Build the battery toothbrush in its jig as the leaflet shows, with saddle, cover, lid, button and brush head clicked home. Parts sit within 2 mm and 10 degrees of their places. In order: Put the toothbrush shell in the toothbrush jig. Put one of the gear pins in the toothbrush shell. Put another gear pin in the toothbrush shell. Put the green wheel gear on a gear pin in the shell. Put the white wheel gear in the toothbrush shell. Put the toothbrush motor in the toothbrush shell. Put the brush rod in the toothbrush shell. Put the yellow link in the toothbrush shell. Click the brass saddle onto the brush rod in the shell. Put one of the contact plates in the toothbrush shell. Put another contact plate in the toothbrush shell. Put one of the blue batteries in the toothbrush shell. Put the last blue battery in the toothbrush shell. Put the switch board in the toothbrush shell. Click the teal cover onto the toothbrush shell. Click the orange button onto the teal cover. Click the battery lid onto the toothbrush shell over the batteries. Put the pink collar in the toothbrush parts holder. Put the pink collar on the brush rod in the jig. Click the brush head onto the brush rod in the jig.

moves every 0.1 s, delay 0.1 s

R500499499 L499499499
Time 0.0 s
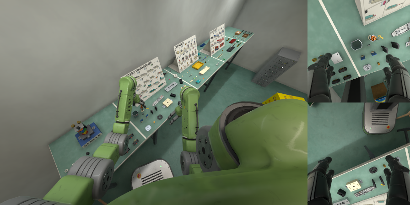C554 R539662335504600501405504469126t518426647i518574647m482574647r482426647e544628262 L467659353501600503595498531126t518574647i518426647m482426647r482574647e458628282

hold
hold
L500499498
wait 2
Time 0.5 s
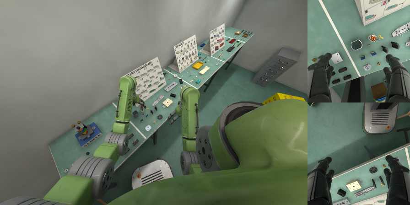C554 R539662336504600501405504469126t518426647i518574647m482574647r482426647e544628262 L467659353501600503595498531126t518574647i518426647m482426647r482574647e458628282

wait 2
R499499498
hold
R499499498
hold
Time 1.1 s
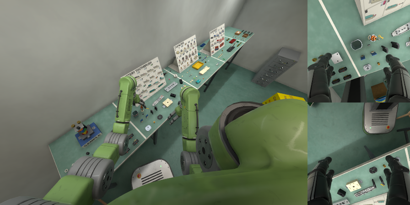C554 R539662335504600501405504469126t518426647i518574647m482574647r482426647e544628262 L467659353501600503595498531126t518574647i518426647m482426647r482574647e458628282

hold
hold
B500497505
B501490517
B503481532
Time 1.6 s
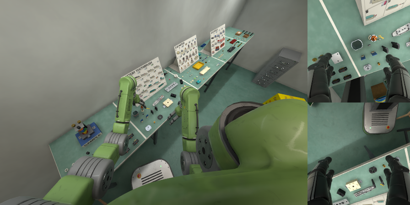C554 R540661335504600501405504469126t518426647i518574647m482574647r482426647e545628262 L467659353502600503595498531126t518574647i518426647m482426647r482574647e459628283

B504472546
B505465558
B506461565
B507460567
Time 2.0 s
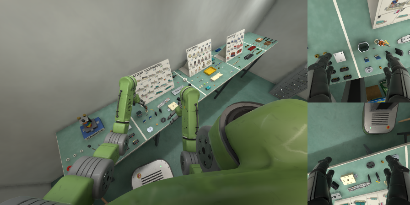C554 R539662336504600501405504469126t518426647i518574647m482574647r482426647e543628260 L467659353501600503595498531126t518574647i518426647m482426647r482574647e458628283

B507461566
B506465561
B505470552
B503478538
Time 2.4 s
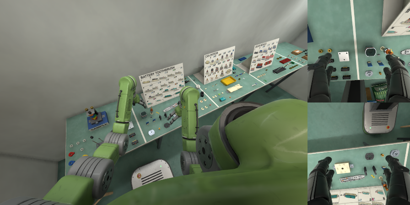C554 R538662335504600500405504469126t518426647i518574647m482574647r482426647e543627261 L466660353501600503595498531126t518574647i518426647m482426647r482574647e457628281

B501487522
hold
hold
hold
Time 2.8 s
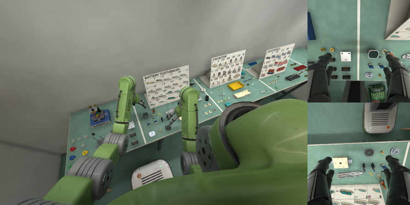C554 R538662335504600500405504469126t518426647i518574647m482574647r482426647e543627261 L466659352501600503595498531126t518574647i518426647m482426647r482574647e457628281

hold
hold
hold
hold
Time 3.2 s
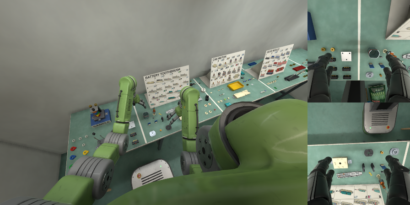C554 R539662335504600501405504469126t518426647i518574647m482574647r482426647e544628262 L467660353501600503595498531126t518574647i518426647m482426647r482574647e458628282

hold
hold
R503493508506500502500
R508488518511500504500e500506505
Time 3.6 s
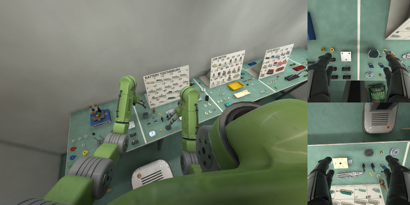C554 R539661336503600502405504469126t518426647i518574647m482574647r482426647e544628262 L467659353501600503595498531126t518574647i518426647m482426647r482574647e458628282

R510486523513500505500e500503505
R509485523514500505500e501503504
R509485522514500505500
R509485521514500505500
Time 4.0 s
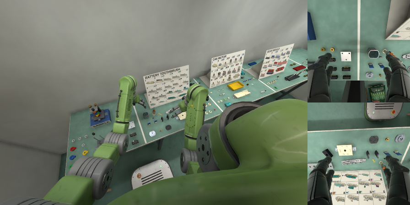C554 R543654346496598521405502469126t518426647i518574647m482574647r482426647e544629264 L467659353501600503595498531126t518574647i518426647m482426647r482574647e458628282

R509485521514500505500
R508486520513501504500
R505491512509501502500
hold
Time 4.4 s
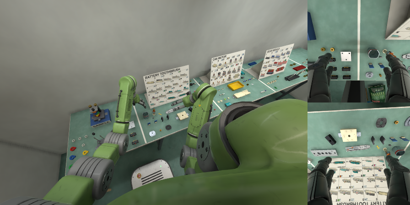C554 R547648356489591539405502470126t518426647i518574647m482574647r482426647e545633267 L467659353501600503595498531126t518574647i518426647m482426647r482574647e458628282

hold
hold
hold
R500501502499507500500
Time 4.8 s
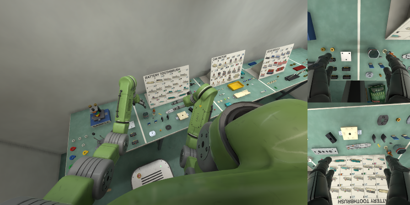C554 R547647356489591541405502470126t518426647i518574647m482574647r482426647e545634267 L467659353501600503595498531126t518574647i518426647m482426647r482574647e458628282

R500503505498514500500
R500503506498516500500
R500502506498516499500
R500502506498516499500
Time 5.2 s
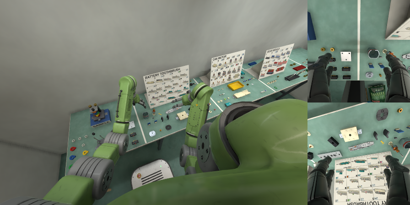C554 R548649361499592539400502492126t518426647i518574647m482574647r482426647e545635269 L467659353501600503595498531126t518574647i518426647m482426647r482574647e458628282

R500502505498515500500
R499501502499509500500
hold
R500499498500501500500
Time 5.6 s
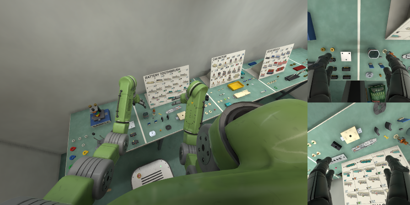C554 R549650363504593537400502507126t518426647i518574647m482574647r482426647e545635271 L467659353501600503595498531126t518574647i518426647m482426647r482574647e458628282

hold
R499501499500501500500t500503500i500497500m500497500r500503500
R497507503498506501500t500508500i500492500m500492500r500508500
R496512506496512502500t500512500i500488500m500488500r500512500
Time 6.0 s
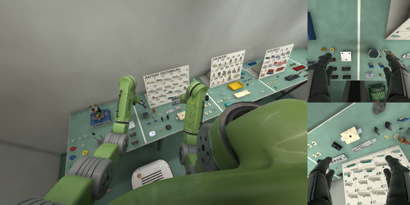C554 R549651364505593536400502509126t518428647i518571647m482572647r482428647e545635271 L467659353501600503595498531126t518574647i518426647m482426647r482574647e458628282

R495515508495515503500t500510500i500489500m500489500r500511500
R495516508495515503500t500508500i500489500m500489500r500511500
R495515508495515503500t500506500i500489500m500489500r500511500
R496515507496516503500t500505500i500489500m500489500r500511500
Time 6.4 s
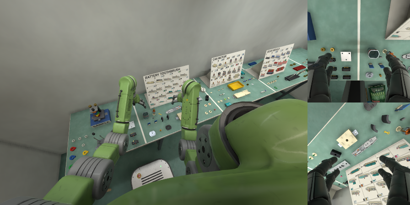C554 R548658368508596527405499531099t518441647i518557647m482557647r482443647e545636276 L467659353501600503595498531126t518574647i518426647m482426647r482574647e458628282

R496514507496516503500t500506500i500489500m500489500r500511500
R495514507495515503500t500507500i500489500m500489500r500511500
R496515507495515503500t500508500i500491500m500491500r500509500
R496516508496515503500t500508500i500496500m500496500r500504500
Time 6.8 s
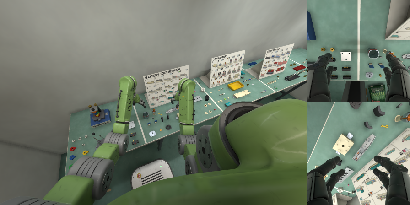C554 R548665373509598517415498553078t518450647i518543647m482543647r482457647e544636283 L467659353501600503595498531126t518574647i518426647m482426647r482574647e458628282

R495515508496515503500t500509500i500497500m500497500r500503500
R495515508496515503500t500500499i500495499m500495499r500505499
R495515507496515503500t500510499i500479496m500479496r500521496
R495515507496516504500t500504500i500500499m500500499r500500499
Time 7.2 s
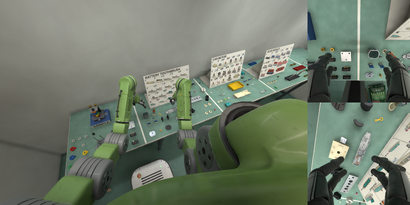C554 R547674378507599507432500574059t518458646i518533646m482533646r482467646e544636291 L467659353501600503595498531126t518574647i518426647m482426647r482574647e458628282

R496515507496516503500t500503500i500506501m500506501r500494501
R496514508495515503500
R495514508495515503500
R496513507496514503500
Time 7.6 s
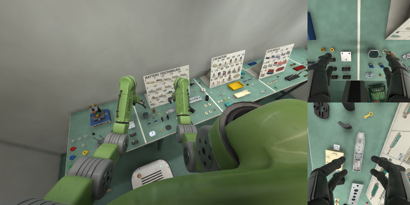C554 R547682382503600498452503588062t518461646i518539647m482539647r482461647e544635298 L467659353501600503595498531126t518574647i518426647m482426647r482574647e458628282

R497508503498509502500
hold
hold
hold
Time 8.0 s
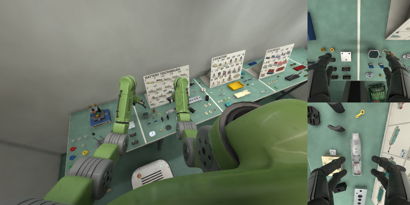C554 R547684383501600496459505591062t518461646i518539647m482539647r482461647e544634300 L467659352501600503595498531126t518574647i518426647m482426647r482574647e458628281

R501508498t500503500i500497500m500497500r500503500
R503517498i500495499m500495499r500505499
R504520498501499500500t500513498i500481497m500481497r500519497
R504519498t500501500i500499500m500499500r500501500
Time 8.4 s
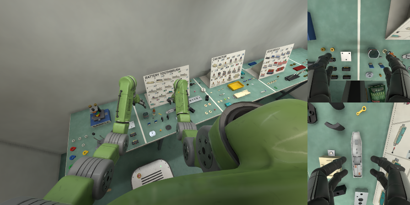C554 R548689383501600496459504591055t518464646i518535646m482535646r482465646e545635300 L467659353501600503595498531126t518574647i518426647m482426647r482574647e458628282

R503519497t500499501i500503501m500503501r500497501
R503517496t500496501i500507501m500507501r500493501
R502510497
R500503498
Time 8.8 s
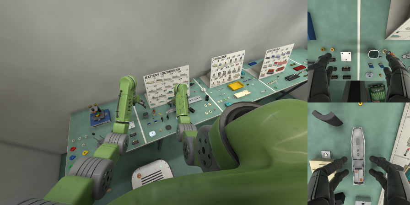C554 R549697382501600496458504591053t518466647i518534647m482534647r482466647e545637298 L467659352501600503595498531126t518574647i518426647m482426647r482574647e458628281

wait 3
R500499499
hold
R500500499
hold
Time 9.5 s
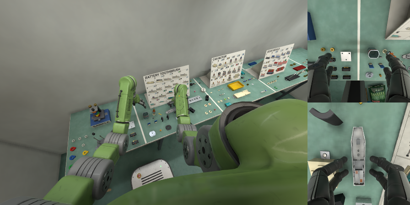C554 R549698382501600496458504591053t518466647i518535646m482535646r482465646e545637298 L467659352501600503595498531126t518574647i518426647m482426647r482574647e458628282

R499500499
R499500499
R500500498
R500500498
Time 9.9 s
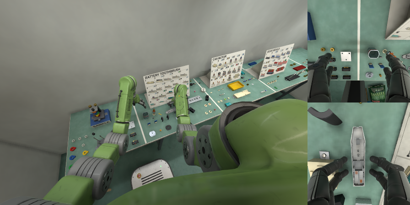C554 R549698382501600496458504591053t518466647i518535646m482535646r482465646e545638298 L467659352501600503595498531126t518574647i518426647m482426647r482574647e458628281

hold
R499500499
R500500499
R500500499
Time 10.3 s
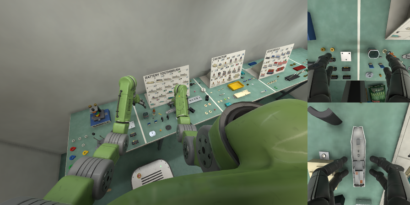C554 R549699382501600496458504591053t518466647i518535646m482535646r482465646e545638298 L467659352501600503595498531126t518574647i518426647m482426647r482574647e458628282

R500500499
hold
R500501499
hold
R500499499
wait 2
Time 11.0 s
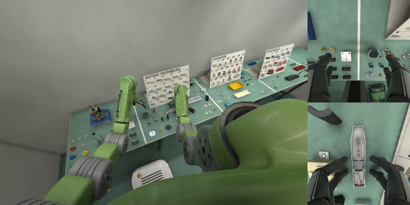C554 R550699382501600496458504591053t518466647i518535646m482535646r482465646e545638298 L467659353501600503595498531126t518574647i518426647m482426647r482574647e458628282

hold
R499499498
hold
Rt500504500i500496500m500496500r500504500
Rt500505500i500495500m500495500r500505500
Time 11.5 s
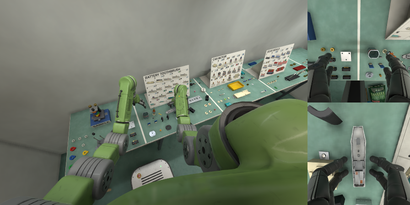C554 R549699382501600496458504591053t518466647i518535646m482535646r482465646e545638298 L467659353501600503595498531126t518574647i518426647m482426647r482574647e458628282

Rt500505500m500495500
Rt500505500i500495500m500495500r500505500
Rt500505500i500495500m500495500r500505500
Rt500505500i500495500m500495500r500505500
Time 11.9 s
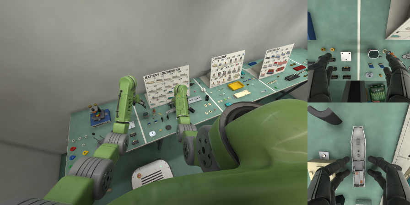C554 R549699382501600496458504591041t518472647i518529646m482529646r482470646e545638298 L467659353501600503595498531126t518574647i518426647m482426647r482574647e458628282

Rt500505500i500495500m500495500r500505500
Rt500505500i500495500m500495500r500505500
Rt500505500i500495500m500495500r500505500
Rt500500499i500501500m500499500r500504500
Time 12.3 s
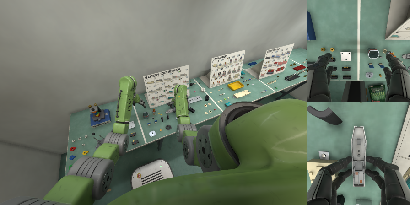C554 R549699382501600496458504591031t518477647i518524647m482523647r482476646e545638298 L467659353501600503595498531126t518574647i518426647m482426647r482574647e458628282

Rt500503499i500497499m500497499r500503499
Rt500509497i500487496m500488496r500511496
Rt500515495i500478493m500479493r500519493
R500498499t500517494i500476491m500476491r500522492 L499499497500499500500
R500495499 L496499494500495500500
R499492499 L493499492500491500500
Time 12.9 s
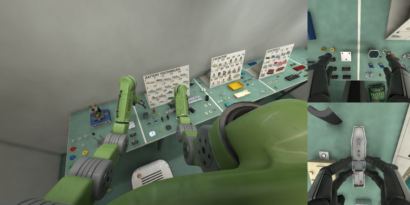C554 R550699382501600496458504591027t518479646i518522646m482521646r482478646e545638297 L467659352501600503595498533126t518574647i518426647m482426647r482574647e458628281

R499491499 L492498491500490500500
R499488499 L493498490500490500500
R499480496500496500500 L493499491500489500500
R499473494500492500500 L493500491500489500500
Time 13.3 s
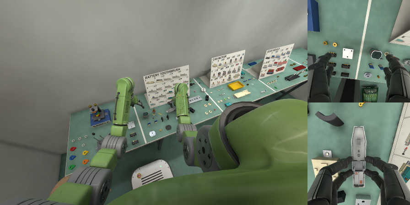C554 R549694382501600497457504590027t518479646i518522646m482521646r482478646e545637298 L464659349501600503588498547126t518574647i518426647m482426647r482574647e456628278

R499470493499491500500 L493499491500490500500
R499473493499490500500 L492499491500490500500
R498483492500486500500 L492499491500490500500
R497492491500483500500 L493500491500490500500
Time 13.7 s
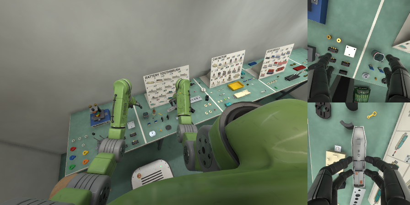C554 R548683379501600497444503583027t518479646i518522646m482521646r482478646e545636297 L461659346500600503580498560126t518574647i518426647m482426647r482574647e455628275

R497495491499482500500 L493500491500490500500
R497496491499481500500 L493499491500490500500
R497496491500481500500 L493499491500490500500
R497496490500482500500 L493500491500490500500
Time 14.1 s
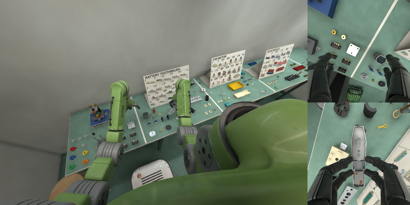C554 R545681375502600497423504564027t518479646i518522646m482521646r482478646e545635294 L458659342500600503569498572126t518574647i518426647m482426647r482574647e454628271

R497495490500482500500 L493500491500490500500
R497496491500481500500 L493499491500490500500
R497496491500482500500 L493499492500490500500
R497496490500482500500 L493500492499490500500
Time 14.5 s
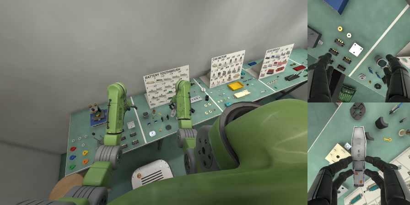C554 R542679370503600498407503537027t518479646i518522646m482521646r482478646e545635290 L455659339500600504556497583126t518574647i518426647m482426647r482574647e452628267

R497496490500481500500 L493500491499490500500
R497496491500482500500 L493499491500490500500
R497495491500482500500 L493499491500490500500
R498495491500482500500 L493499492500490500500
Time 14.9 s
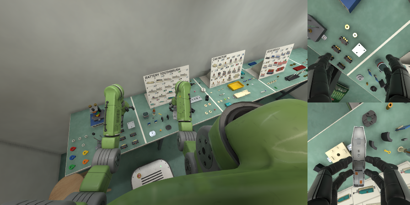C554 R540678366503600499401503513027t518479646i518522646m482521646r482478646e544635287 L452659336499600503544498590126t518574647i518426647m482426647r482574647e451628265

R498496491499482499500 L493500492500490500500
R498496491499482499500 L493500492500490500500
R497496491500481500500 L493499492500490501500
R497496490500481500500 L493499491500489501500
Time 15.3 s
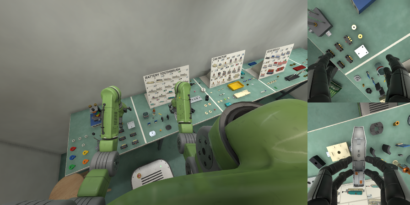C554 R538676361504600500401504484027t518479646i518522646m482521646r482478646e544634284 L449659333499600503529498596126t518574647i518426647m482426647r482574647e450628261

R497496490500482500500 L493500491500489500500
R497496490500482500500 L493500491500490500500
R497496491500482500500 L493500491499490500500
R497496491500482500500 L493499492500490500500
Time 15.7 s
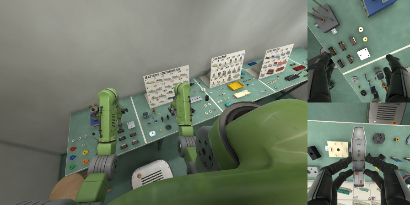C554 R536675355504600501410504457027t518479646i518522646m482521646r482478646e544633280 L446659330498600503513498599126t518574647i518426647m482426647r482574647e450628258

R498496491500482500500 L493500491500490500500
R498496491500482500500 L493500491500490500500
R497495491500482500500e500499497 L493500491500490500500e499495492
R495496490500482500500 L493499492500490500500
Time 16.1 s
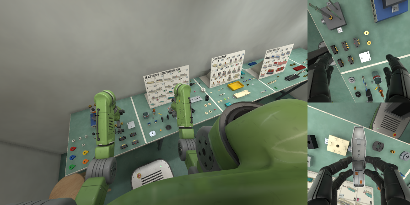C554 R535673350503600502425504434027t518479646i518522646m482521646r482478646e544631277 L443659327498600502498498600126t518574647i518426647m482426647r482574647e449628255

R489498491500482500500 L493499491500490500500
R483499491499483500500 L493500491500490500500
R480499492499483500500 L494500492500490500500
R479500492500483501500 L494500492499490500500
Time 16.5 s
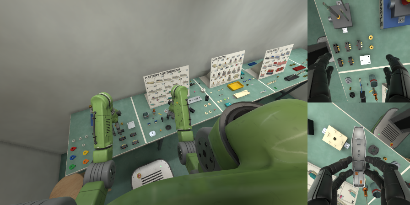C554 R530673345503600502446504416027t518479646i518522646m482521646r482478646e543632274 L440660324498600502482498598126t518574647i518426647m482426647r482574647e448628252

R480500492500483501500 L493499491499490500500
R481499492500483500500 L494499492500491500500
R481499491500483500500 L497500495
R480499491500483501500 L499499498500498500500
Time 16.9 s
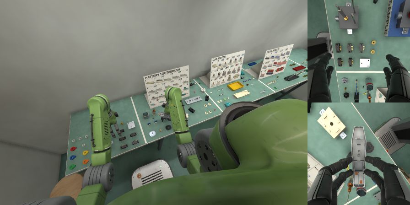C554 R523673340502600503470503405027t518479646i518522646m482521646r482478646e542631272 L438660321498600501469498595126t518574647i518426647m482426647r482574647e448628249

R480500492500483501500 L500499499
R481500492500483500500
R481499492500484500500
R480499492500484501500
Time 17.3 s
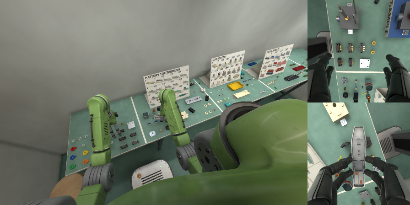C554 R514673335501600503498503400027t518479646i518522646m482521646r482478646e542630270 L438660321498600501468498595126t518574647i518426647m482426647r482574647e448628249

R480499492500483501500
R480499492500483500500
R481499492500483500500
R483499492500485501500
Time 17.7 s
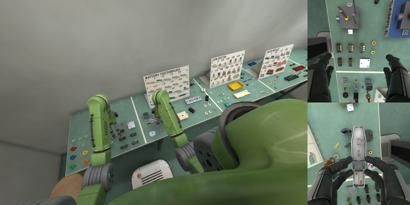C554 R508673331501600504521503402027t518479646i518522646m482521646r482478646e541630270 L438660321498600501468498595126t518574647i518426647m482426647r482574647e448628249

R491500495500492501500
R498500498
hold
hold
hold
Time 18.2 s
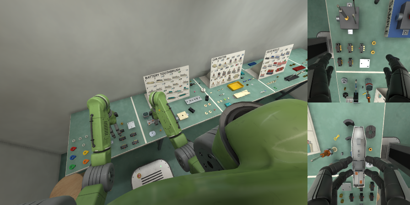C554 R505673330499600503531503405027t518479646i518522646m482521646r482478646e541629270 L438660321498600501468498595126t518574647i518426647m482426647r482574647e448628249

hold
hold
R501499500 L500499498
Re501493498 Le501486495
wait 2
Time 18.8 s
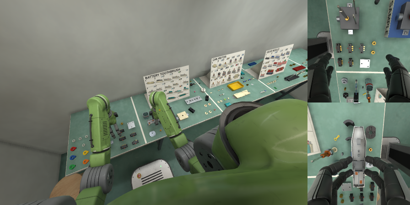C554 R505673330499600503531503405027t518479646i518522646m482521646r482478646e541629269 L438660320498600501468499595126t518574647i518426647m482426647r482574647e448626248

hold
B500499500
B500496500
B500492500
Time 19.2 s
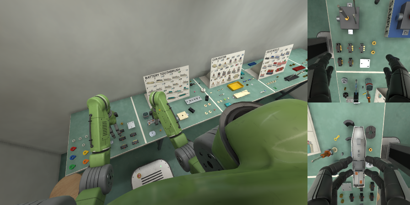C554 R505673330499600503531503405027t518479646i518522646m482521646r482478646e541628270 L438660320498600501468498595126t518574647i518426647m482426647r482574647e449625248

B500487500
B500483500
B500480500
B500476500
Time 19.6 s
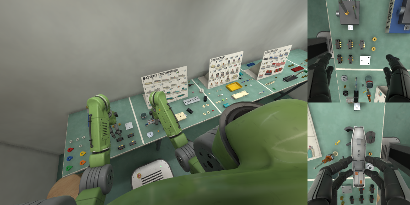C554 R506673330500600504531504405027t518479646i518522646m482521646r482478646e540628269 L438660320498600501468498595126t518574647i518426647m482426647r482574647e448625248

B500472500
B500469500
B500466500
B500462500
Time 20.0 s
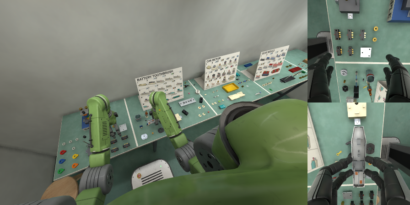C554 R506673330500600504531503405027t518479646i518522646m482521646r482478646e539628269 L438660320498600501468498595126t518574647i518426647m482426647r482574647e447625247

B501459501
B501455501
B500452500
B500450500
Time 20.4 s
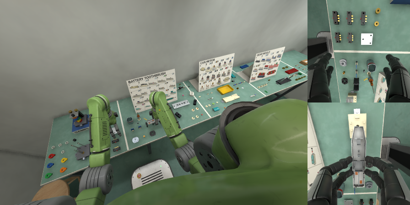C554 R506673330500600504531503405027t518479646i518522646m482521646r482478646e539628269 L438660320498600501468498595126t518574647i518426647m482426647r482574647e447625247

B500447500
B500445500
B500443500
R501500499 B500441501
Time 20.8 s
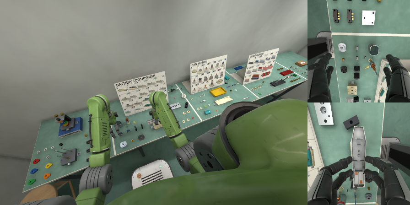C554 R505673330499600504531504405027t518479646i518522646m482521646r482478646e538628269 L438660320498600501468498595126t518574647i518426647m482426647r482574647e446625247

B500438501
B501437500
B501436500
B500434500
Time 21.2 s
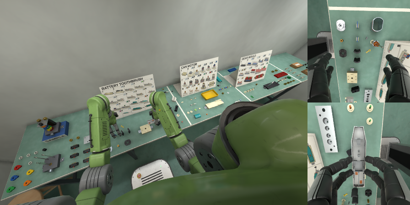C554 R505673330499600503531503405027t518479646i518522646m482521646r482478646e541629270 L438659320498600501468498595126t518574647i518426647m482426647r482574647e448625248

B500433500
B500432500
B500432501
B500432501
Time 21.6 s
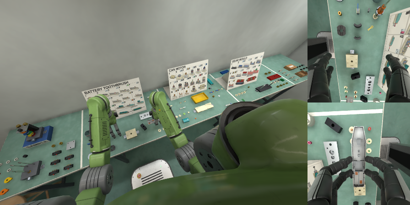C554 R505673330499600503531503405027t518479646i518522646m482521646r482478646e537629268 L438660320498600501468498595126t518574647i518426647m482426647r482574647e445625246

B501432500
B501431500
B500432500
B500433500
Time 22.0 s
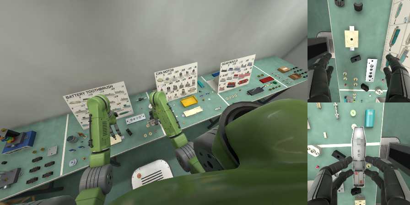C554 R505673330499600503531503405027t518479646i518522646m482521646r482478646e541629269 L438660320498600501468498595126t518574647i518426647m482426647r482574647e448625247

B500433500
B500435501
B500436501
B501437500
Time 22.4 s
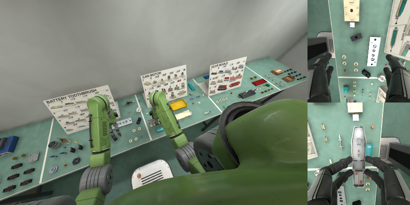C554 R505673330499600503531503405027t518479646i518522646m482521646r482478646e540629269 L438659320497600501468498595126t518574647i518426647m482426647r482574647e448625248

B501439500
B500441500
B500443500
B500445500
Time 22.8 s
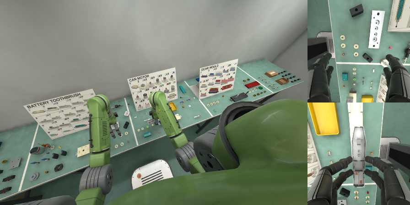C554 R505673330499600503531503405027t518479646i518522646m482521646r482478646e537629268 L438660320497600501468498595126t518574647i518426647m482426647r482574647e445625246

B500448501
B500451501
B500453500
B500456500
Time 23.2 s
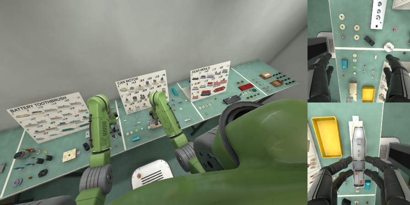C554 R505673330499600503531503405027t518479646i518522646m482521646r482478646e538629268 L438659320497600501468498595126t518574647i518426647m482426647r482574647e445625247

B501460500
B501463500
B500466500
B500469500
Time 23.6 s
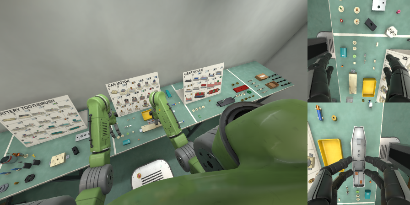C554 R505673330499600503531503405027t518479646i518522646m482521646r482478646e540629269 L438660320497600501468498595126t518574647i518426647m482426647r482574647e448625247

B500474500
B500477500
B500481500
B500485500
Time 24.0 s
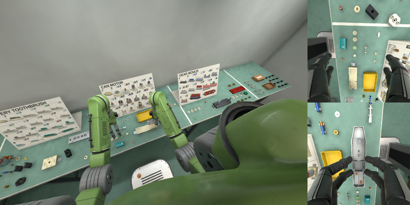C554 R505673330499600503531503405027t518479646i518522646m482521646r482478646e539629269 L438659320497600501468498595126t518574647i518426647m482426647r482574647e447625247

B500489500
B500492500
hold
hold
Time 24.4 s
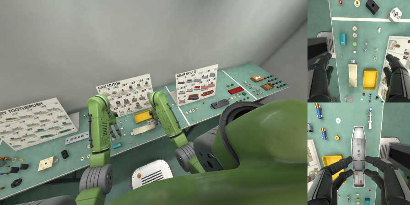C554 R505673330499600503531503405027t518479646i518522646m482521646r482478646e540629269 L438659320497600501468498595126t518574647i518426647m482426647r482574647e448625247

hold
R487505495
R476512493500499500500
R472514492
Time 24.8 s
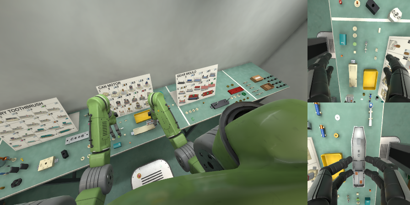C554 R502675329500600503531503405027t518479646i518522646m482521646r482478646e541629270 L438660320498600501468498595126t518574647i518426647m482426647r482574647e449625248

R472513491500499500500
R473512490501498501500
R473513489
R472513489
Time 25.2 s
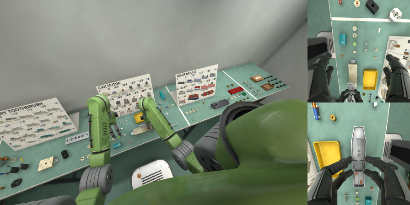C554 R490681325500600504534504406027t518479646i518522646m482521646r482478646e538632271 L438660320498600501468498595126t518574647i518426647m482426647r482574647e448625247

R474513491500499501500
R483513494
R491512497
R495511498
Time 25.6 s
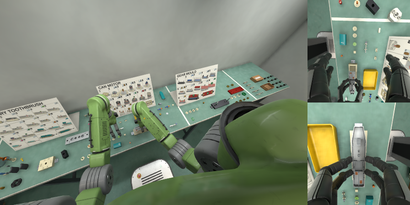C554 R480688322499600503534503406027t518479646i518522646m482521646r482478646e534635273 L438660320498600501468498595126t518574647i518426647m482426647r482574647e449625248

R497511498
R497511498
R496510498
R497506498
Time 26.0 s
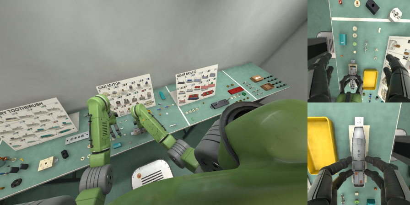C554 R478693321499600503534504406027t518479646i518522646m482521646r482478646e534636273 L438659320498600501468498595126t518574647i518426647m482426647r482574647e448625248

hold
hold
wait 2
R502501500
R503501500
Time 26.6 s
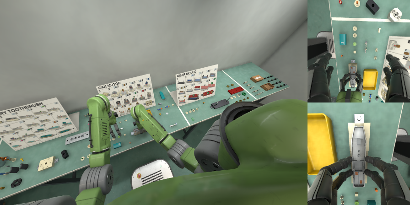C554 R478694321499600504534504406027t518479646i518522646m482521646r482478646e534636273 L438660320498600501468498595126t518574647i518426647m482426647r482574647e448625248

R503501499
R503501499
hold
hold
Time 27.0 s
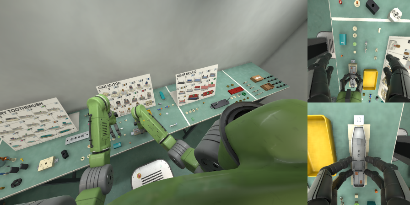C554 R479694321499600504534504406027t518479646i518522646m482521646r482478646e534637273 L438660320498600501468498595126t518574647i518426647m482426647r482574647e449625248

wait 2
R501500499
R501501499
R501502499
hold
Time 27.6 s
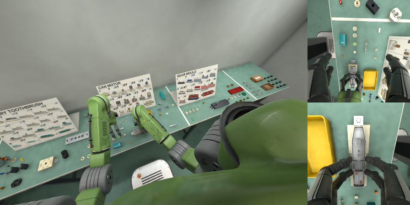C554 R479695321499600504534504406027t518479646i518522646m482521646r482478646e534637273 L438660320498600501468498595126t518574647i518426647m482426647r482574647e449625248

R500501499
hold
R500500500
R500500500
R501501499
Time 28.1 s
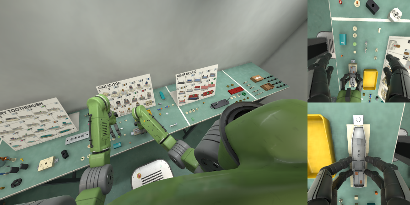C554 R479696321499600504534504406027t518479646i518522646m482521646r482478646e534637273 L438660320498600501468498595126t518574647i518426647m482426647r482574647e449625248

R501501499
R500501500
R500501500
R501501499
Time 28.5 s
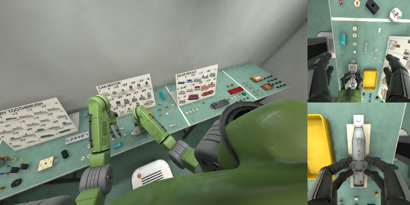C554 R479696321499600504534504406027t518479646i518522646m482521646r482478646e534637273 L438660320498600501468498595126t518574647i518426647m482426647r482574647e448625248

R501501499
R500501499
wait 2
Rt500508497i500488496m500488496r500511497
Rt500501500i500499500m500499500r500501500
Rt500499500i500501500m500501500r500499500
Rt500499500i500501500m500501500r500499500
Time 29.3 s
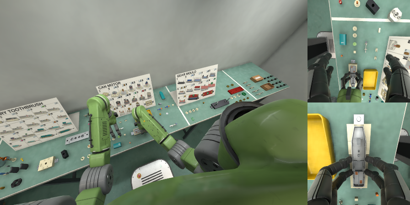C554 R479697321499600504534504406029t519478647i518523646m482522646r482477646e534637273 L438660320498600501468498595126t518574647i518426647m482426647r482574647e448625248

Rt500498500i500502500m500502500r500498500
Rt500498500i500503500m500503500r500498500
R501501499t500491500i500509500m500509500r500491500
Ri500511500m500511500r500488500
Ri500511500m500511500
Ri500503500m500504500r500497500
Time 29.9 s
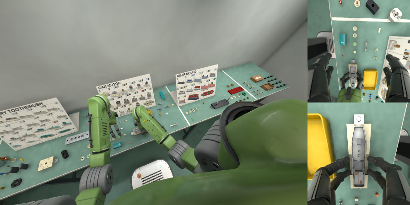C554 R479697321499600504534504406048t519468647i518533646m482532646r482467646e534637273 L438660320498600501468498595126t518574647i518426647m482426647r482574647e449625248

Ri500499501m500500501r500501501
hold
Rm500498500r500502500
Ri500499500
hold
R500494499
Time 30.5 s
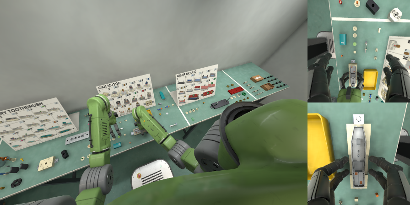C554 R479697321499600504534504406050t519468647i518533647m482533647r482467647e534637273 L438660320498600501468498595126t518574647i518426647m482426647r482574647e449625248

R500485499
R501479499501501499500
R501477499
R509482503500501500500
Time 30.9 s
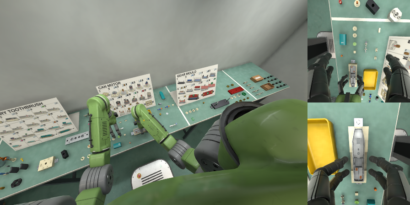C554 R479691321499600505534504406049t519468647i518533647m482533646r482468646e534636273 L438660320498600501468498595126t518574647i518426647m482426647r482574647e449625248

R524490509
R534496512
R538497513
R537497513
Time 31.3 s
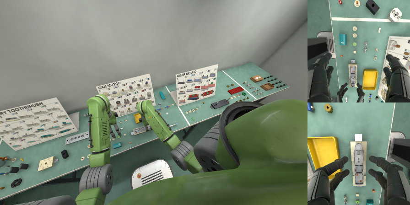C554 R492686326499600504533504406049t519468647i518533647m482533646r482468646e538635271 L438660320498600501468498595126t518574647i518426647m482426647r482574647e448625248

R536497512
R536497513
R536498513
R536498513
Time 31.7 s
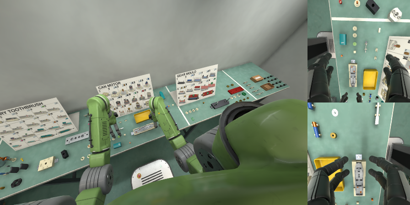C554 R506685332499600504533504406049t519468647i518533647m482533646r482468646e541634269 L438659320498600501468498595126t518574647i518426647m482426647r482574647e448625248

R535497513
R527498509
R513499503
R503499500
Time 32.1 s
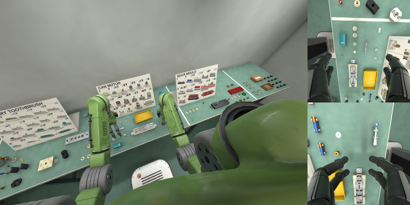C554 R519685336499600504533504406049t519468647i518533647m482533646r482468646e542633270 L438659320498600501468498595126t518574647i518426647m482426647r482574647e448625248

hold
hold
hold
hold
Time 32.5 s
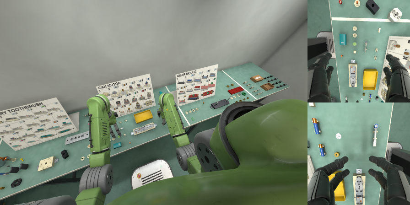C554 R519685337499600504533504406049t519468647i518533647m482533646r482468646e542633270 L438660320498600501468498595126t518574647i518426647m482426647r482574647e448625248

hold
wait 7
L494513494t500497500i500503500m500503500r500497500e500505493
L488526489t500492500i500509500m500509500r500491500
L486531486t500488500i500512500m500512500r500488500
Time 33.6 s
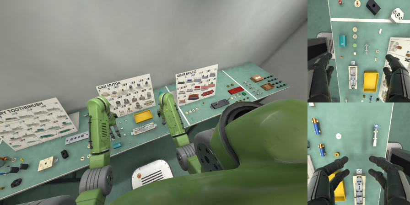C554 R519684336499600504533504406049t519468647i518533647m482533646r482468646e542633270 L435665318498600501468499595124t518570647i518430647m482430647r482570647e448627245

L486531486t500490500i500511500m500511500r500489500
L487531487t500492500i500511500m500511500r500489500
L487531487t500494500i500511500m500511500r500489500
L487531487t500495500i500511500m500511500r500489500
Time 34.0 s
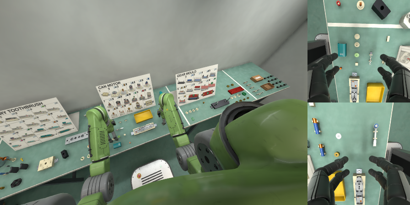C554 R519684337499600504533504406049t519468647i518533647m482533646r482468646e542633270 L430677313498600501468499595100t518559647i518443647m482443647r482557647e448632241

L488529488t500494500i500511500m500511500r500489500
L492517492t500493500i500511500m500511500r500489500
Lt500492500i500511500m500511500r500489500
Lt500491500i500512500m500512500r500488500
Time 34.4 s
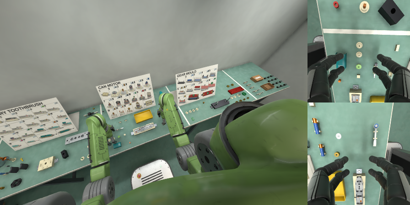C554 R519684337499600504533504406049t519468647i518533647m482533646r482468646e542633270 L426687310498600501468498595078t518551647i518457647m482457647r482543647e449636236

Lt500491500i500512500m500512500r500488500
Lt500491500i500512500m500512500r500488500
Lt500490500i500513500m500513500r500487500
Lt500488500i500506500m500506500r500494500
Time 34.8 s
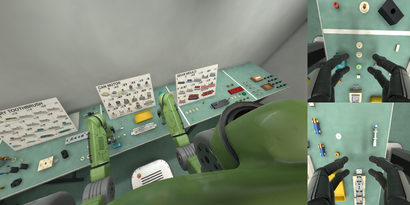C554 R519684337499600504533504406049t519468647i518533647m482533646r482468646e542633270 L426687310498600501468498595049t518537647i518473647m482473647r482527647e449636236

Lt500488500i500506500m500506500r500494500
Lt500488500
Lt500494498i500513497m500513497r500487497
Lt500498500i500502500m500502500r500498500
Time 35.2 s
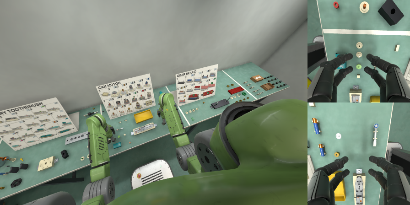C554 R519684337499600504533504406049t519468647i518533647m482533646r482468646e542633270 L426687310498600501468498595030t518524647i518478647m482478647r482522647e449636236

L500500500501495499500t500495500i500505500m500505500r500495500
L500501501503489498500t500491501i500502501m500502501r500498501
L500502501504486497500t500495498i500509497m500509497r500491497
L500502501504486496500t500499500i500501500m500501500r500499500
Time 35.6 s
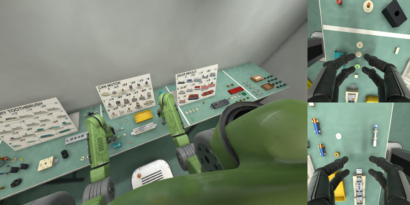C554 R519684337499600504533504406049t519468647i518533647m482533646r482468646e542633270 L426688310499600503458497591016t518517647i518485647m482485647r482515647e449637236

L500502501503486496500t500497499i500503499m500503499r500497499
L500501502503486497500t500488497i500513495m500513495r500487495
L501502501504486497500t500498501i500499501m500499501r500501501
L501502501504486497500i500495502m500495502r500505502
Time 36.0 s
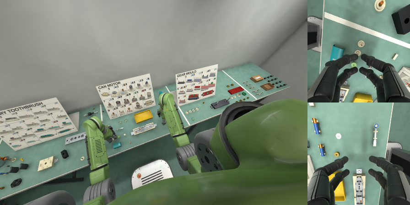C554 R519684337499600504533504406049t519468647i518533647m482533646r482468646e542633270 L425688311504600509439495579000t518510644i518494643m482493644r482507644e449638234

L500502501504486496500
L500501501504486496500
L500502501503485496500
L500502501503485497500
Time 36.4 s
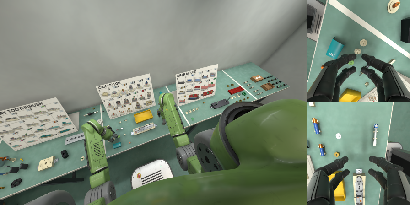C554 R519684337499600504533504406049t519468647i518533647m482533646r482468646e542633270 L425690312507598516421495561012t518514647i518486646m482486646r482514646e450640231

L500502501504486497500
L501502501504487497500
L501502501503491498500
L500500500501496499500
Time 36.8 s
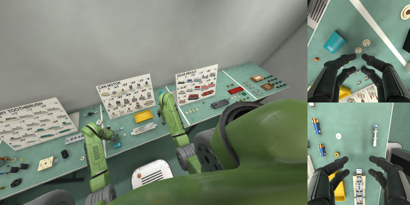C554 R519684337499600504533504406049t519468647i518533647m482533646r482468646e542633270 L425691313507597522411496546012t518514647i518486646m482486646r482514646e451641229

hold
hold
L501503499
L501507498
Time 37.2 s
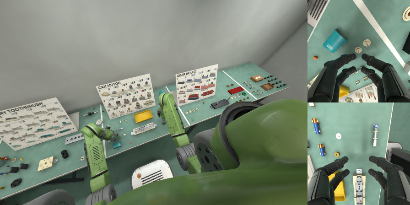C554 R519684337499600504533504406049t519468647i518533647m482533646r482468646e542633270 L425691313507597522411497545012t518514647i518486646m482486646r482514646e451641229

L500508498
L500507498
hold
L501501499
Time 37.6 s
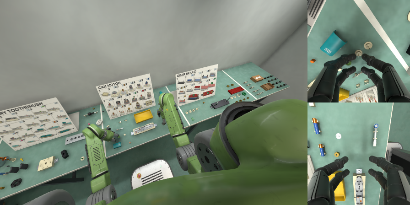C554 R519684337499600504533504406049t519468647i518533647m482533646r482468646e542633270 L425694313507597522411497545012t518514647i518486646m482486646r482514646e452641228

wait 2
Lt500496499i500502500m500502500r500498500
Lt500494499i500504500m500504500r500496500
Lt500494500i500504500m500504500r500496500
L500499499t500496500i500504500m500504500r500496500
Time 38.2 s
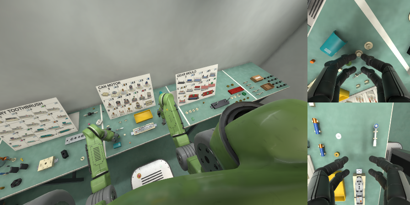C554 R519684337499600504533504406049t519468647i518533647m482533646r482468646e542633270 L425694313507597522411497545005t518510646i518489646m482489646r482511646e452641228

Lt500496500i500504500m500504500r500496500
Lt500496500i500505500m500505500r500495500
Lt500501500i500499500m500505500r500495500
Lt500497498i500505497m500503498r500497498
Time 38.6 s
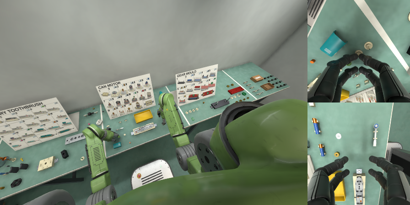C554 R519684337499600504533504406049t519468647i518533647m482533646r482468646e542633270 L425694313507597522411497545000t518507647i518491647m482492647r482508647e452641228

Lt500493496i500510495m500508495r500492495
Lm500508495r500492495
hold
hold
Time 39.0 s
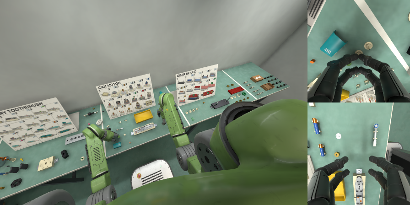C554 R519684337499600504533504406049t519468647i518533647m482533646r482468646e542633270 L425694313507597522411497545000t518506646i518492646m482494645r482506645e452641228

hold
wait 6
L500497499
L500495499
L501494499
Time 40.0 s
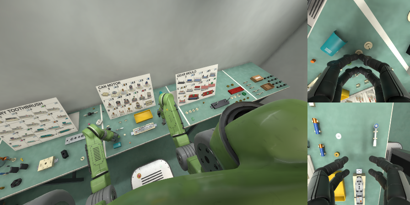C554 R519684337499600504533504406049t519468647i518533647m482533646r482468646e542633270 L425693312507597522411497545000t518506646i518492646m482494645r482506645e452641228

L501494499
L500496500
L500498500
hold
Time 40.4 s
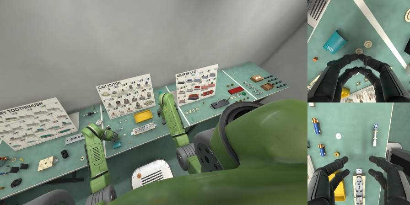C554 R519684337499600504533504406049t519468647i518533647m482533646r482468646e542633270 L425692313507597522411497545000t518506646i518492646m482494645r482506645e452641228

hold
L505491500500505500500
L510482502500510500500
L512479503500512500500
L513481503500512499500
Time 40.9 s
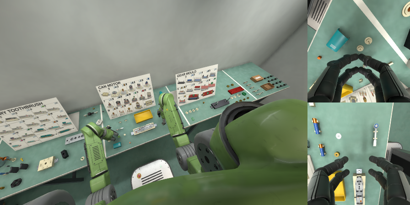C554 R519684337499600504533504406049t519468647i518533647m482533646r482468646e542633270 L427688313509597522414496551000t518506646i518492646m482494645r482506645e451640229

L523489506500511499500
L533497509500511500500
L538499510500512500500
L538499511500511499500
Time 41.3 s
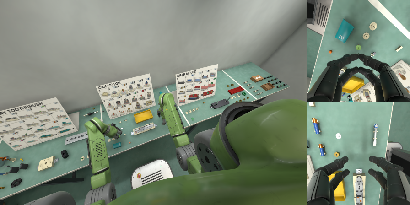C554 R519684337499600504533504406049t519468647i518533647m482533646r482468646e542633270 L437683316513597520424497565000t518506646i518492646m482494645r482506645e451639231

L538499511500511499500
L537499510501511499500
L537499510501511499500
L537500510500511499500
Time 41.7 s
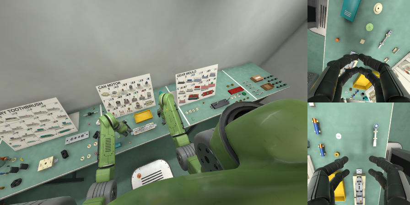C554 R519684337499600504533504406049t519468647i518533647m482533646r482468646e542633270 L454683321516597517437497577000t518506646i518492646m482494645r482506645e451639235

L537499511500511499500
L537499511500511500500
L537499511501511500500
L536499511501511499500
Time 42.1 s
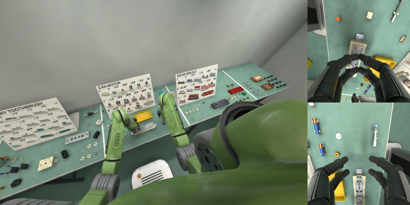C554 R519684337499600504533504406049t519468647i518533647m482533646r482468646e542633270 L471683326518597514451497587000t518506646i518492646m482494645r482506645e452639242

L536498510500511499500
L535499509500511499500
L522505506
L508510502
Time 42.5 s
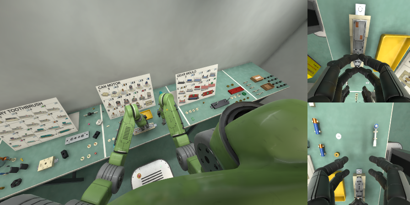C554 R519684337499600504533504406049t519468647i518533647m482533646r482468646e542633270 L487683331521597510466497594000t518506646i518492646m482494645r482506645e456637251

L502512499
L501511499
L500507499
hold
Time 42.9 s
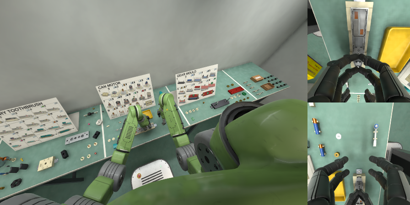C554 R519684337499600504533504406049t519468647i518533647m482533646r482468646e542633270 L489688332521597510467497594000t518506646i518492646m482494645r482506645e457638251

hold
hold
R496500506498494502500
R491501513496488504500
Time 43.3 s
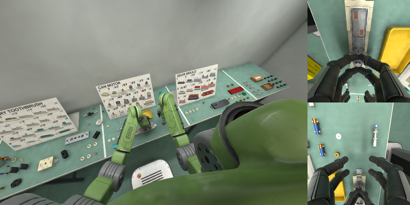C554 R518684338498600503536503407049t519468647i518533647m482533646r482468646e541633271 L489688332522597510467497594000t518506646i518492646m482494645r482506645e457638251

R489501516496486505500
R488501516496486505500
R489501516496486505500
R489501515496486505500
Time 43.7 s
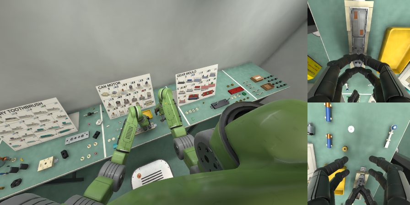C554 R515685344492600496553501415049t519468647i518533647m482533646r482468646e539631280 L489688332522597510467497594000t518506646i518492646m482494645r482506645e457638251

R489501515496486505500
R488501515496486505500
R489501515496486505500
R489502516496486505500
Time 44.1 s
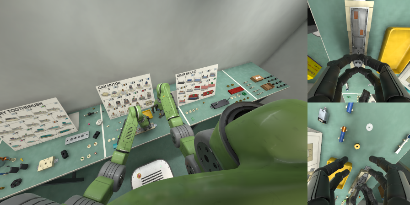C554 R511685351487598486570499429049t519468647i518533647m482533646r482468646e536628292 L489688332522597511467497594000t518506646i518492646m482494645r482506645e457638251

R489501516496487505500
R489500515496487505500
R489501515496486505500
R489501514497487505500
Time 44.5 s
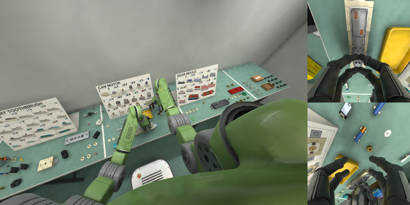C554 R507686359483595474585501447049t519468647i518533647m482533646r482468646e532621308 L489688332522597511467497594000t518506646i518492646m482494645r482506645e457638251

R493499509498492503500 L500500499500501500500
hold
R500499498
hold
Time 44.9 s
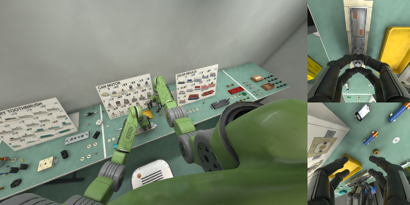C554 R506686362483594470589502454049t519468647i518533647m482533646r482468646e531619313 L489689332522597510468497595000t518506646i518492646m482494645r482506645e457638250

hold
hold
hold
L500501499
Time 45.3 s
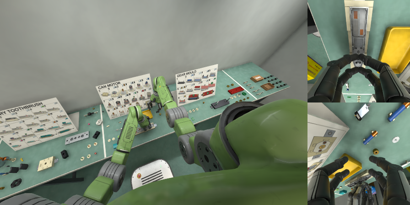C554 R506686362483594471589502454049t519468647i518533647m482533646r482468646e531619313 L489688332522597510468497595000t518506646i518492646m482494645r482506645e457638251

L500501498
L500501498
hold
hold
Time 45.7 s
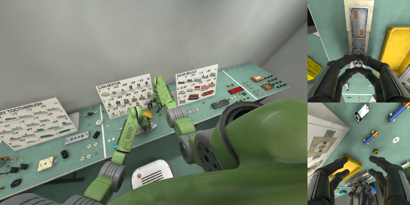C554 R506686362483594471589502454049t519468647i518533647m482533646r482468646e531619313 L489689332522597510468497595000t518506646i518492646m482494645r482506645e457638251

hold
L500500499
hold
L501500498
hold
L500500499
L499500499
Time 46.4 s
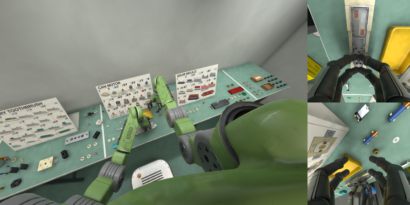C554 R506686362483594471589502454049t519468647i518533647m482533646r482468646e531619313 L490690332522597510468497595000t518506646i518492646m482494645r482506645e457638251

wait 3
L500500499
hold
L500500499
L500501499
hold
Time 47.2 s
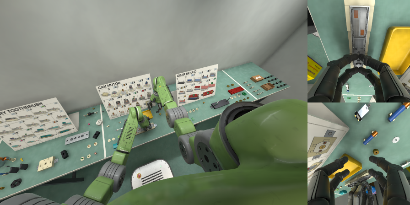C554 R506686362483594471589502454049t519468647i518533647m482533646r482468646e531619313 L490690332522597510468497595000t518506646i518492646m482494645r482506645e457638250

L500500499
L500500499
hold
L500500499
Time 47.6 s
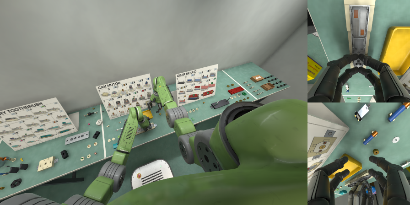C554 R506686362483594471589502454049t519468647i518533647m482533646r482468646e531619313 L490690331522597510468497595000t518506646i518492646m482494645r482506645e457638250

L500501499
hold
hold
L499499499
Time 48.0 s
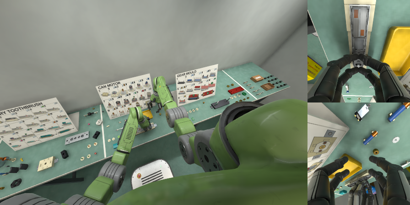C554 R506686362483594471589502454049t519468647i518533647m482533646r482468646e531619313 L490691331522597510468497595000t518506646i518492646m482494645r482506645e457639250

hold
Lt500495498i500506498m500506498r500494498
Lt500498499i500502499m500502499r500498499
Lt500501500i500499500m500499500r500501500
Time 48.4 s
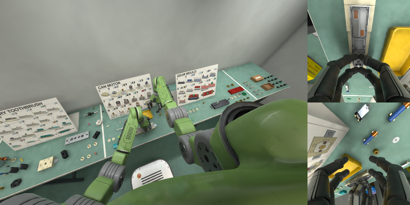C554 R506686362483594471589502454049t519468647i518533647m482533646r482468646e531619313 L490691331522597510468497595000t518506646i518492646m482494646r482506646e457639250

Lt500502500i500499500m500499500r500501500
Lt500502500i500498500m500498500r500502500
Lt500502500m500499500r500501500
hold
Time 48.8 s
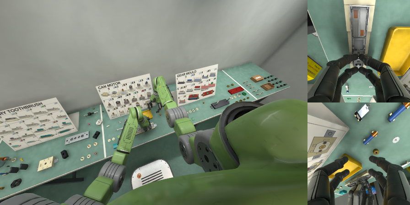C554 R506686362483594471589502454049t519468647i518533647m482533646r482468646e531619313 L490691332522597510468497595000t518507646i518491646m482492646r482508646e457639250

L500499499t500502501i500497501
Lt500503501
L500496499i500496501
L500493499
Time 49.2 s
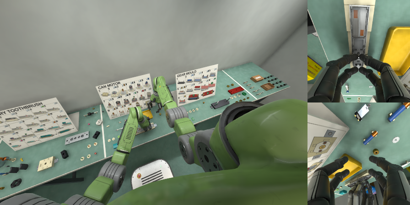C554 R506686362483594471589502454049t519468647i518533647m482533646r482468646e531619313 L490691332522597510468497595000t518508646i518491645m482492646r482508646e457639250

L500492499i500496501
L500492499t500501500i500500501m500499500r500501500
Li500501500m500498500r500502500
Lm500498501r500502501
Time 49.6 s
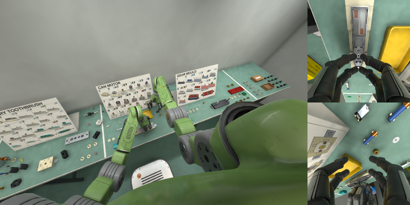C554 R506686362483594471589502454049t519468647i518533647m482533646r482468646e531619313 L490688332522597510468497595007t518510646i518488647m482492646r482508646e457638251

Lm500498501r500502501
hold
L499498498t500503500i500498500m500497500r500503500
L494494497500499500500
L486490496
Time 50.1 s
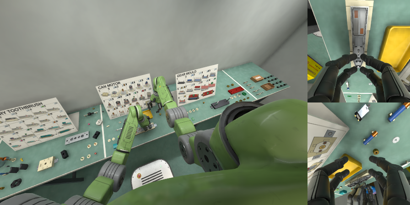C554 R506686362483594471589502454049t519468647i518533647m482533646r482468646e531619313 L490687331522597510468497595007t518511646i518489646m482489647r482511647e457638251

L474493492
L464499487
L460502485
L459502485
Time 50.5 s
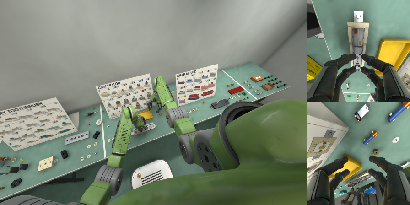C554 R506686362483594471589502454049t519468647i518533647m482533646r482468646e531619313 L479685328522597511467497594011t518514646i518487646m482487646r482513646e454638246

L458502485
L459502485
L460502485
L459503486
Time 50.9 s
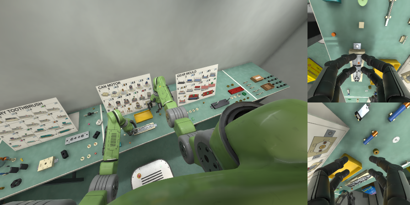C554 R506686362483594471589502454049t519468647i518533647m482533646r482468646e531619313 L461686322522597511467497594011t518514646i518487646m482487646r482513646e451639239

L459502486
L459501486
L460501486
L460502485
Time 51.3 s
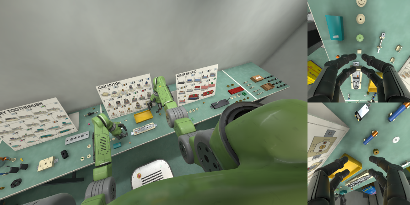C554 R506686362483594471589502453049t519468647i518533647m482533646r482468646e531619313 L443687316522597511467497594011t518514646i518487646m482487646r482513646e449639236

L459502485
L461503486
L472506490
L485509494
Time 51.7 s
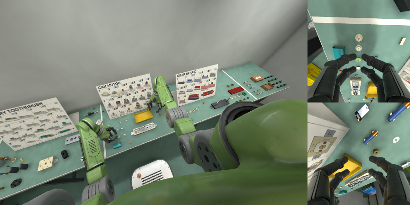C554 R506686362483594471589502454049t519468647i518533647m482533646r482468646e531619313 L425688310522597511467497594011t518514646i518487646m482487646r482513646e447638236

L491510496
L492509496
L495505497
hold
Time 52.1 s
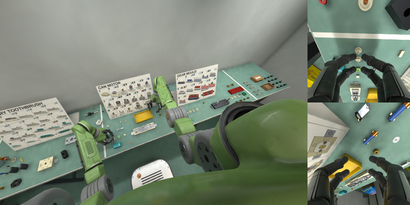C554 R506686362483594471589502454049t519468647i518533647m482533646r482468646e531619313 L420692308522597510467497594011t518514646i518487646m482487646r482513646e446638236

hold
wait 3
L501500500
hold
hold
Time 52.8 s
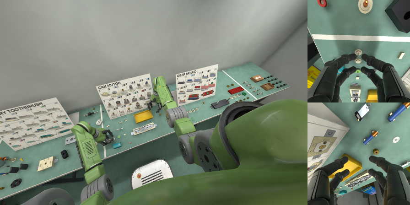C554 R506686362483594471589502454049t519468647i518533647m482533646r482468646e531619313 L420692308522597510467497594011t518514646i518487646m482487646r482513646e446638236

hold
L501501499
L501502499
L501503499
L501503499
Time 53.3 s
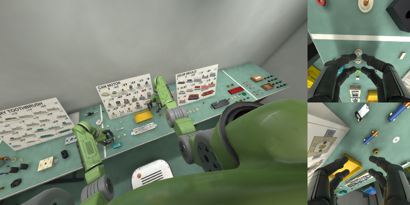C554 R506686362483594471589502454049t519468647i518533647m482533646r482468646e531619313 L420693308522597510467497594011t518514646i518487646m482487646r482513646e446639236

hold
L501500499
hold
hold
L500499498
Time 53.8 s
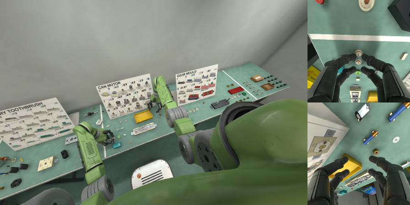C554 R506686362483594471589502454049t519468647i518533647m482533646r482468646e531619313 L420694308522597510467497594011t518514646i518487646m482487646r482513646e447639236

L499499498
hold
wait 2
Lt500496500i500505500m500505500r500495500
hold
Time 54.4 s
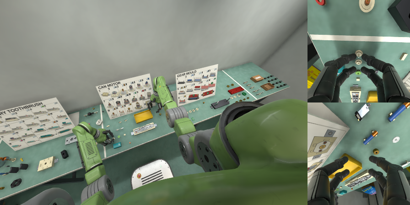C554 R506686362483594471589502454049t519468647i518533647m482533646r482468646e531619313 L420694307522597510467497594011t518514646i518487646m482487646r482513646e447639236

Lt500496500i500505500m500505500r500495500
Lt500496500i500505500m500505500r500495500
Lt500496500i500505500m500505500r500495500
Lt500501500i500501500m500501500r500499500
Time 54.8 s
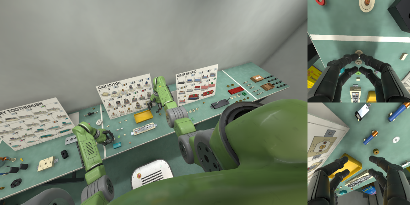C554 R506686362483594471589502454049t519468647i518533647m482533646r482468646e531619313 L420694307522597510467497594001t518509646i518492647m482492647r482508647e447639236

Lt500497498i500506496m500505497r500495497
Lt500494497i500511495m500510495r500490495
Li500510495
Lt500493497i500509496
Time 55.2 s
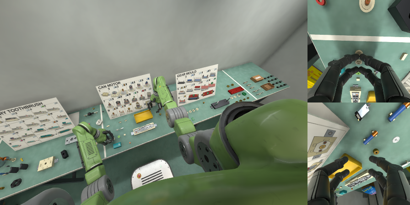C554 R506686362483594471589502454049t519468647i518533647m482533646r482468646e531619313 L420694307522597510467497594000t518508646i518494646m482494646r482506646e447639236

hold
hold
L500497499t500497499i500504498m500504498r500496498
L500495499i500504499
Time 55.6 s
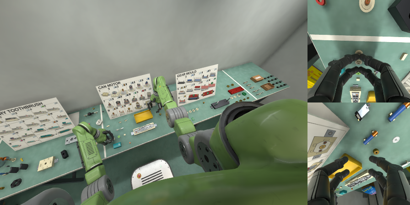C554 R506686362483594471589502454049t519468647i518533647m482533646r482468646e531619313 L420694307522597510467497594000t518508646i518494646m482494646r482506646e447639236

L500494499
L500494499
hold
hold
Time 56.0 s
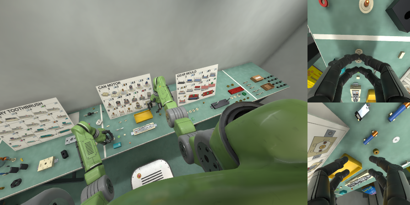C554 R506686362483594471589502454049t519468647i518533647m482533646r482468646e531619313 L420692307521597510467497594000t518508646i518493647m482494646r482506646e447638236

hold
L507491502
L513483505
L515481506
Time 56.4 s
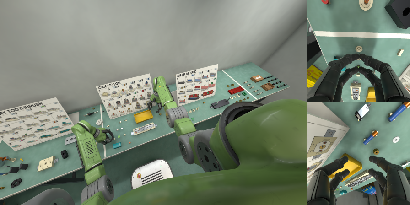C554 R506686362483594471589502454049t519468647i518533647m482533646r482468646e531619313 L423688308521597510467497594000t518508646i518493647m482494646r482506646e447638236

L517483506
L524489508
L532496510
L536499511
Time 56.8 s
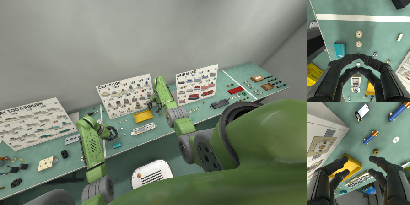C554 R506686362483594471589502454049t519468647i518533647m482533646r482468646e531619313 L431683312521597510467497594000t518508646i518493647m482494646r482506646e448637236

L537499511
L537499512501500500500i500506497m500505498r500495498
L537499512t500496498m500506497r500494497
L537500512t500495498i500508496m500507497r500493497
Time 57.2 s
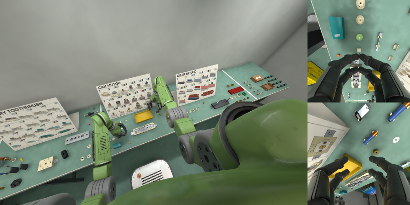C554 R506686362483594471589502454049t519468647i518533647m482533646r482468646e531619313 L449683318520597510467497594000t518508646i518494646m482494646r482506646e450638237

L537499512m500508496r500492496
L537500511t500494497i500509496m500509496r500491496
L537499512
L537499512
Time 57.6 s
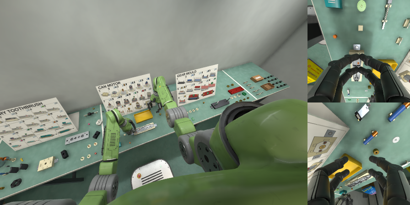C554 R506686362483594471589502454049t519468647i518533647m482533646r482468646e531619313 L466684324520597510467497594000t518508646i518494646m482494646r482506646e451639241

L537499512
L536499511
L536499511
L536498511
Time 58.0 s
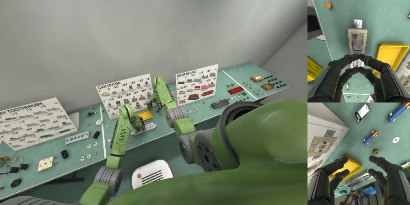C554 R506686362483594471589502454049t519468647i518533647m482533646r482468646e531619313 L480683329521597510467497594000t518508646i518494646m482494646r482506646e454638246

L534499510
L522502506
L508507502
L502509500t500495498i500507497m500507497r500493497
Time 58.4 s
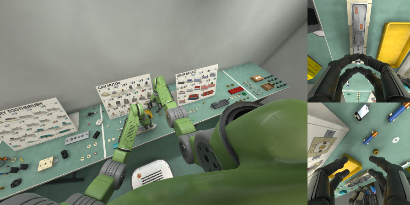C554 R506686362483594471589502454049t519468647i518533647m482533646r482468646e530619312 L492684332520597510467497594000t518507646i518494646m482494646r482506646e458637252

L501509499t500498499i500504498m500504498r500496498
Lm500504499r500496499
L500501499
hold
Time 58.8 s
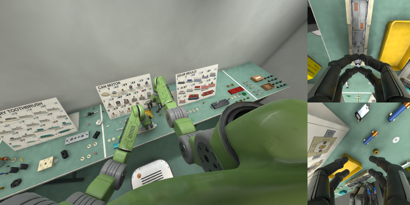C554 R506686362483594471589502454049t519468647i518533647m482533646r482468646e531619313 L492687333521597511467497594000t518508646i518494646m482494646r482506646e458638252

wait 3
L499499499
L498499498
hold
hold
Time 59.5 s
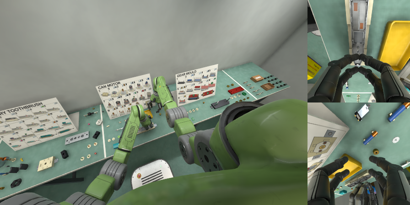C554 R506686362483594471589502454049t519468647i518533647m482533646r482468646e531619313 L492687333521597511467497594000t518508646i518494646m482494646r482506646e458638252

hold
L500501499
L501502498
L501502497
L501502497
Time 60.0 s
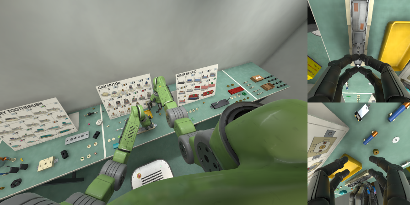C554 R506686362483594471589502454049t519468647i518533647m482533646r482468646e531619313 L492688332521597511467497594000t518508646i518494646m482494646r482506646e458638252

hold
hold
hold
L499500499
L499501498
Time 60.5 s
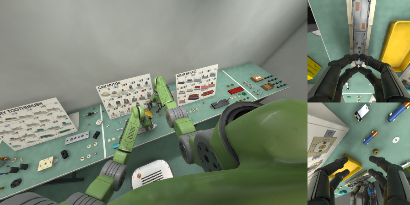C554 R506686362483594471589502454049t519468647i518533647m482533646r482468646e531619313 L493689332521597511467497594000t518508646i518494646m482494646r482506646e458638251

Lt500497499i500503499
hold
L499500499
L499501499
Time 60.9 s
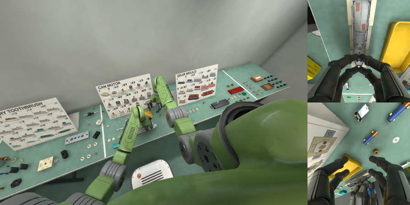C554 R506686362483594471589502454049t519468647i518533647m482533646r482468646e531619313 L492689332521597511467497594000t518508646i518493646m482494646r482506646e458639251

L500501499
L500501499
hold
L500500499
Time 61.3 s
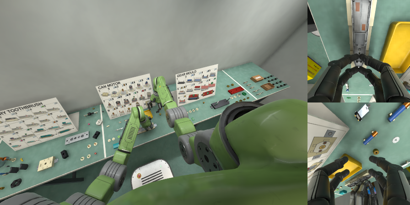C554 R506686362483594471589502454049t519468647i518533647m482533646r482468646e531619313 L492690332521597511467497594000t518508646i518493646m482494646r482506646e458639251

L500501499
hold
L500500499
L500500499
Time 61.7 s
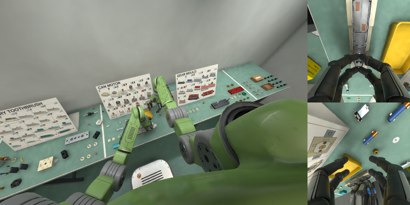C554 R506686362483594471589502454049t519468647i518533647m482533646r482468646e531619313 L492690332521597511467497594000t518508646i518493646m482494646r482506646e458639251

L500501499
hold
L500501499
hold
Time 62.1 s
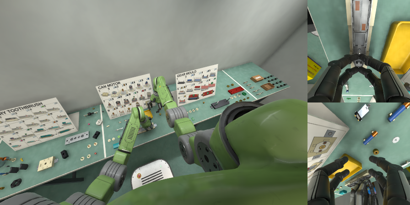C554 R506686362483594471589502454049t519468647i518533647m482533646r482468646e531619313 L492691332521597511467497594000t518508646i518493646m482494646r482506646e458639251

hold
hold
hold
Lt500498499i500502499m500502499r500498499
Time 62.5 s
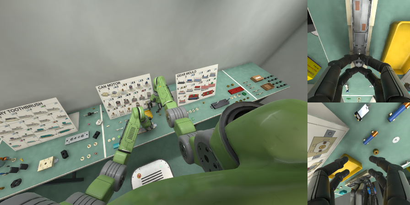C554 R506686362483594471589502454049t519468647i518533647m482533646r482468646e531619313 L492691332521597511467497594000t518508646i518493646m482494646r482506646e458639251

Lt500501500i500501500m500501500r500499500
Li500499500m500499500r500501500
Lt500502500i500498500m500498500r500502500
Lt500502500i500497500m500497500r500503500
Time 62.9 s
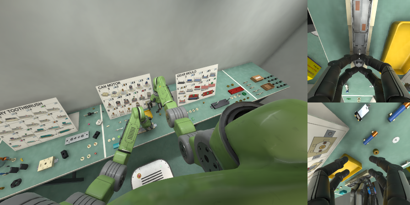C554 R506686362483594471589502454049t519468647i518533647m482533646r482468646e531619313 L492691332521597511467497594002t518510646i518492646m482492647r482508647e458639251

hold
hold
hold
Li500497500
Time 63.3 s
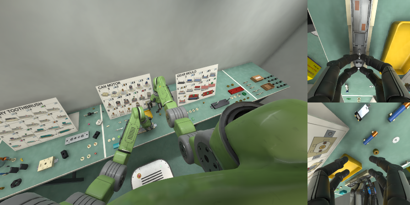C554 R506686362483594471589502454049t519468647i518533647m482533646r482468646e531619313 L492691332521597511467497594003t518510646i518492646m482490647r482510647e458639251

hold
L499496499i500497501
L499491499i500497501
L500487499i500498501m500499500r500501500
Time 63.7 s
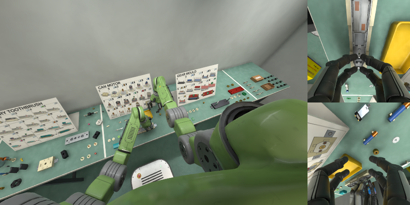C554 R506686362483594471589502454049t519468647i518533647m482533646r482468646e531619313 L492690332521597511467497594006t518511646i518489646m482490647r482510647e458639251

L500487498
L500490499m500499500r500501500
Lm500499500
L500498499r500501500
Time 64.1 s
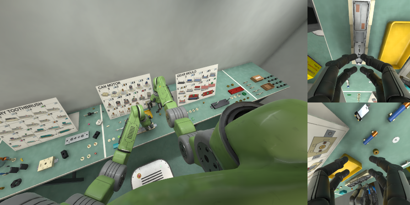C554 R506686362483594471589502454049t519468647i518533647m482533646r482468646e531619313 L492685332521597511467496594007t518511646i518488647m482489647r482511647e458638251

hold
hold
L491497497t500506501i500494500m500494500r500506500
L480494495500500499500t500511501i500490500m500489500r500510500
L469497491i500491500
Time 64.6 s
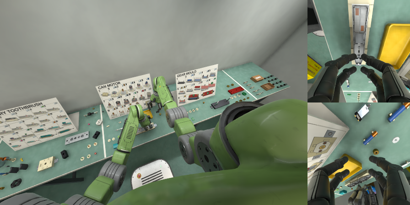C554 R506686362483594471589502454049t519468647i518533647m482533646r482468646e531619313 L490685331521597511467497594013t518514647i518486647m482486647r482514647e457638251

L461500487t500505500m500494500r500506500
L458503485
L458502485
L457502485
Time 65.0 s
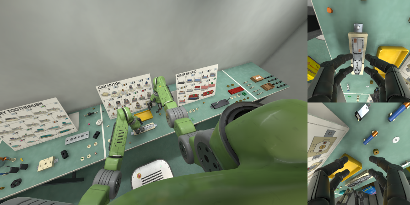C554 R506686362483594471589502454049t519468647i518533647m482533646r482468646e531619313 L473685326522597511467497594027t518522647i518478647m482478647r482522647e453639244

L457503485
L458503486
L458503485
L458503486
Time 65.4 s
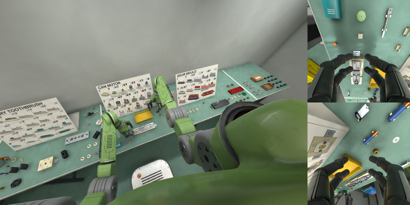C554 R506686362483594471589502454049t519468647i518533647m482533646r482468646e531619313 L454686320523597511467497594027t518522647i518478647m482478647r482522647e450640238

L460503487
L471507490
L484512493
L490513496
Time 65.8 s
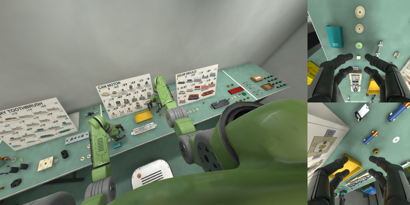C554 R506686362483594471589502454049t519468647i518533647m482533646r482468646e531619313 L440689315523597511467497594027t518522647i518478647m482478647r482522647e449639236

L492512497
L495507497
L498502498
hold
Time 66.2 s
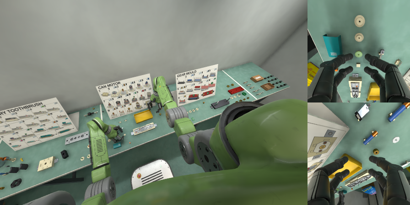C554 R506686362483594471589502454049t519468647i518533647m482533646r482468646e531619313 L437693314522597511467497594027t518522647i518478647m482478647r482522647e449640235

hold
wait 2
L501499500
hold
hold
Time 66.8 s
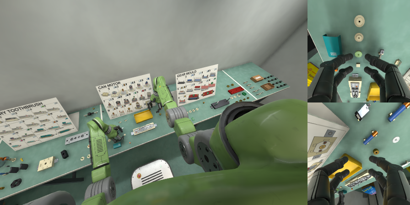C554 R506686362483594471589502454049t519468647i518533647m482533646r482468646e531619313 L437693314522597511467497594027t518522647i518478647m482478647r482522647e449640235

hold
L501502499
L501505499
L501507499
L501506499
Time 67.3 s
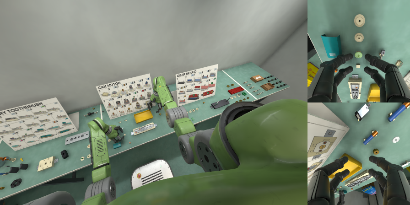C554 R506686362483594471589502454049t519468647i518533647m482533646r482468646e531619313 L437694314522597511467497594027t518522647i518478647m482478647r482522647e449640235

L501504499
hold
Lt500501500
hold
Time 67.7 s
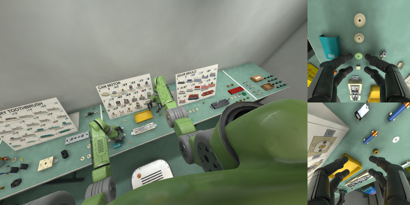C554 R506686362483594471589502454049t519468647i518533647m482533646r482468646e531619313 L437696314522597511467497594028t518521647i518478646m482478647r482522647e449641236

Lt500497500i500502500m500504500r500497500
L500501498t500495500i500505500m500506500r500494500
hold
Lt500495500m500506500r500494500
Lt500495500i500505500m500506500r500494500
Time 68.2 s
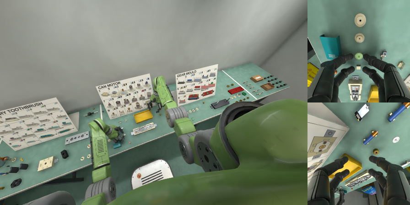C554 R506686362483594471589502454049t519468647i518533647m482533646r482468646e531619313 L437695314522597511467497594021t518517647i518480647m482484647r482516647e449641235

Lt500495500i500505500m500506500r500494500
Lt500494500i500505500m500506500r500494500
L500501499t500500499i500501500m500506500r500494500
L500499499m500506499r500494499
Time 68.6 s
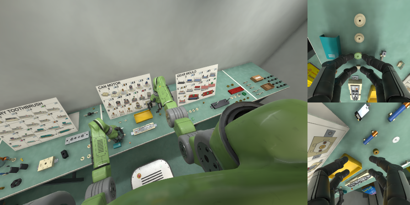C554 R506686362483594471589502454049t519468647i518533647m482533646r482468646e531619313 L437695314522597511467497594017t518514648i518481647m482490647r482510647e449641235

L500496499t500496499i500505499m500503499r500497499
L500493499t500491498i500509497m500506497r500494497
L500493498t500490497i500510496m500507496r500493496
L500495498t500495498i500508497m500504498r500496498
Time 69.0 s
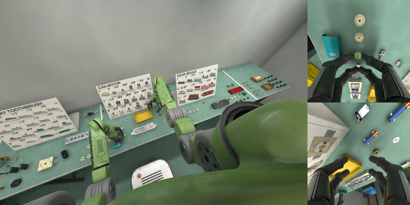C554 R506686362483594471589502454049t519468647i518533647m482533646r482468646e531619313 L437693314522597511467497594004t518508645i518488645m482494646r482506646e449640235

L500498499t500498500i500503500m500505498r500495498
Lt500502503i500497503m500501501r500499501
Lt500499502i500500502m500502501r500498501
Lt500506501i500498501m500494500r500506500
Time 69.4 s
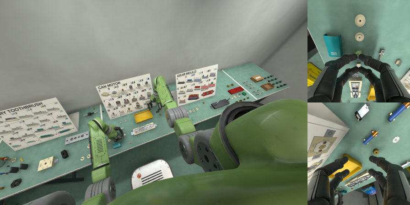C554 R506686362483594471589502454049t519468647i518533647m482533646r482468646e531619313 L437693314522597511467497594003t518507646i518488646m482493647r482507647e449640235

Lt500511500i500494500m500489499r500511499
L500499499t500514499i500490500m500486499r500514499
Lt500509500
hold
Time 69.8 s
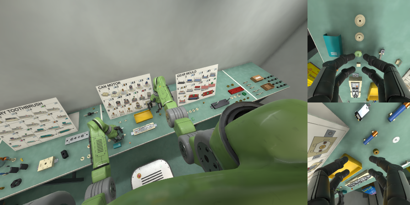C554 R506686362483594471589502454049t519468647i518533647m482533646r482468646e531619313 L437693314522597511467497594024t518520646i518480646m482481646r482519646e449640235

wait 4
L501499499
hold
L500499499
hold
hold
hold
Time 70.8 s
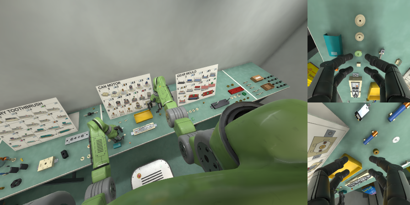C554 R506686362483594471589502454049t519468647i518533647m482533646r482468646e531619313 L437693314522597511467497594027t518521647i518479647m482479646r482522646e449640235

L500500499
L500502499
L501504499
L501504499
L500503499
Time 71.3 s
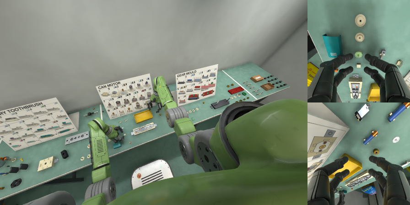C554 R506686362483594471589502454049t519468647i518533647m482533646r482468646e531619313 L437694314522597511467497594027t518521647i518479647m482479646r482522646e449640235

L500503499
L501503499
hold
hold
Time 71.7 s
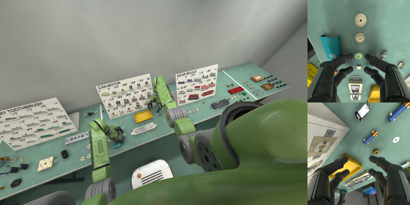C554 R506686362483594471589502454049t519468647i518533647m482533646r482468646e531619313 L438695314522597511467497594027t518521647i518479646m482479646r482522646e449641235

hold
Lt500495500i500505500m500504500r500496500
hold
Lt500494500i500505500m500504500r500496500
Lt500495500i500505500m500504500r500496500
Lt500499500i500501500m500504500r500496500
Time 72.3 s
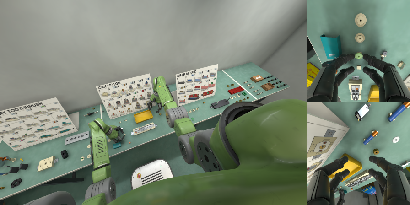C554 R506686362483594471589502454049t519468647i518533647m482533646r482468646e531619313 L438695314522597511467497594018t518516647i518483647m482482646r482518646e449641235

Lm500504500r500496500
Li500500499m500504500r500496500
Lm500504500r500496500
Lm500504500r500496500
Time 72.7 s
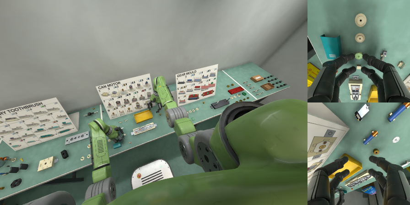C554 R506686362483594471589502454049t519468647i518533647m482533646r482468646e531619313 L438695314522597511467497594018t518516647i518483647m482487646r482513646e449641235

Lm500504500r500496500
Lm500504500r500496500
Lm500505500r500496500
Lm500505500r500495500
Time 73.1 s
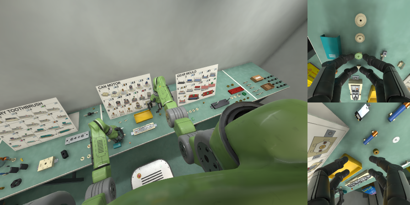C554 R506686362483594471589502454049t519468647i518533647m482533646r482468646e531619313 L438695314522597511467497594018t518516647i518482646m482491646r482509646e449641235

Lt500496499i500503499m500502499r500498499
Lt500493497i500508497m500507496r500493496
Lt500494498m500506497r500494497
Lt500495498i500508498m500506497r500494497
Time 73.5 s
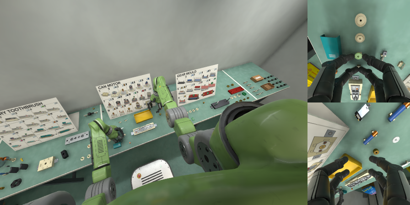C554 R506686362483594471589502454049t519468647i518533647m482533646r482468646e531619313 L438695314522597511467497594016t518514647i518483646m482494646r482507646e449641235

hold
Lt500495498i500509498m500506497r500493497
Li500509497m500507497
L500498499t500494498
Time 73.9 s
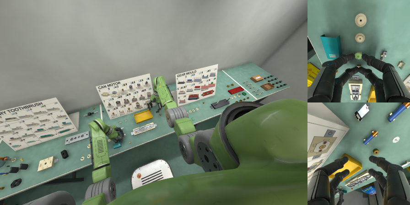C554 R506686362483594471589502454049t519468647i518533647m482533646r482468646e531619313 L438695314522597511467497594015t518514646i518483646m482494646r482506646e449641235

L500495499
L500494499i500509497
L500493499t500496499m500508497r500492497
L500494499t500495498m500509496r500491496
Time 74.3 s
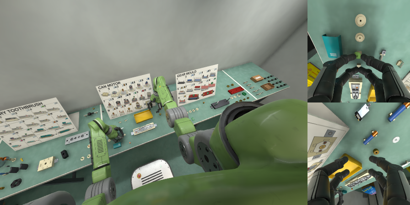C554 R506686362483594471589502454049t519468647i518533647m482533646r482468646e531619313 L438693314522597511467497594010t518511645i518486645m482494646r482506646e449640235

Li500508497
Li500509497r500490496
Lm500510496
hold
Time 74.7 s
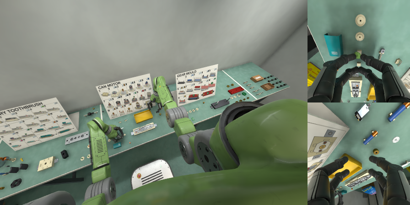C554 R506686362483594471589502454049t519468647i518533647m482533646r482468646e531619313 L437692314522597511467497594009t518511645i518486646m482494646r482506646e449640235

L505495501t500495498i500510496m500510495r500490495
L513487504m500511495r500489495
L518482506i500511496
L520481507499501500500t500494498
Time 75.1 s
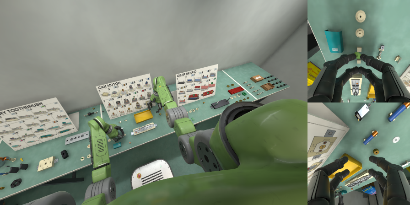C554 R506686362483594471589502454049t519468647i518533647m482533646r482468646e531619313 L440690315522597511467497594009t518511645i518486646m482494646r482506646e449640235

L524485509i500511495
L532492511500500500500m500512495r500488495
L538497511i500512495
L539499511
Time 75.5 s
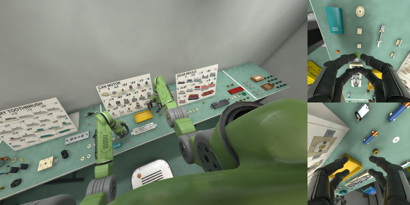C554 R506686362483594471589502454049t519468647i518533647m482533646r482468646e531619313 L451684319521597510468498595009t518510645i518486646m482494646r482506646e450639238

L539500511
L539499512
L538499512
L539499512
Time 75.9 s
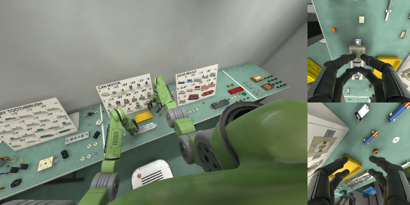C554 R506686362483594471589502454049t519468647i518533647m482533646r482468646e531619313 L470684325521597510468498595009t518511645i518486646m482495646r482506646e453639244

L538499512
L538499512
L530501509
L515504504
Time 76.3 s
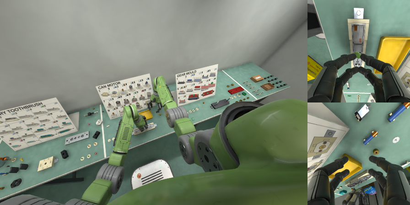C554 R506686362483594471589502454049t519468647i518533647m482533646r482468646e531619313 L485684330521597510468498595009t518511645i518486646m482495646r482506646e456638250

L504507500
L501509499
L500506499
L500502499
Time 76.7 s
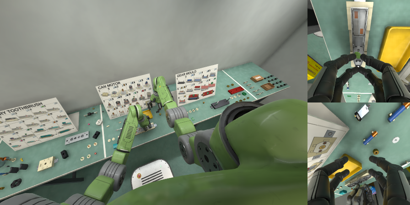C554 R506686362483594471589502454049t519468647i518533647m482533646r482468646e531619313 L490687332521597510468498595009t518511645i518486646m482495646r482506646e457639251

hold
hold
hold
Rt500498501i500502501m500502501r500498501
Rt500488503i500512503m500512503r500488503
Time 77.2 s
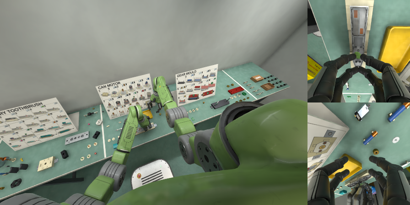C554 R506686362483594471589502454050t519467647i518533647m482533646r482468646e531619313 L490688332521597510468497595009t518511645i518486646m482495646r482506646e457639251

Rt500474503i500526503m500527503r500473503 Li500513494m500512494r500488494
Rt500469500i500534499m500535500r500465500
Rt500475498i500528497m500529497r500471497
Rt500484497
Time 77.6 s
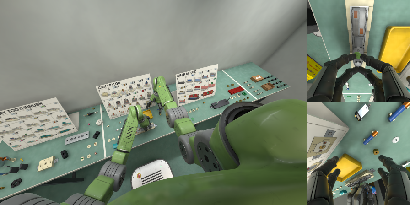C554 R506686362483594471589502454109t519438649i518563649m482564650r482437650e531619313 L490688332521597510468497595009t518511646i518486646m482495646r482506646e457639251

Rt500490497i500507498
hold
Rt500499499
Rt500512501i500495500m500495500r500505500
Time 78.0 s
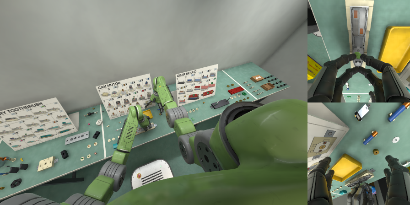C554 R506686362483594471589502454126t519425646i518574647m482574647r482426647e531619313 L490688332521597510468497595009t518511646i518486646m482495646r482506646e457639251

Rt500514501i500489500m500489500r500511500
Rt500511500i500489500m500489500r500511500
Rt500506499i500490499m500490499r500510499
Rt500505499i500490499m500490499r500510499
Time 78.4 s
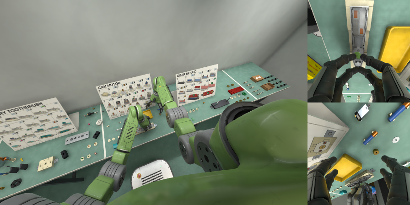C554 R506686362483594471589502454105t519440647i518561647m482561647r482439647e531619313 L490688332521597510468497595009t518511646i518486646m482495646r482506646e457639251

Rt500504500i500489500m500489500r500511500
Rt500505500i500488500m500488500r500512500
Rt500507500i500488497m500488497r500512497
Rt500508500i500488493m500488493r500512493
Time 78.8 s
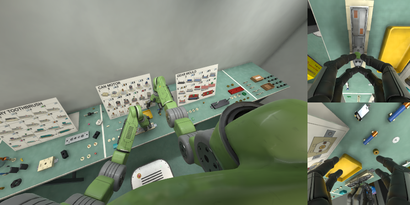C554 R506686362483594471589502454087t519446647i518548647m482548647r482452647e531619313 L490688332521597510468497595009t518511646i518486646m482495646r482506646e457639251

Rt500508500i500487487m500488487r500513487
Rt500508497i500488487m500488487r500512487
Rt500509493i500489491m500489491r500510491
Rt500509490i500490496m500490496r500510496
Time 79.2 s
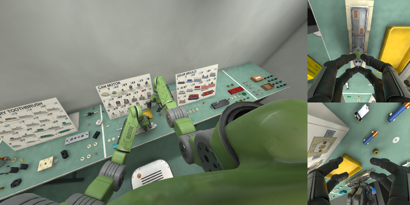C554 R506686362483594471589502454058t519457645i518531633m482532633r482469633e531619313 L490688332521597510468497595009t518511646i518486646m482495646r482506646e457639251

Rt500511487i500494499m500497499r500506499
Rt500511491i500496500m500496500r500504500
Rt500509495r500502500
Rt500506499
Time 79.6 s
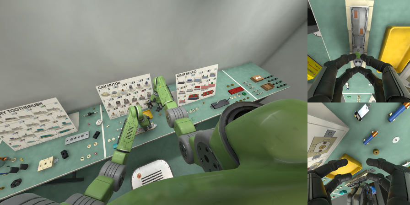C554 R506686362483594471589502454037t518471631i518524631m482525631r482476631e531619313 L490688332521597510468497595009t518511646i518486646m482495646r482506646e457639251

Rt500505500
Rt500503500
hold
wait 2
L500499500496503499500
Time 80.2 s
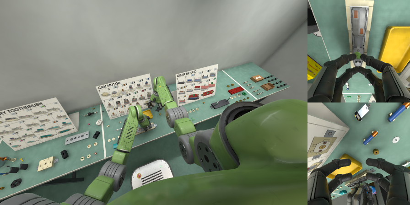C554 R506686362483594471589502454030t519477631i518523631m482523631r482477631e531619313 L490688332521597510468497595009t518511646i518486646m482495646r482506646e457639251

L500499500493505498500
L500499501492506498500
L499499501491507498500
L499499500491507498500
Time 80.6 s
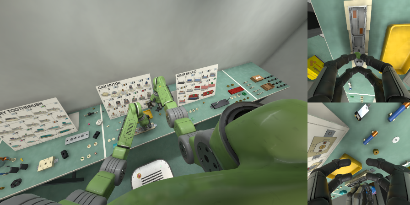C554 R506686362483594471589502454030t519477631i518523631m482523631r482477631e531619313 L490688332524597498475508597009t518511646i518486646m482495646r482506646e458636259

L500499500492506498500
L500499500492506498500
L500499500492506498500
L500499500492506498500
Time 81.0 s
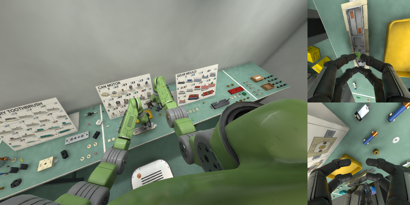C554 R506686362483594471589502454030t519477631i518523631m482523631r482477631e531619312 L490688333526595485484520597009t518511646i518486646m482495646r482506646e458633266

L500498501492506498500
hold
L499499499499501500500
hold
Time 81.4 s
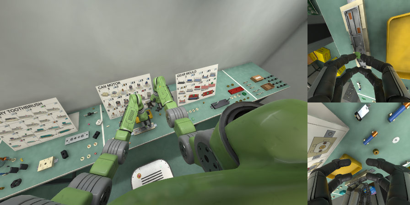C554 R506686362483594471589502454030t519477631i518523631m482523631r482477631e531619312 L490688333527592473492530595009t518511646i518486646m482495646r482506646e459628273

L500499498
hold
hold
L500501499
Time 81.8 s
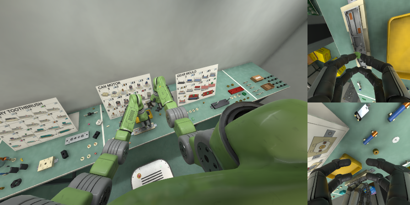C554 R506686362483594471589502454030t519477631i518523631m482523631r482477631e531619313 L490688333527592473492530595009t518511646i518486646m482495646r482506646e459628273

L499503499
L499503499
L499502499t500495498i500514493
hold
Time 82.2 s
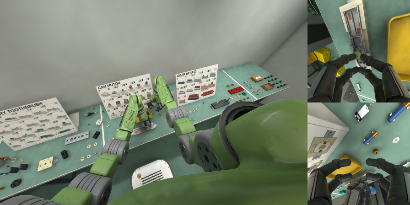C554 R506686362483594471589502454030t519477631i518523631m482523631r482477631e531619312 L490689333527592473492530595009t518511646i518486646m482495646r482506646e459628273

hold
hold
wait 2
L500500498
hold
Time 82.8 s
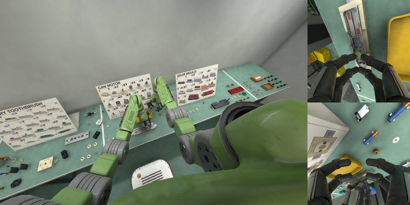C554 R506686362483594471589502454030t519477631i518523631m482523631r482477631e531619312 L490689333527592473492530595009t518512646i518487646m482495646r482506646e459629273

L499499498
hold
hold
hold
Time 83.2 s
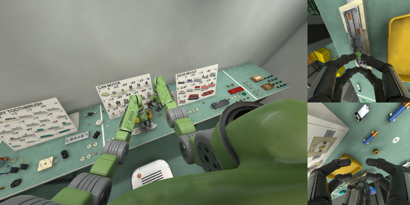C554 R506686362483594471589502454030t519477631i518523631m482523631r482477631e531619312 L490689333527592473492530595009t518512646i518487646m482495646r482506646e459629273

L500500499
hold
L500500499
hold
L499501499
hold
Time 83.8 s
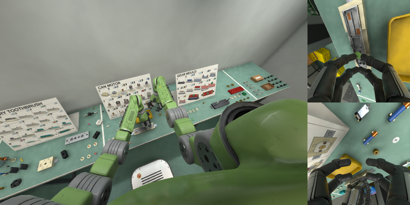C554 R506686362483594471589502454030t519477631i518523631m482523631r482477631e531619312 L490690333527592473492530595009t518512646i518487646m482495646r482506646e459629273

hold
L500500498
hold
hold
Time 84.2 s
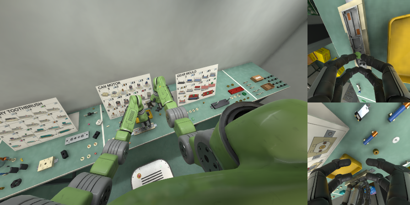C554 R506686362483594471589502454030t519477631i518523631m482523631r482477631e531619312 L490690333527592473492530595009t518511646i518487646m482495646r482506646e459629273

hold
Lt500497499i500507497m500506497r500494497
L499499499t500501500i500501500m500501500r500499500
Li500499500m500499500r500501500
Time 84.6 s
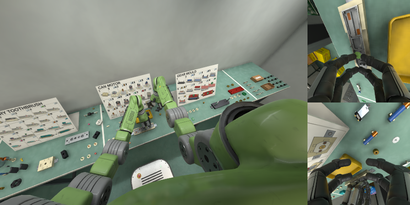C554 R506686362483594471589502454030t519477631i518523631m482523631r482477631e531619312 L490690333527592473492530595009t518512646i518486646m482494646r482506646e459629273

Lt500502500i500498500m500499500r500501500
Lt500503500i500497500m500498500r500502500
Lt500504501i500497500m500497500r500503500
Lt500508501i500495500m500490500r500510500
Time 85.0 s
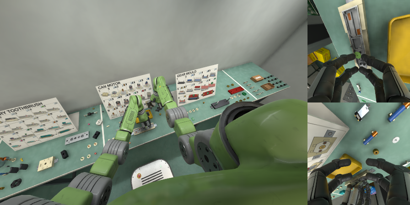C554 R506686362483594471589502454030t519477631i518523631m482523631r482477631e531619312 L490690333527592473492530595013t518513645i518484646m482492647r482508647e459629273

Lt500510501m500490500
Lt500510502i500499501
Lt500506501r500504500
L500499499t500500501
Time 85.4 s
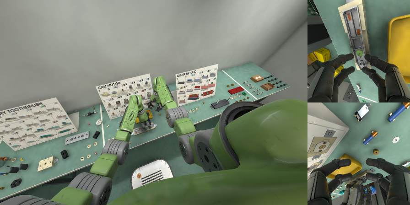C554 R506686362483594471589502454030t519477631i518523631m482523631r482477631e531619313 L490690333527592473492530595025t518521646i518480646m482482647r482517647e459629273

L500499499r500501500
L500498499
Lt500499500
Lt500498500
hold
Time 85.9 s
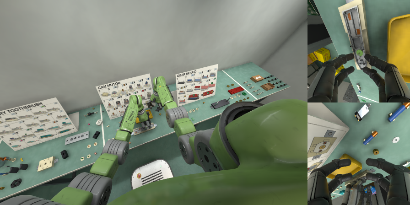C554 R506686362483594471589502454030t519477631i518523631m482523631r482477631e531619312 L490689333527592473492530595023t518520647i518481647m482482647r482519647e459629273

hold
hold
L499492499
L499484498
L499482498
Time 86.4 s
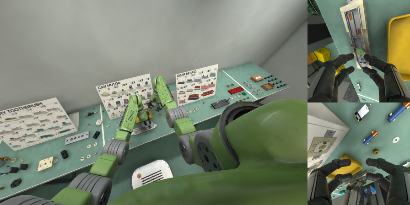C554 R506686362483594471589502454030t519477631i518523631m482523631r482477631e531619312 L490687333527592473492530595022t518519647i518481647m482482647r482519647e459629273

L497483497
L484482493503498503500
L470483487505496507500
L463484484506495509500
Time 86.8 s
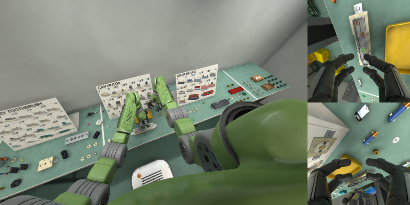C554 R506686362483594471589502454030t519477631i518523631m482523631r482477631e531619312 L485680331525594477489526596022t518519647i518481647m482482647r482519647e458628270

L462485483506495509500
L462485483506495509500
L462486484506495509500
L463486485506495509500
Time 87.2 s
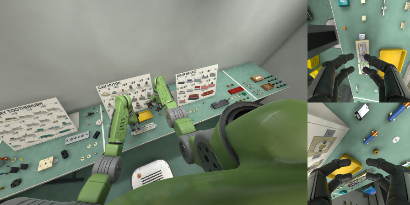C554 R506686362483594471589502454030t519477631i518523631m482523631r482477631e531619313 L467672324512599490477512596022t518519647i518481647m482482647r482519647e453629254

L463486485506495509500
L463485484506496510500
L465486485505496509500
L478492490503497506500
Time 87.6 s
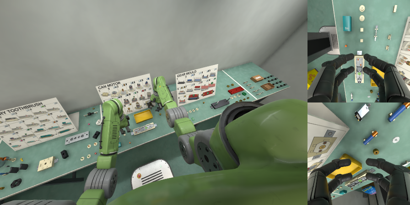C554 R506686362483594471589502454030t519477631i518523631m482523631r482477631e531619313 L451666317500600500469500595022t518519647i518481647m482482647r482519647e451629243

L492498496
hold
hold
hold
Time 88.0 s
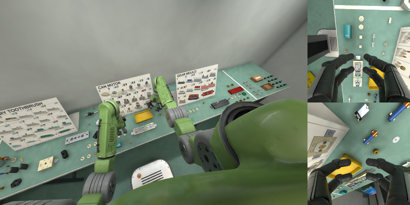C554 R506686362483594471589502454030t519477631i518523631m482523631r482477631e531619313 L449665317498600501468498595022t518519647i518481647m482482647r482519647e451629242

hold
R507500497503506498500t500504500i500496500m500495500r500504500 L500499498
R513501496504512496500
R515501495504514496500t500501499i500497499m500497499r500503499
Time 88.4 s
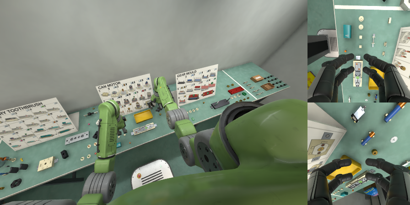C554 R508687361483595474586501448027t519479631i518521631m482521631r482479631e532620311 L449665316497600501468499595022t518519647i518481647m482482647r482519647e451628242

R515501496505514495500t500505497i500490496m500491496r500510496
R515502496505514495500t500499500i500499500m500499500r500501500
R514503496504514495500t500503499i500494498m500494498r500506498
R514502496504514495500t500499501i500504502m500503502r500496502
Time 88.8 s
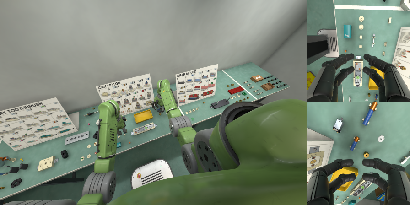C554 R513688360485598485572500431018t519481630i518516629m482516629r482484629e535625303 L449665317497600501468499595022t518519647i518481647m482482647r482519647e451628242

R514502496505514495500t500500501
R514502496505514495500i500504502r500496502
R515502496505514495500
R514502496504514495500m500501500
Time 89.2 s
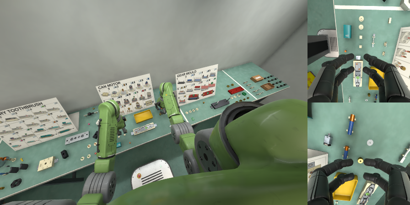C554 R518689359490599495556501417021t519481631i518518631m482518630r482482631e537629296 L449665317497600501468499595022t518519647i518481647m482482647r482519647e451628242

R513502496504514495500
R514502496505514495500
R514503496505513495500
R510507498502508497500
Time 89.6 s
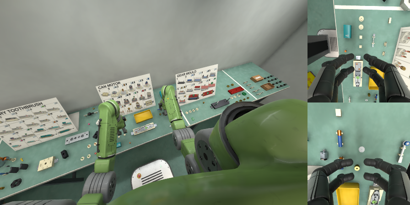C554 R523691357497600503537504407021t519481631i518519631m482518631r482481631e539632289 L449665317497600501468499595022t518519647i518481647m482482647r482519647e451628242

R506512500
R505514501
R505512501
R503507501
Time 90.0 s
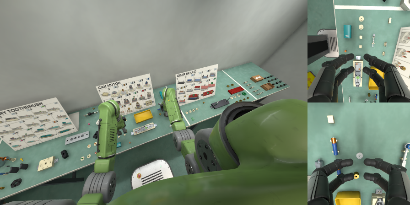C554 R526697358499600504532504405021t519481631i518519631m482518631r482481631e540634288 L449665317497600501468499595022t518519647i518481647m482482647r482519647e451628242

hold
hold
hold
R500503497
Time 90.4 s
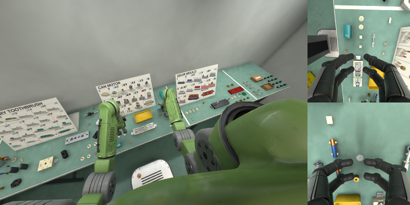C554 R526698358499600504533504406021t519481631i518519631m482518631r482481631e540634288 L449665317497600501468499595022t518519647i518481647m482482647r482519647e451628242

R499507496
R499508496
R499507496
hold
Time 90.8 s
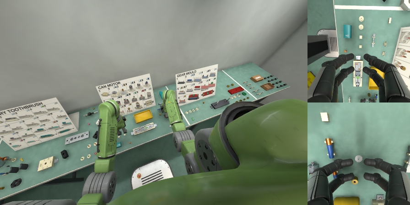C554 R526701357499600504533504406021t519481631i518519631m482518631r482481631e540635288 L449665317497600501468499595022t518519647i518481647m482482647r482519647e451628242

R500501498
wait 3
R500500500
R500502501
hold
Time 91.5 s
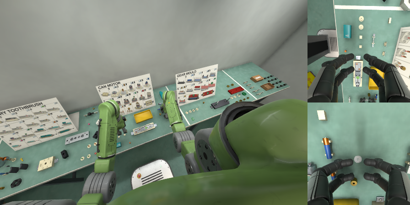C554 R526702357499600504533504406021t519481631i518519631m482518631r482481631e540635287 L449665317497600501468499595022t518519647i518481647m482482647r482519647e451628243

R500501500
hold
R500500499
R500500499
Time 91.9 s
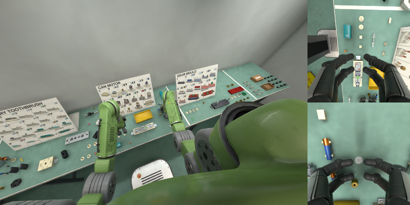C554 R526703357499600504533504406021t519481631i518519631m482518631r482481631e540635288 L449665317497600501468499595022t518519647i518481647m482482647r482519647e451628242

hold
R500500499
R500501499
hold
R500500499
R500500499
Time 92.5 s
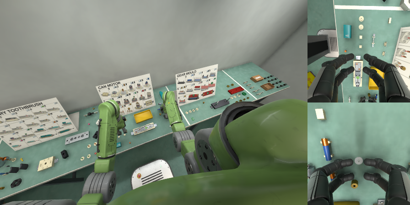C554 R526704357499600504533504406021t519481631i518519631m482518631r482481631e540635288 L449665317497600501468499595022t518519647i518481647m482482647r482519647e451628242

hold
R500500499
R500501499
hold
R500499499
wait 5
Rt500502500i500498500m500498500r500502500
Rt500505500i500495500m500495500r500505500
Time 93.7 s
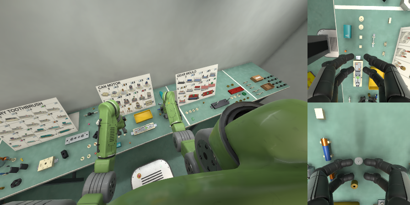C554 R526704357499600504533504406021t519482631i518518631m482518630r482482631e540636288 L449665317497600501468499595022t518519647i518481647m482482647r482519647e451628243

Rt500505500i500495500r500505500
Rt500504500i500495500m500495500r500505500
Rt500501500i500498500m500495500r500505500
R500500499t500498500i500500499m500495500r500505500
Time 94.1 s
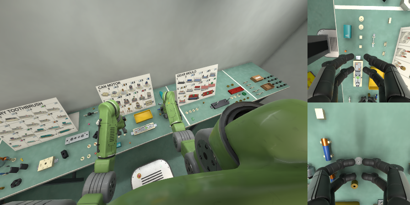C554 R526703357499600504533504406013t519486631i518515631m482513631r482487631e540636288 L449665317497600501468499595022t518519647i518481647m482482647r482519647e451628243

R500501499m500495500r500505500
Rm500495500r500505500
Rm500495500r500505500
Rt500503499i500497499m500498498r500502498
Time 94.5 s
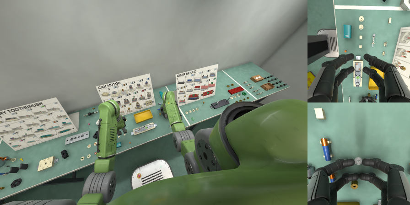C554 R526704357499600504533504406015t519484631i518515630m482507631r482493631e540636288 L449665317497600501468499595022t518519647i518481647m482482647r482519647e451628243

Rt500506498i500494498m500496497r500505497
Ri500494498m500496497
hold
R500501499
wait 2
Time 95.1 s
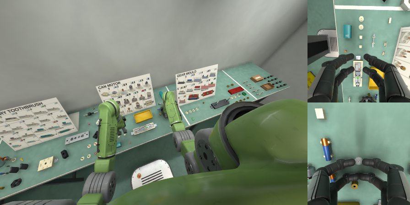C554 R526704357499600504533504406013t519486631i518515630m482506630r482494630e540636288 L449665317497600501468499595022t518519647i518481647m482482647r482519647e451628243

hold
R500500499
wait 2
R500496499
R500492498
R500490499
R500491499
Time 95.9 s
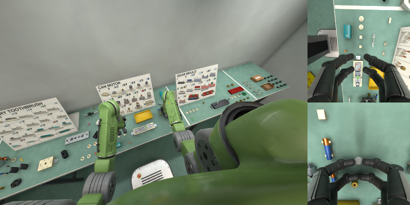C554 R526702357499600504533504406013t519486631i518515631m482506630r482494630e540635287 L449665317497600501468499595022t518519647i518481647m482482647r482519647e451628242

R500494499
hold
hold
R498494499500506500500i500493496
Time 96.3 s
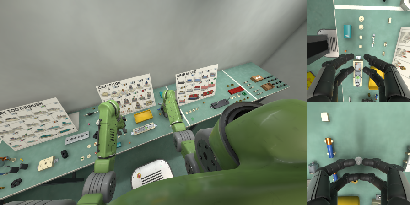C554 R526700357499600504533504406013t519486631i518515631m482506630r482494630e540635287 L449665317497600501468499595022t518519647i518481647m482482647r482519647e451628243

R495488498500513499500
R494486497500515499500
R494486496500514500500
R494486496500514500500
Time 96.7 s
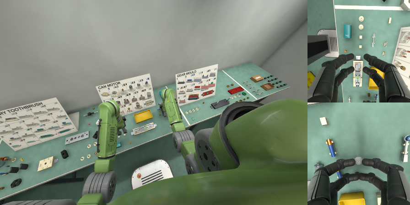C554 R523696357500600504518504402013t519486631i518515631m482506630r482494630e539634287 L449665317497600501468499595022t518519647i518481647m482482647r482519647e451628242

R494487496500515500500
R493492495500516500500
R492497493500517500500
R492499492500517500500
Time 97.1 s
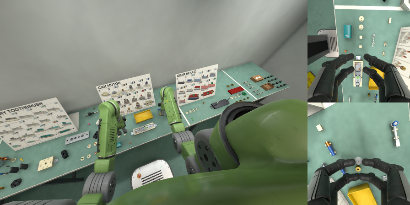C554 R519691356501600504495505400013t519486631i518515631m482506630r482494630e539634286 L449665317497600501468499595022t518519647i518481647m482482647r482519647e451628243

R492499492500517500500
R492499492499517500500
R491499492499518501500
R491499492500518500500
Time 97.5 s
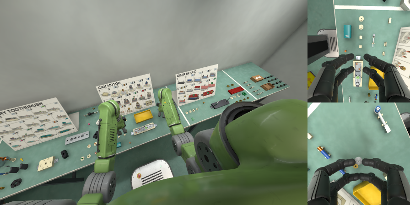C554 R514691354503600504469504405013t519486631i518515631m482506630r482494630e538635284 L449665317497600501468499595022t518519647i518481647m482482647r482519647e451628243

R492499492500517500500
R492499492500517500500
R491499492500517500500
R491499492500518500500
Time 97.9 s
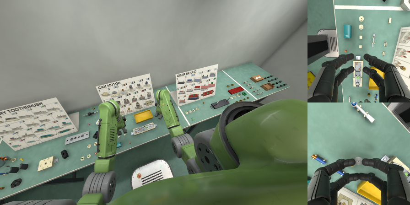C554 R509691352504600503442504419013t519486631i518515631m482506630r482494630e538636282 L449665317497600501468499595022t518519647i518481647m482482647r482519647e451628243

R492499492500518500500
R492499492500517501500
R492499492500517501500
R491499492500517500500
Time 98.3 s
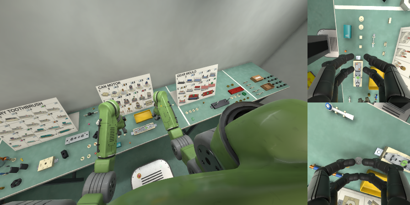C554 R505690351504600502424504435013t519486631i518515631m482506630r482494630e538637280 L449665317497600501468499595022t518519647i518481647m482482647r482519647e451628243

R491499492500517500500
R492499492500518500500
R492499492500518500500
R492499492500517500500
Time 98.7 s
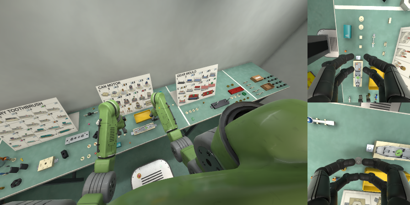C554 R501690350504600501410504457013t519486631i518515631m482506630r482494630e537638278 L449665317497600501468499595022t518519647i518481647m482482647r482519647e451628243

R491499492500517500500
R491499492499517500500
R492498492500518501500
R492498492500518501500
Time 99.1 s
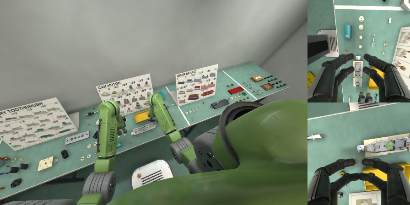C554 R498690348505600499402505483013t519486631i518515631m482506630r482494630e537639277 L449665317497600501468499595022t518519647i518481647m482482647r482519647e451628243

R492499492500517500500
R492499492500517500500
R491499492500517500500
R491499491500518500500
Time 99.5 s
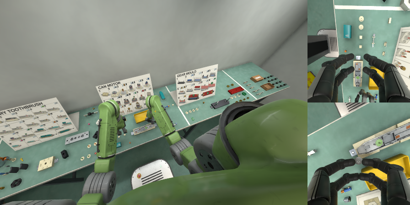C554 R495690347504600499401504510013t519486631i518515631m482506630r482494630e537640276 L449665317497600501468499595022t518519647i518481647m482482647r482519647e451628243

R491499491500518500500
R492499492500517500500
R492498492500517501500
R492498492500517501500
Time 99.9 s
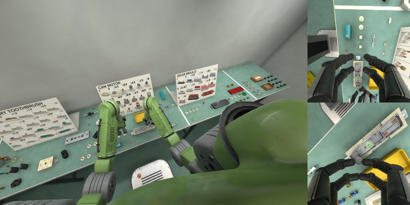C554 R492689344504600498407505536013t519486631i518515631m482506630r482494630e536641275 L449665317497600501468499595022t518519647i518481647m482482647r482519647e451628243

R492499492499517500500
R492499493500518500500
R492499493500517500500
R495501495500510500500
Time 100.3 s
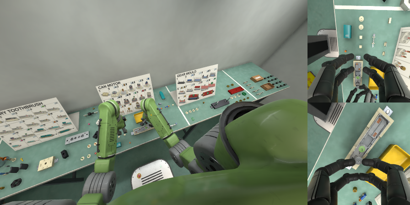C554 R490689342503600497420504560013t519486631i518515631m482506630r482494630e536641274 L449665317497600501468499595022t518519647i518481647m482482647r482519647e451628243

R499503498
R500504499
R501504499
R501504499
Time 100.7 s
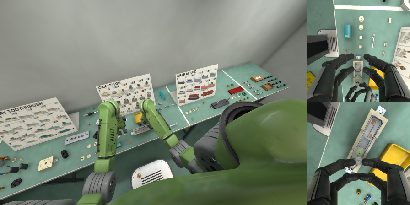C554 R489690341503600496426504567013t519486631i518515630m482506630r482494630e536642274 L449665317497600501468499595022t518519647i518481647m482482647r482519647e451628243

R500504499
R500503500
R500503500
R500503499
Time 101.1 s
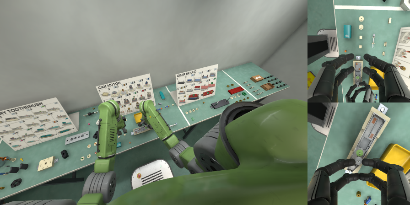C554 R489692341503600496426504567013t519486631i518515630m482506630r482494630e536642274 L449665317497600501468499595022t518519647i518481647m482482647r482519647e451628243

R501503499
hold
hold
hold
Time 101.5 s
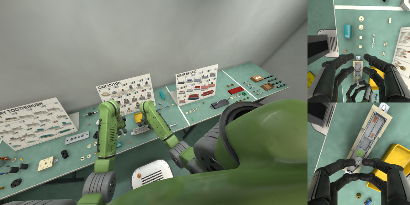C554 R490693341503600496426504567013t519486631i518515630m482506630r482494630e536643274 L449665317497600501468499595022t518519647i518481647m482482647r482519647e451628243

R500501499
R500502498
R500502498
R501502498
R501502498
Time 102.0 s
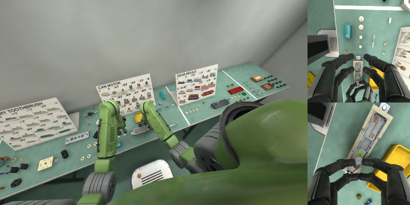C554 R490694341503600496426504567013t519486631i518514630m482506630r482494630e536643273 L449665317497600501468499595022t518519647i518481647m482482647r482519647e451628243

R501502498
R501501499
hold
hold
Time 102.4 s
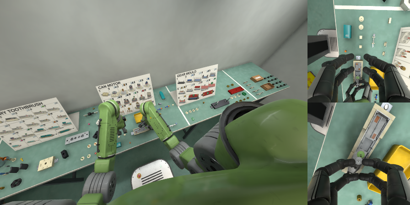C554 R490695341503600496426504567013t519486631i518514630m482506630r482494630e537643273 L449665317497600501468499595022t518519647i518481647m482482647r482519647e451628243

hold
R500500499
hold
R501501500
hold
R500499499
R500499499
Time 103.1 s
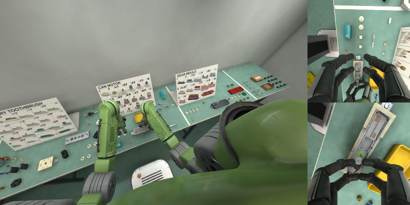C554 R490696341503600496426504567013t519486631i518514630m482506630r482494630e537643273 L449665317497600501468499595022t518519647i518481647m482482647r482519647e451628243

hold
hold
hold
hold
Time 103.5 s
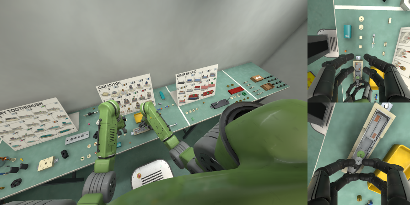C554 R490696341503600496426504567013t519486631i518514630m482506630r482494630e537643273 L449665317497600501468499595022t518519647i518481647m482482647r482519647e451628243

hold
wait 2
R501500499
R501501499
hold
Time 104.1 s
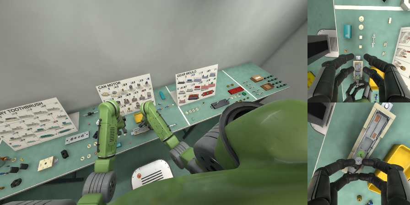C554 R490696341503600496426504567013t519486631i518514630m482506630r482494630e537643273 L449665317497600501468499595022t518519647i518481647m482482647r482519647e451628243

R500501499
hold
hold
R500500500
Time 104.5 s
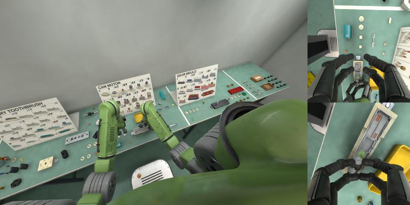C554 R490696341503600496426504567013t519486631i518514630m482506630r482494630e537643273 L449665317497600501468499595022t518519647i518481647m482482647r482519647e451628243

R500501500
hold
R500500499
R500501499
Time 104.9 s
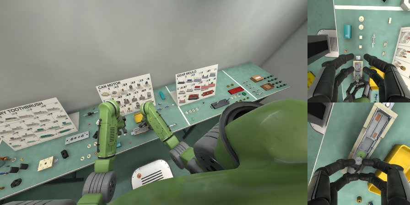C554 R490697341503600496426504567013t519486631i518514630m482506630r482494630e537643273 L449665317497600501468499595022t518519647i518481647m482482647r482519647e451628243

hold
R501500499
hold
hold
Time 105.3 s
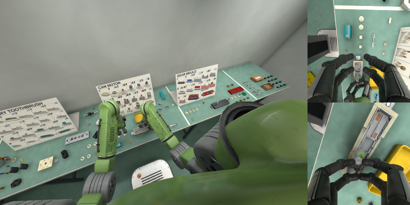C554 R490697341503600496426504567013t519486631i518514630m482506630r482494630e537643273 L449665317497600501468499595022t518519647i518481647m482482647r482519647e451628243

hold
hold
Rt500503498i500494498r500503498
Rt500501499i500498499m500498499r500501499
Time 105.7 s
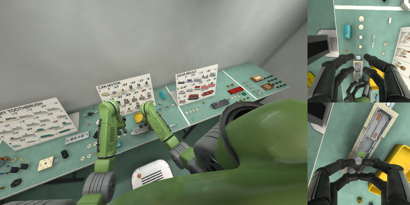C554 R490697341503600496426504567013t519486631i518514630m482506630r482494630e537643273 L449665317497600501468499595022t518519647i518481647m482482647r482519647e451628243

Rt500499500i500501500m500501500r500499500
Rt500499500r500499500
Rt500498500i500503500m500502500r500498500
Rt500495500i500506500m500510500r500490500
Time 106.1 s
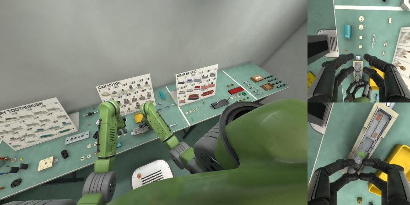C554 R490697341503600496426504567014t519485631i518515630m482508630r482493630e537643273 L449665317497600501468499595022t518519647i518481647m482482647r482519647e451628243

Rm500510500r500489500
Rt500498499i500502500
Ri500499500
Rt500501500m500502501
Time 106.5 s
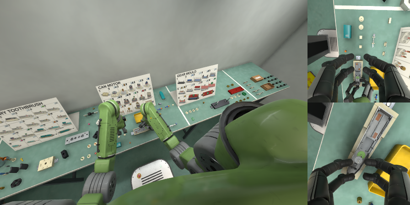C554 R490697341503600496426504567022t519481630i518519630m482517630r482482630e537643273 L449665317497600501468499595022t518519647i518481647m482482647r482519647e451628243

hold
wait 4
R500495499
R500490499
R500488499
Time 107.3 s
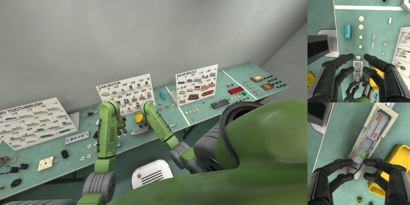C554 R490696341503600496426504567021t519482631i518518630m482518631r482481630e537643273 L449665317497600501468499595022t518519647i518481647m482482647r482519647e451628243

R500488499
R500491499
hold
hold
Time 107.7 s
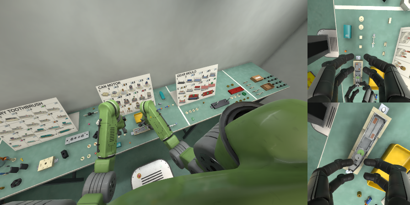C554 R490692341502600497426504567021t519482631i518518630m482518631r482481630e537642273 L449665317497600501468499595022t518519647i518481647m482482647r482519647e451628243

R500492501500492500500t500498500i500502501m500502500r500498501
R500486503500484500500i500502501
R503489506500482500500i500502500
R506496508500483500500r500499500
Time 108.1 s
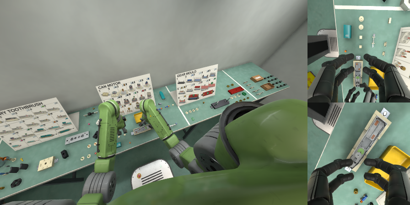C554 R489689341503600497418504558023t519480631i518520631m482520631r482480631e536641274 L449665317497600501468499595022t518519647i518481647m482482647r482519647e451628243

R508499510500483500500
R508499510501482500500
R508500509501482500500
R507500509500483500500
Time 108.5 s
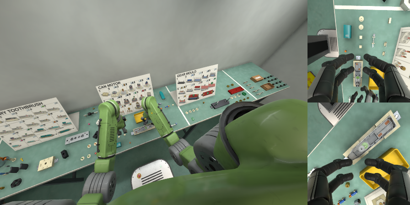C554 R491688345503600498405504530025t519480631i518521631m482520631r482479631e536640276 L449665317497600501468499595022t518519647i518481647m482482647r482519647e451628243

R507499510500483500500
R508499510500482500500
R508499509500482500500
R507499509501483500500
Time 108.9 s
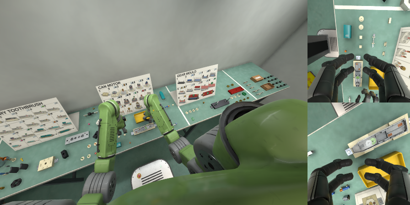C554 R493688348504600499400504504025t519480631i518521631m482520631r482479631e535639279 L449665317497600501468499595022t518519647i518481647m482482647r482519647e451628243

R507499510501483500500
R507499510500483499500
R507499509500483499500
R507500509501483500500
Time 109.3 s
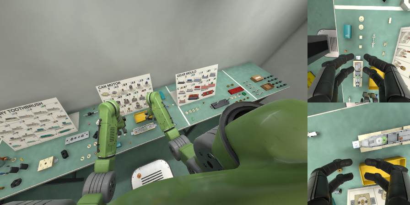C554 R495688351504600500402504480025t519480631i518521631m482520631r482479631e535638281 L449665317497600501468499595022t518519647i518481647m482482647r482519647e451628243

R507499509501482500500
R507498509500482500500
R508499509500483500500
R508499509500483500500
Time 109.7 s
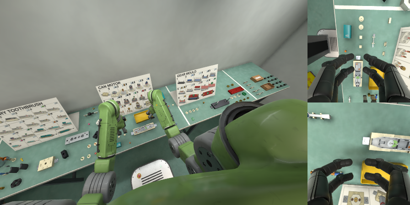C554 R497688354504600501411504455025t519480631i518521631m482520631r482479631e535637284 L449665317497600501468499595022t518519647i518481647m482482647r482519647e451628243

R507499509500483500500
R507499510501482500500
R507499510501482500500
R507499510500483500500
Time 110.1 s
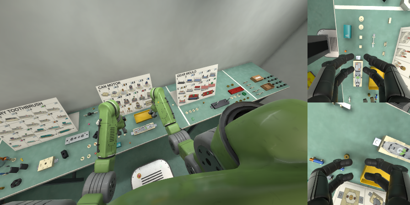C554 R501688356503600502426504432025t519480631i518521631m482520631r482479631e535636286 L449665317497600501468499595022t518519647i518481647m482482647r482519647e451628242

R507499509500483500500
R508499509501483500500
R508499509501483500500
R507499509500482500500
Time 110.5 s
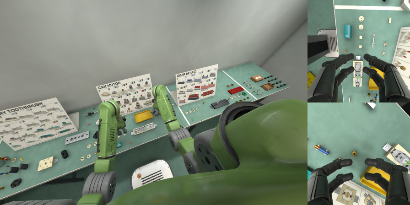C554 R505688359502600503447504415025t519480631i518521631m482520631r482479631e535634290 L449665317497600501468499595022t518519647i518481647m482482647r482519647e451628242

R507499509500482500500
R507499509500483500500
R507499510501483500500
R507499509501483500500
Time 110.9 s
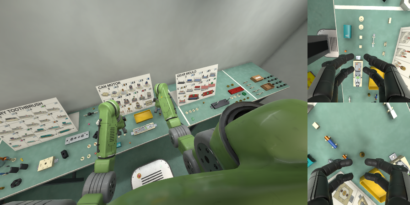C554 R509687363501600503475503403025t519480631i518521631m482520631r482479631e535632294 L449665317497600501468499595022t518519647i518481647m482482647r482519647e451628242

R507499509500483500500
R507499509500482500500
R507500509501482500500
R506499511501484500500
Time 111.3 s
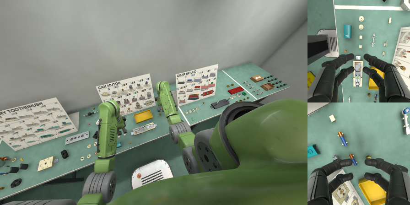C554 R513688366500600503498503400025t519480631i518521631m482520631r482479631e535631297 L449665317497600501468499595022t518519647i518481647m482482647r482519647e451628242

R500503519500488499500
R493507529500491500500
R490508534501493500500
R490508531501494500500
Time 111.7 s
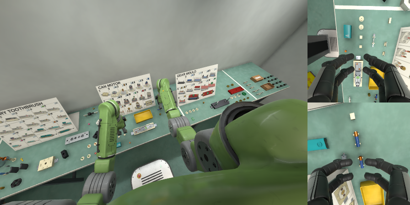C554 R514689374500600503518503402025t519480631i518521631m482520631r482479631e534627306 L449665317497600501468498595022t518519647i518481647m482482647r482519647e451628243

R493507518
R498505505
R500505499
R500504498
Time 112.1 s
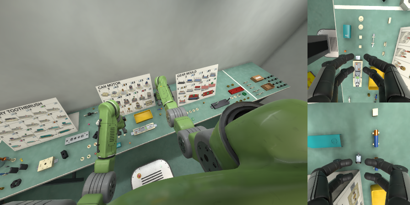C554 R512693383500600503524503403025t519480631i518521631m482520631r482479631e532623314 L449665316497600501468499595022t518519647i518481647m482482647r482519647e451628242

R500505498
R500505500
R500503500
hold
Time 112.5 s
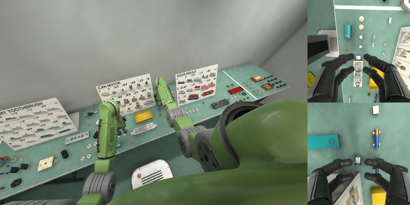C554 R512696383500600504524504403025t519480631i518521631m482520631r482479631e532623315 L449665316497600501468499595022t518519647i518481647m482482647r482519647e451628242

hold
hold
hold
hold
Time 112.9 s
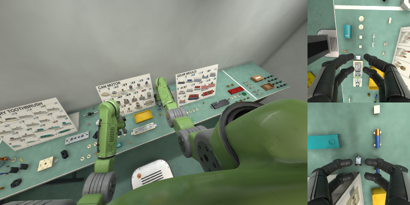C554 R512696383500600504524504403025t519480631i518521631m482520631r482479631e532624315 L449665316497600501468499595022t518519647i518481647m482482647r482519647e451628242

R499502499
R499504499500501500500
R499504499500503500500
R499504499
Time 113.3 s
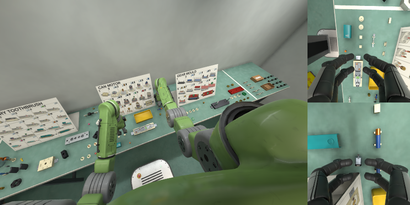C554 R512697383500600504522504403025t519480631i518521631m482520631r482479631e531624315 L449665316497600501468499595022t518519647i518481647m482482647r482519647e451628242

R499505498501502500500
R499504499
R500503499500501500500
R500502499
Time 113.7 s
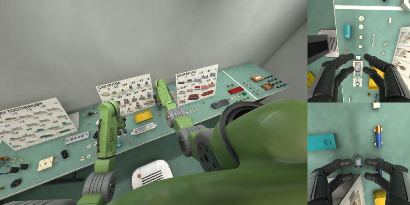C554 R511699383500600504520504402025t519480631i518521631m482520631r482479631e531624315 L449665316497600501468499595022t518519647i518481647m482482647r482519647e451628242

R500503499
R500503499
R500503498
R500502499
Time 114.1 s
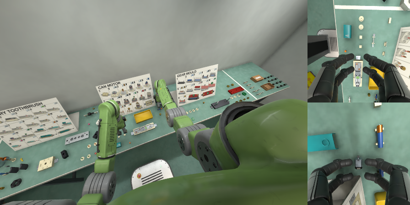C554 R511701383500600504519504402025t519480631i518521631m482520631r482479631e531624315 L449665316497600501468499595022t518519647i518481647m482482647r482519647e451628242

R500502499
R500501499
hold
hold
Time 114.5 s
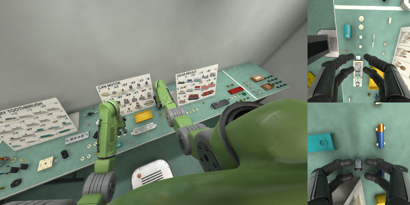C554 R511702383500600504519504402025t519480631i518521631m482520631r482479631e531624316 L449665316497600501468499595022t518519647i518481647m482482647r482519647e451628242

R500500499t500505500i500495500m500495500r500505500
Rt500506500
Ri500495500m500495500r500505500
Rt500503500i500495500m500495500r500505500
Rt500497500i500499500m500495500r500505500
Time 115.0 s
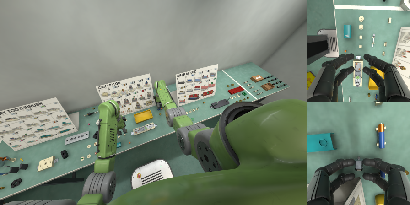C554 R511702383500600504519504402016t519485631i518516631m482516631r482484631e531624316 L449665316497600501468499595022t518519647i518481647m482482647r482519647e451628242

Rm500495500r500505500
Rm500495500r500505500
Ri500501500m500495500r500505500
Rm500495500r500505500
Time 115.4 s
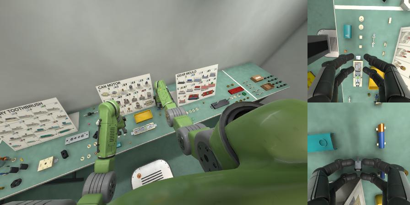C554 R511702383500600504519504402017t519482631i518515631m482510631r482490631e531624316 L449665316497600501468499595022t518519647i518481647m482482647r482519647e451628242

Rt500503499i500498499m500499499r500501499
R500499499t500506498i500493497m500496497r500504497
Rt500504500i500498500m500497500r500503500
Ri500499499m500498499r500502499
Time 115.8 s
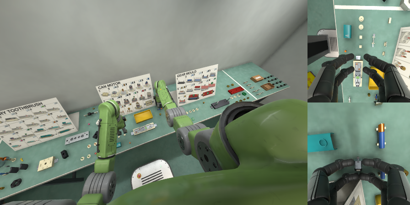C554 R511702383500600504519504402014t519485630i518514630m482506630r482493630e531624316 L449665316497600501468499595022t518519647i518481647m482482647r482519647e451628242

Rt500504498i500495497m500495497r500505497
hold
Rt500504498i500494498m500494497r500506497
Rt500505498i500493498m500494497r500506497
R500499499i500492497m500493497r500507497
R500496499t500506497i500491496m500492496r500508496
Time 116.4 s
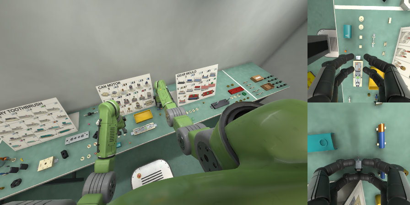C554 R511702383500600504519504402013t519485631i518515630m482506630r482494630e531624316 L449665316497600501468499595022t518519647i518481647m482482647r482519647e451628242

R500492499
R500490499t500507497i500489495m500490495r500510495
R500490499t500508496i500488494m500489494r500511494
hold
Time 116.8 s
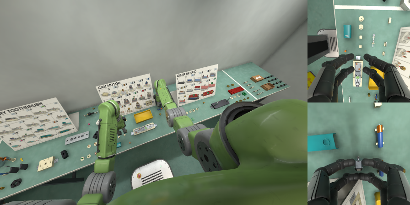C554 R511699383500600504519504402013t519486631i518514631m482505631r482494631e531624315 L449665316497600501468499595022t518519647i518481647m482482647r482519647e451628242

R500497499
hold
hold
R502491493
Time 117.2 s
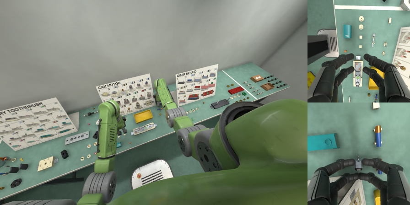C554 R511698383500600504519504402013t519486631i518514631m482505631r482494631e531624315 L449665316497600501468499595022t518519647i518481647m482482647r482519647e451628242

R504484487500499500500
R505482484
R504483483500498500500
R502486475499496500500
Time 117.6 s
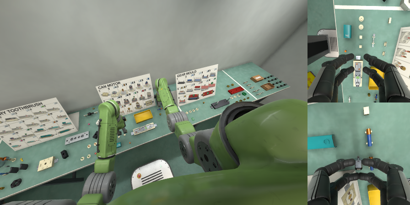C554 R513691377499600505521505402013t519486631i518514631m482505631r482494631e533627308 L449665316497600501468499595022t518519647i518481647m482482647r482519647e451628242

R500491466499494500500
R498493461499492500500
R496493461499492499500
R487495464
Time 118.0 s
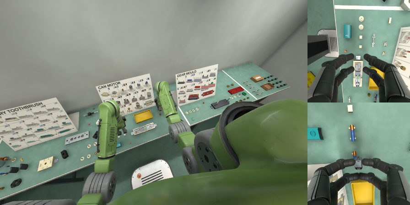C554 R513688362499600504531504405013t519486631i518514631m482505631r482494631e535631293 L449665316497600501468499595022t518519647i518481647m482482647r482519647e451628242

R477499468
R472502469499499500500
R472502469
R472501469
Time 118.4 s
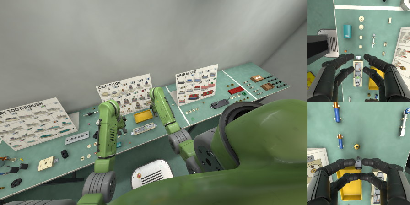C554 R504688350500600504532504405013t519486631i518514631m482505631r482494631e535633286 L449665317497600501468499595022t518519647i518481647m482482647r482519647e451628243

R471500469
R472500470
R472501469
R472501469
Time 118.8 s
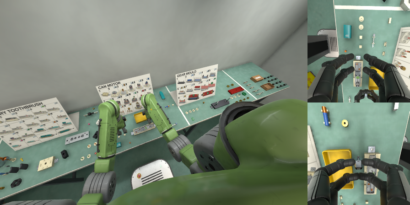C554 R489688335500600504533504406013t519486631i518514631m482505631r482494631e534635278 L449665317497600501468499595022t518519647i518481647m482482647r482519647e451628243

R472501470
R472502470
R474502472
R484504483500500501500
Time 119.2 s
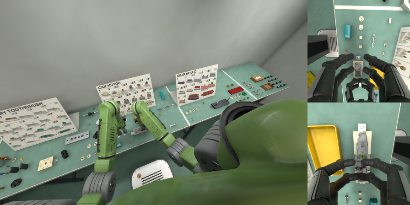C554 R479689323500600504533504406013t519486631i518514631m482505631r482494631e533636275 L449665317497600501468499595022t518519647i518481647m482482647r482519647e451628243

R495506494
R501505499
R501503500
R501503500
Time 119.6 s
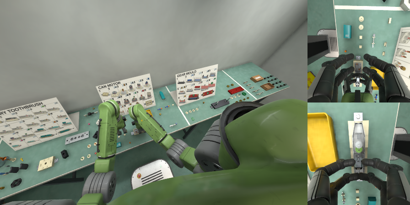C554 R476691320500600504532504405013t519486631i518514631m482505631r482494631e533637274 L449665317497600501468499595022t518519647i518481647m482482647r482519647e451628243

R501503500
R500502499
R500502499
hold
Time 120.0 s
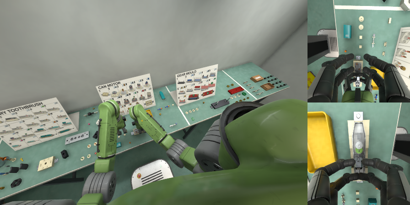C554 R476693321499600504532504405013t519486631i518514631m482505631r482494631e533637274 L449665317497600501468499595022t518519647i518481647m482482647r482519647e451628243

hold
hold
R501499499500500502500
R501499499499500504500
R502499499498500505500
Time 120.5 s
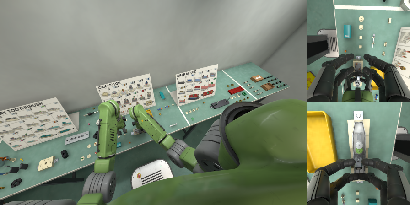C554 R476693321498600504532504405013t519486631i518514631m482505631r482494631e533637274 L449665317497600501468499595022t518519647i518481647m482482647r482519647e451628243

R502499498497500506500
R502500498498500505500
R501502499
R501503500
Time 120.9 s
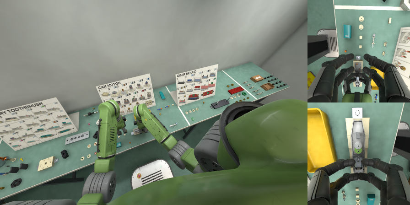C554 R476692320490600500532503405013t519486631i518514631m482505631r482494631e535638272 L449665317497600501468499595022t518519647i518481647m482482647r482519647e451628243

R500502500
R500502499
R500502499
R501502499
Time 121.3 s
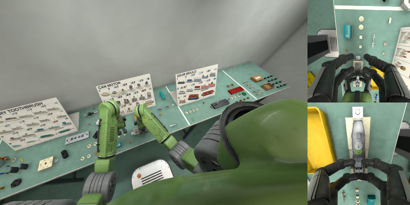C554 R476694320490600500532503405013t519486631i518514631m482505631r482494631e536639272 L449665317497600501468499595022t518519647i518481647m482482647r482519647e451628243

hold
hold
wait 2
R500500499
R500501499
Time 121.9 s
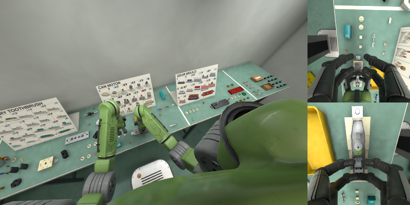C554 R477695320490600500532504405013t519486631i518514631m482505631r482494631e536639272 L449665317497600501468499595022t518519647i518481647m482482647r482519647e451628243

R500501499
R500501499
hold
R501501499t500509494i500488494m500489493
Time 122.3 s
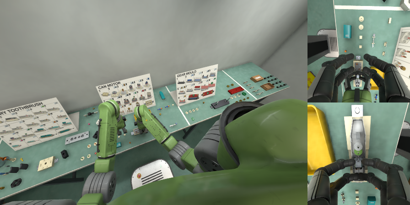C554 R476695320490600500532504405013t519486631i518514631m482505631r482494631e536639272 L449665317497600501468499595022t518519647i518481647m482482647r482519647e451628243

hold
R500501500
hold
R500500499
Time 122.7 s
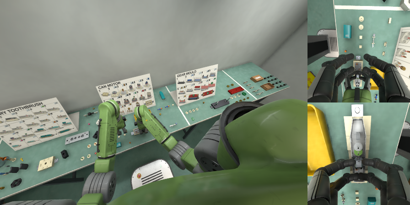C554 R476696320490600500532504405013t519486631i518515632m482505631r482494631e535639272 L449665317497600501468499595022t518519647i518481647m482482647r482519647e451628243

R501501499
hold
R500501499
hold
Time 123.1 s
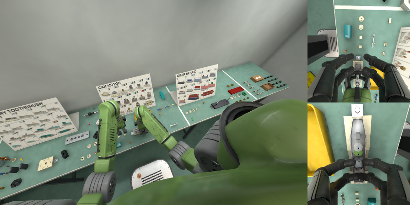C554 R476696320490600500532504405013t519486631i518515632m482505631r482494631e536639272 L449665317497600501468499595022t518519647i518481647m482482647r482519647e451628243

hold
R501501499t500508496
hold
hold
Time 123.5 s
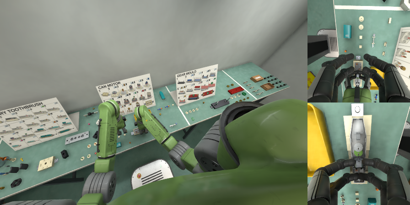C554 R476697320490600501532504405013t519486631i518515631m482505631r482494631e536639272 L449665317497600501468499595022t518519647i518481647m482482647r482519647e451628243

hold
Rt500504498i500493497m500494497r500506497
Rt500500499i500500501m500499500r500501500
R501501499t500499500i500501500m500501500r500499500
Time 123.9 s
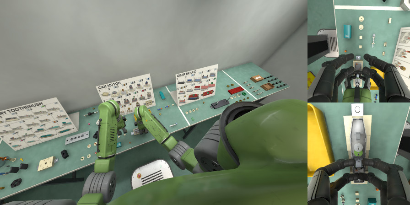C554 R476697320490600501532504405013t519486631i518515631m482505631r482494631e536639272 L449665317497600501468499595022t518519647i518481647m482482647r482519647e451628243

Rt500498500i500502500m500502500r500498500
Rt500497500i500503500m500502499r500498499
Rt500497500i500504500m500503499r500497499
Rt500493500i500508500m500512500r500488500
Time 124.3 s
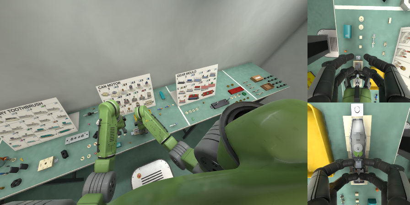C554 R477697320490600500532504405019t519483631i518517632m482508631r482491631e536639272 L449665317497600501468499595022t518519647i518481647m482482647r482519647e451628243

Rt500496500i500505499m500512500r500489500
Rt500499500i500501499m500509500
hold
Ri500498500
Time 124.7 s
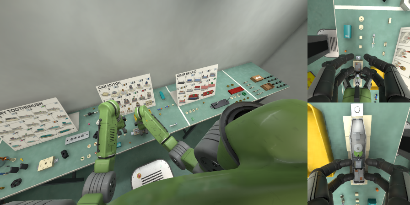C554 R477697320490600500532504405025t519480631i518521631m482520631r482480631e536639272 L449665317497600501468499595022t518519647i518481647m482482647r482519647e451628243

hold
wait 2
R500498499
R500494499
R500491499
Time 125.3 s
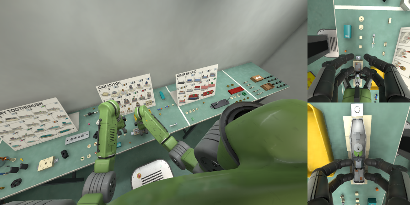C554 R477696320490600500532504405024t519480631i518520631m482520631r482480631e536639272 L449665317497600501468499595022t518519647i518481647m482482647r482519647e451628243

R500490500
R500490500
R500490500
R500493499
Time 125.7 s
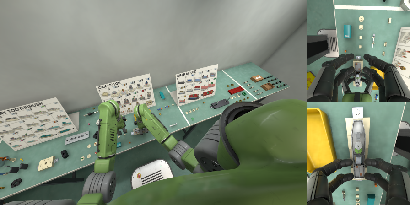C554 R476692320490599501532504405024t519480631i518520631m482520631r482480631e535638272 L449665317497600501468499595022t518519647i518481647m482482647r482519647e451628243

R501497499
hold
hold
hold
R511486510500496501500
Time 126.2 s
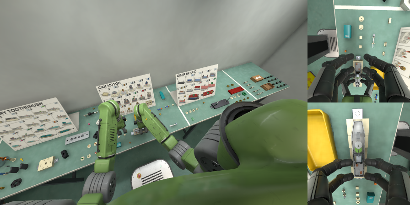C554 R477691320490600500532504405024t519480631i518520631m482520631r482480631e535638272 L449665317497600501468499595022t518519647i518481647m482482647r482519647e451628243

R523476520499492501500
R526484525498489502500
R524496528497486503500
R522501529496485503500
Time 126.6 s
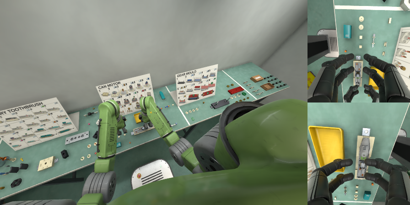C554 R487685331487599496547502412024t519480631i518520631m482520631r482480631e535635278 L449665317497600501468499595022t518519647i518481647m482482647r482519647e451628243

R521501529496485503500
R521501529497485504500
R522501528497485504500
R523502528497485503500
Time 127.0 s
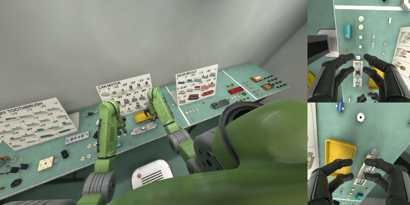C554 R497685342483598487564501423024t519480631i518520631m482520631r482480631e534632286 L449665317497600501468499595022t518519647i518481647m482482647r482519647e451628242

R522502528497485503500
R522501528497485504500
R521501528497485504500
R521501528497485503500
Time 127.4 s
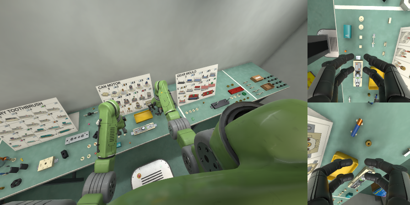C554 R509686357481595475581501442024t519480631i518520631m482520631r482480631e534625305 L449665317497600501468498595022t518519647i518481647m482482647r482519647e451628242

R520501526498486503500
R512500515499492502500
R504499504
hold
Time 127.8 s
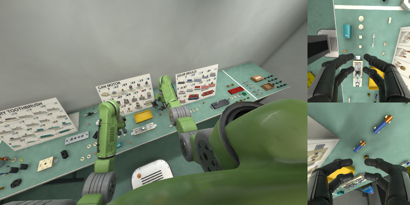C554 R516687365482594470588502453024t519480631i518520631m482520631r482480631e535619314 L449665316497600501468499595022t518519647i518481647m482482647r482519647e451628242

hold
hold
hold
Lt500503501i500497501m500497501r500503501
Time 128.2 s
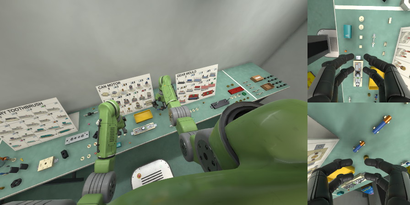C554 R516686365482594471588502453024t519480631i518520631m482520631r482480631e535619315 L449665317497600501468499595022t518519647i518481647m482482647r482519647e451628242

Lt500516504i500484504m500484504r500516504
Lt500535504i500465504m500464504r500536504
Lt500543500i500454500m500454500r500547500
Lt500536496i500461496m500461496r500539496
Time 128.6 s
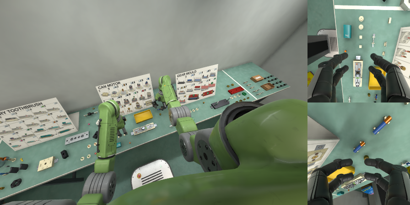C554 R516686365482594471588502453024t519480631i518520631m482520631r482480631e535619314 L449665316497600501468499595072t518545652i518457652m482457652r482543652e451628242

Lt500521495i500477495m500477495
Lt500510497
hold
hold
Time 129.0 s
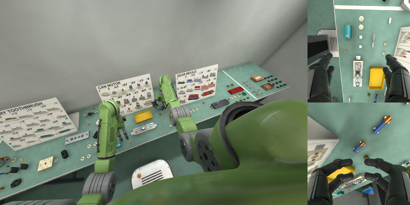C554 R516686365482594471588502453024t519480631i518520631m482520631r482480631e535619314 L449665316497600501468499595126t518574647i518427647m482427647r482573647e451628242

L491511504501500499500t500497500i500500499m500500499r500500499
L482522509501500498500t500488500i500506500m500506500r500494500
L479526512501500498500t500487500i500512500m500512500r500489500
L479526512501500498500t500490500i500512500m500512500r500489500
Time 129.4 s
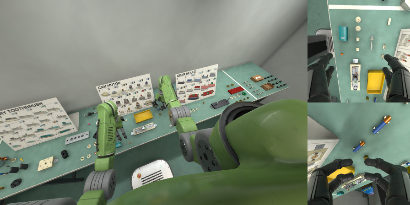C554 R515686365482594471588502453024t519480631i518520631m482520631r482480631e534619315 L444672319499600501468499595120t518566647i518431647m482431647r482569647e450631244

L479525512502500498500t500493500i500511500m500511500r500490500
L479525511t500495500i500511500m500511500r500490500
L479525511502499498500t500496500i500511500m500511500r500489500
L480524510502499498500t500495500i500511500m500511500r500490500
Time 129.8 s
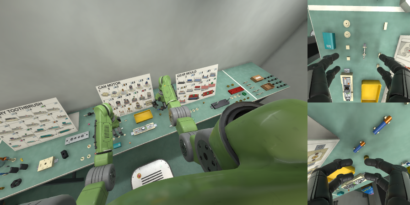C554 R516686365482594471588502453024t519480631i518520631m482520631r482480631e535619314 L435683325502600502468499595095t518556647i518446647m482446647r482555647e448635248

L487520506t500493499i500511496m500511496r500489498
L495515501t500492500i500511492m500511492r500489494
L499509499t500492500i500512486m500512486r500488489
L500504499t500492496i500511488m500512488r500488486
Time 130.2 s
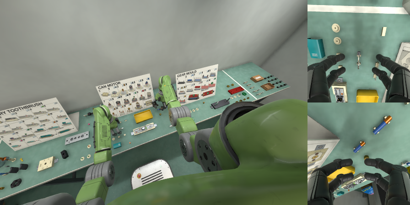C554 R516687365482594471588502453024t519480631i518520631m482520631r482480631e535619314 L430691327504600503468498595071t518548647i518461641m482461641r482541643e446636251

L501503499t500491493i500511492m500511492r500489490
L500503499t500491490i500510497m500510497r500490495
L500503499t500488488i500509499m500509499r500491498
L500502499t500490491i500511499m500511499r500489499
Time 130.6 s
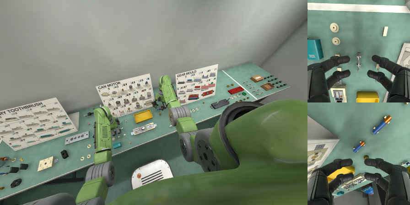C554 R516686365482594471588502453024t519480631i518520631m482520631r482480631e535619314 L430693327504600503468498595045t518536638i518475631m482475631r482527631e446637250

L500501499t500492495i500505500m500505500r500494500
Lt500495499i500505500m500505500r500495500
Lt500495500r500496500
Lt500493500
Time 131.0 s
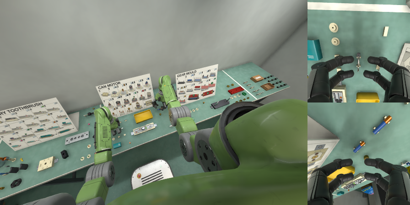C554 R516686365482594471588502453024t519480631i518520631m482520631r482480631e535619314 L430694327504600503468498595027t518525631i518482631m482483631r482518631e446637250

Lt500493500
Lt500494500
L500500499t500499499i500503499m500502499r500498499
L500502499t500498500i500501500m500499500r500501500
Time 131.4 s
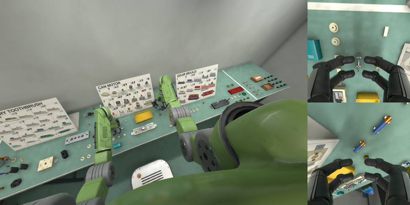C554 R516686365482594471588502453024t519480631i518520631m482520631r482480631e535619314 L430694327504600504468498595018t518517631i518484631m482484631r482516631e446637250

L501504499501500499500i500499500m500499500r500501500
L501505499i500499500m500499500r500501500
L500505499501500499500
L500504499
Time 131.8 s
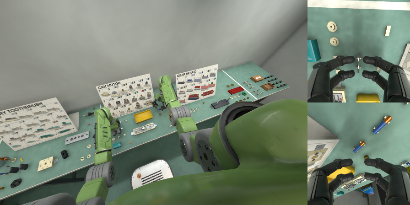C554 R516686365482594471588502453024t519480631i518520631m482520631r482480631e535619314 L431696327505600504468497595016t518516631i518484630m482484630r482516630e446638250

L500503499
L500503499
L500504499
L500504499
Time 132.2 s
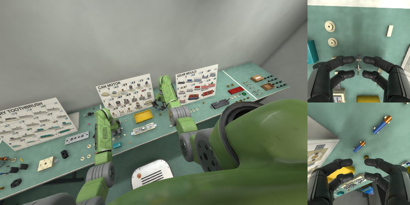C554 R516686365482594471588502453024t519480631i518520631m482520631r482480631e535619314 L431698327505600505468497595016t518516631i518484630m482484630r482516630e446638250

L500503499
hold
hold
L500498500t500498499i500501500m500501500r500499500
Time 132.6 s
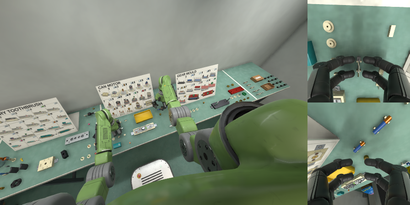C554 R516686365482594471588502453024t519480631i518520631m482520631r482480631e535619314 L431699327505600505468497595016t518516631i518484630m482484630r482516630e446638250

Lt500495499i500505500m500505500r500495500
L500498499
Lt500496500i500505500m500505500r500495500
Lt500497500i500505500m500505500r500495500
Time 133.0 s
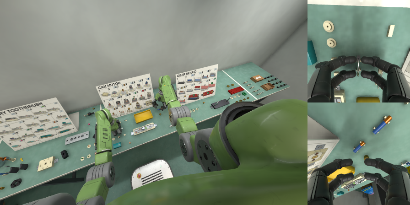C554 R516686365482594471588502453024t519480631i518520631m482520631r482480631e535619314 L430698327505600505468497595007t518512630i518488630m482488630r482512630e446638250

Lt500497500i500505500m500505500r500495500
Lt500497500i500505500m500505500r500495500
Lt500501500i500501500m500502500r500498500
Lt500499498i500504497m500502498r500498498
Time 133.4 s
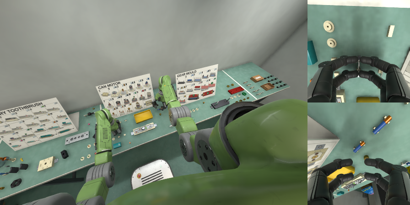C554 R516686365482594471588502453024t519480631i518520631m482520631r482480631e535619314 L430698327505600505468497595002t518510631i518491632m482493631r482507631e446638250

Lt500496497i500508495m500506496r500494496
Lt500494497i500510494m500508495r500492495
Lt500494497
Li500511494m500508496r500492496
hold
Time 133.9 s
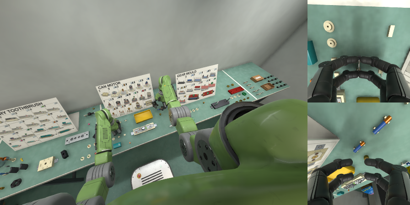C554 R516686365482594471588502453024t519480631i518520631m482520631r482480631e535619314 L430698327505600505468497595002t518510631i518492631m482494629r482506629e446638250

Lt500494496
Li500511493
hold
hold
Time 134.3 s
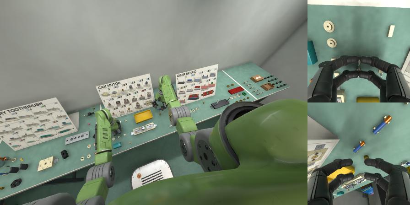C554 R516686365482594471588502453024t519480631i518520631m482520631r482480631e535619314 L430698327505600505468497595002t518510631i518492632m482494630r482506630e446638250

L500496499
L501492499
L501490499
L500492499
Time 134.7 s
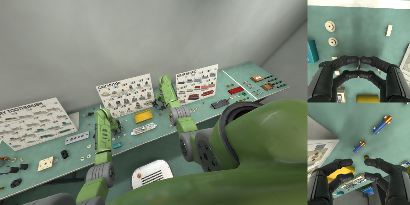C554 R516686365482594471588502453024t519480631i518520631m482520631r482480631e535619314 L431696327505600505468497595002t518510631i518492632m482494630r482506630e446638249

L500495499
hold
hold
L512493501
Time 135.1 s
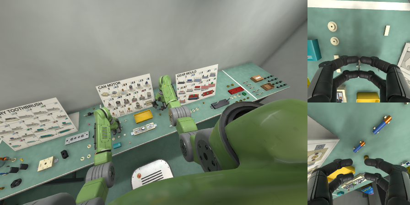C554 R516686365482594471588502453024t519480631i518520631m482520631r482480631e535619314 L431694327505600505468497595002t518510631i518492632m482494630r482506630e446638250

L524486502499501499500
L528484503
L529485504
L533491503
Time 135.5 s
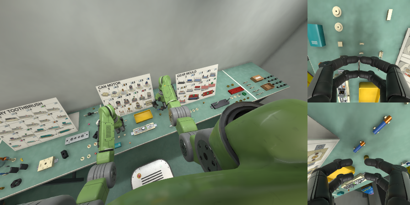C554 R516686365482594471588502453024t519480631i518520631m482520631r482480631e535619314 L440689329506600504468498595002t518510631i518492632m482494630r482506630e447637250

L538496503
L541499504
L541499504
L541499503
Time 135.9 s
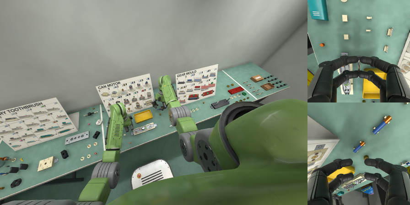C554 R516686365482594471588502453024t519480631i518520631m482520631r482480631e535619314 L457688331505600504468498595002t518510631i518492632m482494630r482506630e451637251

L542499501
L542499502
L542500503
L541500503
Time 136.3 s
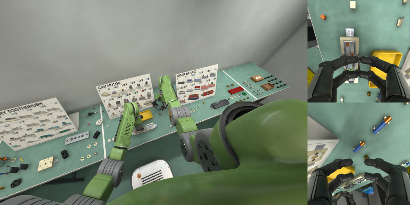C554 R515686365482594471588502453024t519480631i518520631m482520631r482480631e535619314 L478688333505600504468498595002t518510631i518492632m482494630r482506630e457636255

L541499503
L542499503
L539499503
L523503500
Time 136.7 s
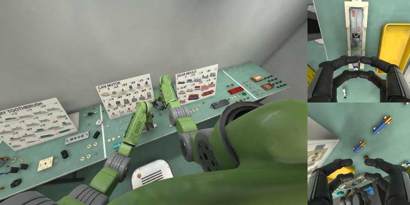C554 R515687365482594471588502453024t519480631i518520631m482520631r482480631e534619314 L494688334505600504469498595002t518510631i518492632m482494630r482506630e462635259

L507507499
L499507499
L498504499
L499503498
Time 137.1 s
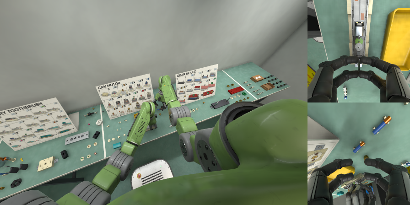C554 R515686365482594471588502453024t519480631i518520631m482520631r482480631e534619314 L498691335506600504468498595002t518510631i518492632m482494630r482506630e464635261

L499503498
L500502499
L500502499
hold
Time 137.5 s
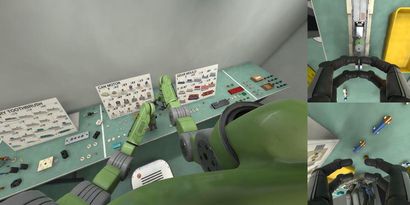C554 R515687365482594471588502453024t519480631i518520631m482520631r482480631e534619314 L498692335506600504469498595002t518510631i518492632m482494630r482506630e464635260

L499500499
hold
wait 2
L500501498500499500500
L501502498
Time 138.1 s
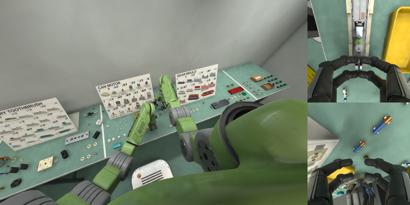C554 R515686365482594471588502453024t519480631i518520631m482520631r482480631e534619314 L498692335506600504468498595002t518510631i518492632m482494630r482506630e464635260

L501502498
L500502499
L499502499
hold
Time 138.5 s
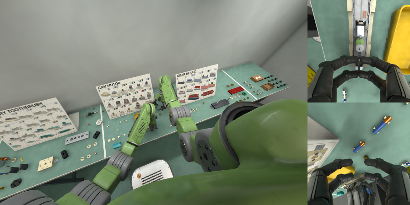C554 R515687365482594471588502453024t519480631i518520631m482520631r482480631e534619314 L499694334506600504468498595002t518510631i518492632m482494630r482506630e464635260

L499500498
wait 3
L500500499
L500500500
hold
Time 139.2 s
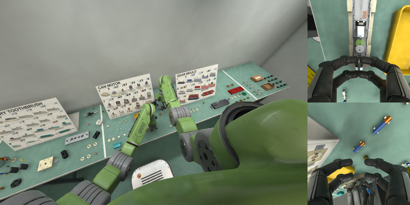C554 R515687365482594471588502453024t519480631i518520631m482520631r482480631e534619314 L499694334506600504468498595002t518510631i518492631m482494630r482506630e464635260

L500500499
hold
L500501499
hold
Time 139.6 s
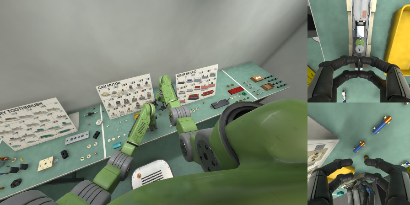C554 R515686365482594471588502453024t519480631i518520631m482520631r482480631e535619314 L499694334506600504468498595002t518510631i518492631m482494630r482506630e464635260

L500500499
L500500499
L500501499
hold
L500499499
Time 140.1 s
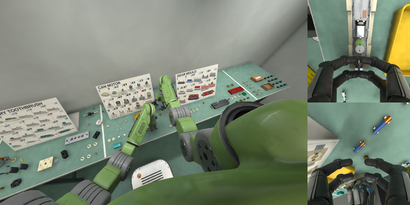C554 R516686365482594471588502453024t519480631i518520631m482520631r482480631e535619314 L499695335506600504468498595002t518510631i518492631m482494630r482506630e464635261

hold
hold
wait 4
Lt500495498i500508496m500505497r500494497
Lt500499499i500502499m500502499r500498499
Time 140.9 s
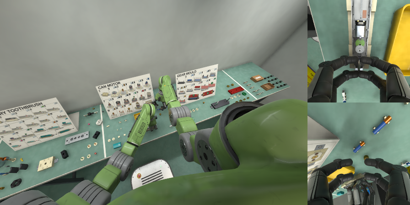C554 R515686365482594471588502453024t519480631i518520631m482520631r482480631e535619314 L499695334506600504468498595002t518510631i518492631m482494630r482506630e464635260

Lt500501500i500499500m500499500r500501500
Lt500502500i500498500m500499500
Lt500503500i500497500m500498500r500502500
Lt500506500i500493500m500493500r500508500
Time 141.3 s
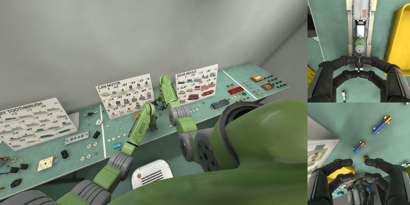C554 R515687365482594471588502453024t519480631i518520631m482520631r482480631e534619314 L499695334506600504468498595004t518511631i518491631m482493630r482507630e464635260

Lt500506500i500493499m500493500
Li500493500m500494500
hold
Li500499500
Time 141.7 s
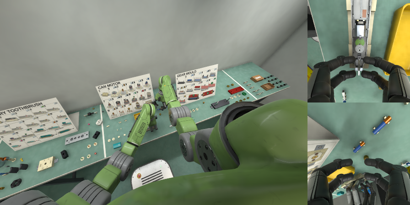C554 R515686365482594471588502453024t519480631i518520631m482520631r482480631e534619314 L499695334506600504468498595016t518517630i518485631m482486630r482514630e464635260

Li500501500r500501500
hold
L499498499
L499494499
L500491499t500498500
L500490498
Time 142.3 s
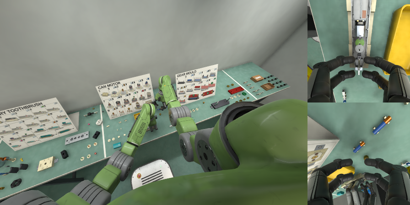C554 R515687365482594471588502453024t519480631i518520631m482520631r482480631e534619314 L499693334506600504468498595017t518517631i518485630m482485630r482516630e464635260

L500490499
L500489499
L499490498
hold
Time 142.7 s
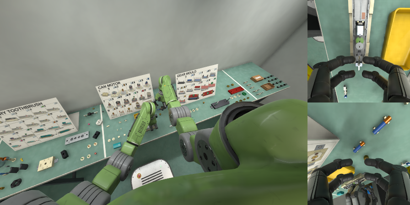C554 R515686365482594471588502453024t519480631i518520631m482520631r482480631e534619314 L499689335506600504468498595015t518516630i518485630m482485630r482516630e464635260

hold
hold
L500499499t500503503i500497503m500497503r500503503
Lt500516513i500484513m500484513r500516513
Lt500537518i500462518m500462518r500537518
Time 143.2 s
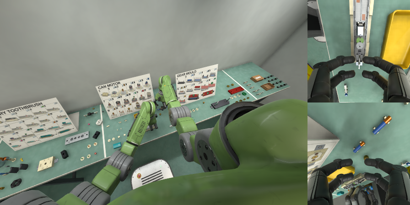C554 R515687365482594471588502453024t519480631i518520631m482520631r482480631e534619314 L499688334506600504468498595016t518516631i518484631m482484631r482516631e464634260

Lt500546512i500450512m500450512r500550512
Lt500536503i500463503r500537503
Lt500523498i500477498m500477498r500523498
Li500490498r500510498
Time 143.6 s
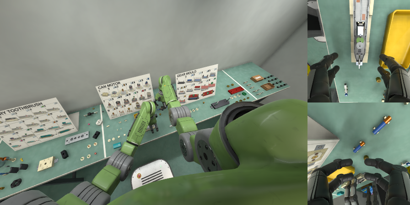C554 R515686365482594471588502453024t519480631i518520631m482520631r482480631e534619314 L499688334506600504468498595118t518567648i518433648m482433648r482567648e464634260

hold
Lt500500499i500500499m500499500r500501500
R500498498500505500500 L497494498t500490500i500506500m500506500r500494500
R500498497500512500500 L492485496t500487500i500511500m500512500r500488500
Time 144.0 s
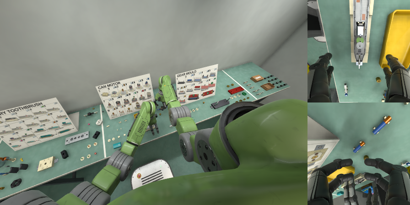C554 R515687365482594471588502453024t519480631i518520631m482520631r482480631e534619314 L499688334506600504468498595126t518574647i518427647m482426647r482574647e464634260

R499498495500517500500 L489480495t500489500i500511500
R499497494500518500500 L489479495t500493499i500510499m500510499r500490499
R499497495500518500500 L486485494500498501500t500495499i500510499m500510499r500490499
R500498496500518500500 L480493493499496501500t500496500i500511500m500511500r500489500
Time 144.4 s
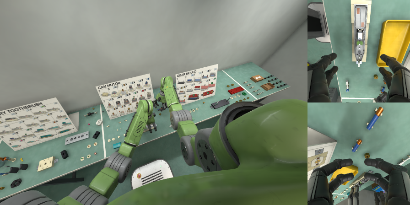C554 R514686363476594475575502434024t519480631i518520631m482520631r482480631e536623310 L495681333506600504468498595104t518559647i518440647m482439647r482561647e463634259

R500498496500518500500 L476499492499495501500t500495500i500512500m500512500r500488500
R499498495500518500500 L476500492499495501500t500493500i500512500m500512500r500488500
R499498495500518500500 L476499492500495501500t500492500i500512500m500512500r500488500
R499497495500517500500 L477499492500495501500t500492500i500512500m500512500r500488500
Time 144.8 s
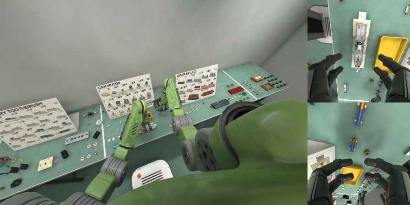C554 R512685361470594483554502416024t519480631i518520631m482520631r482480631e539627304 L486679330505600504461498592083t518553646i518454647m482454647r482546647e459635255

R499497495500517500500 L477500492499495501500t500492500i500512500m500512500r500488500
R500498496500518500500 L477500492499495501500t500491500i500512500m500512500r500488500
R500499496500518500500 L477499492499495501500t500491500i500512500m500512500r500488500
R499498495500518500500 L476499492499495501500t500488500i500512500m500512500r500488500
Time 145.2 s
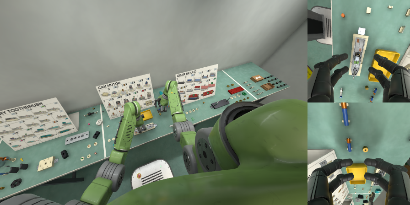C554 R510684360467594492530502404024t519480631i518520631m482520631r482480631e540631297 L475679327503600504454498589058t518542646i518468647m482468647r482532647e456635251

R499498495500518500500 L476499492500495501500t500488500i500505500m500505500r500495500
R499497495500517500500 L477499492500495501500t500488500i500505500m500505500r500495500
R499497495500517500500 L477499491499495501500t500488500i500503500m500503500r500496500
R500498496500518500500 L477498492499495501500t500497499i500509498m500509498r500491498
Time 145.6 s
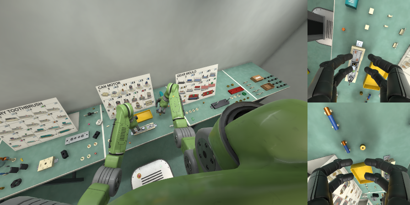C554 R508684359466594501503502400024t519480631i518520631m482520631r482480631e541634291 L465679324502600503447499585033t518527647i518478647m482478647r482522647e453636246

R500499496500518500500 L477499492499495501500t500488496i500522492m500522492r500478492
R499498496500518500500 L477500492499495501500t500498500i500502500m500502500r500498500
R499498496500518500500 L477500492500495501500t500491498i500507497m500507497r500493497
R499498495500518500500 L476499492500495502500t500503502i500488504m500489504r500512504
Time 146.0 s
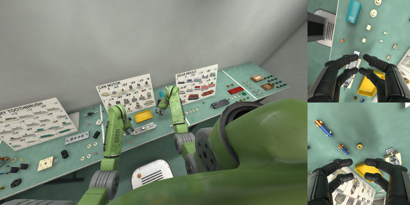C554 R507683359468594510475502403024t519480631i518520631m482520631r482480631e541637284 L455678321501600502441499581008t518516644i518493643m482492643r482508643e451636244

R499498495500518500500 L476500492499495502500r500509503
R499498496500518500500 L477500492499495501500m500491503r500509503
R499498496500517500500 L477500492500495501500
R499498496500517500500 L477499492500495501500
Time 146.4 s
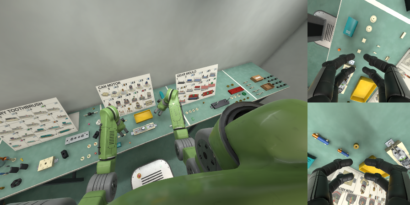C554 R505682360472594519447502415024t519480631i518520631m482520631r482480631e542639277 L443678317500600501434499575021t518519646i518482647m482482647r482518647e450636240

R499498495500518499500 L477499492499495501500
R499497496501518499500 L477499492499495501500
R499498496500518500500 L477499492500495501500
R499498496500518501500 L477500492500495502500
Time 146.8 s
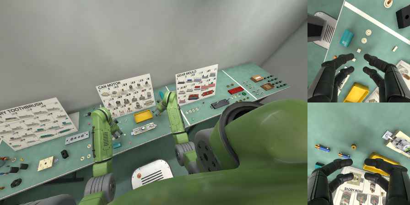C554 R504682360479594526428503431024t519480631i518520631m482520631r482480631e542640273 L434678314499600501429499571022t518519646i518481647m482481647r482519647e449636240

R499498496500518500500 L477500492499495502500
R499498496500518500500 L478499492499495501500
R499498496500518500500 L484499494
R499498496500517500500 L493499497500499501500
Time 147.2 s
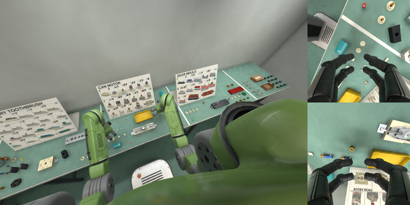C554 R504681360487594531410502456024t519480631i518520631m482520631r482480631e542641269 L423678311498600500424498565022t518519646i518481647m482481647r482519647e448635239

R499499497500513500500
R500499498
hold
hold
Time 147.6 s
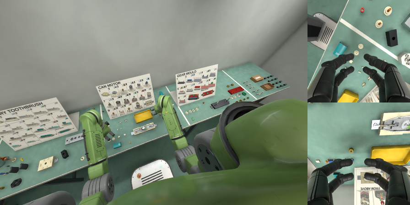C554 R503680361492594533405502470024t519480631i518520631m482520631r482480631e542641269 L422678311497600500424498564022t518519646i518481647m482481647r482519647e448635239

hold
B500502500
B501507500
B502514500
B503521500
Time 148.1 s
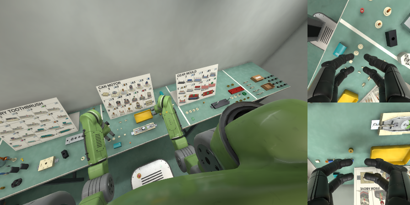C554 R503681361491594532405502470024t519480631i518520631m482520631r482480631e541641268 L422678311496600500424497564022t518519646i518481647m482481647r482519647e447635239

L497501498 B503528500
B504534500
B505540499
B506545499
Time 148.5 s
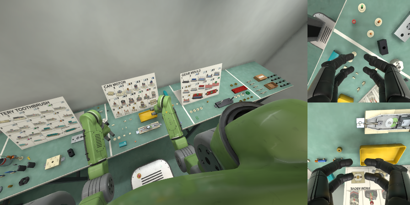C554 R503680361492594532405502470024t519480631i518520631m482520631r482480631e539641268 L422678311497600500424498564022t518519646i518481647m482481647r482519647e445636238

B506550499
B507554500
B508558500
B508561500
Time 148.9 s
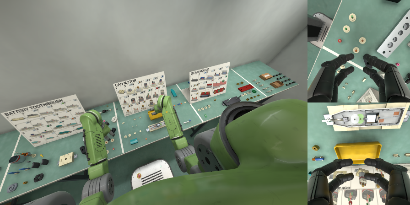C554 R503681361492594532405502470024t519480631i518520631m482520631r482480631e541641269 L422678311496600500424498564022t518519646i518481647m482481647r482519647e447636239

B508563499
B508565499
B508566499
B508566500
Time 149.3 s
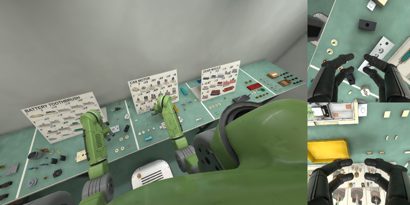C554 R503680361492594532405502470024t519480631i518520631m482520631r482480631e538641268 L422678311497600500424498564022t518519646i518481647m482481647r482519647e444636238

B508565500
B508563499
B508562499
B508559499
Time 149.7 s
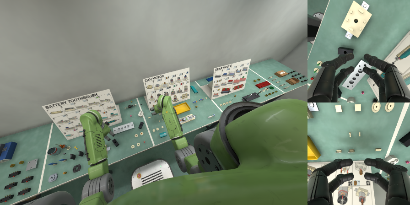C554 R504680361492594532405502470024t519480631i518520631m482520631r482480631e542641269 L422678311497600500424498564022t518519646i518481647m482481647r482519647e448636239

B507555500
B506550500
B506546500
B505541499
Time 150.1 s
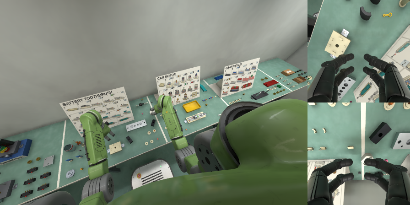C554 R504680361492594532405502470024t519480631i518520631m482520631r482480631e541641268 L423678311497600500424498564022t518519646i518481647m482481647r482519647e446636238

B504535499
B504528500
B503522500
B502515500
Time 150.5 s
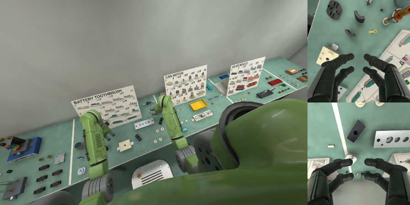C554 R504680361492594533405502470024t519480631i518520631m482520631r482480631e543641269 L423678311497600500424498564022t518519646i518481647m482481647r482519647e449636239

B501508500
hold
hold
hold
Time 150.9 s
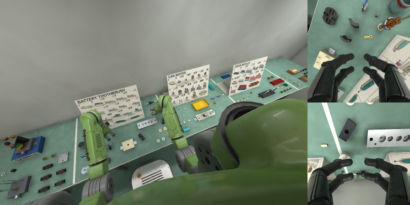C554 R504680361492594532405502470024t519480631i518520631m482520631r482480631e543641269 L423678311497600500424498564022t518519646i518481647m482481647r482519647e449636239

hold
hold
hold
L499500499
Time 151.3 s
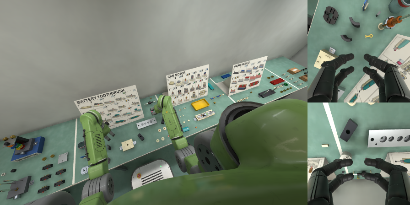C554 R503680361492594532405502470024t519480631i518520631m482520631r482480631e542641269 L422678311497600500424498564022t518519646i518481647m482481647r482519647e448636239

L497500498
L496501498
L496502498
L495502498
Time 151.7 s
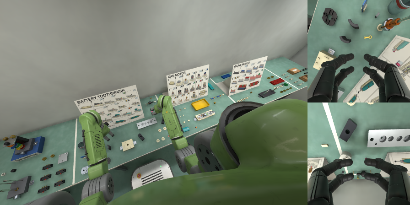C554 R503680361492594532405502470024t519480631i518520631m482520631r482480631e542641269 L421679310497600500423498564022t518519646i518481647m482481647r482519647e448636239

L495502497
L495501497
L495501497
L495501498
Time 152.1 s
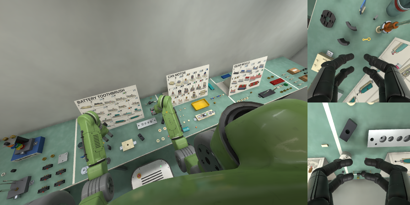C554 R504680361492594532405502470024t519480631i518520631m482520631r482480631e542641269 L419680310497600500424498564022t518519646i518481647m482481647r482519647e447636239

L496502498
L495502498
L495501498
L495501498
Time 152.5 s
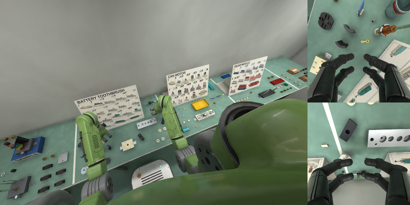C554 R503680361492594532405502470024t519480631i518520631m482520631r482480631e542641269 L416681309497600500424498564022t518519646i518481647m482481647r482519647e447636239

L495501498501501500500
L495501498
L495501497
L495501497
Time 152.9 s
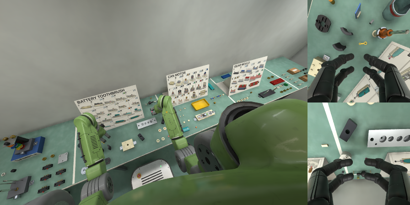C554 R504680361492594532405502470024t519480631i518520631m482520631r482480631e542641269 L414681308497600500424497565022t518519646i518481647m482481647r482519647e447636239

L496501498
L496502498
L495502498500500499500
L495501498
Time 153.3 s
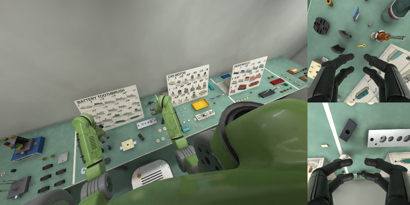C554 R504680361492594532405502470024t519480631i518520631m482520631r482480631e542641269 L412682308497600500424497565022t518519646i518481647m482481647r482519647e446636239

L495501498
L495501497
L495501497
L496502498
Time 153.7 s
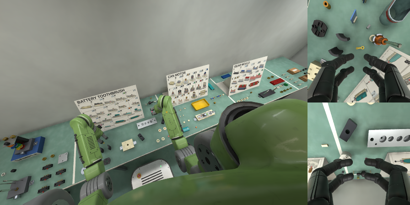C554 R504680361492594532405502470024t519480631i518520631m482520631r482480631e542641269 L409683307498600500424498565022t518519646i518481647m482481647r482519647e445637239

L498504499
L500505499
L500505499
L500504500
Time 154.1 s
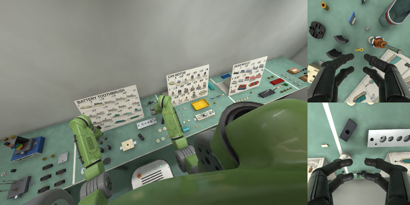C554 R504680361492594532405502470024t519480631i518520631m482520631r482480631e542641269 L408685307498600500424498565022t518519646i518481647m482481647r482519647e445637239

L500504500
L499505499
L499505498
L500505499
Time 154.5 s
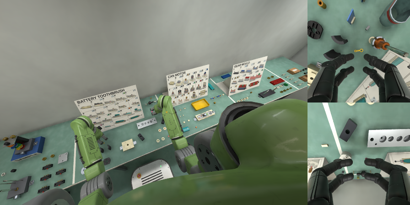C554 R504680361492594532405502470024t519480631i518520631m482520631r482480631e542641269 L408687307498600500424498565022t518519646i518481647m482481647r482519647e445638239

L500504499
L500504499
L500505499
L500505499
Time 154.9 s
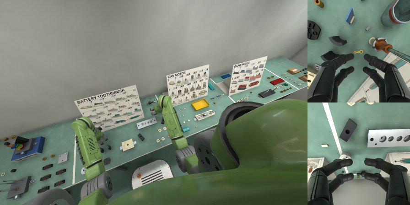C554 R504680361492594532405502470024t519480631i518520631m482520631r482480631e542641269 L408689307498600500424498565022t518519646i518481647m482481647r482519647e445638239

L500505499
L500505499
L500505499
L500505499
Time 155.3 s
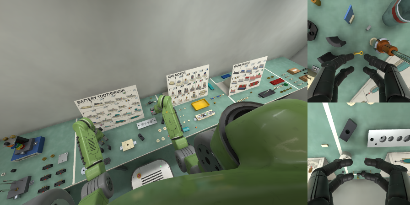C554 R504680361492594532405502470024t519480631i518520631m482520631r482480631e542641269 L408692307498600500424498565022t518519646i518481647m482481647r482519647e445639239

hold
L501500500
hold
hold
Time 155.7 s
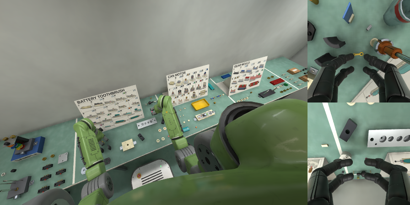C554 R504680361492594532405502470024t519480631i518520631m482520631r482480631e542641269 L408693307498600500424498565022t518519646i518481647m482481647r482519647e446639239

L501501499
L501502499
L501503499
L502503499
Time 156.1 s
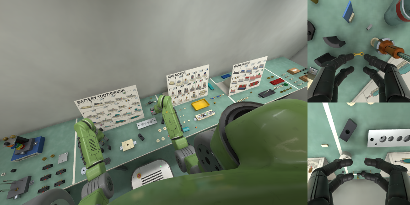C554 R504680361492594532405502470024t519480631i518520631m482520631r482480631e542641269 L408694307498600500424498565022t518519646i518481647m482481647r482519647e446639239

L502503499
L501502499500501501500
L501501499
L501500499500500500500
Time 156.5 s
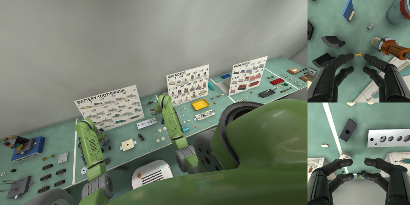C554 R504680361492594532405502470024t519480631i518520631m482520631r482480631e542641269 L408695307497600500425498566022t518519646i518481647m482481647r482519647e446640238

hold
hold
L500500499
L499501500
hold
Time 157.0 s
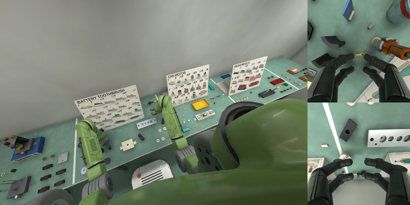C554 R504680361492594532405502470024t519480631i518520631m482520631r482480631e542641269 L408696307498600500424498565022t518519646i518481647m482481647r482519647e446640238

L500501500
L501501499
L501501499
hold
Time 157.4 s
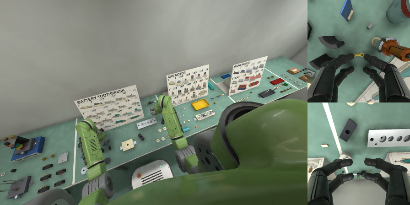C554 R504680361492594532405502470024t519480631i518520631m482520631r482480631e542641269 L408696307497600500424498565022t518519646i518481647m482481647r482519647e446640239

L500501499
hold
L500501499
hold
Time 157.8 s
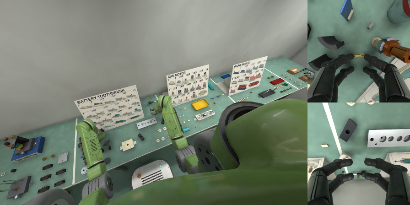C554 R504680361492594532405502470024t519480631i518520631m482520631r482480631e542641269 L408697307497600500424498565022t518519646i518481647m482481647r482519647e446640239

L500499499
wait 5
L501500500t500499500i500501500m500501500r500499500
Lt500495500i500505500m500505500r500495500
hold
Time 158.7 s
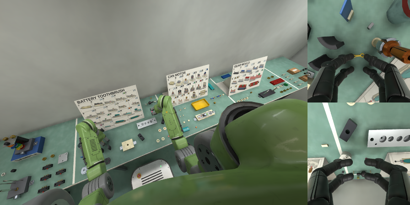C554 R504680361492594532405502470024t519480631i518520631m482520631r482480631e542641269 L408697307497600500424498565022t518518646i518481647m482482647r482518647e446640239

Lt500495500i500505500m500505500r500495500
Lt500495500i500500499m500505500r500495500
Lt500495500m500505500r500495500
Lt500501500i500499500m500505500r500495500
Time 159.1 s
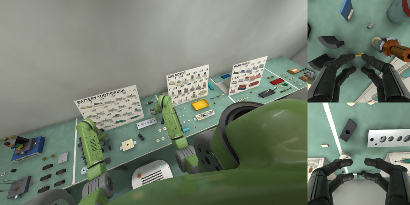C554 R503680361492594532405502470024t519480631i518520631m482520631r482480631e542641269 L408697307497600500424498565014t518513647i518484647m482487647r482513647e446640239

Lt500502500m500505500r500495500
L501500498m500505500r500495500
Lt500498500i500502500m500503499r500497499
L500500499t500494499i500507498m500506497r500494497
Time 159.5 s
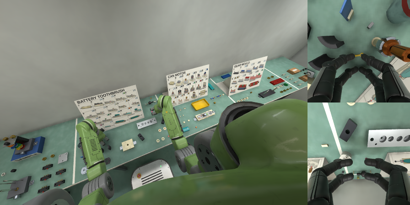C554 R503680361492594532405502470024t519480631i518520631m482520631r482480631e542641269 L408697307497600500424498565014t518513646i518483646m482493647r482507647e446640239

hold
Lt500495498
Lt500495498
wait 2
L501501500
L503500503
L505500505
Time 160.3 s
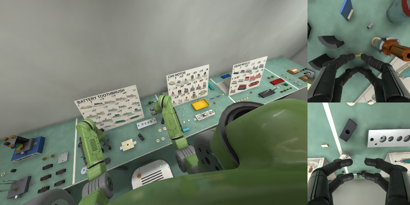C554 R503680361492594532405502470024t519480631i518520631m482520631r482480631e542641269 L409697308497600500424498565013t518512647i518483647m482494646r482506646e446640239

L505500506
L505500506500499500500
L506500505500497500500
L506500503501495499500
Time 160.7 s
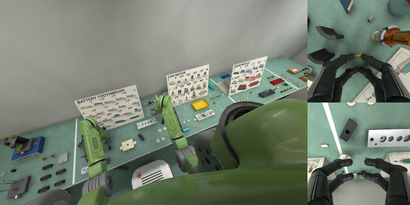C554 R503680361492594532405502470024t519480631i518520631m482520631r482480631e542641269 L410697310497600500424498564013t518512647i518483647m482494646r482506646e445640240

L505500502501494499500
L505500502500493500500
L506500503500493500500
L505500503500495500500
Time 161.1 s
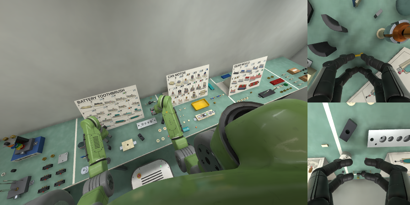C554 R504680361492594532405502470024t519480631i518520631m482520631r482480631e542641269 L413697312497600500418498557013t518512647i518483647m482494646r482506646e445640241

hold
L501500500
hold
hold
L501500500501498500500
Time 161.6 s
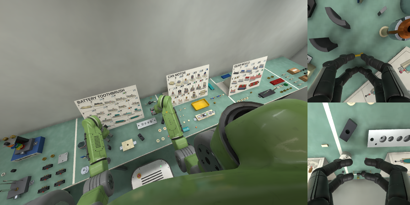C554 R503680361492594532405502470024t519480631i518520631m482520631r482480631e542641269 L414697312497600499416498554013t518512647i518483647m482494646r482506646e446640241

L504500502501494500500
L507500503501491500500
L508500504501490500500
L507500504500489499500
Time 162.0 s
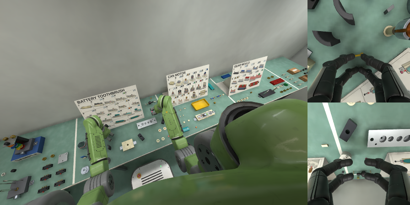C554 R504680361492594532405502470024t519480631i518520631m482520631r482480631e542641269 L415697314497600500411497546013t518512647i518483647m482494646r482506646e446640241

L506500503500489499500
L506500503500490500500
L507500502500490500500
L506500502501489500500
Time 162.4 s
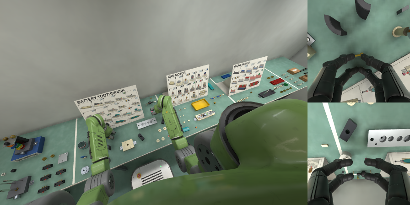C554 R504680361492594532405502470024t519480631i518520631m482520631r482480631e542641269 L418697315498600500405498531013t518512647i518483647m482494646r482506646e446640242

L506500502501489500500
L506501502500490500500
L505500502500490500500
L505500501500490500500
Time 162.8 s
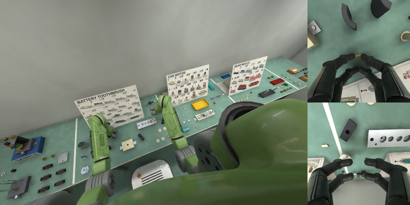C554 R503680361492594532405502470024t519480631i518520631m482520631r482480631e542641269 L420697317497600499401498513013t518512647i518483647m482494646r482506646e447641242

L505500501500490500500
L505500501501490500500
L505500500501490500500
L505500500500489499500
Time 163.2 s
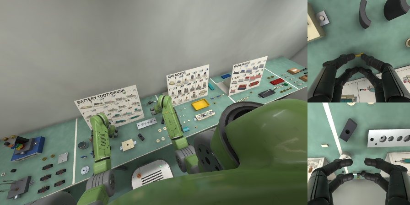C554 R504680361492594532405502470024t519480631i518520631m482520631r482480631e542641269 L422697317497600500400497499013t518512647i518483647m482494646r482506646e447641242

L504500500500489499500
L504500500500491500500
hold
L501500500
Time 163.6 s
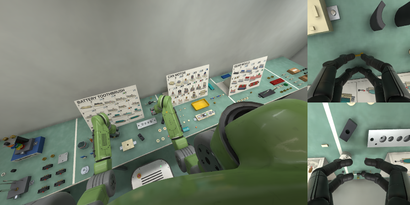C554 R503680361492594532405502470024t519480631i518520631m482520631r482480631e542641269 L424697317498600499401498485013t518512647i518483647m482494646r482506646e447641242

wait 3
Lt500499499i500504499m500499499r500501499
Lt500505499i500499499m500491500r500509500
Lt500508500i500497500m500487501r500513501
Lt500508500
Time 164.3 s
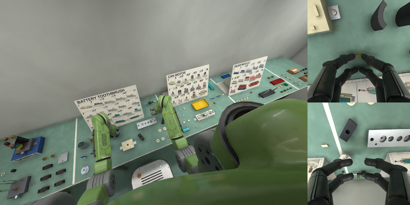C554 R503680361492594532405502470024t519480631i518520631m482520631r482480631e542641269 L424697318498600499401498485015t518514646i518484646m482489646r482511646e447641242

hold
Lt500503501m500497500
hold
hold
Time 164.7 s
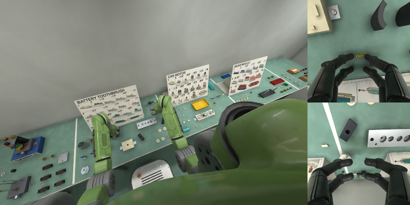C554 R503680361492594532405502470024t519480631i518520631m482520631r482480631e542641269 L424697318498600499401498485024t518520647i518481647m482480647r482519647e447641242

hold
L500499499t500501500
L500498499
L500497499
Lt500499500
hold
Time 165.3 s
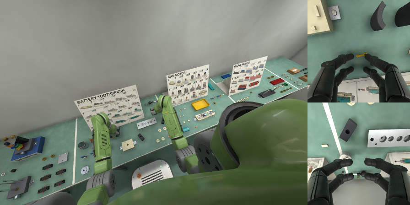C554 R504680361492594532405502470024t519480631i518520631m482520631r482480631e542641269 L424696317498600499401498485025t518521647i518481647m482480647r482520647e447641242

hold
L500494500
L500490500500501500500
L501493498500507500500
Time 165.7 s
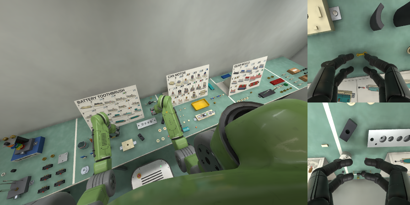C554 R504680361492594532405502470024t519480631i518520631m482520631r482480631e542641269 L424694318498600499401498485024t518520647i518481647m482480647r482520647e447641242

L502497497500514500500
L503498498500518500500
L504499498500518500500
L503499497500518500500
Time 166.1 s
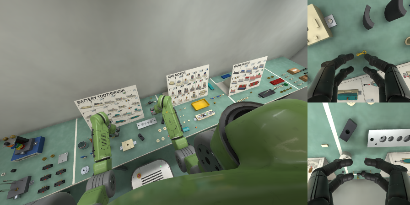C554 R504680361492594532405502470024t519480631i518520631m482520631r482480631e542641269 L425693317498600499400498507024t518520647i518481647m482480647r482520647e447641242

L503499498500518500500
L503499498500518500500
L503499497500518500500
L503499497500518500500
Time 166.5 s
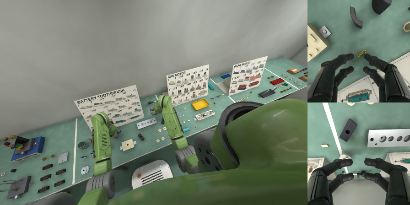C554 R503680361492594532405502470024t519480631i518520631m482520631r482480631e542641269 L426693316498600500406498534024t518520647i518481647m482480647r482520647e448640241

L503499498500518500500
L503499498500518501500
L503499497500518501500
L503499497500518500500
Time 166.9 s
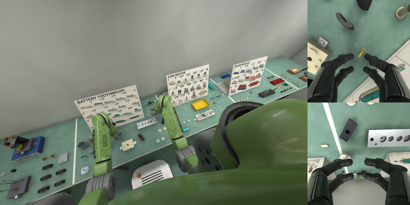C554 R503680361492594532405502470024t519480631i518520631m482520631r482480631e542641269 L428693316497600500419497559024t518520647i518481647m482480647r482520647e448640240

L503499498499517500500
L503499498499517500500
L503498498500518500500
L503498498500518500500
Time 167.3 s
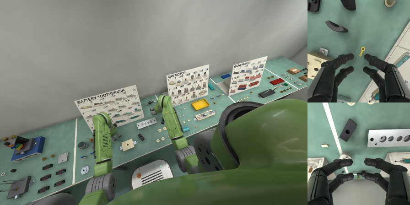C554 R503680361492594532405502470024t519480631i518520631m482520631r482480631e542641269 L429692315497600500441498580024t518520647i518481647m482480647r482520647e449639240

L503499497500518500500
L503499497500518500500
L503499497500517500500
L502499498500510500500
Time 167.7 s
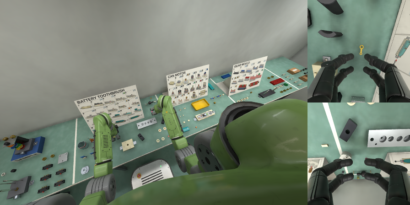C554 R503680361492594532405502470024t519480631i518520631m482520631r482480631e542641269 L431692314497600501462498592024t518520647i518481647m482480647r482520647e449638239

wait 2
Li500499500r500501500
Lt500507502i500492502m500492502r500508502
Lt500525505i500475505m500475505r500525505
Lt500542502i500459502m500458502r500542502
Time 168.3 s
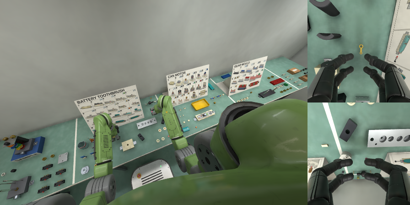C554 R503680361492594532405502470024t519480631i518520631m482520631r482480631e542641269 L431692314497600501467498594027t518522647i518479647m482478647r482522648e449638239

Lt500544497i500456497m500456497r500544497
Lt500528495i500469495m500470495r500531495
Lt500513496m500485496
hold
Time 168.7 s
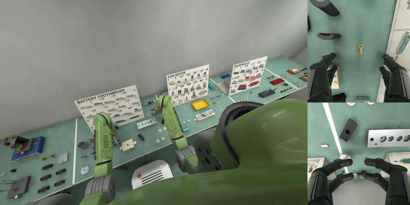C554 R503680361492594532405502470024t519480631i518520631m482520631r482480631e542641269 L431692314497600501467498594123t518570648i518432648m482431648r482569649e449638239

hold
hold
L500500500t500492500i500504500m500504500r500496499
L499500500t500486500i500510500m500509500r500491499
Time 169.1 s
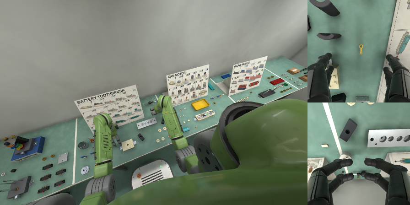C554 R503680361492594532405502470024t519480631i518520631m482520631r482480631e542641269 L431692314497600501467498594126t518574646i518427647m482427647r482574647e449638239

L498501500t500487500i500512500m500512500r500489499
Lt500492500i500511500m500511500r500489500
L499500499t500495500i500511500m500511500r500488500
L499500499t500496500i500511500m500511500r500488500
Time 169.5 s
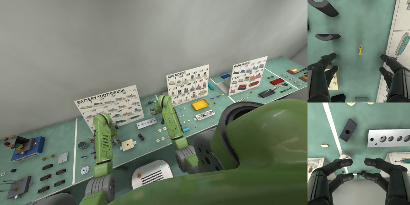C554 R503680361492594532405502470024t519480631i518520631m482520631r482480631e542641269 L430692314497600501467498594102t518559647i518441647m482441647r482560647e449638239

L499501499t500496500i500511500m500511500r500488500
L498501500t500494500i500511498m500511499r500488497
Lt500493500i500512493m500511494r500488492
L499500500t500492500i500512488m500512489r500487487
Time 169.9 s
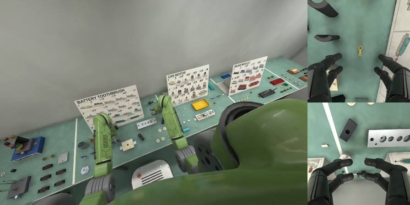C554 R503680361492594532405502470024t519480631i518520631m482520631r482480631e542641269 L430693314497600501467498594081t518552647i518455646m482455646r482544645e449638239

L499501499t500491497i500512486m500512485r500488487
L498501499t500491494i500511491m500511490r500489492
Lt500491490i500510495m500510494r500490496
L499500500t500489488i500509499m500510499r500490499
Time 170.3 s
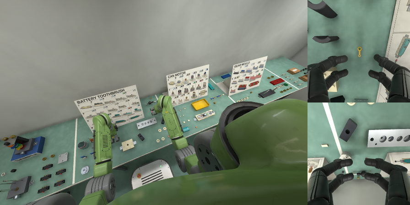C554 R503680361492594532405502470024t519480631i518520631m482520631r482480631e542641269 L429693314497600501467498594056t518542644i518469632m482469632r482530632e448638239

L499501500500499500500t500489490i500512499m500512499r500488499
L499501500t500491495i500507500m500510500r500495500
L500503499t500493498i500505500m500505500r500495500
L500505499t500493499i500504500m500503500
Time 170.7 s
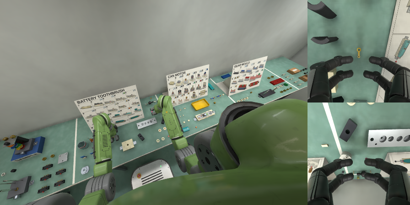C554 R503680361492594532405502470024t519480631i518520631m482520631r482480631e542641269 L428694315497600501466498594029t518527631i518482630m482483631r482518630e448639240

L500506499t500490500i500503500r500497500
L500506499t500498499i500504498m500504498r500497498
L500506499t500494496i500512494m500512494r500488494
L501506499t500497500i500500501m500500501r500500501
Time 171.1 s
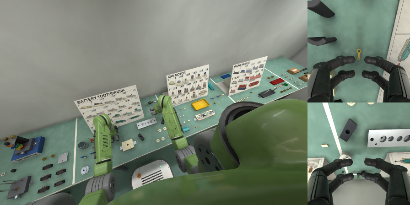C554 R503680361492594532405502470024t519480631i518520631m482520631r482480631e542641269 L428697314498600501466498594018t518519631i518485630m482485630r482515630e448639240

L501506499t500496499i500503499m500503499r500497499
L500505499t500499502i500494503m500494503r500506503
L500503499
hold
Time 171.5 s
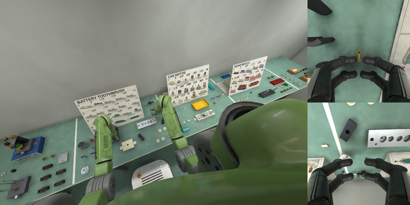C554 R503680361492594532405502470024t519480631i518520631m482520631r482480631e542641269 L428699314498600501466498594012t518515630i518488629m482488629r482512629e448640240

hold
hold
L500500499
L500501500
L499502500
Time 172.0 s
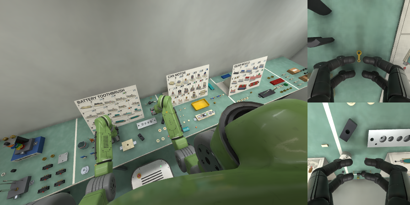C554 R503680361492594532405502470024t519480631i518520631m482520631r482480631e542641269 L428700314497600501466498594014t518516630i518485630m482485631r482515630e448640240

hold
L500501499
hold
L501501499
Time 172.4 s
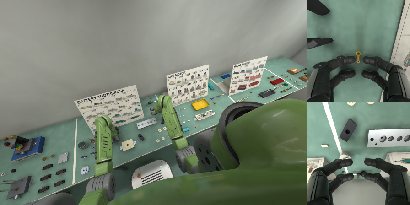C554 R504680361492594532405502470024t519480631i518520631m482520631r482480631e542641269 L428701315497600501466498594014t518516630i518485630m482485631r482515630e448640240

hold
L500501499
L500501500
hold
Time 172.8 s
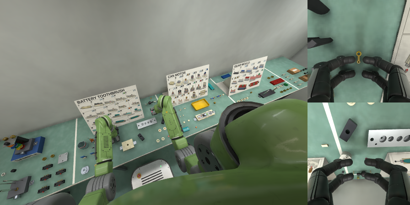C554 R503680361492594532405502470024t519480631i518520631m482520631r482480631e542641269 L428701314497600501466498594014t518516630i518485630m482485631r482515630e448640240

L500500499
L500501499
L500502499t500499500
L500499499
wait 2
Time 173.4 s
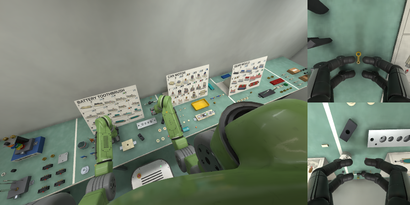C554 R503680361492594532405502470024t519480631i518520631m482520631r482480631e542641269 L428701315497600501466498594014t518515630i518485630m482485630r482515630e448640240

hold
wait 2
Lt500498500i500503500m500503500r500498500
Lt500495500i500505500m500505500r500495500
Li500505500m500505500
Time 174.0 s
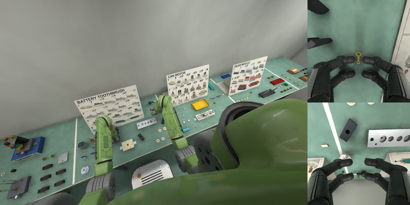C554 R503680361492594532405502470024t519480631i518520631m482520631r482480631e542641269 L428701315497600501466498594013t518514630i518486630m482485631r482515630e448640240

Lt500496500i500505500m500505500r500495500
Lt500497500i500505500m500505500r500495500
L501500499t500497500i500505500m500505500r500495500
Lt500497500i500504500m500504500r500495500
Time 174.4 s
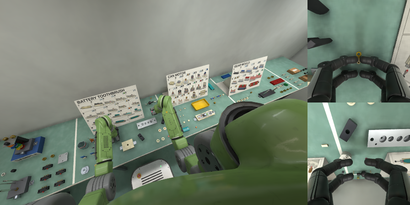C554 R503680361492594532405502470024t519480631i518520631m482520631r482480631e542641269 L428701315497600501466498594001t518509630i518492631m482492631r482509630e448640240

L500501499t500500499i500502499m500502499r500499499
Lt500498497i500505496m500504496r500496496
hold
Lt500496498i500505497m500505497r500495497
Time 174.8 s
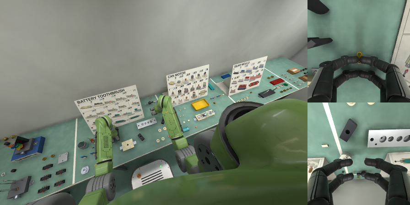C554 R503680361492594532405502470024t519480631i518520631m482520631r482480631e542641269 L428701315497600501466498594000t518509630i518493630m482494630r482506630e448640240

Li500506498r500495498
Lm500506498
Li500506497
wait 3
L501501499
hold
hold
L500498499
L500496499
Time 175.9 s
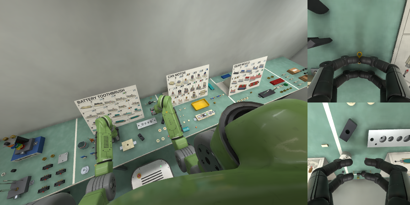C554 R503680361492594532405502470024t519480631i518520631m482520631r482480631e542641269 L428701315497600501466498594000t518508630i518493630m482495630r482506630e448640240

L500493500
L500492499
L501491499
L500491499
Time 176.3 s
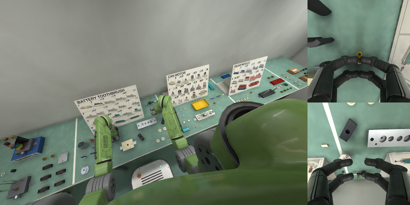C554 R503680361492594532405502470024t519480631i518520631m482520631r482480631e542641269 L428698315497600501466498594000t518508630i518493631m482495630r482506630e448640240

L500494499
hold
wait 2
R500499499 L501499499
Re500504501 L501498499e500503501
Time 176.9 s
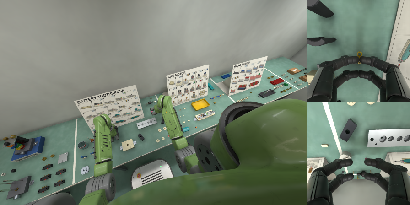C554 R503680361492594532405502470024t519480631i518520631m482520631r482480631e542641269 L428697315497600501466498594000t518508630i518493631m482495630r482506630e448639240

Re499507502 Le500507501
Re499509503 Le500509501
Re499511504 L500499500e499510502
R500498500e498512505 Le499512502
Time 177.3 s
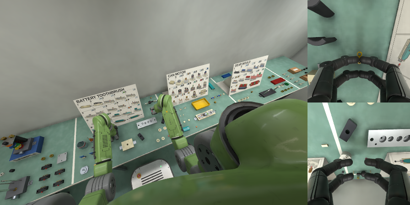C554 R503677361492594532405502470024t519480631i518520631m482520631r482480631e542641270 L428693315497600501466498594000t518508630i518493631m482495630r482506630e448639240

Re498512505 Le499511502
Re498510505 Le499509502
Re498508504 Le499508502
Re499507503 Le499507502
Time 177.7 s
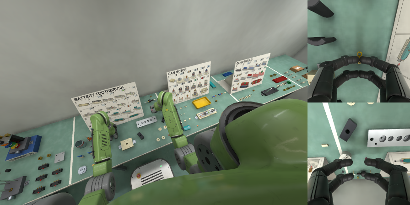C554 R503672361492594532405502470024t519480631i518520631m482520631r482480631e541640271 L428688315497600501466498594000t518508630i518493631m482495630r482506630e448638240

Re499506503 Le499505502
Re499505502 Le499504502
Re499504502 Le499504502
Re499503502 Le499503502
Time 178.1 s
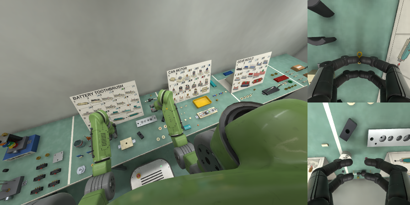C554 R503669361492594533405502470024t519480631i518520631m482520631r482480631e541640272 L428685315498600501466498594000t518508630i518493631m482495630r482506630e448638241

Re499502501 Le499502501
Re499502501 Le499501501
Re499502501 Le499501501
Re499505502 Le500505501
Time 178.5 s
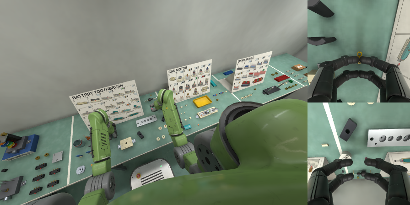C554 R503668361492594532405502470024t519480631i518520631m482520631r482480631e541640272 L428684315498600501466498594000t518508630i518493631m482495630r482506630e448638241

Re499508503
hold
hold
hold
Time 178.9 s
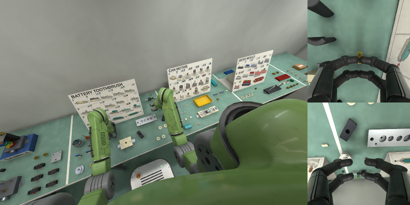C554 R503665361492594533405502470024t519480631i518520631m482520631r482480631e540640273 L428681315497600501466498594000t518508630i518493631m482495630r482506630e448637241

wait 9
L500499499
hold
hold
R496499511503500501500 L500496499
R493499523506500502500t500503498i500496498m500496498r500504498 L500493499
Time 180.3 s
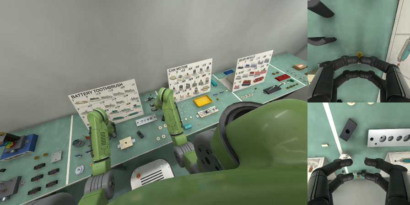C554 R503665361492594533405502470024t519480631i518520631m482520631r482480631e540640274 L428681315497600501466498594000t518508630i518493631m482495630r482506630e448637241

R492500527507500502500t500502500i500498500m500498500r500502500 L500493500
R492499527507500503500t500502499i500496499m500496499r500503499 L500493500
R491498526508500503500t500500501i500500501m500500501r500499501 L500492499
R492498526508500503500 L500492499
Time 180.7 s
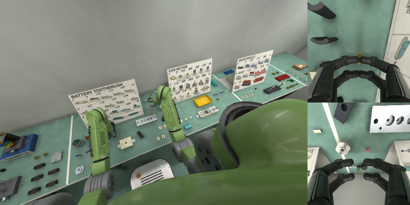C554 R500665372489591540405501470019t519482630i518517630m482517630r482483630e539640279 L428679315498600501466498594000t518508630i518493631m482495630r482506630e448636242

R492499526508499503500r500499501 L501493499
R492498527508500503500i500501500 L501493499
R491498527508500502500 L500493499
R491499527508500502500 L500493499
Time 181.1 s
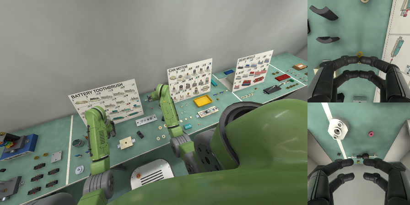C554 R496664384485585550405501470020t519482631i518518631m482518631r482482631e537640284 L428676315497600501466498594000t518508630i518493631m482495630r482506630e448635242

R492504526510500504500 L500493499
R492510526512500505500 L501493499
R492514526513500505500 L501492499
R492513525512500504500 L500493499
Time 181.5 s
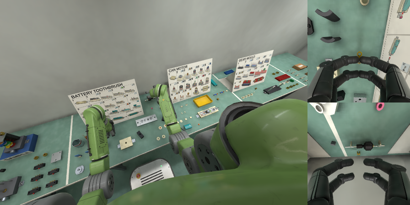C554 R492666396481577561405500470020t519482631i518518631m482518631r482482631e536640287 L428673314497600501466498594000t518508630i518493631m482495630r482506630e448634242

R494513519508500503500 L500494499
R495513513 L500495499
R496512509 L500496499
R496510506 L500496499
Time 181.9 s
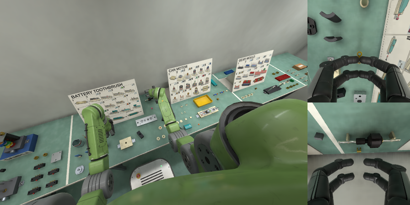C554 R489672405478569569405500470020t519482631i518518631m482518631r482482631e535641290 L428670314497600501466498594000t518508630i518493631m482495630r482506630e448632242

R498504503
hold
R500499499
R500499499500500499500
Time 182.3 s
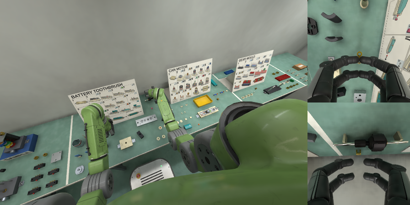C554 R488675407478569569405500470020t519482631i518518631m482518631r482482631e535640291 L428669314497600501466498594000t518508630i518493631m482495630r482506630e448632242

hold
R500499500
hold
hold
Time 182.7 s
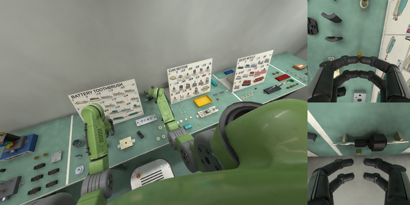C554 R488675407479569569405500470020t519482631i518518631m482518631r482482631e534640291 L428669314497600501466498594000t518508630i518493631m482495630r482506630e448632243

hold
L500500499
hold
L500501499
hold
L500501500
Re499509502 L500501500
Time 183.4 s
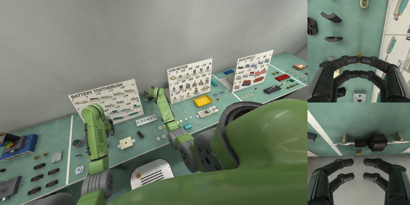C554 R488675407479569569405500470020t519482631i518518631m482518631r482482631e534640292 L428670314497600501466498594000t518508630i518493631m482495630r482506630e448632242

L501502499
L501502498
L500501499
L500503499
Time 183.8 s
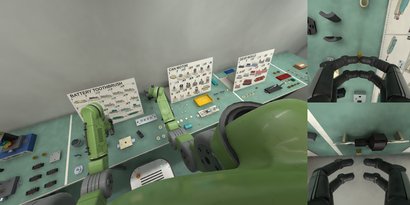C554 R488672407479569569405500470020t519482631i518518631m482518631r482482631e534640292 L428668314497600501466498594000t518508630i518493631m482495630r482506630e448632243

L500502499
L500502499
Re499508502 L500503499
L500503499
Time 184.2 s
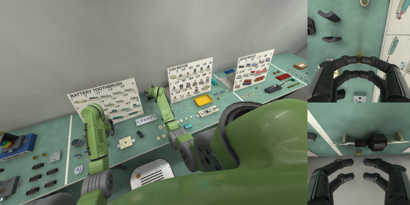C554 R488672407479569569405500470020t519482631i518518631m482518631r482482631e534640292 L428669314498600501466498594000t518508630i518493631m482495630r482506630e448632243

L501503499
L501502500
L501503499
L500503499
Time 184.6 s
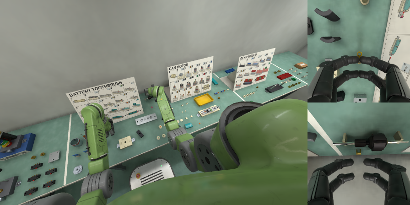C554 R488670407479569569405500470020t519482631i518518631m482518631r482482631e534640292 L428669314497600501466498594000t518508630i518493631m482495630r482506630e448632243

Re499508502 L500503499
L500503499
L500503499
Re499503502 L500502500
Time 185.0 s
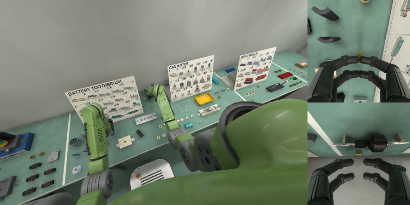C554 R488668407479569569405500470020t519482631i518518631m482518631r482482631e534640292 L428668314497600501466498594000t518508630i518493631m482495630r482506630e448632243

L500503499
L500503499
Re499503502 L500503499
L501503499
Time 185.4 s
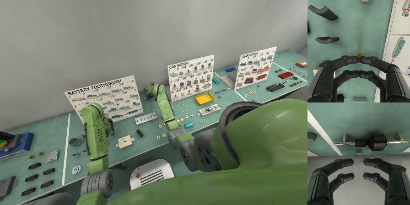C554 R488667407479569569405500470020t519482631i518518631m482518631r482482631e534640292 L428669314497600501466498594000t518508630i518493631m482495630r482506630e447632243

L501503499
L500502499
Re499505502 L500502499
Re500505501 L500502499e500502501
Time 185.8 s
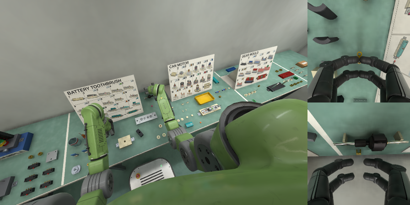C554 R488665407479569569405500470020t519482631i518518631m482518631r482482631e534640293 L428669314497600501466498594000t518508630i518493631m482495630r482506630e448632243

L500502499
L500502499
L500503499
Re499503502
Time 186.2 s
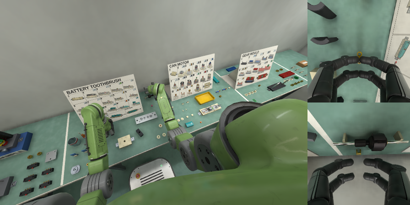C554 R488664407479569569405500470020t519482631i518518631m482518631r482482631e534640293 L428669314498600501466498594000t518508630i518493631m482495630r482506630e448631243

L501501499
L501501499i500507496
L500501499
hold
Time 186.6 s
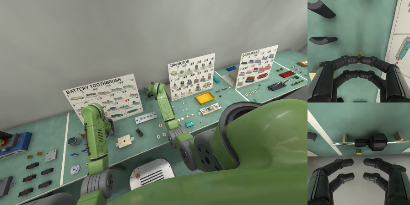C554 R488663407479569569405500470020t519482631i518518631m482518631r482482631e534640293 L429669314497600501466498594000t518508630i518493631m482495630r482506630e448631242

hold
L500500500
hold
hold
hold
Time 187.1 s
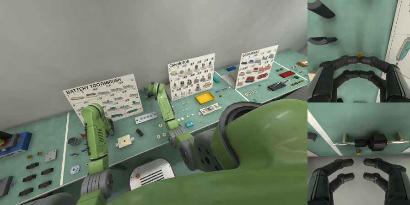C554 R488664407479569569405500470020t519482631i518518631m482518631r482482631e534640293 L428669314497600501466498594000t518508630i518493631m482495630r482506630e448632243

R500500500
R499502501
R499503502
R499504503500499500500
R499503503
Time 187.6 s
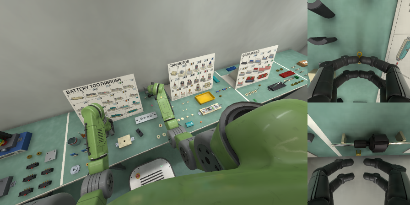C554 R488665408479569569405500470020t519482631i518518631m482518631r482482631e534640294 L428669314497600501466498594000t518508630i518493631m482495630r482506630e448632243

R498503503
R498503502
R499503502500499500500
R500503501
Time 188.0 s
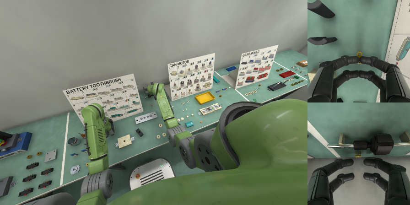C554 R487667410478569569405500469020t519482631i518518631m482518631r482482631e533639295 L428669314497600501466498594000t518508630i518493631m482495630r482506630e448632243

R500502500
R500501499
R500501499
R500502499
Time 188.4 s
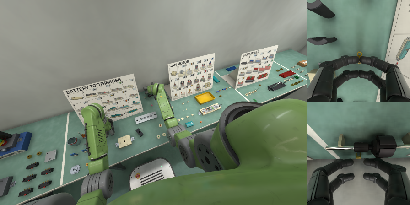C554 R487668410478569569405500468020t519482631i518518631m482518631r482482631e533639295 L428669314497600501466498594000t518508630i518493631m482495630r482506630e448632243

R500502500
hold
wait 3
Rt500504500i500497500m500497500r500504500
Rt500505500i500495500m500495500r500505500
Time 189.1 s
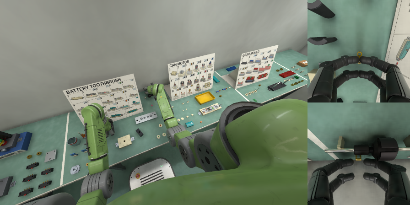C554 R487669410478569569405500468020t519482631i518518631m482518631r482482631e533639295 L428669314497600501466498594000t518508630i518493631m482495630r482506630e448632243

Rt500505500i500495500m500495500r500505500
Rt500503500i500495500m500495500r500505500
Rt500503500i500495500m500495500r500505500
Rt500503500i500495500m500495500r500505500
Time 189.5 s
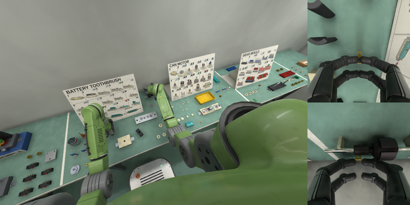C554 R487669410478569569405500468009t519488631i518513631m482512631r482487631e533639295 L428669314497600501466498594000t518508630i518493631m482495630r482506630e448632243

Rt500499500i500500499m500495500r500505500
Ri500500499m500495500r500505500
Rt500502498i500496497m500498498r500502498
Rt500505498i500492497m500496497r500504497
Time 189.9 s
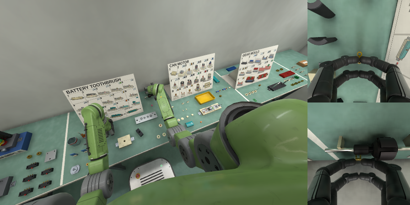C554 R487669410478569569405500468008t519488631i518512631m482507631r482493631e533639296 L428669314497600501466498594000t518508630i518493631m482495630r482506630e448632243

Rt500505498r500504496
hold
Rt500504498i500494497r500503499
Rt500503498i500495497m500499499r500501499
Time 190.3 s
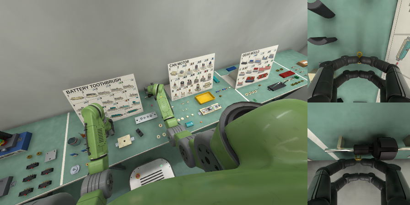C554 R487669410478569569405500468007t519488631i518511631m482506630r482494629e533639296 L428669314497600501466498594000t518508630i518493631m482495630r482506630e448632243

hold
hold
hold
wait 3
R501498499
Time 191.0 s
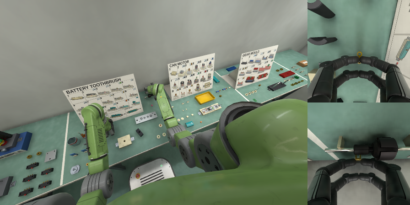C554 R487669410478569569405500468007t519488631i518511631m482507629r482493629e533639296 L428669314497600501466498594000t518508630i518493631m482495630r482506630e448632243

R501496499
R500494498
R500493497
R501492496
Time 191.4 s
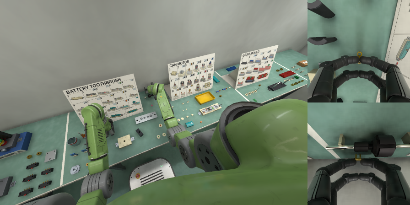C554 R487667410477569569405500469007t519488631i518511631m482507629r482493629e533639295 L428669314497600501466498594000t518508630i518493631m482495630r482506630e447632243

R502492496
R502495497
hold
hold
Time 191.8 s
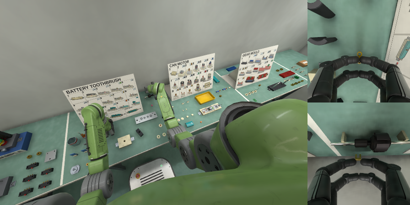C554 R487665409478569569405500468007t519488631i518511631m482507629r482493629e534639295 L428669314497600501466498594000t518508630i518493631m482495630r482506630e448632243

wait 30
R500498498
R502494494498500499500
R503489489496501499500
R504487486495501499500
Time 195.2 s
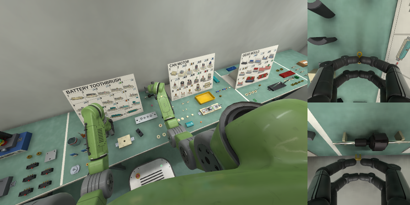C554 R488663407478571567405500469007t519488631i518511631m482507629r482493629e534639294 L428669314497600501466498594000t518508630i518493631m482495630r482506630e448632243

R505488485495500498500i500494497m500498499r500502499e500502500
R506492482495497497500t500504498i500493496m500497499r500503499
R507495479494494497500m500497498
R508497478493492497500t500505498i500492496m500496498r500504498
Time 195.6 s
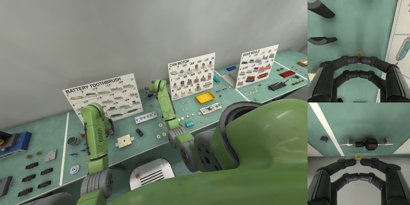C554 R490659400479576561406501466007t519488631i518511631m482506629r482493630e534639293 L428668314497600501466498594000t518508630i518493631m482495630r482506630e448631243

R509497478493491497500t500505497i500492495r500505497
R508498477494491497500m500496498
R508497478494491497500r500504498
R508498478493491496500
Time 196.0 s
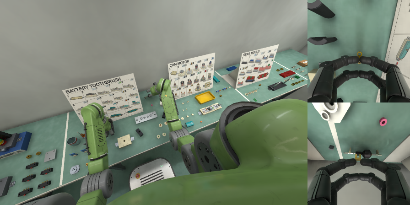C554 R493658389475582551411502454007t519488631i518511631m482506629r482494629e536639291 L428668314497600501466498594000t518508630i518493631m482495630r482506630e447631243

R508498478494491496500
R508500480495489497500
R508501482497488497500
R508501482498487498500
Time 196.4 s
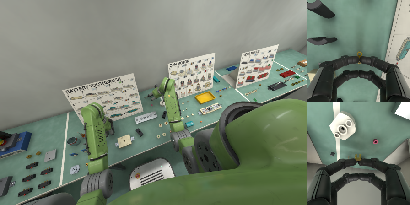C554 R497658380473587541419502441007t519488631i518511631m482506629r482494629e538639289 L428668315498600501466498594000t518508630i518493631m482495630r482506630e447631243

R508501482498487498500i500493496m500497498r500503498
R508501482498487497500t500503498i500495497m500499499r500501499
R507501482498487497500t500504498i500494497m500498499r500502499
R507502483498487498500t500503498i500495497
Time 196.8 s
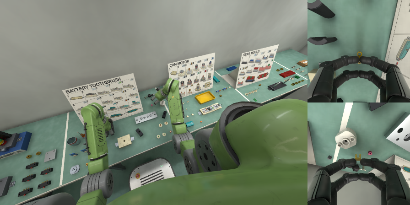C554 R501659370468589532434504425007t519488631i518511631m482506629r482493629e540640286 L428668315497600501466498594000t518508630i518493631m482495630r482506630e447631243

R507502483498487498500t500504498i500494497
R507501482498487498500i500495498
R507500482498487498500t500503498m500499500r500501500
R507501482498487498500
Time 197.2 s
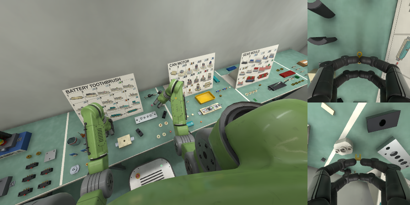C554 R504660362465591524448503415007t519488631i518511631m482506629r482493629e541639284 L428668315497600501466498594000t518508630i518493631m482495630r482506630e447631243

R507501483498487497500
R507501483498487497500
R507501484498488498500
R504500490499492499500
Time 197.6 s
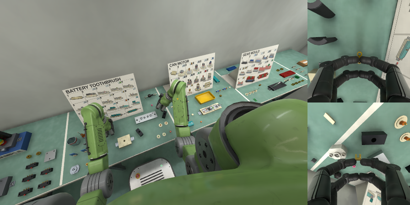C554 R508661354465592515466503406007t519488631i518511631m482507630r482493630e542638282 L428668315497600501466498594000t518508630i518493631m482495630r482506630e447631243

hold
R500500499
hold
L500499499
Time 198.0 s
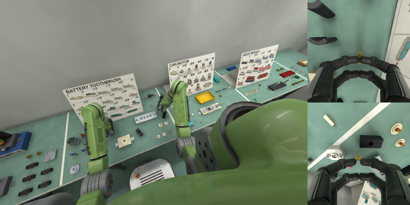C554 R509661352465593513471502404007t519488631i518511631m482507630r482493630e542638281 L428668315497600501466498594000t518508630i518493631m482495630r482506630e447631243

R500494499e500495500 L500494499e500495500
R500486499e500487500 L500486499e500487500
R500479499e500480501 L501479499e500480500
R500475499e500477501 L501475498e500477501
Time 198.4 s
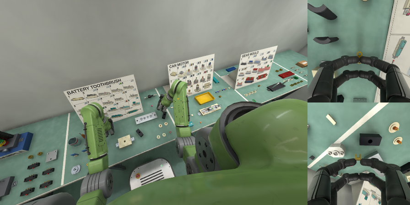C554 R509660352465593513471502404007t519488631i518511631m482507630r482493630e542637281 L428668315497600501466498594000t518508630i518493631m482495630r482506630e447631243

R500475499e500477501 L500475499e500476501
R500479499e500479500 L500479499e500478501
R500485499e500483499 L500486499e500484500
hold
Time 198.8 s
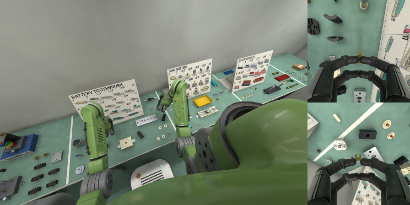C554 R508661352465593513471502404007t519488631i518511631m482507630r482493630e542637281 L428668314497600501466498594000t518508630i518494631m482495630r482506630e447631243

hold
hold
hold
hold
B500497500
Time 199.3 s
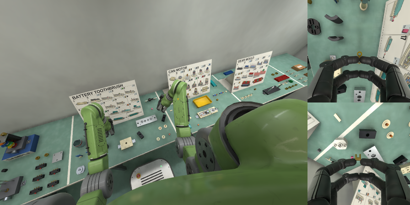C554 R509661352465593513471502404007t519488631i518511631m482507630r482493630e542637281 L428668314497600501466498594000t518508630i518494631m482495630r482506630e447631243

B499491500
B498483500
B497475500
B496468500
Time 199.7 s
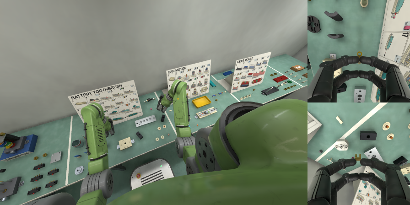C554 R509661352465593513471503404007t519488631i518511631m482507630r482493630e546637282 L429669315498600501466498594000t518508630i518494631m482495630r482506630e451631244

B495461500
B494455499
B494449499
B493445500
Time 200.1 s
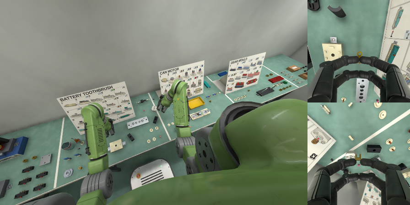C554 R509661352465593513471502404007t519488631i518511631m482507630r482493630e543637281 L429668315498600501466498594000t518508630i518494631m482495630r482506630e448631243

R502500500 B493442500
B492438500
B492437500
B492436499
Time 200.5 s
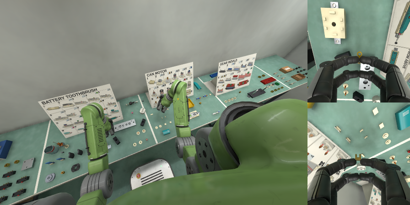C554 R509661352465593513471502404007t519488631i518511631m482507630r482493630e546637282 L429668314498600501466498594000t518508630i518494631m482495630r482506630e451631244

B493437499
B493438500
B493441500
B493444500
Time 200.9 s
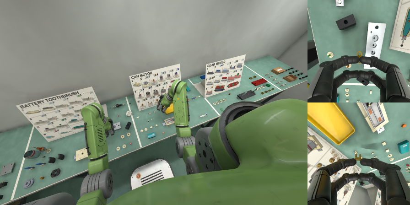C554 R508661352465593513471502404007t519488631i518511631m482507630r482493630e542637281 L428668314497600501466498594000t518508630i518494631m482495630r482506630e447631243

B493449500
B494453499
B495460499
B496467500
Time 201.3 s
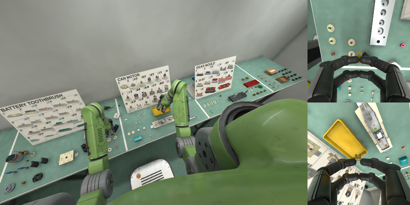C554 R508661352465593513471502404007t519488631i518511631m482507630r482493630e541637281 L428668314497600501466498594000t518508630i518494631m482495630r482506630e446631243

B497474500
B498481500
B499490500
hold
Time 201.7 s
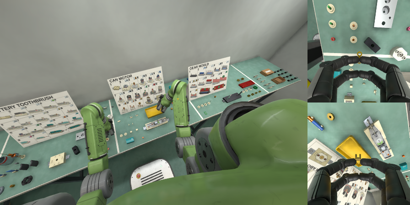C554 R508661352465593513471502404007t519488631i518511631m482507630r482493630e541637281 L428668314497600501466498594000t518508630i518494631m482495630r482506630e446631242

hold
R502501502500494500500 L514500503
R507503505500488500500 L532501508
R510504508501486500500 L539501510
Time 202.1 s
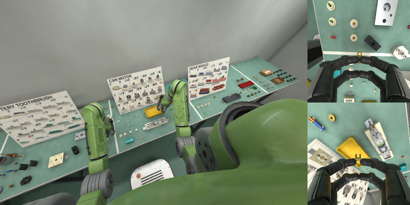C554 R509661352464593511474502403007t519488631i518511631m482507630r482493630e543637282 L431669315498600501466498594000t518508630i518494631m482495630r482506630e448631243

R509504507501486500500 L539500510
R509503507500486499500 L538500509
R508503506500486499500i501494497m500498499r500502499 L536500509
R507503505501486499500 L535501508
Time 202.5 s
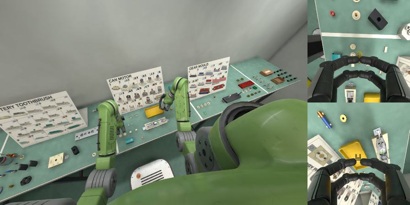C554 R514663354463593504495502400007t519488631i518511631m482507630r482493630e543634288 L447669320497600501466498594000t518508630i518494631m482495630r482506630e450632246

R507503506501487499500 L535501508
R507503507501487499500t500504498i501494497m500497499r500503499 L536501509
R507504506501486500500i501494496m500497498r500503498 L537501510
R508504506501486500500t500503498i501495497m500499499r500502499 L537501509501501499500
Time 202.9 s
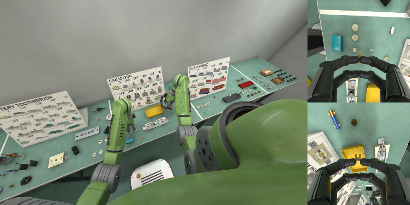C554 R519665357464593496519503402007t519488632i518511631m482506630r482493630e544629295 L465670325497600501466498594000t518508630i518494631m482495630r482506630e455633252

R507504506500486499500i501495497m500498499 L536501508
R507503506500486499500t500504498i501494497 L536501509
R507502506501486499500t500505497i501494496m500497498r500503498 L536500509
R507503506501487499500i501493496m500496498 L536500509
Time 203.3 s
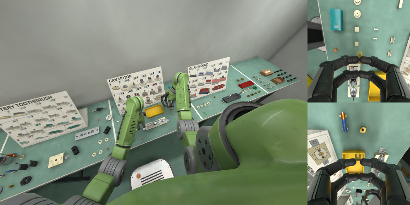C554 R523667360466593489538503407007t519488632i518510631m482507630r482494630e544626299 L480671329497600501467498594000t518508630i518494631m482495630r482506630e459633257

R507504506501487499500t500504498i501495497m500498499r500502499 L536501509
R507504506501486499500i501495498 L536501508
R506503506500486500500i501495498 L536501508
R506503506500486500500i501495497 L536500509
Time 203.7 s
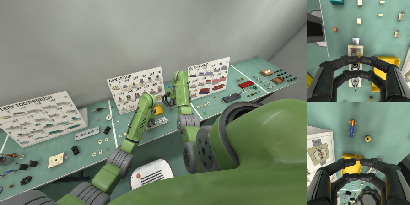C554 R528669363470594483556503417007t519488632i518511631m482506630r482494630e544622305 L496671333497600501467498594000t518508630i518494631m482495630r482506630e466631264

R507503506501486499500 L536500509
R507503506501486499500 L536500509
R506503505501487499500 L534502508
R507503505501487499500 L524513506
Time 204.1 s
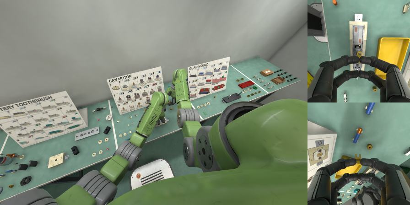C554 R532671366474594477573503432007t519488632i518511631m482506630r482494630e544618311 L512672338497600501467498594000t518508630i518494631m482495630r482506630e475627271

R507503505501486500500 L513524503
R506503506501486499500 L504518501
R505503505501487499500
R503501502500492500500 L498500499
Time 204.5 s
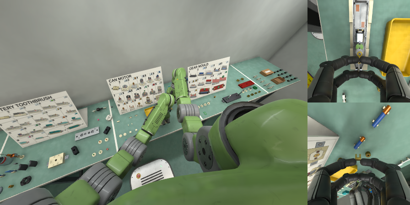C554 R537674370481594472587503451007t519488632i518511631m482506630r482494630e543613317 L520679340497600501467498594000t518508630i518494630m482495630r482506630e479626273

hold
R500498499501500499500
R500498499
hold
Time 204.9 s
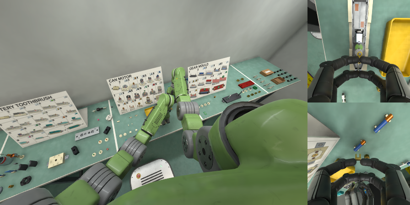C554 R538674371483594471589502455007t519488632i518511631m482506630r482494630e543613317 L520679340498600501467498594000t518508630i518494630m482495630r482506630e479626273

L500500498
L502501498
L501502498
L500502499
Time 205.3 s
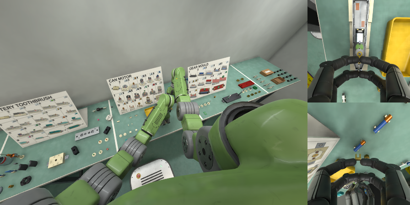C554 R538674371483594472589502455007t519488632i518511631m482506630r482494630e543613317 L520680340498600501466498594000t518508630i518494630m482495630r482506630e479626273

Ri501495497r500501499 L499502499
L499501499
hold
Ri501495497
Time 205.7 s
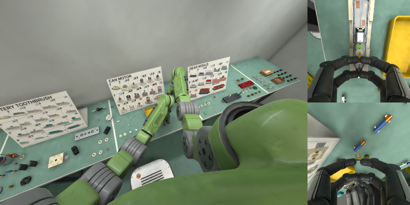C554 R538674371483594472589502455007t519488632i518511631m482506630r482493630e543613317 L520681340497600501467498594000t518508630i518494630m482495630r482506630e479626273

Ri501495497
Ri501495497
Ri501495497
Ri501495497 L500500499
Ri501495497
Ri501495497 L500500498
Ri501495497
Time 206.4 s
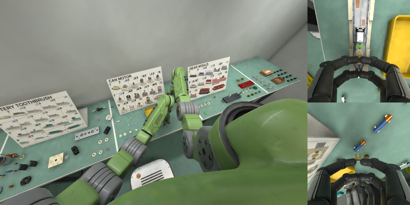C554 R538674371483594472589502455007t519488632i518511631m482506630r482493630e543613317 L520681340498600501467498594000t518508630i518494630m482495630r482506630e479626273

Ri501495497 L499500499
Ri501495497 L499501499
Ri501495497
Ri501495497
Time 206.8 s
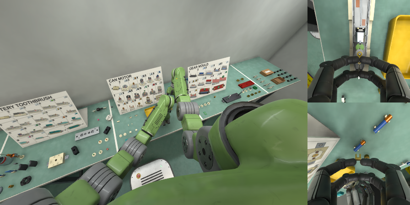C554 R538674371483594472589502455007t519488632i518511631m482506630r482493630e543613317 L520682340498600501466498594000t518508630i518494630m482495630r482506630e479626273

Ri501495497 L500500499
Ri502495497 L500501499
Ri502495497
Ri502495497 L499500499
Ri502495497 L499500499
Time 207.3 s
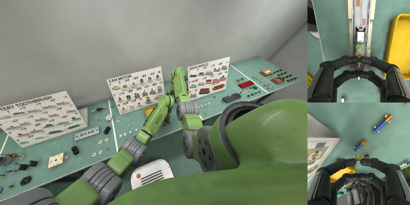C554 R538674371483594472589502455007t519488632i518511631m482506630r482493630e543613317 L520682340498600501466498594000t518508630i518494630m482495630r482506630e479626273

Ri502495497
Ri502495497 L499500498
Ri502495497
Ri502495497 L500500499
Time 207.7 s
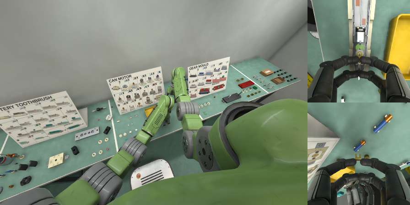C554 R538674371483594472589502455007t519488632i518511631m482506630r482493630e543613317 L520683340498600501467498594000t518508630i518494630m482495630r482506630e479626273

Ri502495497 L500501499
Ri502495497
Ri502495497 L499499499
Ri502495497 L500499499
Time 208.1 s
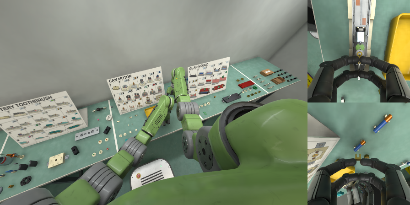C554 R538674371483594472589502455007t519488632i518511631m482506629r482493629e543613318 L520683340498600501467498594000t518508630i518494630m482496630r482506630e479626273

Ri502495497
Ri502495498
Ri502495498
Ri502495498
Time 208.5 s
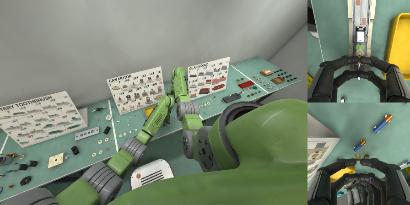C554 R538674371483594472589502455007t519488632i518511631m482506629r482494629e543613317 L521683340498600501467498594000t518508630i518494630m482496630r482506630e479626273

Ri502495497
Ri502495497 Lt500496498i500506496
Ri502495497 Lt500498499i500503498m500502499r500498499
Ri502495497 Lt500501500i500499500m500499500r500501500
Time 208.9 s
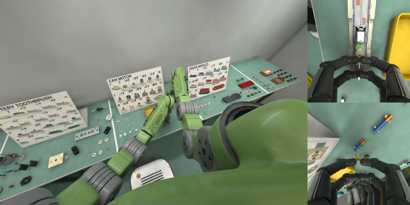C554 R538674371483594472589502455007t519488632i518511631m482506629r482494629e543613317 L521683340498600501467498594000t518508630i518494630m482496630r482506630e479626273

Ri502495497
Ri502495497 Lt500502500i500498500m500498500r500502500
Ri502495497 Lt500502500i500496500m500495500r500503500
Ri502495497 Lr500503500
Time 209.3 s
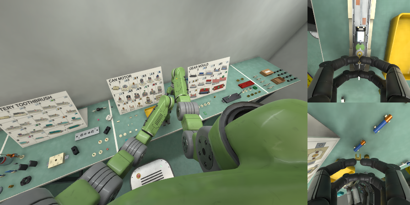C554 R538674371483594472589502455007t519488632i518511631m482506629r482494629e543613317 L521683340498600501467498594000t518509630i518493630m482494630r482507630e479626273

Ri502495497
Ri502495497 Li500498501
Ri502495497
Ri502495497 Li500498501
Ri502495497
Ri502495497
Ri502495497 L499499498
Ri502495497 Li500498501
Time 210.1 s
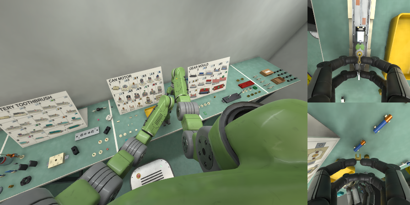C554 R538674371483594472589502455007t519488632i518511631m482506629r482494629e543613317 L521683340498600501467498594005t518511630i518490630m482490630r482510630e479626273

Ri502495497
Ri502495497
Ri502495497
Ri502495497 L500498499
Ri502495497 L500497499
Ri502495497 L499495499i500500501
Ri502495497 L499493498i500501499
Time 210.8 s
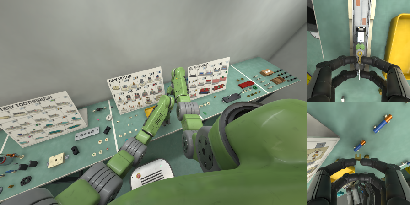C554 R538674371483594472589502455007t519488632i518511631m482506629r482494629e543613317 L521682340498600501467498594007t518511630i518488631m482490630r482510630e479626273

Ri502495497 L498492498i500501499
Ri502495497 L497492498r500501500
Ri502495497 L497494498
Ri502495497
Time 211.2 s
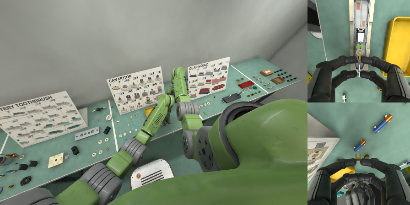C554 R538674371483594472589502455007t519488632i518511631m482506629r482494629e543613317 L520679339498600502467498594006t518511630i518489630m482490630r482510630e479626273

Ri502495497 Lr500500501
Ri502495497
Ri502495497 Lt500501500i500499500m500498500r500502500
Ri502495497 L496496496500498500500t500504500i500496500m500495500r500504500
Ri502495497 L491491492501495499500
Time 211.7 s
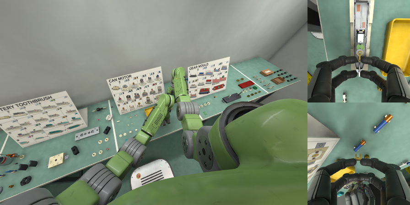C554 R538674371483594472589502455007t519488632i518511631m482506629r482494629e543613317 L520679339498600501466498594007t518512630i518488630m482489630r482511630e478627272

Ri502495497 L488489490501492498500
Ri502495497 L487489490501492498500
R497498493499503501500i502495497 L489492487501490498500
R495498486497506502500i502495497 L493497484501488498500
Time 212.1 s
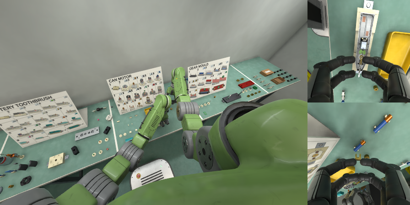C554 R538674371483594472589502455007t519488632i518511631m482506629r482494629e543613318 L515675336500600503457497590014t518515630i518485630m482485630r482514631e475629268

R495498481496508503500i502495497 L495499482502486498500
R494497481496509503500i502495497 L495499480502486498500
R494496481496509503500i502495497e502499489 L495500480502486498500e495506491
R494497481496508503500i502495497 L495500481502486498500
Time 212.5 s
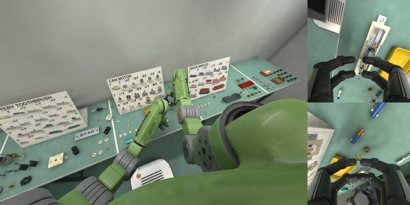C554 R535673364476592469583503445007t519488632i518511631m482506629r482494629e544615312 L512674329502600506440496580014t518515630i518485630m482485630r482515631e470634260

R494497481495508503500i502495497e502496488 L495500480502486498500e495506489
R494497481495509503500i502495497 L494500480502486498500
R494497481496509503500i502495497e502499487 L494500481502486498500e494506489
R494498480496508503500i502495497 L495500481502487498500
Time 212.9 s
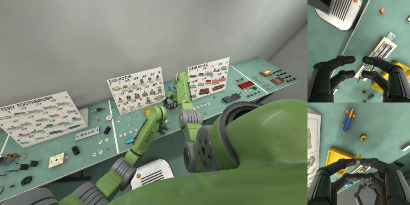C554 R532672356468589467575503434007t519488632i518511631m482506629r482494629e545615306 L510675321504599510424496565014t518515630i518485630m482485630r482515631e466639252

R495498480495508504500i502495497 L495499481502487498500
R494498481495509504500i502495497 L495499481502486498500
R492499483496510504500i502495497 L497499487502490498500
R491502484496511504500i502495497e501508484 L498500494e497503496
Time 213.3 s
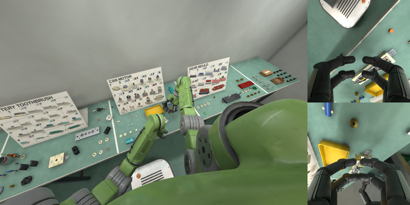C554 R529671347459585467565502424007t519488632i518511631m482506629r482494629e546617299 L508675313504599514412497547014t518515630i518485630m482485630r482515631e462642244

R490504484496511505500i502495498
R490505485497511505500i502495498
R489504485497512505500i502495497
R489504484496512506500i502495497
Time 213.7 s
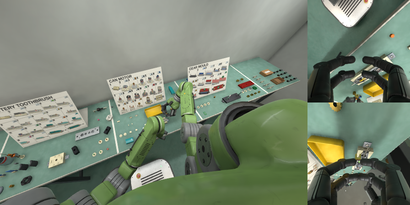C554 R524672341448580470552502414007t519488632i518511631m482506629r482494629e546621291 L508674312505599515410497545014t518515630i518485630m482485630r482515631e461643242

R490504484497512506500i502495497
R490504484497512505500i502495497
R492503488498508504500i502495497
R496501495499503502500i502495497
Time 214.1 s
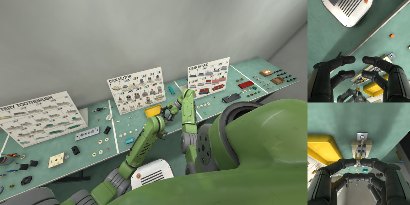C554 R518674335437574477535501406007t519488632i518511631m482506629r482494629e546628281 L508674312505599515411497545014t518515630i518485630m482485630r482515631e461643243

R499500499i502495497
R500500499i502495497
Ri502495497
R500500498i502495497
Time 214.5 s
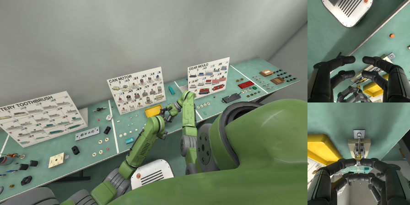C554 R517674334435573478532500405007t519488632i518511631m482506629r482494629e546629279 L508674312505599515411497545014t518515630i518485630m482485630r482515631e461643243

R500502497502500499500i502495497
R501503496503500498500i502495497
R501503496502500498500i502495497
R500503498501500498500i502495497
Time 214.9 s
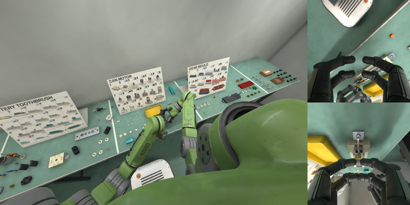C554 R517675333436574480532502405007t519488632i518511631m482506629r482494629e546630278 L508674312505599515411497545014t518515630i518485630m482485630r482515631e461643243

R500504499501500499500i502495497
R500503499i502495497
R500502499i502495497
R499501499i502495497
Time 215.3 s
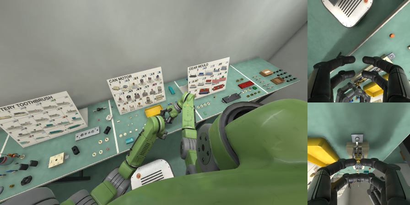C554 R518677333437575481532503405007t519488632i518511631m482506629r482494629e546631277 L508674312505599515411497545014t518515630i518485630m482485630r482515631e461643243

Ri502495497
Ri502495497
Ri502495497
Ri502495497
Ri502495497
Ri502495497
R499499498i502495497
Ri502495497
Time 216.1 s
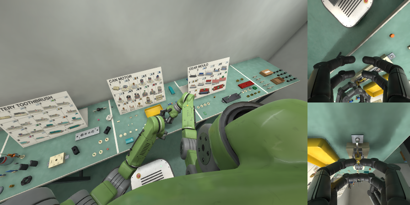C554 R517678333437575481532503405007t519488632i518511631m482506629r482494629e546631277 L508674312505599515411497545014t518515630i518485630m482485630r482515631e461643243

Ri502495497
Ri502495497
Ri502495498
Ri502495498
R500500500i502495497
Ri502495497
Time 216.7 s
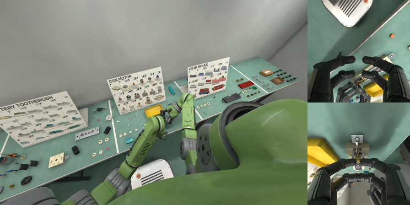C554 R517678332437575481532503405007t519488632i518511631m482506629r482494629e546631276 L508674312505599515411497545014t518515630i518485630m482485630r482515631e461643243

Ri502495497
R500500499i502495497
R500501499i502495497
R499501499i502495497
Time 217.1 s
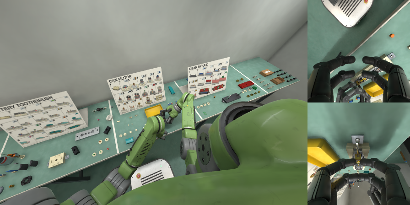C554 R517678333437575481532503405007t519488632i518511631m482506629r482494629e546631277 L508674312505599515411497545014t518515630i518485630m482485630r482515631e461643243

Ri502495497
R499500499i502495497
R500501499i502495497
Ri502495497
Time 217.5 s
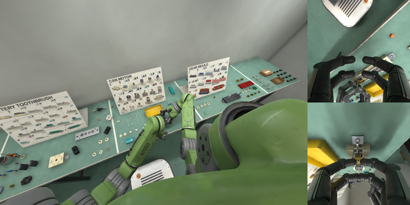C554 R517679333437575481532503405007t519488632i518511631m482506629r482494629e546631277 L508674312505599515411497545014t518515630i518485630m482485630r482515631e461643243

R500500499i502495497
R499500499i502495497
R499501499i502495497
Ri502495497
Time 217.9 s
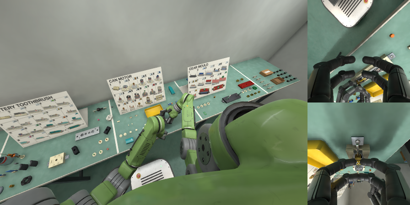C554 R517679333437575481532503405007t519488632i518511631m482506629r482494629e546631277 L508674312505599515411497545014t518515630i518485630m482485630r482515631e461643243

R500501499i502495497
Ri502495497
R500501499i502495498
R500499499i502494497r500502500
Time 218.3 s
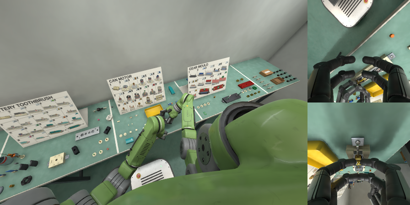C554 R517680333437575481532503405007t519488631i518511631m482506629r482494629e546631277 L508674312505599515411497545014t518515630i518485630m482485630r482515631e461643243

Ri502494497
Ri502494497
Ri502494497r500502499
Ri502494497
Ri502495497
Rt500502498i501497498r500501499
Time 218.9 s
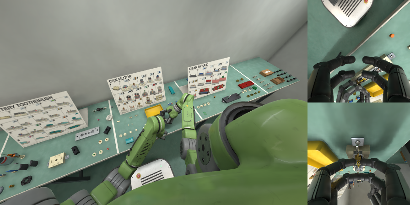C554 R517680333437575481532503405007t519488632i518511631m482506629r482494630e546631277 L508674312505599515411497545014t518515630i518485630m482485630r482515631e461643243

Rt500501500i500499500m500499500r500501500
Rt500499500i500501500m500501500r500499500
Rt500498500i500502500m500502500r500498500
Rt500497500i500503500m500503500r500497500
Rt500494499i500506499m500509500r500491500
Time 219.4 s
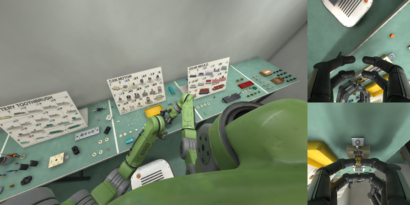C554 R517680333437575481532503405009t519487632i518512631m482507629r482493630e546631277 L508674312505599515411497545014t518515630i518485630m482485630r482515631e461643243

Rt500497500m500508501
Rt500499499i500503500m500507501r500493501
Ri500501500r500497501
hold
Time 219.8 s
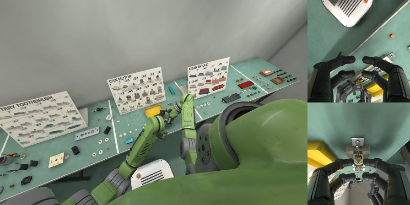C554 R517680333437575481532503405017t519483631i518517631m482516630r482484630e546631277 L508674312505599515411497545014t518515630i518485630m482485630r482515631e461643243

hold
hold
R499499499
hold
R499498499
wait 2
R501492499 L491500507501496500500t500501500i500499500m500499500r500502500
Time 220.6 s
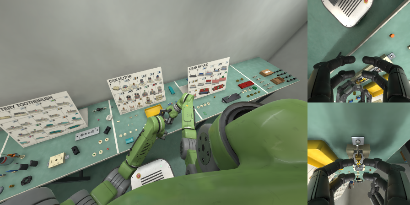C554 R517679333437575481532503405017t519483631i518517631m482516630r482484631e546631277 L508674312505599515411497545014t518515630i518485630m482485630r482515631e461643243

R501484500501500499500 L483500514501491500500t500506500i500495500m500495500r500506500
R499485505502496496500 L480500517501489500500i500495500
R498490509502491494500 L480500518501490500500
R497492511503489492500 L480501517502490500500t500501500
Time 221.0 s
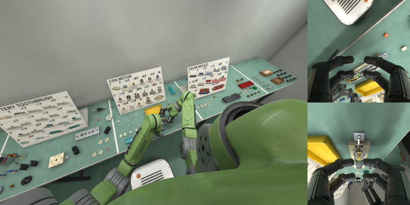C554 R518675334440577481534503406017t519483631i518517631m482516630r482484631e545629278 L502675317503599516406497535022t518519630i518482630m482481630r482519631e461643244

R497492512503489492500 L480500517502490500500
R497492511503489492500 L481500517502489500500
R497493510504490492500 L481500516501489500500
R496496511504490494500 L481500516501490501500
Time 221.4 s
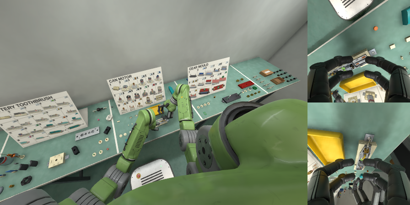C554 R518672339453585475550502413017t519483631i518517631m482516630r482484631e544624286 L493675325501598518402497520025t518521630i518480630m482480630r482520631e460642247

R495499512504489495500 L480500517502490501500
R494501513505488496500 L480500517502490500500
R494501513505488496500 L481500517502490500500
R494501512505489496500 L481500516501490500500
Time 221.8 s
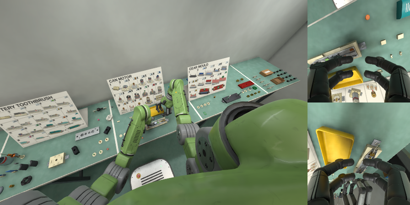C554 R517672345464590474564503423017t519483631i518517631m482516630r482484631e542621292 L485675333497598520400496504025t518521630i518480630m482480630r482520631e460642251

R494501511505490497500 L481500516501490500500
R494501511505489497500 L481499517502489500500
R494501512505489496500 L481500517502489500500
R494501512505489496500 L481500517502490501500
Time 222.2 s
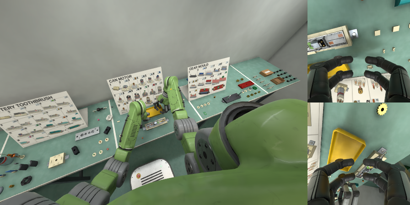C554 R516674351473593474576504435017t519483631i518517631m482516630r482484631e539619298 L476676341494598521401497488025t518521630i518480630m482480630r482520631e459641255

R494502512505489496500 L481499517501490501500
R494501512505489496500 L480499517501490500500
R495501511505489497500 L482501516502491500500
R497500507 L487506514502494500500
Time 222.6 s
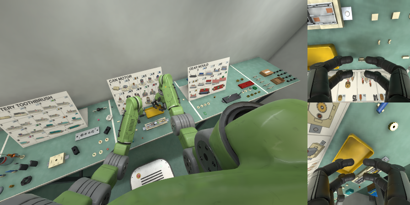C554 R514675358484596477588503452017t519483631i518517631m482516630r482484631e535617303 L467676350490597521404497471025t518521630i518480630m482480630r482520631e458638262

L492510513
R500499499501500500500 L494512512
L495511511
L497507506500500500500
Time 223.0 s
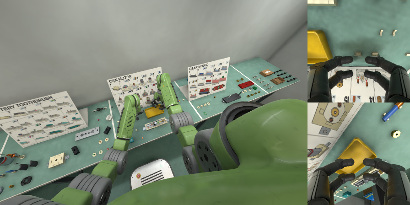C554 R514675359486597479589503455017t519483631i518517631m482516630r482484631e535617304 L463680355490597521405497468025t518521630i518480630m482480630r482520631e457638265

hold
hold
hold
hold
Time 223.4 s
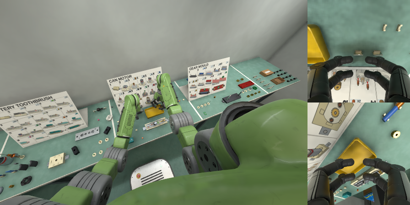C554 R514675359486597479589503455017t519483631i518517631m482516630r482484631e535617303 L463682357489597521405497467025t518521630i518480630m482480630r482520631e457637266

L501501498
L501503498500499500500
L501503498
L501502499
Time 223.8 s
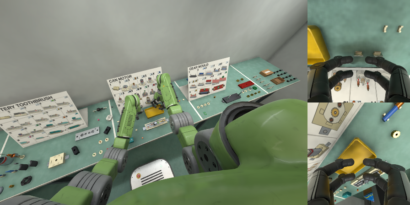C554 R514675359486597479589503455017t519483631i518517631m482516630r482484631e534617304 L463683357489597521406497467025t518521630i518480630m482480630r482520631e457637266

L500503499
L500503499
L499503498
hold
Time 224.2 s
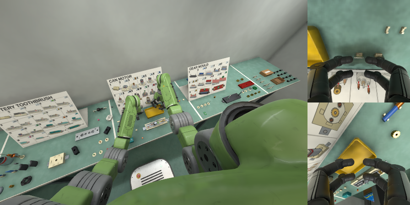C554 R514675359486597479589503455017t519483631i518517631m482516630r482484631e534617304 L463684357489597521406497467025t518521630i518480630m482480630r482520631e457637266

L500500499
hold
hold
hold
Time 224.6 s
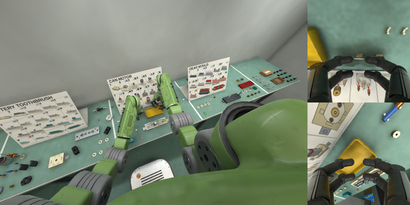C554 R514675359486597479589503455017t519483631i518517631m482516630r482484631e534617304 L463685357489597521406497467025t518521630i518480630m482480630r482520631e457637266

L499500499t500494500i500505500m500505500r500495500
hold
L499500500i500505500r500495500
Lt500502500i500501500m500505500r500495500
Lr500495500
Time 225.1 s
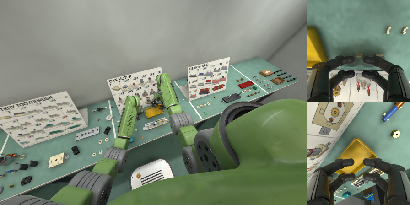C554 R514675359486597479589503455017t519483631i518517631m482516630r482484631e534617304 L463685357489597521406497467017t518516631i518483631m482485630r482515631e457637266

Lm500505500r500495500
Li500499500m500505500r500495500
Lm500505500r500495500
Lm500505500r500495500
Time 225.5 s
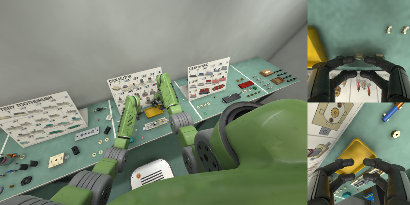C554 R514675359486597479589503455017t519483631i518517631m482516630r482484631e534617304 L463685357489597521406497467019t518518631i518483631m482490630r482510631e457637266

Lm500505500r500495500
Lt500496499i500504499m500502499r500497498
Lt500494498i500507497m500505496r500495496
Lt500496500i500502500m500503499r500498499
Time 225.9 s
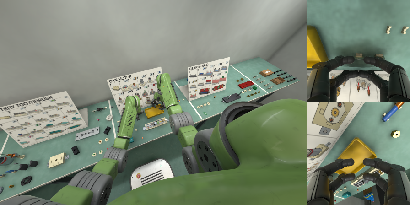C554 R514675359486597479589503455017t519483631i518517631m482516630r482484631e534617304 L463685357489597521406497467017t518517630i518484630m482494630r482506630e457637266

Li500503499m500503499r500496499
Lt500496498i500506497m500506497r500494497
L500499499
L500497499
L499495499
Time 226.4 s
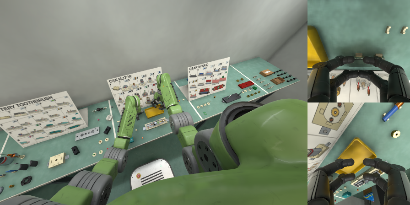C554 R514675359486597479589503455017t519483631i518517631m482516630r482484631e534617304 L463685357489597521406497467017t518516631i518483631m482494630r482506631e457637266

L499495499
L499494499
L499493499
hold
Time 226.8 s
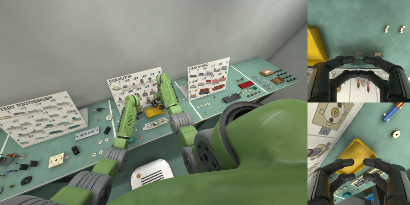C554 R514675359486597479589503455017t519483631i518517631m482516630r482484631e534617303 L463683357489597521406497467017t518516631i518483631m482494630r482506631e457637266

L500498499
hold
hold
L504497495501506500500
L507495490502513500500
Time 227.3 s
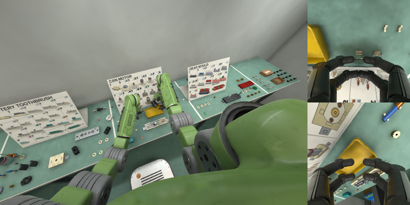C554 R514675359486597479589503455017t519483631i518517631m482516630r482484631e534617303 L463682357489597521405497468017t518516631i518483631m482494630r482506631e457637266

L508494488502516500500
L508493489502517500500
L508494490501516500500
L508494490501516500500
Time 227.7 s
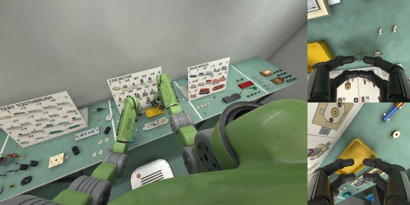C554 R514675359486597479589503455017t519483631i518517631m482516630r482484631e534617304 L466680353494596526401497488017t518516631i518483631m482494630r482506631e457639261

L508494489501516500500
L509494489502516500500
L509494489502516500500
L508495489501516500500
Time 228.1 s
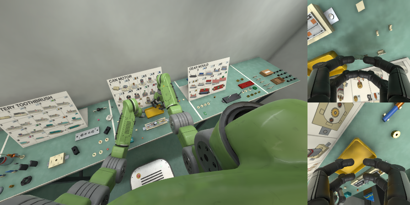C554 R514675359486597479589503455017t519483631i518517631m482516630r482484631e534617304 L470677349501596528401497513017t518516631i518483631m482494630r482506631e456641256

L509496490501516499500
L509498490501516499500
L509500490501515499500
L510501489500515499500
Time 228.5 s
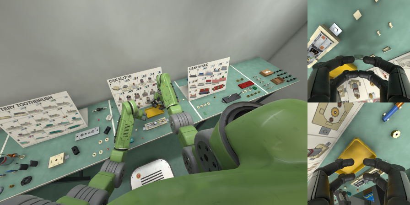C554 R514675359486597479589503455017t519483631i518517631m482516630r482484631e534617304 L475676345508595529407497537017t518516631i518483631m482494630r482506631e456642253

L510500489500516499500
L510499489501516499500
L509499490501515499500
L509499490501515499500
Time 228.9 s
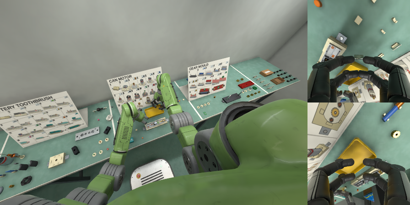C554 R514675359486597479589503455017t519483631i518517631m482516630r482484631e534617304 L480676340517595527420497560017t518516631i518483631m482494630r482506631e455642250

L510500490501515499500
L510500490500515499500
L509500490500515499500
L509500490501515499500
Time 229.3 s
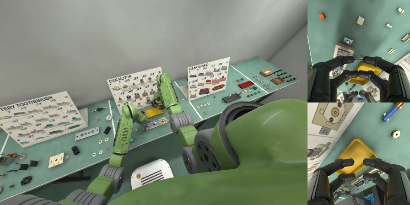C554 R514675359486597479589503455017t519483631i518517631m482516630r482484631e534617304 L484676336523594523434498575017t518516631i518483631m482494630r482506631e455642249

L509500490501516499500
L510499490501516499500
L510499490501515499500
L509500490500514499500t500497498i500504498m500504498r500496498
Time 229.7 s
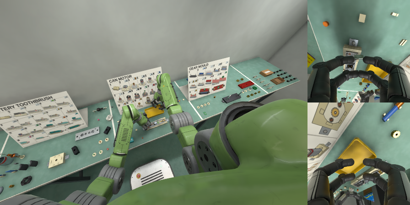C554 R514675359486597479589503455017t519483631i518517631m482516630r482484631e534617304 L488676332529594518453497588017t518516631i518483631m482494630r482506631e455642248

L507504492500509499500
L504507495
hold
hold
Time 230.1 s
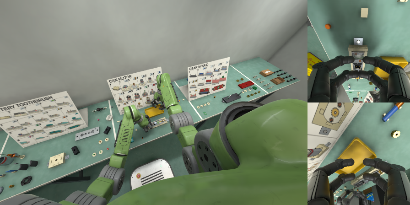C554 R514675359486597479589503455017t519483631i518517631m482516630r482484631e534617304 L492678329532593515466497594017t518516631i518483631m482494630r482506631e455643248

L500499499
hold
L500500499
L500501499500500501500
L500501499
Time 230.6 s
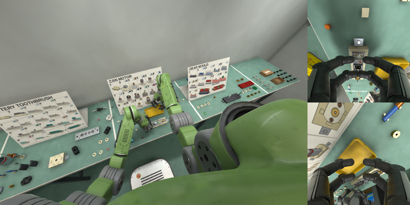C554 R514675359486597479589503455017t519483631i518517631m482516630r482484631e534617304 L492678329532594515466497594017t518516630i518483631m482494630r482506631e455643247

L501501499499501501500
L500501499
L500500499
hold
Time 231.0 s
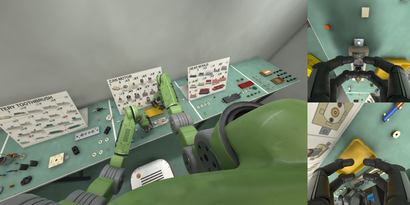C554 R514675359486597479589503455017t519483631i518517631m482516630r482484631e534617304 L492679329531594513467498594017t518516630i518483631m482494630r482506631e456643248

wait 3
L500500499
L500501499
hold
L499501499
hold
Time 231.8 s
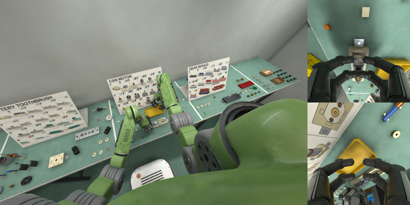C554 R514675359486597479589503455017t519483631i518517631m482516630r482484631e534617304 L492680329531594513467498594017t518516630i518483631m482494630r482506631e456643248

L500501499
L500501499
hold
L500501499
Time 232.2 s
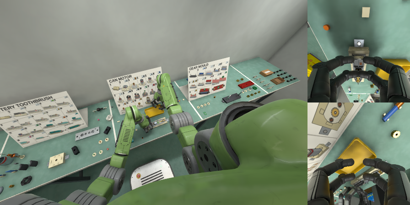C554 R514675359486597479589503455017t519483631i518517631m482516630r482484631e534617304 L492680329531594513466498594017t518516630i518483631m482494630r482506631e456643248

hold
L499500499
L499500499
L500501499
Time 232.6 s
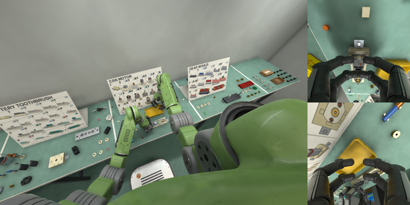C554 R514675359486597479589503455017t519483631i518517631m482516630r482484631e534617304 L492681329531594513466498594017t518516630i518483631m482494630r482506631e456643248

L500501499
L500501499
hold
L500501498
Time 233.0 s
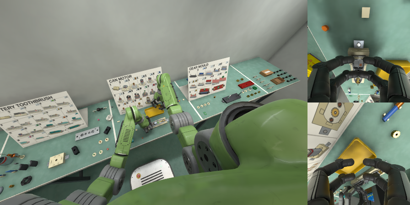C554 R514675359486597479589503455017t519483631i518517631m482516630r482484631e534617304 L492681329531594513466498594017t518516630i518483631m482494630r482506631e456643248

hold
L500499499
hold
hold
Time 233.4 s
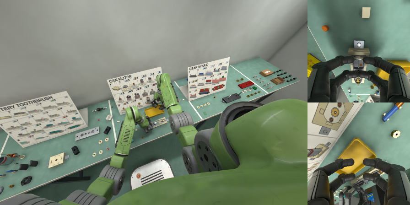C554 R514675359486597479589503455017t519483631i518517631m482516630r482484631e534617304 L492681329531594513466498594017t518516630i518483631m482494630r482506631e456643248

hold
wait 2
Lt500498499i500503498m500503498r500497498
Lt500499500i500501500m500501500r500499500
Lt500501500i500499500m500499500r500501500
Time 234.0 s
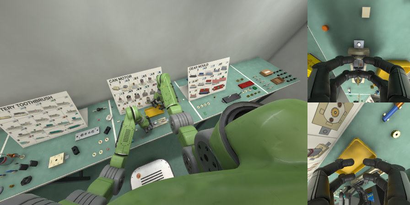C554 R514675359486597479589503455017t519483631i518517631m482516630r482484631e534617304 L492681329531594513466498594017t518516630i518483631m482494630r482506631e456643248

hold
Lt500502500i500498500m500498500r500502500
Lt500506500i500493500m500489500r500511500
Lt500505500m500487500r500513499
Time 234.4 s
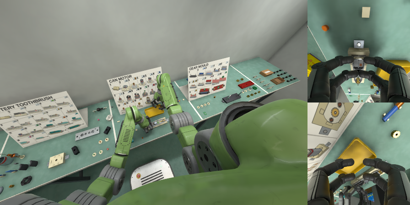C554 R514675359486597479589503455017t519483631i518517631m482516630r482484631e534617304 L492681329531594513466498594023t518519630i518480631m482490631r482510631e456643248

Lt500502500i500497500m500490500
Li500501500
Li500503500r500502500
hold
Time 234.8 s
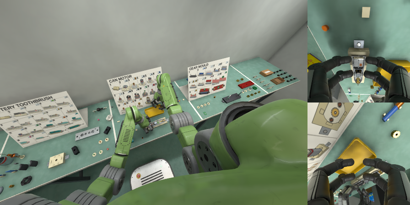C554 R514675359486597479589503455017t519483631i518517631m482516630r482484631e534617304 L492681329531594513466498594028t518521630i518478631m482480631r482520630e456643248

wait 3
L499499499
hold
hold
L499492499
L498485500500498500500
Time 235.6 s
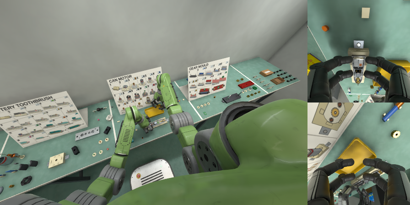C554 R514675359486597479589503455017t519483631i518517631m482516630r482484631e534617304 L492680329531594513467498594025t518521630i518480631m482480631r482520630e456643248

L493488503500493501500
L489495506499488501500
L487498507499485501500
L487498508500484502500
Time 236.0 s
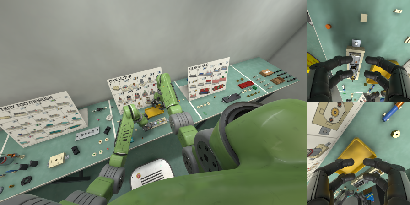C554 R514675359486597479589503455017t519483631i518517631m482516630r482484631e534617304 L488677332528595517452498588025t518521630i518480631m482480631r482520630e455642248

L487498508500484502500
L487497507499484501500
L487497507499484501500
L487498507500485502500
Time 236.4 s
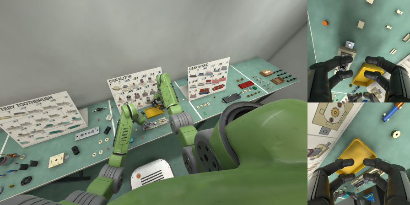C554 R514675359486597479589503455017t519483631i518517631m482516630r482484631e534617304 L482676335522595521434498575025t518521630i518480631m482480631r482520630e455642249

L487498507500485502500
L487498507500484502500
L487499507499483501500
L486501506499483500500
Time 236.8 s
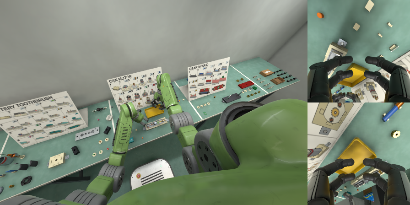C554 R514675359486597479589503455017t519483631i518517631m482516630r482484631e534617304 L477676339514596525418497557025t518521630i518480631m482480631r482520630e455642250

L485502506499482500500
L484502506499482500500
L485502507499482501500
L485503507499482501500
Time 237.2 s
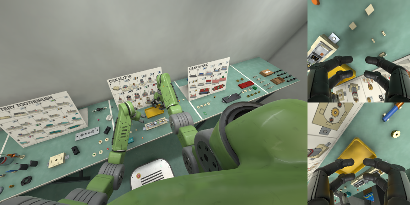C554 R514675359486597479589503455017t519483631i518517631m482516630r482484631e534617304 L470677342507596526406498533025t518521630i518480631m482480631r482520630e455642251

L485503507500482500500
L485502507500482500500
L485501507499482501500
L484502506499483501500
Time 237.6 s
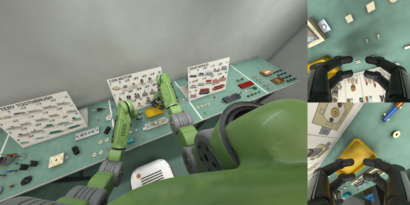C554 R514675359486597479589503455017t519483631i518517631m482516630r482484631e534617304 L463678346499597526400498506025t518521630i518480631m482480631r482520630e454641254

L484502507499482500500
L485502507499482500500
L485502507499482500500
L486502507500483501500
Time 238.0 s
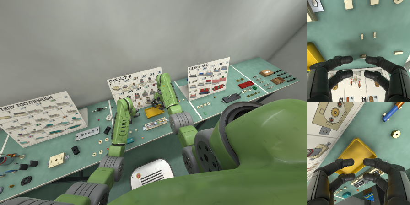C554 R514675359486597479589503455017t519483631i518517631m482516630r482484631e535617304 L456679349492597522402497478025t518521630i518480631m482480631r482520630e454640258

L491507507500490501500
L495513506
L498509504
hold
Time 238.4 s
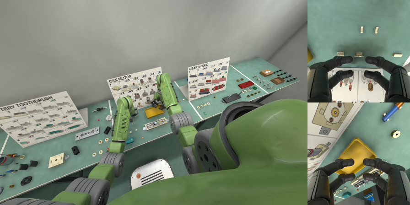C554 R514675359486597479589503455017t519483631i518517631m482516630r482484631e535617304 L452683352489597520406496466025t518521630i518480631m482480631r482520630e454639261

hold
hold
L499499499
L498501499
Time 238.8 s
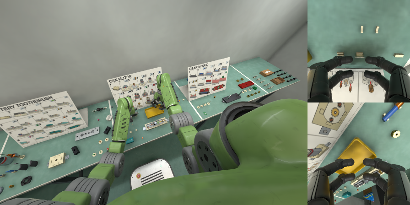C554 R514675359486597479589503455017t519483631i518517631m482516630r482484631e535617304 L452684352489597521406496466025t518521630i518480631m482480631r482520630e454639262

L498502499
L499502499
L499502499
L500501499
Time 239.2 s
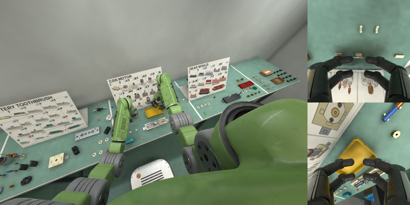C554 R514675359486597479589503455017t519483631i518517631m482516630r482484631e535617304 L452685352489597521406496467025t518521630i518480631m482480631r482520630e453639261

L500500499
L500500499
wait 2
L500500500t500497500i500503500m500503500r500498500
Lt500495500i500505500m500505500r500495500
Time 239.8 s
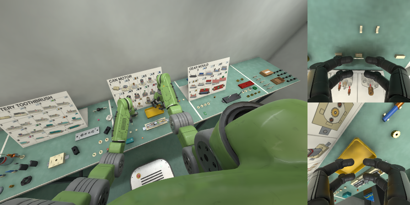C554 R514675359486597479589503455017t519483631i518517631m482516630r482484631e535617304 L452685353489597521406496466024t518520630i518480631m482480631r482520630e454639261

L500500499t500495500i500505500m500505500
Lt500496500i500505500m500505500r500495500
Lt500502500i500501500m500505500r500495500
Lm500505500
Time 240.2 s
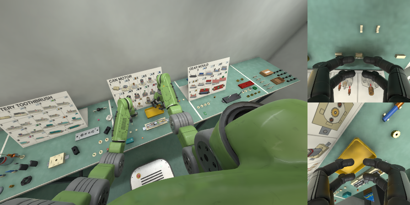C554 R514675359486597479589503455017t519483631i518517631m482516630r482484631e535617304 L452685353489597521406497467018t518517631i518483631m482486631r482515630e453639262

Li500500499m500505499r500495500
Lm500505500r500495500
Lm500505500r500495500
Lm500505500r500495500
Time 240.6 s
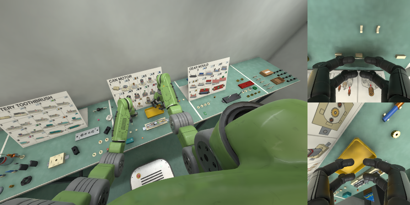C554 R514675359486597479589503455017t519483631i518517631m482516630r482484631e535617304 L452685353489597521406496466019t518519631i518484630m482492631r482509630e454639261

Lt500497500i500501500m500501499r500499500
Lt500494498i500505498m500504497r500496497
Lt500493500i500505500m500503499r500497499
Lt500497500i500503499m500503499r500497499
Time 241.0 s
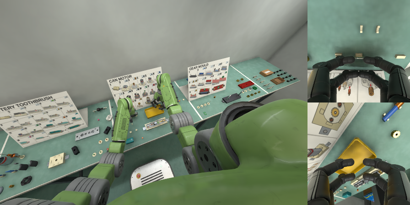C554 R514675359486597479589503455017t519483631i518517631m482516630r482484631e535617304 L452685353489597521406496467017t518517631i518484631m482494630r482507630e453639261

Lt500496498i500506497m500506497r500495497
hold
hold
L500499499
L500498499
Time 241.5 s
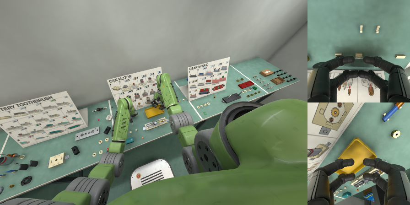C554 R514675359486597479589503455017t519483631i518517631m482516630r482484631e534617304 L452685353489597521406496467017t518516631i518483631m482494630r482506630e453639262

L500496499
L500494499
L499493499
L499493499
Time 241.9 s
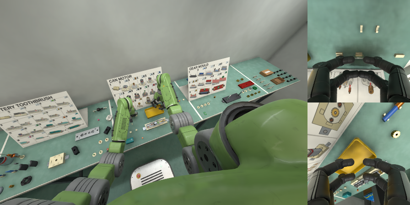C554 R514675359486597479589503455017t519483631i518517631m482516630r482484631e535617304 L452684352489597521406497467017t518516631i518484631m482494630r482506630e454639262

hold
L500498499
hold
hold
L507497496500507499500
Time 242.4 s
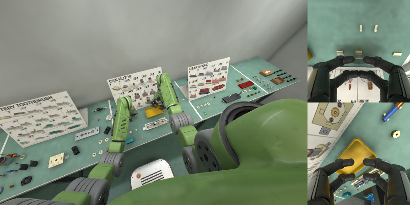C554 R514675359486597479589503455017t519483631i518517631m482516630r482484631e535617304 L452682353489597521406496467017t518516631i518484631m482494630r482506630e454639262

L514494493500514499500
L516493491500516500500
L516493491500516500500
L516494491500516500500
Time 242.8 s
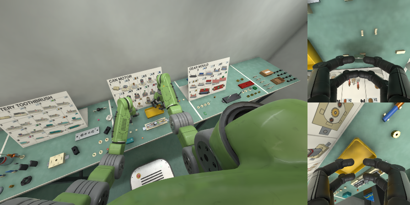C554 R514675359486597479589503455017t519483631i518517631m482516630r482484631e535617304 L457680350493597522402497482017t518516631i518484631m482494630r482506630e454640260

L516494492500516500500
L516494492500516500500
L516494491500516499500
L516493491500516499500
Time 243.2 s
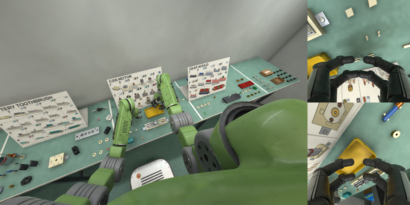C554 R514675359486597479589503455017t519483631i518517631m482516630r482484631e534617304 L465678347499597524401497510017t518516631i518484631m482494630r482506630e455640256

L516493491500516500500
L517496491500516500500
L517498493500516499500
L517499493500515499500
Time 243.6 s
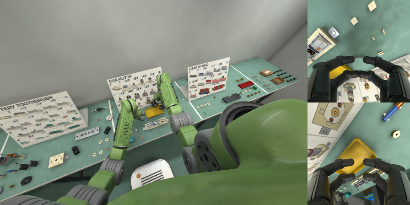C554 R514675359486597479589503455017t519483631i518517631m482516630r482484631e534617304 L472676344505597523405497531017t518516631i518484631m482494630r482506630e456640255

L517500493500515500500
L517500493500516500500
L517499493500516500500t500497498i500504497m500503498r500497498
L517499493500515500500t500498499i500504498r500497499
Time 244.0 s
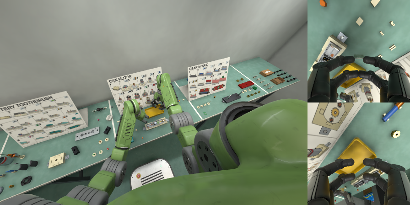C554 R514675359486597479589503455017t519483631i518517631m482516630r482484631e534617304 L480676341511597521417497555017t518516631i518484631m482494630r482506630e457640255

L517500493500515499500
L518500493500516499500
L518499493500516500500
L517499494500515500500
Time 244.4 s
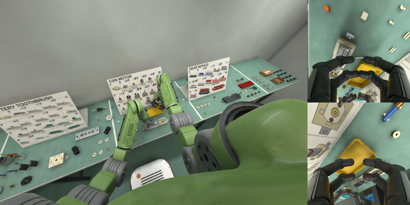C554 R514675359486597479589503455017t519483631i518517631m482516630r482484631e534617304 L488676339515597518430497572017t518516631i518484630m482494630r482507630e458640255

L517500494500515499500
L517500493500515499500
L517499492500515500500
L518499493500516500500
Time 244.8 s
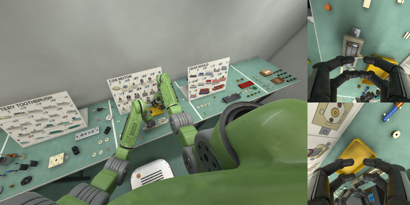C554 R514675359486597479589503455017t519483631i518517631m482516630r482484631e534617304 L497676336520597514451498587017t518516631i518484630m482494630r482507630e461639256

L517500494500515500500
L513505496500509500500
L508509498
L504506499
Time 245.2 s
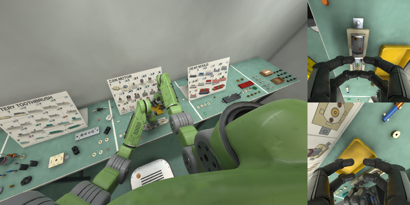C554 R514675359486597479589503455017t519483631i518517631m482516630r482484631e534617304 L503677334521597510467498594017t518516631i518484630m482494630r482507630e462638258

L501501499
hold
hold
L500500499501500501500
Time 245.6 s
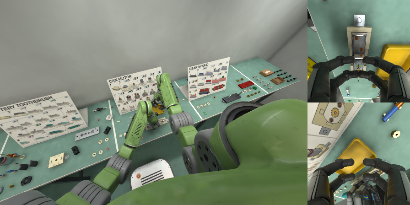C554 R514675359486597479589503455017t519483631i518517631m482516630r482484631e534617304 L504679334521597510467498594017t518516631i518484630m482494630r482507630e463638258

L500500499501499503500
L500501498501499504500
L500501499501500504500
hold
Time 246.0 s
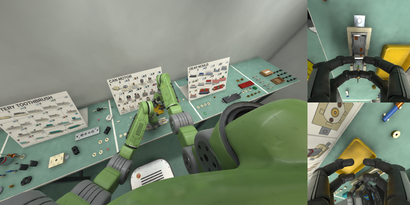C554 R514675359486597479589503455017t519483631i518517631m482516630r482484631e534617304 L504679334517598511466495594017t518516631i518484630m482494630r482507630e463638257

hold
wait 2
L499500498
hold
L500500498
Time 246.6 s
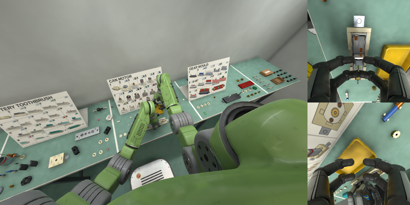C554 R514675359486597479589503455017t519483631i518517631m482516630r482484631e534617304 L504680334516598511467495594017t518516631i518484630m482494630r482507630e464638257

L500500499
L499501499
L499501499
hold
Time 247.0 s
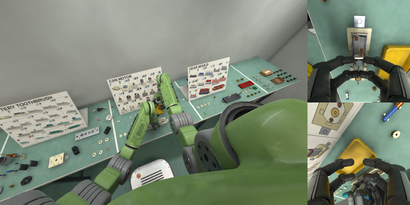C554 R514675359486597479589503455017t519483631i518517631m482516630r482484631e534617304 L504680334516598511466495594017t518516631i518484630m482494630r482507630e463638257

L500500499
L500501499
L499501499
L499501499
hold
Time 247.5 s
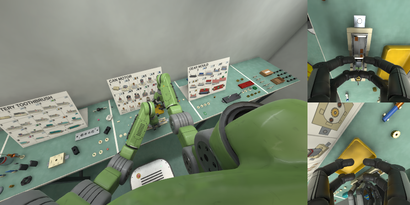C554 R514675359486597479589503455017t519483631i518517631m482516630r482484631e534617304 L504681334516598511467495594017t518516631i518484630m482494630r482507630e463639257

L500501499
hold
L499501498
hold
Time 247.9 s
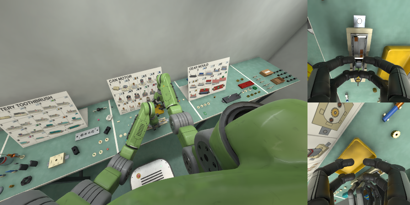C554 R514675359486597479589503455017t519483631i518517631m482516630r482484631e534617304 L504681334516598511466495594017t518516631i518484630m482494630r482507630e463639257

L500501499
hold
hold
hold
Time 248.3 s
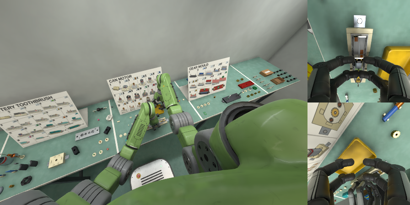C554 R514675359486597479589503455017t519483631i518517631m482516630r482484631e534617304 L504682334516598511466495594017t518516631i518484630m482494630r482507630e463639257

hold
hold
hold
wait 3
Li500502499m500502499r500498499
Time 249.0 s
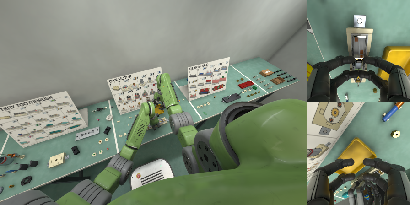C554 R514675359486597479589503455017t519483631i518517631m482516630r482484631e534617304 L504682334516598511466495594017t518516631i518484631m482494630r482507630e463639257

Lt500499500i500501500m500501500r500499500
Lt500501500i500499500m500499500r500501500
Lt500502500i500498500m500498500r500502500
Lt500503500i500497500r500502500
Lt500504500i500495500m500494500r500507500
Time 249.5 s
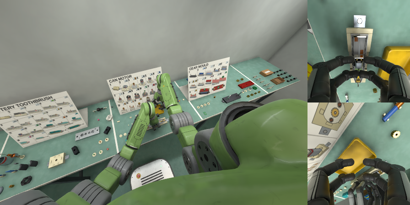C554 R514675359486597479589503455017t519483631i518517631m482516630r482484631e534617304 L504682334516598511466495594020t518518631i518482631m482493631r482508631e463639257

L499499499i500495500m500488500r500511500
Lt500501500i500498500
Lt500499500i500501500
Li500503500
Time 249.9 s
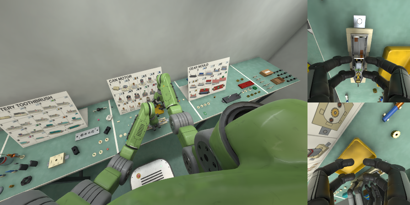C554 R514675359486597479589503455017t519483631i518517631m482516630r482484631e534617304 L504682334516598511466495594027t518521631i518478631m482482631r482518631e463639257

hold
hold
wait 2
L500498499
hold
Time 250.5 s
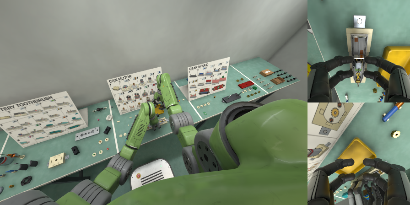C554 R514675359486597479589503455017t519483631i518517631m482516630r482484631e534617304 L504682334516598511466495594023t518520631i518481631m482480631r482519631e463639257

hold
hold
L497493499
L495487499500498500500
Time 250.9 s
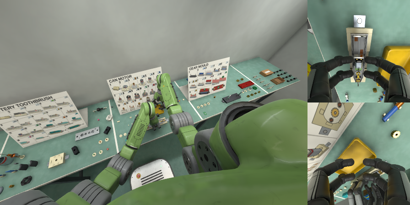C554 R514675359486597479589503455017t519483631i518517631m482516630r482484631e534617304 L504681334516598511467494594023t518520631i518481631m482480631r482519631e463639257

L496488494500493500500
L498493488499488500500
L498496485499485500500
L498495486499484500500
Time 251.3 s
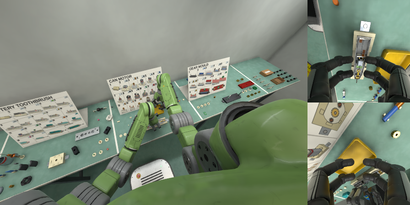C554 R514675359486597479589503455017t519483631i518517631m482516630r482484631e534617304 L503677331514598513455495589023t518520631i518481631m482480631r482519631e463639255

L498495486499484500500
L498496486498485500500
L498496486498485500500
L498496486499485500500
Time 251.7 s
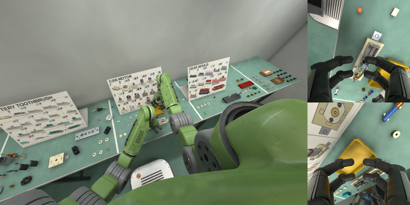C554 R514675359486597479589503455017t519483631i518517631m482516630r482484631e534617304 L502675325511598514435497576023t518520631i518481631m482480631r482519631e462640250

L497497484499485500500
L495500480499485500500
L494501479500485500500
L494500479500485500500
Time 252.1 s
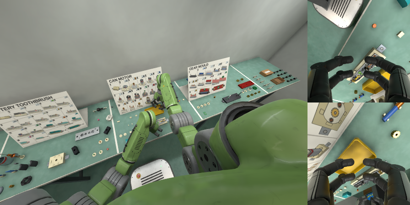C554 R514675359486597479589503455017t519483631i518517631m482516630r482484631e534617304 L500675318508599515419497558023t518520631i518481631m482480631r482519631e460642244

L494500480499485500500
L495500480499485501500
L495501479499485501500
L494501479499485500500
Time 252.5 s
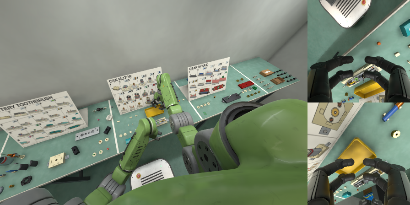C554 R514675359486597479589503455017t519483631i518517631m482516630r482484631e534617304 L498675309504599516408497538023t518520631i518481631m482480631r482519631e457643237

L494500480500485500500
L495500480500485500500
L495501480499485500500
L495501481499486500500
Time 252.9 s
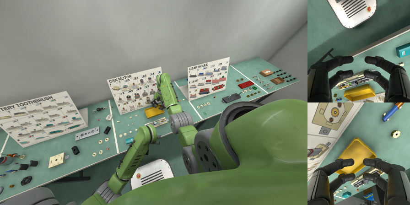C554 R514675359486597479589503455017t519483631i518517631m482516630r482484631e534617304 L495675301500599516401497515023t518520631i518481631m482480631r482519631e453644231

L497501488499492500500
hold
hold
L500499500500500500500
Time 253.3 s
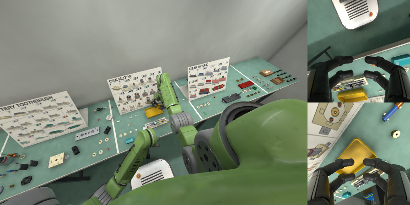C554 R514675360486597479589503455017t519483631i518517631m482516630r482484631e534617304 L494676297498599515400498505023t518520631i518481631m482480631r482519631e451644228

hold
hold
R507500503502507499500
R514501507503513497500
R516502509504516496500
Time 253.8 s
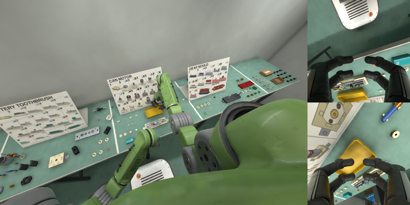C554 R515675360485597481587503451017t519483631i518517631m482516630r482484631e535618304 L494675297499599515400498505023t518520631i518481631m482480631r482519631e451644228

R516502509504516496500
R516502508504516496500
R515502508504516497500
R514502508504515497500
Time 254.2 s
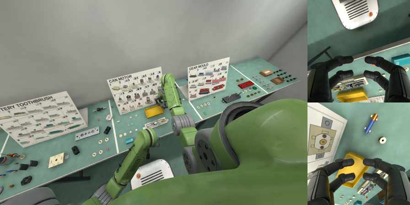C554 R521677364487599489573502431017t519483631i518517631m482516630r482484631e537620303 L494675297498599515400498505023t518520631i518481631m482480631r482519631e451644228

R515501508504515496500
R516502508504516496500
R515503508504515496500
R512508508503514496500
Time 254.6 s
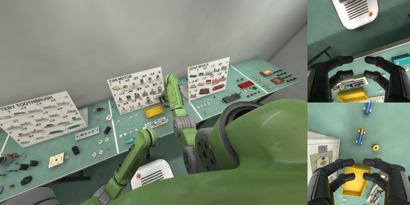C554 R526678368491600498555503416017t519483631i518517631m482516630r482484631e539623302 L494675297498599515400498505023t518520631i518481631m482480631r482519631e451644228

R510513509503512496500
R509516509503511495500
R508515508502510496500
R505508505502506498500
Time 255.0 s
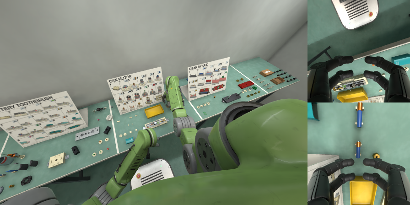C554 R530684372497600503538504407017t519483631i518517631m482516630r482484631e540625303 L494675297498599515400498505023t518520631i518481631m482480631r482519631e451644228

R502502501501502499500
R500499498
hold
hold
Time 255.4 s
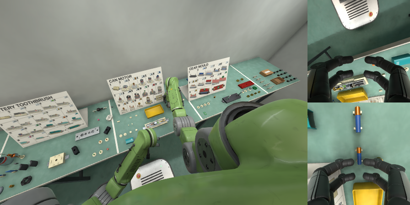C554 R531687374499600504532504405017t519483631i518517631m482516630r482484631e540626303 L494675297498599515400498505023t518520631i518481631m482480631r482519631e451644228

R500501499
R501503498500499500500
R501503498
R500503499500499500500
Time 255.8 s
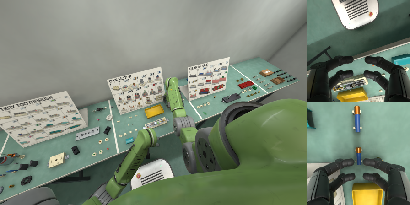C554 R531688373499600504533504406017t519483631i518517631m482516630r482484631e540626303 L494675297498599515400498505023t518520631i518481631m482480631r482519631e451644228

R500503499
R500503499
R500502499
R500501499
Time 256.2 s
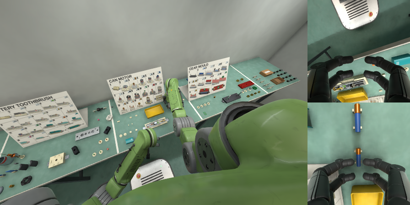C554 R531689373499600504534504406017t519483631i518517631m482516630r482484631e540627303 L494675297498599515400498505023t518520631i518481631m482480631r482519631e451644228

hold
hold
hold
R499500499t500506500i500495500m500495500r500505500
hold
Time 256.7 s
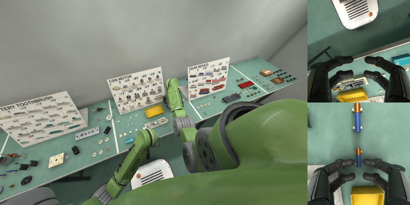C554 R531690373499600504534504406017t519484631i518517631m482516630r482484631e540627303 L494675297498599515400498505023t518520631i518481631m482480631r482519631e451644228

Ri500495500m500495500r500505500
Rt500503500i500499500m500495500r500505500
Rt500503500m500495500r500505500
Rt500498500i500500499m500495500r500505500
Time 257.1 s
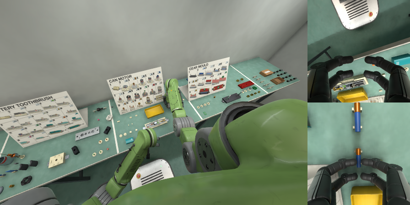C554 R531690374499600504534504406008t519490631i518513631m482510631r482490631e540627303 L494675297498599515400498505023t518520631i518481631m482480631r482519631e451644228

Rm500495500r500505500
Rt500501499i500496498m500498499r500502499
Rt500505498i500493497m500496497r500504497
Rt500506497i500491496m500494495r500506495
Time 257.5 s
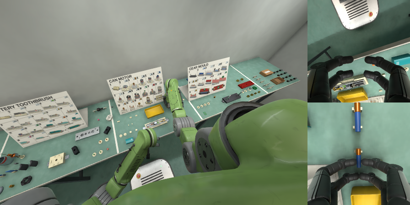C554 R531690373499600504534504406008t519489630i518513631m482507631r482494631e540627303 L494675297498599515400498505023t518520631i518481631m482480631r482519631e451644228

hold
Ri500490495r500506496
hold
Rt499505498i500493496r500506497
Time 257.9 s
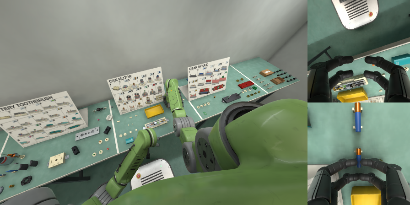C554 R531690374499600504534504406005t519490630i518511630m482506629r482494630e540627303 L494675297498599515400498505023t518520631i518481631m482480631r482519631e451644228

hold
Ri500493497
Rt500505497
Rt500504497i500494497m500495497r500505497
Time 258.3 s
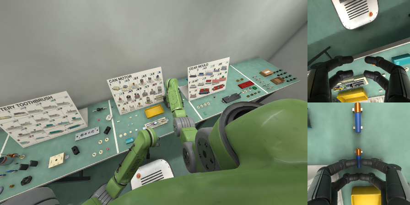C554 R531690374499600504534504406005t518491631i518511630m482506629r482494630e540627303 L494675297498599515400498505023t518520631i518481631m482480631r482519631e451644228

Rt500504498i500495498m500496498r500504498
Rt500502498i500497498m500498499r500502499
Rt500503498
Ri500496498m500497498r500503498
Rt500504498i500495498m500496498r500504498
Rm500495497r500505497
Rt500505497i499494497r500506497
Ri499493497m500494497
R499497498i499493497
R499495498i499493497
R500493499
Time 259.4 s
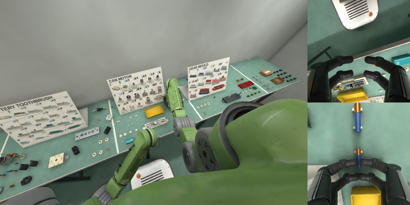C554 R531690373499600504534504406004t518490631i518511631m482506629r482494630e540627303 L494675297498599515400498505023t518520631i518481631m482480631r482519631e451644228

R500491500
R500490500
R500492499
hold
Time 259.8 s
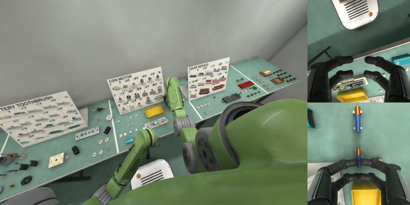C554 R531686374499600504534504406004t518490631i518511631m482506629r482494630e540626303 L494675297498599515400498505023t518520631i518481631m482480631r482519631e451644228

hold
Ri499493496
Ri499493496
R496495494i499493496
R489488486i499493496
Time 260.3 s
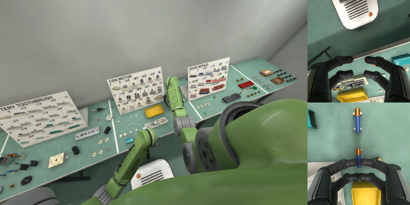C554 R531686373499600504534504406004t518490631i518511631m482506629r482494630e540626303 L494675297498599515400498505023t518520631i518481631m482480631r482519631e451644228

R484483480i498493496
R482481479i498493496
R480485478500500500500i498493496
R479493476i498494496
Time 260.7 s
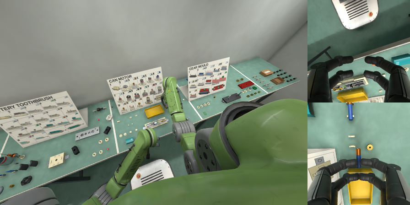C554 R524679365499600505534505406004t518490631i518511631m482506629r482494630e538626297 L494675297498599515400498505023t518520631i518481631m482480631r482519631e451644228

R478499475i498494496
R477500475i498493496
R476499474i498493497
R477499474i498493497
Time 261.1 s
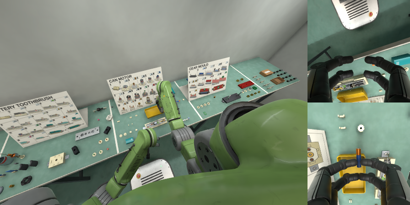C554 R514678354499600505534504406004t518491630i518511631m482506629r482494630e537628288 L494675297498599515400498505023t518520631i518481631m482480631r482519631e451644228

R477499475i498493496
R477499475i498493496
R477500475i498493496
R477500475i498493496
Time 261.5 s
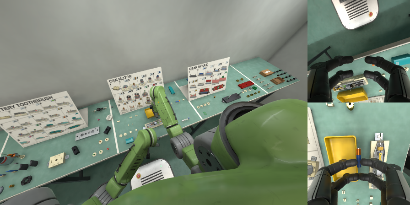C554 R504678344500600505534504406004t518491630i518511631m482506629r482494630e536629281 L494675297498599515400498505023t518520631i518481631m482480631r482519631e451644228

R477500475i498493496
R477500475i498493496
R477500475i498493496
R477499474t501505497i497493496
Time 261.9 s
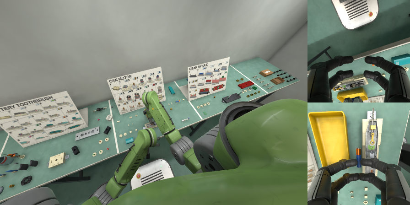C554 R493678332500600504534504406004t518491630i518511631m482506629r482494630e536631275 L494675297499599515400498505023t518520631i518481631m482480631r482519631e451644228

R481504477i497493496
R486513481i497493496
R491514486i497493496
R496507493i497493496 L500500499
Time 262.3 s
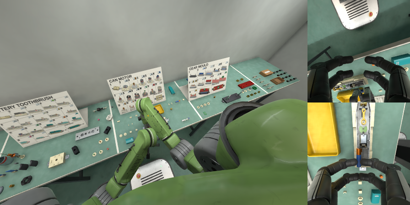C554 R487682324500600504534504406004t519491630i518511631m482506629r482494630e536633273 L494675297499599515400498505023t518520631i518481631m482480631r482519631e451644228

Ri497493496
Ri497493496
Ri497493496
Ri497493496
Ri497493496
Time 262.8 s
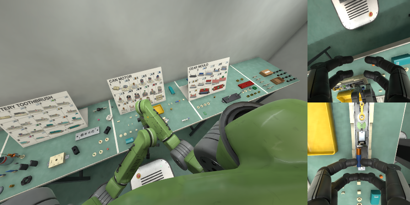C554 R486683323499600504534504406004t519491630i518511631m482506629r482494630e537633272 L494676297499599515400498505023t518520631i518481631m482480631r482519631e451644228

R500501499i497493496
R501502498500499500500i497493496
R501502498i497493496
R501502498500499500500i497493496
Ri497493496
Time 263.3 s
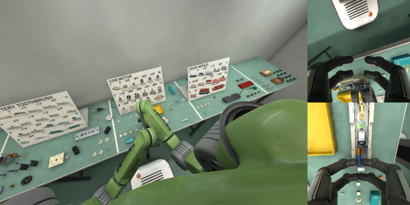C554 R486683323499600504535504406004t519491630i518511631m482506629r482494630e537634271 L494676297499599515400498505023t518520631i518481631m482480631r482519631e451644228

Ri497493496
Ri497493496
Ri497493496
Ri497493496
R500500499i497493496
R500501499i497493496
R500501499i497493496
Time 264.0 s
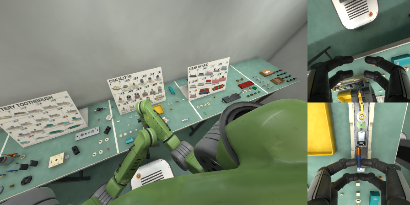C554 R486684323499600504535504406004t519491630i518511631m482506629r482494630e537634271 L494676297499599515400498505023t518520631i518481631m482480631r482519631e451644228

R500501500i497493496
R500501500i497493496
R500501499i497493496
R500501499i497493496
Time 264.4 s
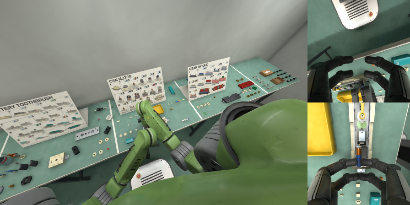C554 R486685323499600504535504406004t519491630i518511631m482506629r482494630e537634271 L494676297499599515400498505023t518520631i518481631m482480631r482519631e451644228

R500501499i498493496
R500501499i498493496
R500501499i498493496
R500502499i498493496
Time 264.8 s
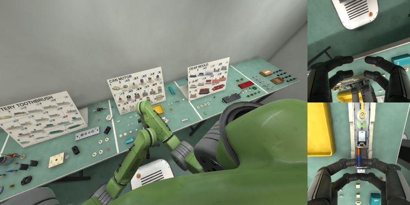C554 R486685323499600504535504406004t519491630i518511631m482506629r482494630e537634271 L494676297499599515400498505023t518520631i518481631m482480631r482519631e451644228

Ri498493496
R500501499i498493496
R500501499i498493496
R500501499i498493496
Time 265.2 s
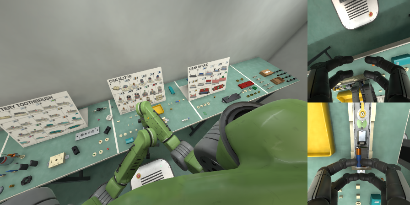C554 R486686323499600504535504406004t519491630i518511631m482506629r482494630e537635271 L494676297499599515400498505023t518520631i518481631m482480631r482519631e451644228

R500501499i498493496
Ri498493496
Ri498493496
Ri498493496
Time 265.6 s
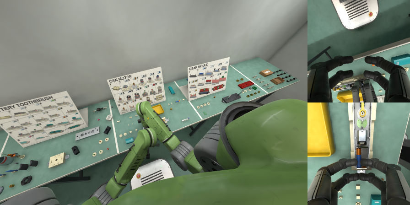C554 R486687323499600504535504406004t519491630i518511631m482506629r482494630e537635271 L494676297499599515400498505023t518520631i518481631m482480631r482519631e451644228

Ri498493496
Rt500504498i498495497m500496498r500504498
Rt500501499i499498499m500498499r500502499
Rt500499500i500501500m500501500r500499500
Rt500498500m500501500r500499500
Rt500497500i500503500m500502500r500498500
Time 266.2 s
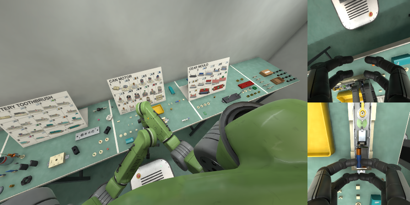C554 R486687323499600504535504406005t519490630i518512631m482507630r482493630e537635271 L494676297499599515400498505023t518520631i518481631m482480631r482519631e451644228

Ri500502500
Ri500499500
Rt500499501i500499500
Rt500499501
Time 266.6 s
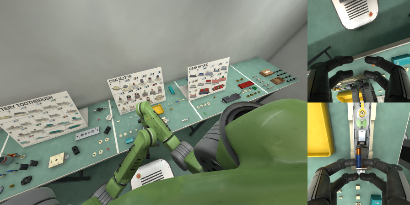C554 R486687323499600504535504406008t519488630i518512631m482509630r482492630e537635271 L494676297499599515400498505023t518520631i518481631m482480631r482519631e451644228

R500499499
hold
R500499499t500499501
hold
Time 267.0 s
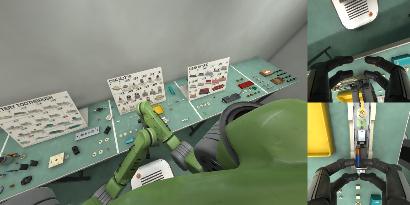C554 R486687323499600504535504406009t519488630i518512631m482509630r482492630e537635271 L494676297499599515400498505023t518520631i518481631m482480631r482519631e451644228

hold
hold
hold
R501498500
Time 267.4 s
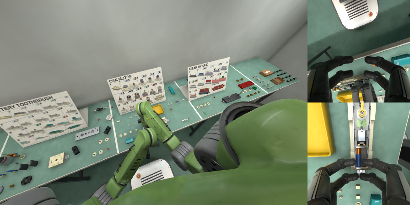C554 R486686323499600504535504406009t519487631i518512631m482509630r482492630e537635271 L494675297499599515400498505023t518520631i518481631m482480631r482519631e451644228

R501496500
R500495499t500501500m500502500r500497500
R500493499m500503500
R500491499
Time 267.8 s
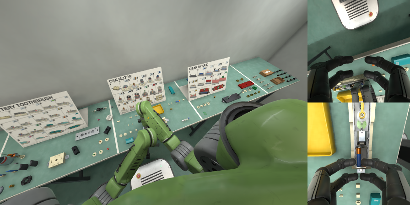C554 R486685323499600504535504406009t519488631i518512631m482510630r482490630e537634271 L494676297499599515400498505023t518520631i518481631m482480631r482519631e451644228

R500491499m500502501
R500494499
Rt499500500
Rr500499500
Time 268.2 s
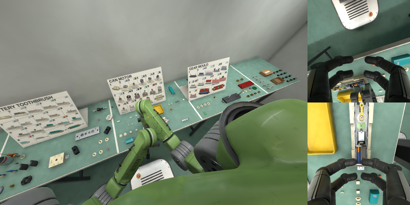C554 R486682323499600504535504406008t519488631i518512631m482512631r482489630e537633271 L494676297499599515400498505023t518520631i518481631m482480631r482519631e451644228

hold
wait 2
R502497500501505500500t500496500i500503500m500504500r500496500
R504494502501511500500
R505493503500513500500m500503500
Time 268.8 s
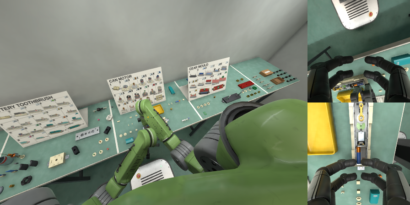C554 R486682323499600504532504405010t518487631i518513631m482513631r482487630e537633271 L494676297499599515400498505023t518520631i518481631m482480631r482519631e451644228

R505493503500512500500
R505493503500512500500
R505494503500513500500
R510496507500516500500
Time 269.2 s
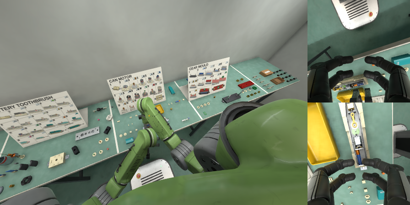C554 R487679325500600504513504401015t518484631i518515631m482516631r482484630e537633272 L494676297499599515400498505023t518520631i518481631m482480631r482519631e451644228

R515498511500518500500
R517498512500519500500
R517498512500519499500
R517498512500519499500
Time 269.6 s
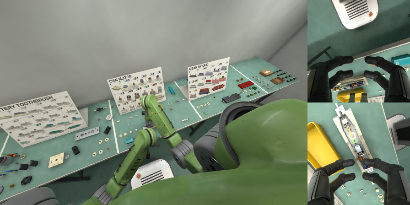C554 R492678330501600504487504401015t518484631i518515631m482516631r482484630e537633273 L494676297499599515400498505023t518520631i518481631m482480631r482519631e451644228

R517499512500518500500
R517499512500518500500
R517499512500519500500
R517498512501519499500
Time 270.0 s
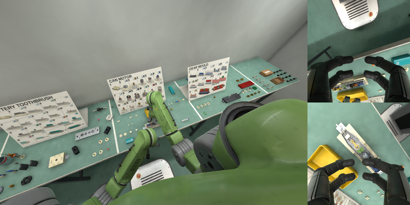C554 R498677337502600503460504409015t518484631i518515631m482516631r482484630e538634275 L494676297499599515400498505023t518520631i518481631m482480631r482519631e451644228

R517498512501519499500
R517498512500519500500
R517498512500519500500
R517498512500518499500
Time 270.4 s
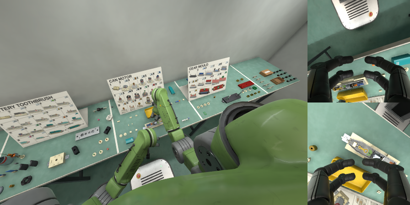C554 R504677345503600502435504424015t518484631i518515631m482516631r482484630e538634278 L494676297499599515400498505023t518520631i518481631m482480631r482519631e451644228

R517498512500518499500
R518499511501519500500
R518498511501519500500
R517498512500519500500
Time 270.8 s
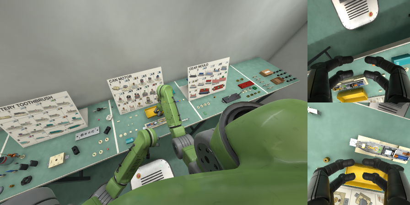C554 R512676353504600501416504446015t518484631i518515631m482516631r482484630e539634281 L494676297499599515400498505023t518520631i518481631m482480631r482519631e451644228

R516498512500519499500
R516500512500518499500
R516502512500518500500
R515501512501518500500
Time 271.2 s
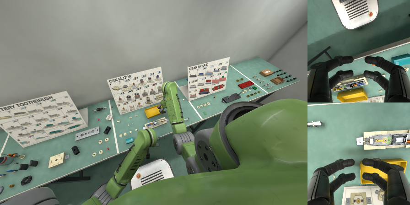C554 R519676360504600500404504472015t518484631i518515631m482516631r482484630e539634286 L494676297499599515400498505023t518520631i518481631m482480631r482519631e451644228

R515501513501518500500
R515501513500518500500
R515501512500518499500
R515502513501518499500
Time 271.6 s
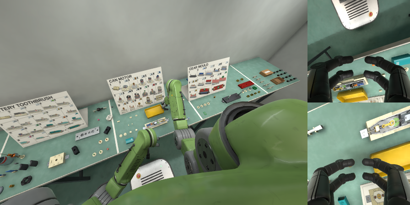C554 R527677368504600499400504500015t518484631i518515631m482516631r482484630e541634291 L494675297498599515400498505023t518520631i518481631m482480631r482519631e451644228

R515502513501518500500
R515501513500518500500
R515501513500518500500
R515501513501518500500
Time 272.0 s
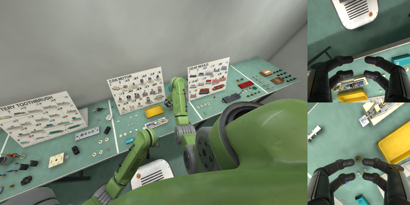C554 R535678376504600497404504528015t518484631i518515631m482516631r482484630e542634296 L494675297498599515400498505023t518520631i518481631m482480631r482519631e451644228

R515501512501517499500
R515501512500518499500
R515501513500518500500
R515501513501518500500
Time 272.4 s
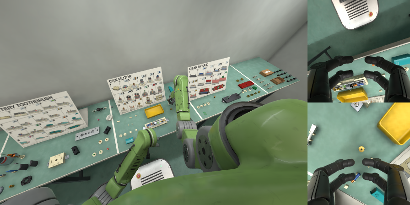C554 R543679383503600496415505553015t518484631i518515631m482516631r482484630e544633302 L494675297498599515400498505023t518520631i518481631m482480631r482519631e451644228

R515501512501518500500
R514501512501518500500
R514501513501518499500
R515501513501518499500
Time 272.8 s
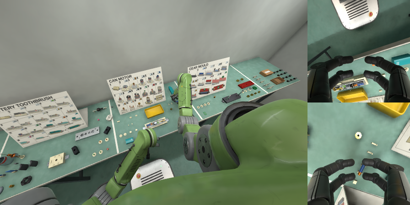C554 R551681390502600496433504574015t518484631i518515631m482516631r482484630e547631307 L494675297498599515400498505023t518520631i518481631m482480631r482519631e451644228

R514502512500517500500
R511505509500514500500
R508509507501512500500
R506512505501511500500
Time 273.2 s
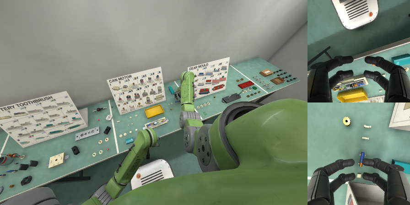C554 R560683396501600495456505590015t518484631i518515631m482516631r482484630e550628314 L494676297498599515400498505023t518520631i518481631m482480631r482519631e451644228

R506510505501509500500
R503505503501505500500
R501501500
hold
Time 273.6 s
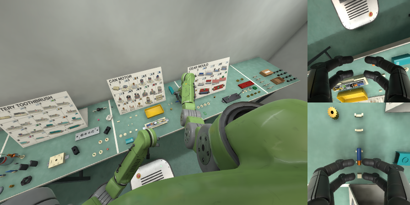C554 R562687398500600495466505594015t518484631i518515631m482516631r482484630e551628315 L494675297498599515400498505023t518520631i518481631m482480631r482519631e451644228

hold
R499499499
R499501499500500499500
R500503500
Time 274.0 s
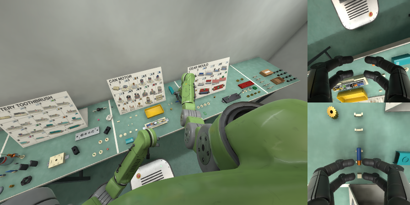C554 R563687398500600496466504594015t518484631i518515631m482516631r482484630e551628315 L494675297498599515400498505023t518520631i518481631m482480631r482519631e451644228

R500503500
R500502499
R499502498
R499502498
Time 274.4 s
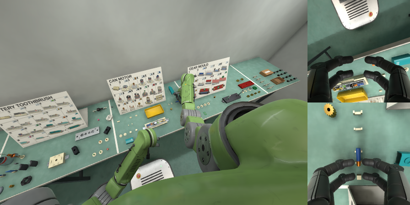C554 R563689398501600495466505594015t518484631i518515631m482516631r482484630e551628315 L494676297498599515400498505023t518520631i518481631m482480631r482519631e451644228

R499501499
R499501499
hold
hold
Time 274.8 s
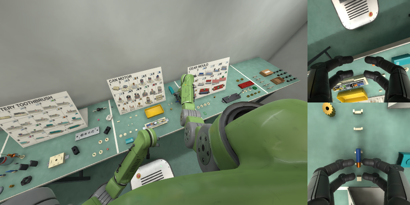C554 R562690398501600495466505594015t518484631i518515631m482516631r482484630e551628315 L494675297498599515400498505023t518520631i518481631m482480631r482519631e451644228

hold
Rt500506500i500495500m500495500r500505500
R500499500
Rt500506500i500495500m500495500
Rt500504500i500494500m500495500r500505500
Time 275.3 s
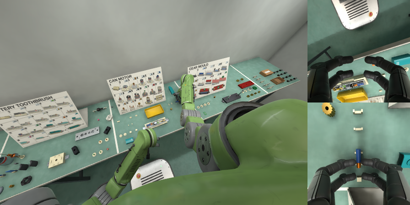C554 R562690398501600495466505594007t518489631i518512631m482512631r482487630e551628315 L494675297498599515400498505023t518520631i518481631m482480631r482519631e451644228

Rt500498500i500497500m500495500
Ri500500499m500495500r500505500
Rm500496500r500505500
Rt500504498i500495497m500498498r500502498
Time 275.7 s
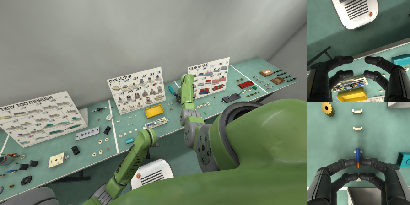C554 R563690398501600496466505594006t518488631i518510631m482507631r482492631e551628316 L494676297498599515400498505023t518520631i518481631m482480631r482519631e451644228

Rt500506498i500492497m500495496r500504497
hold
Rt500505497i500492496r500504497
Ri500490495m500495497r500505497
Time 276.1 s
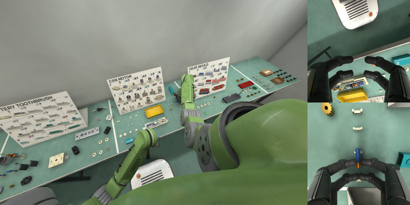C554 R563690398501600495466505594004t518489631i518510631m482506630r482493630e551628315 L494675297498599515400498505023t518520631i518481631m482480631r482519631e451644228

Rt500505497
Ri500490494m500494497
hold
hold
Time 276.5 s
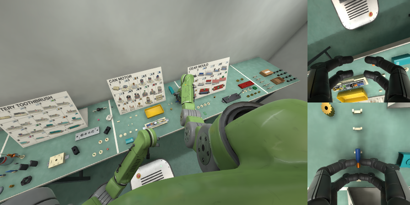C554 R563690398501600495466505594004t518489631i518510631m482505630r482494629e551628315 L494676297498599515400498505023t518520631i518481631m482480631r482519631e451644228

R500498498
R500496498
R500494499
R500492499
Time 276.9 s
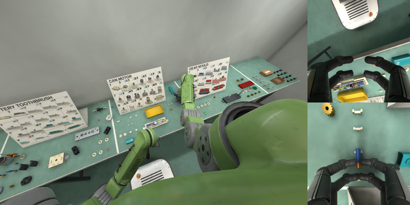C554 R563689398501600495466505594004t518489631i518510631m482505630r482494629e551628315 L494676297498599515400498505023t518520631i518481631m482480631r482519631e451644227

R500490499
R499490499
R499493499
hold
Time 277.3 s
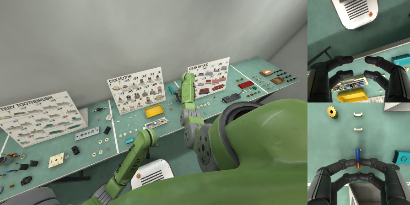C554 R563686398501600496466505594004t518489631i518510631m482505630r482494629e551627315 L494675297498599515400498505023t518520631i518481631m482480631r482519631e451644228

hold
R497493497500493500500
R495487494501487500500
R494484493501485500500
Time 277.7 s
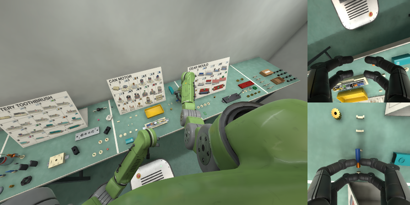C554 R561684398501600496459504591004t518489631i518510631m482505630r482494629e551627315 L494676297498599515400498505023t518520631i518481631m482480631r482519631e451644227

R493485493500484500500
R489490491500483500500
R485496489500483500500
R484498488500483500500
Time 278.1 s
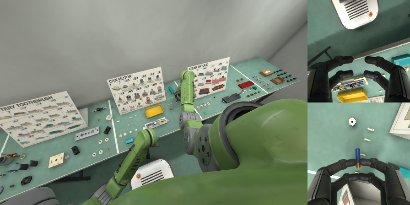C554 R556679394502600497438503578004t518489631i518510631m482505630r482494629e549629312 L494675297498599515400498505023t518520631i518481631m482480631r482519631e451644228

R485499487499482500500
R485498487499482500500
R485498487500483500500
R484499488500483500500
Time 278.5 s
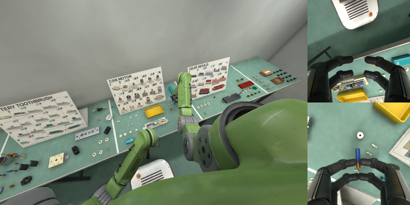C554 R548679389503600498419504559004t518489631i518509631m482505630r482494629e546631307 L494676297498599515400498505023t518520631i518481631m482480631r482519631e451644228

R484499488500482500500
R484498488500483500500
R484498488500483500500
R485498488500483500500
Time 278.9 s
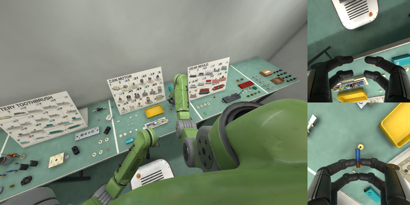C554 R539678383504600499407504536004t518489631i518509631m482505630r482494629e544633302 L494676297498599515400498505023t518520631i518481631m482480631r482519631e451644228

R484498487499482500500
R484498487499482500500
R485499488500483500500
R485499488500483500500
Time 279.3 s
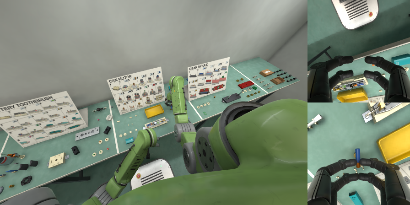C554 R531678376504600500400504509004t518489631i518509631m482505630r482494629e542634298 L494676297498599515400498505023t518520631i518481631m482480631r482519631e451644228

R484498488500483500500
R484498488500483500500
R484498488500482500500
R485498488499482500500
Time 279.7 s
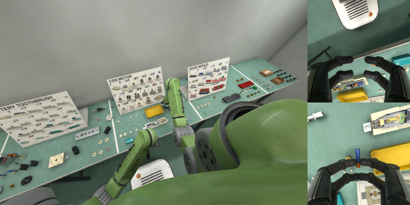C554 R524677370504600501402504482004t518489631i518509631m482505630r482494629e540634293 L494676297498599515400498505023t518520631i518481631m482480631r482519631e451644228

R485498487499483500500
R485498487500483501500e497496490 Le500501500
R485498487500483501500
R485499486500482500500
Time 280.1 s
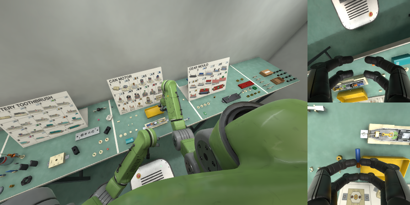C554 R517677363503600502410504457004t518489631i518509631m482505630r482494629e539634289 L494676297499599515400498505023t518520631i518481631m482480631r482519631e451645228

R485500485500482500500
R486501484500482500500
R486500484500482500500
R486500485500482500500
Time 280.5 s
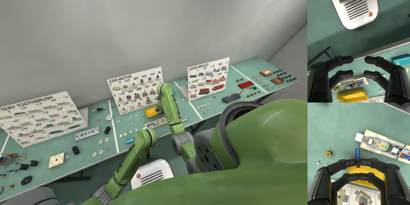C554 R510677354503600503428504431004t518489631i518509631m482505630r482494629e538634283 L494676297498599515400498505023t518520631i518481631m482480631r482519631e451645228

R486500485500482501500
R486501484499482501500
R486500484499482500500
R486500484500482500500
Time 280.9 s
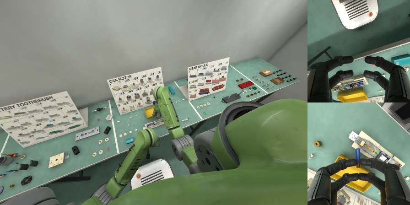C554 R505678347502600503447504416004t518489631i518509631m482505630r482494629e538634280 L494676297498599515400498505023t518520631i518481631m482480631r482519631e451645228

R486501485500482500500
R485501485500482500500i500490493
R485501484500482500500
R486500484500482501500
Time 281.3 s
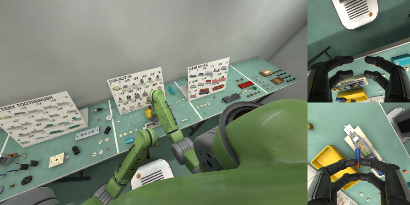C554 R500678339502600504472504404004t518489631i518509631m482505630r482494629e538634276 L494676297499599515400498505023t518520631i518481631m482480631r482519631e451645228

R487501484500482501500
R487500484500482500500
R486500484500482500500
R485501484500482500500
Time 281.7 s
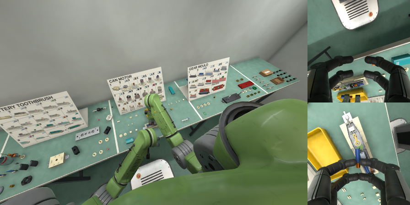C554 R494679330500600504503504400004t518489631i518509631m482505630r482494629e538633272 L494676297499599515400498505023t518520631i518481631m482480631r482519631e451645228

R486501484499482500500
R486500484499482501500
R486501485500483501500
R488508487500490500500
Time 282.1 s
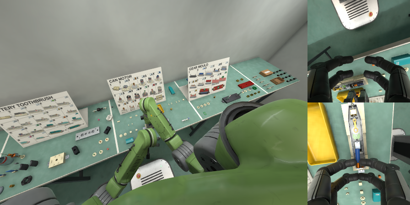C554 R490679323499600503527504404004t518489631i518509631m482505630r482494629e538633270 L494676297499599515400498505023t518520631i518481631m482480631r482519631e451645228

R491514490500497500500
R495511494
hold
hold
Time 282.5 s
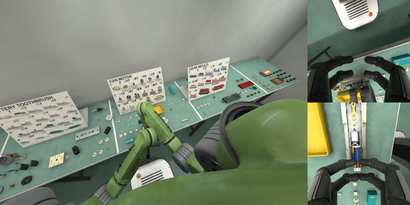C554 R487684320499600503533504406004t518489631i518509631m482505630r482494629e539635269 L494676297499599515400498505023t518520631i518481631m482480631r482519631e451645228

hold
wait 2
R501500498
R502500498
R502500498
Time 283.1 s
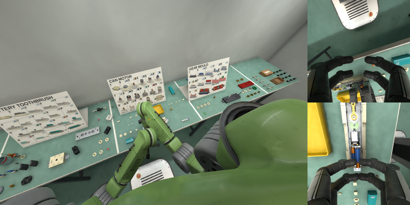C554 R488684320499600503532504405004t518489631i518509631m482505630r482494629e539635269 L494676297499599515400498505023t518520631i518481631m482480631r482519631e451645228

hold
hold
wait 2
R500500500
hold
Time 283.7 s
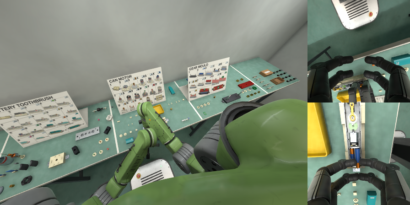C554 R488684320499600503532504405004t518489631i518509631m482505630r482494629e539635269 L494676297499599515400498505023t518520631i518481631m482480631r482519631e451645228

R500501499
R500501499i499491495
R500501500
R500501500
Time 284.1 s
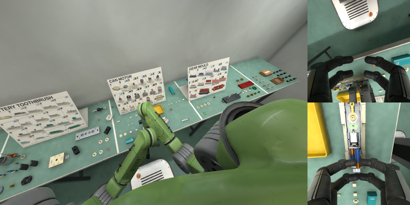C554 R488684320499600503532504405004t518489631i518509631m482505630r482494629e539635269 L494676297499599515400498505023t518520631i518481631m482480631r482519631e451645228

R500501499
R500501499
R500501499
R500501499
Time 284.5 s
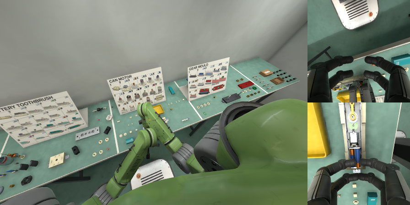C554 R488685320499600503532504405004t518489631i518509631m482505630r482494629e539635269 L494676297499599515400498505023t518520631i518481631m482480631r482519631e451645228

R500501499
R500501500
R500501500
R500501499
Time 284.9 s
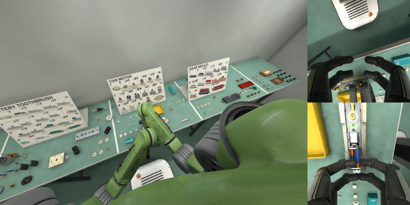C554 R488686320499600503532504405004t518489631i518509631m482505630r482494629e539635269 L494676297499599515400498505023t518520631i518481631m482480631r482519631e451645228

hold
hold
hold
hold
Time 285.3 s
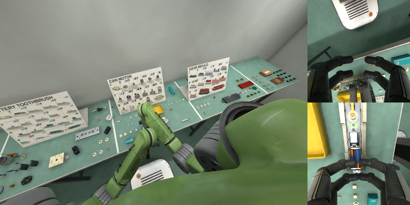C554 R488686320499600504532504405004t518489631i518509631m482505630r482494629e539636269 L494676297499599515400498505023t518520631i518481631m482480631r482519631e451645228

R501500499
hold
hold
hold
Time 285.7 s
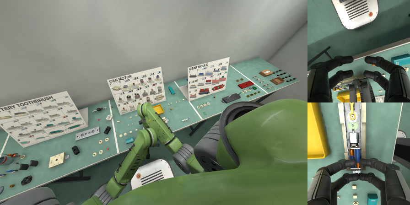C554 R488686320499600504532504405004t518489631i518509631m482505630r482494629e539636269 L494676297499599515400498505023t518520631i518481631m482480631r482519631e451645228

hold
hold
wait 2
R500501499
hold
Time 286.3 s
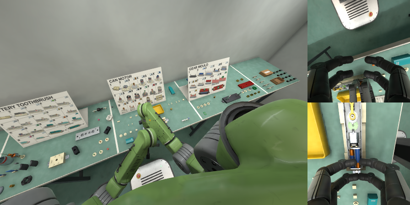C554 R488686320499600504532504405004t518489631i518509631m482505630r482494629e539636269 L494676297499599515400498505023t518520631i518481631m482480631r482519631e451645228

R500501499
hold
R500502499
hold
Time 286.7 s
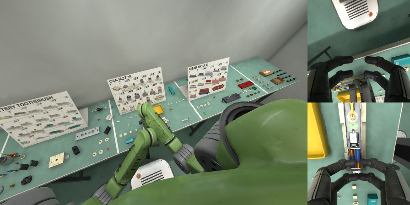C554 R488686320499600504532504405004t518489631i518509631m482505630r482494629e539636269 L494676297499599515400498505023t518520631i518481631m482480631r482519631e451645228

R500499499
hold
R500500500
hold
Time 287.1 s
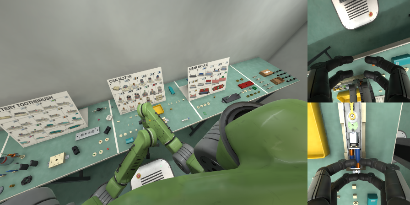C554 R488686320499600504532504405004t518489631i518509631m482505630r482494629e539636269 L494676297499599515400498505023t518520631i518481631m482480631r482519631e451645228

hold
hold
hold
hold
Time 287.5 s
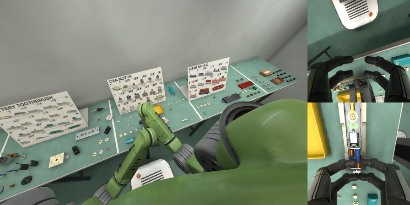C554 R488686320499600504532504405004t518489631i518509631m482505630r482494629e539636269 L494676297499599515400498505023t518520631i518481631m482480631r482519631e451645228

Rt500505497i499493496m500496497r500504498
Rt500502499i500498499m500499499r500501499
R500499499t500499500i500501500m500501500r500499500
Rt500498500m500501500r500499500
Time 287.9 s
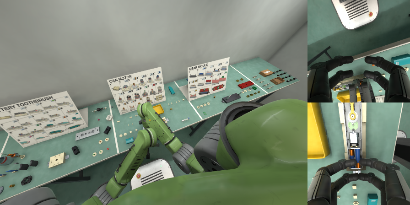C554 R488686320499600504532504405004t518489631i518509631m482506630r482493629e539636269 L494676297499599515400498505023t518520631i518481631m482480631r482519631e451645228

Rt500497500i500502500m500502500r500498500
Rt500499500i500502500m500504500r500497500
Rm500504500
hold
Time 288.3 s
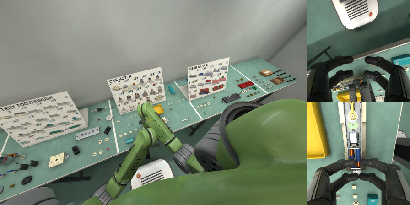C554 R488686320499600503532504405008t518487631i518511631m482508630r482491630e539636269 L494676297499599515400498505023t518520631i518481631m482480631r482519631e451645228

Rt500501500r500499501
Rr500499501
hold
Rm500501500r500499500
hold
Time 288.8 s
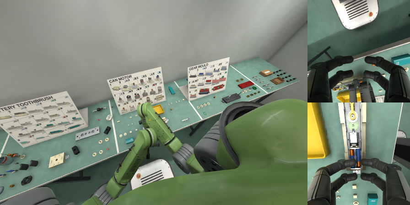C554 R488686320499600503532504405008t518488631i518512631m482511630r482489631e539636269 L494676297499599515400498505023t518520631i518481631m482480631r482519631e451645228

hold
R500498499
R500496499
R500494499
R500493500
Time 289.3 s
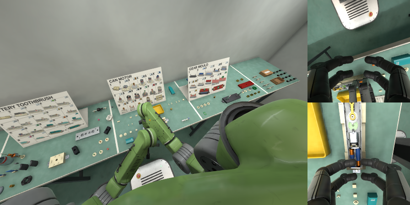C554 R488685320499600503532504405008t518488631i518512631m482512630r482488630e539635269 L494676297499599515400498505023t518520631i518481631m482480631r482519631e451645228

R501491501
R502489503
R504488505
R506490505
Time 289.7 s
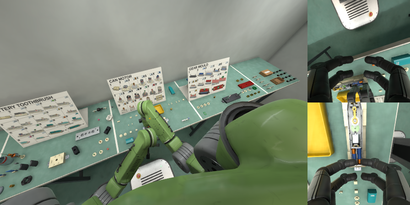C554 R489680321499600504532504405008t518488631i518512631m482512630r482488630e539634270 L494676297499599515400498505023t518520631i518481631m482480631r482519631e451645228

R505494502
R502498500
hold
hold
R515498504500506500500t501498499i500503499m500503500r500497500
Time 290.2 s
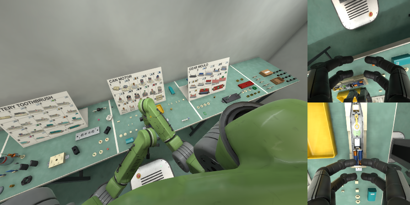C554 R490679322499600503532504405008t518488631i518512631m482512630r482488630e538633270 L494676297499599515400498505023t518520631i518481631m482480631r482519631e451645228

R530497508500512500500t501492499i500508499m500508500r500492500
R536497509500515500500i500508500
R536497510500515499500t500495500
R536497510500515499500
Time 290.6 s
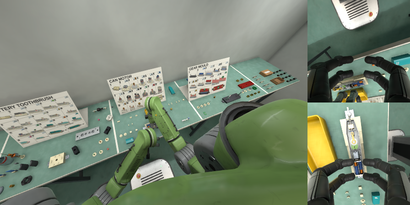C554 R501678326499600503515503401022t519481630i518519630m482519630r482482630e542633267 L494676297499599515400498505023t518520631i518481631m482480631r482519631e451645228

R535496510501515499500
R534497510501514499500
R534498510500514499500
R534497510500515499500
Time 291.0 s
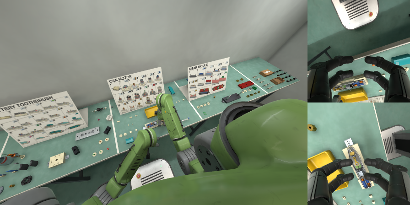C554 R514677331500600504496504400024t519480630i518520631m482520630r482480630e543633266 L494676297499599515400498505023t518520631i518481631m482480631r482519631e451645228

R535497510500515499500
R534497510500514499500
R534497510500514499500
R535497510501515499500
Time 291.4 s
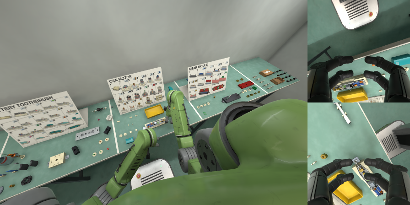C554 R529675338501600503471503404024t519480630i518520631m482520630r482480630e543632269 L494676297499599515400498505023t518520631i518481631m482480631r482519631e451645228

R535497510501515499500
R535499509500515499500
R536501509500515499500
R537502509500515499500
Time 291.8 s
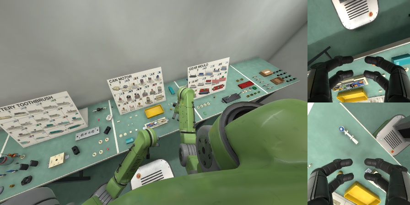C554 R544675344502600503450503414024t519480630i518520631m482520630r482480630e545632273 L494676297499599515400498505023t518520631i518481631m482480631r482519631e451645228

R537502509500516499500
R536503509500516499500
R536502509501516499500
R536502509501515499500
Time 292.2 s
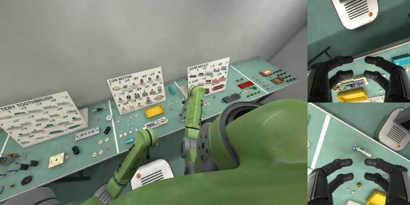C554 R558676349502600502433503426024t519480630i518520631m482520630r482480630e547632278 L494676297499599515400498505023t518520631i518481631m482480631r482519631e451645228

R536502509500515499500
R536502509500516499500
R536502510501516499500
R536502509501516499500
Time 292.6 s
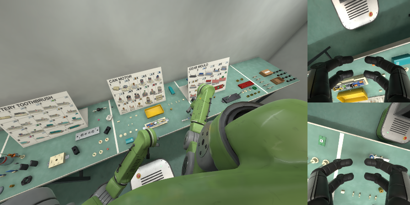C554 R574678355503600501417503444024t519480630i518520631m482520630r482480630e553632286 L494676297499599515400498505023t518520631i518481631m482480631r482519631e451645228

R536502508500515499500
R536502508500515499500
R534503509501515499500
R525510507501509499500
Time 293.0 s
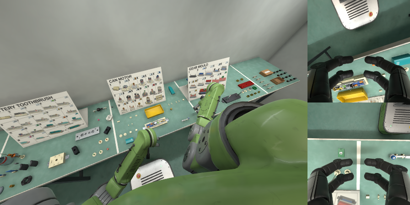C554 R590680361504600500406503466024t519480630i518520631m482520630r482480630e560630294 L494676297498599515400498505023t518520631i518481631m482480631r482519631e451645228

R516517505
R513520504
R511519503
R506512501
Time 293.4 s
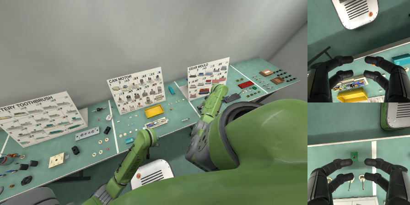C554 R600686365504600500404504473024t519480630i518520631m482520630r482480630e565630298 L494676297498599515400498505023t518520631i518481631m482480631r482519631e450645228

hold
hold
hold
hold
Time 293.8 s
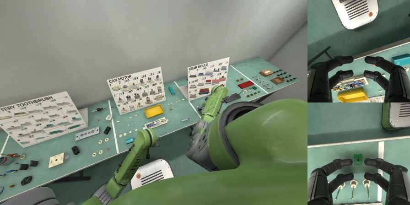C554 R602690365504600500404504473024t519480630i518520631m482520630r482480630e566630299 L494676297498599515400498505023t518520631i518481631m482480631r482519631e450645228

hold
R499499499
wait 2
R499499500500501500500
R500501501
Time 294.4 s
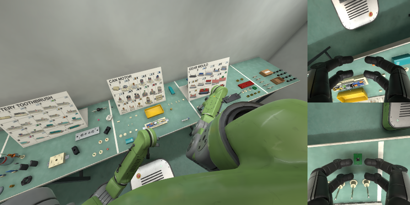C554 R601690365504600500404504473024t519480630i518520631m482520630r482480630e566631298 L494676297498599515400498505023t518520631i518481631m482480631r482519631e451645228

R500503501500501500500
R500503500
R500502499
R500501498
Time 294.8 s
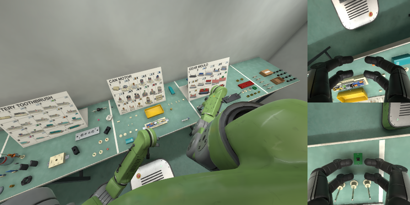C554 R602691366504600500403504474024t519480630i518520631m482520630r482480630e566630299 L494676297498599515400498505023t518520631i518481631m482480631r482519631e451645228

R499501499
R499501499
hold
R500500499
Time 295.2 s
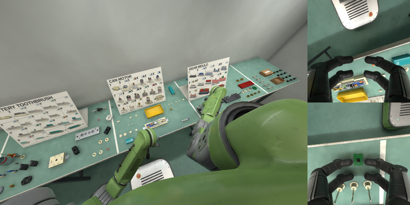C554 R602692366504600500403504474024t519480630i518520631m482520630r482480630e566631299 L494676297498599515400498505023t518520631i518481631m482480631r482519631e451645228

hold
R500500499
R499500499
R499501499
hold
R500499499
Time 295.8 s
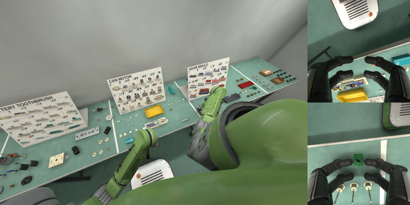C554 R602692366504600500403504475024t519480630i518520630m482520630r482480630e567631299 L494676297498599515400498505023t518520631i518481631m482480631r482519631e451645228

hold
hold
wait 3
Rt500504500i500497500m500497500r500503500
Rt500506500i500495500m500496500r500505500
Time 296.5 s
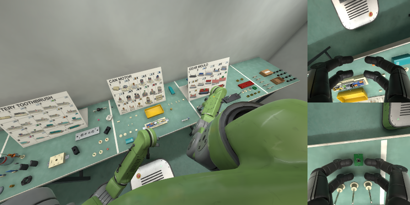C554 R602692366504600500403504474023t519481630i518520630m482519630r482481630e567631299 L494676297498599515400498505023t518520631i518481631m482480631r482519631e451645228

Rm500496500
Rt500503500i500495500m500496500r500505500
R499500499t500502500i500495500m500496500r500505500
Rt500498500i500501500m500496500r500505500
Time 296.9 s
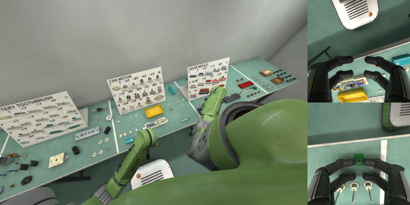C554 R602692366504600500403504475014t519485631i518516631m482515630r482486630e567631299 L494676297498599515400498505023t518520631i518481631m482480631r482519631e451645228

Rm500496501r500505501
Ri500501500m500496501r500505501
Rm500495500r500505500
R499501498m500495500r500505500
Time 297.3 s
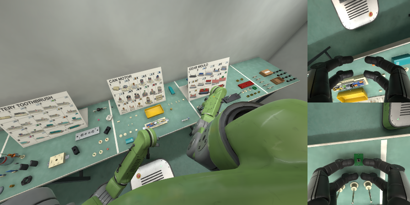C554 R602692367504600500403504475017t519483631i518516631m482510631r482492631e567631300 L494676297498599515400498505023t518520631i518481631m482480631r482519631e451645228

Rm500495500
Rt500503499i500497499m500498499r500502499
Rt500506498i500494497m500495497r500505497
R500500498t500506498i500493497m500494496r500507496
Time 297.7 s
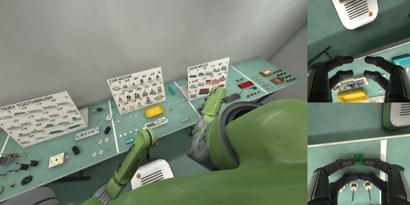C554 R602692366504600500403504474014t519485630i518515630m482507631r482494631e567631299 L494676297498599515400498505023t518520631i518481631m482480631r482519631e451645228

Ri500493497
R499500499
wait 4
R500498499
R500496499
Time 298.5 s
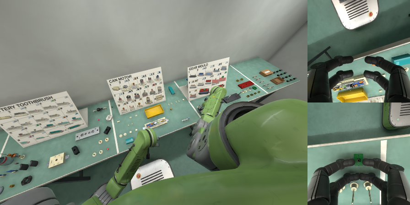C554 R602692366505600500403504474014t519485631i518515630m482507630r482495630e567631299 L494676297498599515400498505023t518520631i518481631m482480631r482519631e451645228

R500493499
R499490499
R499489499
R499490499
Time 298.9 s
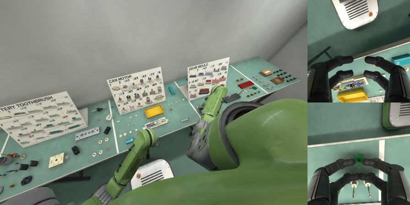C554 R602689366504600500403504475014t519485631i518515631m482507630r482495630e566630299 L494676297498599515400498505023t518520631i518481631m482480631r482519631e450645228

hold
hold
R499499499
hold
R498497498
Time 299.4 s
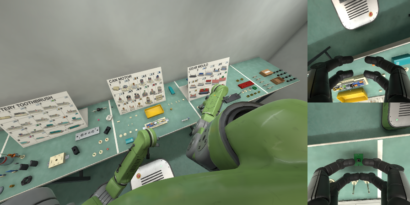C554 R602688366504600500403504474014t519485631i518515631m482507630r482495630e566630299 L494676297498599515400498505023t518520631i518481631m482480631r482519631e451645228

R490491496
R482484494500499500500
R478480493
R477480492500499501500
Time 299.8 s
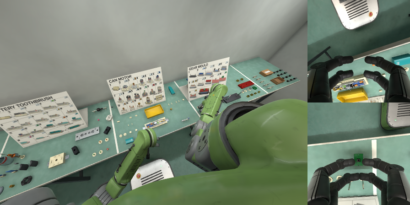C554 R596683365505600501404505474014t519485631i518515631m482507630r482495630e563630296 L494676297498599515400498505023t518520631i518481631m482480631r482519631e450645228

R472488491500499501500
R468496491500499500500
R465499491500499500500
R464499491500499501500
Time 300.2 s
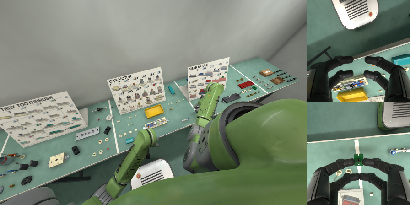C554 R584679361505600501404505472014t519485631i518515631m482507630r482495630e556633290 L494676297498599515400498505023t518520631i518481631m482480631r482519631e451645228

R465499491500499501500
R465500491
R465499491500499501500
R465499490
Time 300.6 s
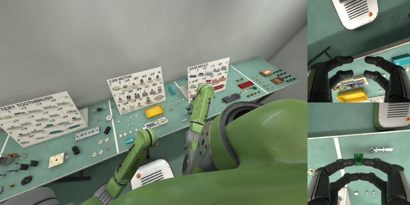C554 R570679358504600502404505471014t519485631i518515631m482507630r482495630e551634285 L494676297498599515400498505023t518520631i518481631m482480631r482519631e451645228

R466499490501499501500
R466499491
R466499491
R465499491
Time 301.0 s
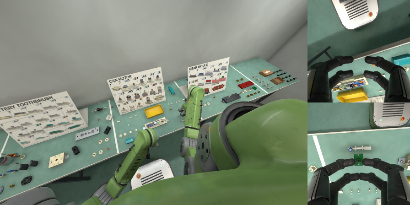C554 R555679354504600503405504470014t519485631i518515631m482507630r482495630e547636278 L494676297498599515400498505023t518520631i518481631m482480631r482519631e451645228

R465499491500499501500
R465499491
R465499491501499501500
R465499491
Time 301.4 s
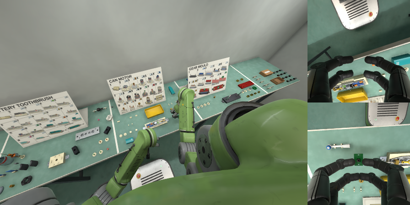C554 R540678350504600503405504469014t519485631i518515631m482507630r482495630e544637273 L494676297498599515400498505023t518520631i518481631m482480631r482519631e451645228

R465500491
R465500492500499501500
R466499492
R466499491
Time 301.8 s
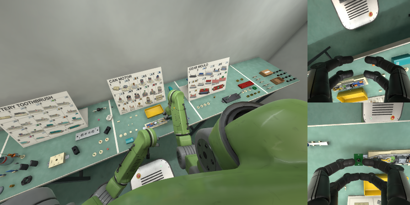C554 R524678347503600504405504468014t519485631i518515631m482507630r482495630e543638270 L494676297498599515400498505023t518520631i518481631m482480631r482519631e451645228

R465499491501499501500
R465499492
R466499491500499501500
R467500491
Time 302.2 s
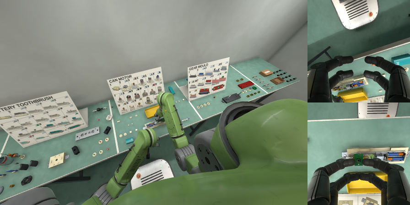C554 R509678343503600505406505467014t519485631i518515631m482507630r482495630e541639270 L494676297498599515400498505023t518520631i518481631m482480631r482519631e451645228

R471505492
R477510493
R487507496
R496502498
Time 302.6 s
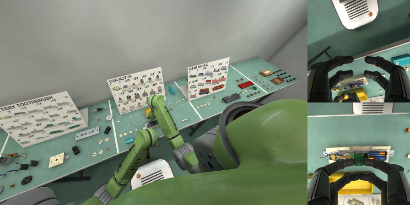C554 R496681340503600505406504467014t519485631i518515631m482507630r482495630e539640271 L494676297498599515400498505023t518520631i518481631m482480631r482519631e451645228

hold
hold
hold
hold
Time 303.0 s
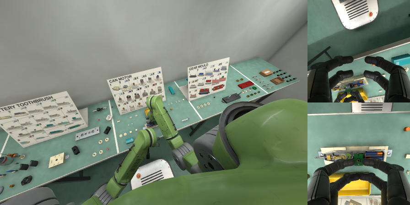C554 R495681340502600504406504467014t519485631i518515631m482507630r482495630e539640271 L494676297499599515400498505023t518520631i518481631m482480631r482519631e451645228

R501500499
hold
Rt500505497i500494498
hold
hold
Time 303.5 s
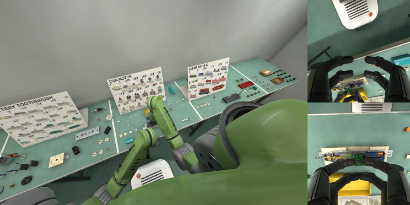C554 R496681340502600504406504467014t519486631i518515631m482507630r482495630e539640271 L494676297499599515400498505023t518520631i518481631m482480631r482519631e451645228

R500501499
R500502500500500499500i500492496
R499502500499500498500
R499502500
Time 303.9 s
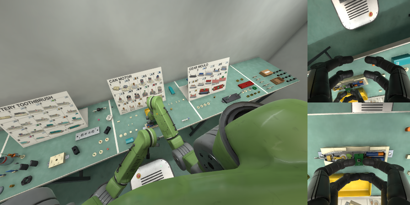C554 R496682340503600504406504467014t519486630i518516631m482507630r482495630e539641271 L494676297499599515400498505023t518520631i518481631m482480631r482519631e451645228

hold
hold
hold
R501500499499500502500
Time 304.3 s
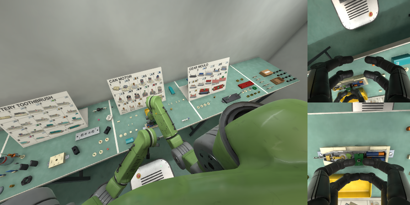C554 R495683340504600503406505467014t519486630i518516631m482507630r482495630e539640272 L494676297499599515400498505023t518520631i518481631m482480631r482519631e451645228

R502500499498500503500
R501499499498500502500
R500499499499500501500
hold
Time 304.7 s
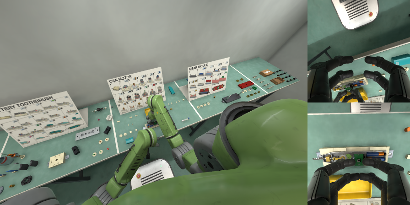C554 R496683340501600501406501467014t519486630i518516631m482507630r482495630e539640272 L494676297499599515400498505023t518520631i518481631m482480631r482519631e451645228

hold
R500500499
hold
R500501499
hold
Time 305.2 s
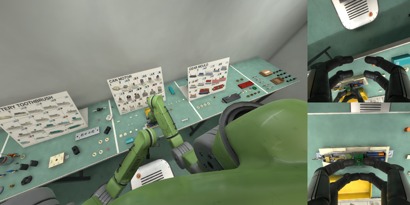C554 R496683340501600501406501466014t519486630i518516631m482507630r482495630e539641273 L494676297499599515400498505023t518520631i518481631m482480631r482519631e451645228

R500500499
R500500499
hold
R500501499
hold
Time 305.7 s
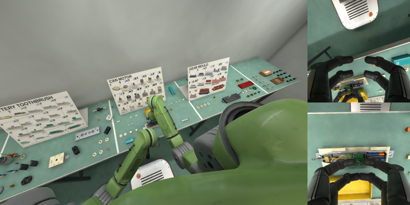C554 R496684340501600501406501466014t519486630i518516631m482507630r482495630e539641272 L494676297499599515400498505023t518520631i518481631m482480631r482519631e451645228

hold
R500500499
R500501499
hold
R500501499
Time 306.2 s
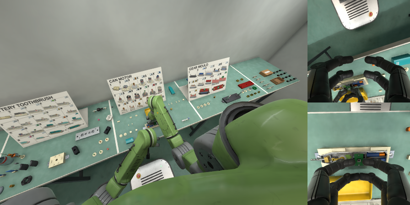C554 R496684340501600501406501467014t519486630i518516631m482507630r482495630e539641272 L494676297499599515400498505023t518520631i518481631m482480631r482519631e451645228

hold
R500499499
hold
hold
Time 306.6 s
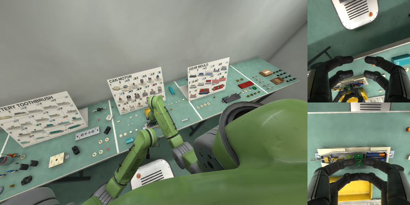C554 R496684340501600501406501467014t519486630i518516631m482507630r482495630e539641273 L494676297499599515400498505023t518520631i518481631m482480631r482519631e451645228

hold
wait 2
Rt500503499i500494497m500496498r500504498
Rt500501499i500498499m500498499r500502499
R501500499t500499500i500501500m500501500r500499500
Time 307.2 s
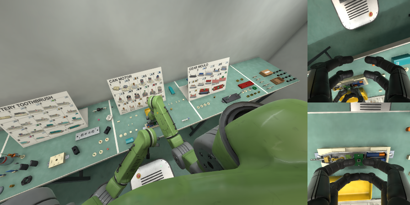C554 R496684340501600501406501467014t519486631i518515631m482507630r482495630e539641272 L494676297499599515400498505023t518520631i518481631m482480631r482519631e451645228

Ri500502500m500501500r500499500
Rt500498500i500503500m500502500r500498500
Rt500497500i500503500m500502500r500498500
Rt500494500i500506500m500507500r500493500
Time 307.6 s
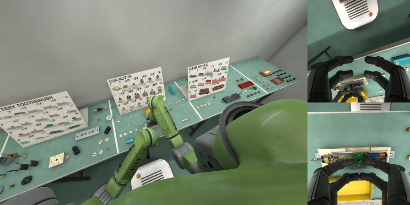C554 R496684340501600501406501467017t519484630i518517631m482509630r482493631e539641272 L494676297499599515400498505023t518520631i518481631m482480631r482519631e451645228

Rt500494501m500509500r500488500
Rt500498500i500503500m500508500
Ri500499500
Ri500497499
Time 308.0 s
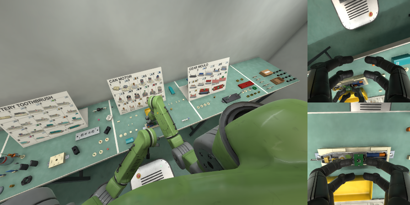C554 R496684340501600501406501467027t519479630i518522631m482518630r482483631e539641272 L494676297499599515400498505023t518520631i518481631m482480631r482519631e451645228

Rt499501500
Ri500498500
R500499499
Rt500500501
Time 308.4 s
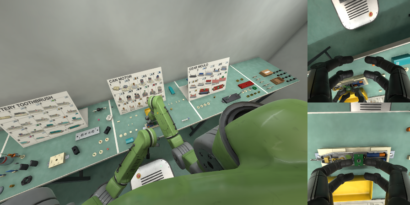C554 R496684340501600501406501467023t518481630i518519631m482519630r482481631e539641272 L494676297499599515400498505023t518520631i518481631m482480631r482519631e451645228

hold
R500499500
hold
R500499499
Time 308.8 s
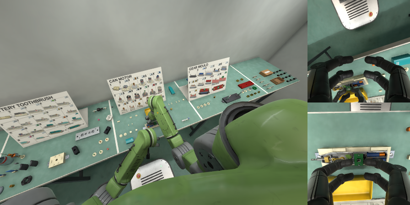C554 R496684340501600501406501466023t518480631i518519631m482519630r482481631e539641273 L494676297499599515400498505023t518520631i518481631m482480631r482519631e451645228

hold
hold
R500498499
R500496499
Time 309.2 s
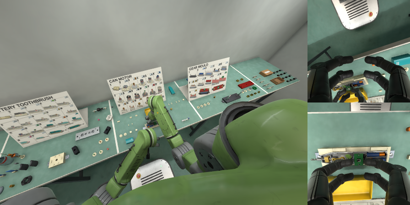C554 R496684340501600501406501466023t518480631i518519631m482519630r482481631e539641272 L494676297499599515400498505023t518520631i518481631m482480631r482519631e451645228

R500494499
R500492499
R502489501
R503488502
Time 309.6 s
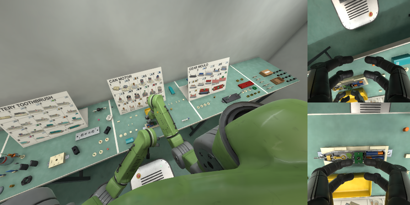C554 R496681340501600501406501466023t518480631i518519631m482519630r482481631e539640273 L494676297499599515400498505023t518520631i518481631m482480631r482519631e451645228

R502492502
hold
hold
hold
B505498500
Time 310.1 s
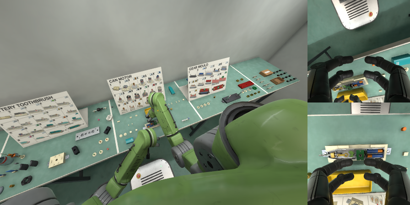C554 R497679341501600501406501466023t518480631i518519631m482519630r482481631e538639274 L494676297499599515400498505023t518520631i518481631m482480631r482519631e451645228

B516492501
B527486502
B530484502
B523487502
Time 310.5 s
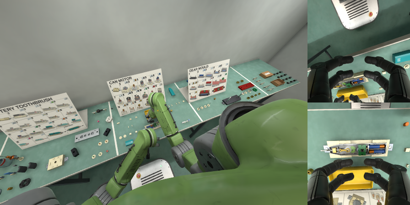C554 R497678343501600502406502467023t518480631i518519631m482519630r482481631e539639277 L494675299499599516400498505023t518520631i518481631m482480631r482519631e451645231

B511494501
hold
hold
R498496493
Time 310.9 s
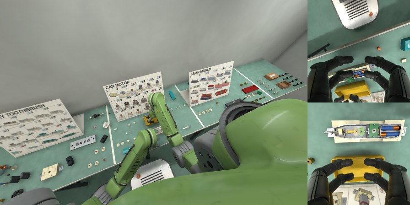C555 R496679339501600500406501467023t518480631i518519631m482519630r482481631e538639270 L494676295498599514400497505023t518520631i518481631m482480631r482519631e450644224

hold
hold
hold
hold
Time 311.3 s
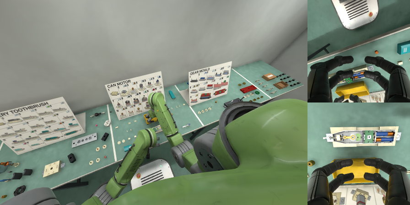C554 R497678341501600501406501467023t518480631i518519631m482519630r482481631e539639275 L494676298499599515400498505023t518520631i518481631m482480631r482519631e451645229

hold
hold
R512498506t500497500i500503500m500504500r500497500
R525498515500501499500t500491500i500509500m500509500r500491500
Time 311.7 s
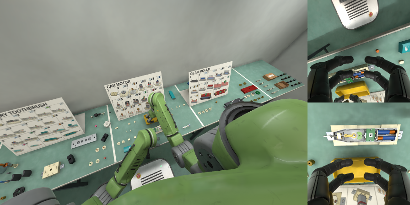C554 R497679341501600501406501467023t518480631i518519631m482519630r482481631e538639274 L494676297498599515400498505023t518520631i518481631m482480631r482519631e451645228

R530498518i500509500m500509500r500491500
R531497517500501499500
R531497516
R530496515501501499500
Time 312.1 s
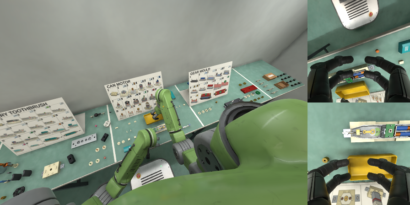C554 R509678348502600500405502468040t518472631i518527631m482528631r482473631e539638276 L494676297499599515400498505023t518520631i518481631m482480631r482519631e451645228

R530496515
R531497516501501499500
R530498516500501498500
R530497516500501498500
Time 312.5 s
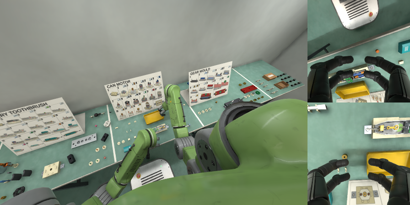C554 R522677356502600501405502469041t518471631i518528631m482528631r482472631e541636281 L494676297499599515400498505023t518520631i518481631m482480631r482519631e451645228

R530497516
R529498516501501499500
R523499519
R517499524
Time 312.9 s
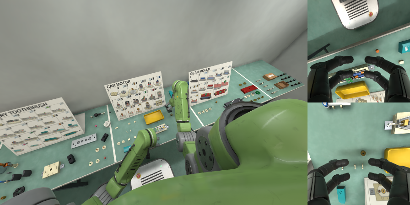C554 R535676363503600501405503470041t518471631i518528631m482529631r482472631e543635287 L494676297498599515400498505023t518520631i518481631m482480631r482519631e451645228

R513500527
R512500527
R513500526
R512500525
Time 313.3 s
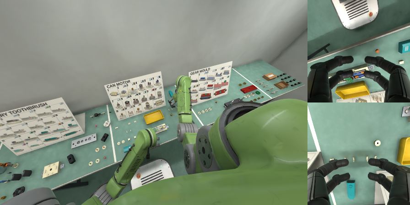C554 R542677375504600500405504470041t518471631i518528631m482529631r482472631e545632298 L494676297498599515400498505023t518520631i518481631m482480631r482519631e451645228

R504501524
R496501524
R492502525
R490503525
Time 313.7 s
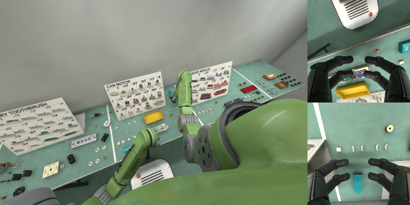C554 R544678387504600500405504470041t518471631i518528631m482529631r482472631e546628309 L494676297498599515400498505023t518520631i518481631m482480631r482519631e451645228

R490503525
R491502525501501500500
R491502524
R491504523
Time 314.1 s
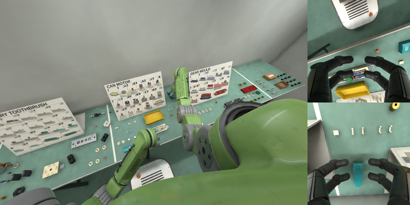C554 R541679398504600500404504471041t518471631i518528631m482529631r482472631e545622320 L494676297498599515400498505023t518520631i518481631m482480631r482519631e451645228

R491511519
R493518514
R496513506
hold
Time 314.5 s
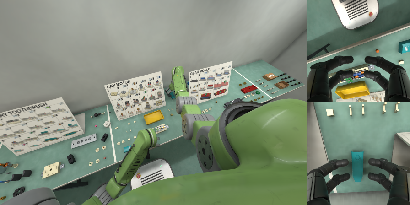C554 R538685407504600500404504471041t518471631i518528631m482529631r482472631e544614329 L494676297498599515400498505023t518520631i518481631m482480631r482519631e451645227

R499500498
hold
R499499499
R500500501
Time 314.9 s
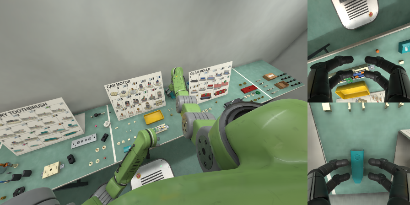C554 R537686408504600501404504471041t518471631i518528631m482529631r482472631e544614329 L494676297498599515400498505023t518520631i518481631m482480631r482519631e451645228

R501502502500501500500
R501503501500502500500
R500503501
R500504499
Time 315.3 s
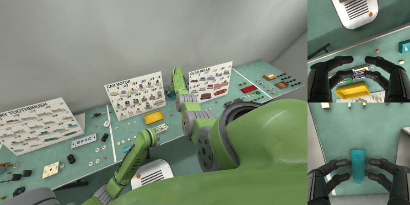C554 R538687409504600501404504473041t518471631i518528631m482529631r482472631e544613330 L494676297498599515400498505023t518520631i518481631m482480631r482519631e451645227

R500504498
R500504499
R499505499
R499505498
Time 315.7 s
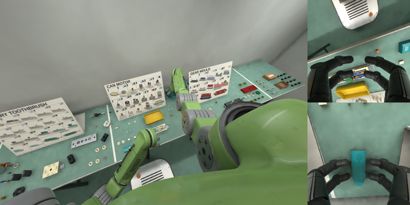C554 R538689409504600501404504473041t518471631i518528631m482529631r482472631e544612331 L494676297498599515400498505023t518520631i518481631m482480631r482519631e451645228

R500504499
R500503499
R500502498
hold
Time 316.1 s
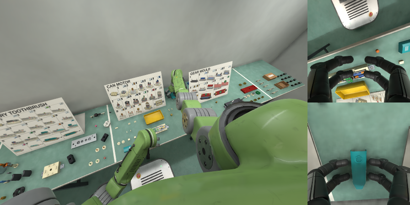C554 R538692409504600501404504473041t518471631i518528631m482529631r482472631e544611332 L494676297498599515400498505023t518520631i518481631m482480631r482519631e451645227

hold
Rt500507500i500495500m500495500r500505500
hold
R499499498i500495500m500495500r500505500
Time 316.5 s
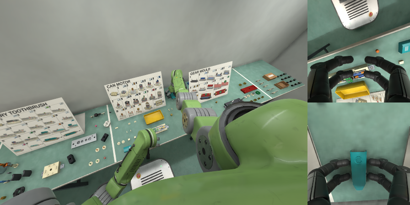C554 R538692409504600501404504473035t518475631i518526631m482526631r482474631e544611332 L494676297498599515400498505023t518520631i518481631m482480631r482519631e451645228

Ri500495500m500495500r500505500
Rt500496500i500501500m500495500r500505500
Rt500498499i500497499m500498499r500502499
Rt500502498i500493497m500494497r500507497
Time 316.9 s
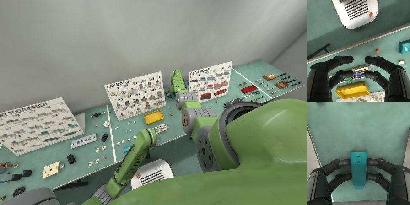C554 R538692409504600501404504473033t518475631i518524631m482523631r482477631e544612332 L494676297498599515400498505023t518520631i518481631m482480631r482519631e451645228

R500499499t500507496i500488494m500489494r500512494
Rt500507497i500488495m500488494r500513494
hold
Ri500490496
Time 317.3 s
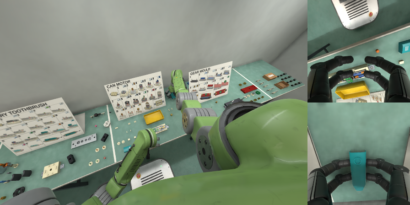C554 R538692409504600501404504473028t518477629i518521629m482521629r482478630e544611332 L494676297498599515400498505023t518520631i518481631m482480631r482519631e451645227

Rm500489496
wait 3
R499498498
hold
hold
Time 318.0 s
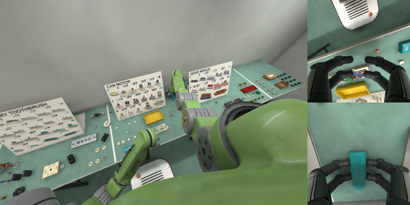C554 R538692409504600501404504473028t518477630i518521629m482521630r482478630e544612332 L494676297498599515400498505023t518520631i518481631m482480631r482519631e451645227

hold
R499496498
R499494498
R500492498
R501490497
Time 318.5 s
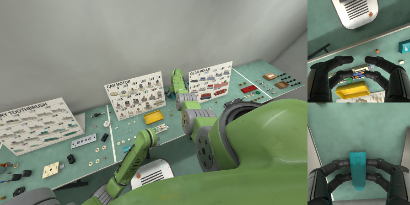C554 R538690409504600501404504473028t518477630i518521629m482521630r482478630e544613331 L494676297498599515400498505023t518520631i518481631m482480631r482519631e451645227

R501488493
R502487492
R501491493
hold
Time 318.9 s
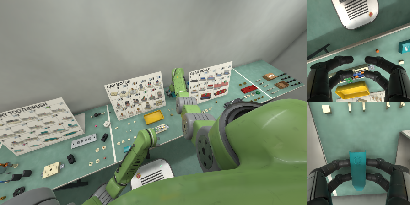C554 R539686407504600501404504473028t518477630i518521629m482521630r482478630e544616327 L494676297498599515400498505023t518520631i518481631m482480631r482519631e451645228

R500499499
hold
R500498497
R503492487
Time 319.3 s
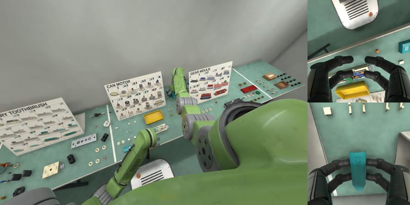C554 R539686406504600501404504473028t518477630i518521629m482521630r482478630e544616327 L494676297498599515400498505023t518520631i518481631m482480631r482519631e451645227

R506486477500499500500
R507484472
R506484472
R504489474499505500500
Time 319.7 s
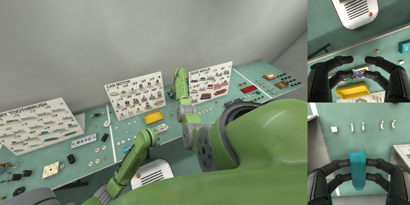C554 R542679396504600502404504472028t518477630i518521629m482521630r482478630e546624317 L494676297498599515400498505023t518520631i518481631m482480631r482519631e451645228

R503495477498511500500
R502497477499513499500 L499500500
R501497477499513499500
R500496477499513500500
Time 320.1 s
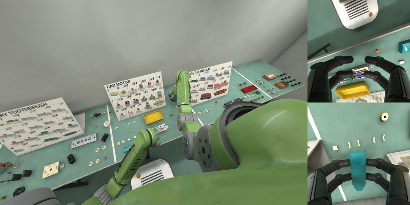C554 R543678388504600501401504487028t518477630i518521629m482521630r482478630e546628310 L494676297498599515400498505023t518520631i518481631m482480631r482519631e451645228

R500496476499514500500
R500497476499514500500
R501497479499512500500
R500498487500507500500
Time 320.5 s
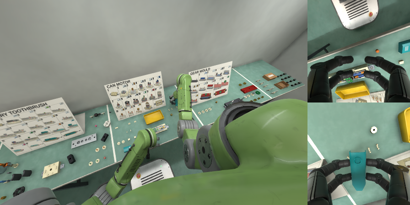C554 R545676379504600499401504510028t518477630i518521629m482521630r482478630e546633300 L494676297498599515400498505023t518520631i518481631m482480631r482519631e451645228

hold
hold
R500499499499500500500
R500499499
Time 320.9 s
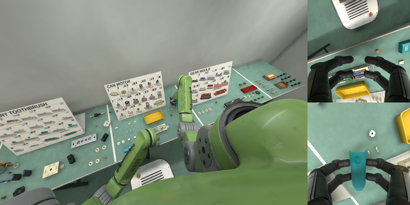C554 R545677378504600499401504512028t518477630i518521629m482521630r482478630e546633299 L494676297498599515400498505023t518520631i518481631m482480631r482519631e451645228

hold
hold
B492504500
B479511500
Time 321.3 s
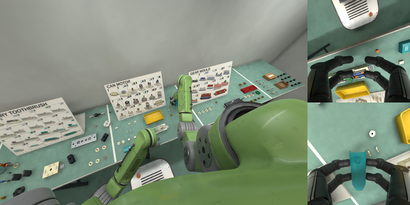C554 R545677378504600498401504512028t518477630i518521629m482521630r482478630e546633299 L494676297498599515400498505023t518520631i518481631m482480631r482519631e451645228

B469515500
B469515500
B479510500
R500501501500500500500
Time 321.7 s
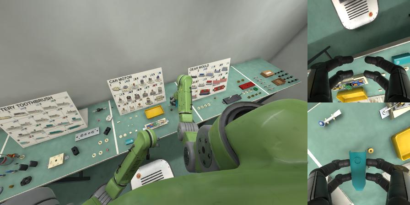C554 R545676378504600499401504512028t518477630i518521629m482521630r482478630e546633302 L494675297499599516400498505023t518520631i518481631m482480631r482519631e451645230

hold
hold
hold
hold
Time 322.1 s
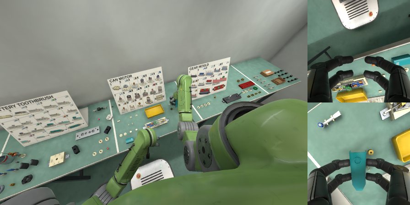C554 R544677377504600498401504512028t518477630i518521629m482521630r482478630e545633297 L494676296498599515400498505023t518520631i518481631m482480631r482519631e451644226

hold
hold
hold
hold
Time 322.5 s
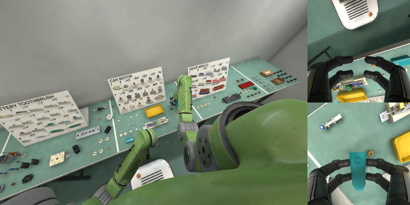C554 R545676378504600499401504512028t518477630i518521629m482521630r482478630e546633300 L494676298498599516400498505023t518520631i518481631m482480631r482519631e451645229

hold
R491500492500508500500
R482499482500515500500
R478498478500517500500
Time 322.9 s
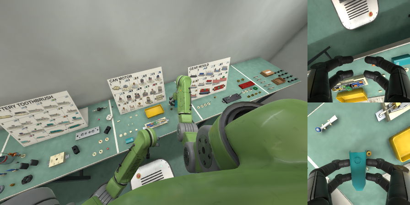C554 R542677375504600498402504520028t518477630i518521629m482521630r482478630e545633297 L494676297498599515400498505023t518520631i518481631m482480631r482519631e451645227

R478498480500518500500
R478500482500518500500
R478501483500518500500t500506497i500491497r500513494
R478500482500518500500
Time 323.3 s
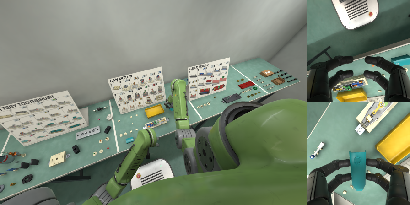C554 R534677369504600498411504546028t518477630i518521629m482521630r482478630e542636291 L494676297499599515400498505023t518520631i518481631m482480631r482519631e451645228

R478499482500517500500
R478499482499517501500
R479500482499518501500
R479500482500518500500
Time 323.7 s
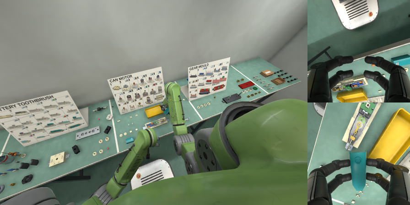C554 R526677362503600497427504568028t518477629i518521630m482522630r482478630e540639284 L494676297498599515400498505023t518520631i518481631m482480631r482519631e451645228

R478500482500517500500e498501487
R478499482500517501500
R479500482500517501500e499499488 Le500500500
R480505481500515500500
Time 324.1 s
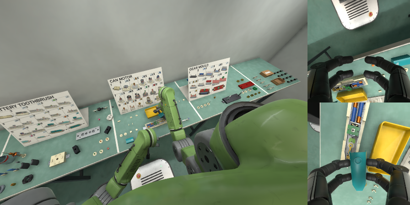C554 R518678354502600496450504587028t518477629i518521630m482522630r482478630e539640277 L494677297498599515400498505023t518520631i518481631m482480631r482519631e451645228

R482509479500512500500
R484510479500510501500
R485509480499509501500
R491505487499506500500
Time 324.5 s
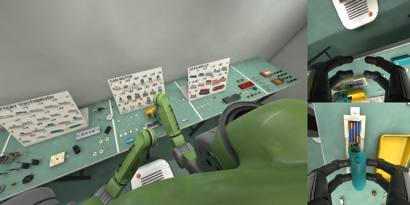C554 R512682345501600496465504594028t518477629i518521630m482522630r482478630e540643272 L494677297499599515400498505023t518520631i518481631m482480631r482519631e451645228

R497502495500502500500
R500500499
hold
hold
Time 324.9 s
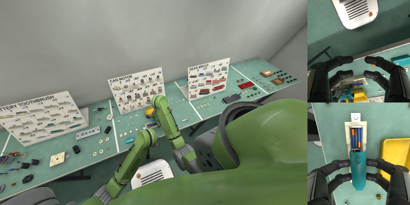C554 R511682344501600496467504594028t518477629i518521630m482522630r482478630e540643271 L494677297499599515400498505023t518520631i518481631m482480631r482519631e451645228

hold
R500500499
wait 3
R500500499
R501502499
R501503498500501500500
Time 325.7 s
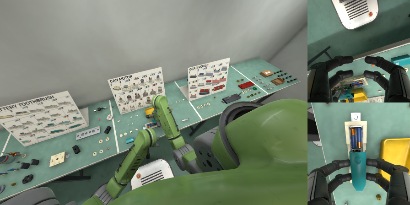C554 R511683344501600496467504594028t518477629i518521630m482522630r482478630e540643271 L494677297499599515400498505023t518520631i518481631m482480631r482519631e451645228

R501503498
R501502499
R501502498
R501502498
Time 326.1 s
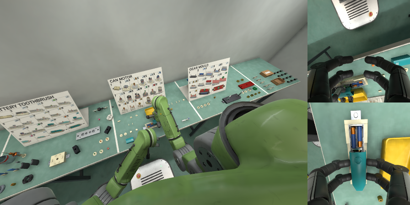C554 R512684344501600496468504595028t518477629i518521630m482522630r482478630e541644270 L494677297499599515400498505023t518520631i518481631m482480631r482519631e451645228

Ri499490496
hold
hold
R500499499500501500500
hold
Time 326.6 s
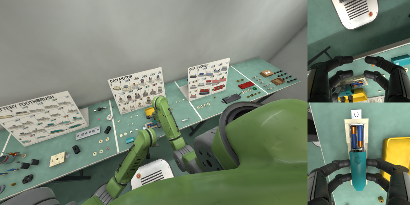C554 R512685344501600495468505595028t518477629i518521630m482522630r482478630e541644270 L494677297499599515400498505023t518520631i518481631m482480631r482519631e451645228

hold
R500500499
R500501499
R500501499
R500501499
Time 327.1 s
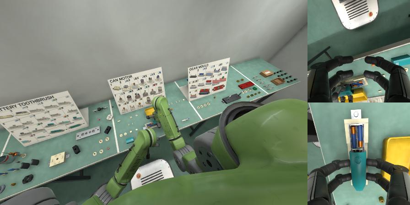C554 R512685344501600495469505595028t518477629i518521630m482522630r482478630e541644270 L494677297499599515400498505023t518520631i518481631m482480631r482519631e451645228

hold
R500500499
R500501499
hold
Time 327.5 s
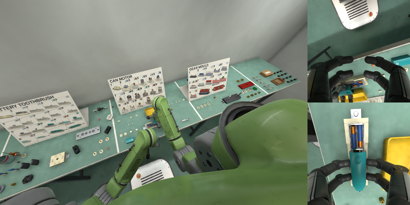C554 R512686344501600495469505595028t518477629i518521630m482522630r482478630e541644270 L494677297499599515400498505023t518520631i518481631m482480631r482519631e451645228

R500501499
hold
R500502499
Ri499489495m499489496r499512495
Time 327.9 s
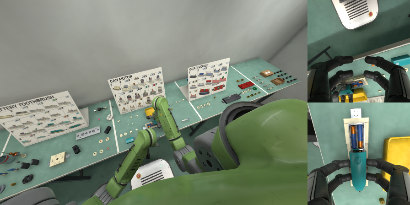C554 R512686344501600495469505595028t518477629i518521630m482522630r482478629e541644270 L494677297499599515400498505023t518520631i518481631m482480631r482519631e451645228

R500499499
hold
hold
hold
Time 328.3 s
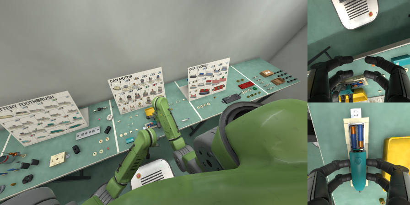C554 R512686344501600495469505595028t518477629i518521629m482522630r482478629e541644270 L494677297499599515400498505023t518520631i518481631m482480631r482519631e451645228

hold
hold
hold
R500500499
R500501499
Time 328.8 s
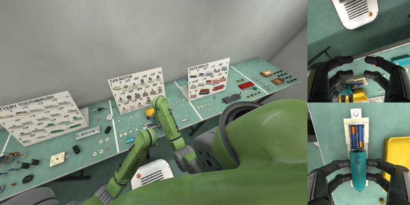C554 R512686343501600495469505595028t518477629i518521629m482522630r482478629e541644270 L494677297499599515400498505023t518520631i518481631m482480631r482519631e451645228

R500501499
R500501499
R500501499
R500501499
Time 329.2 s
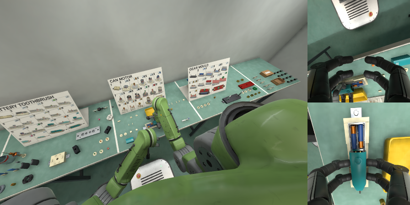C554 R512687343501600495469505595028t518477629i518521629m482522630r482478629e541644269 L494677297499599515400498505023t518520631i518481631m482480631r482519631e451645228

R500501499
R500501499
R500501499
R500501499
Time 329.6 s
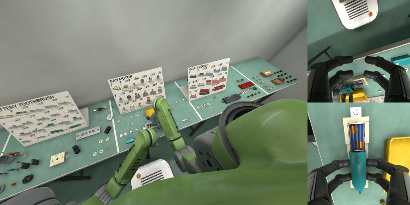C554 R512688344501600496469504595028t518477629i518521629m482522630r482478629e541645269 L494677297499599515400498505023t518520631i518481631m482480631r482519631e451645228

hold
hold
hold
hold
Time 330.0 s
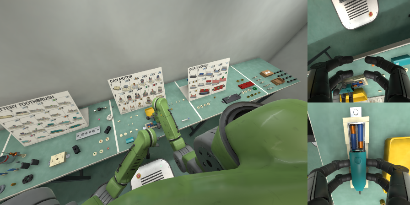C554 R512688344501600496469504595028t518477629i518521629m482522630r482478629e541645269 L494677297499599515400498505023t518520631i518481631m482480631r482519631e451645228

Rt501505498i499490496m499489495r499511496
hold
hold
hold
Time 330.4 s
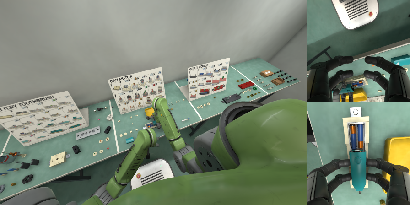C554 R512688344501600496469504595028t519477629i518521629m482521629r482478630e541645269 L494677297499599515400498505023t518520631i518481631m482480631r482519631e451645228

hold
hold
hold
hold
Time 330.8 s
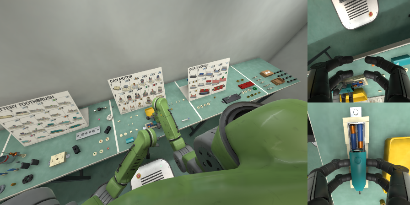C554 R512688344501600496469504595028t519477629i518521629m482521629r482478630e541645269 L494677297499599515400498505023t518520631i518481631m482480631r482519631e451645228

hold
Rt500506498i499488495m499488495r499513495
R500503499t500511496i499482491m499481491r499520491
R500504499t500512495i499480490m499480490r499521490
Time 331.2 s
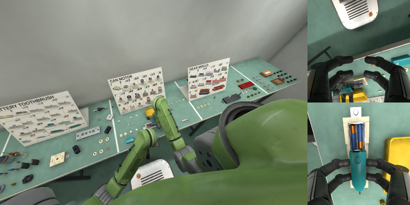C554 R512688344501600496469504595028t519477629i518521629m482521629r482478630e541645269 L494677297499599515400498505023t518520631i518481631m482480631r482519631e451645228

R501505499
R500505499500500500500
R500505499
Ri500480489
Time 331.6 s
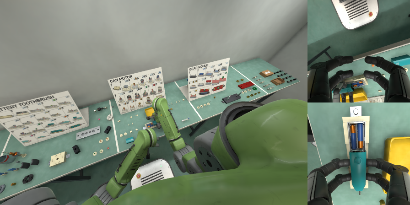C554 R512688344501600496468504595028t519477629i518521629m482521629r482478629e541645270 L494677298498599515400498505023t518520631i518481631m482480631r482519631e451645229

R500506499
hold
hold
R500505499
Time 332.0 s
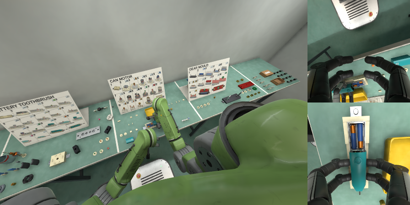C554 R512688344500600496468504595028t519477629i518521629m482521629r482478629e541645270 L494677298498599515400498505023t518520631i518481631m482480631r482519631e451645229

hold
hold
R500506499
hold
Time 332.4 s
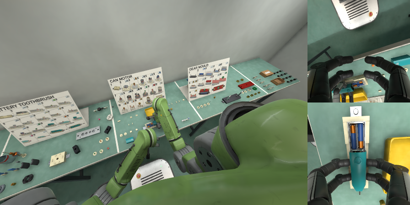C554 R512688344500600496468504595028t519477629i518521629m482521629r482478629e541645270 L494677298498599515400498505023t518520631i518481631m482480631r482519631e451645229

hold
R500505499
hold
hold
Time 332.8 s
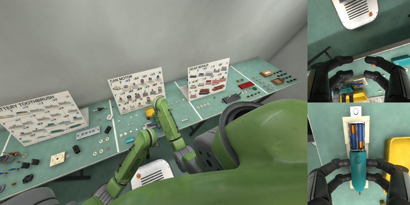C554 R512688344500600496468504595028t519477629i518521629m482521629r482478629e541645270 L494677298498599515400498505023t518520631i518481631m482480631r482519631e451645229

hold
hold
hold
hold
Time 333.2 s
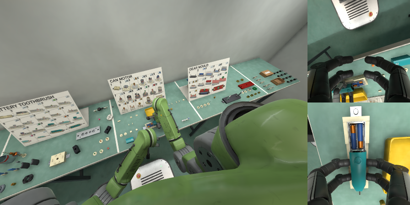C554 R512688344500600496468504595028t519477629i518521629m482521629r482478629e541645270 L494677298498599515400498505023t518520631i518481631m482480631r482519631e451645229

hold
hold
hold
R500502499
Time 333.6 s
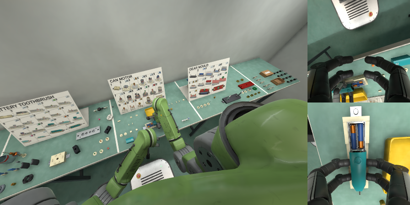C554 R512688344500600496468504595028t519477629i518521629m482521629r482478629e541645270 L494677298498599515400498505023t518520631i518481631m482480631r482519631e451645229

R500503499t499510496i500483492m500483493r500518493
Rt499508497i500485493m500486494r500515494
Rt500507497i500487494m500487495r500514495
R500502498t500506498i500488495m500489496r500512496
Ri500489495r500511497
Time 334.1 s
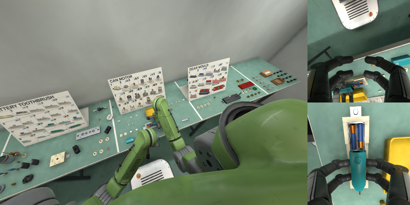C554 R512688344501600496469504595028t519477629i518521629m482521629r482478629e541645269 L494677297498599515400498505023t518520631i518481631m482480631r482519631e451645228

Rt500505498i500490496m500490497
Rm500491497r500510497
Ri500491496
hold
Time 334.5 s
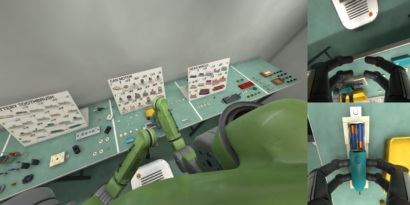C554 R512688344501600496469504595028t519477629i518521629m482521629r482478630e541645269 L494677297498599515400498505023t518520631i518481631m482480631r482519631e451645228

hold
hold
Rt500504498m501492497r501510497
hold
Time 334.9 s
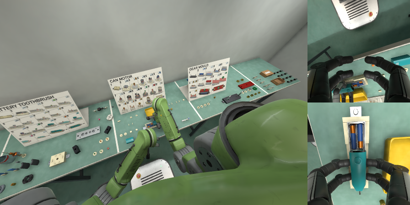C554 R512688344501600496469504595028t519477629i518521629m482521629r482478630e541645269 L494677297498599515400498505023t518520631i518481631m482480631r482519631e451645228

hold
hold
R501500499
hold
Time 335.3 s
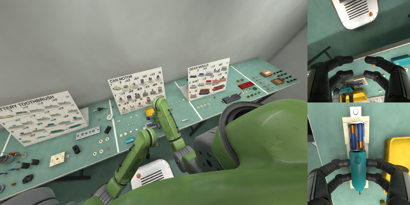C554 R512688344501600496469504595028t519477629i518521629m482521629r482478630e541645269 L494677297499599515400498505023t518520631i518481631m482480631r482519631e451645228

R500499499
hold
hold
hold
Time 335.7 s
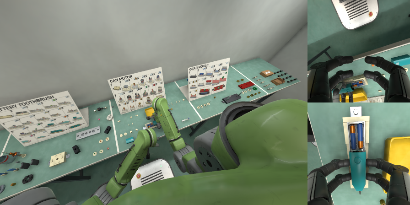C554 R512688343501600496469504595028t519477629i518521629m482521630r482478630e541645269 L494677297499599515400498505023t518520631i518481631m482480631r482519631e451645228

hold
hold
hold
R500499499
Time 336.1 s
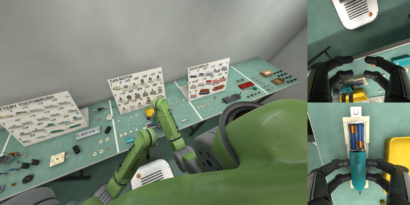C554 R512688344501600496469504595028t519477629i518521629m482521630r482478630e541645269 L494677297499599515400498505023t518520631i518481631m482480631r482519631e451645228

hold
R500498499
hold
hold
Ri501492496m501492497r501510496
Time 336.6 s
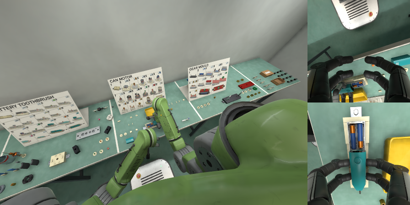C554 R512687343501600496469504595028t519477629i518521629m482521630r482477630e541645269 L494677297499599515400498505023t518520631i518481631m482480631r482519631e451645228

hold
hold
hold
hold
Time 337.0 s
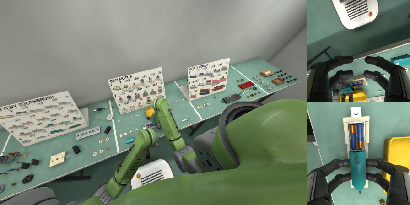C554 R512687343501600496469504595028t519477629i518521629m482521630r482478630e541645269 L494677297499599515400498505023t518520631i518481631m482480631r482519631e451645228

hold
hold
hold
hold
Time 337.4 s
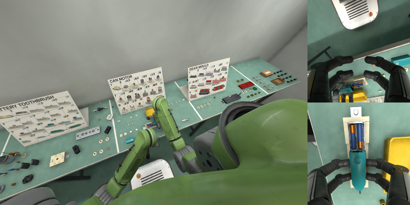C554 R512687343501600496469504595028t519477629i518521629m482521630r482478630e541645269 L494677297499599515400498505023t518520631i518481631m482480631r482519631e451645228

Rt500504499i501492497m501492497r501510496
Ri501492497m501492497r501510496
Ri501492496m501492497r501511495
Ri501492496m501492497r501511495
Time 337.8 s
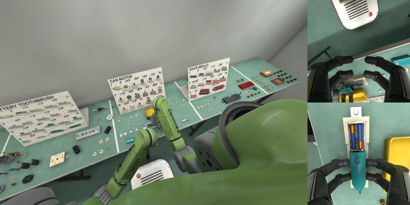C554 R512687343501600496469504595028t519477630i518521629m482521630r482478630e541645269 L494677297499599515400498505023t518520631i518481631m482480631r482519631e451645228

Ri501492496m501492497r501510495
Ri501492497m501492497r501510496
Ri501492497m501492497r501510496
Ri501492497m501492497r501510496
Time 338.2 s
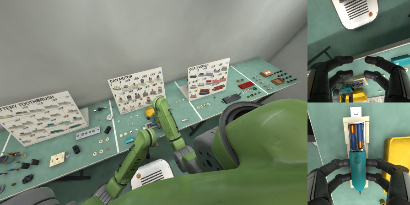C554 R512687343501600496469504595028t519477630i518521629m482521630r482478630e541645269 L494677297499599515400498505023t518520631i518481631m482480631r482519631e451645228

Ri501492496m501492497r501510496
Ri501492496m501492497r501510496
Ri501492496m501492497r501510496
Ri501492496m501492497r501510496
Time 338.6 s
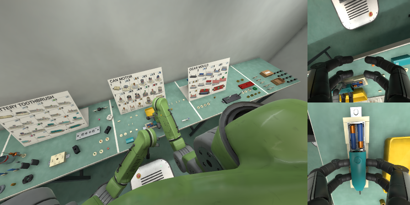C554 R512687343501600496469504595028t519477630i518521629m482521630r482478630e541645269 L494677297499599515400498505023t518520631i518481631m482480631r482519631e451645228

Ri501492497m501492497r501510496
Ri501492497m501492497r501510496
Ri501492497m502492497r502510496
Ri502492496m502492497r502510496
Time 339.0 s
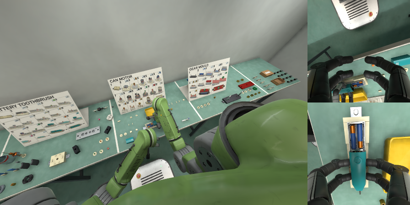C554 R512687343501600496469504595028t519477630i518521629m482521630r482478630e541645269 L494677297499599515400498505023t518520631i518481631m482480631r482519631e451645228

Ri502492496m502492497r502510496
Ri502492496m502492497r502510496
Ri502492497m502492498r502510496
Ri502492497m502492498r502510496
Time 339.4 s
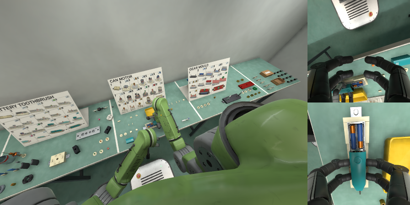C554 R512687343501600496469504595028t519477630i518521629m482521630r482478630e541645269 L494677297499599515400498505023t518520631i518481631m482480631r482519631e451645228

Ri502492497m502492497r502510496
Ri502492496m502491497r502510496
Ri502492496m502491497r502510496
Ri502492496m502491497r502510496
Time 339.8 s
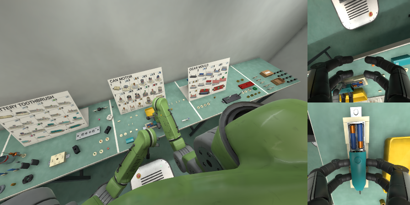C554 R512687343501600496469504595028t519477630i518521630m482522630r482478630e541645269 L494677297499599515400498505023t518520631i518481631m482480631r482519631e451645228

Ri502492497m502491497r502510496
Ri502492497m502491497r502510496
Ri502492497m502491497r502510496
Ri502492496m502491497r502510496
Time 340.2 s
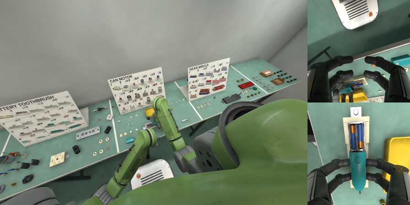C554 R512687343501600496469504595028t519477630i518521630m482522630r482478630e541645269 L494677297499599515400498505023t518520631i518481631m482480631r482519631e451645228

Ri502492496m502491497r502510496
Ri502492496m502491496r502510496
Ri502492496m502491496r502510496
Ri502492497m502491497r502510496
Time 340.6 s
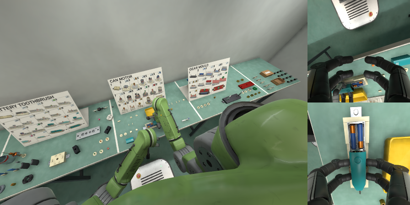C554 R512687343501600496469504595028t519477630i518521630m482521630r482478630e541645269 L494677297499599515400498505023t518520631i518481631m482480631r482519631e451645228

Ri502492497m502492497r502510496
R500500499i502492497m502492497r502510496
Ri502492497m502491497r502510496
R500500499i502492496m502491497r502510496
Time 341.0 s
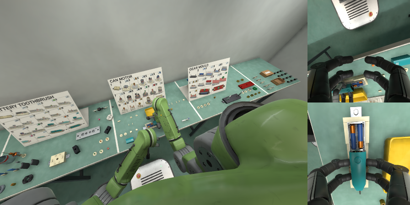C554 R512688343501600496469504595028t519477630i518521630m482522630r482478630e541645269 L494677297499599515400498505023t518520631i518481631m482480631r482519631e451645228

Ri502492496m502491497r502510496
R500500499i502492496m502491496r502510496
Ri502492497m502491497r502510496
Ri502492497m502492497r502510496
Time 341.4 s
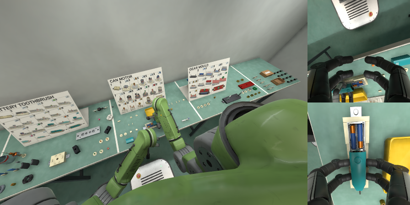C554 R512688344501600496469504595028t519477630i518521629m482521630r482478630e541645269 L494677297499599515400498505023t518520631i518481631m482480631r482519631e451645228

Ri502492497m502492497r502510496
Ri502492497m502492497r502510496
Ri502492497m502492497r502510496
Ri502492497m502492497r502510496
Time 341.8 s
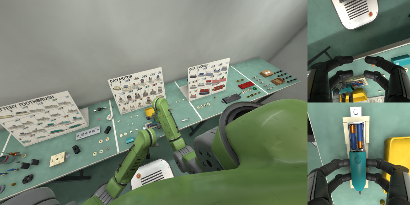C554 R512688344501600496469504595028t519477630i518521630m482521630r482478630e541645269 L494677297499599515400498505023t518520631i518481631m482480631r482519631e451645228

Ri502493497m502493497r502508497
Rt500501499i501497499m501497499r501503499
Rt500499500i500501500m500500501r500500501
Rt500499500i500501500m500501500r500499500
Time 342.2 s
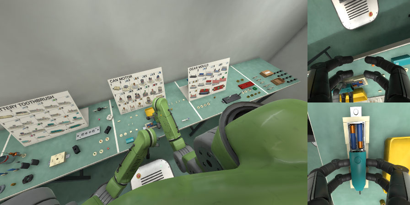C554 R512688344501600496469504595029t519477630i518521630m482522630r482477630e541645269 L494677297499599515400498505023t518520631i518481631m482480631r482519631e451645228

Rt500498500i500502500m500502500r500499500
Rt500498500i500502500m500502500r500498500
Rt500497500i500502500m500502500r500497500
Rt500499500m500502500r500498500
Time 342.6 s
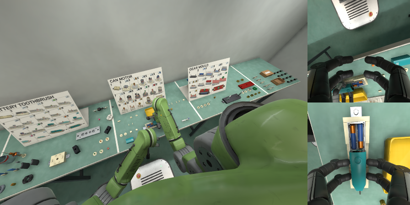C554 R512688343501600496469504595033t519474630i518524630m482524630r482475630e541645269 L494677297499599515400498505023t518520631i518481631m482480631r482519631e451645228

Ri500502500m500502500
Rt500500501
Rm500501500
Ri500501501
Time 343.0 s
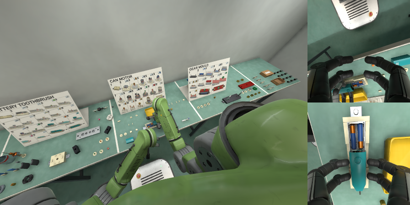C554 R512688343501600496469504595037t519473631i518526630m482526630r482474631e541645269 L494677297499599515400498505023t518520631i518481631m482480631r482519631e451645228

hold
hold
R500499499
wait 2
R500493499t500503500i500497500m500498500r500502500 Lt500497500i500502500m500503500r500498500
R500488499t500506500i500495500m500495500r500505500 Lt500498499i500503499m500503499r500497499
R500486498i500495500 Lt500494497i500509496m500509496r500491496
R501487498500499500500i500495500m500495500r500505500 Lt500499499i500502499m500502499r500498499
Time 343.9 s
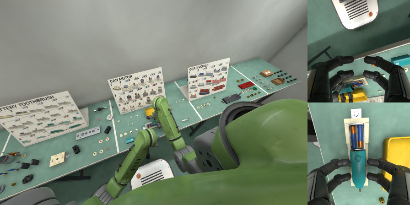C554 R512685343501600496469504595033t519476631i518524631m482525630r482475631e541644269 L494677297499599515400498505020t518518631i518482630m482482631r482518631e451645228

R506490501500493500500t500502500 Lt500496499i500506498m500506498r500494498
R511493504500486500500 Lt500501501i500497502m500497502r500503502
R513495504500483500500t500499499i500498499m500498499r500502499 Lt500501501
R514496504500483500500t500503498i500492497m500493497r500507497 Lr500503502
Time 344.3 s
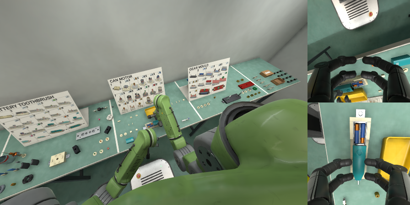C554 R514681344501600496458504591024t519479631i518520631m482520630r482480630e541643270 L494677297499599515400498505011t518514629i518487628m482487629r482513629e451645228

R513496504500483500500t500499500i500499500m500499500r500501500
R513496503500483499500t500503500i500496499m500496499r500504499
R513496504501483499500t500500502i500504502m500503502r500497502
R513496504501483500500t500501501i500503501
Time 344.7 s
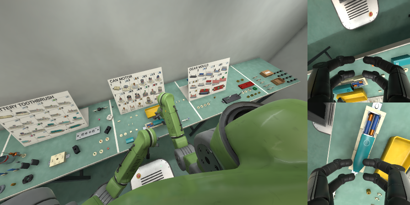C554 R518679347502600496434504575019t519481630i518516630m482516629r482484629e542641270 L494677297499599515400498505016t518516630i518484630m482484630r482516631e451645228

R513498503500482500500
R512499502500482499500
R511499501500482499500
R512500500500482500500
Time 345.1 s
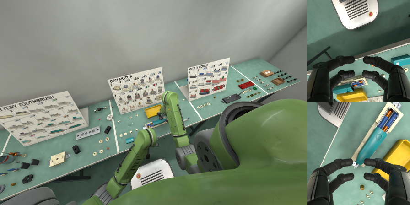C554 R522678348503600497418504557022t519481631i518519631m482519631r482481631e542640270 L494677297499599515400498505016t518516630i518484630m482484630r482516631e451645228

R512499501500482500500
R511499501500482500500
R511499501500481500500
R512499501501481500500
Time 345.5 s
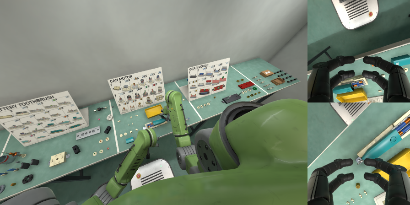C554 R525678348503600498405504532022t519481631i518519631m482519631r482481631e543639270 L494677297499599515400498505016t518516630i518484630m482484630r482516631e451645228

R512500501501482499500
R511499501500482499500
R511499501500482500500
R512500501500482500500
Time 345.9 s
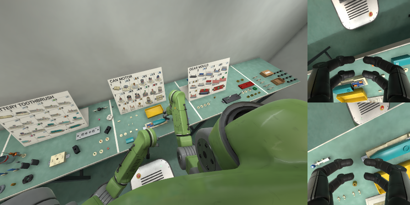C554 R529678347504600499400504503022t519481631i518519631m482519631r482481631e543637270 L494677297499599515400498505016t518516630i518484630m482484630r482516631e451645228

R512500501500481500500
R512499501500481500500
R512499501501482499500
R511499501501482499500
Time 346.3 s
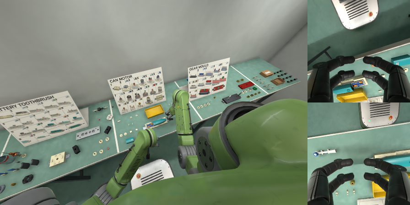C554 R534678346503600500403503475022t519481631i518519631m482519631r482481631e543636270 L494677297499599515400498505016t518516630i518484630m482484630r482516631e451645228

R511499501500482500500 L497501502499500500500
R512499501500482500500 L495502506498500500500
R512499501500482500500 L494502507497500500500
R511499501500481500500 L494502507497500500500
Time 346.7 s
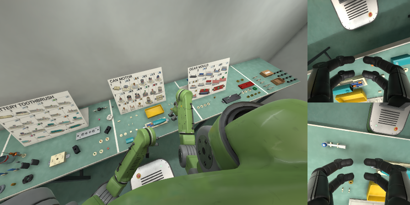C554 R539678345503600501414503449022t519481631i518519631m482519631r482481631e544635271 L493677299498599514400498505016t518516630i518484630m482484630r482516631e452645229

R512500501500481499500 L493502507498500500500
R512500501501482499500 L493502507498500500500
R510500500501483500500 L494502507497500501500
R509500498500483500500 L494502507497500501500
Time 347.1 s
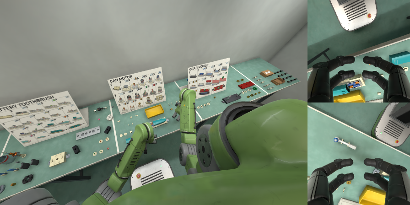C554 R545678344503600503434504425022t519481631i518519631m482519631r482481631e545633271 L489678303499600509400498506016t518516630i518484630m482484630r482516631e454645233

R508500498500483500500 L494501507498500500500
R508501498500483500500 L493501507498500500500
R509501498500483499500 L493501507497500500500
R509501498500483499500 L493502506497500500500
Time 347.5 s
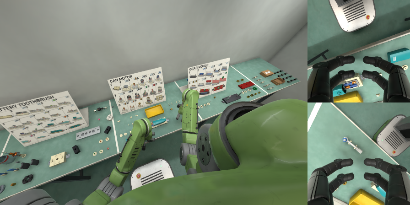C554 R549679342502600503453503412022t519481631i518519631m482519631r482481631e545632271 L487679306498600505400498506016t518516630i518484630m482484630r482516631e454644235

R508501498500483500500 L494502506498500500500
R509501497501483500500 L494502507498500501500
R509500497501484500500 L494502507497500501500
R508500498500484500500 L494502506497500500500
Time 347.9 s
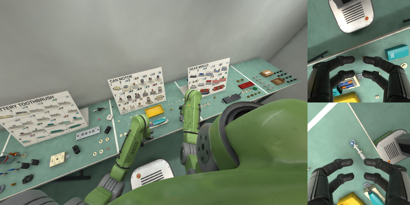C554 R554680340501600504478504402022t519481631i518519631m482519631r482481631e545631271 L484680309498600501400498506016t518516630i518484630m482484630r482516631e456644239

R508501498500483500500 L495504504
R509501498500483499500 L496506503
R509500497500483499500 L496507502
R508500497500483500500 L496507501
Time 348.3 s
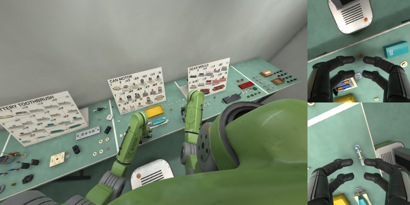C554 R559680339500600504504504400022t519481631i518519631m482519631r482481631e545630271 L482683312498600498400498506016t518516630i518484630m482484630r482516631e456643241

R508501498500483500500 L496507501
R508500499501485500500 L496507501
R505500499501491500500 L497504501
hold
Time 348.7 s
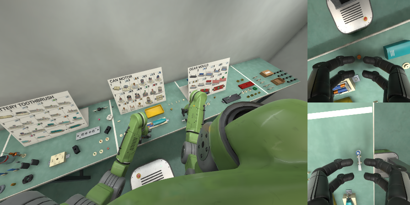C554 R565681338499600504530504405022t519481631i518519631m482519631r482481631e546629271 L480686313498600498400498506016t518516630i518484630m482484630r482516631e456644241

hold
hold
L500500499
L501502500
L501504500
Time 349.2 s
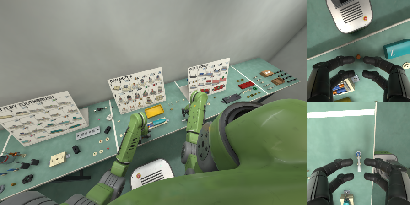C554 R565681338499600504531504405022t519481631i518519631m482519631r482481631e546629271 L480686313498600498400498506016t518516630i518484630m482484630r482516631e456644241

L500505500
L499505499
L499504499
hold
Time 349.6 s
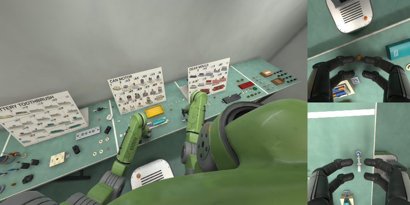C554 R565681338499600504531504405022t519481631i518519631m482519631r482481631e546629271 L481689313498600498400498506016t518516630i518484630m482484630r482516631e456644241

hold
L500500499
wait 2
Lt500494500i500504500m500505500r500495500
L499500499
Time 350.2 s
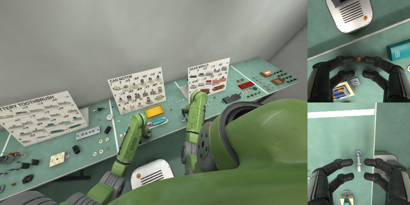C554 R565681338499600504531504405022t519481631i518519631m482519631r482481631e546629271 L481689313498600498400498506016t518516630i518484630m482484630r482516631e456645241

Lt500495500i500505500m500505500r500495500
Lt500497500i500505500m500505500r500495500
Lt500497500i500505500m500505500r500495500
Lt500502500i500499500m500505500r500495500
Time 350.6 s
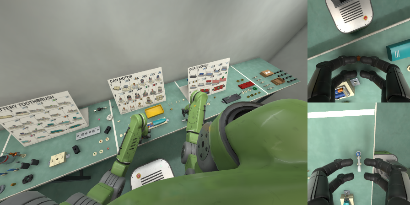C554 R565681338499600504531504405022t519481631i518519631m482519631r482481631e546629271 L481689313498600498400498506005t518510631i518489631m482491631r482508631e456645241

Lm500505500r500496500
Lt500498498i500504498m500502498r500498498
Lt500495498i500507497m500504496r500496496
hold
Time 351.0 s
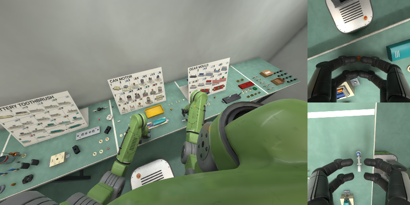C554 R565681338499600504531504405022t519481631i518519631m482519631r482481631e546629271 L481690313498600498400498506005t518510630i518489630m482493630r482507631e456645241

Lm500503498
L500500499
hold
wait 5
L500498499
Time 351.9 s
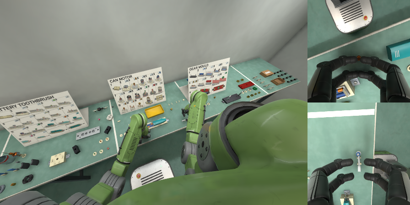C554 R565681338499600504531504405022t519481631i518519631m482519631r482481631e546629271 L481689313498600498400498506004t518510630i518489630m482494629r482506629e456645241

L500497499
L500494499
L499492499
hold
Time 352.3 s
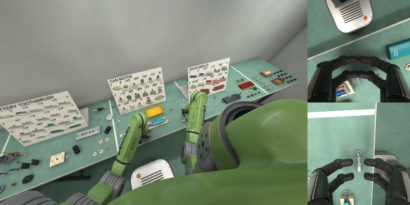C554 R565681338499600504531504405022t519481631i518519631m482519631r482481631e546629271 L481687313498600498400498506004t518510630i518489631m482494629r482506629e456644241

hold
hold
hold
L504490503e503503507
L507482507
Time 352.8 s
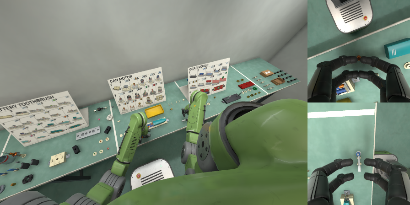C554 R565681338499600504531504405022t519481631i518519631m482519631r482481631e546629271 L481686314498600498400498506004t518510630i518489631m482494629r482506629e456644242

L509479509500501500500
L510480509
L512486511
L514493515
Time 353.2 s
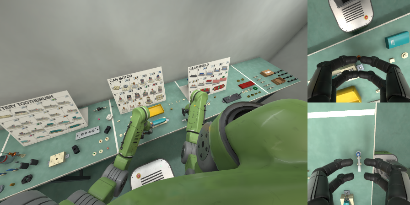C554 R565680338499600504531504405022t519481631i518519631m482519631r482481631e546629271 L485677318498600498400498507004t518510630i518489631m482494629r482506629e458642248

L514497516
L514498517
L514498516
L514497516
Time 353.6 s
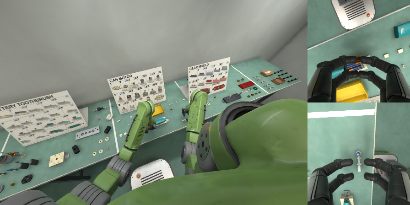C554 R565680338499600504531504405022t519481631i518519631m482519631r482481631e546629271 L491676326497600497400498507004t518510630i518489631m482494629r482506629e463639256

L514496516
L514496516
L514497515
L514498516
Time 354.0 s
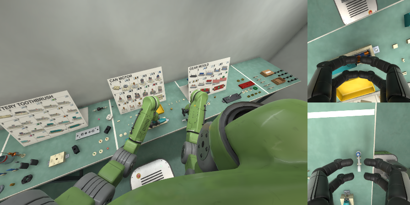C554 R565680338499600504531504405022t519481631i518519631m482519631r482481631e546629271 L499675334497600497400498507004t518510630i518490631m482494629r482506629e468635266

L513502515
L511506513
L506504507
hold
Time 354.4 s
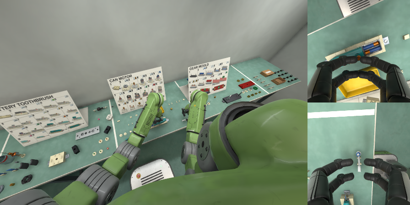C554 R565680338499600504531504405022t519481631i518519631m482519631r482481631e546629270 L503676340497600497400498507004t518510630i518490631m482494629r482506629e471632270

hold
hold
hold
hold
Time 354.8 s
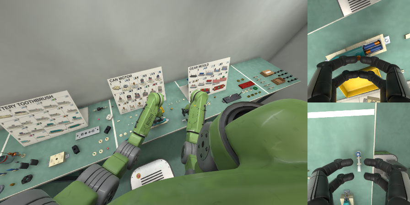C554 R565680338499600504531504405022t519481631i518519631m482519631r482481631e546629271 L503676340498600498400498507004t518510630i518490631m482494629r482506629e471632271

L499500499
hold
hold
L499499499
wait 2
L500500498
L501501497
L501502497
L500502498
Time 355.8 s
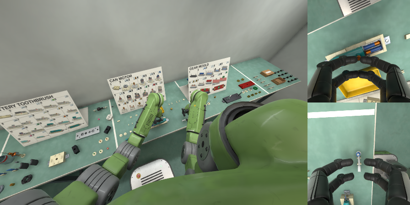C554 R565680338499600504531504405022t519481631i518519631m482519631r482481631e546629271 L503677340498600498400498507004t518510630i518490631m482494629r482506629e471632270

hold
hold
hold
hold
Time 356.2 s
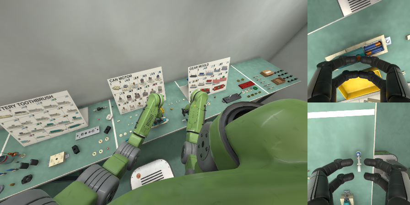C554 R565680338499600504531504405022t519481631i518519631m482519631r482481631e546629271 L504678339498600498400498507004t518510630i518490631m482494629r482506629e471632270

L499500499
hold
hold
L500500499
L500501498
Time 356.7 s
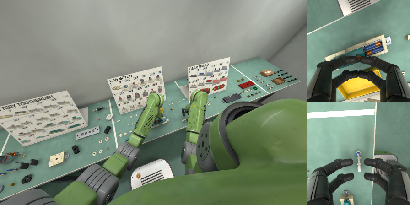C554 R565680338499600504531504405022t519481631i518519631m482519631r482481631e546629271 L504678340498600498400498507004t518510630i518490631m482494629r482506629e471632270

hold
L499501499
L499502499
hold
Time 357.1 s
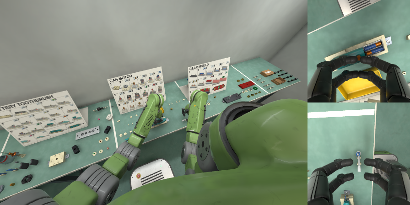C554 R565680338499600504531504405022t519481631i518519631m482519631r482481631e546629271 L504678340498600498400498507004t518510630i518489630m482494629r482506629e471633270

L499499499
hold
hold
hold
hold
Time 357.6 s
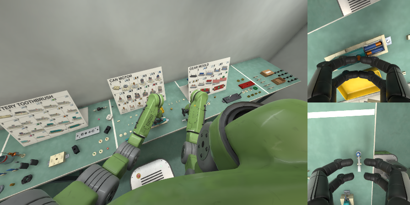C554 R565680338499600504531504405022t519481631i518519631m482519631r482481631e546629271 L503678339498600498400498507004t518510630i518489631m482494629r482506629e471633270

hold
Lt500498499i500504498m500502499r500498499
Lt500499500i500501500m500501500r500499500
Lt500501500i500499500m500499500r500501500
Lt500502500i500498500m500498500r500501500
Lt500503500i500497500m500498500r500502500
Lt500504500i500496500m500495500r500506500
Li500498500m500495501
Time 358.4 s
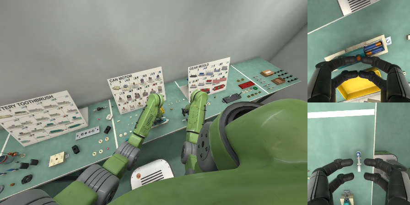C554 R565680338499600504531504405022t519481631i518519631m482519631r482481631e546629271 L503678339498600498400498507009t518512631i518487631m482491630r482508630e471633270

Lt500501500r500505501
hold
Lm500499500
Lm500499500
L500498498
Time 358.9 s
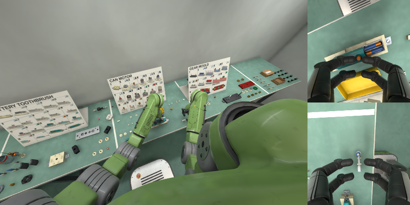C554 R565680338499600504531504405022t519481631i518519631m482519631r482481631e546629271 L503678339498600498400498507012t518514631i518486631m482487630r482514631e471633270

hold
hold
L499492500t500501500i500499500m500499500r500501500
L498486500500499500500t500507500i500494500m500493500r500507500
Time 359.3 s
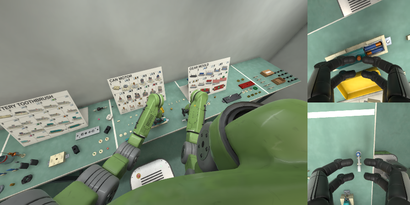C554 R565680338499600504531504405022t519481631i518519631m482519631r482481631e546629271 L504678339498600498400498507012t518514631i518486631m482486630r482514631e471633270

L493489495500492500500t500512501i500488500m500488500r500512500
L487496490500485500500t500513500i500487500m500487500r500513500
L484499487500482500500t500508500
L484500487500481501500
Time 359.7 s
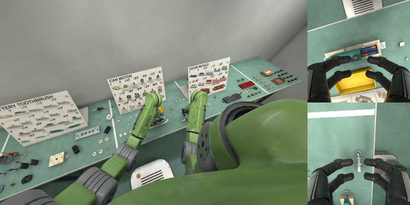C554 R565680338499600504531504405022t519481631i518519631m482519631r482481631e546629270 L500674337498600498400498492037t518527631i518474631m482474631r482526631e469633268

L484499488500481501500
L484499488500482500500
L484500488500482500500
L484500488500481500500
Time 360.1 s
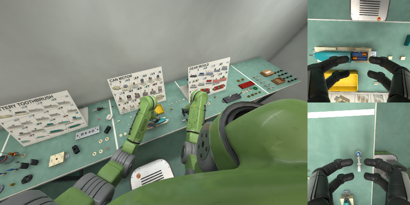C554 R565680338499600504531504405022t519481631i518519631m482519631r482481631e546629271 L493674332499600498407498464041t518529631i518471631m482472630r482528631e466637263

L485499488499482500500
L484499488499482500500
L484499488500481500500
L485499487500481501500
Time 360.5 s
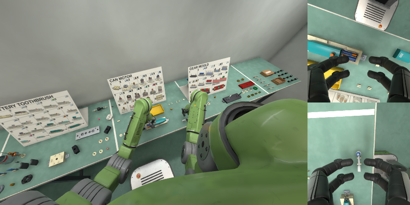C554 R565680338499600504531504405022t519481631i518519631m482519631r482481631e546629271 L486674327500600497421498439041t518529631i518471631m482472630r482528631e462639258

L484499487500482501500
L484500488500482500500
L484501488500482500500
L484502487499481500500
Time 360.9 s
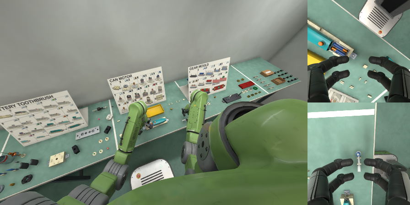C554 R565680338499600504531504405022t519481631i518519631m482519631r482481631e546629271 L479673321500600498441498419041t518529631i518471631m482472630r482528631e459641253

L484502487499481500500
L485502487500481500500
L485502487500482501500
L484503487500482501500
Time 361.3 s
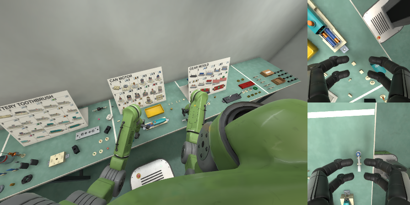C554 R565680338499600504531504405022t519481631i518519631m482519631r482481631e546629271 L472674316501600497467498406041t518529631i518471631m482472630r482528631e456643247

L484502487500481500500
L484502486500481500500
L484502486500481500500
L484503486499481500500
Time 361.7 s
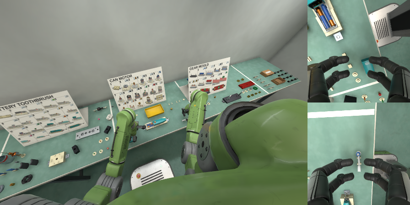C554 R565680338499600504531504405022t519481631i518519631m482519631r482481631e546629271 L465675310502600498495498400041t518529631i518471631m482472630r482528631e454644240

L484502487499482500500
L485502487500483501500
L490507490500487501500
L494512494500492500500
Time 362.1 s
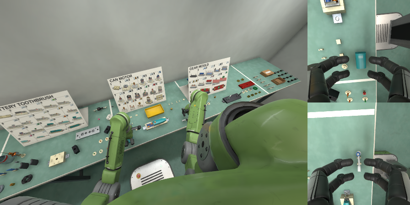C554 R565680338499600504531504405022t519481631i518519631m482519631r482481631e546629271 L459677304502600498522498403041t518529631i518471631m482472630r482528631e452645234

L496513495500494500500
L496512494500495500500
L498507496500497500500
L499502498
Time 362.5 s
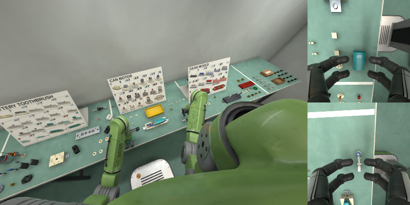C554 R565680338499600504531504405022t519481631i518519631m482519631r482481631e546629271 L457682302503600498531497405041t518529631i518471631m482472630r482528631e451647231

hold
Le499490495
L500500499
hold
L500500499
L501502499501501500500
L501504500501503500500
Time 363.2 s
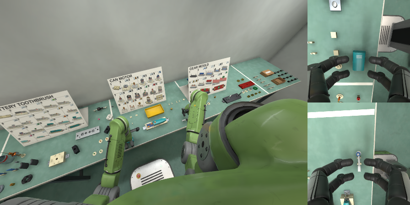C554 R565680338499600504531504405022t519481631i518519631m482519631r482481631e546629271 L457683302503600498531497405041t518529631i518471631m482472630r482528631e451647230

L501504500500503500500
L501505499
L501505499
L500505499
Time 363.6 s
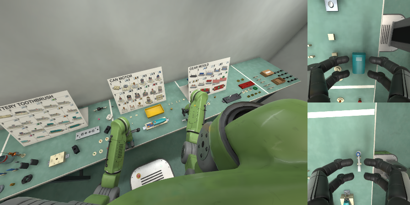C554 R565680338499600504531504405022t519481631i518519631m482519631r482481631e546629271 L458685303503600498528497404041t518529631i518471631m482472630r482528631e451647230

L500505499
L500505499
L500505499
L499505499
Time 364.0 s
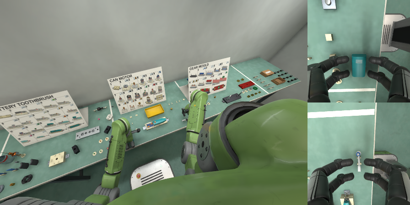C554 R565680338499600504531504405022t519481631i518519631m482519631r482481631e546629271 L458688303503600498528497404041t518529631i518471631m482472630r482528631e451647229

L499504499
hold
hold
Lt500498500i500501500r500499500
Lt500494500i500505500m500505500r500495500
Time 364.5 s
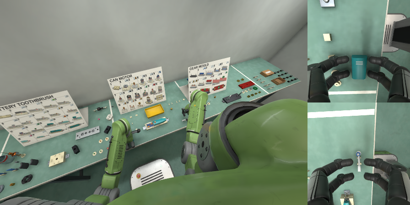C554 R565680338499600504531504405022t519481631i518519631m482519631r482481631e546629271 L458689303503600498528497404041t518528631i518471631m482472630r482528631e451647229

hold
Li500505500m500505500r500495500
Li500505500m500505500r500495500
Lt500503500i500501500m500505500r500495500
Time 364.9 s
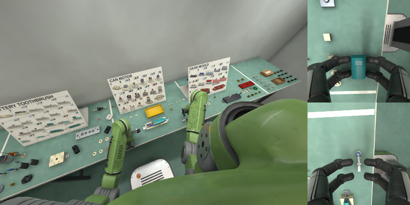C554 R565680338499600504531504405022t519481631i518519631m482519631r482481631e546629271 L458689303503600498528497404031t518523631i518476631m482476631r482524631e451647229

Lt500501498i500504498m500503498r500497498
Lt500497497i500508496m500507496r500492496
Lt500493497i500513494m500512494r500487494
Lr500487494
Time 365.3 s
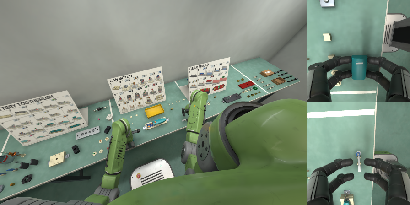C554 R565680338499600504531504405022t519481631i518519631m482519631r482481631e546629271 L458689303503600498528497404029t518524629i518479630m482478630r482523630e451647229

hold
Li500510496
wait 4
L500498498
L500495498
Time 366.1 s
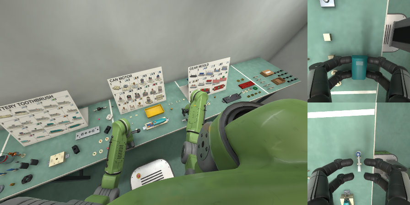C554 R565680338499600504531504405022t519481631i518519631m482519631r482481631e546629271 L458689303503600498528497404028t518523630i518479630m482479629r482522630e451647229

L500493499
L500491499
L500488499
L500488499
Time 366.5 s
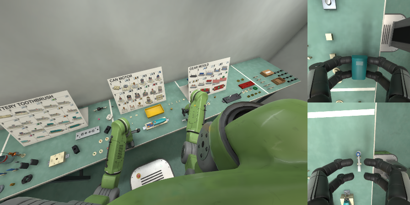C554 R565680338499600504531504405022t519481631i518519631m482519631r482481631e546629271 L458686302503600498528497404028t518523630i518479630m482479629r482522630e451647229

L500492499
hold
hold
hold
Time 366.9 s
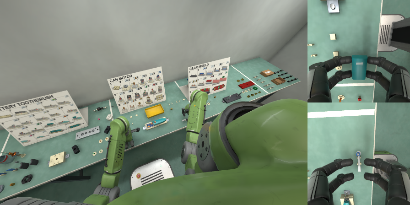C554 R565680338499600504531504405022t519481631i518519631m482519631r482481631e546629271 L458683302503600498528497404028t518523630i518479630m482479629r482522630e451647230

L503496502500506500500
L506492505500512500500
L506490505500513500500
L507490505501513500500
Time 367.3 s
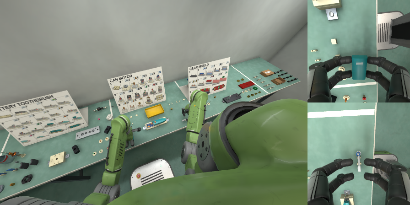C554 R565680338499600504531504405022t519481631i518519631m482519631r482481631e546629271 L459681304502600498517497401028t518523630i518479630m482479629r482522630e452646232

L507491505501514500500
L507491505500514500500
L506494505500515500500
L506497505500517500500
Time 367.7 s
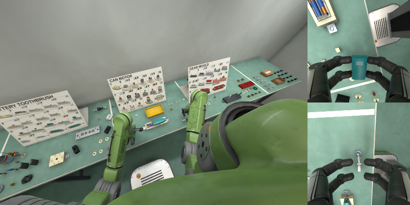C554 R565680338499600504531504405022t519481631i518519631m482519631r482481631e546629271 L462677307502600498496498400028t518523630i518479630m482479629r482522630e452645236

L506499504500518499500
L506499504500517499500
L506499504501517500500
L506498504501517500500
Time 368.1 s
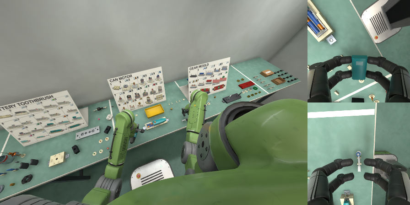C554 R565680338499600504531504405022t519481631i518519631m482519631r482481631e546629271 L465677310502600497469498405028t518523630i518479630m482479629r482522630e453644238

L506499504500517500500
L506499504500518500500
L506499504500518500500
L506499504500517500500t500494497m500510497
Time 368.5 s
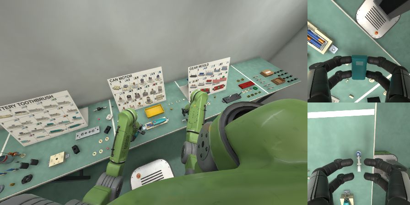C554 R565680338499600504531504405022t519481631i518519631m482519631r482481631e546629271 L468676312500600497442498419028t518523630i518479630m482479629r482522630e454643241

L506499504500517500500
L506498504501517499500
L506498504501517499500
L506499504500518500500
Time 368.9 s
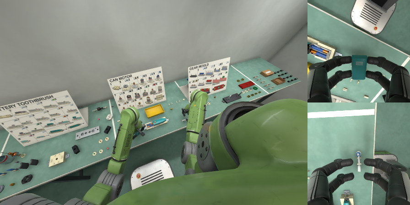C554 R565680338499600504531504405022t519481631i518519631m482519631r482481631e546629271 L471676315500600497423498437028t518523629i518479630m482478630r482522630e455642243

L506499504500518500500
L506499504500517500500
L506499503500517500500
L506499503501517500500
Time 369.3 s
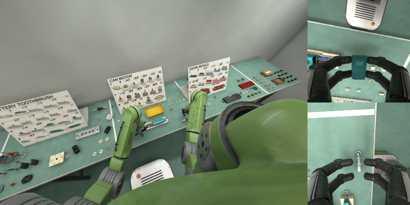C554 R565680338499600504531504405022t519481631i518519631m482519631r482481631e546629271 L474676317499600497408498460028t518523629i518479630m482478630r482522630e456641246

L506499504501517500500
L506499504500517500500
L505498505500518500500
L506498504500518500500m500511495
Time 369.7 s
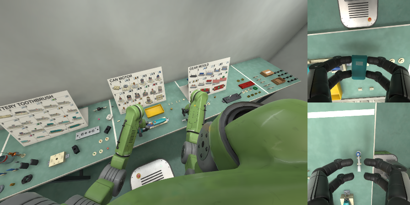C554 R565680338499600504531504405022t519481631i518519631m482519631r482481631e546629271 L477676319498600497402498482028t518523629i518479630m482478630r482522630e457640248

L506499504500518500500
L506500504500518499500
L506500503500518499500
L507500503501518500500
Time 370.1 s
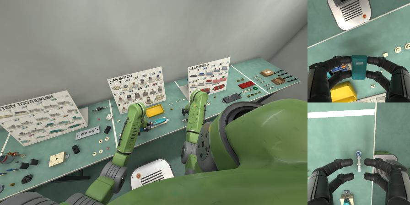C554 R565680338499600504531504405022t519481631i518519631m482519631r482481631e546629271 L480676322498600498401498510028t518523629i518479630m482479630r482522630e458639250

L507500504501518500500
L506499504500518500500
L506499503500519500500
L506500503501519500500
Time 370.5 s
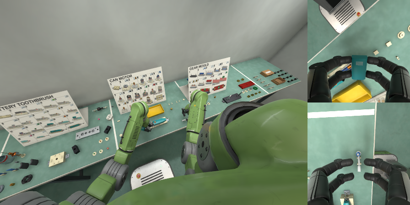C554 R565680338499600504531504405022t519481631i518519631m482519631r482481631e546629271 L484676324497600499409498541028t518523629i518479630m482479630r482522630e460638253

L506500504501518500500
L506499504500518500500
L506499504500518500500
L506500503500518499500
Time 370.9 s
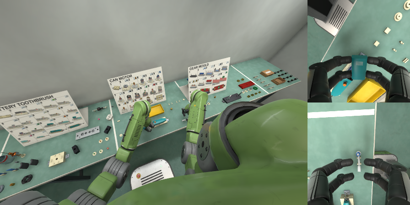C554 R565680338499600504531504405022t519481631i518519631m482519631r482481631e546629271 L486676326497600499422498562028t518523629i518479630m482479630r482522630e461637255

L506500503500519499500
L506499504501519500500
L507499504501518500500
L506499503500518500500
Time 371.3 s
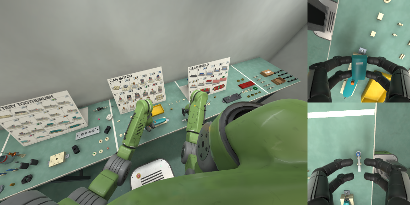C554 R565680338499600504531504405022t519481631i518519631m482519631r482481631e546629271 L490676328497600501442498582028t518523629i518479630m482479630r482522630e462635257

L506500503500518500500
L506501504501517500500
L506507503500511500500
L505512501
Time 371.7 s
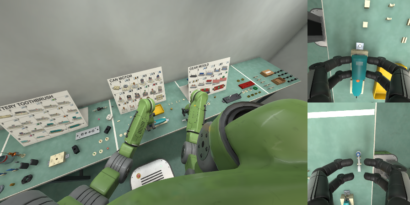C554 R565680338499600504531504405022t519481631i518519631m482519631r482481631e546629271 L493677330497600501466498594028t518523629i518479630m482479630r482522630e463634259

L503509500
hold
Le498487496
Le498487496
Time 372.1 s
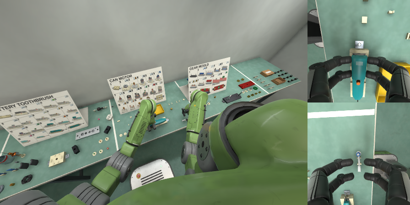C554 R565680338499600504531504405022t519481631i518519631m482519631r482481631e546629271 L494680330497600501467498594028t518523629i518479630m482479630r482522630e464635260

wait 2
L500500499
L501501499
L501503499500499500500
L500503499
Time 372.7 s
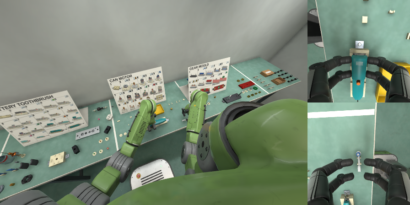C554 R565680338499600504531504405022t519481631i518519631m482519631r482481631e546629271 L494681330497600501466498594028t518523629i518479630m482479630r482522630e464635260

L499503499
L499502499
L500502499
L500502499
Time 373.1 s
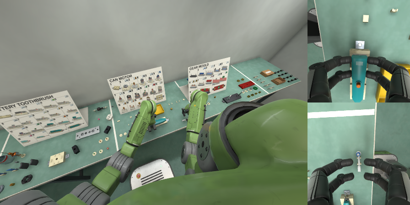C554 R565680338499600504531504405022t519481631i518519631m482519631r482481631e546629271 L494682330497600501466498594028t518523629i518479630m482479630r482522630e464635260

L500502499
hold
hold
hold
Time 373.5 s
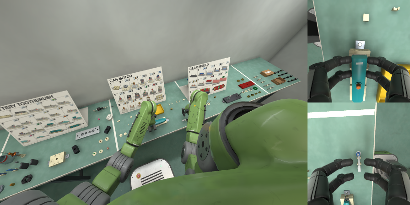C554 R565680338499600504531504405022t519481631i518519631m482519631r482481631e546629271 L494683330497600501466498594028t518523629i518479630m482479630r482522630e464635260

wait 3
L500500500
L500501500
L499501499
hold
hold
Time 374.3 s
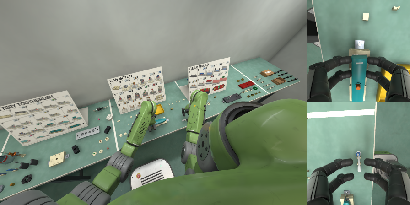C554 R565680338499600504531504405022t519481631i518519631m482519631r482481631e546629271 L494683331497600501466498594028t518523629i518479630m482479630r482522630e464635260

L499501499
hold
L499501499
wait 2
L499502499t500491495i500516492m500516492r500483492
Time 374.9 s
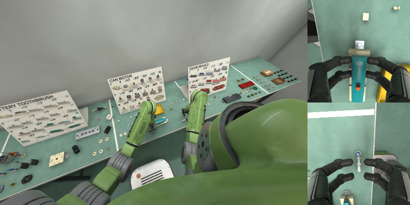C554 R565680338499600504531504405022t519481631i518519631m482519631r482481631e546629271 L494684331497600501466498594028t518523629i518479630m482479630r482522630e464635260

L499503498t500489495i500518491m500518491r500481491
L500504498m500519491
hold
L499505498
hold
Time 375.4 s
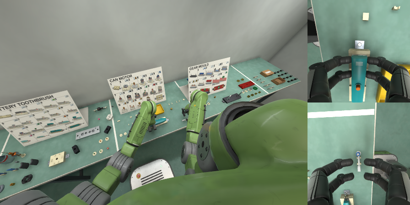C554 R565680338499600504531504405022t519481631i518519631m482519631r482481631e546629271 L495684331497600501466498594028t518523629i518479629m482479629r482522629e464635260

L499504498500500500500
L499504498
hold
hold
L499505499
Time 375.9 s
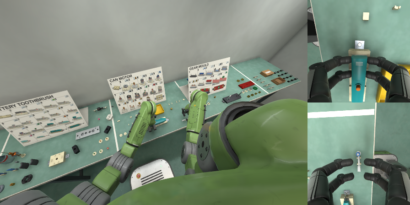C554 R565680338499600504531504405022t519481631i518519631m482519631r482481631e546629271 L494684331497600502466498594028t518522629i518479629m482479629r482522629e464636260

hold
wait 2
L499501499t500491496i500516493m500516493r500484494
L499502499t500493497i500514494m500514494r500486495
L499501498i500512495m500512495r500487496
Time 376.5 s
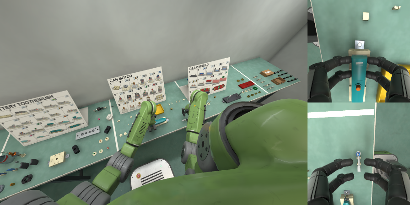C554 R565680338499600504531504405022t519481631i518519631m482519631r482481631e546629271 L494684331497600501466498594028t518523629i518479629m482479629r482522629e464636260

L499500498t500494497i500511495r500488496
L499499498t500495498i500510496m500511496r500489497
Lm500510496
L499499499i500509496r500490496
Lm500509496
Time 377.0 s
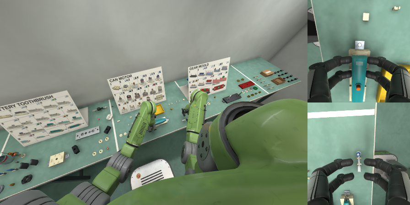C554 R565680338499600504531504405022t519481631i518519631m482519631r482481631e546629271 L494684330497600501466498594028t518523629i518479630m482479630r482522630e464636259

Lt500495498
hold
hold
L500498499i500508497
Lr500490497
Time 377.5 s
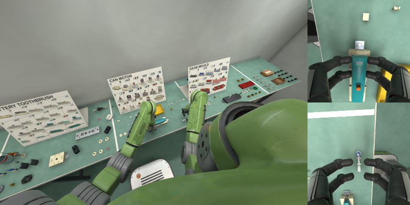C554 R565680338499600504531504405022t519481631i518519631m482519631r482481631e546629271 L494684331497600501466498594028t518523629i518479630m482479630r482522630e464636259

hold
hold
hold
hold
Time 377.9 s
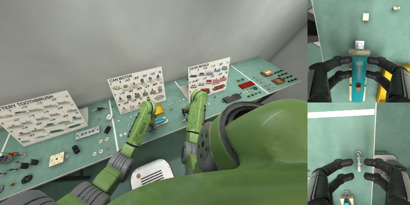C554 R565680338499600504531504405022t519481631i518519631m482519631r482481631e546629271 L494683331497600501466498594028t518523629i518479630m482479630r482523630e464635259

hold
hold
hold
hold
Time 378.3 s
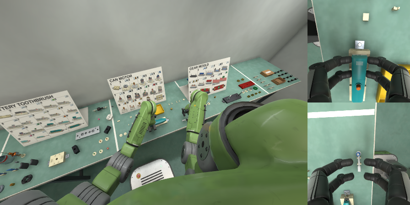C554 R565680338499600504531504405022t519481631i518519631m482519631r482481631e546629271 L494683331497600501466498594028t518523629i518479630m482479630r482523630e464635259

hold
hold
hold
hold
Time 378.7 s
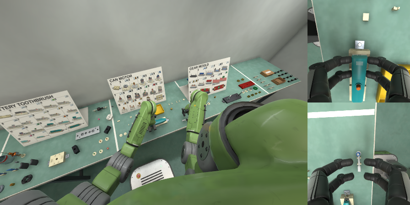C554 R565680338499600504531504405022t519481631i518519631m482519631r482481631e546629271 L494683331497600501466498594028t518523629i518479630m482479630r482523630e464635259

hold
hold
hold
hold
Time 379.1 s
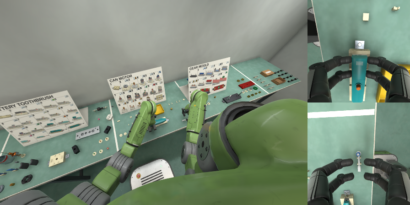C554 R565680338499600504531504405022t519481631i518519631m482519631r482481631e546629271 L494683331497600501466498594028t518523629i518479630m482479630r482523630e464635259

hold
hold
hold
hold
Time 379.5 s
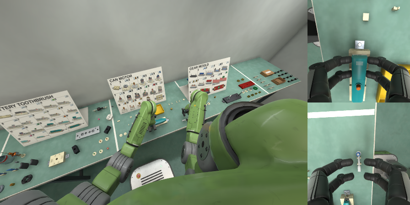C554 R565680338499600504531504405022t519481631i518519631m482519631r482481631e546629271 L494683331497600501466498594028t518523629i518479630m482479630r482523630e464635259

hold
hold
L500500499
hold
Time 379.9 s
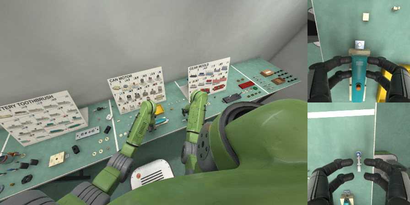C554 R565680338499600504531504405022t519481631i518519631m482519631r482481631e546629271 L494683331497600501466498594028t518523629i518479630m482479630r482523630e464635259

L499500499m500508497r500490496
hold
hold
hold
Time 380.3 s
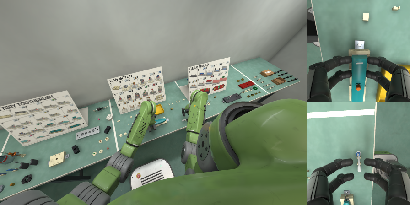C554 R565680338499600504531504405022t519481631i518519631m482519631r482481631e546629271 L494684331497600501466498594028t518523629i518479630m482479630r482522630e464636259

Lt500497499i500506498m500506498r500493498
Lt500499500i500501500m500502500r500498500
Lt500501500i500499500m500499500r500501500
Lt500502500i500499500m500499500r500501500
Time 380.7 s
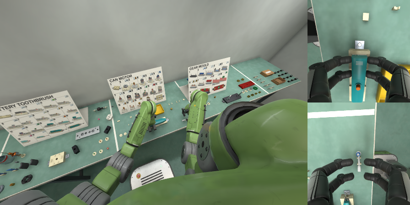C554 R565680338499600504531504405022t519481631i518519631m482519631r482481631e546629271 L494684331497600501466498594031t518524630i518477631m482477630r482524631e464636259

Lt500502500i500498500m500498500r500502500
Lt500503500i500498500m500498500r500502500
Lm500498500r500503500
Lt500501500i500498500m500498500r500502500
Li500498500
Li500498500
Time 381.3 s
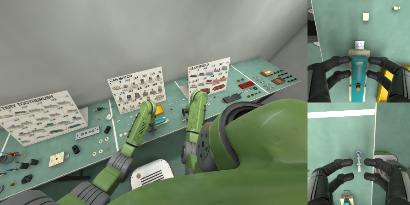C554 R565680338499600504531504405022t519481631i518519631m482519631r482481631e546629271 L494684331497600501466498594037t518527630i518475631m482474630r482527631e464636259

Lt500500501m500499500
hold
hold
L500499499
L500498499
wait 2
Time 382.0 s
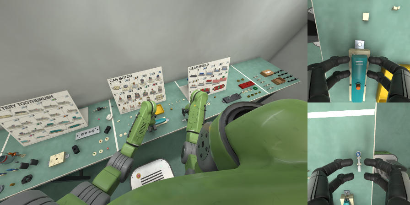C554 R565680338499600504531504405022t519481631i518519631m482519631r482481631e546629271 L495683331497600501466498594038t519527631i518473631m482473630r482527631e464635259

R495492500501497498500t500502500i500499500m500499500r500501500 L499492499
R491484500502494496500t500502499i500498499m500498499r500502499 L499484499
R489481500502493494500t500505498i500493497m500493497r500507497 L499481498
R487482500503492494500t500501499i500499499m500499499r500501499 L497481497
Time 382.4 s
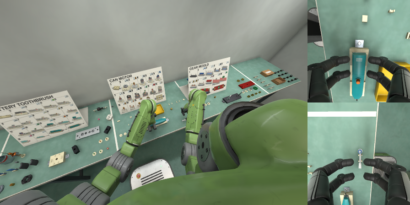C554 R563676338503600506537504407019t519483630i518518630m482518630r482482630e545628269 L494679331497600502466498594038t518527631i518473631m482473630r482527631e464635260

R478488500505490494500t500503499i500495498m500495498r500505498 L489476495500498500500
R468495500506489493500t500499501i500501502m500501502r500499502 L480472492499496500500
R463497500507488493500t500501500i500498500m500498500r500502500 L468479488499494500500
R463496500508488493500t500499501i500502502m500502502r500498502e500511485 L460488487499492500500e484494484
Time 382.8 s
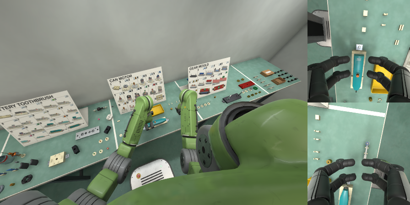C554 R554672339512598515551507414013t519485630i518514629m482514630r482486630e544628264 L488669328498600501462498592038t518527631i518473631m482473630r482527631e463632259

R463496500508488493500e502515489 L456491486499491501500
R464496501508487494500r500498501 L455492486500491501500
R464497501507487494500 L456492487500492501500
R464497501507488493500 L457492487499492501500
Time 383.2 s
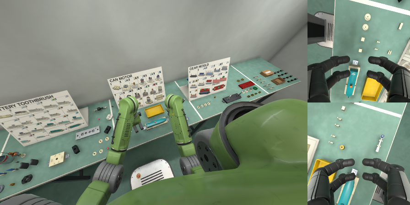C554 R539671340518594529567510427015t519484630i518515631m482516631r482484631e545632259 L469665323498600501450498587038t519527631i518473631m482473630r482527631e456631251

R464496500508488493500 L457495485499492500500
R464497500508488493500 L458498484500492500500
R464497500508487493500 L458499483501491500500
R465497500508487494500 L458500483501491499500
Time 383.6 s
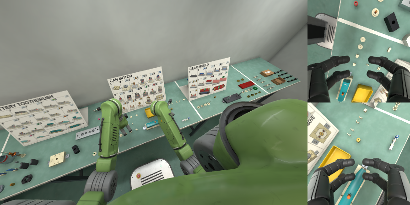C554 R525671341522587544581509442015t519484630i518516631m482516631r482484631e546634259 L451663317498600501440498580038t518527631i518473631m482473630r482527631e451630244

R465497500508488494500 L458501483501492499500
R465497501507488494500 L458501483501492500500
R464499499507488496500 L458500484501492500500
R463501497508488498500 L458500484501492500500
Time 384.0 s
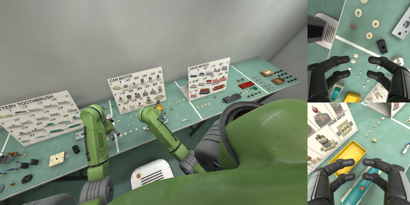C554 R510670343521579557591506459015t519484630i518516631m482516631r482484631e546635261 L432663310500600503430498571038t519527631i518473631m482473630r482527631e449630238

R464501496508488500500 L459501484500492500500
R464500495507488500500 L459500484500492500500
R463500495507489500500 L459499485501492500500
R463501496508489500500 L459500485501492500500
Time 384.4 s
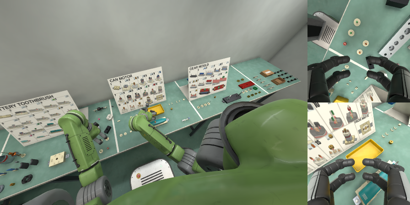C554 R492670343510571570597508478015t519484630i518516631m482516631r482484631e543637264 L412663302502600505421498561038t518527631i518473631m482473630r482527631e447630236

R463501496508488500500 L459500484501492500500
R464501496507488500500 L463500485501492500500
R464501496507488501500 L478500490
R464500496507488501500 L493499496500498501500
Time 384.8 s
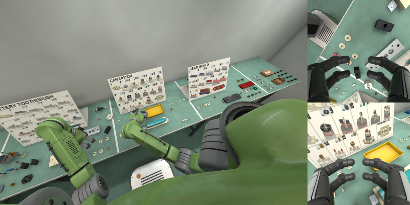C554 R476671343498562578600509496015t519484630i518516631m482516631r482484631e540638265 L397663297502600507415498553038t519527631i518473631m482473630r482527631e443630238

R465501496508488500500
R465501496508489500500
R465501497507489500500
R465501497507488500500
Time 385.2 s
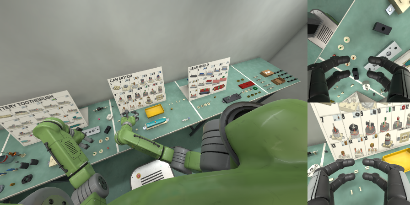C554 R460672342485553584599508513015t519484630i518516631m482516631r482484631e534639267 L397663296501600507415498552038t519527631i518473631m482473630r482527631e443630238

R464501497507488500500
R467501497507489500500
R481500498505493500500
R495499499
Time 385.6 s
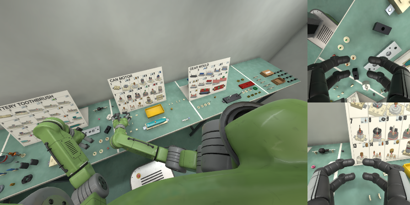C554 R447672342473545585596505527015t519484630i518516631m482516631r482484631e530639267 L397663296501600507415498552038t519527631i518473631m482473630r482527631e444630238

hold
hold
hold
hold
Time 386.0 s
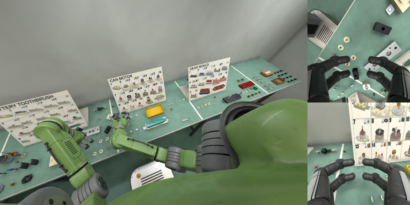C554 R446672342472545585596505528015t519484630i518516631m482516631r482484631e529639268 L397663296501600507415498552038t519527631i518473631m482473630r482527631e443630238

R502499501 L502499500
R503499501
hold
hold
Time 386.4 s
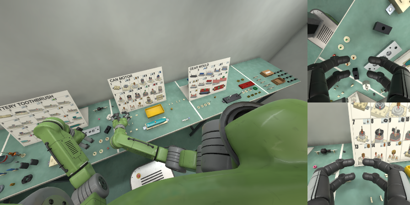C554 R447672343472545585596505528015t519484630i518516631m482516631r482484631e530640267 L397663297501600507415498552038t519527631i518473631m482473630r482527631e444630238

R501500500
hold
B500503500
B500512500
R500499499 L501500499 B500524500
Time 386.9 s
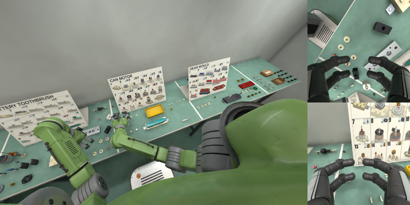C554 R447672343472545585596505528015t519484630i518516631m482516631r482484631e529640267 L397663296501600507415498552038t519527631i518473631m482473630r482527631e443630238

L498501498 B500535500
B500544501
B499550501
B499553501
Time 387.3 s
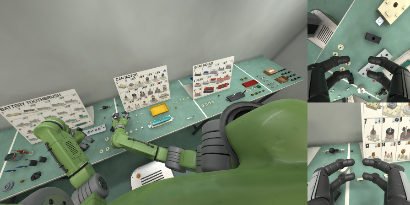C554 R446672342472545585596505529015t519484630i518516631m482516631r482484631e528639267 L396663296501600506415497552038t519527631i518473631m482473630r482527631e442630237

B500553501
B500549501
B500542500
B500532500
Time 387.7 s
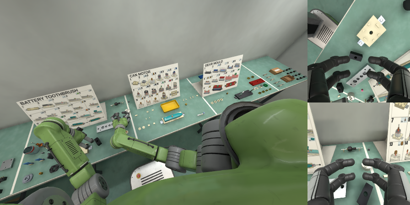C554 R447672343473545585596505528015t519484630i518516631m482516631r482484631e531640268 L398663297502600507415498552038t519527631i518473631m482473630r482527631e444630238

B500522500
B500510500
hold
hold
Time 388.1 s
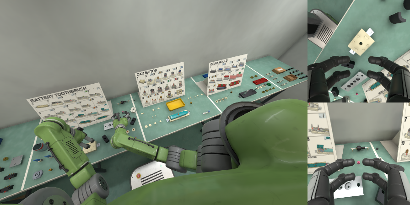C554 R448672343473545585596505528015t519484630i518516631m482516631r482484631e532640268 L399663297502600507415498552038t518527631i518473631m482473630r482527631e446630238

hold
hold
hold
hold
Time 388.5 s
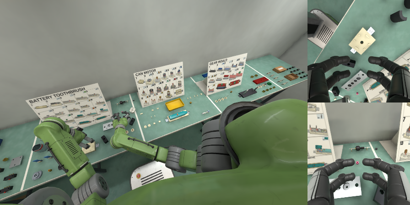C554 R447672343472545585596505528015t519484630i518516631m482516631r482484631e529640267 L397663296501600507415498552038t519527631i518473631m482473630r482527631e443630237

hold
hold
hold
R498505511500501500500
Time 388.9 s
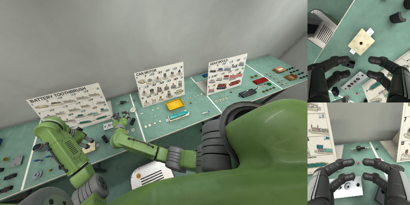C554 R447672343472545585596505528015t519484630i518516631m482516631r482484631e530640268 L397663297501600507415498552038t518527631i518473631m482473630r482527631e444630238

R493510522
R491512526500501501500
R492513526500502501500
R493512526
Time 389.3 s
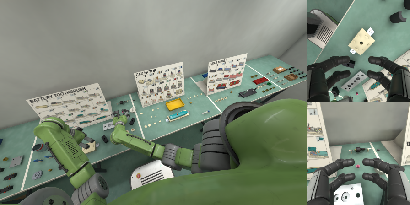C554 R444676351474544586596505527015t519484630i518516631m482516631r482484631e524639271 L397663297501600507415498552038t519527631i518473631m482473630r482527631e444630238

R494511524499501500500
R497511517
R499511509
R499511505
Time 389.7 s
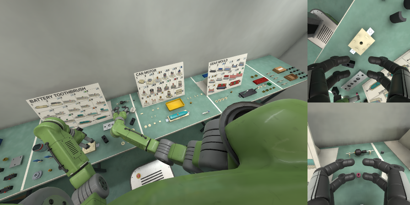C554 R442682361476545586597505525015t519484630i518516631m482516631r482484631e518638275 L397663296501600507415498552038t518527631i518473631m482473630r482527631e444630237

R499510504
R501506502
hold
hold
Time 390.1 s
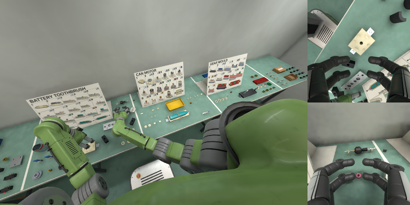C554 R441686363476545586597505525015t519484630i518516631m482516631r482484631e516638277 L397663296501600507415498552038t518527631i518473631m482473630r482527631e444630237

hold
hold
R500499499
hold
hold
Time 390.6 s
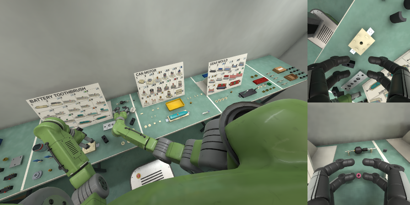C554 R441686362475545586597505525015t519484630i518516631m482516631r482484631e516638277 L397663296501600507415498552038t518527631i518473631m482473630r482527631e444630237

hold
R501500500
R501502500499500500500
R501503500498500500500
R501503500498500500500
R501503500
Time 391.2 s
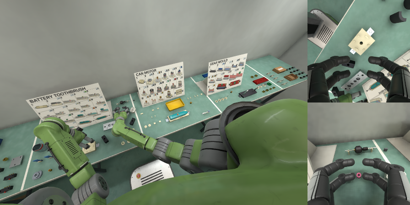C554 R441687363476546585597505525015t519484630i518516631m482516631r482484631e515637277 L397663296501600507415498552038t518527631i518473631m482473630r482527631e444630237

R501503500
R501502500
R501502499
R501502499
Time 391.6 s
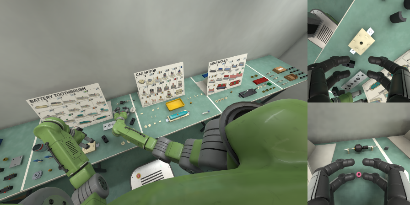C554 R441689363476547585597506525015t519484630i518516631m482516631r482484631e515637277 L397663296501600507415498552038t519527631i518473631m482473630r482527631e444630237

R501502499
R501501500
hold
hold
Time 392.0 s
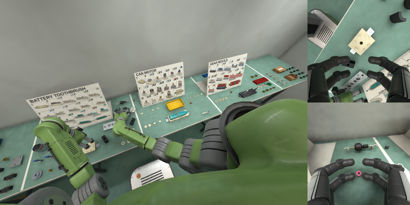C554 R441690363476547585597506525015t519484630i518516631m482516631r482484631e515637278 L397663296501600507415498552038t518527631i518473631m482473630r482527631e444630237

R501500499
hold
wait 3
R501500499
hold
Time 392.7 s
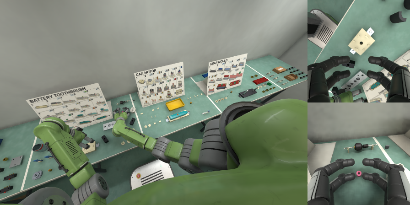C554 R441690363476547585597506525015t519484630i518516631m482516631r482484631e515637278 L397663296501600507415498552038t518527631i518473631m482473630r482527631e444630237

hold
hold
Rt500505500i500495500m500495500r500505500
hold
Rt500505500i500495500m500495500r500505500
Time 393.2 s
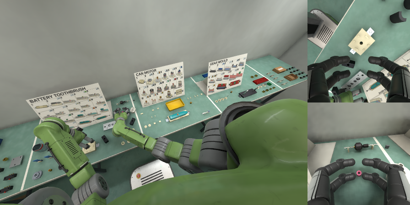C554 R441690363476547585597506525008t519488630i518512631m482513631r482487631e515637278 L397663296501600507415498552038t519527631i518473631m482473630r482527631e444630237

Rt500503500i500495500m500495500r500505500
Rt500503500i500495500m500495500r500505500
Rt500503500i500495500m500499499r500500499
Rt500504500i500496499
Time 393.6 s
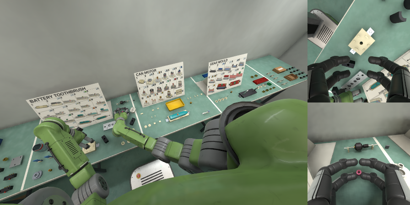C554 R440690363475547585597506525000t519491631i518508631m482511632r482489632e515637278 L397663296501600507415498552038t518527631i518473631m482473630r482527631e444630237

Rt500504500
Rt500500499i500497498m500495498r500505498
Rt500501498i500495497m500493497r500508497
hold
Ri500495497
Rm500492496
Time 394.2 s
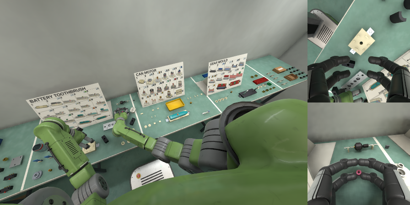C554 R441690363476547585597506525000t519493630i518505630m482511632r482489631e515637278 L397663296501600507415498552038t518527631i518473631m482473630r482527631e444630237

R501498500
R501495500
R501492500
R501490499
R502487499
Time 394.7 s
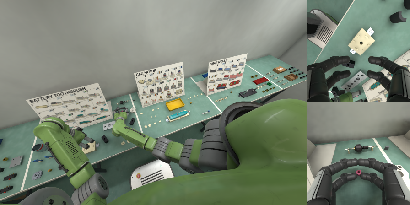C554 R441687363476547585597506525000t519493630i518505630m482511632r482489632e515637277 L397663296501600507415498552038t519527631i518473631m482473630r482527631e444630237

R501483499
R501486500
R501492500
hold
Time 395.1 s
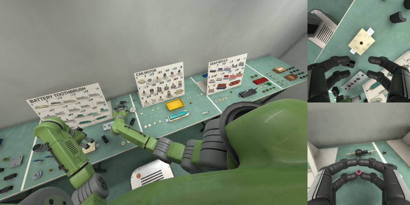C554 R440682363475547585597506525000t519493630i518505630m482511632r482489632e516637277 L397663296501600507415498552038t518527631i518473631m482473630r482527631e444630237

hold
R506495494497503502500
R512490488494505503500
R514487487494505503500
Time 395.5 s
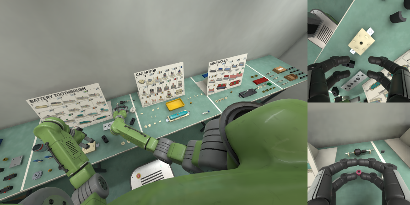C554 R442681361477550584597508522000t519493630i518505630m482511632r482489632e517637276 L397663296501600507415498552038t518527631i518473631m482473630r482527631e444630237

R514487487494505503500
R513487487494505503500
R514489488493505504500
R518491489492507505500
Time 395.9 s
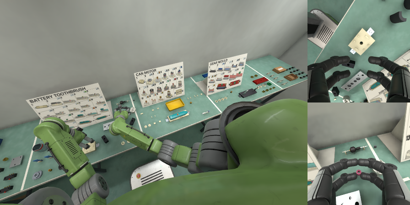C554 R448676354480556580598514514000t519493630i518505630m482511632r482489632e521637274 L397663297501600507415498552038t518527631i518473631m482473630r482527631e444630238

R522493491490509505500
R524494491489509505500
R525494491488509506500 L503499500
R525494491488509506500 L516500504
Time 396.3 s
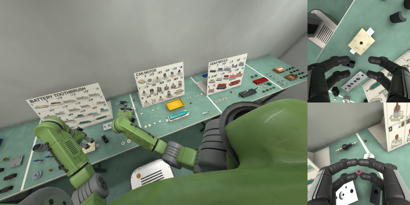C554 R457674349484567573597524499000t519493630i518505630m482511632r482489632e527637272 L397663297501600507415498552038t519527631i518473631m482473630r482527631e444630238

R525494491489510506500e505499499 L529501508501499500500e511500492
R525494491489510505500 L535501509
R526495491488509506500 L536500509501499499500
R525495492488509506500 L536501510
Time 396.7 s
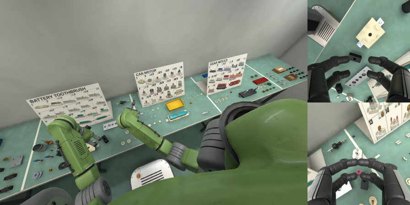C554 R466671343487577562593531481000t519493630i518505630m482510632r482489632e531636271 L409664300501600507414497551038t518527631i518473631m482473630r482527631e447630235

R524495493488509505500 L535501510501499499500
R524498495488509505500 L535502509
R524501497489510506500 L534502509501500499500
R523502498489510506500 L534502509502500499500
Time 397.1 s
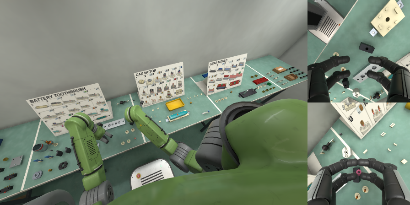C554 R476670340487586549587534464000t519493630i518505630m482510632r482489632e536635270 L424665305502600508413497550038t519527631i518473631m482473630r482527631e450633232

R523503498488509505500 L535502509502499499500
R523502499488509505500 L535501510
R524503499489509506500 L534501510501499498500
R523503498489509506500 L534502509
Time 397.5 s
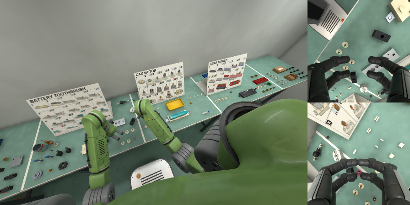C554 R485671338485592535577533446000t519493630i518505630m482510632r482489632e538635269 L439665310502599510413497549038t519527631i518473631m482473630r482527631e451635232

R523502498489509506500 L534502508501499499500
R523502498489509505500 L535504503
R522502498488508505500 L534506497501500499500
R522502498488508506500 L534507494501500499500
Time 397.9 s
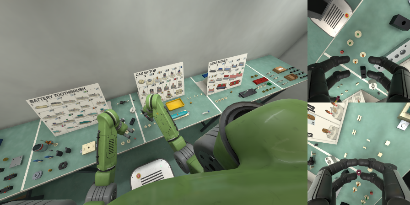C554 R493671337480596522566529431000t519493630i518505630m482510632r482489632e540634269 L455667312502599511412497548038t518527631i518473631m482473630r482527631e451637233

R523503498489509506500r500507496 L534506495501499499500
R523504498489509505500t500503498i500495497r500504498 L533507496501499499500
R522504498489509505500 L534507496501499498500
R522503498489509506500 L534507496
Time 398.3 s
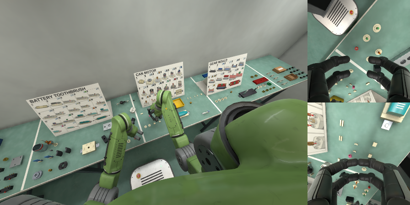C554 R502672336473596508553522418000t519493630i518505630m482506629r482493629e541634270 L469671310503599512412497547038t519527631i518473631m482473630r482527631e452640231

R522502498489509506500 L534507495501500499500
R523503498488509505500 L535507495501500499500
R523504497488508505500 L535507496501499499500
R523504497489508506500 L534507496501499499500
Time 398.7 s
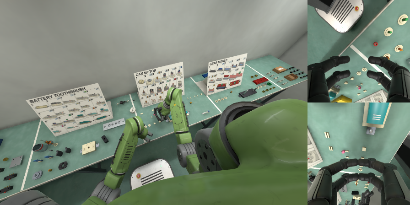C554 R511672335465594495540511409000t519493630i518505630m482506629r482493629e542633272 L485674309504599513411497546038t519527631i518473631m482473630r482527631e453641232

R522503498490508505500 L531507496
R513501498494505503500 L519504497501500499500
L506501498
hold
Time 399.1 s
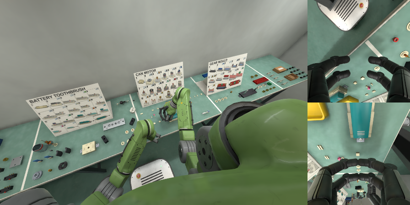C554 R517672334458590488531502405000t519493630i518505630m482506629r482493629e543631274 L495677308504599515411497545038t518527631i518473631m482473630r482527631e454642234

R499499499
hold
hold
R500500499
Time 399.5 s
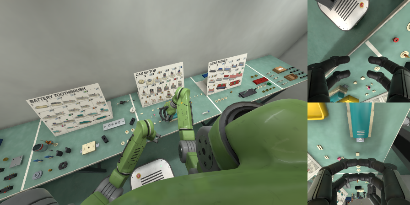C554 R518672335458590488531502405000t519493630i518505630m482506629r482493629e544631275 L495677308504599515411497545038t518527631i518473631m482473630r482527631e455642234

L499499498
R499500498
hold
hold
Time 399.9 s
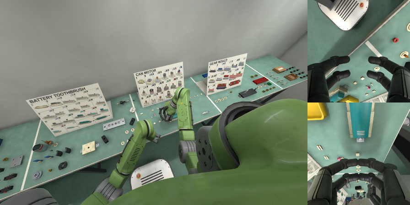C554 R517673334458590488531502405000t519493630i518505630m482506629r482493629e544631275 L495676308504599515411497545038t519527631i518473631m482473630r482527631e454642234

hold
R495503505502496496500t500502499i500496498m500498499r500503499
R491506512504491493500t500498500i500502499m500502500r500498500
R489506514506489492500t500494500i500508500m500507501r500493501
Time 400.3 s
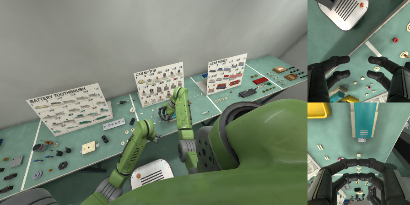C554 R516674336462592488535502407000t519493630i518505630m482506629r482493629e543631276 L495676308504599515411497545038t519527631i518473631m482473630r482527631e454642234

R489506514506489492500t500493501i500510501m500508501r500492501
R490507513506489492500m500507501
R490507512506490493500
R490506512507490493500
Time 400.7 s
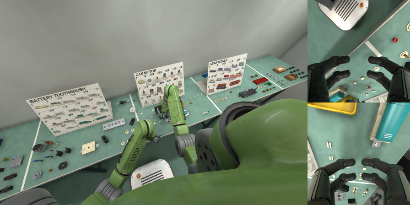C554 R513678343477597491553505415013t519486631i518515631m482514630r482485631e540631283 L495676308504599515411497545038t519527631i518473631m482473630r482527631e454642234

R490506512506489492500
R489506512506489492500
R490507512506490493500
R492507509506491494500
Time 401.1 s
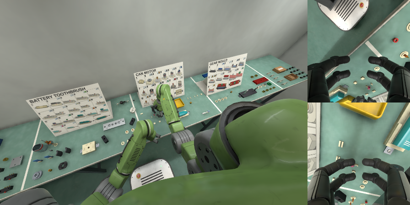C554 R510682348488599496565505424014t519485631i518515631m482515631r482485631e537631286 L495676308504599515411497545038t519527631i518473631m482473630r482527631e454642234

R494507506505493495500
R494508505504493495500
R495507505504494495500
R497504503503496497500
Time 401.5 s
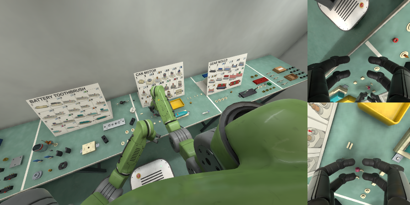C554 R508686352496600501574503433014t519485631i518515631m482515631r482485631e534631288 L495676308504599515411497545038t519527631i518473631m482473630r482527631e454642234

hold
hold
hold
hold
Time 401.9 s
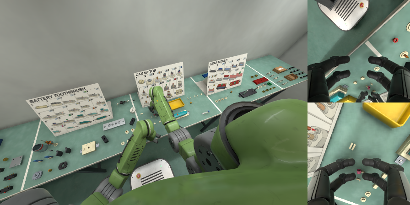C554 R508687353498600503576503435014t519485631i518515631m482515631r482485631e534631288 L495676308504599515411497545038t519527631i518473631m482473630r482527631e454642234

R499500499
R499502498
R499504498
R499505498
R499504499
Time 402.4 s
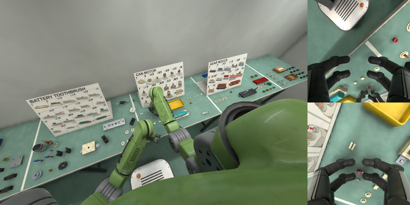C554 R507688352498600503575503434014t519485631i518515631m482515631r482485631e534632288 L495676308504599515411497545038t519527631i518473631m482473630r482527631e454642234

R500503499
R500502499
R500501499
hold
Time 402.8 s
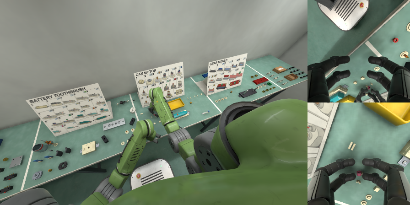C554 R507690352498600503575503435014t519485631i518515631m482515631r482485631e534632287 L495676308504599515411497545038t519527631i518473631m482473630r482527631e454642234

hold
Rt500504500i500497500m500497500r500503500
Rt500506500i500495500m500495500r500505500
Rt500506500i500495500m500495500r500505500
Rt500504500i500495500m500495500r500505500
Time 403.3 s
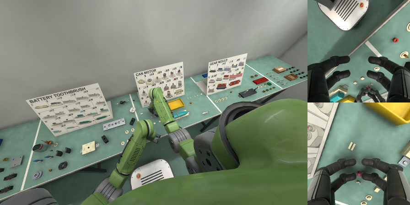C554 R507690352498600503575503435008t519489631i518513631m482513631r482487631e534632287 L495676308504599515411497545038t519527631i518473631m482473630r482527631e454642234

Rt500503500i500495500m500495500r500505500
Rt500504500i500495500m500499500r500500499
Rt499500499i500498499m500498499r500502499
Ri500499498m500497498r500503498
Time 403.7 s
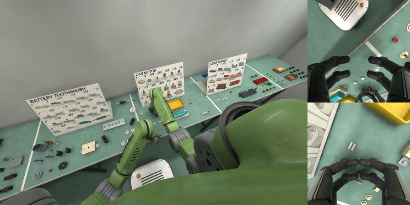C554 R507689352498600503575504435000t519494631i518507631m482510631r482491631e534632288 L495676308504599515411497545038t518527631i518473631m482473630r482527631e454642234

R500500499t500499498i500499498r500503499
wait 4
R501500500
R502500501
R502500502
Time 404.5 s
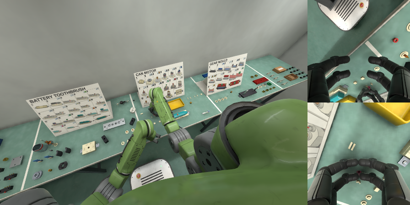C554 R507689353498600503575503434000t519492630i518507630m482508630r482492630e534632288 L495676308504599515411497545038t519527631i518473631m482473630r482527631e454642234

R503500502
R503500502t500501500
R502500502
hold
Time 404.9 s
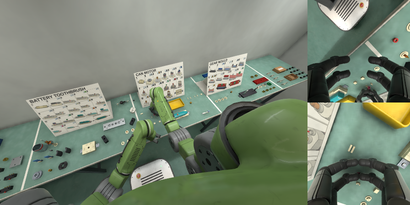C554 R508690354498600503576503435000t519492630i518507630m482508630r482493629e534632288 L495676308504599515411497545038t519527631i518473631m482473630r482527631e454642234

Ri500499499
Rr500501500
Rm500498500
hold
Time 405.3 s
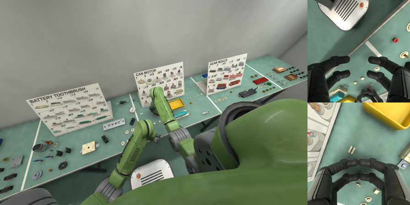C554 R509690354498600503576503435000t519493630i518507630m482508630r482493629e534632289 L495676308504599515411497545038t519527631i518473631m482473630r482527631e454642234

Rt500499500i500501500m500501500r500499500
R499499498t500495501i500505501m500504501r500495501
Rt500493501i500507501m500507501r500492501
R499499498i500507501
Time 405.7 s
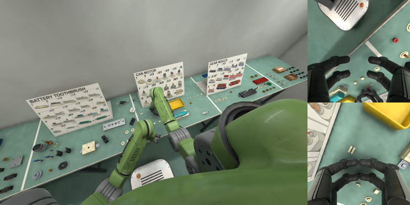C554 R508690354498600503576503435001t519491630i518508630m482509630r482492629e534632288 L495676308504599515411497545038t519527631i518473631m482473630r482527631e454642234

R499499498t500497500m500504500r500494501
hold
Rr500499501
hold
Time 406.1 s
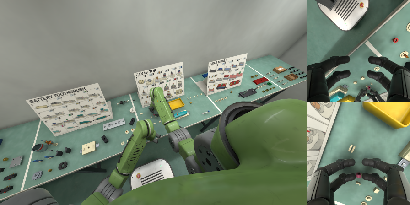C554 R508689353498600503575503434013t519485631i518515631m482515630r482485630e534632288 L495676308504599515411497545038t519527631i518473631m482473630r482527631e454642234

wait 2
R499500499
R499501499
R499502499
hold
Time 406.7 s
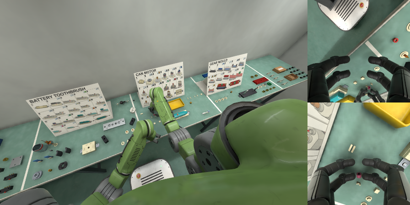C554 R508690353498600503575503434014t519485631i518515631m482515630r482485631e534632288 L495676308504599515411497545038t518527631i518473631m482473630r482527631e454642234

R500501499
hold
hold
hold
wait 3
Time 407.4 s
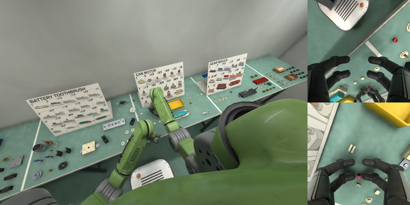C554 R508691353498600503575503435014t519485631i518515631m482515630r482485631e534633288 L495676308504599515411497545038t519527631i518473631m482473630r482527631e454642234

hold
R499500498
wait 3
Rt500505500i500495500r500506500
hold
Rt500505500i500495500r500506499
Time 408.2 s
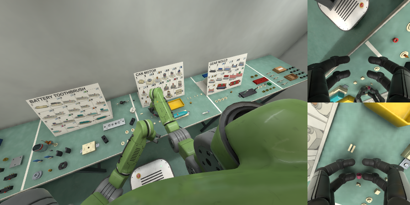C554 R508691353498600503576503435009t519488631i518513631m482515630r482487631e534633288 L495676308504599515411497545038t518527631i518473631m482473630r482527631e454642234

Rt500504500i500495500r500506499
Rt500503500i500495500r500501500
Rt500503500i500495500
Rt500501500i500499499r500501499
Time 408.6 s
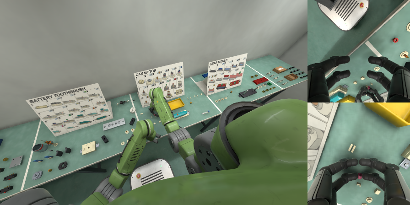C554 R508691353498600503575503434000t519492631i518508631m482515631r482491631e534633288 L495676308504599515411497545038t519527631i518473631m482473630r482527631e455642234

Rt500500498i500497497m500497498r500505497
Rt500500498
Rm500497499
Ri500498499m500497499
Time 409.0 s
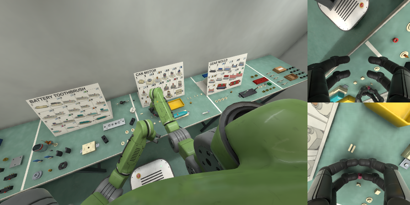C554 R508691353498600503575503434000t519492630i518506630m482515630r482490631e534633288 L495676308504599515411497545038t518527631i518473631m482473630r482527631e454642234

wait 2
Ri500499499r500504498
Rt500498501i500503501m500499500r500500499
Rt500494501i500507501m500500501r500496499
R500499499t500493501i500508501m500501501r500495500
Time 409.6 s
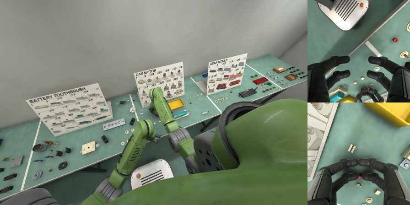C554 R508691353498600503575503434000t519491630i518507630m482514630r482490631e534633288 L495676308504599515411497545038t519527631i518473631m482473630r482527631e454642234

R500499499r500495500
hold
Ri500502500
hold
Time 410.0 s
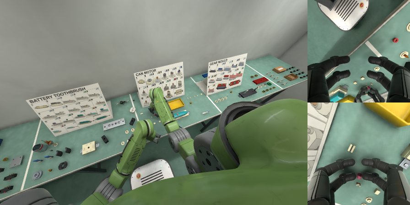C554 R508691353498600503575503434013t519485631i518514631m482515631r482485631e534633288 L495676308504599515411497545038t518527631i518473631m482473630r482527631e455642234

hold
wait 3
R500496499
R500493500
R500492500
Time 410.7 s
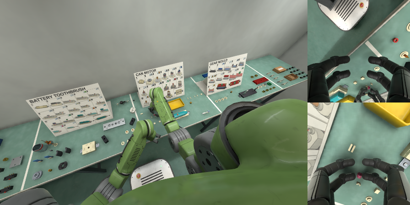C554 R508690353498600503575504434014t519485631i518515631m482515631r482485631e534632288 L495676308504599515411497545038t519527631i518473631m482473630r482527631e454642234

R501493498500499500500
R500495497500493500500
R499497496500487500500
R499499495500484500500
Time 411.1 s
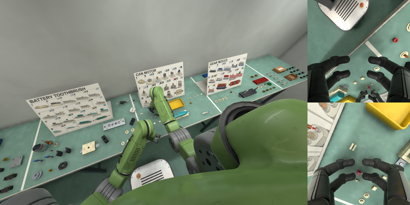C554 R508687353498600503580504440014t519485631i518515631m482515631r482485631e534632288 L495676308504599515411497545038t518527631i518473631m482473630r482527631e454642234

R499499495500484500500
R499499495500484500500
R500499495499483500500
R500499495500483500500
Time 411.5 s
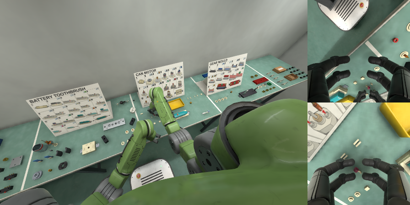C554 R509687352497600502592503462014t519485631i518515631m482515631r482485631e534631286 L495676308504599515411497545038t519527631i518473631m482473630r482527631e454642234

R499499496500484500500
R499499495500484500500
R500499495500484500500
R500499496500484500500
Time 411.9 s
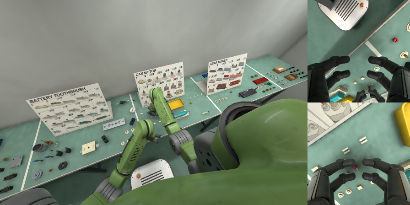C554 R510687351497600501599503486014t519485631i518515631m482515631r482485631e535631285 L495676308504599515411497545038t519527631i518473631m482473630r482527631e454642234

R499499496500484500500
R499498495500484501500
R499499495500484500500
R500499495500484500500
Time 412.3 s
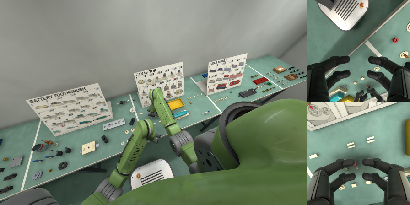C554 R511687351496600500599504514014t519485631i518515631m482515631r482485631e535630283 L495676308504599515411497545038t519527631i518473631m482473630r482527631e454642234

R500499495500484500500
R499499496500484500500
R499499496500483500500
R500499495500483500500
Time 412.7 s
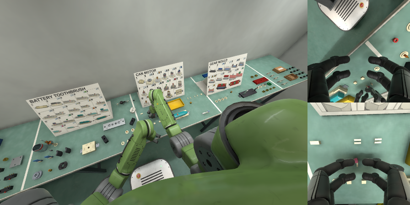C554 R511686351496600499592504539014t519485631i518515631m482515631r482485631e536629282 L495676308504599515411497545038t518527631i518473631m482473630r482527631e454642234

R500499495500485500500
R499499497500491500500
hold
hold
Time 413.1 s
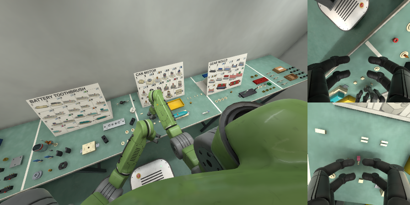C554 R511686351497600498586504552014t519485631i518515631m482515631r482485631e536629281 L495676308504599515411497545038t518527631i518473631m482473630r482527631e454642234

hold
R501501499
R501503499
R501504498
R501504499
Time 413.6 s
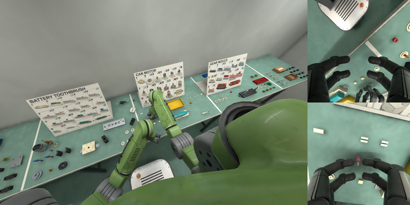C554 R511687351497600498586504551014t519485631i518515631m482515631r482485631e536629281 L495676308504599515411497545038t519527631i518473631m482473630r482527631e454642234

R500504499
R500503499
hold
R500500499
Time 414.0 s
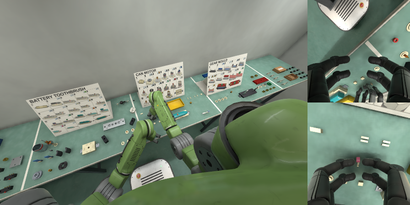C554 R512689351496600498586504551014t519485631i518515631m482515631r482485631e536630281 L495676308504599515411497545038t519527631i518473631m482473630r482527631e454642234

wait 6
R499500499t500506500i500495500m500495500r500505500
hold
R500499499i500495500m500495500r500505500
Rt500503500i500495500m500494500r500505500
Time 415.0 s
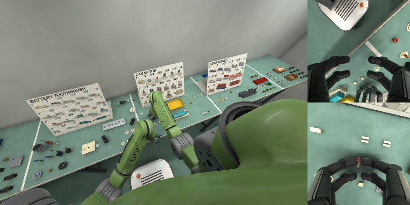C554 R511689351497600498586504551004t519490631i518511631m482510631r482489631e536630281 L495676308504599515411497545038t518527631i518473631m482473630r482527631e454642234

Rt500503500i500495500m500495500r500505500
Rt500501500i500497500m500495500r500505500
Rt500501498i500497497m500498498r500502498
Rt500502497i500495496m500497497r500503497
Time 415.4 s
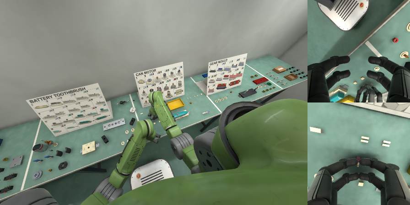C554 R511689351496600498586504551002t519491632i518509632m482506632r482493631e536630281 L495676308504599515411497545038t519527631i518473631m482473630r482527631e454642234

hold
Rt500504498i500494497m500496497r500504498
Rm500496498
hold
R499498500
hold
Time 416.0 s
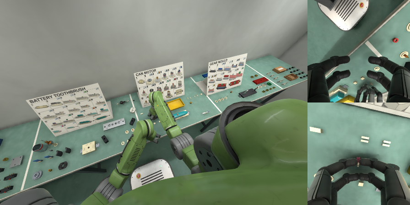C554 R511689351496600498586504551002t519491631i518509631m482506630r482494630e536630281 L495676308504599515411497545038t518527631i518473631m482473630r482527631e454642234

hold
R500498499
hold
hold
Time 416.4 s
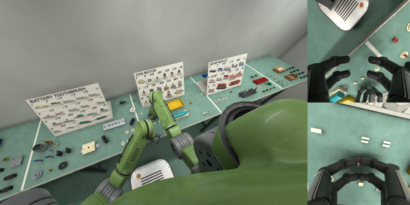C554 R511689351496600498586504551002t519491631i518509631m482506630r482494630e536630281 L495676308504599515411497545038t519527631i518473631m482473630r482527631e454642234

hold
R503500501500503500500
R506499502500505500500
R507499502500506500500
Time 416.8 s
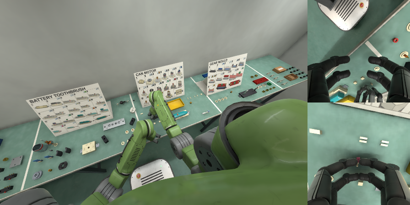C554 R512689351496600498587504549002t519491631i518509631m482506630r482494630e536630281 L495676308504599515411497545038t518527631i518473631m482473630r482527631e455642234

R507499502500507500500
R507499502500507500500
R507499502500507500500
R506499502500507500500
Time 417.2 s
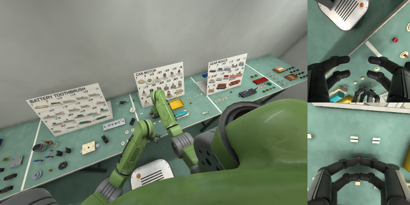C554 R515689352496600498592504540002t519491631i518509631m482506630r482494630e537630281 L495676308504599515411497545038t519527631i518473631m482473630r482527631e454642234

R506499502501506500500
hold
R501500499500501499500
hold
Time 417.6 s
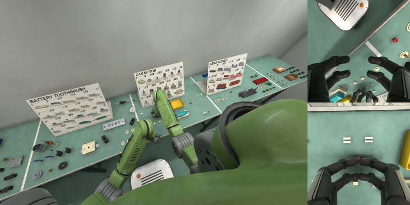C554 R517689352496600499594504533002t519491631i518509631m482506630r482494630e537630281 L495676308504599515411497545038t519527631i518473631m482473630r482527631e454642234

R500500499500500500500
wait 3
R500500499
hold
R500500499
hold
R500500499
hold
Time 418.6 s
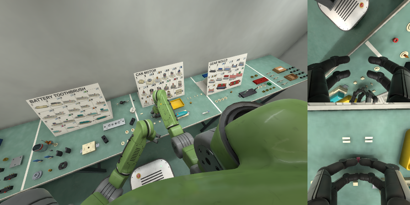C554 R517689352496600499594504533002t519491631i518509631m482506630r482494630e537630281 L495676308504599515411497545038t518527631i518473631m482473630r482527631e454642234

hold
hold
R500500499
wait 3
Rt500502499i500497498m500498499r500502499
Rt500499500i500499500m500499500r500501500
Ri500501500m500501500r500499500
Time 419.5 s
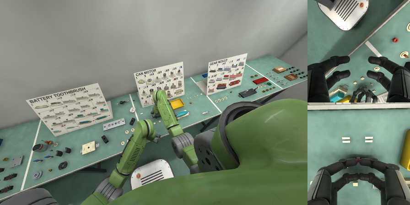C554 R517689352496600499594504533002t519490631i518509631m482506630r482493630e537630281 L495676308504599515411497545038t519527631i518473631m482473630r482527631e454642234

Rt500498500i500502500m500502500r500498500
Rt500496500i500505500m500506500r500495500
Rt500495500i500506500m500507500r500493500
Rt500497500
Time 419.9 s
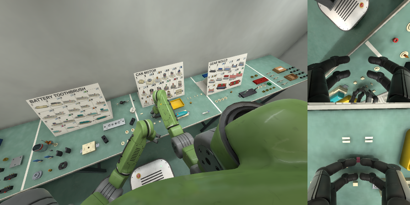C554 R517689352496600499594504533009t519487631i518512631m482510630r482490630e537630281 L495676308504599515411497545038t519527631i518473631m482473630r482527631e454642234

hold
hold
Rm500501500
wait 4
R500496499
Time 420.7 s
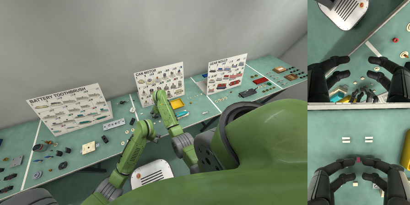C554 R517689352496600499594504533014t519485631i518515631m482515630r482485630e537630281 L495676308504599515411497545038t519527631i518473631m482473630r482527631e454642234

R500492499500501500500
R500494500500507500500
R500497501500514500500
R501499502500517500500
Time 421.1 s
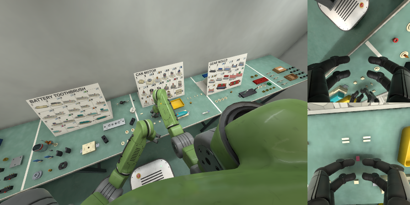C554 R517687352496600499597504523014t519485631i518515631m482515630r482485630e537630282 L495676308504599515411497545038t519527631i518473631m482473630r482527631e454642234

R501499502500517500500
R501499501500517500500
R501499501500517500500
R501499502500517500500
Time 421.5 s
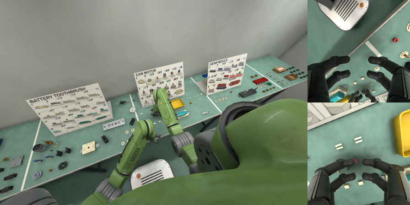C554 R517687352496600500600504500014t519485631i518515631m482515630r482485630e537630283 L495676308504599515411497545038t518527631i518473631m482473630r482527631e454642234

R501499502501517500500
R501500501501517500500
R501500501500517500500
R501499501500517500500
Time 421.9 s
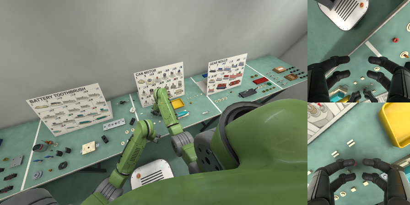C554 R516687351496600502596504471014t519485631i518515631m482515630r482485630e537631284 L495676308504599515411497545038t518527631i518473631m482473630r482527631e454642234

R501498501500517500500
R501498501500517500500
R501499501500517500500
R501500501500517500500
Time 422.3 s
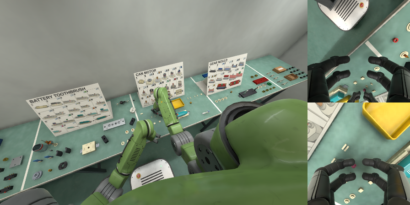C554 R515687351497600502586504450014t519485631i518515631m482515630r482485630e537632284 L495676308504599515411497545038t518527631i518473631m482473630r482527631e454642234

R501499502500517500500
R501498502500517500500
R501499501500517500500
R501499501501517500500
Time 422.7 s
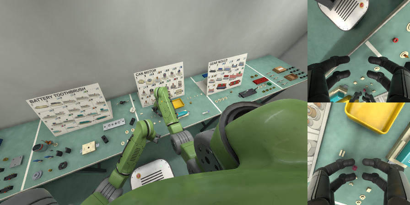C554 R514687352497600503570504429014t519485631i518515631m482515630r482485630e537632285 L495676308504599515411497545038t519527631i518473631m482473630r482527631e454642234

R501499502501517500500
R501499502500517500500
R501499502500516500500
R501499501500516500500
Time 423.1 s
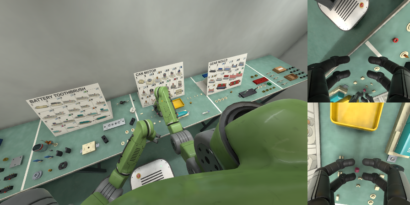C554 R513687353498600504547504412014t519485631i518515631m482515630r482485630e537633286 L495676308504599515411497545038t519527631i518473631m482473630r482527631e454642234

R501499500500516500500
R500499500500510500500
hold
hold
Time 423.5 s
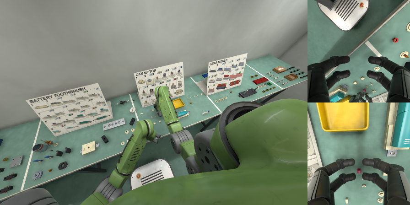C554 R512687353499600504533504406014t519485631i518515631m482515630r482485630e536634286 L495676308504599515411497545038t519527631i518473631m482473630r482527631e454642234

hold
R500501499
R500503499
R500504499
R500505498
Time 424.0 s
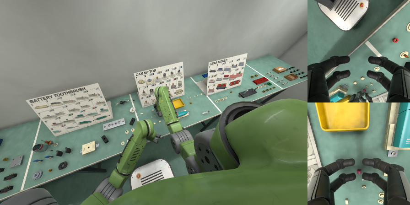C554 R512688353499600504533504406014t519485631i518515631m482515630r482485630e536634286 L495676308504599515411497545038t519527631i518473631m482473630r482527631e454642234

R500505498
R500504499
R500503500
R500502499
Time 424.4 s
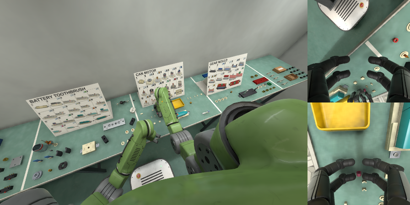C554 R512690353499600504533504406014t519485631i518515631m482515630r482485630e537634286 L495676308504599515411497545038t519527631i518473631m482473630r482527631e454642234

hold
hold
Rt500502499i500498499m500498500r500501500
Rt500505499i500494499m500495500r500504500
Rt500505500i500495500
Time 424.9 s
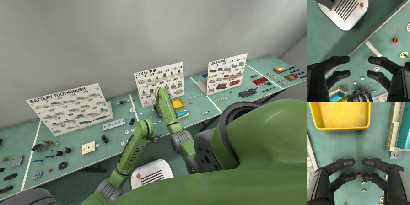C554 R512691353499600504533504406012t519486630i518514631m482514630r482486630e537635286 L495676308504599515411497545038t519527631i518473631m482473630r482527631e454642234

Rt500504500i500495500m500495500r500504500
Rt500503500i500495500m500495500r500505500
Rt500503500i500495500m500500499r500499500
Rt500503500i500495500m500500499r500500499
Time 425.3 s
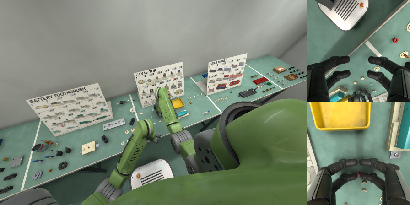C554 R512690353499600504533504406000t519492630i518507631m482510631r482488631e537635286 L495676308504599515411497545038t519527631i518473631m482473630r482527631e454642234

Rt500504500r500500499
Rt500500499i500498498m500496499r500504499
Rt500501498i500496497m500495498r500505498
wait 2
R500499499
R500498499
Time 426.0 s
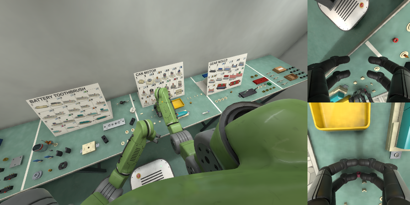C554 R512690353499600504533504406000t519493630i518505630m482510631r482488631e537635286 L495676308504599515411497545038t519527631i518473631m482473630r482527631e454642234

R500497499m500495497
R499496499
hold
hold
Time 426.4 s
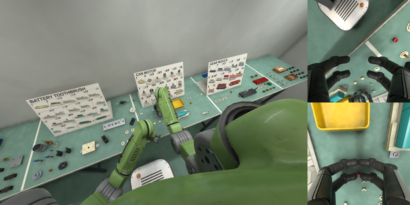C554 R512689353499600504533504406000t519493630i518505630m482510631r482488631e537634286 L495676308504599515411497545038t519527631i518473631m482473630r482527631e454642234

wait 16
R500495498
R500491497
R500488495
R500486493
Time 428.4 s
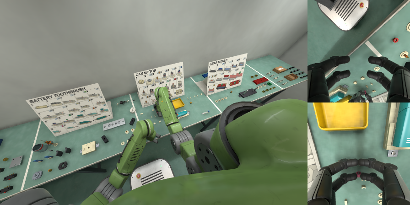C554 R512688353499600504533504406000t519493630i518505630m482510631r482488631e537634286 L495676308504599515411497545038t519527631i518473631m482473630r482527631e454642234

R500487492
R500489492
hold
hold
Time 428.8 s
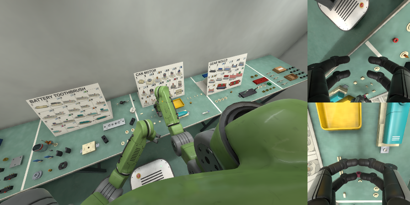C554 R512682350499600504533504406000t519493630i518505630m482510631r482488631e537633284 L495676308504599515411497545038t518527631i518473631m482473630r482527631e454642234

R500500499
R500499499
hold
B500495500
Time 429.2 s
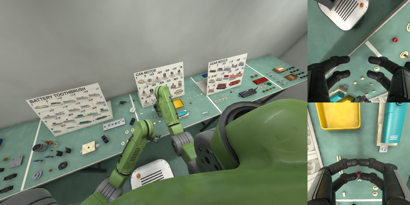C554 R512682350499600504533504406000t519493630i518505630m482510631r482488631e537633283 L495676308504599515411497545038t519527631i518473631m482473630r482527631e454642234

B500485500
B500474500
B500465500
B500457501
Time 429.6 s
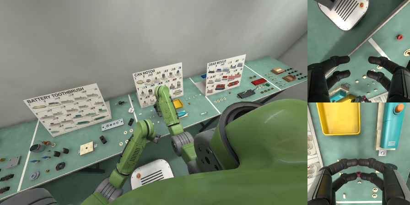C554 R513682350499600504533504406000t519493630i518505630m482510631r482488631e540633284 L496676308505599515411498545038t519527631i518473631m482473630r482527631e457642235

B500449501
B500445500
B501442500
B501441501
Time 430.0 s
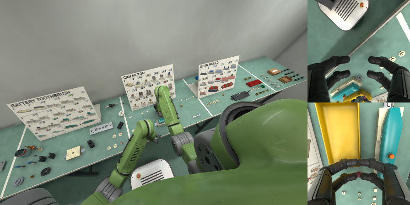C554 R512682350499600504533504406000t519493630i518505630m482510631r482488631e537633284 L495676308504599515411497545038t519527631i518473631m482473630r482527631e455642234

L500500500 B500442501
B500445500
B500450500
B500456501
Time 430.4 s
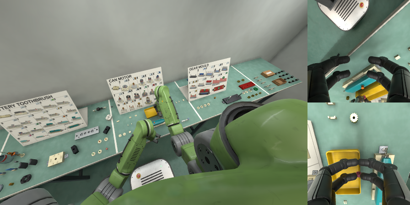C554 R512682349499600504533504406000t519493630i518505630m482510631r482488631e536633283 L495677308504599515411497545038t519527631i518473631m482473630r482527631e454642234

B500464501
B500474500
B500484500
hold
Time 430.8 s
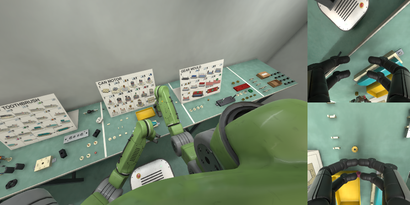C554 R511682349498600504533504406000t519493630i518505630m482510631r482488631e535633283 L494677307504599515411497545038t519527631i518473631m482473630r482527631e453642233

hold
hold
hold
hold
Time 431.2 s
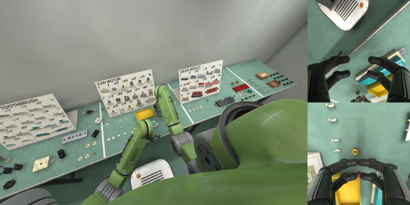C554 R512682349499600504533504406000t519493630i518505630m482510631r482488631e537633284 L495676308504599515411497545038t518527631i518473631m482473630r482527631e455642234

hold
hold
hold
hold
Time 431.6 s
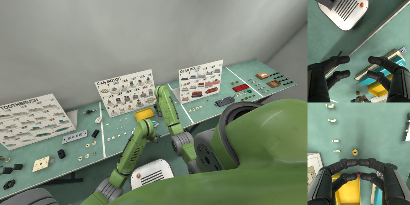C554 R512682349499600504533504406000t519493630i518505630m482510631r482488631e537633283 L495676308504599515411497545038t518527631i518473631m482473630r482527631e454642234

R501501490
R504503482500500501500
R505503478
R506503478499501501500
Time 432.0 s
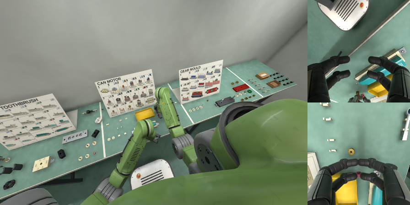C554 R513683346498600504533504406000t519493630i518505630m482510631r482488631e539634280 L495677308504599515411497545038t519527631i518473631m482473630r482527631e455642234

R506503479499501501500
R505504480499500501500
R503504485499500501500
R501505489
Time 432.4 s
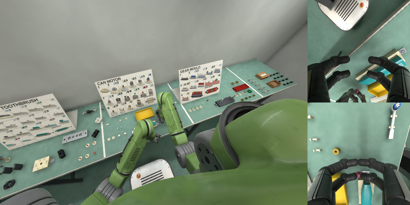C554 R515684337497600503532504405000t519493630i518505630m482510631r482488631e541635271 L495676308504599515411497545038t518527631i518473631m482473630r482527631e454642234

R500505491
R500504492
R501502494
hold
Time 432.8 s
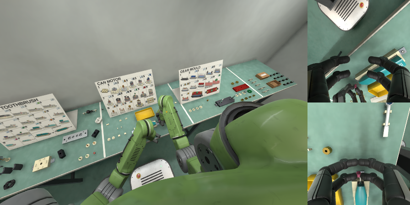C554 R516686333496600503532504405000t519493630i518505630m482510631r482488631e542636268 L495677308504599515411497545038t519527631i518473631m482473630r482527631e454642234

hold
hold
R499500499
R498500499501500498500
R497499498501500497500
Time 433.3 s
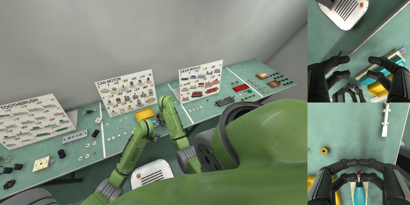C554 R516687333496600503532504405000t519493630i518505630m482510631r482488631e542636267 L495677308504599515411497545038t518527631i518473631m482473630r482527631e454642234

R497499498501500497500
R498499498501500498500
hold
hold
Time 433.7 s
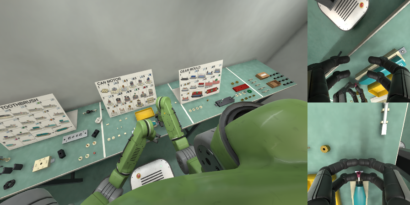C554 R515687332500600504532504405000t519493630i518505630m482510631r482488631e542636267 L495677308504599515411497545038t518527631i518473631m482473630r482527631e455642234

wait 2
R500500499
R499500499
R498500499
R497499498
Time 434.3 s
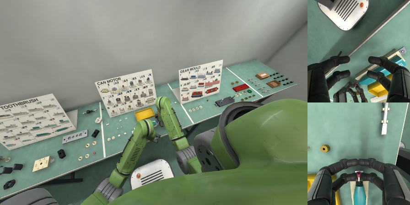C554 R514687332500600504532504405000t519493630i518505630m482510631r482488631e542636267 L495676308504599515411497545038t518527631i518473631m482473630r482527631e454642234

R497499498m500495498
R496499498
R496499497
R496500497
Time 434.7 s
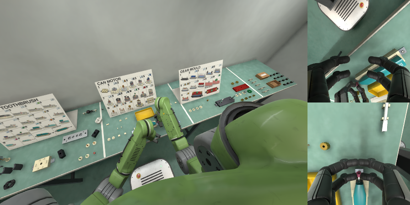C554 R513687332500600504532504405000t519493630i518504630m482510631r482488631e542636267 L495676308504599515411497545038t519527631i518473631m482473630r482527631e454642234

R496500498
R497499498
hold
R499500499
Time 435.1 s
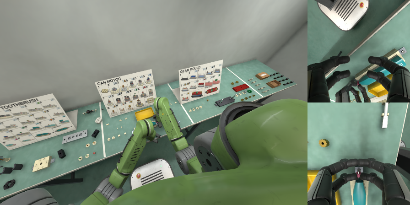C554 R512687331500600504532504405000t519493630i518504630m482510631r482488631e542636267 L495676308504599515411497545038t518527631i518473631m482473630r482527631e454642234

hold
hold
hold
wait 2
R498500498
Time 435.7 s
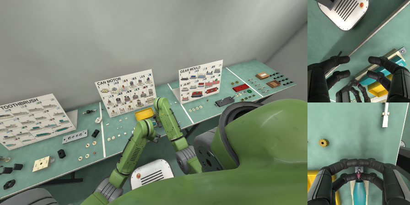C554 R511687331500600504532504405000t519493630i518504630m482510631r482488631e542636267 L495676308504599515411497545038t518527631i518473631m482473630r482527631e454642234

R497500497
R497500497
R497499498
R497499498
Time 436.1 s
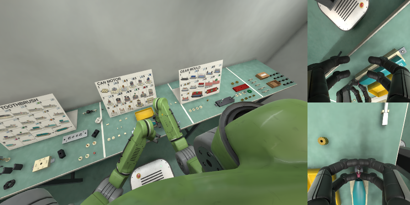C554 R510687330500600504532504405000t519493630i518504630m482510631r482488631e542636267 L495677308504599515411497545038t519527631i518473631m482473630r482527631e454642234

hold
R499500499
R499500499
R498500499
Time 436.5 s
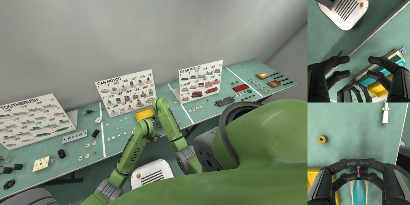C554 R510687330500600504532504405000t519493630i518504630m482510631r482488631e542636267 L495676308504599515411497545038t519527631i518473631m482473630r482527631e454642234

hold
hold
hold
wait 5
R500500499i500499499
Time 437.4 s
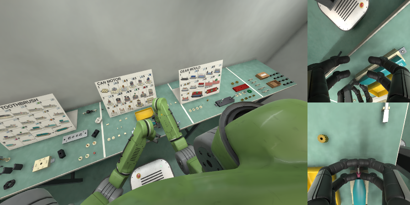C554 R509687330500600504532504405000t519493630i518504630m482510631r482488631e542636267 L495676308504599515411497545038t519527631i518473631m482473630r482527631e454642234

Rt500498500i500502499m500498498r500503498
Rt500495501i500507501m500501500r500500499
Rt500494501i500508501m500503500r500499500
hold
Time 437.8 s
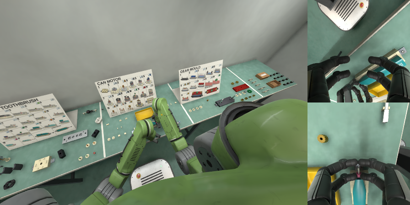C554 R509687330500600504532504405002t519490630i518508630m482511631r482488630e542636267 L495676308504599515411497545038t518527631i518473631m482473630r482527631e454642234

Rm500503500
Rm500501500
hold
R500499499
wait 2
R502499499
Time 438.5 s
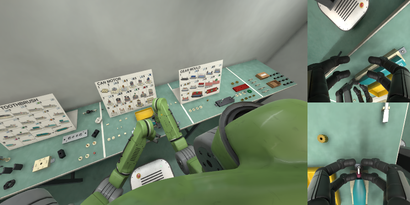C554 R509687330500600504532504405010t519487631i518513630m482513631r482488631e542636267 L495676308504599515411497545038t519527631i518473631m482473630r482527631e455642234

R503499500
hold
R500499499
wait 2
Rt500503500i500497500m500497500r500503500
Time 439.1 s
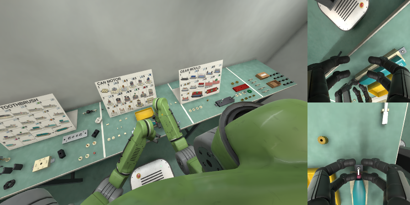C554 R510687330500600504532504405010t519487631i518513630m482513631r482488631e542636267 L495676308504599515411497545038t519527631i518473631m482473630r482527631e454642234

Rt500505500i500495500m500495500r500505500
Rt500505500m500495500r500505500
Rt500504500i500495500m500499500r500500499
Rt500504500i500495500m500500499r500500499
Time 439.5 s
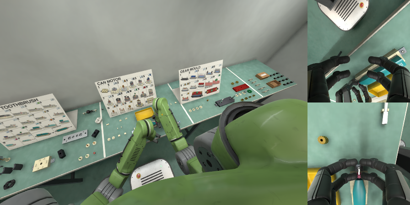C554 R510687330500600504532504405002t519491631i518509630m482511632r482489632e542636267 L495676308504599515411497545038t519527631i518473631m482473630r482527631e454642234

Rt500504500
Rt500500499i500498498m500495498r500505498
Rm500495498
Rt500501498i500497497m500494498r500506498
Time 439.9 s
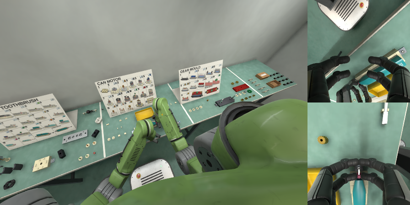C554 R510687330500600504532504405000t519494631i518507631m482511631r482489631e542636267 L495676308504599515411497545038t519527631i518473631m482473630r482527631e455642234

hold
Ri500497499
hold
Rm500494497
R499500499
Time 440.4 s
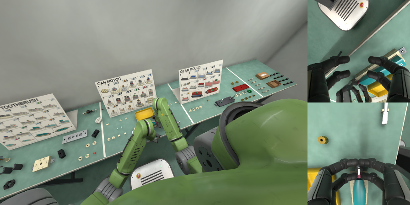C554 R510687330500600504532504405000t519493630i518506630m482511632r482489631e542636267 L495676308504599515411497545038t519527631i518473631m482473630r482527631e454642234

hold
R499500498
hold
hold
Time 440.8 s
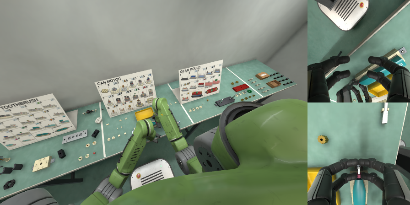C554 R510687330500600504532504405000t519493630i518506630m482511632r482489631e542636267 L495677308504599515411497545038t518527631i518473631m482473630r482527631e454642234

R499500499
hold
hold
hold
hold
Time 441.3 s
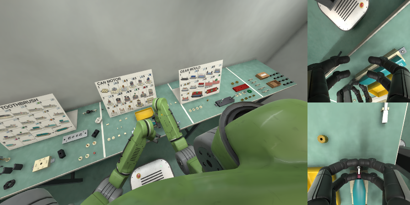C554 R509687330500600504532504405000t519493630i518506630m482511632r482489631e542636267 L495676308504599515411497545038t519527631i518473631m482473630r482527631e454642234

hold
Rt500501500i500498499r500505498
Rt500497500i500503500m500498498r500501498
Rt500493500i500507500m500502499r500497499
Rt500493500i500509500m500504499r500496499
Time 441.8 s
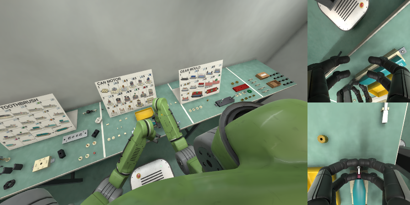C554 R509687330500600504532504405000t519492630i518506630m482511631r482489631e542636267 L495676308504599515411497545038t519527631i518473631m482473630r482527631e454642234

R500499500r500496500
hold
Rr500499500
hold
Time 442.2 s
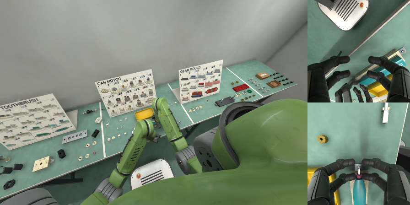C554 R510687330500600504532504405014t519485630i518515630m482515630r482485631e542636267 L495676308504599515411497545038t518527631i518473631m482473630r482527631e455642234

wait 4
R502493500
R506487501
R516488500
R526492498500500501500
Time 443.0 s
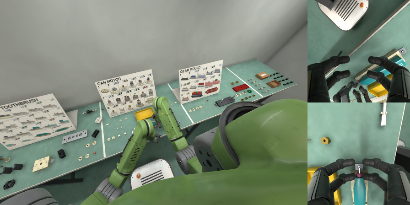C554 R511684331500600504532504405014t519485630i518515630m482515630r482485631e542635267 L495677308504599515411497545038t519527631i518473631m482473630r482527631e455642234

R531496497
R532499496
R532501495
R532500496
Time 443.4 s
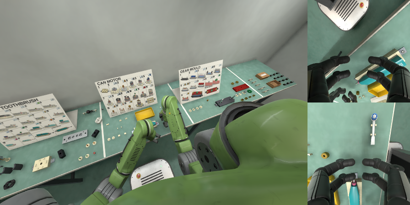C554 R523682330499600504532504405014t519485630i518515630m482515630r482485631e544634263 L495676308504599515411497545038t519527631i518473631m482473630r482527631e454642234

R532500496
R531501496
R526504498
R519507499
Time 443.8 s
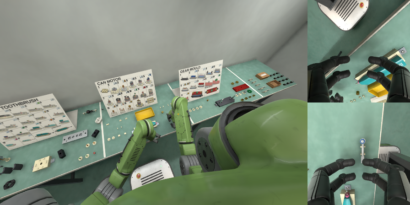C554 R538683329498600504532505405014t519485630i518515630m482515630r482485631e544634259 L495676308504599515411497545038t518527631i518473631m482473630r482527631e454642234

R511505499
hold
hold
hold
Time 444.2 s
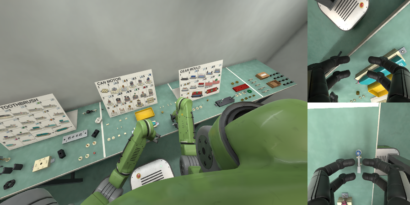C554 R543685329499600504532504405014t519485630i518515630m482515630r482485631e544634259 L495676308504599515411497545038t519527631i518473631m482473630r482527631e454642234

hold
R499500499
R499501500498500497500
R499502500496500493500
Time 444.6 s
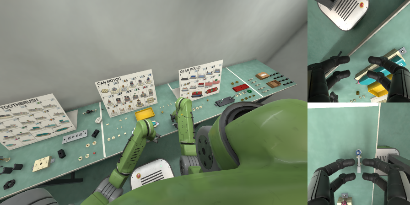C554 R543685329500600504532504405014t519485630i518515630m482515630r482485631e544634259 L495676308504599515411497545038t519527631i518473631m482473630r482527631e454642234

R499503500495500492500
R500503500495500493500
R500503501495500492500
R499503500495499493500
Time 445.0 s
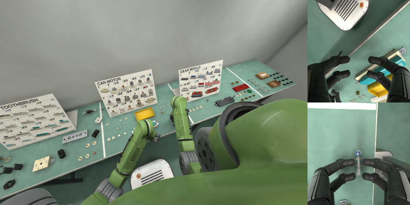C554 R543686329511599496532493405014t519485630i518515630m482515630r482485631e544633263 L495676308504599515411497545038t518527631i518473631m482473630r482527631e454642234

R500503499497499496500
R500503499
R500503498
R500502498
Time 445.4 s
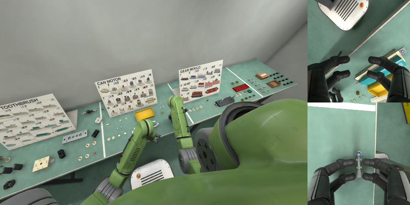C554 R543688329517598492532487406014t519485630i518515630m482515630r482485631e543633266 L495677308504599515411497545038t519527631i518473631m482473630r482527631e454642234

hold
R500500499
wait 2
Rt500503500i500498500m500497500r500503500
Rt500505500i500495500m500495500r500505500
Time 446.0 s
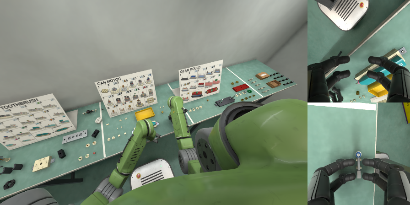C554 R543688329516598493532488406014t519485630i518515630m482515630r482485631e543633266 L495677308504599515411497545038t519527631i518473631m482473630r482527631e454642234

Rr500505500
Rt500504500i500495500m500495500r500505500
Rt500503500i500495500m500495500r500505500
Rt500503500i500495500m500495500r500505500
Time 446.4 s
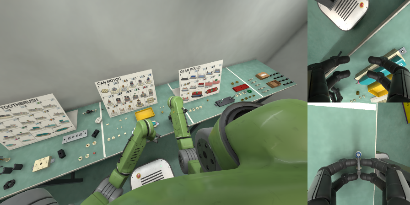C554 R543688329516598493532488406003t519491630i518510630m482510631r482490631e543633266 L495676308504599515411497545038t519527631i518473631m482473630r482527631e454642234

Rt500503500i500495500m500500499r500500499
Rt500502500i500499500m500498499r500502499
Rt500501499i500497498m500495497r500505497
Rt500502497i500495496m500491495r500509495
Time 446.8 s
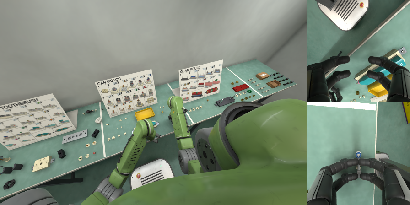C554 R543688329516598493532488406000t519493631i518507631m482510631r482490632e543633266 L495676308504599515411497545038t519527631i518473631m482473630r482527631e454642234

Rt500504497i500492495m500489494r500511494
hold
Ri500494496
hold
R500499499
R500498499
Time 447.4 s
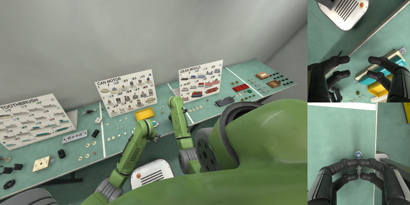C554 R543688329516598493532488406000t519493630i518505629m482510632r482491632e543633266 L495676308504599515411497545038t519527631i518473631m482473630r482527631e454642234

R500496499
R500495499
hold
hold
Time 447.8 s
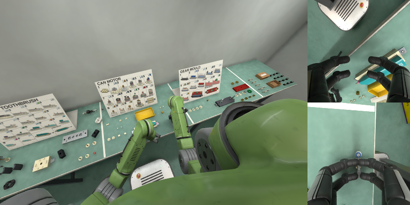C554 R543687329516598493532488406000t519493630i518505629m482510632r482491632e543633266 L495677308504599515411497545038t518527631i518473631m482473630r482527631e454642234

hold
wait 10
R496496500501500500500
R492494501502500500500
R486495501503500501500
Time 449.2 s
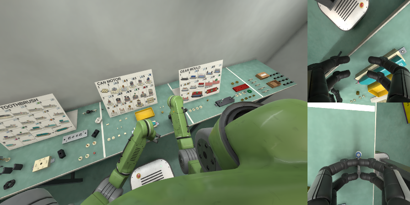C554 R542686329516598494532489406000t519493630i518505629m482510632r482491632e543633266 L495677308504599515411497545038t519527631i518473631m482473630r482527631e454642234

R482498501503500501500
R481499502503500501500
R481499503504500501500
R481498503504500502500
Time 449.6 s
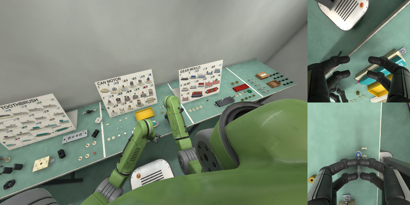C554 R534686330515599498532493406000t519493630i518505629m482510632r482491632e543633266 L495676308504599515411497545038t519527631i518473631m482473630r482527631e454642234

R481498502504500502500
R481499502504500501500
R480498503504500501500
R480498503503500502500
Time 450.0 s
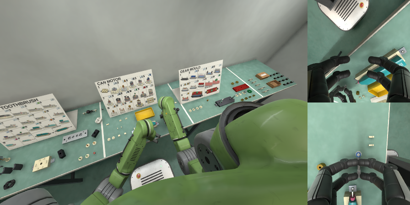C554 R525685332514599505532500405000t519493630i518505629m482510632r482491632e543635266 L495676308504599515411497545038t519527631i518473631m482473630r482527631e454642234

R482499502503500502500
R486499501503500501500
R491500499
R492501499
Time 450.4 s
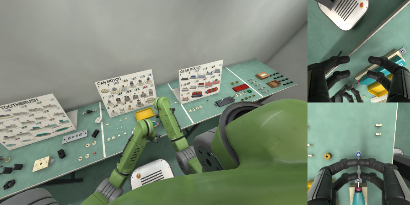C554 R519686333512599508532504405000t519493630i518505629m482510632r482491632e542635267 L495677308504599515411497545038t518527631i518473631m482473630r482527631e455642234

R493500499
R496500499
hold
hold
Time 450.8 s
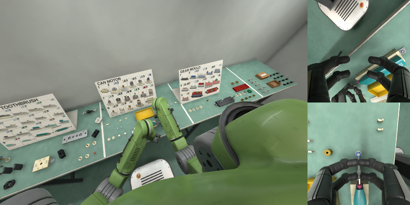C554 R517686333512599508532504405000t519493630i518505629m482510632r482491632e542636267 L495677308504599515411497545038t519527631i518473631m482473630r482527631e455642234

hold
R499499499501500500500
hold
R498499498501500499500
R498498497
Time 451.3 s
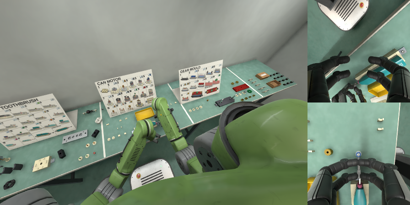C554 R516686333513599509532505405000t519493630i518505629m482510632r482491632e542636267 L495676308504599515411497545038t518527631i518473631m482473630r482527631e454642234

R499498498500500499500
hold
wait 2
R499500498
hold
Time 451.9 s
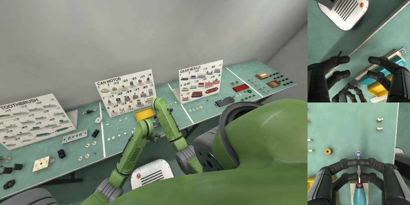C554 R516686333513599509532504405000t519493630i518505629m482510632r482491632e542636267 L495677308504599515411497545038t519527631i518473631m482473630r482527631e455642234

R500500499
R500500499
R499500499
R498500498
R497499498
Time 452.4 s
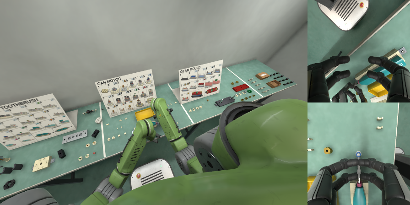C554 R515686332513599509532504405000t519493630i518505629m482510632r482491632e542636267 L495676308504599515411497545038t518527631i518473631m482473630r482527631e454642234

R497499498
R497499498
R497500498
hold
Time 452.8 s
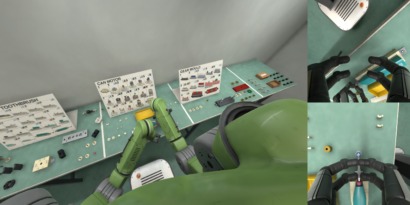C554 R514686332514599509532504405000t519493630i518505629m482510632r482491632e542636267 L495677308504599515411497545038t518527631i518473631m482473630r482527631e454642234

R500499499
hold
hold
hold
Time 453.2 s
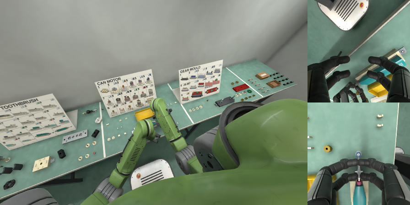C554 R514686332513599509532504405000t519493630i518505629m482510632r482491632e542636267 L495677308504599515411497545038t518527631i518473631m482473630r482527631e455642234

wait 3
R499500498
R498500498
R496499498
R496499497
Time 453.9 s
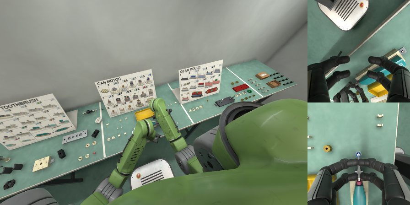C554 R514686332514599509532504405000t519493630i518505629m482510632r482491632e541636267 L495677308504599515411497545038t519527631i518473631m482473630r482527631e454642234

R500499499
hold
hold
hold
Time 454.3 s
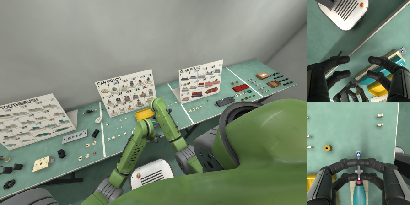C554 R514686332513599509532504405000t519493630i518505629m482510632r482491632e542636267 L495676308504599515411497545038t519527631i518473631m482473630r482527631e455642234

hold
hold
hold
R500500499
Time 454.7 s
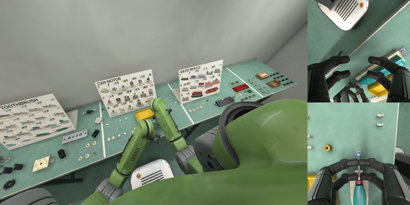C554 R514686332513599509532504405000t519493630i518505629m482510632r482491632e542636267 L495676308504599515411497545038t518527631i518473631m482473630r482527631e454642234

hold
hold
hold
hold
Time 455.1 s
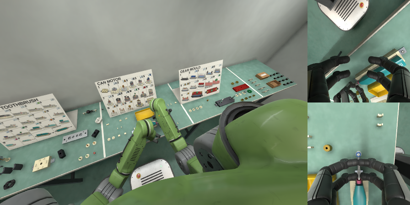C554 R514686332513599509532504405000t519493630i518505629m482510632r482491632e542636267 L495676308504599515411497545038t518527631i518473631m482473630r482527631e455642234

hold
R500499499
R499499498
hold
hold
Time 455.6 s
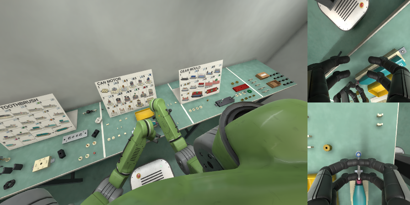C554 R514686332513599509532504405000t519493630i518505629m482510632r482491632e542636267 L495677308504599515411497545038t518527631i518473631m482473630r482527631e455642234

R499499499
hold
R499499499
hold
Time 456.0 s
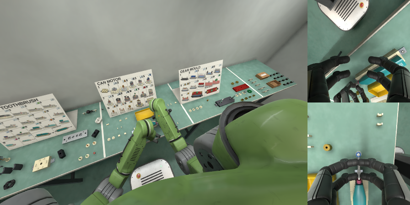C554 R513686332513599509532504405000t519493630i518505629m482510632r482491632e541636267 L495677308504599515411497545038t518527631i518473631m482473630r482527631e454642234

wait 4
Rt500504497i500493496m500488493r500512493
Rt500508495i500488492m500483489r500517489
Rt499508494i500487491m500482488r500518488
hold
hold
R498499498
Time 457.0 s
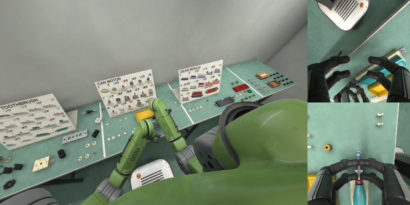C554 R513686332513599509532504405000t518494629i518505629m482510632r482490632e541636267 L495677308504599515411497545038t519527631i518473631m482473630r482527631e454642234

Rt501508495
hold
hold
R498500498
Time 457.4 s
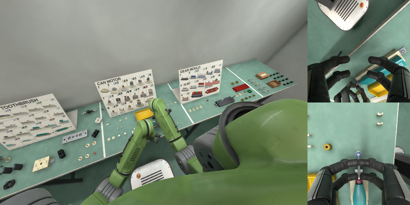C554 R513686331513599509532504405000t519494629i518505629m482510632r482490632e541636267 L495677308504599515411497545038t519527631i518473631m482473630r482527631e454642234

hold
hold
R498499498
hold
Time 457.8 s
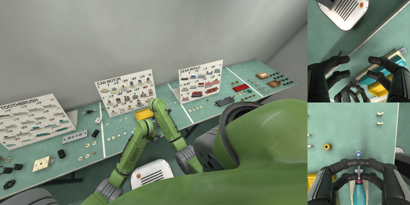C554 R513686331513599509532504405000t519494629i518505629m482510632r482490632e541636267 L495677308504599515411497545038t519527631i518473631m482473630r482527631e454642234

hold
R497499498
hold
R498499498
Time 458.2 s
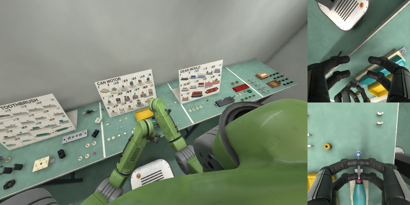C554 R513686331514599509532504405000t519494629i518505629m482510632r482490632e541636267 L495677308504599515411497545038t518527631i518473631m482473630r482527631e454642234

hold
hold
hold
hold
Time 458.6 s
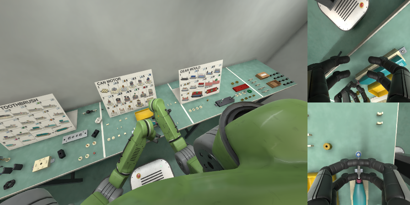C554 R513686331513599509532504405000t519494629i518505629m482510632r482490632e541636267 L495677308504599515411497545038t519527631i518473631m482473630r482527631e454642234

hold
hold
hold
hold
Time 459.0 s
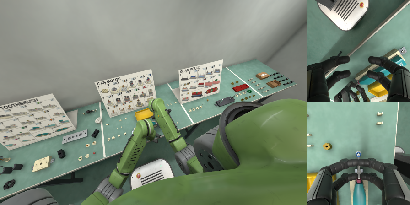C554 R513686331513599509532504405000t519494629i518505629m482510632r482490632e541636267 L495677308504599515411497545038t519527631i518473631m482473630r482527631e454642234

hold
hold
hold
hold
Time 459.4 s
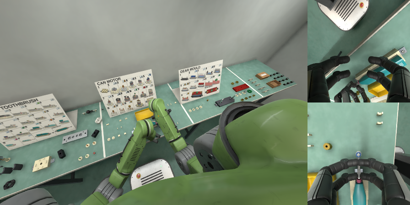C554 R513686331513599509532504405000t519494629i518505629m482510632r482490632e541636267 L495677308504599515411497545038t519527631i518473631m482473630r482527631e454642234

hold
hold
hold
R497500498
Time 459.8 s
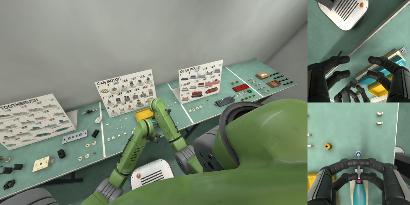C554 R513686331513599509532504405000t519494629i518505629m482510632r482490632e541636267 L495677308504599515411497545038t519527631i518473631m482473630r482527631e454642234

hold
R497499497
R496499497
hold
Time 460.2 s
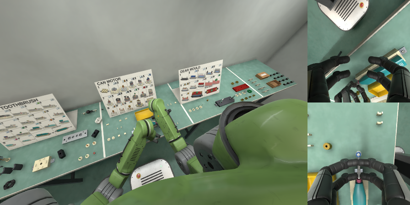C554 R512686331514599509532505405000t519494629i518505629m482510632r482490632e541636267 L495677308504599515411497545038t519527631i518473631m482473630r482527631e454642234

hold
hold
hold
hold
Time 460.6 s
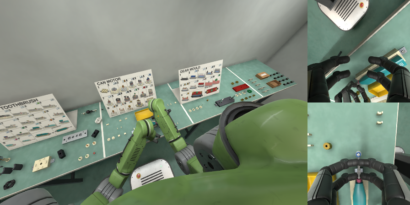C554 R512686331514599509532505405000t519494629i518505629m482510632r482490632e541636267 L495677308504599515411497545038t519527631i518473631m482473630r482527631e454642234

hold
R496499497
hold
hold
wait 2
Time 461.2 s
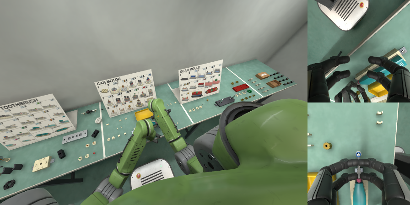C554 R512686331514599509532505405000t519494629i518505629m482510632r482490632e541636267 L495677308504599515411497545038t519527631i518473631m482473630r482527631e454642234

hold
hold
Rt499512491i500482486m500476482r500524481
R495500497t499513491i500480485m500475481r500526480
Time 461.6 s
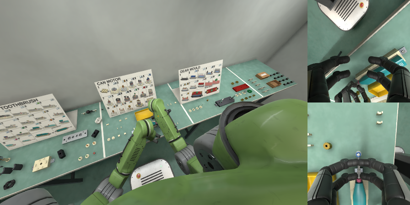C554 R512686331514599509532505405000t519494629i518505629m482510632r482490632e541636267 L495677308504599515411497545038t519527631i518473631m482473630r482527631e454642234

Rm500475481
R495499497m500474480
hold
R496499497
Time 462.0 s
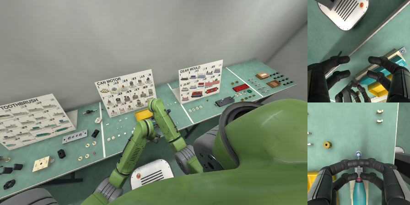C554 R511686331514599509532505405000t518495629i518505629m482510632r482490632e541636267 L495677308504599515411497545038t519527631i518473631m482473630r482527631e454642234

R495500497
hold
hold
R495499497
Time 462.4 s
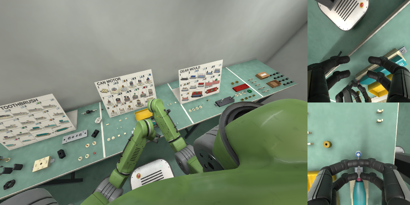C554 R511686331513599509532505405000t518495629i518505629m482510632r482490632e541636267 L495677308504599515411497545038t519527631i518473631m482473630r482527631e454642234

R494499497
hold
hold
hold
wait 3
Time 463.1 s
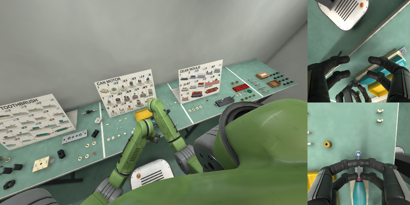C554 R511686331514599509532505405000t518495629i518505629m482510632r482490632e540636267 L494677308504599515411497545038t519527631i518473631m482473630r482527631e453642234

hold
R497499498500500500500
R496500497
hold
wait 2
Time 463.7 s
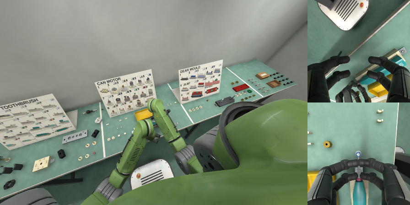C554 R511686331514599510532505405000t518495629i518505629m482510632r482490632e541636267 L495677308504599515411497545038t518527631i518473631m482473630r482527631e454642234

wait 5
R497499497
hold
R497500498
R498500498
hold
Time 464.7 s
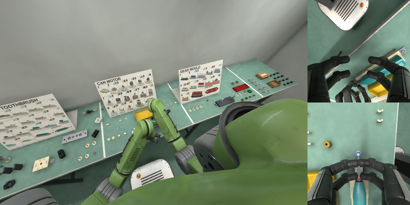C554 R511686331514599510532505405000t518495629i518505629m482510632r482490632e541636267 L495677308504599515411497545038t518527631i518473631m482473630r482527631e454642234

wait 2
R499499499
R500499499
hold
R501500499
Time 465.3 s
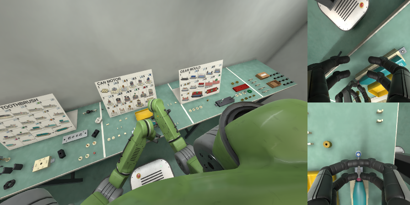C554 R512686331514599509532504405000t518495629i518505629m482510632r482490632e541636267 L495676308504599515411497545038t518527631i518473631m482473630r482527631e454642234

hold
R502499500
hold
hold
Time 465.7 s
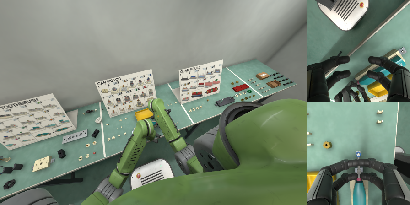C554 R512686331514599509532504405000t518495629i518505629m482510632r482490632e541636267 L495676308504599515411497545038t518527631i518473631m482473630r482527631e455642234

R501500500
R502500500
hold
hold
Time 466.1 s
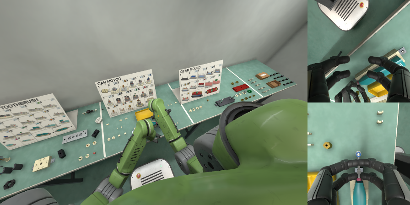C554 R513686331514599509532504405000t518495629i518505629m482510632r482490632e542636268 L495676308504599515411497545038t519527631i518473631m482473630r482527631e455642234

hold
hold
hold
R501499499
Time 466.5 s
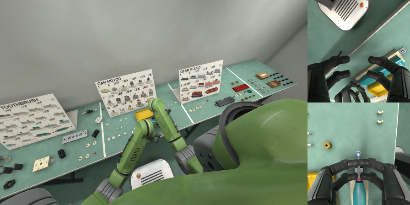C554 R513686331514599509532504405000t518495629i518505629m482510632r482490632e542636268 L495676308504599515411497545038t518527631i518473631m482473630r482527631e455642234

hold
R500500499
R499500499
hold
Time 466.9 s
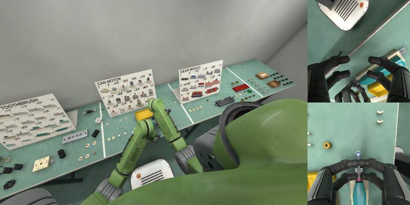C554 R512686331514599509532505405000t518495629i518505629m482510632r482490632e541636267 L495676308504599515411497545038t519527631i518473631m482473630r482527631e455642234

R499499498
hold
R499499499
hold
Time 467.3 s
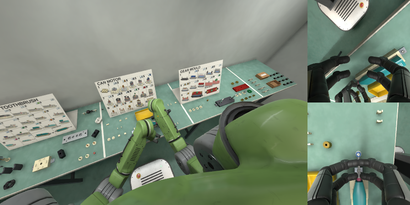C554 R512686331514599509532504405000t518495629i518505629m482510632r482490632e541636267 L495677308504599515411497545038t519527631i518473631m482473630r482527631e455642234

hold
hold
hold
hold
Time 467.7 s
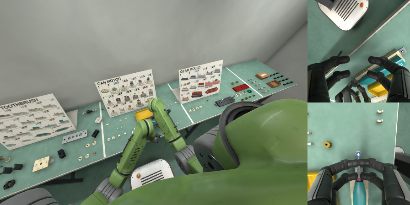C554 R512686331514599509532504405000t518495629i518505629m482510632r482490632e541636267 L495676308504599515411497545038t518527631i518473631m482473630r482527631e454642234

hold
hold
hold
hold
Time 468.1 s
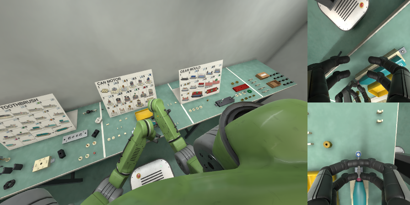C554 R512686331514599509532504405000t518495629i518505629m482510632r482490632e541636267 L495676308504599515411497545038t519527631i518473631m482473630r482527631e455642234

Rt501512491i500481485m500475480r500525480
Rt501505495i500489491m500484487r500517487
Rt500493502i500505499m500500496r500501496
Rt500486503i500515502m500510499r500490499
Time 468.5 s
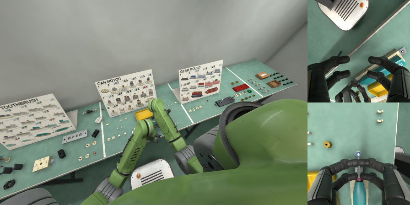C554 R512686331514599509532504405000t519493629i518505628m482510631r482491631e541636267 L495676308504599515411497545038t519527631i518473631m482473630r482527631e455642234

Rt500486503i500516503m500512500r500487500
Rt500491501r500488501
Rm500505500r500495500
Rt500499499m500501500
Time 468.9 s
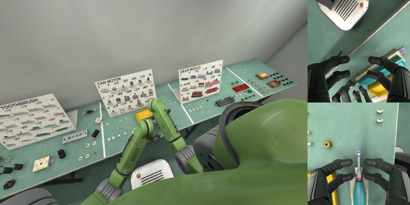C554 R512686331514599509532504405024t518479631i518520631m482521631r482479631e541636267 L495677308504599515411497545038t518527631i518473631m482473630r482527631e455642234

hold
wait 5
R500494499
R500487499
R502481500
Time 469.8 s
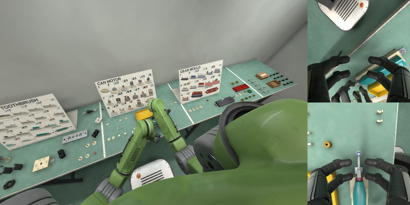C554 R512684331514599509532505405026t518479630i518521631m482521630r482479630e541635268 L495677308504599515411497545038t519527631i518473631m482473630r482527631e455642234

R506478501
R512476503
R517474506
R521475507
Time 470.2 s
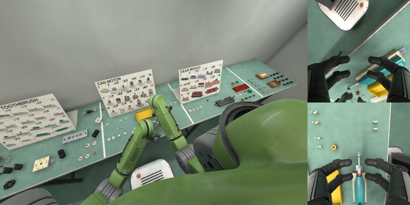C554 R516674332513599510532505405026t518479630i518521631m482521630r482479630e541631268 L495677308504599515411497545038t518527631i518473631m482473630r482527631e455642234

R521479507
R513488505
R504496501
R500499499
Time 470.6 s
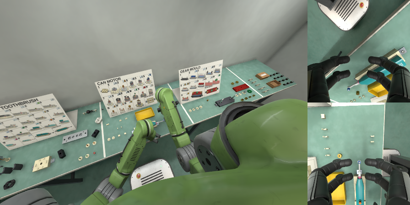C554 R522667335513599509532505405026t518479630i518521631m482521630r482479630e541628269 L495676308504599515411497545038t519527631i518473631m482473630r482527631e454642234

hold
L499498498
L494488494
L487478490
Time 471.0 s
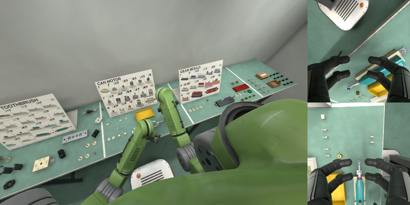C554 R523667335514599509532504405026t518479630i518521631m482521630r482479630e541627269 L495676308504599515411497545038t519527631i518473631m482473630r482527631e454642234

L476478490
L466483492
L461486492
L461487492
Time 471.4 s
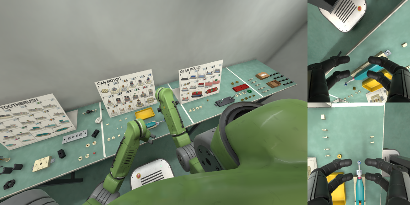C554 R522667335514599509532504405026t518479630i518521631m482521630r482479630e541627269 L483667304505599515411498545038t519527631i518473631m482473630r482527631e451640228

L461487493
L461488494
L461488493
L464488493
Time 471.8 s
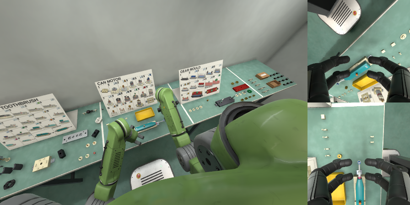C554 R523667335514599509532504405026t518479630i518521631m482521630r482479630e542627269 L468662301505599515411498545038t519527631i518473631m482473630r482527631e450638223

L478493495
L492498498
hold
hold
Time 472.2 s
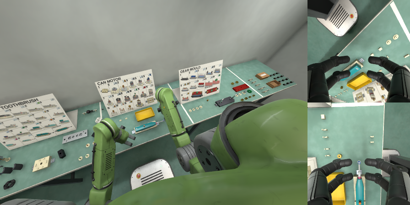C554 R523667335514599509532505405026t518479630i518521631m482521630r482479630e542627269 L458659300505599515411498545038t519527631i518473631m482473630r482527631e451635221

hold
hold
hold
hold
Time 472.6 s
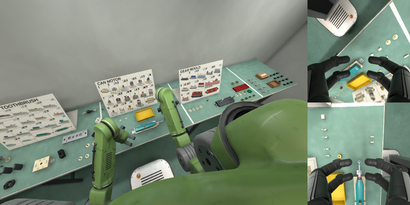C554 R523667335514599509532504405026t518479630i518521631m482521630r482479630e542627269 L458659300504599515411497545038t518527631i518473631m482473630r482527631e451635220

hold
hold
hold
hold
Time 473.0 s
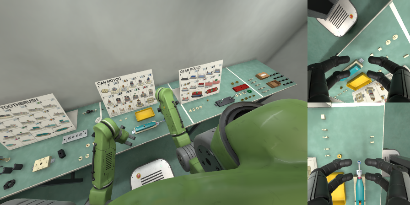C554 R523667335514599509532504405026t518479630i518521631m482521630r482479630e542627269 L458659300504599515411497545038t519527631i518473631m482473630r482527631e451635221

hold
hold
hold
hold
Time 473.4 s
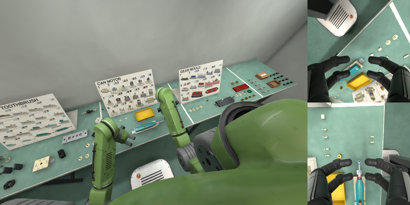C554 R523667335514599509532504405026t518479630i518521631m482521630r482479630e542627269 L458659300504599515411497545038t519527631i518473631m482473630r482527631e451635221

done
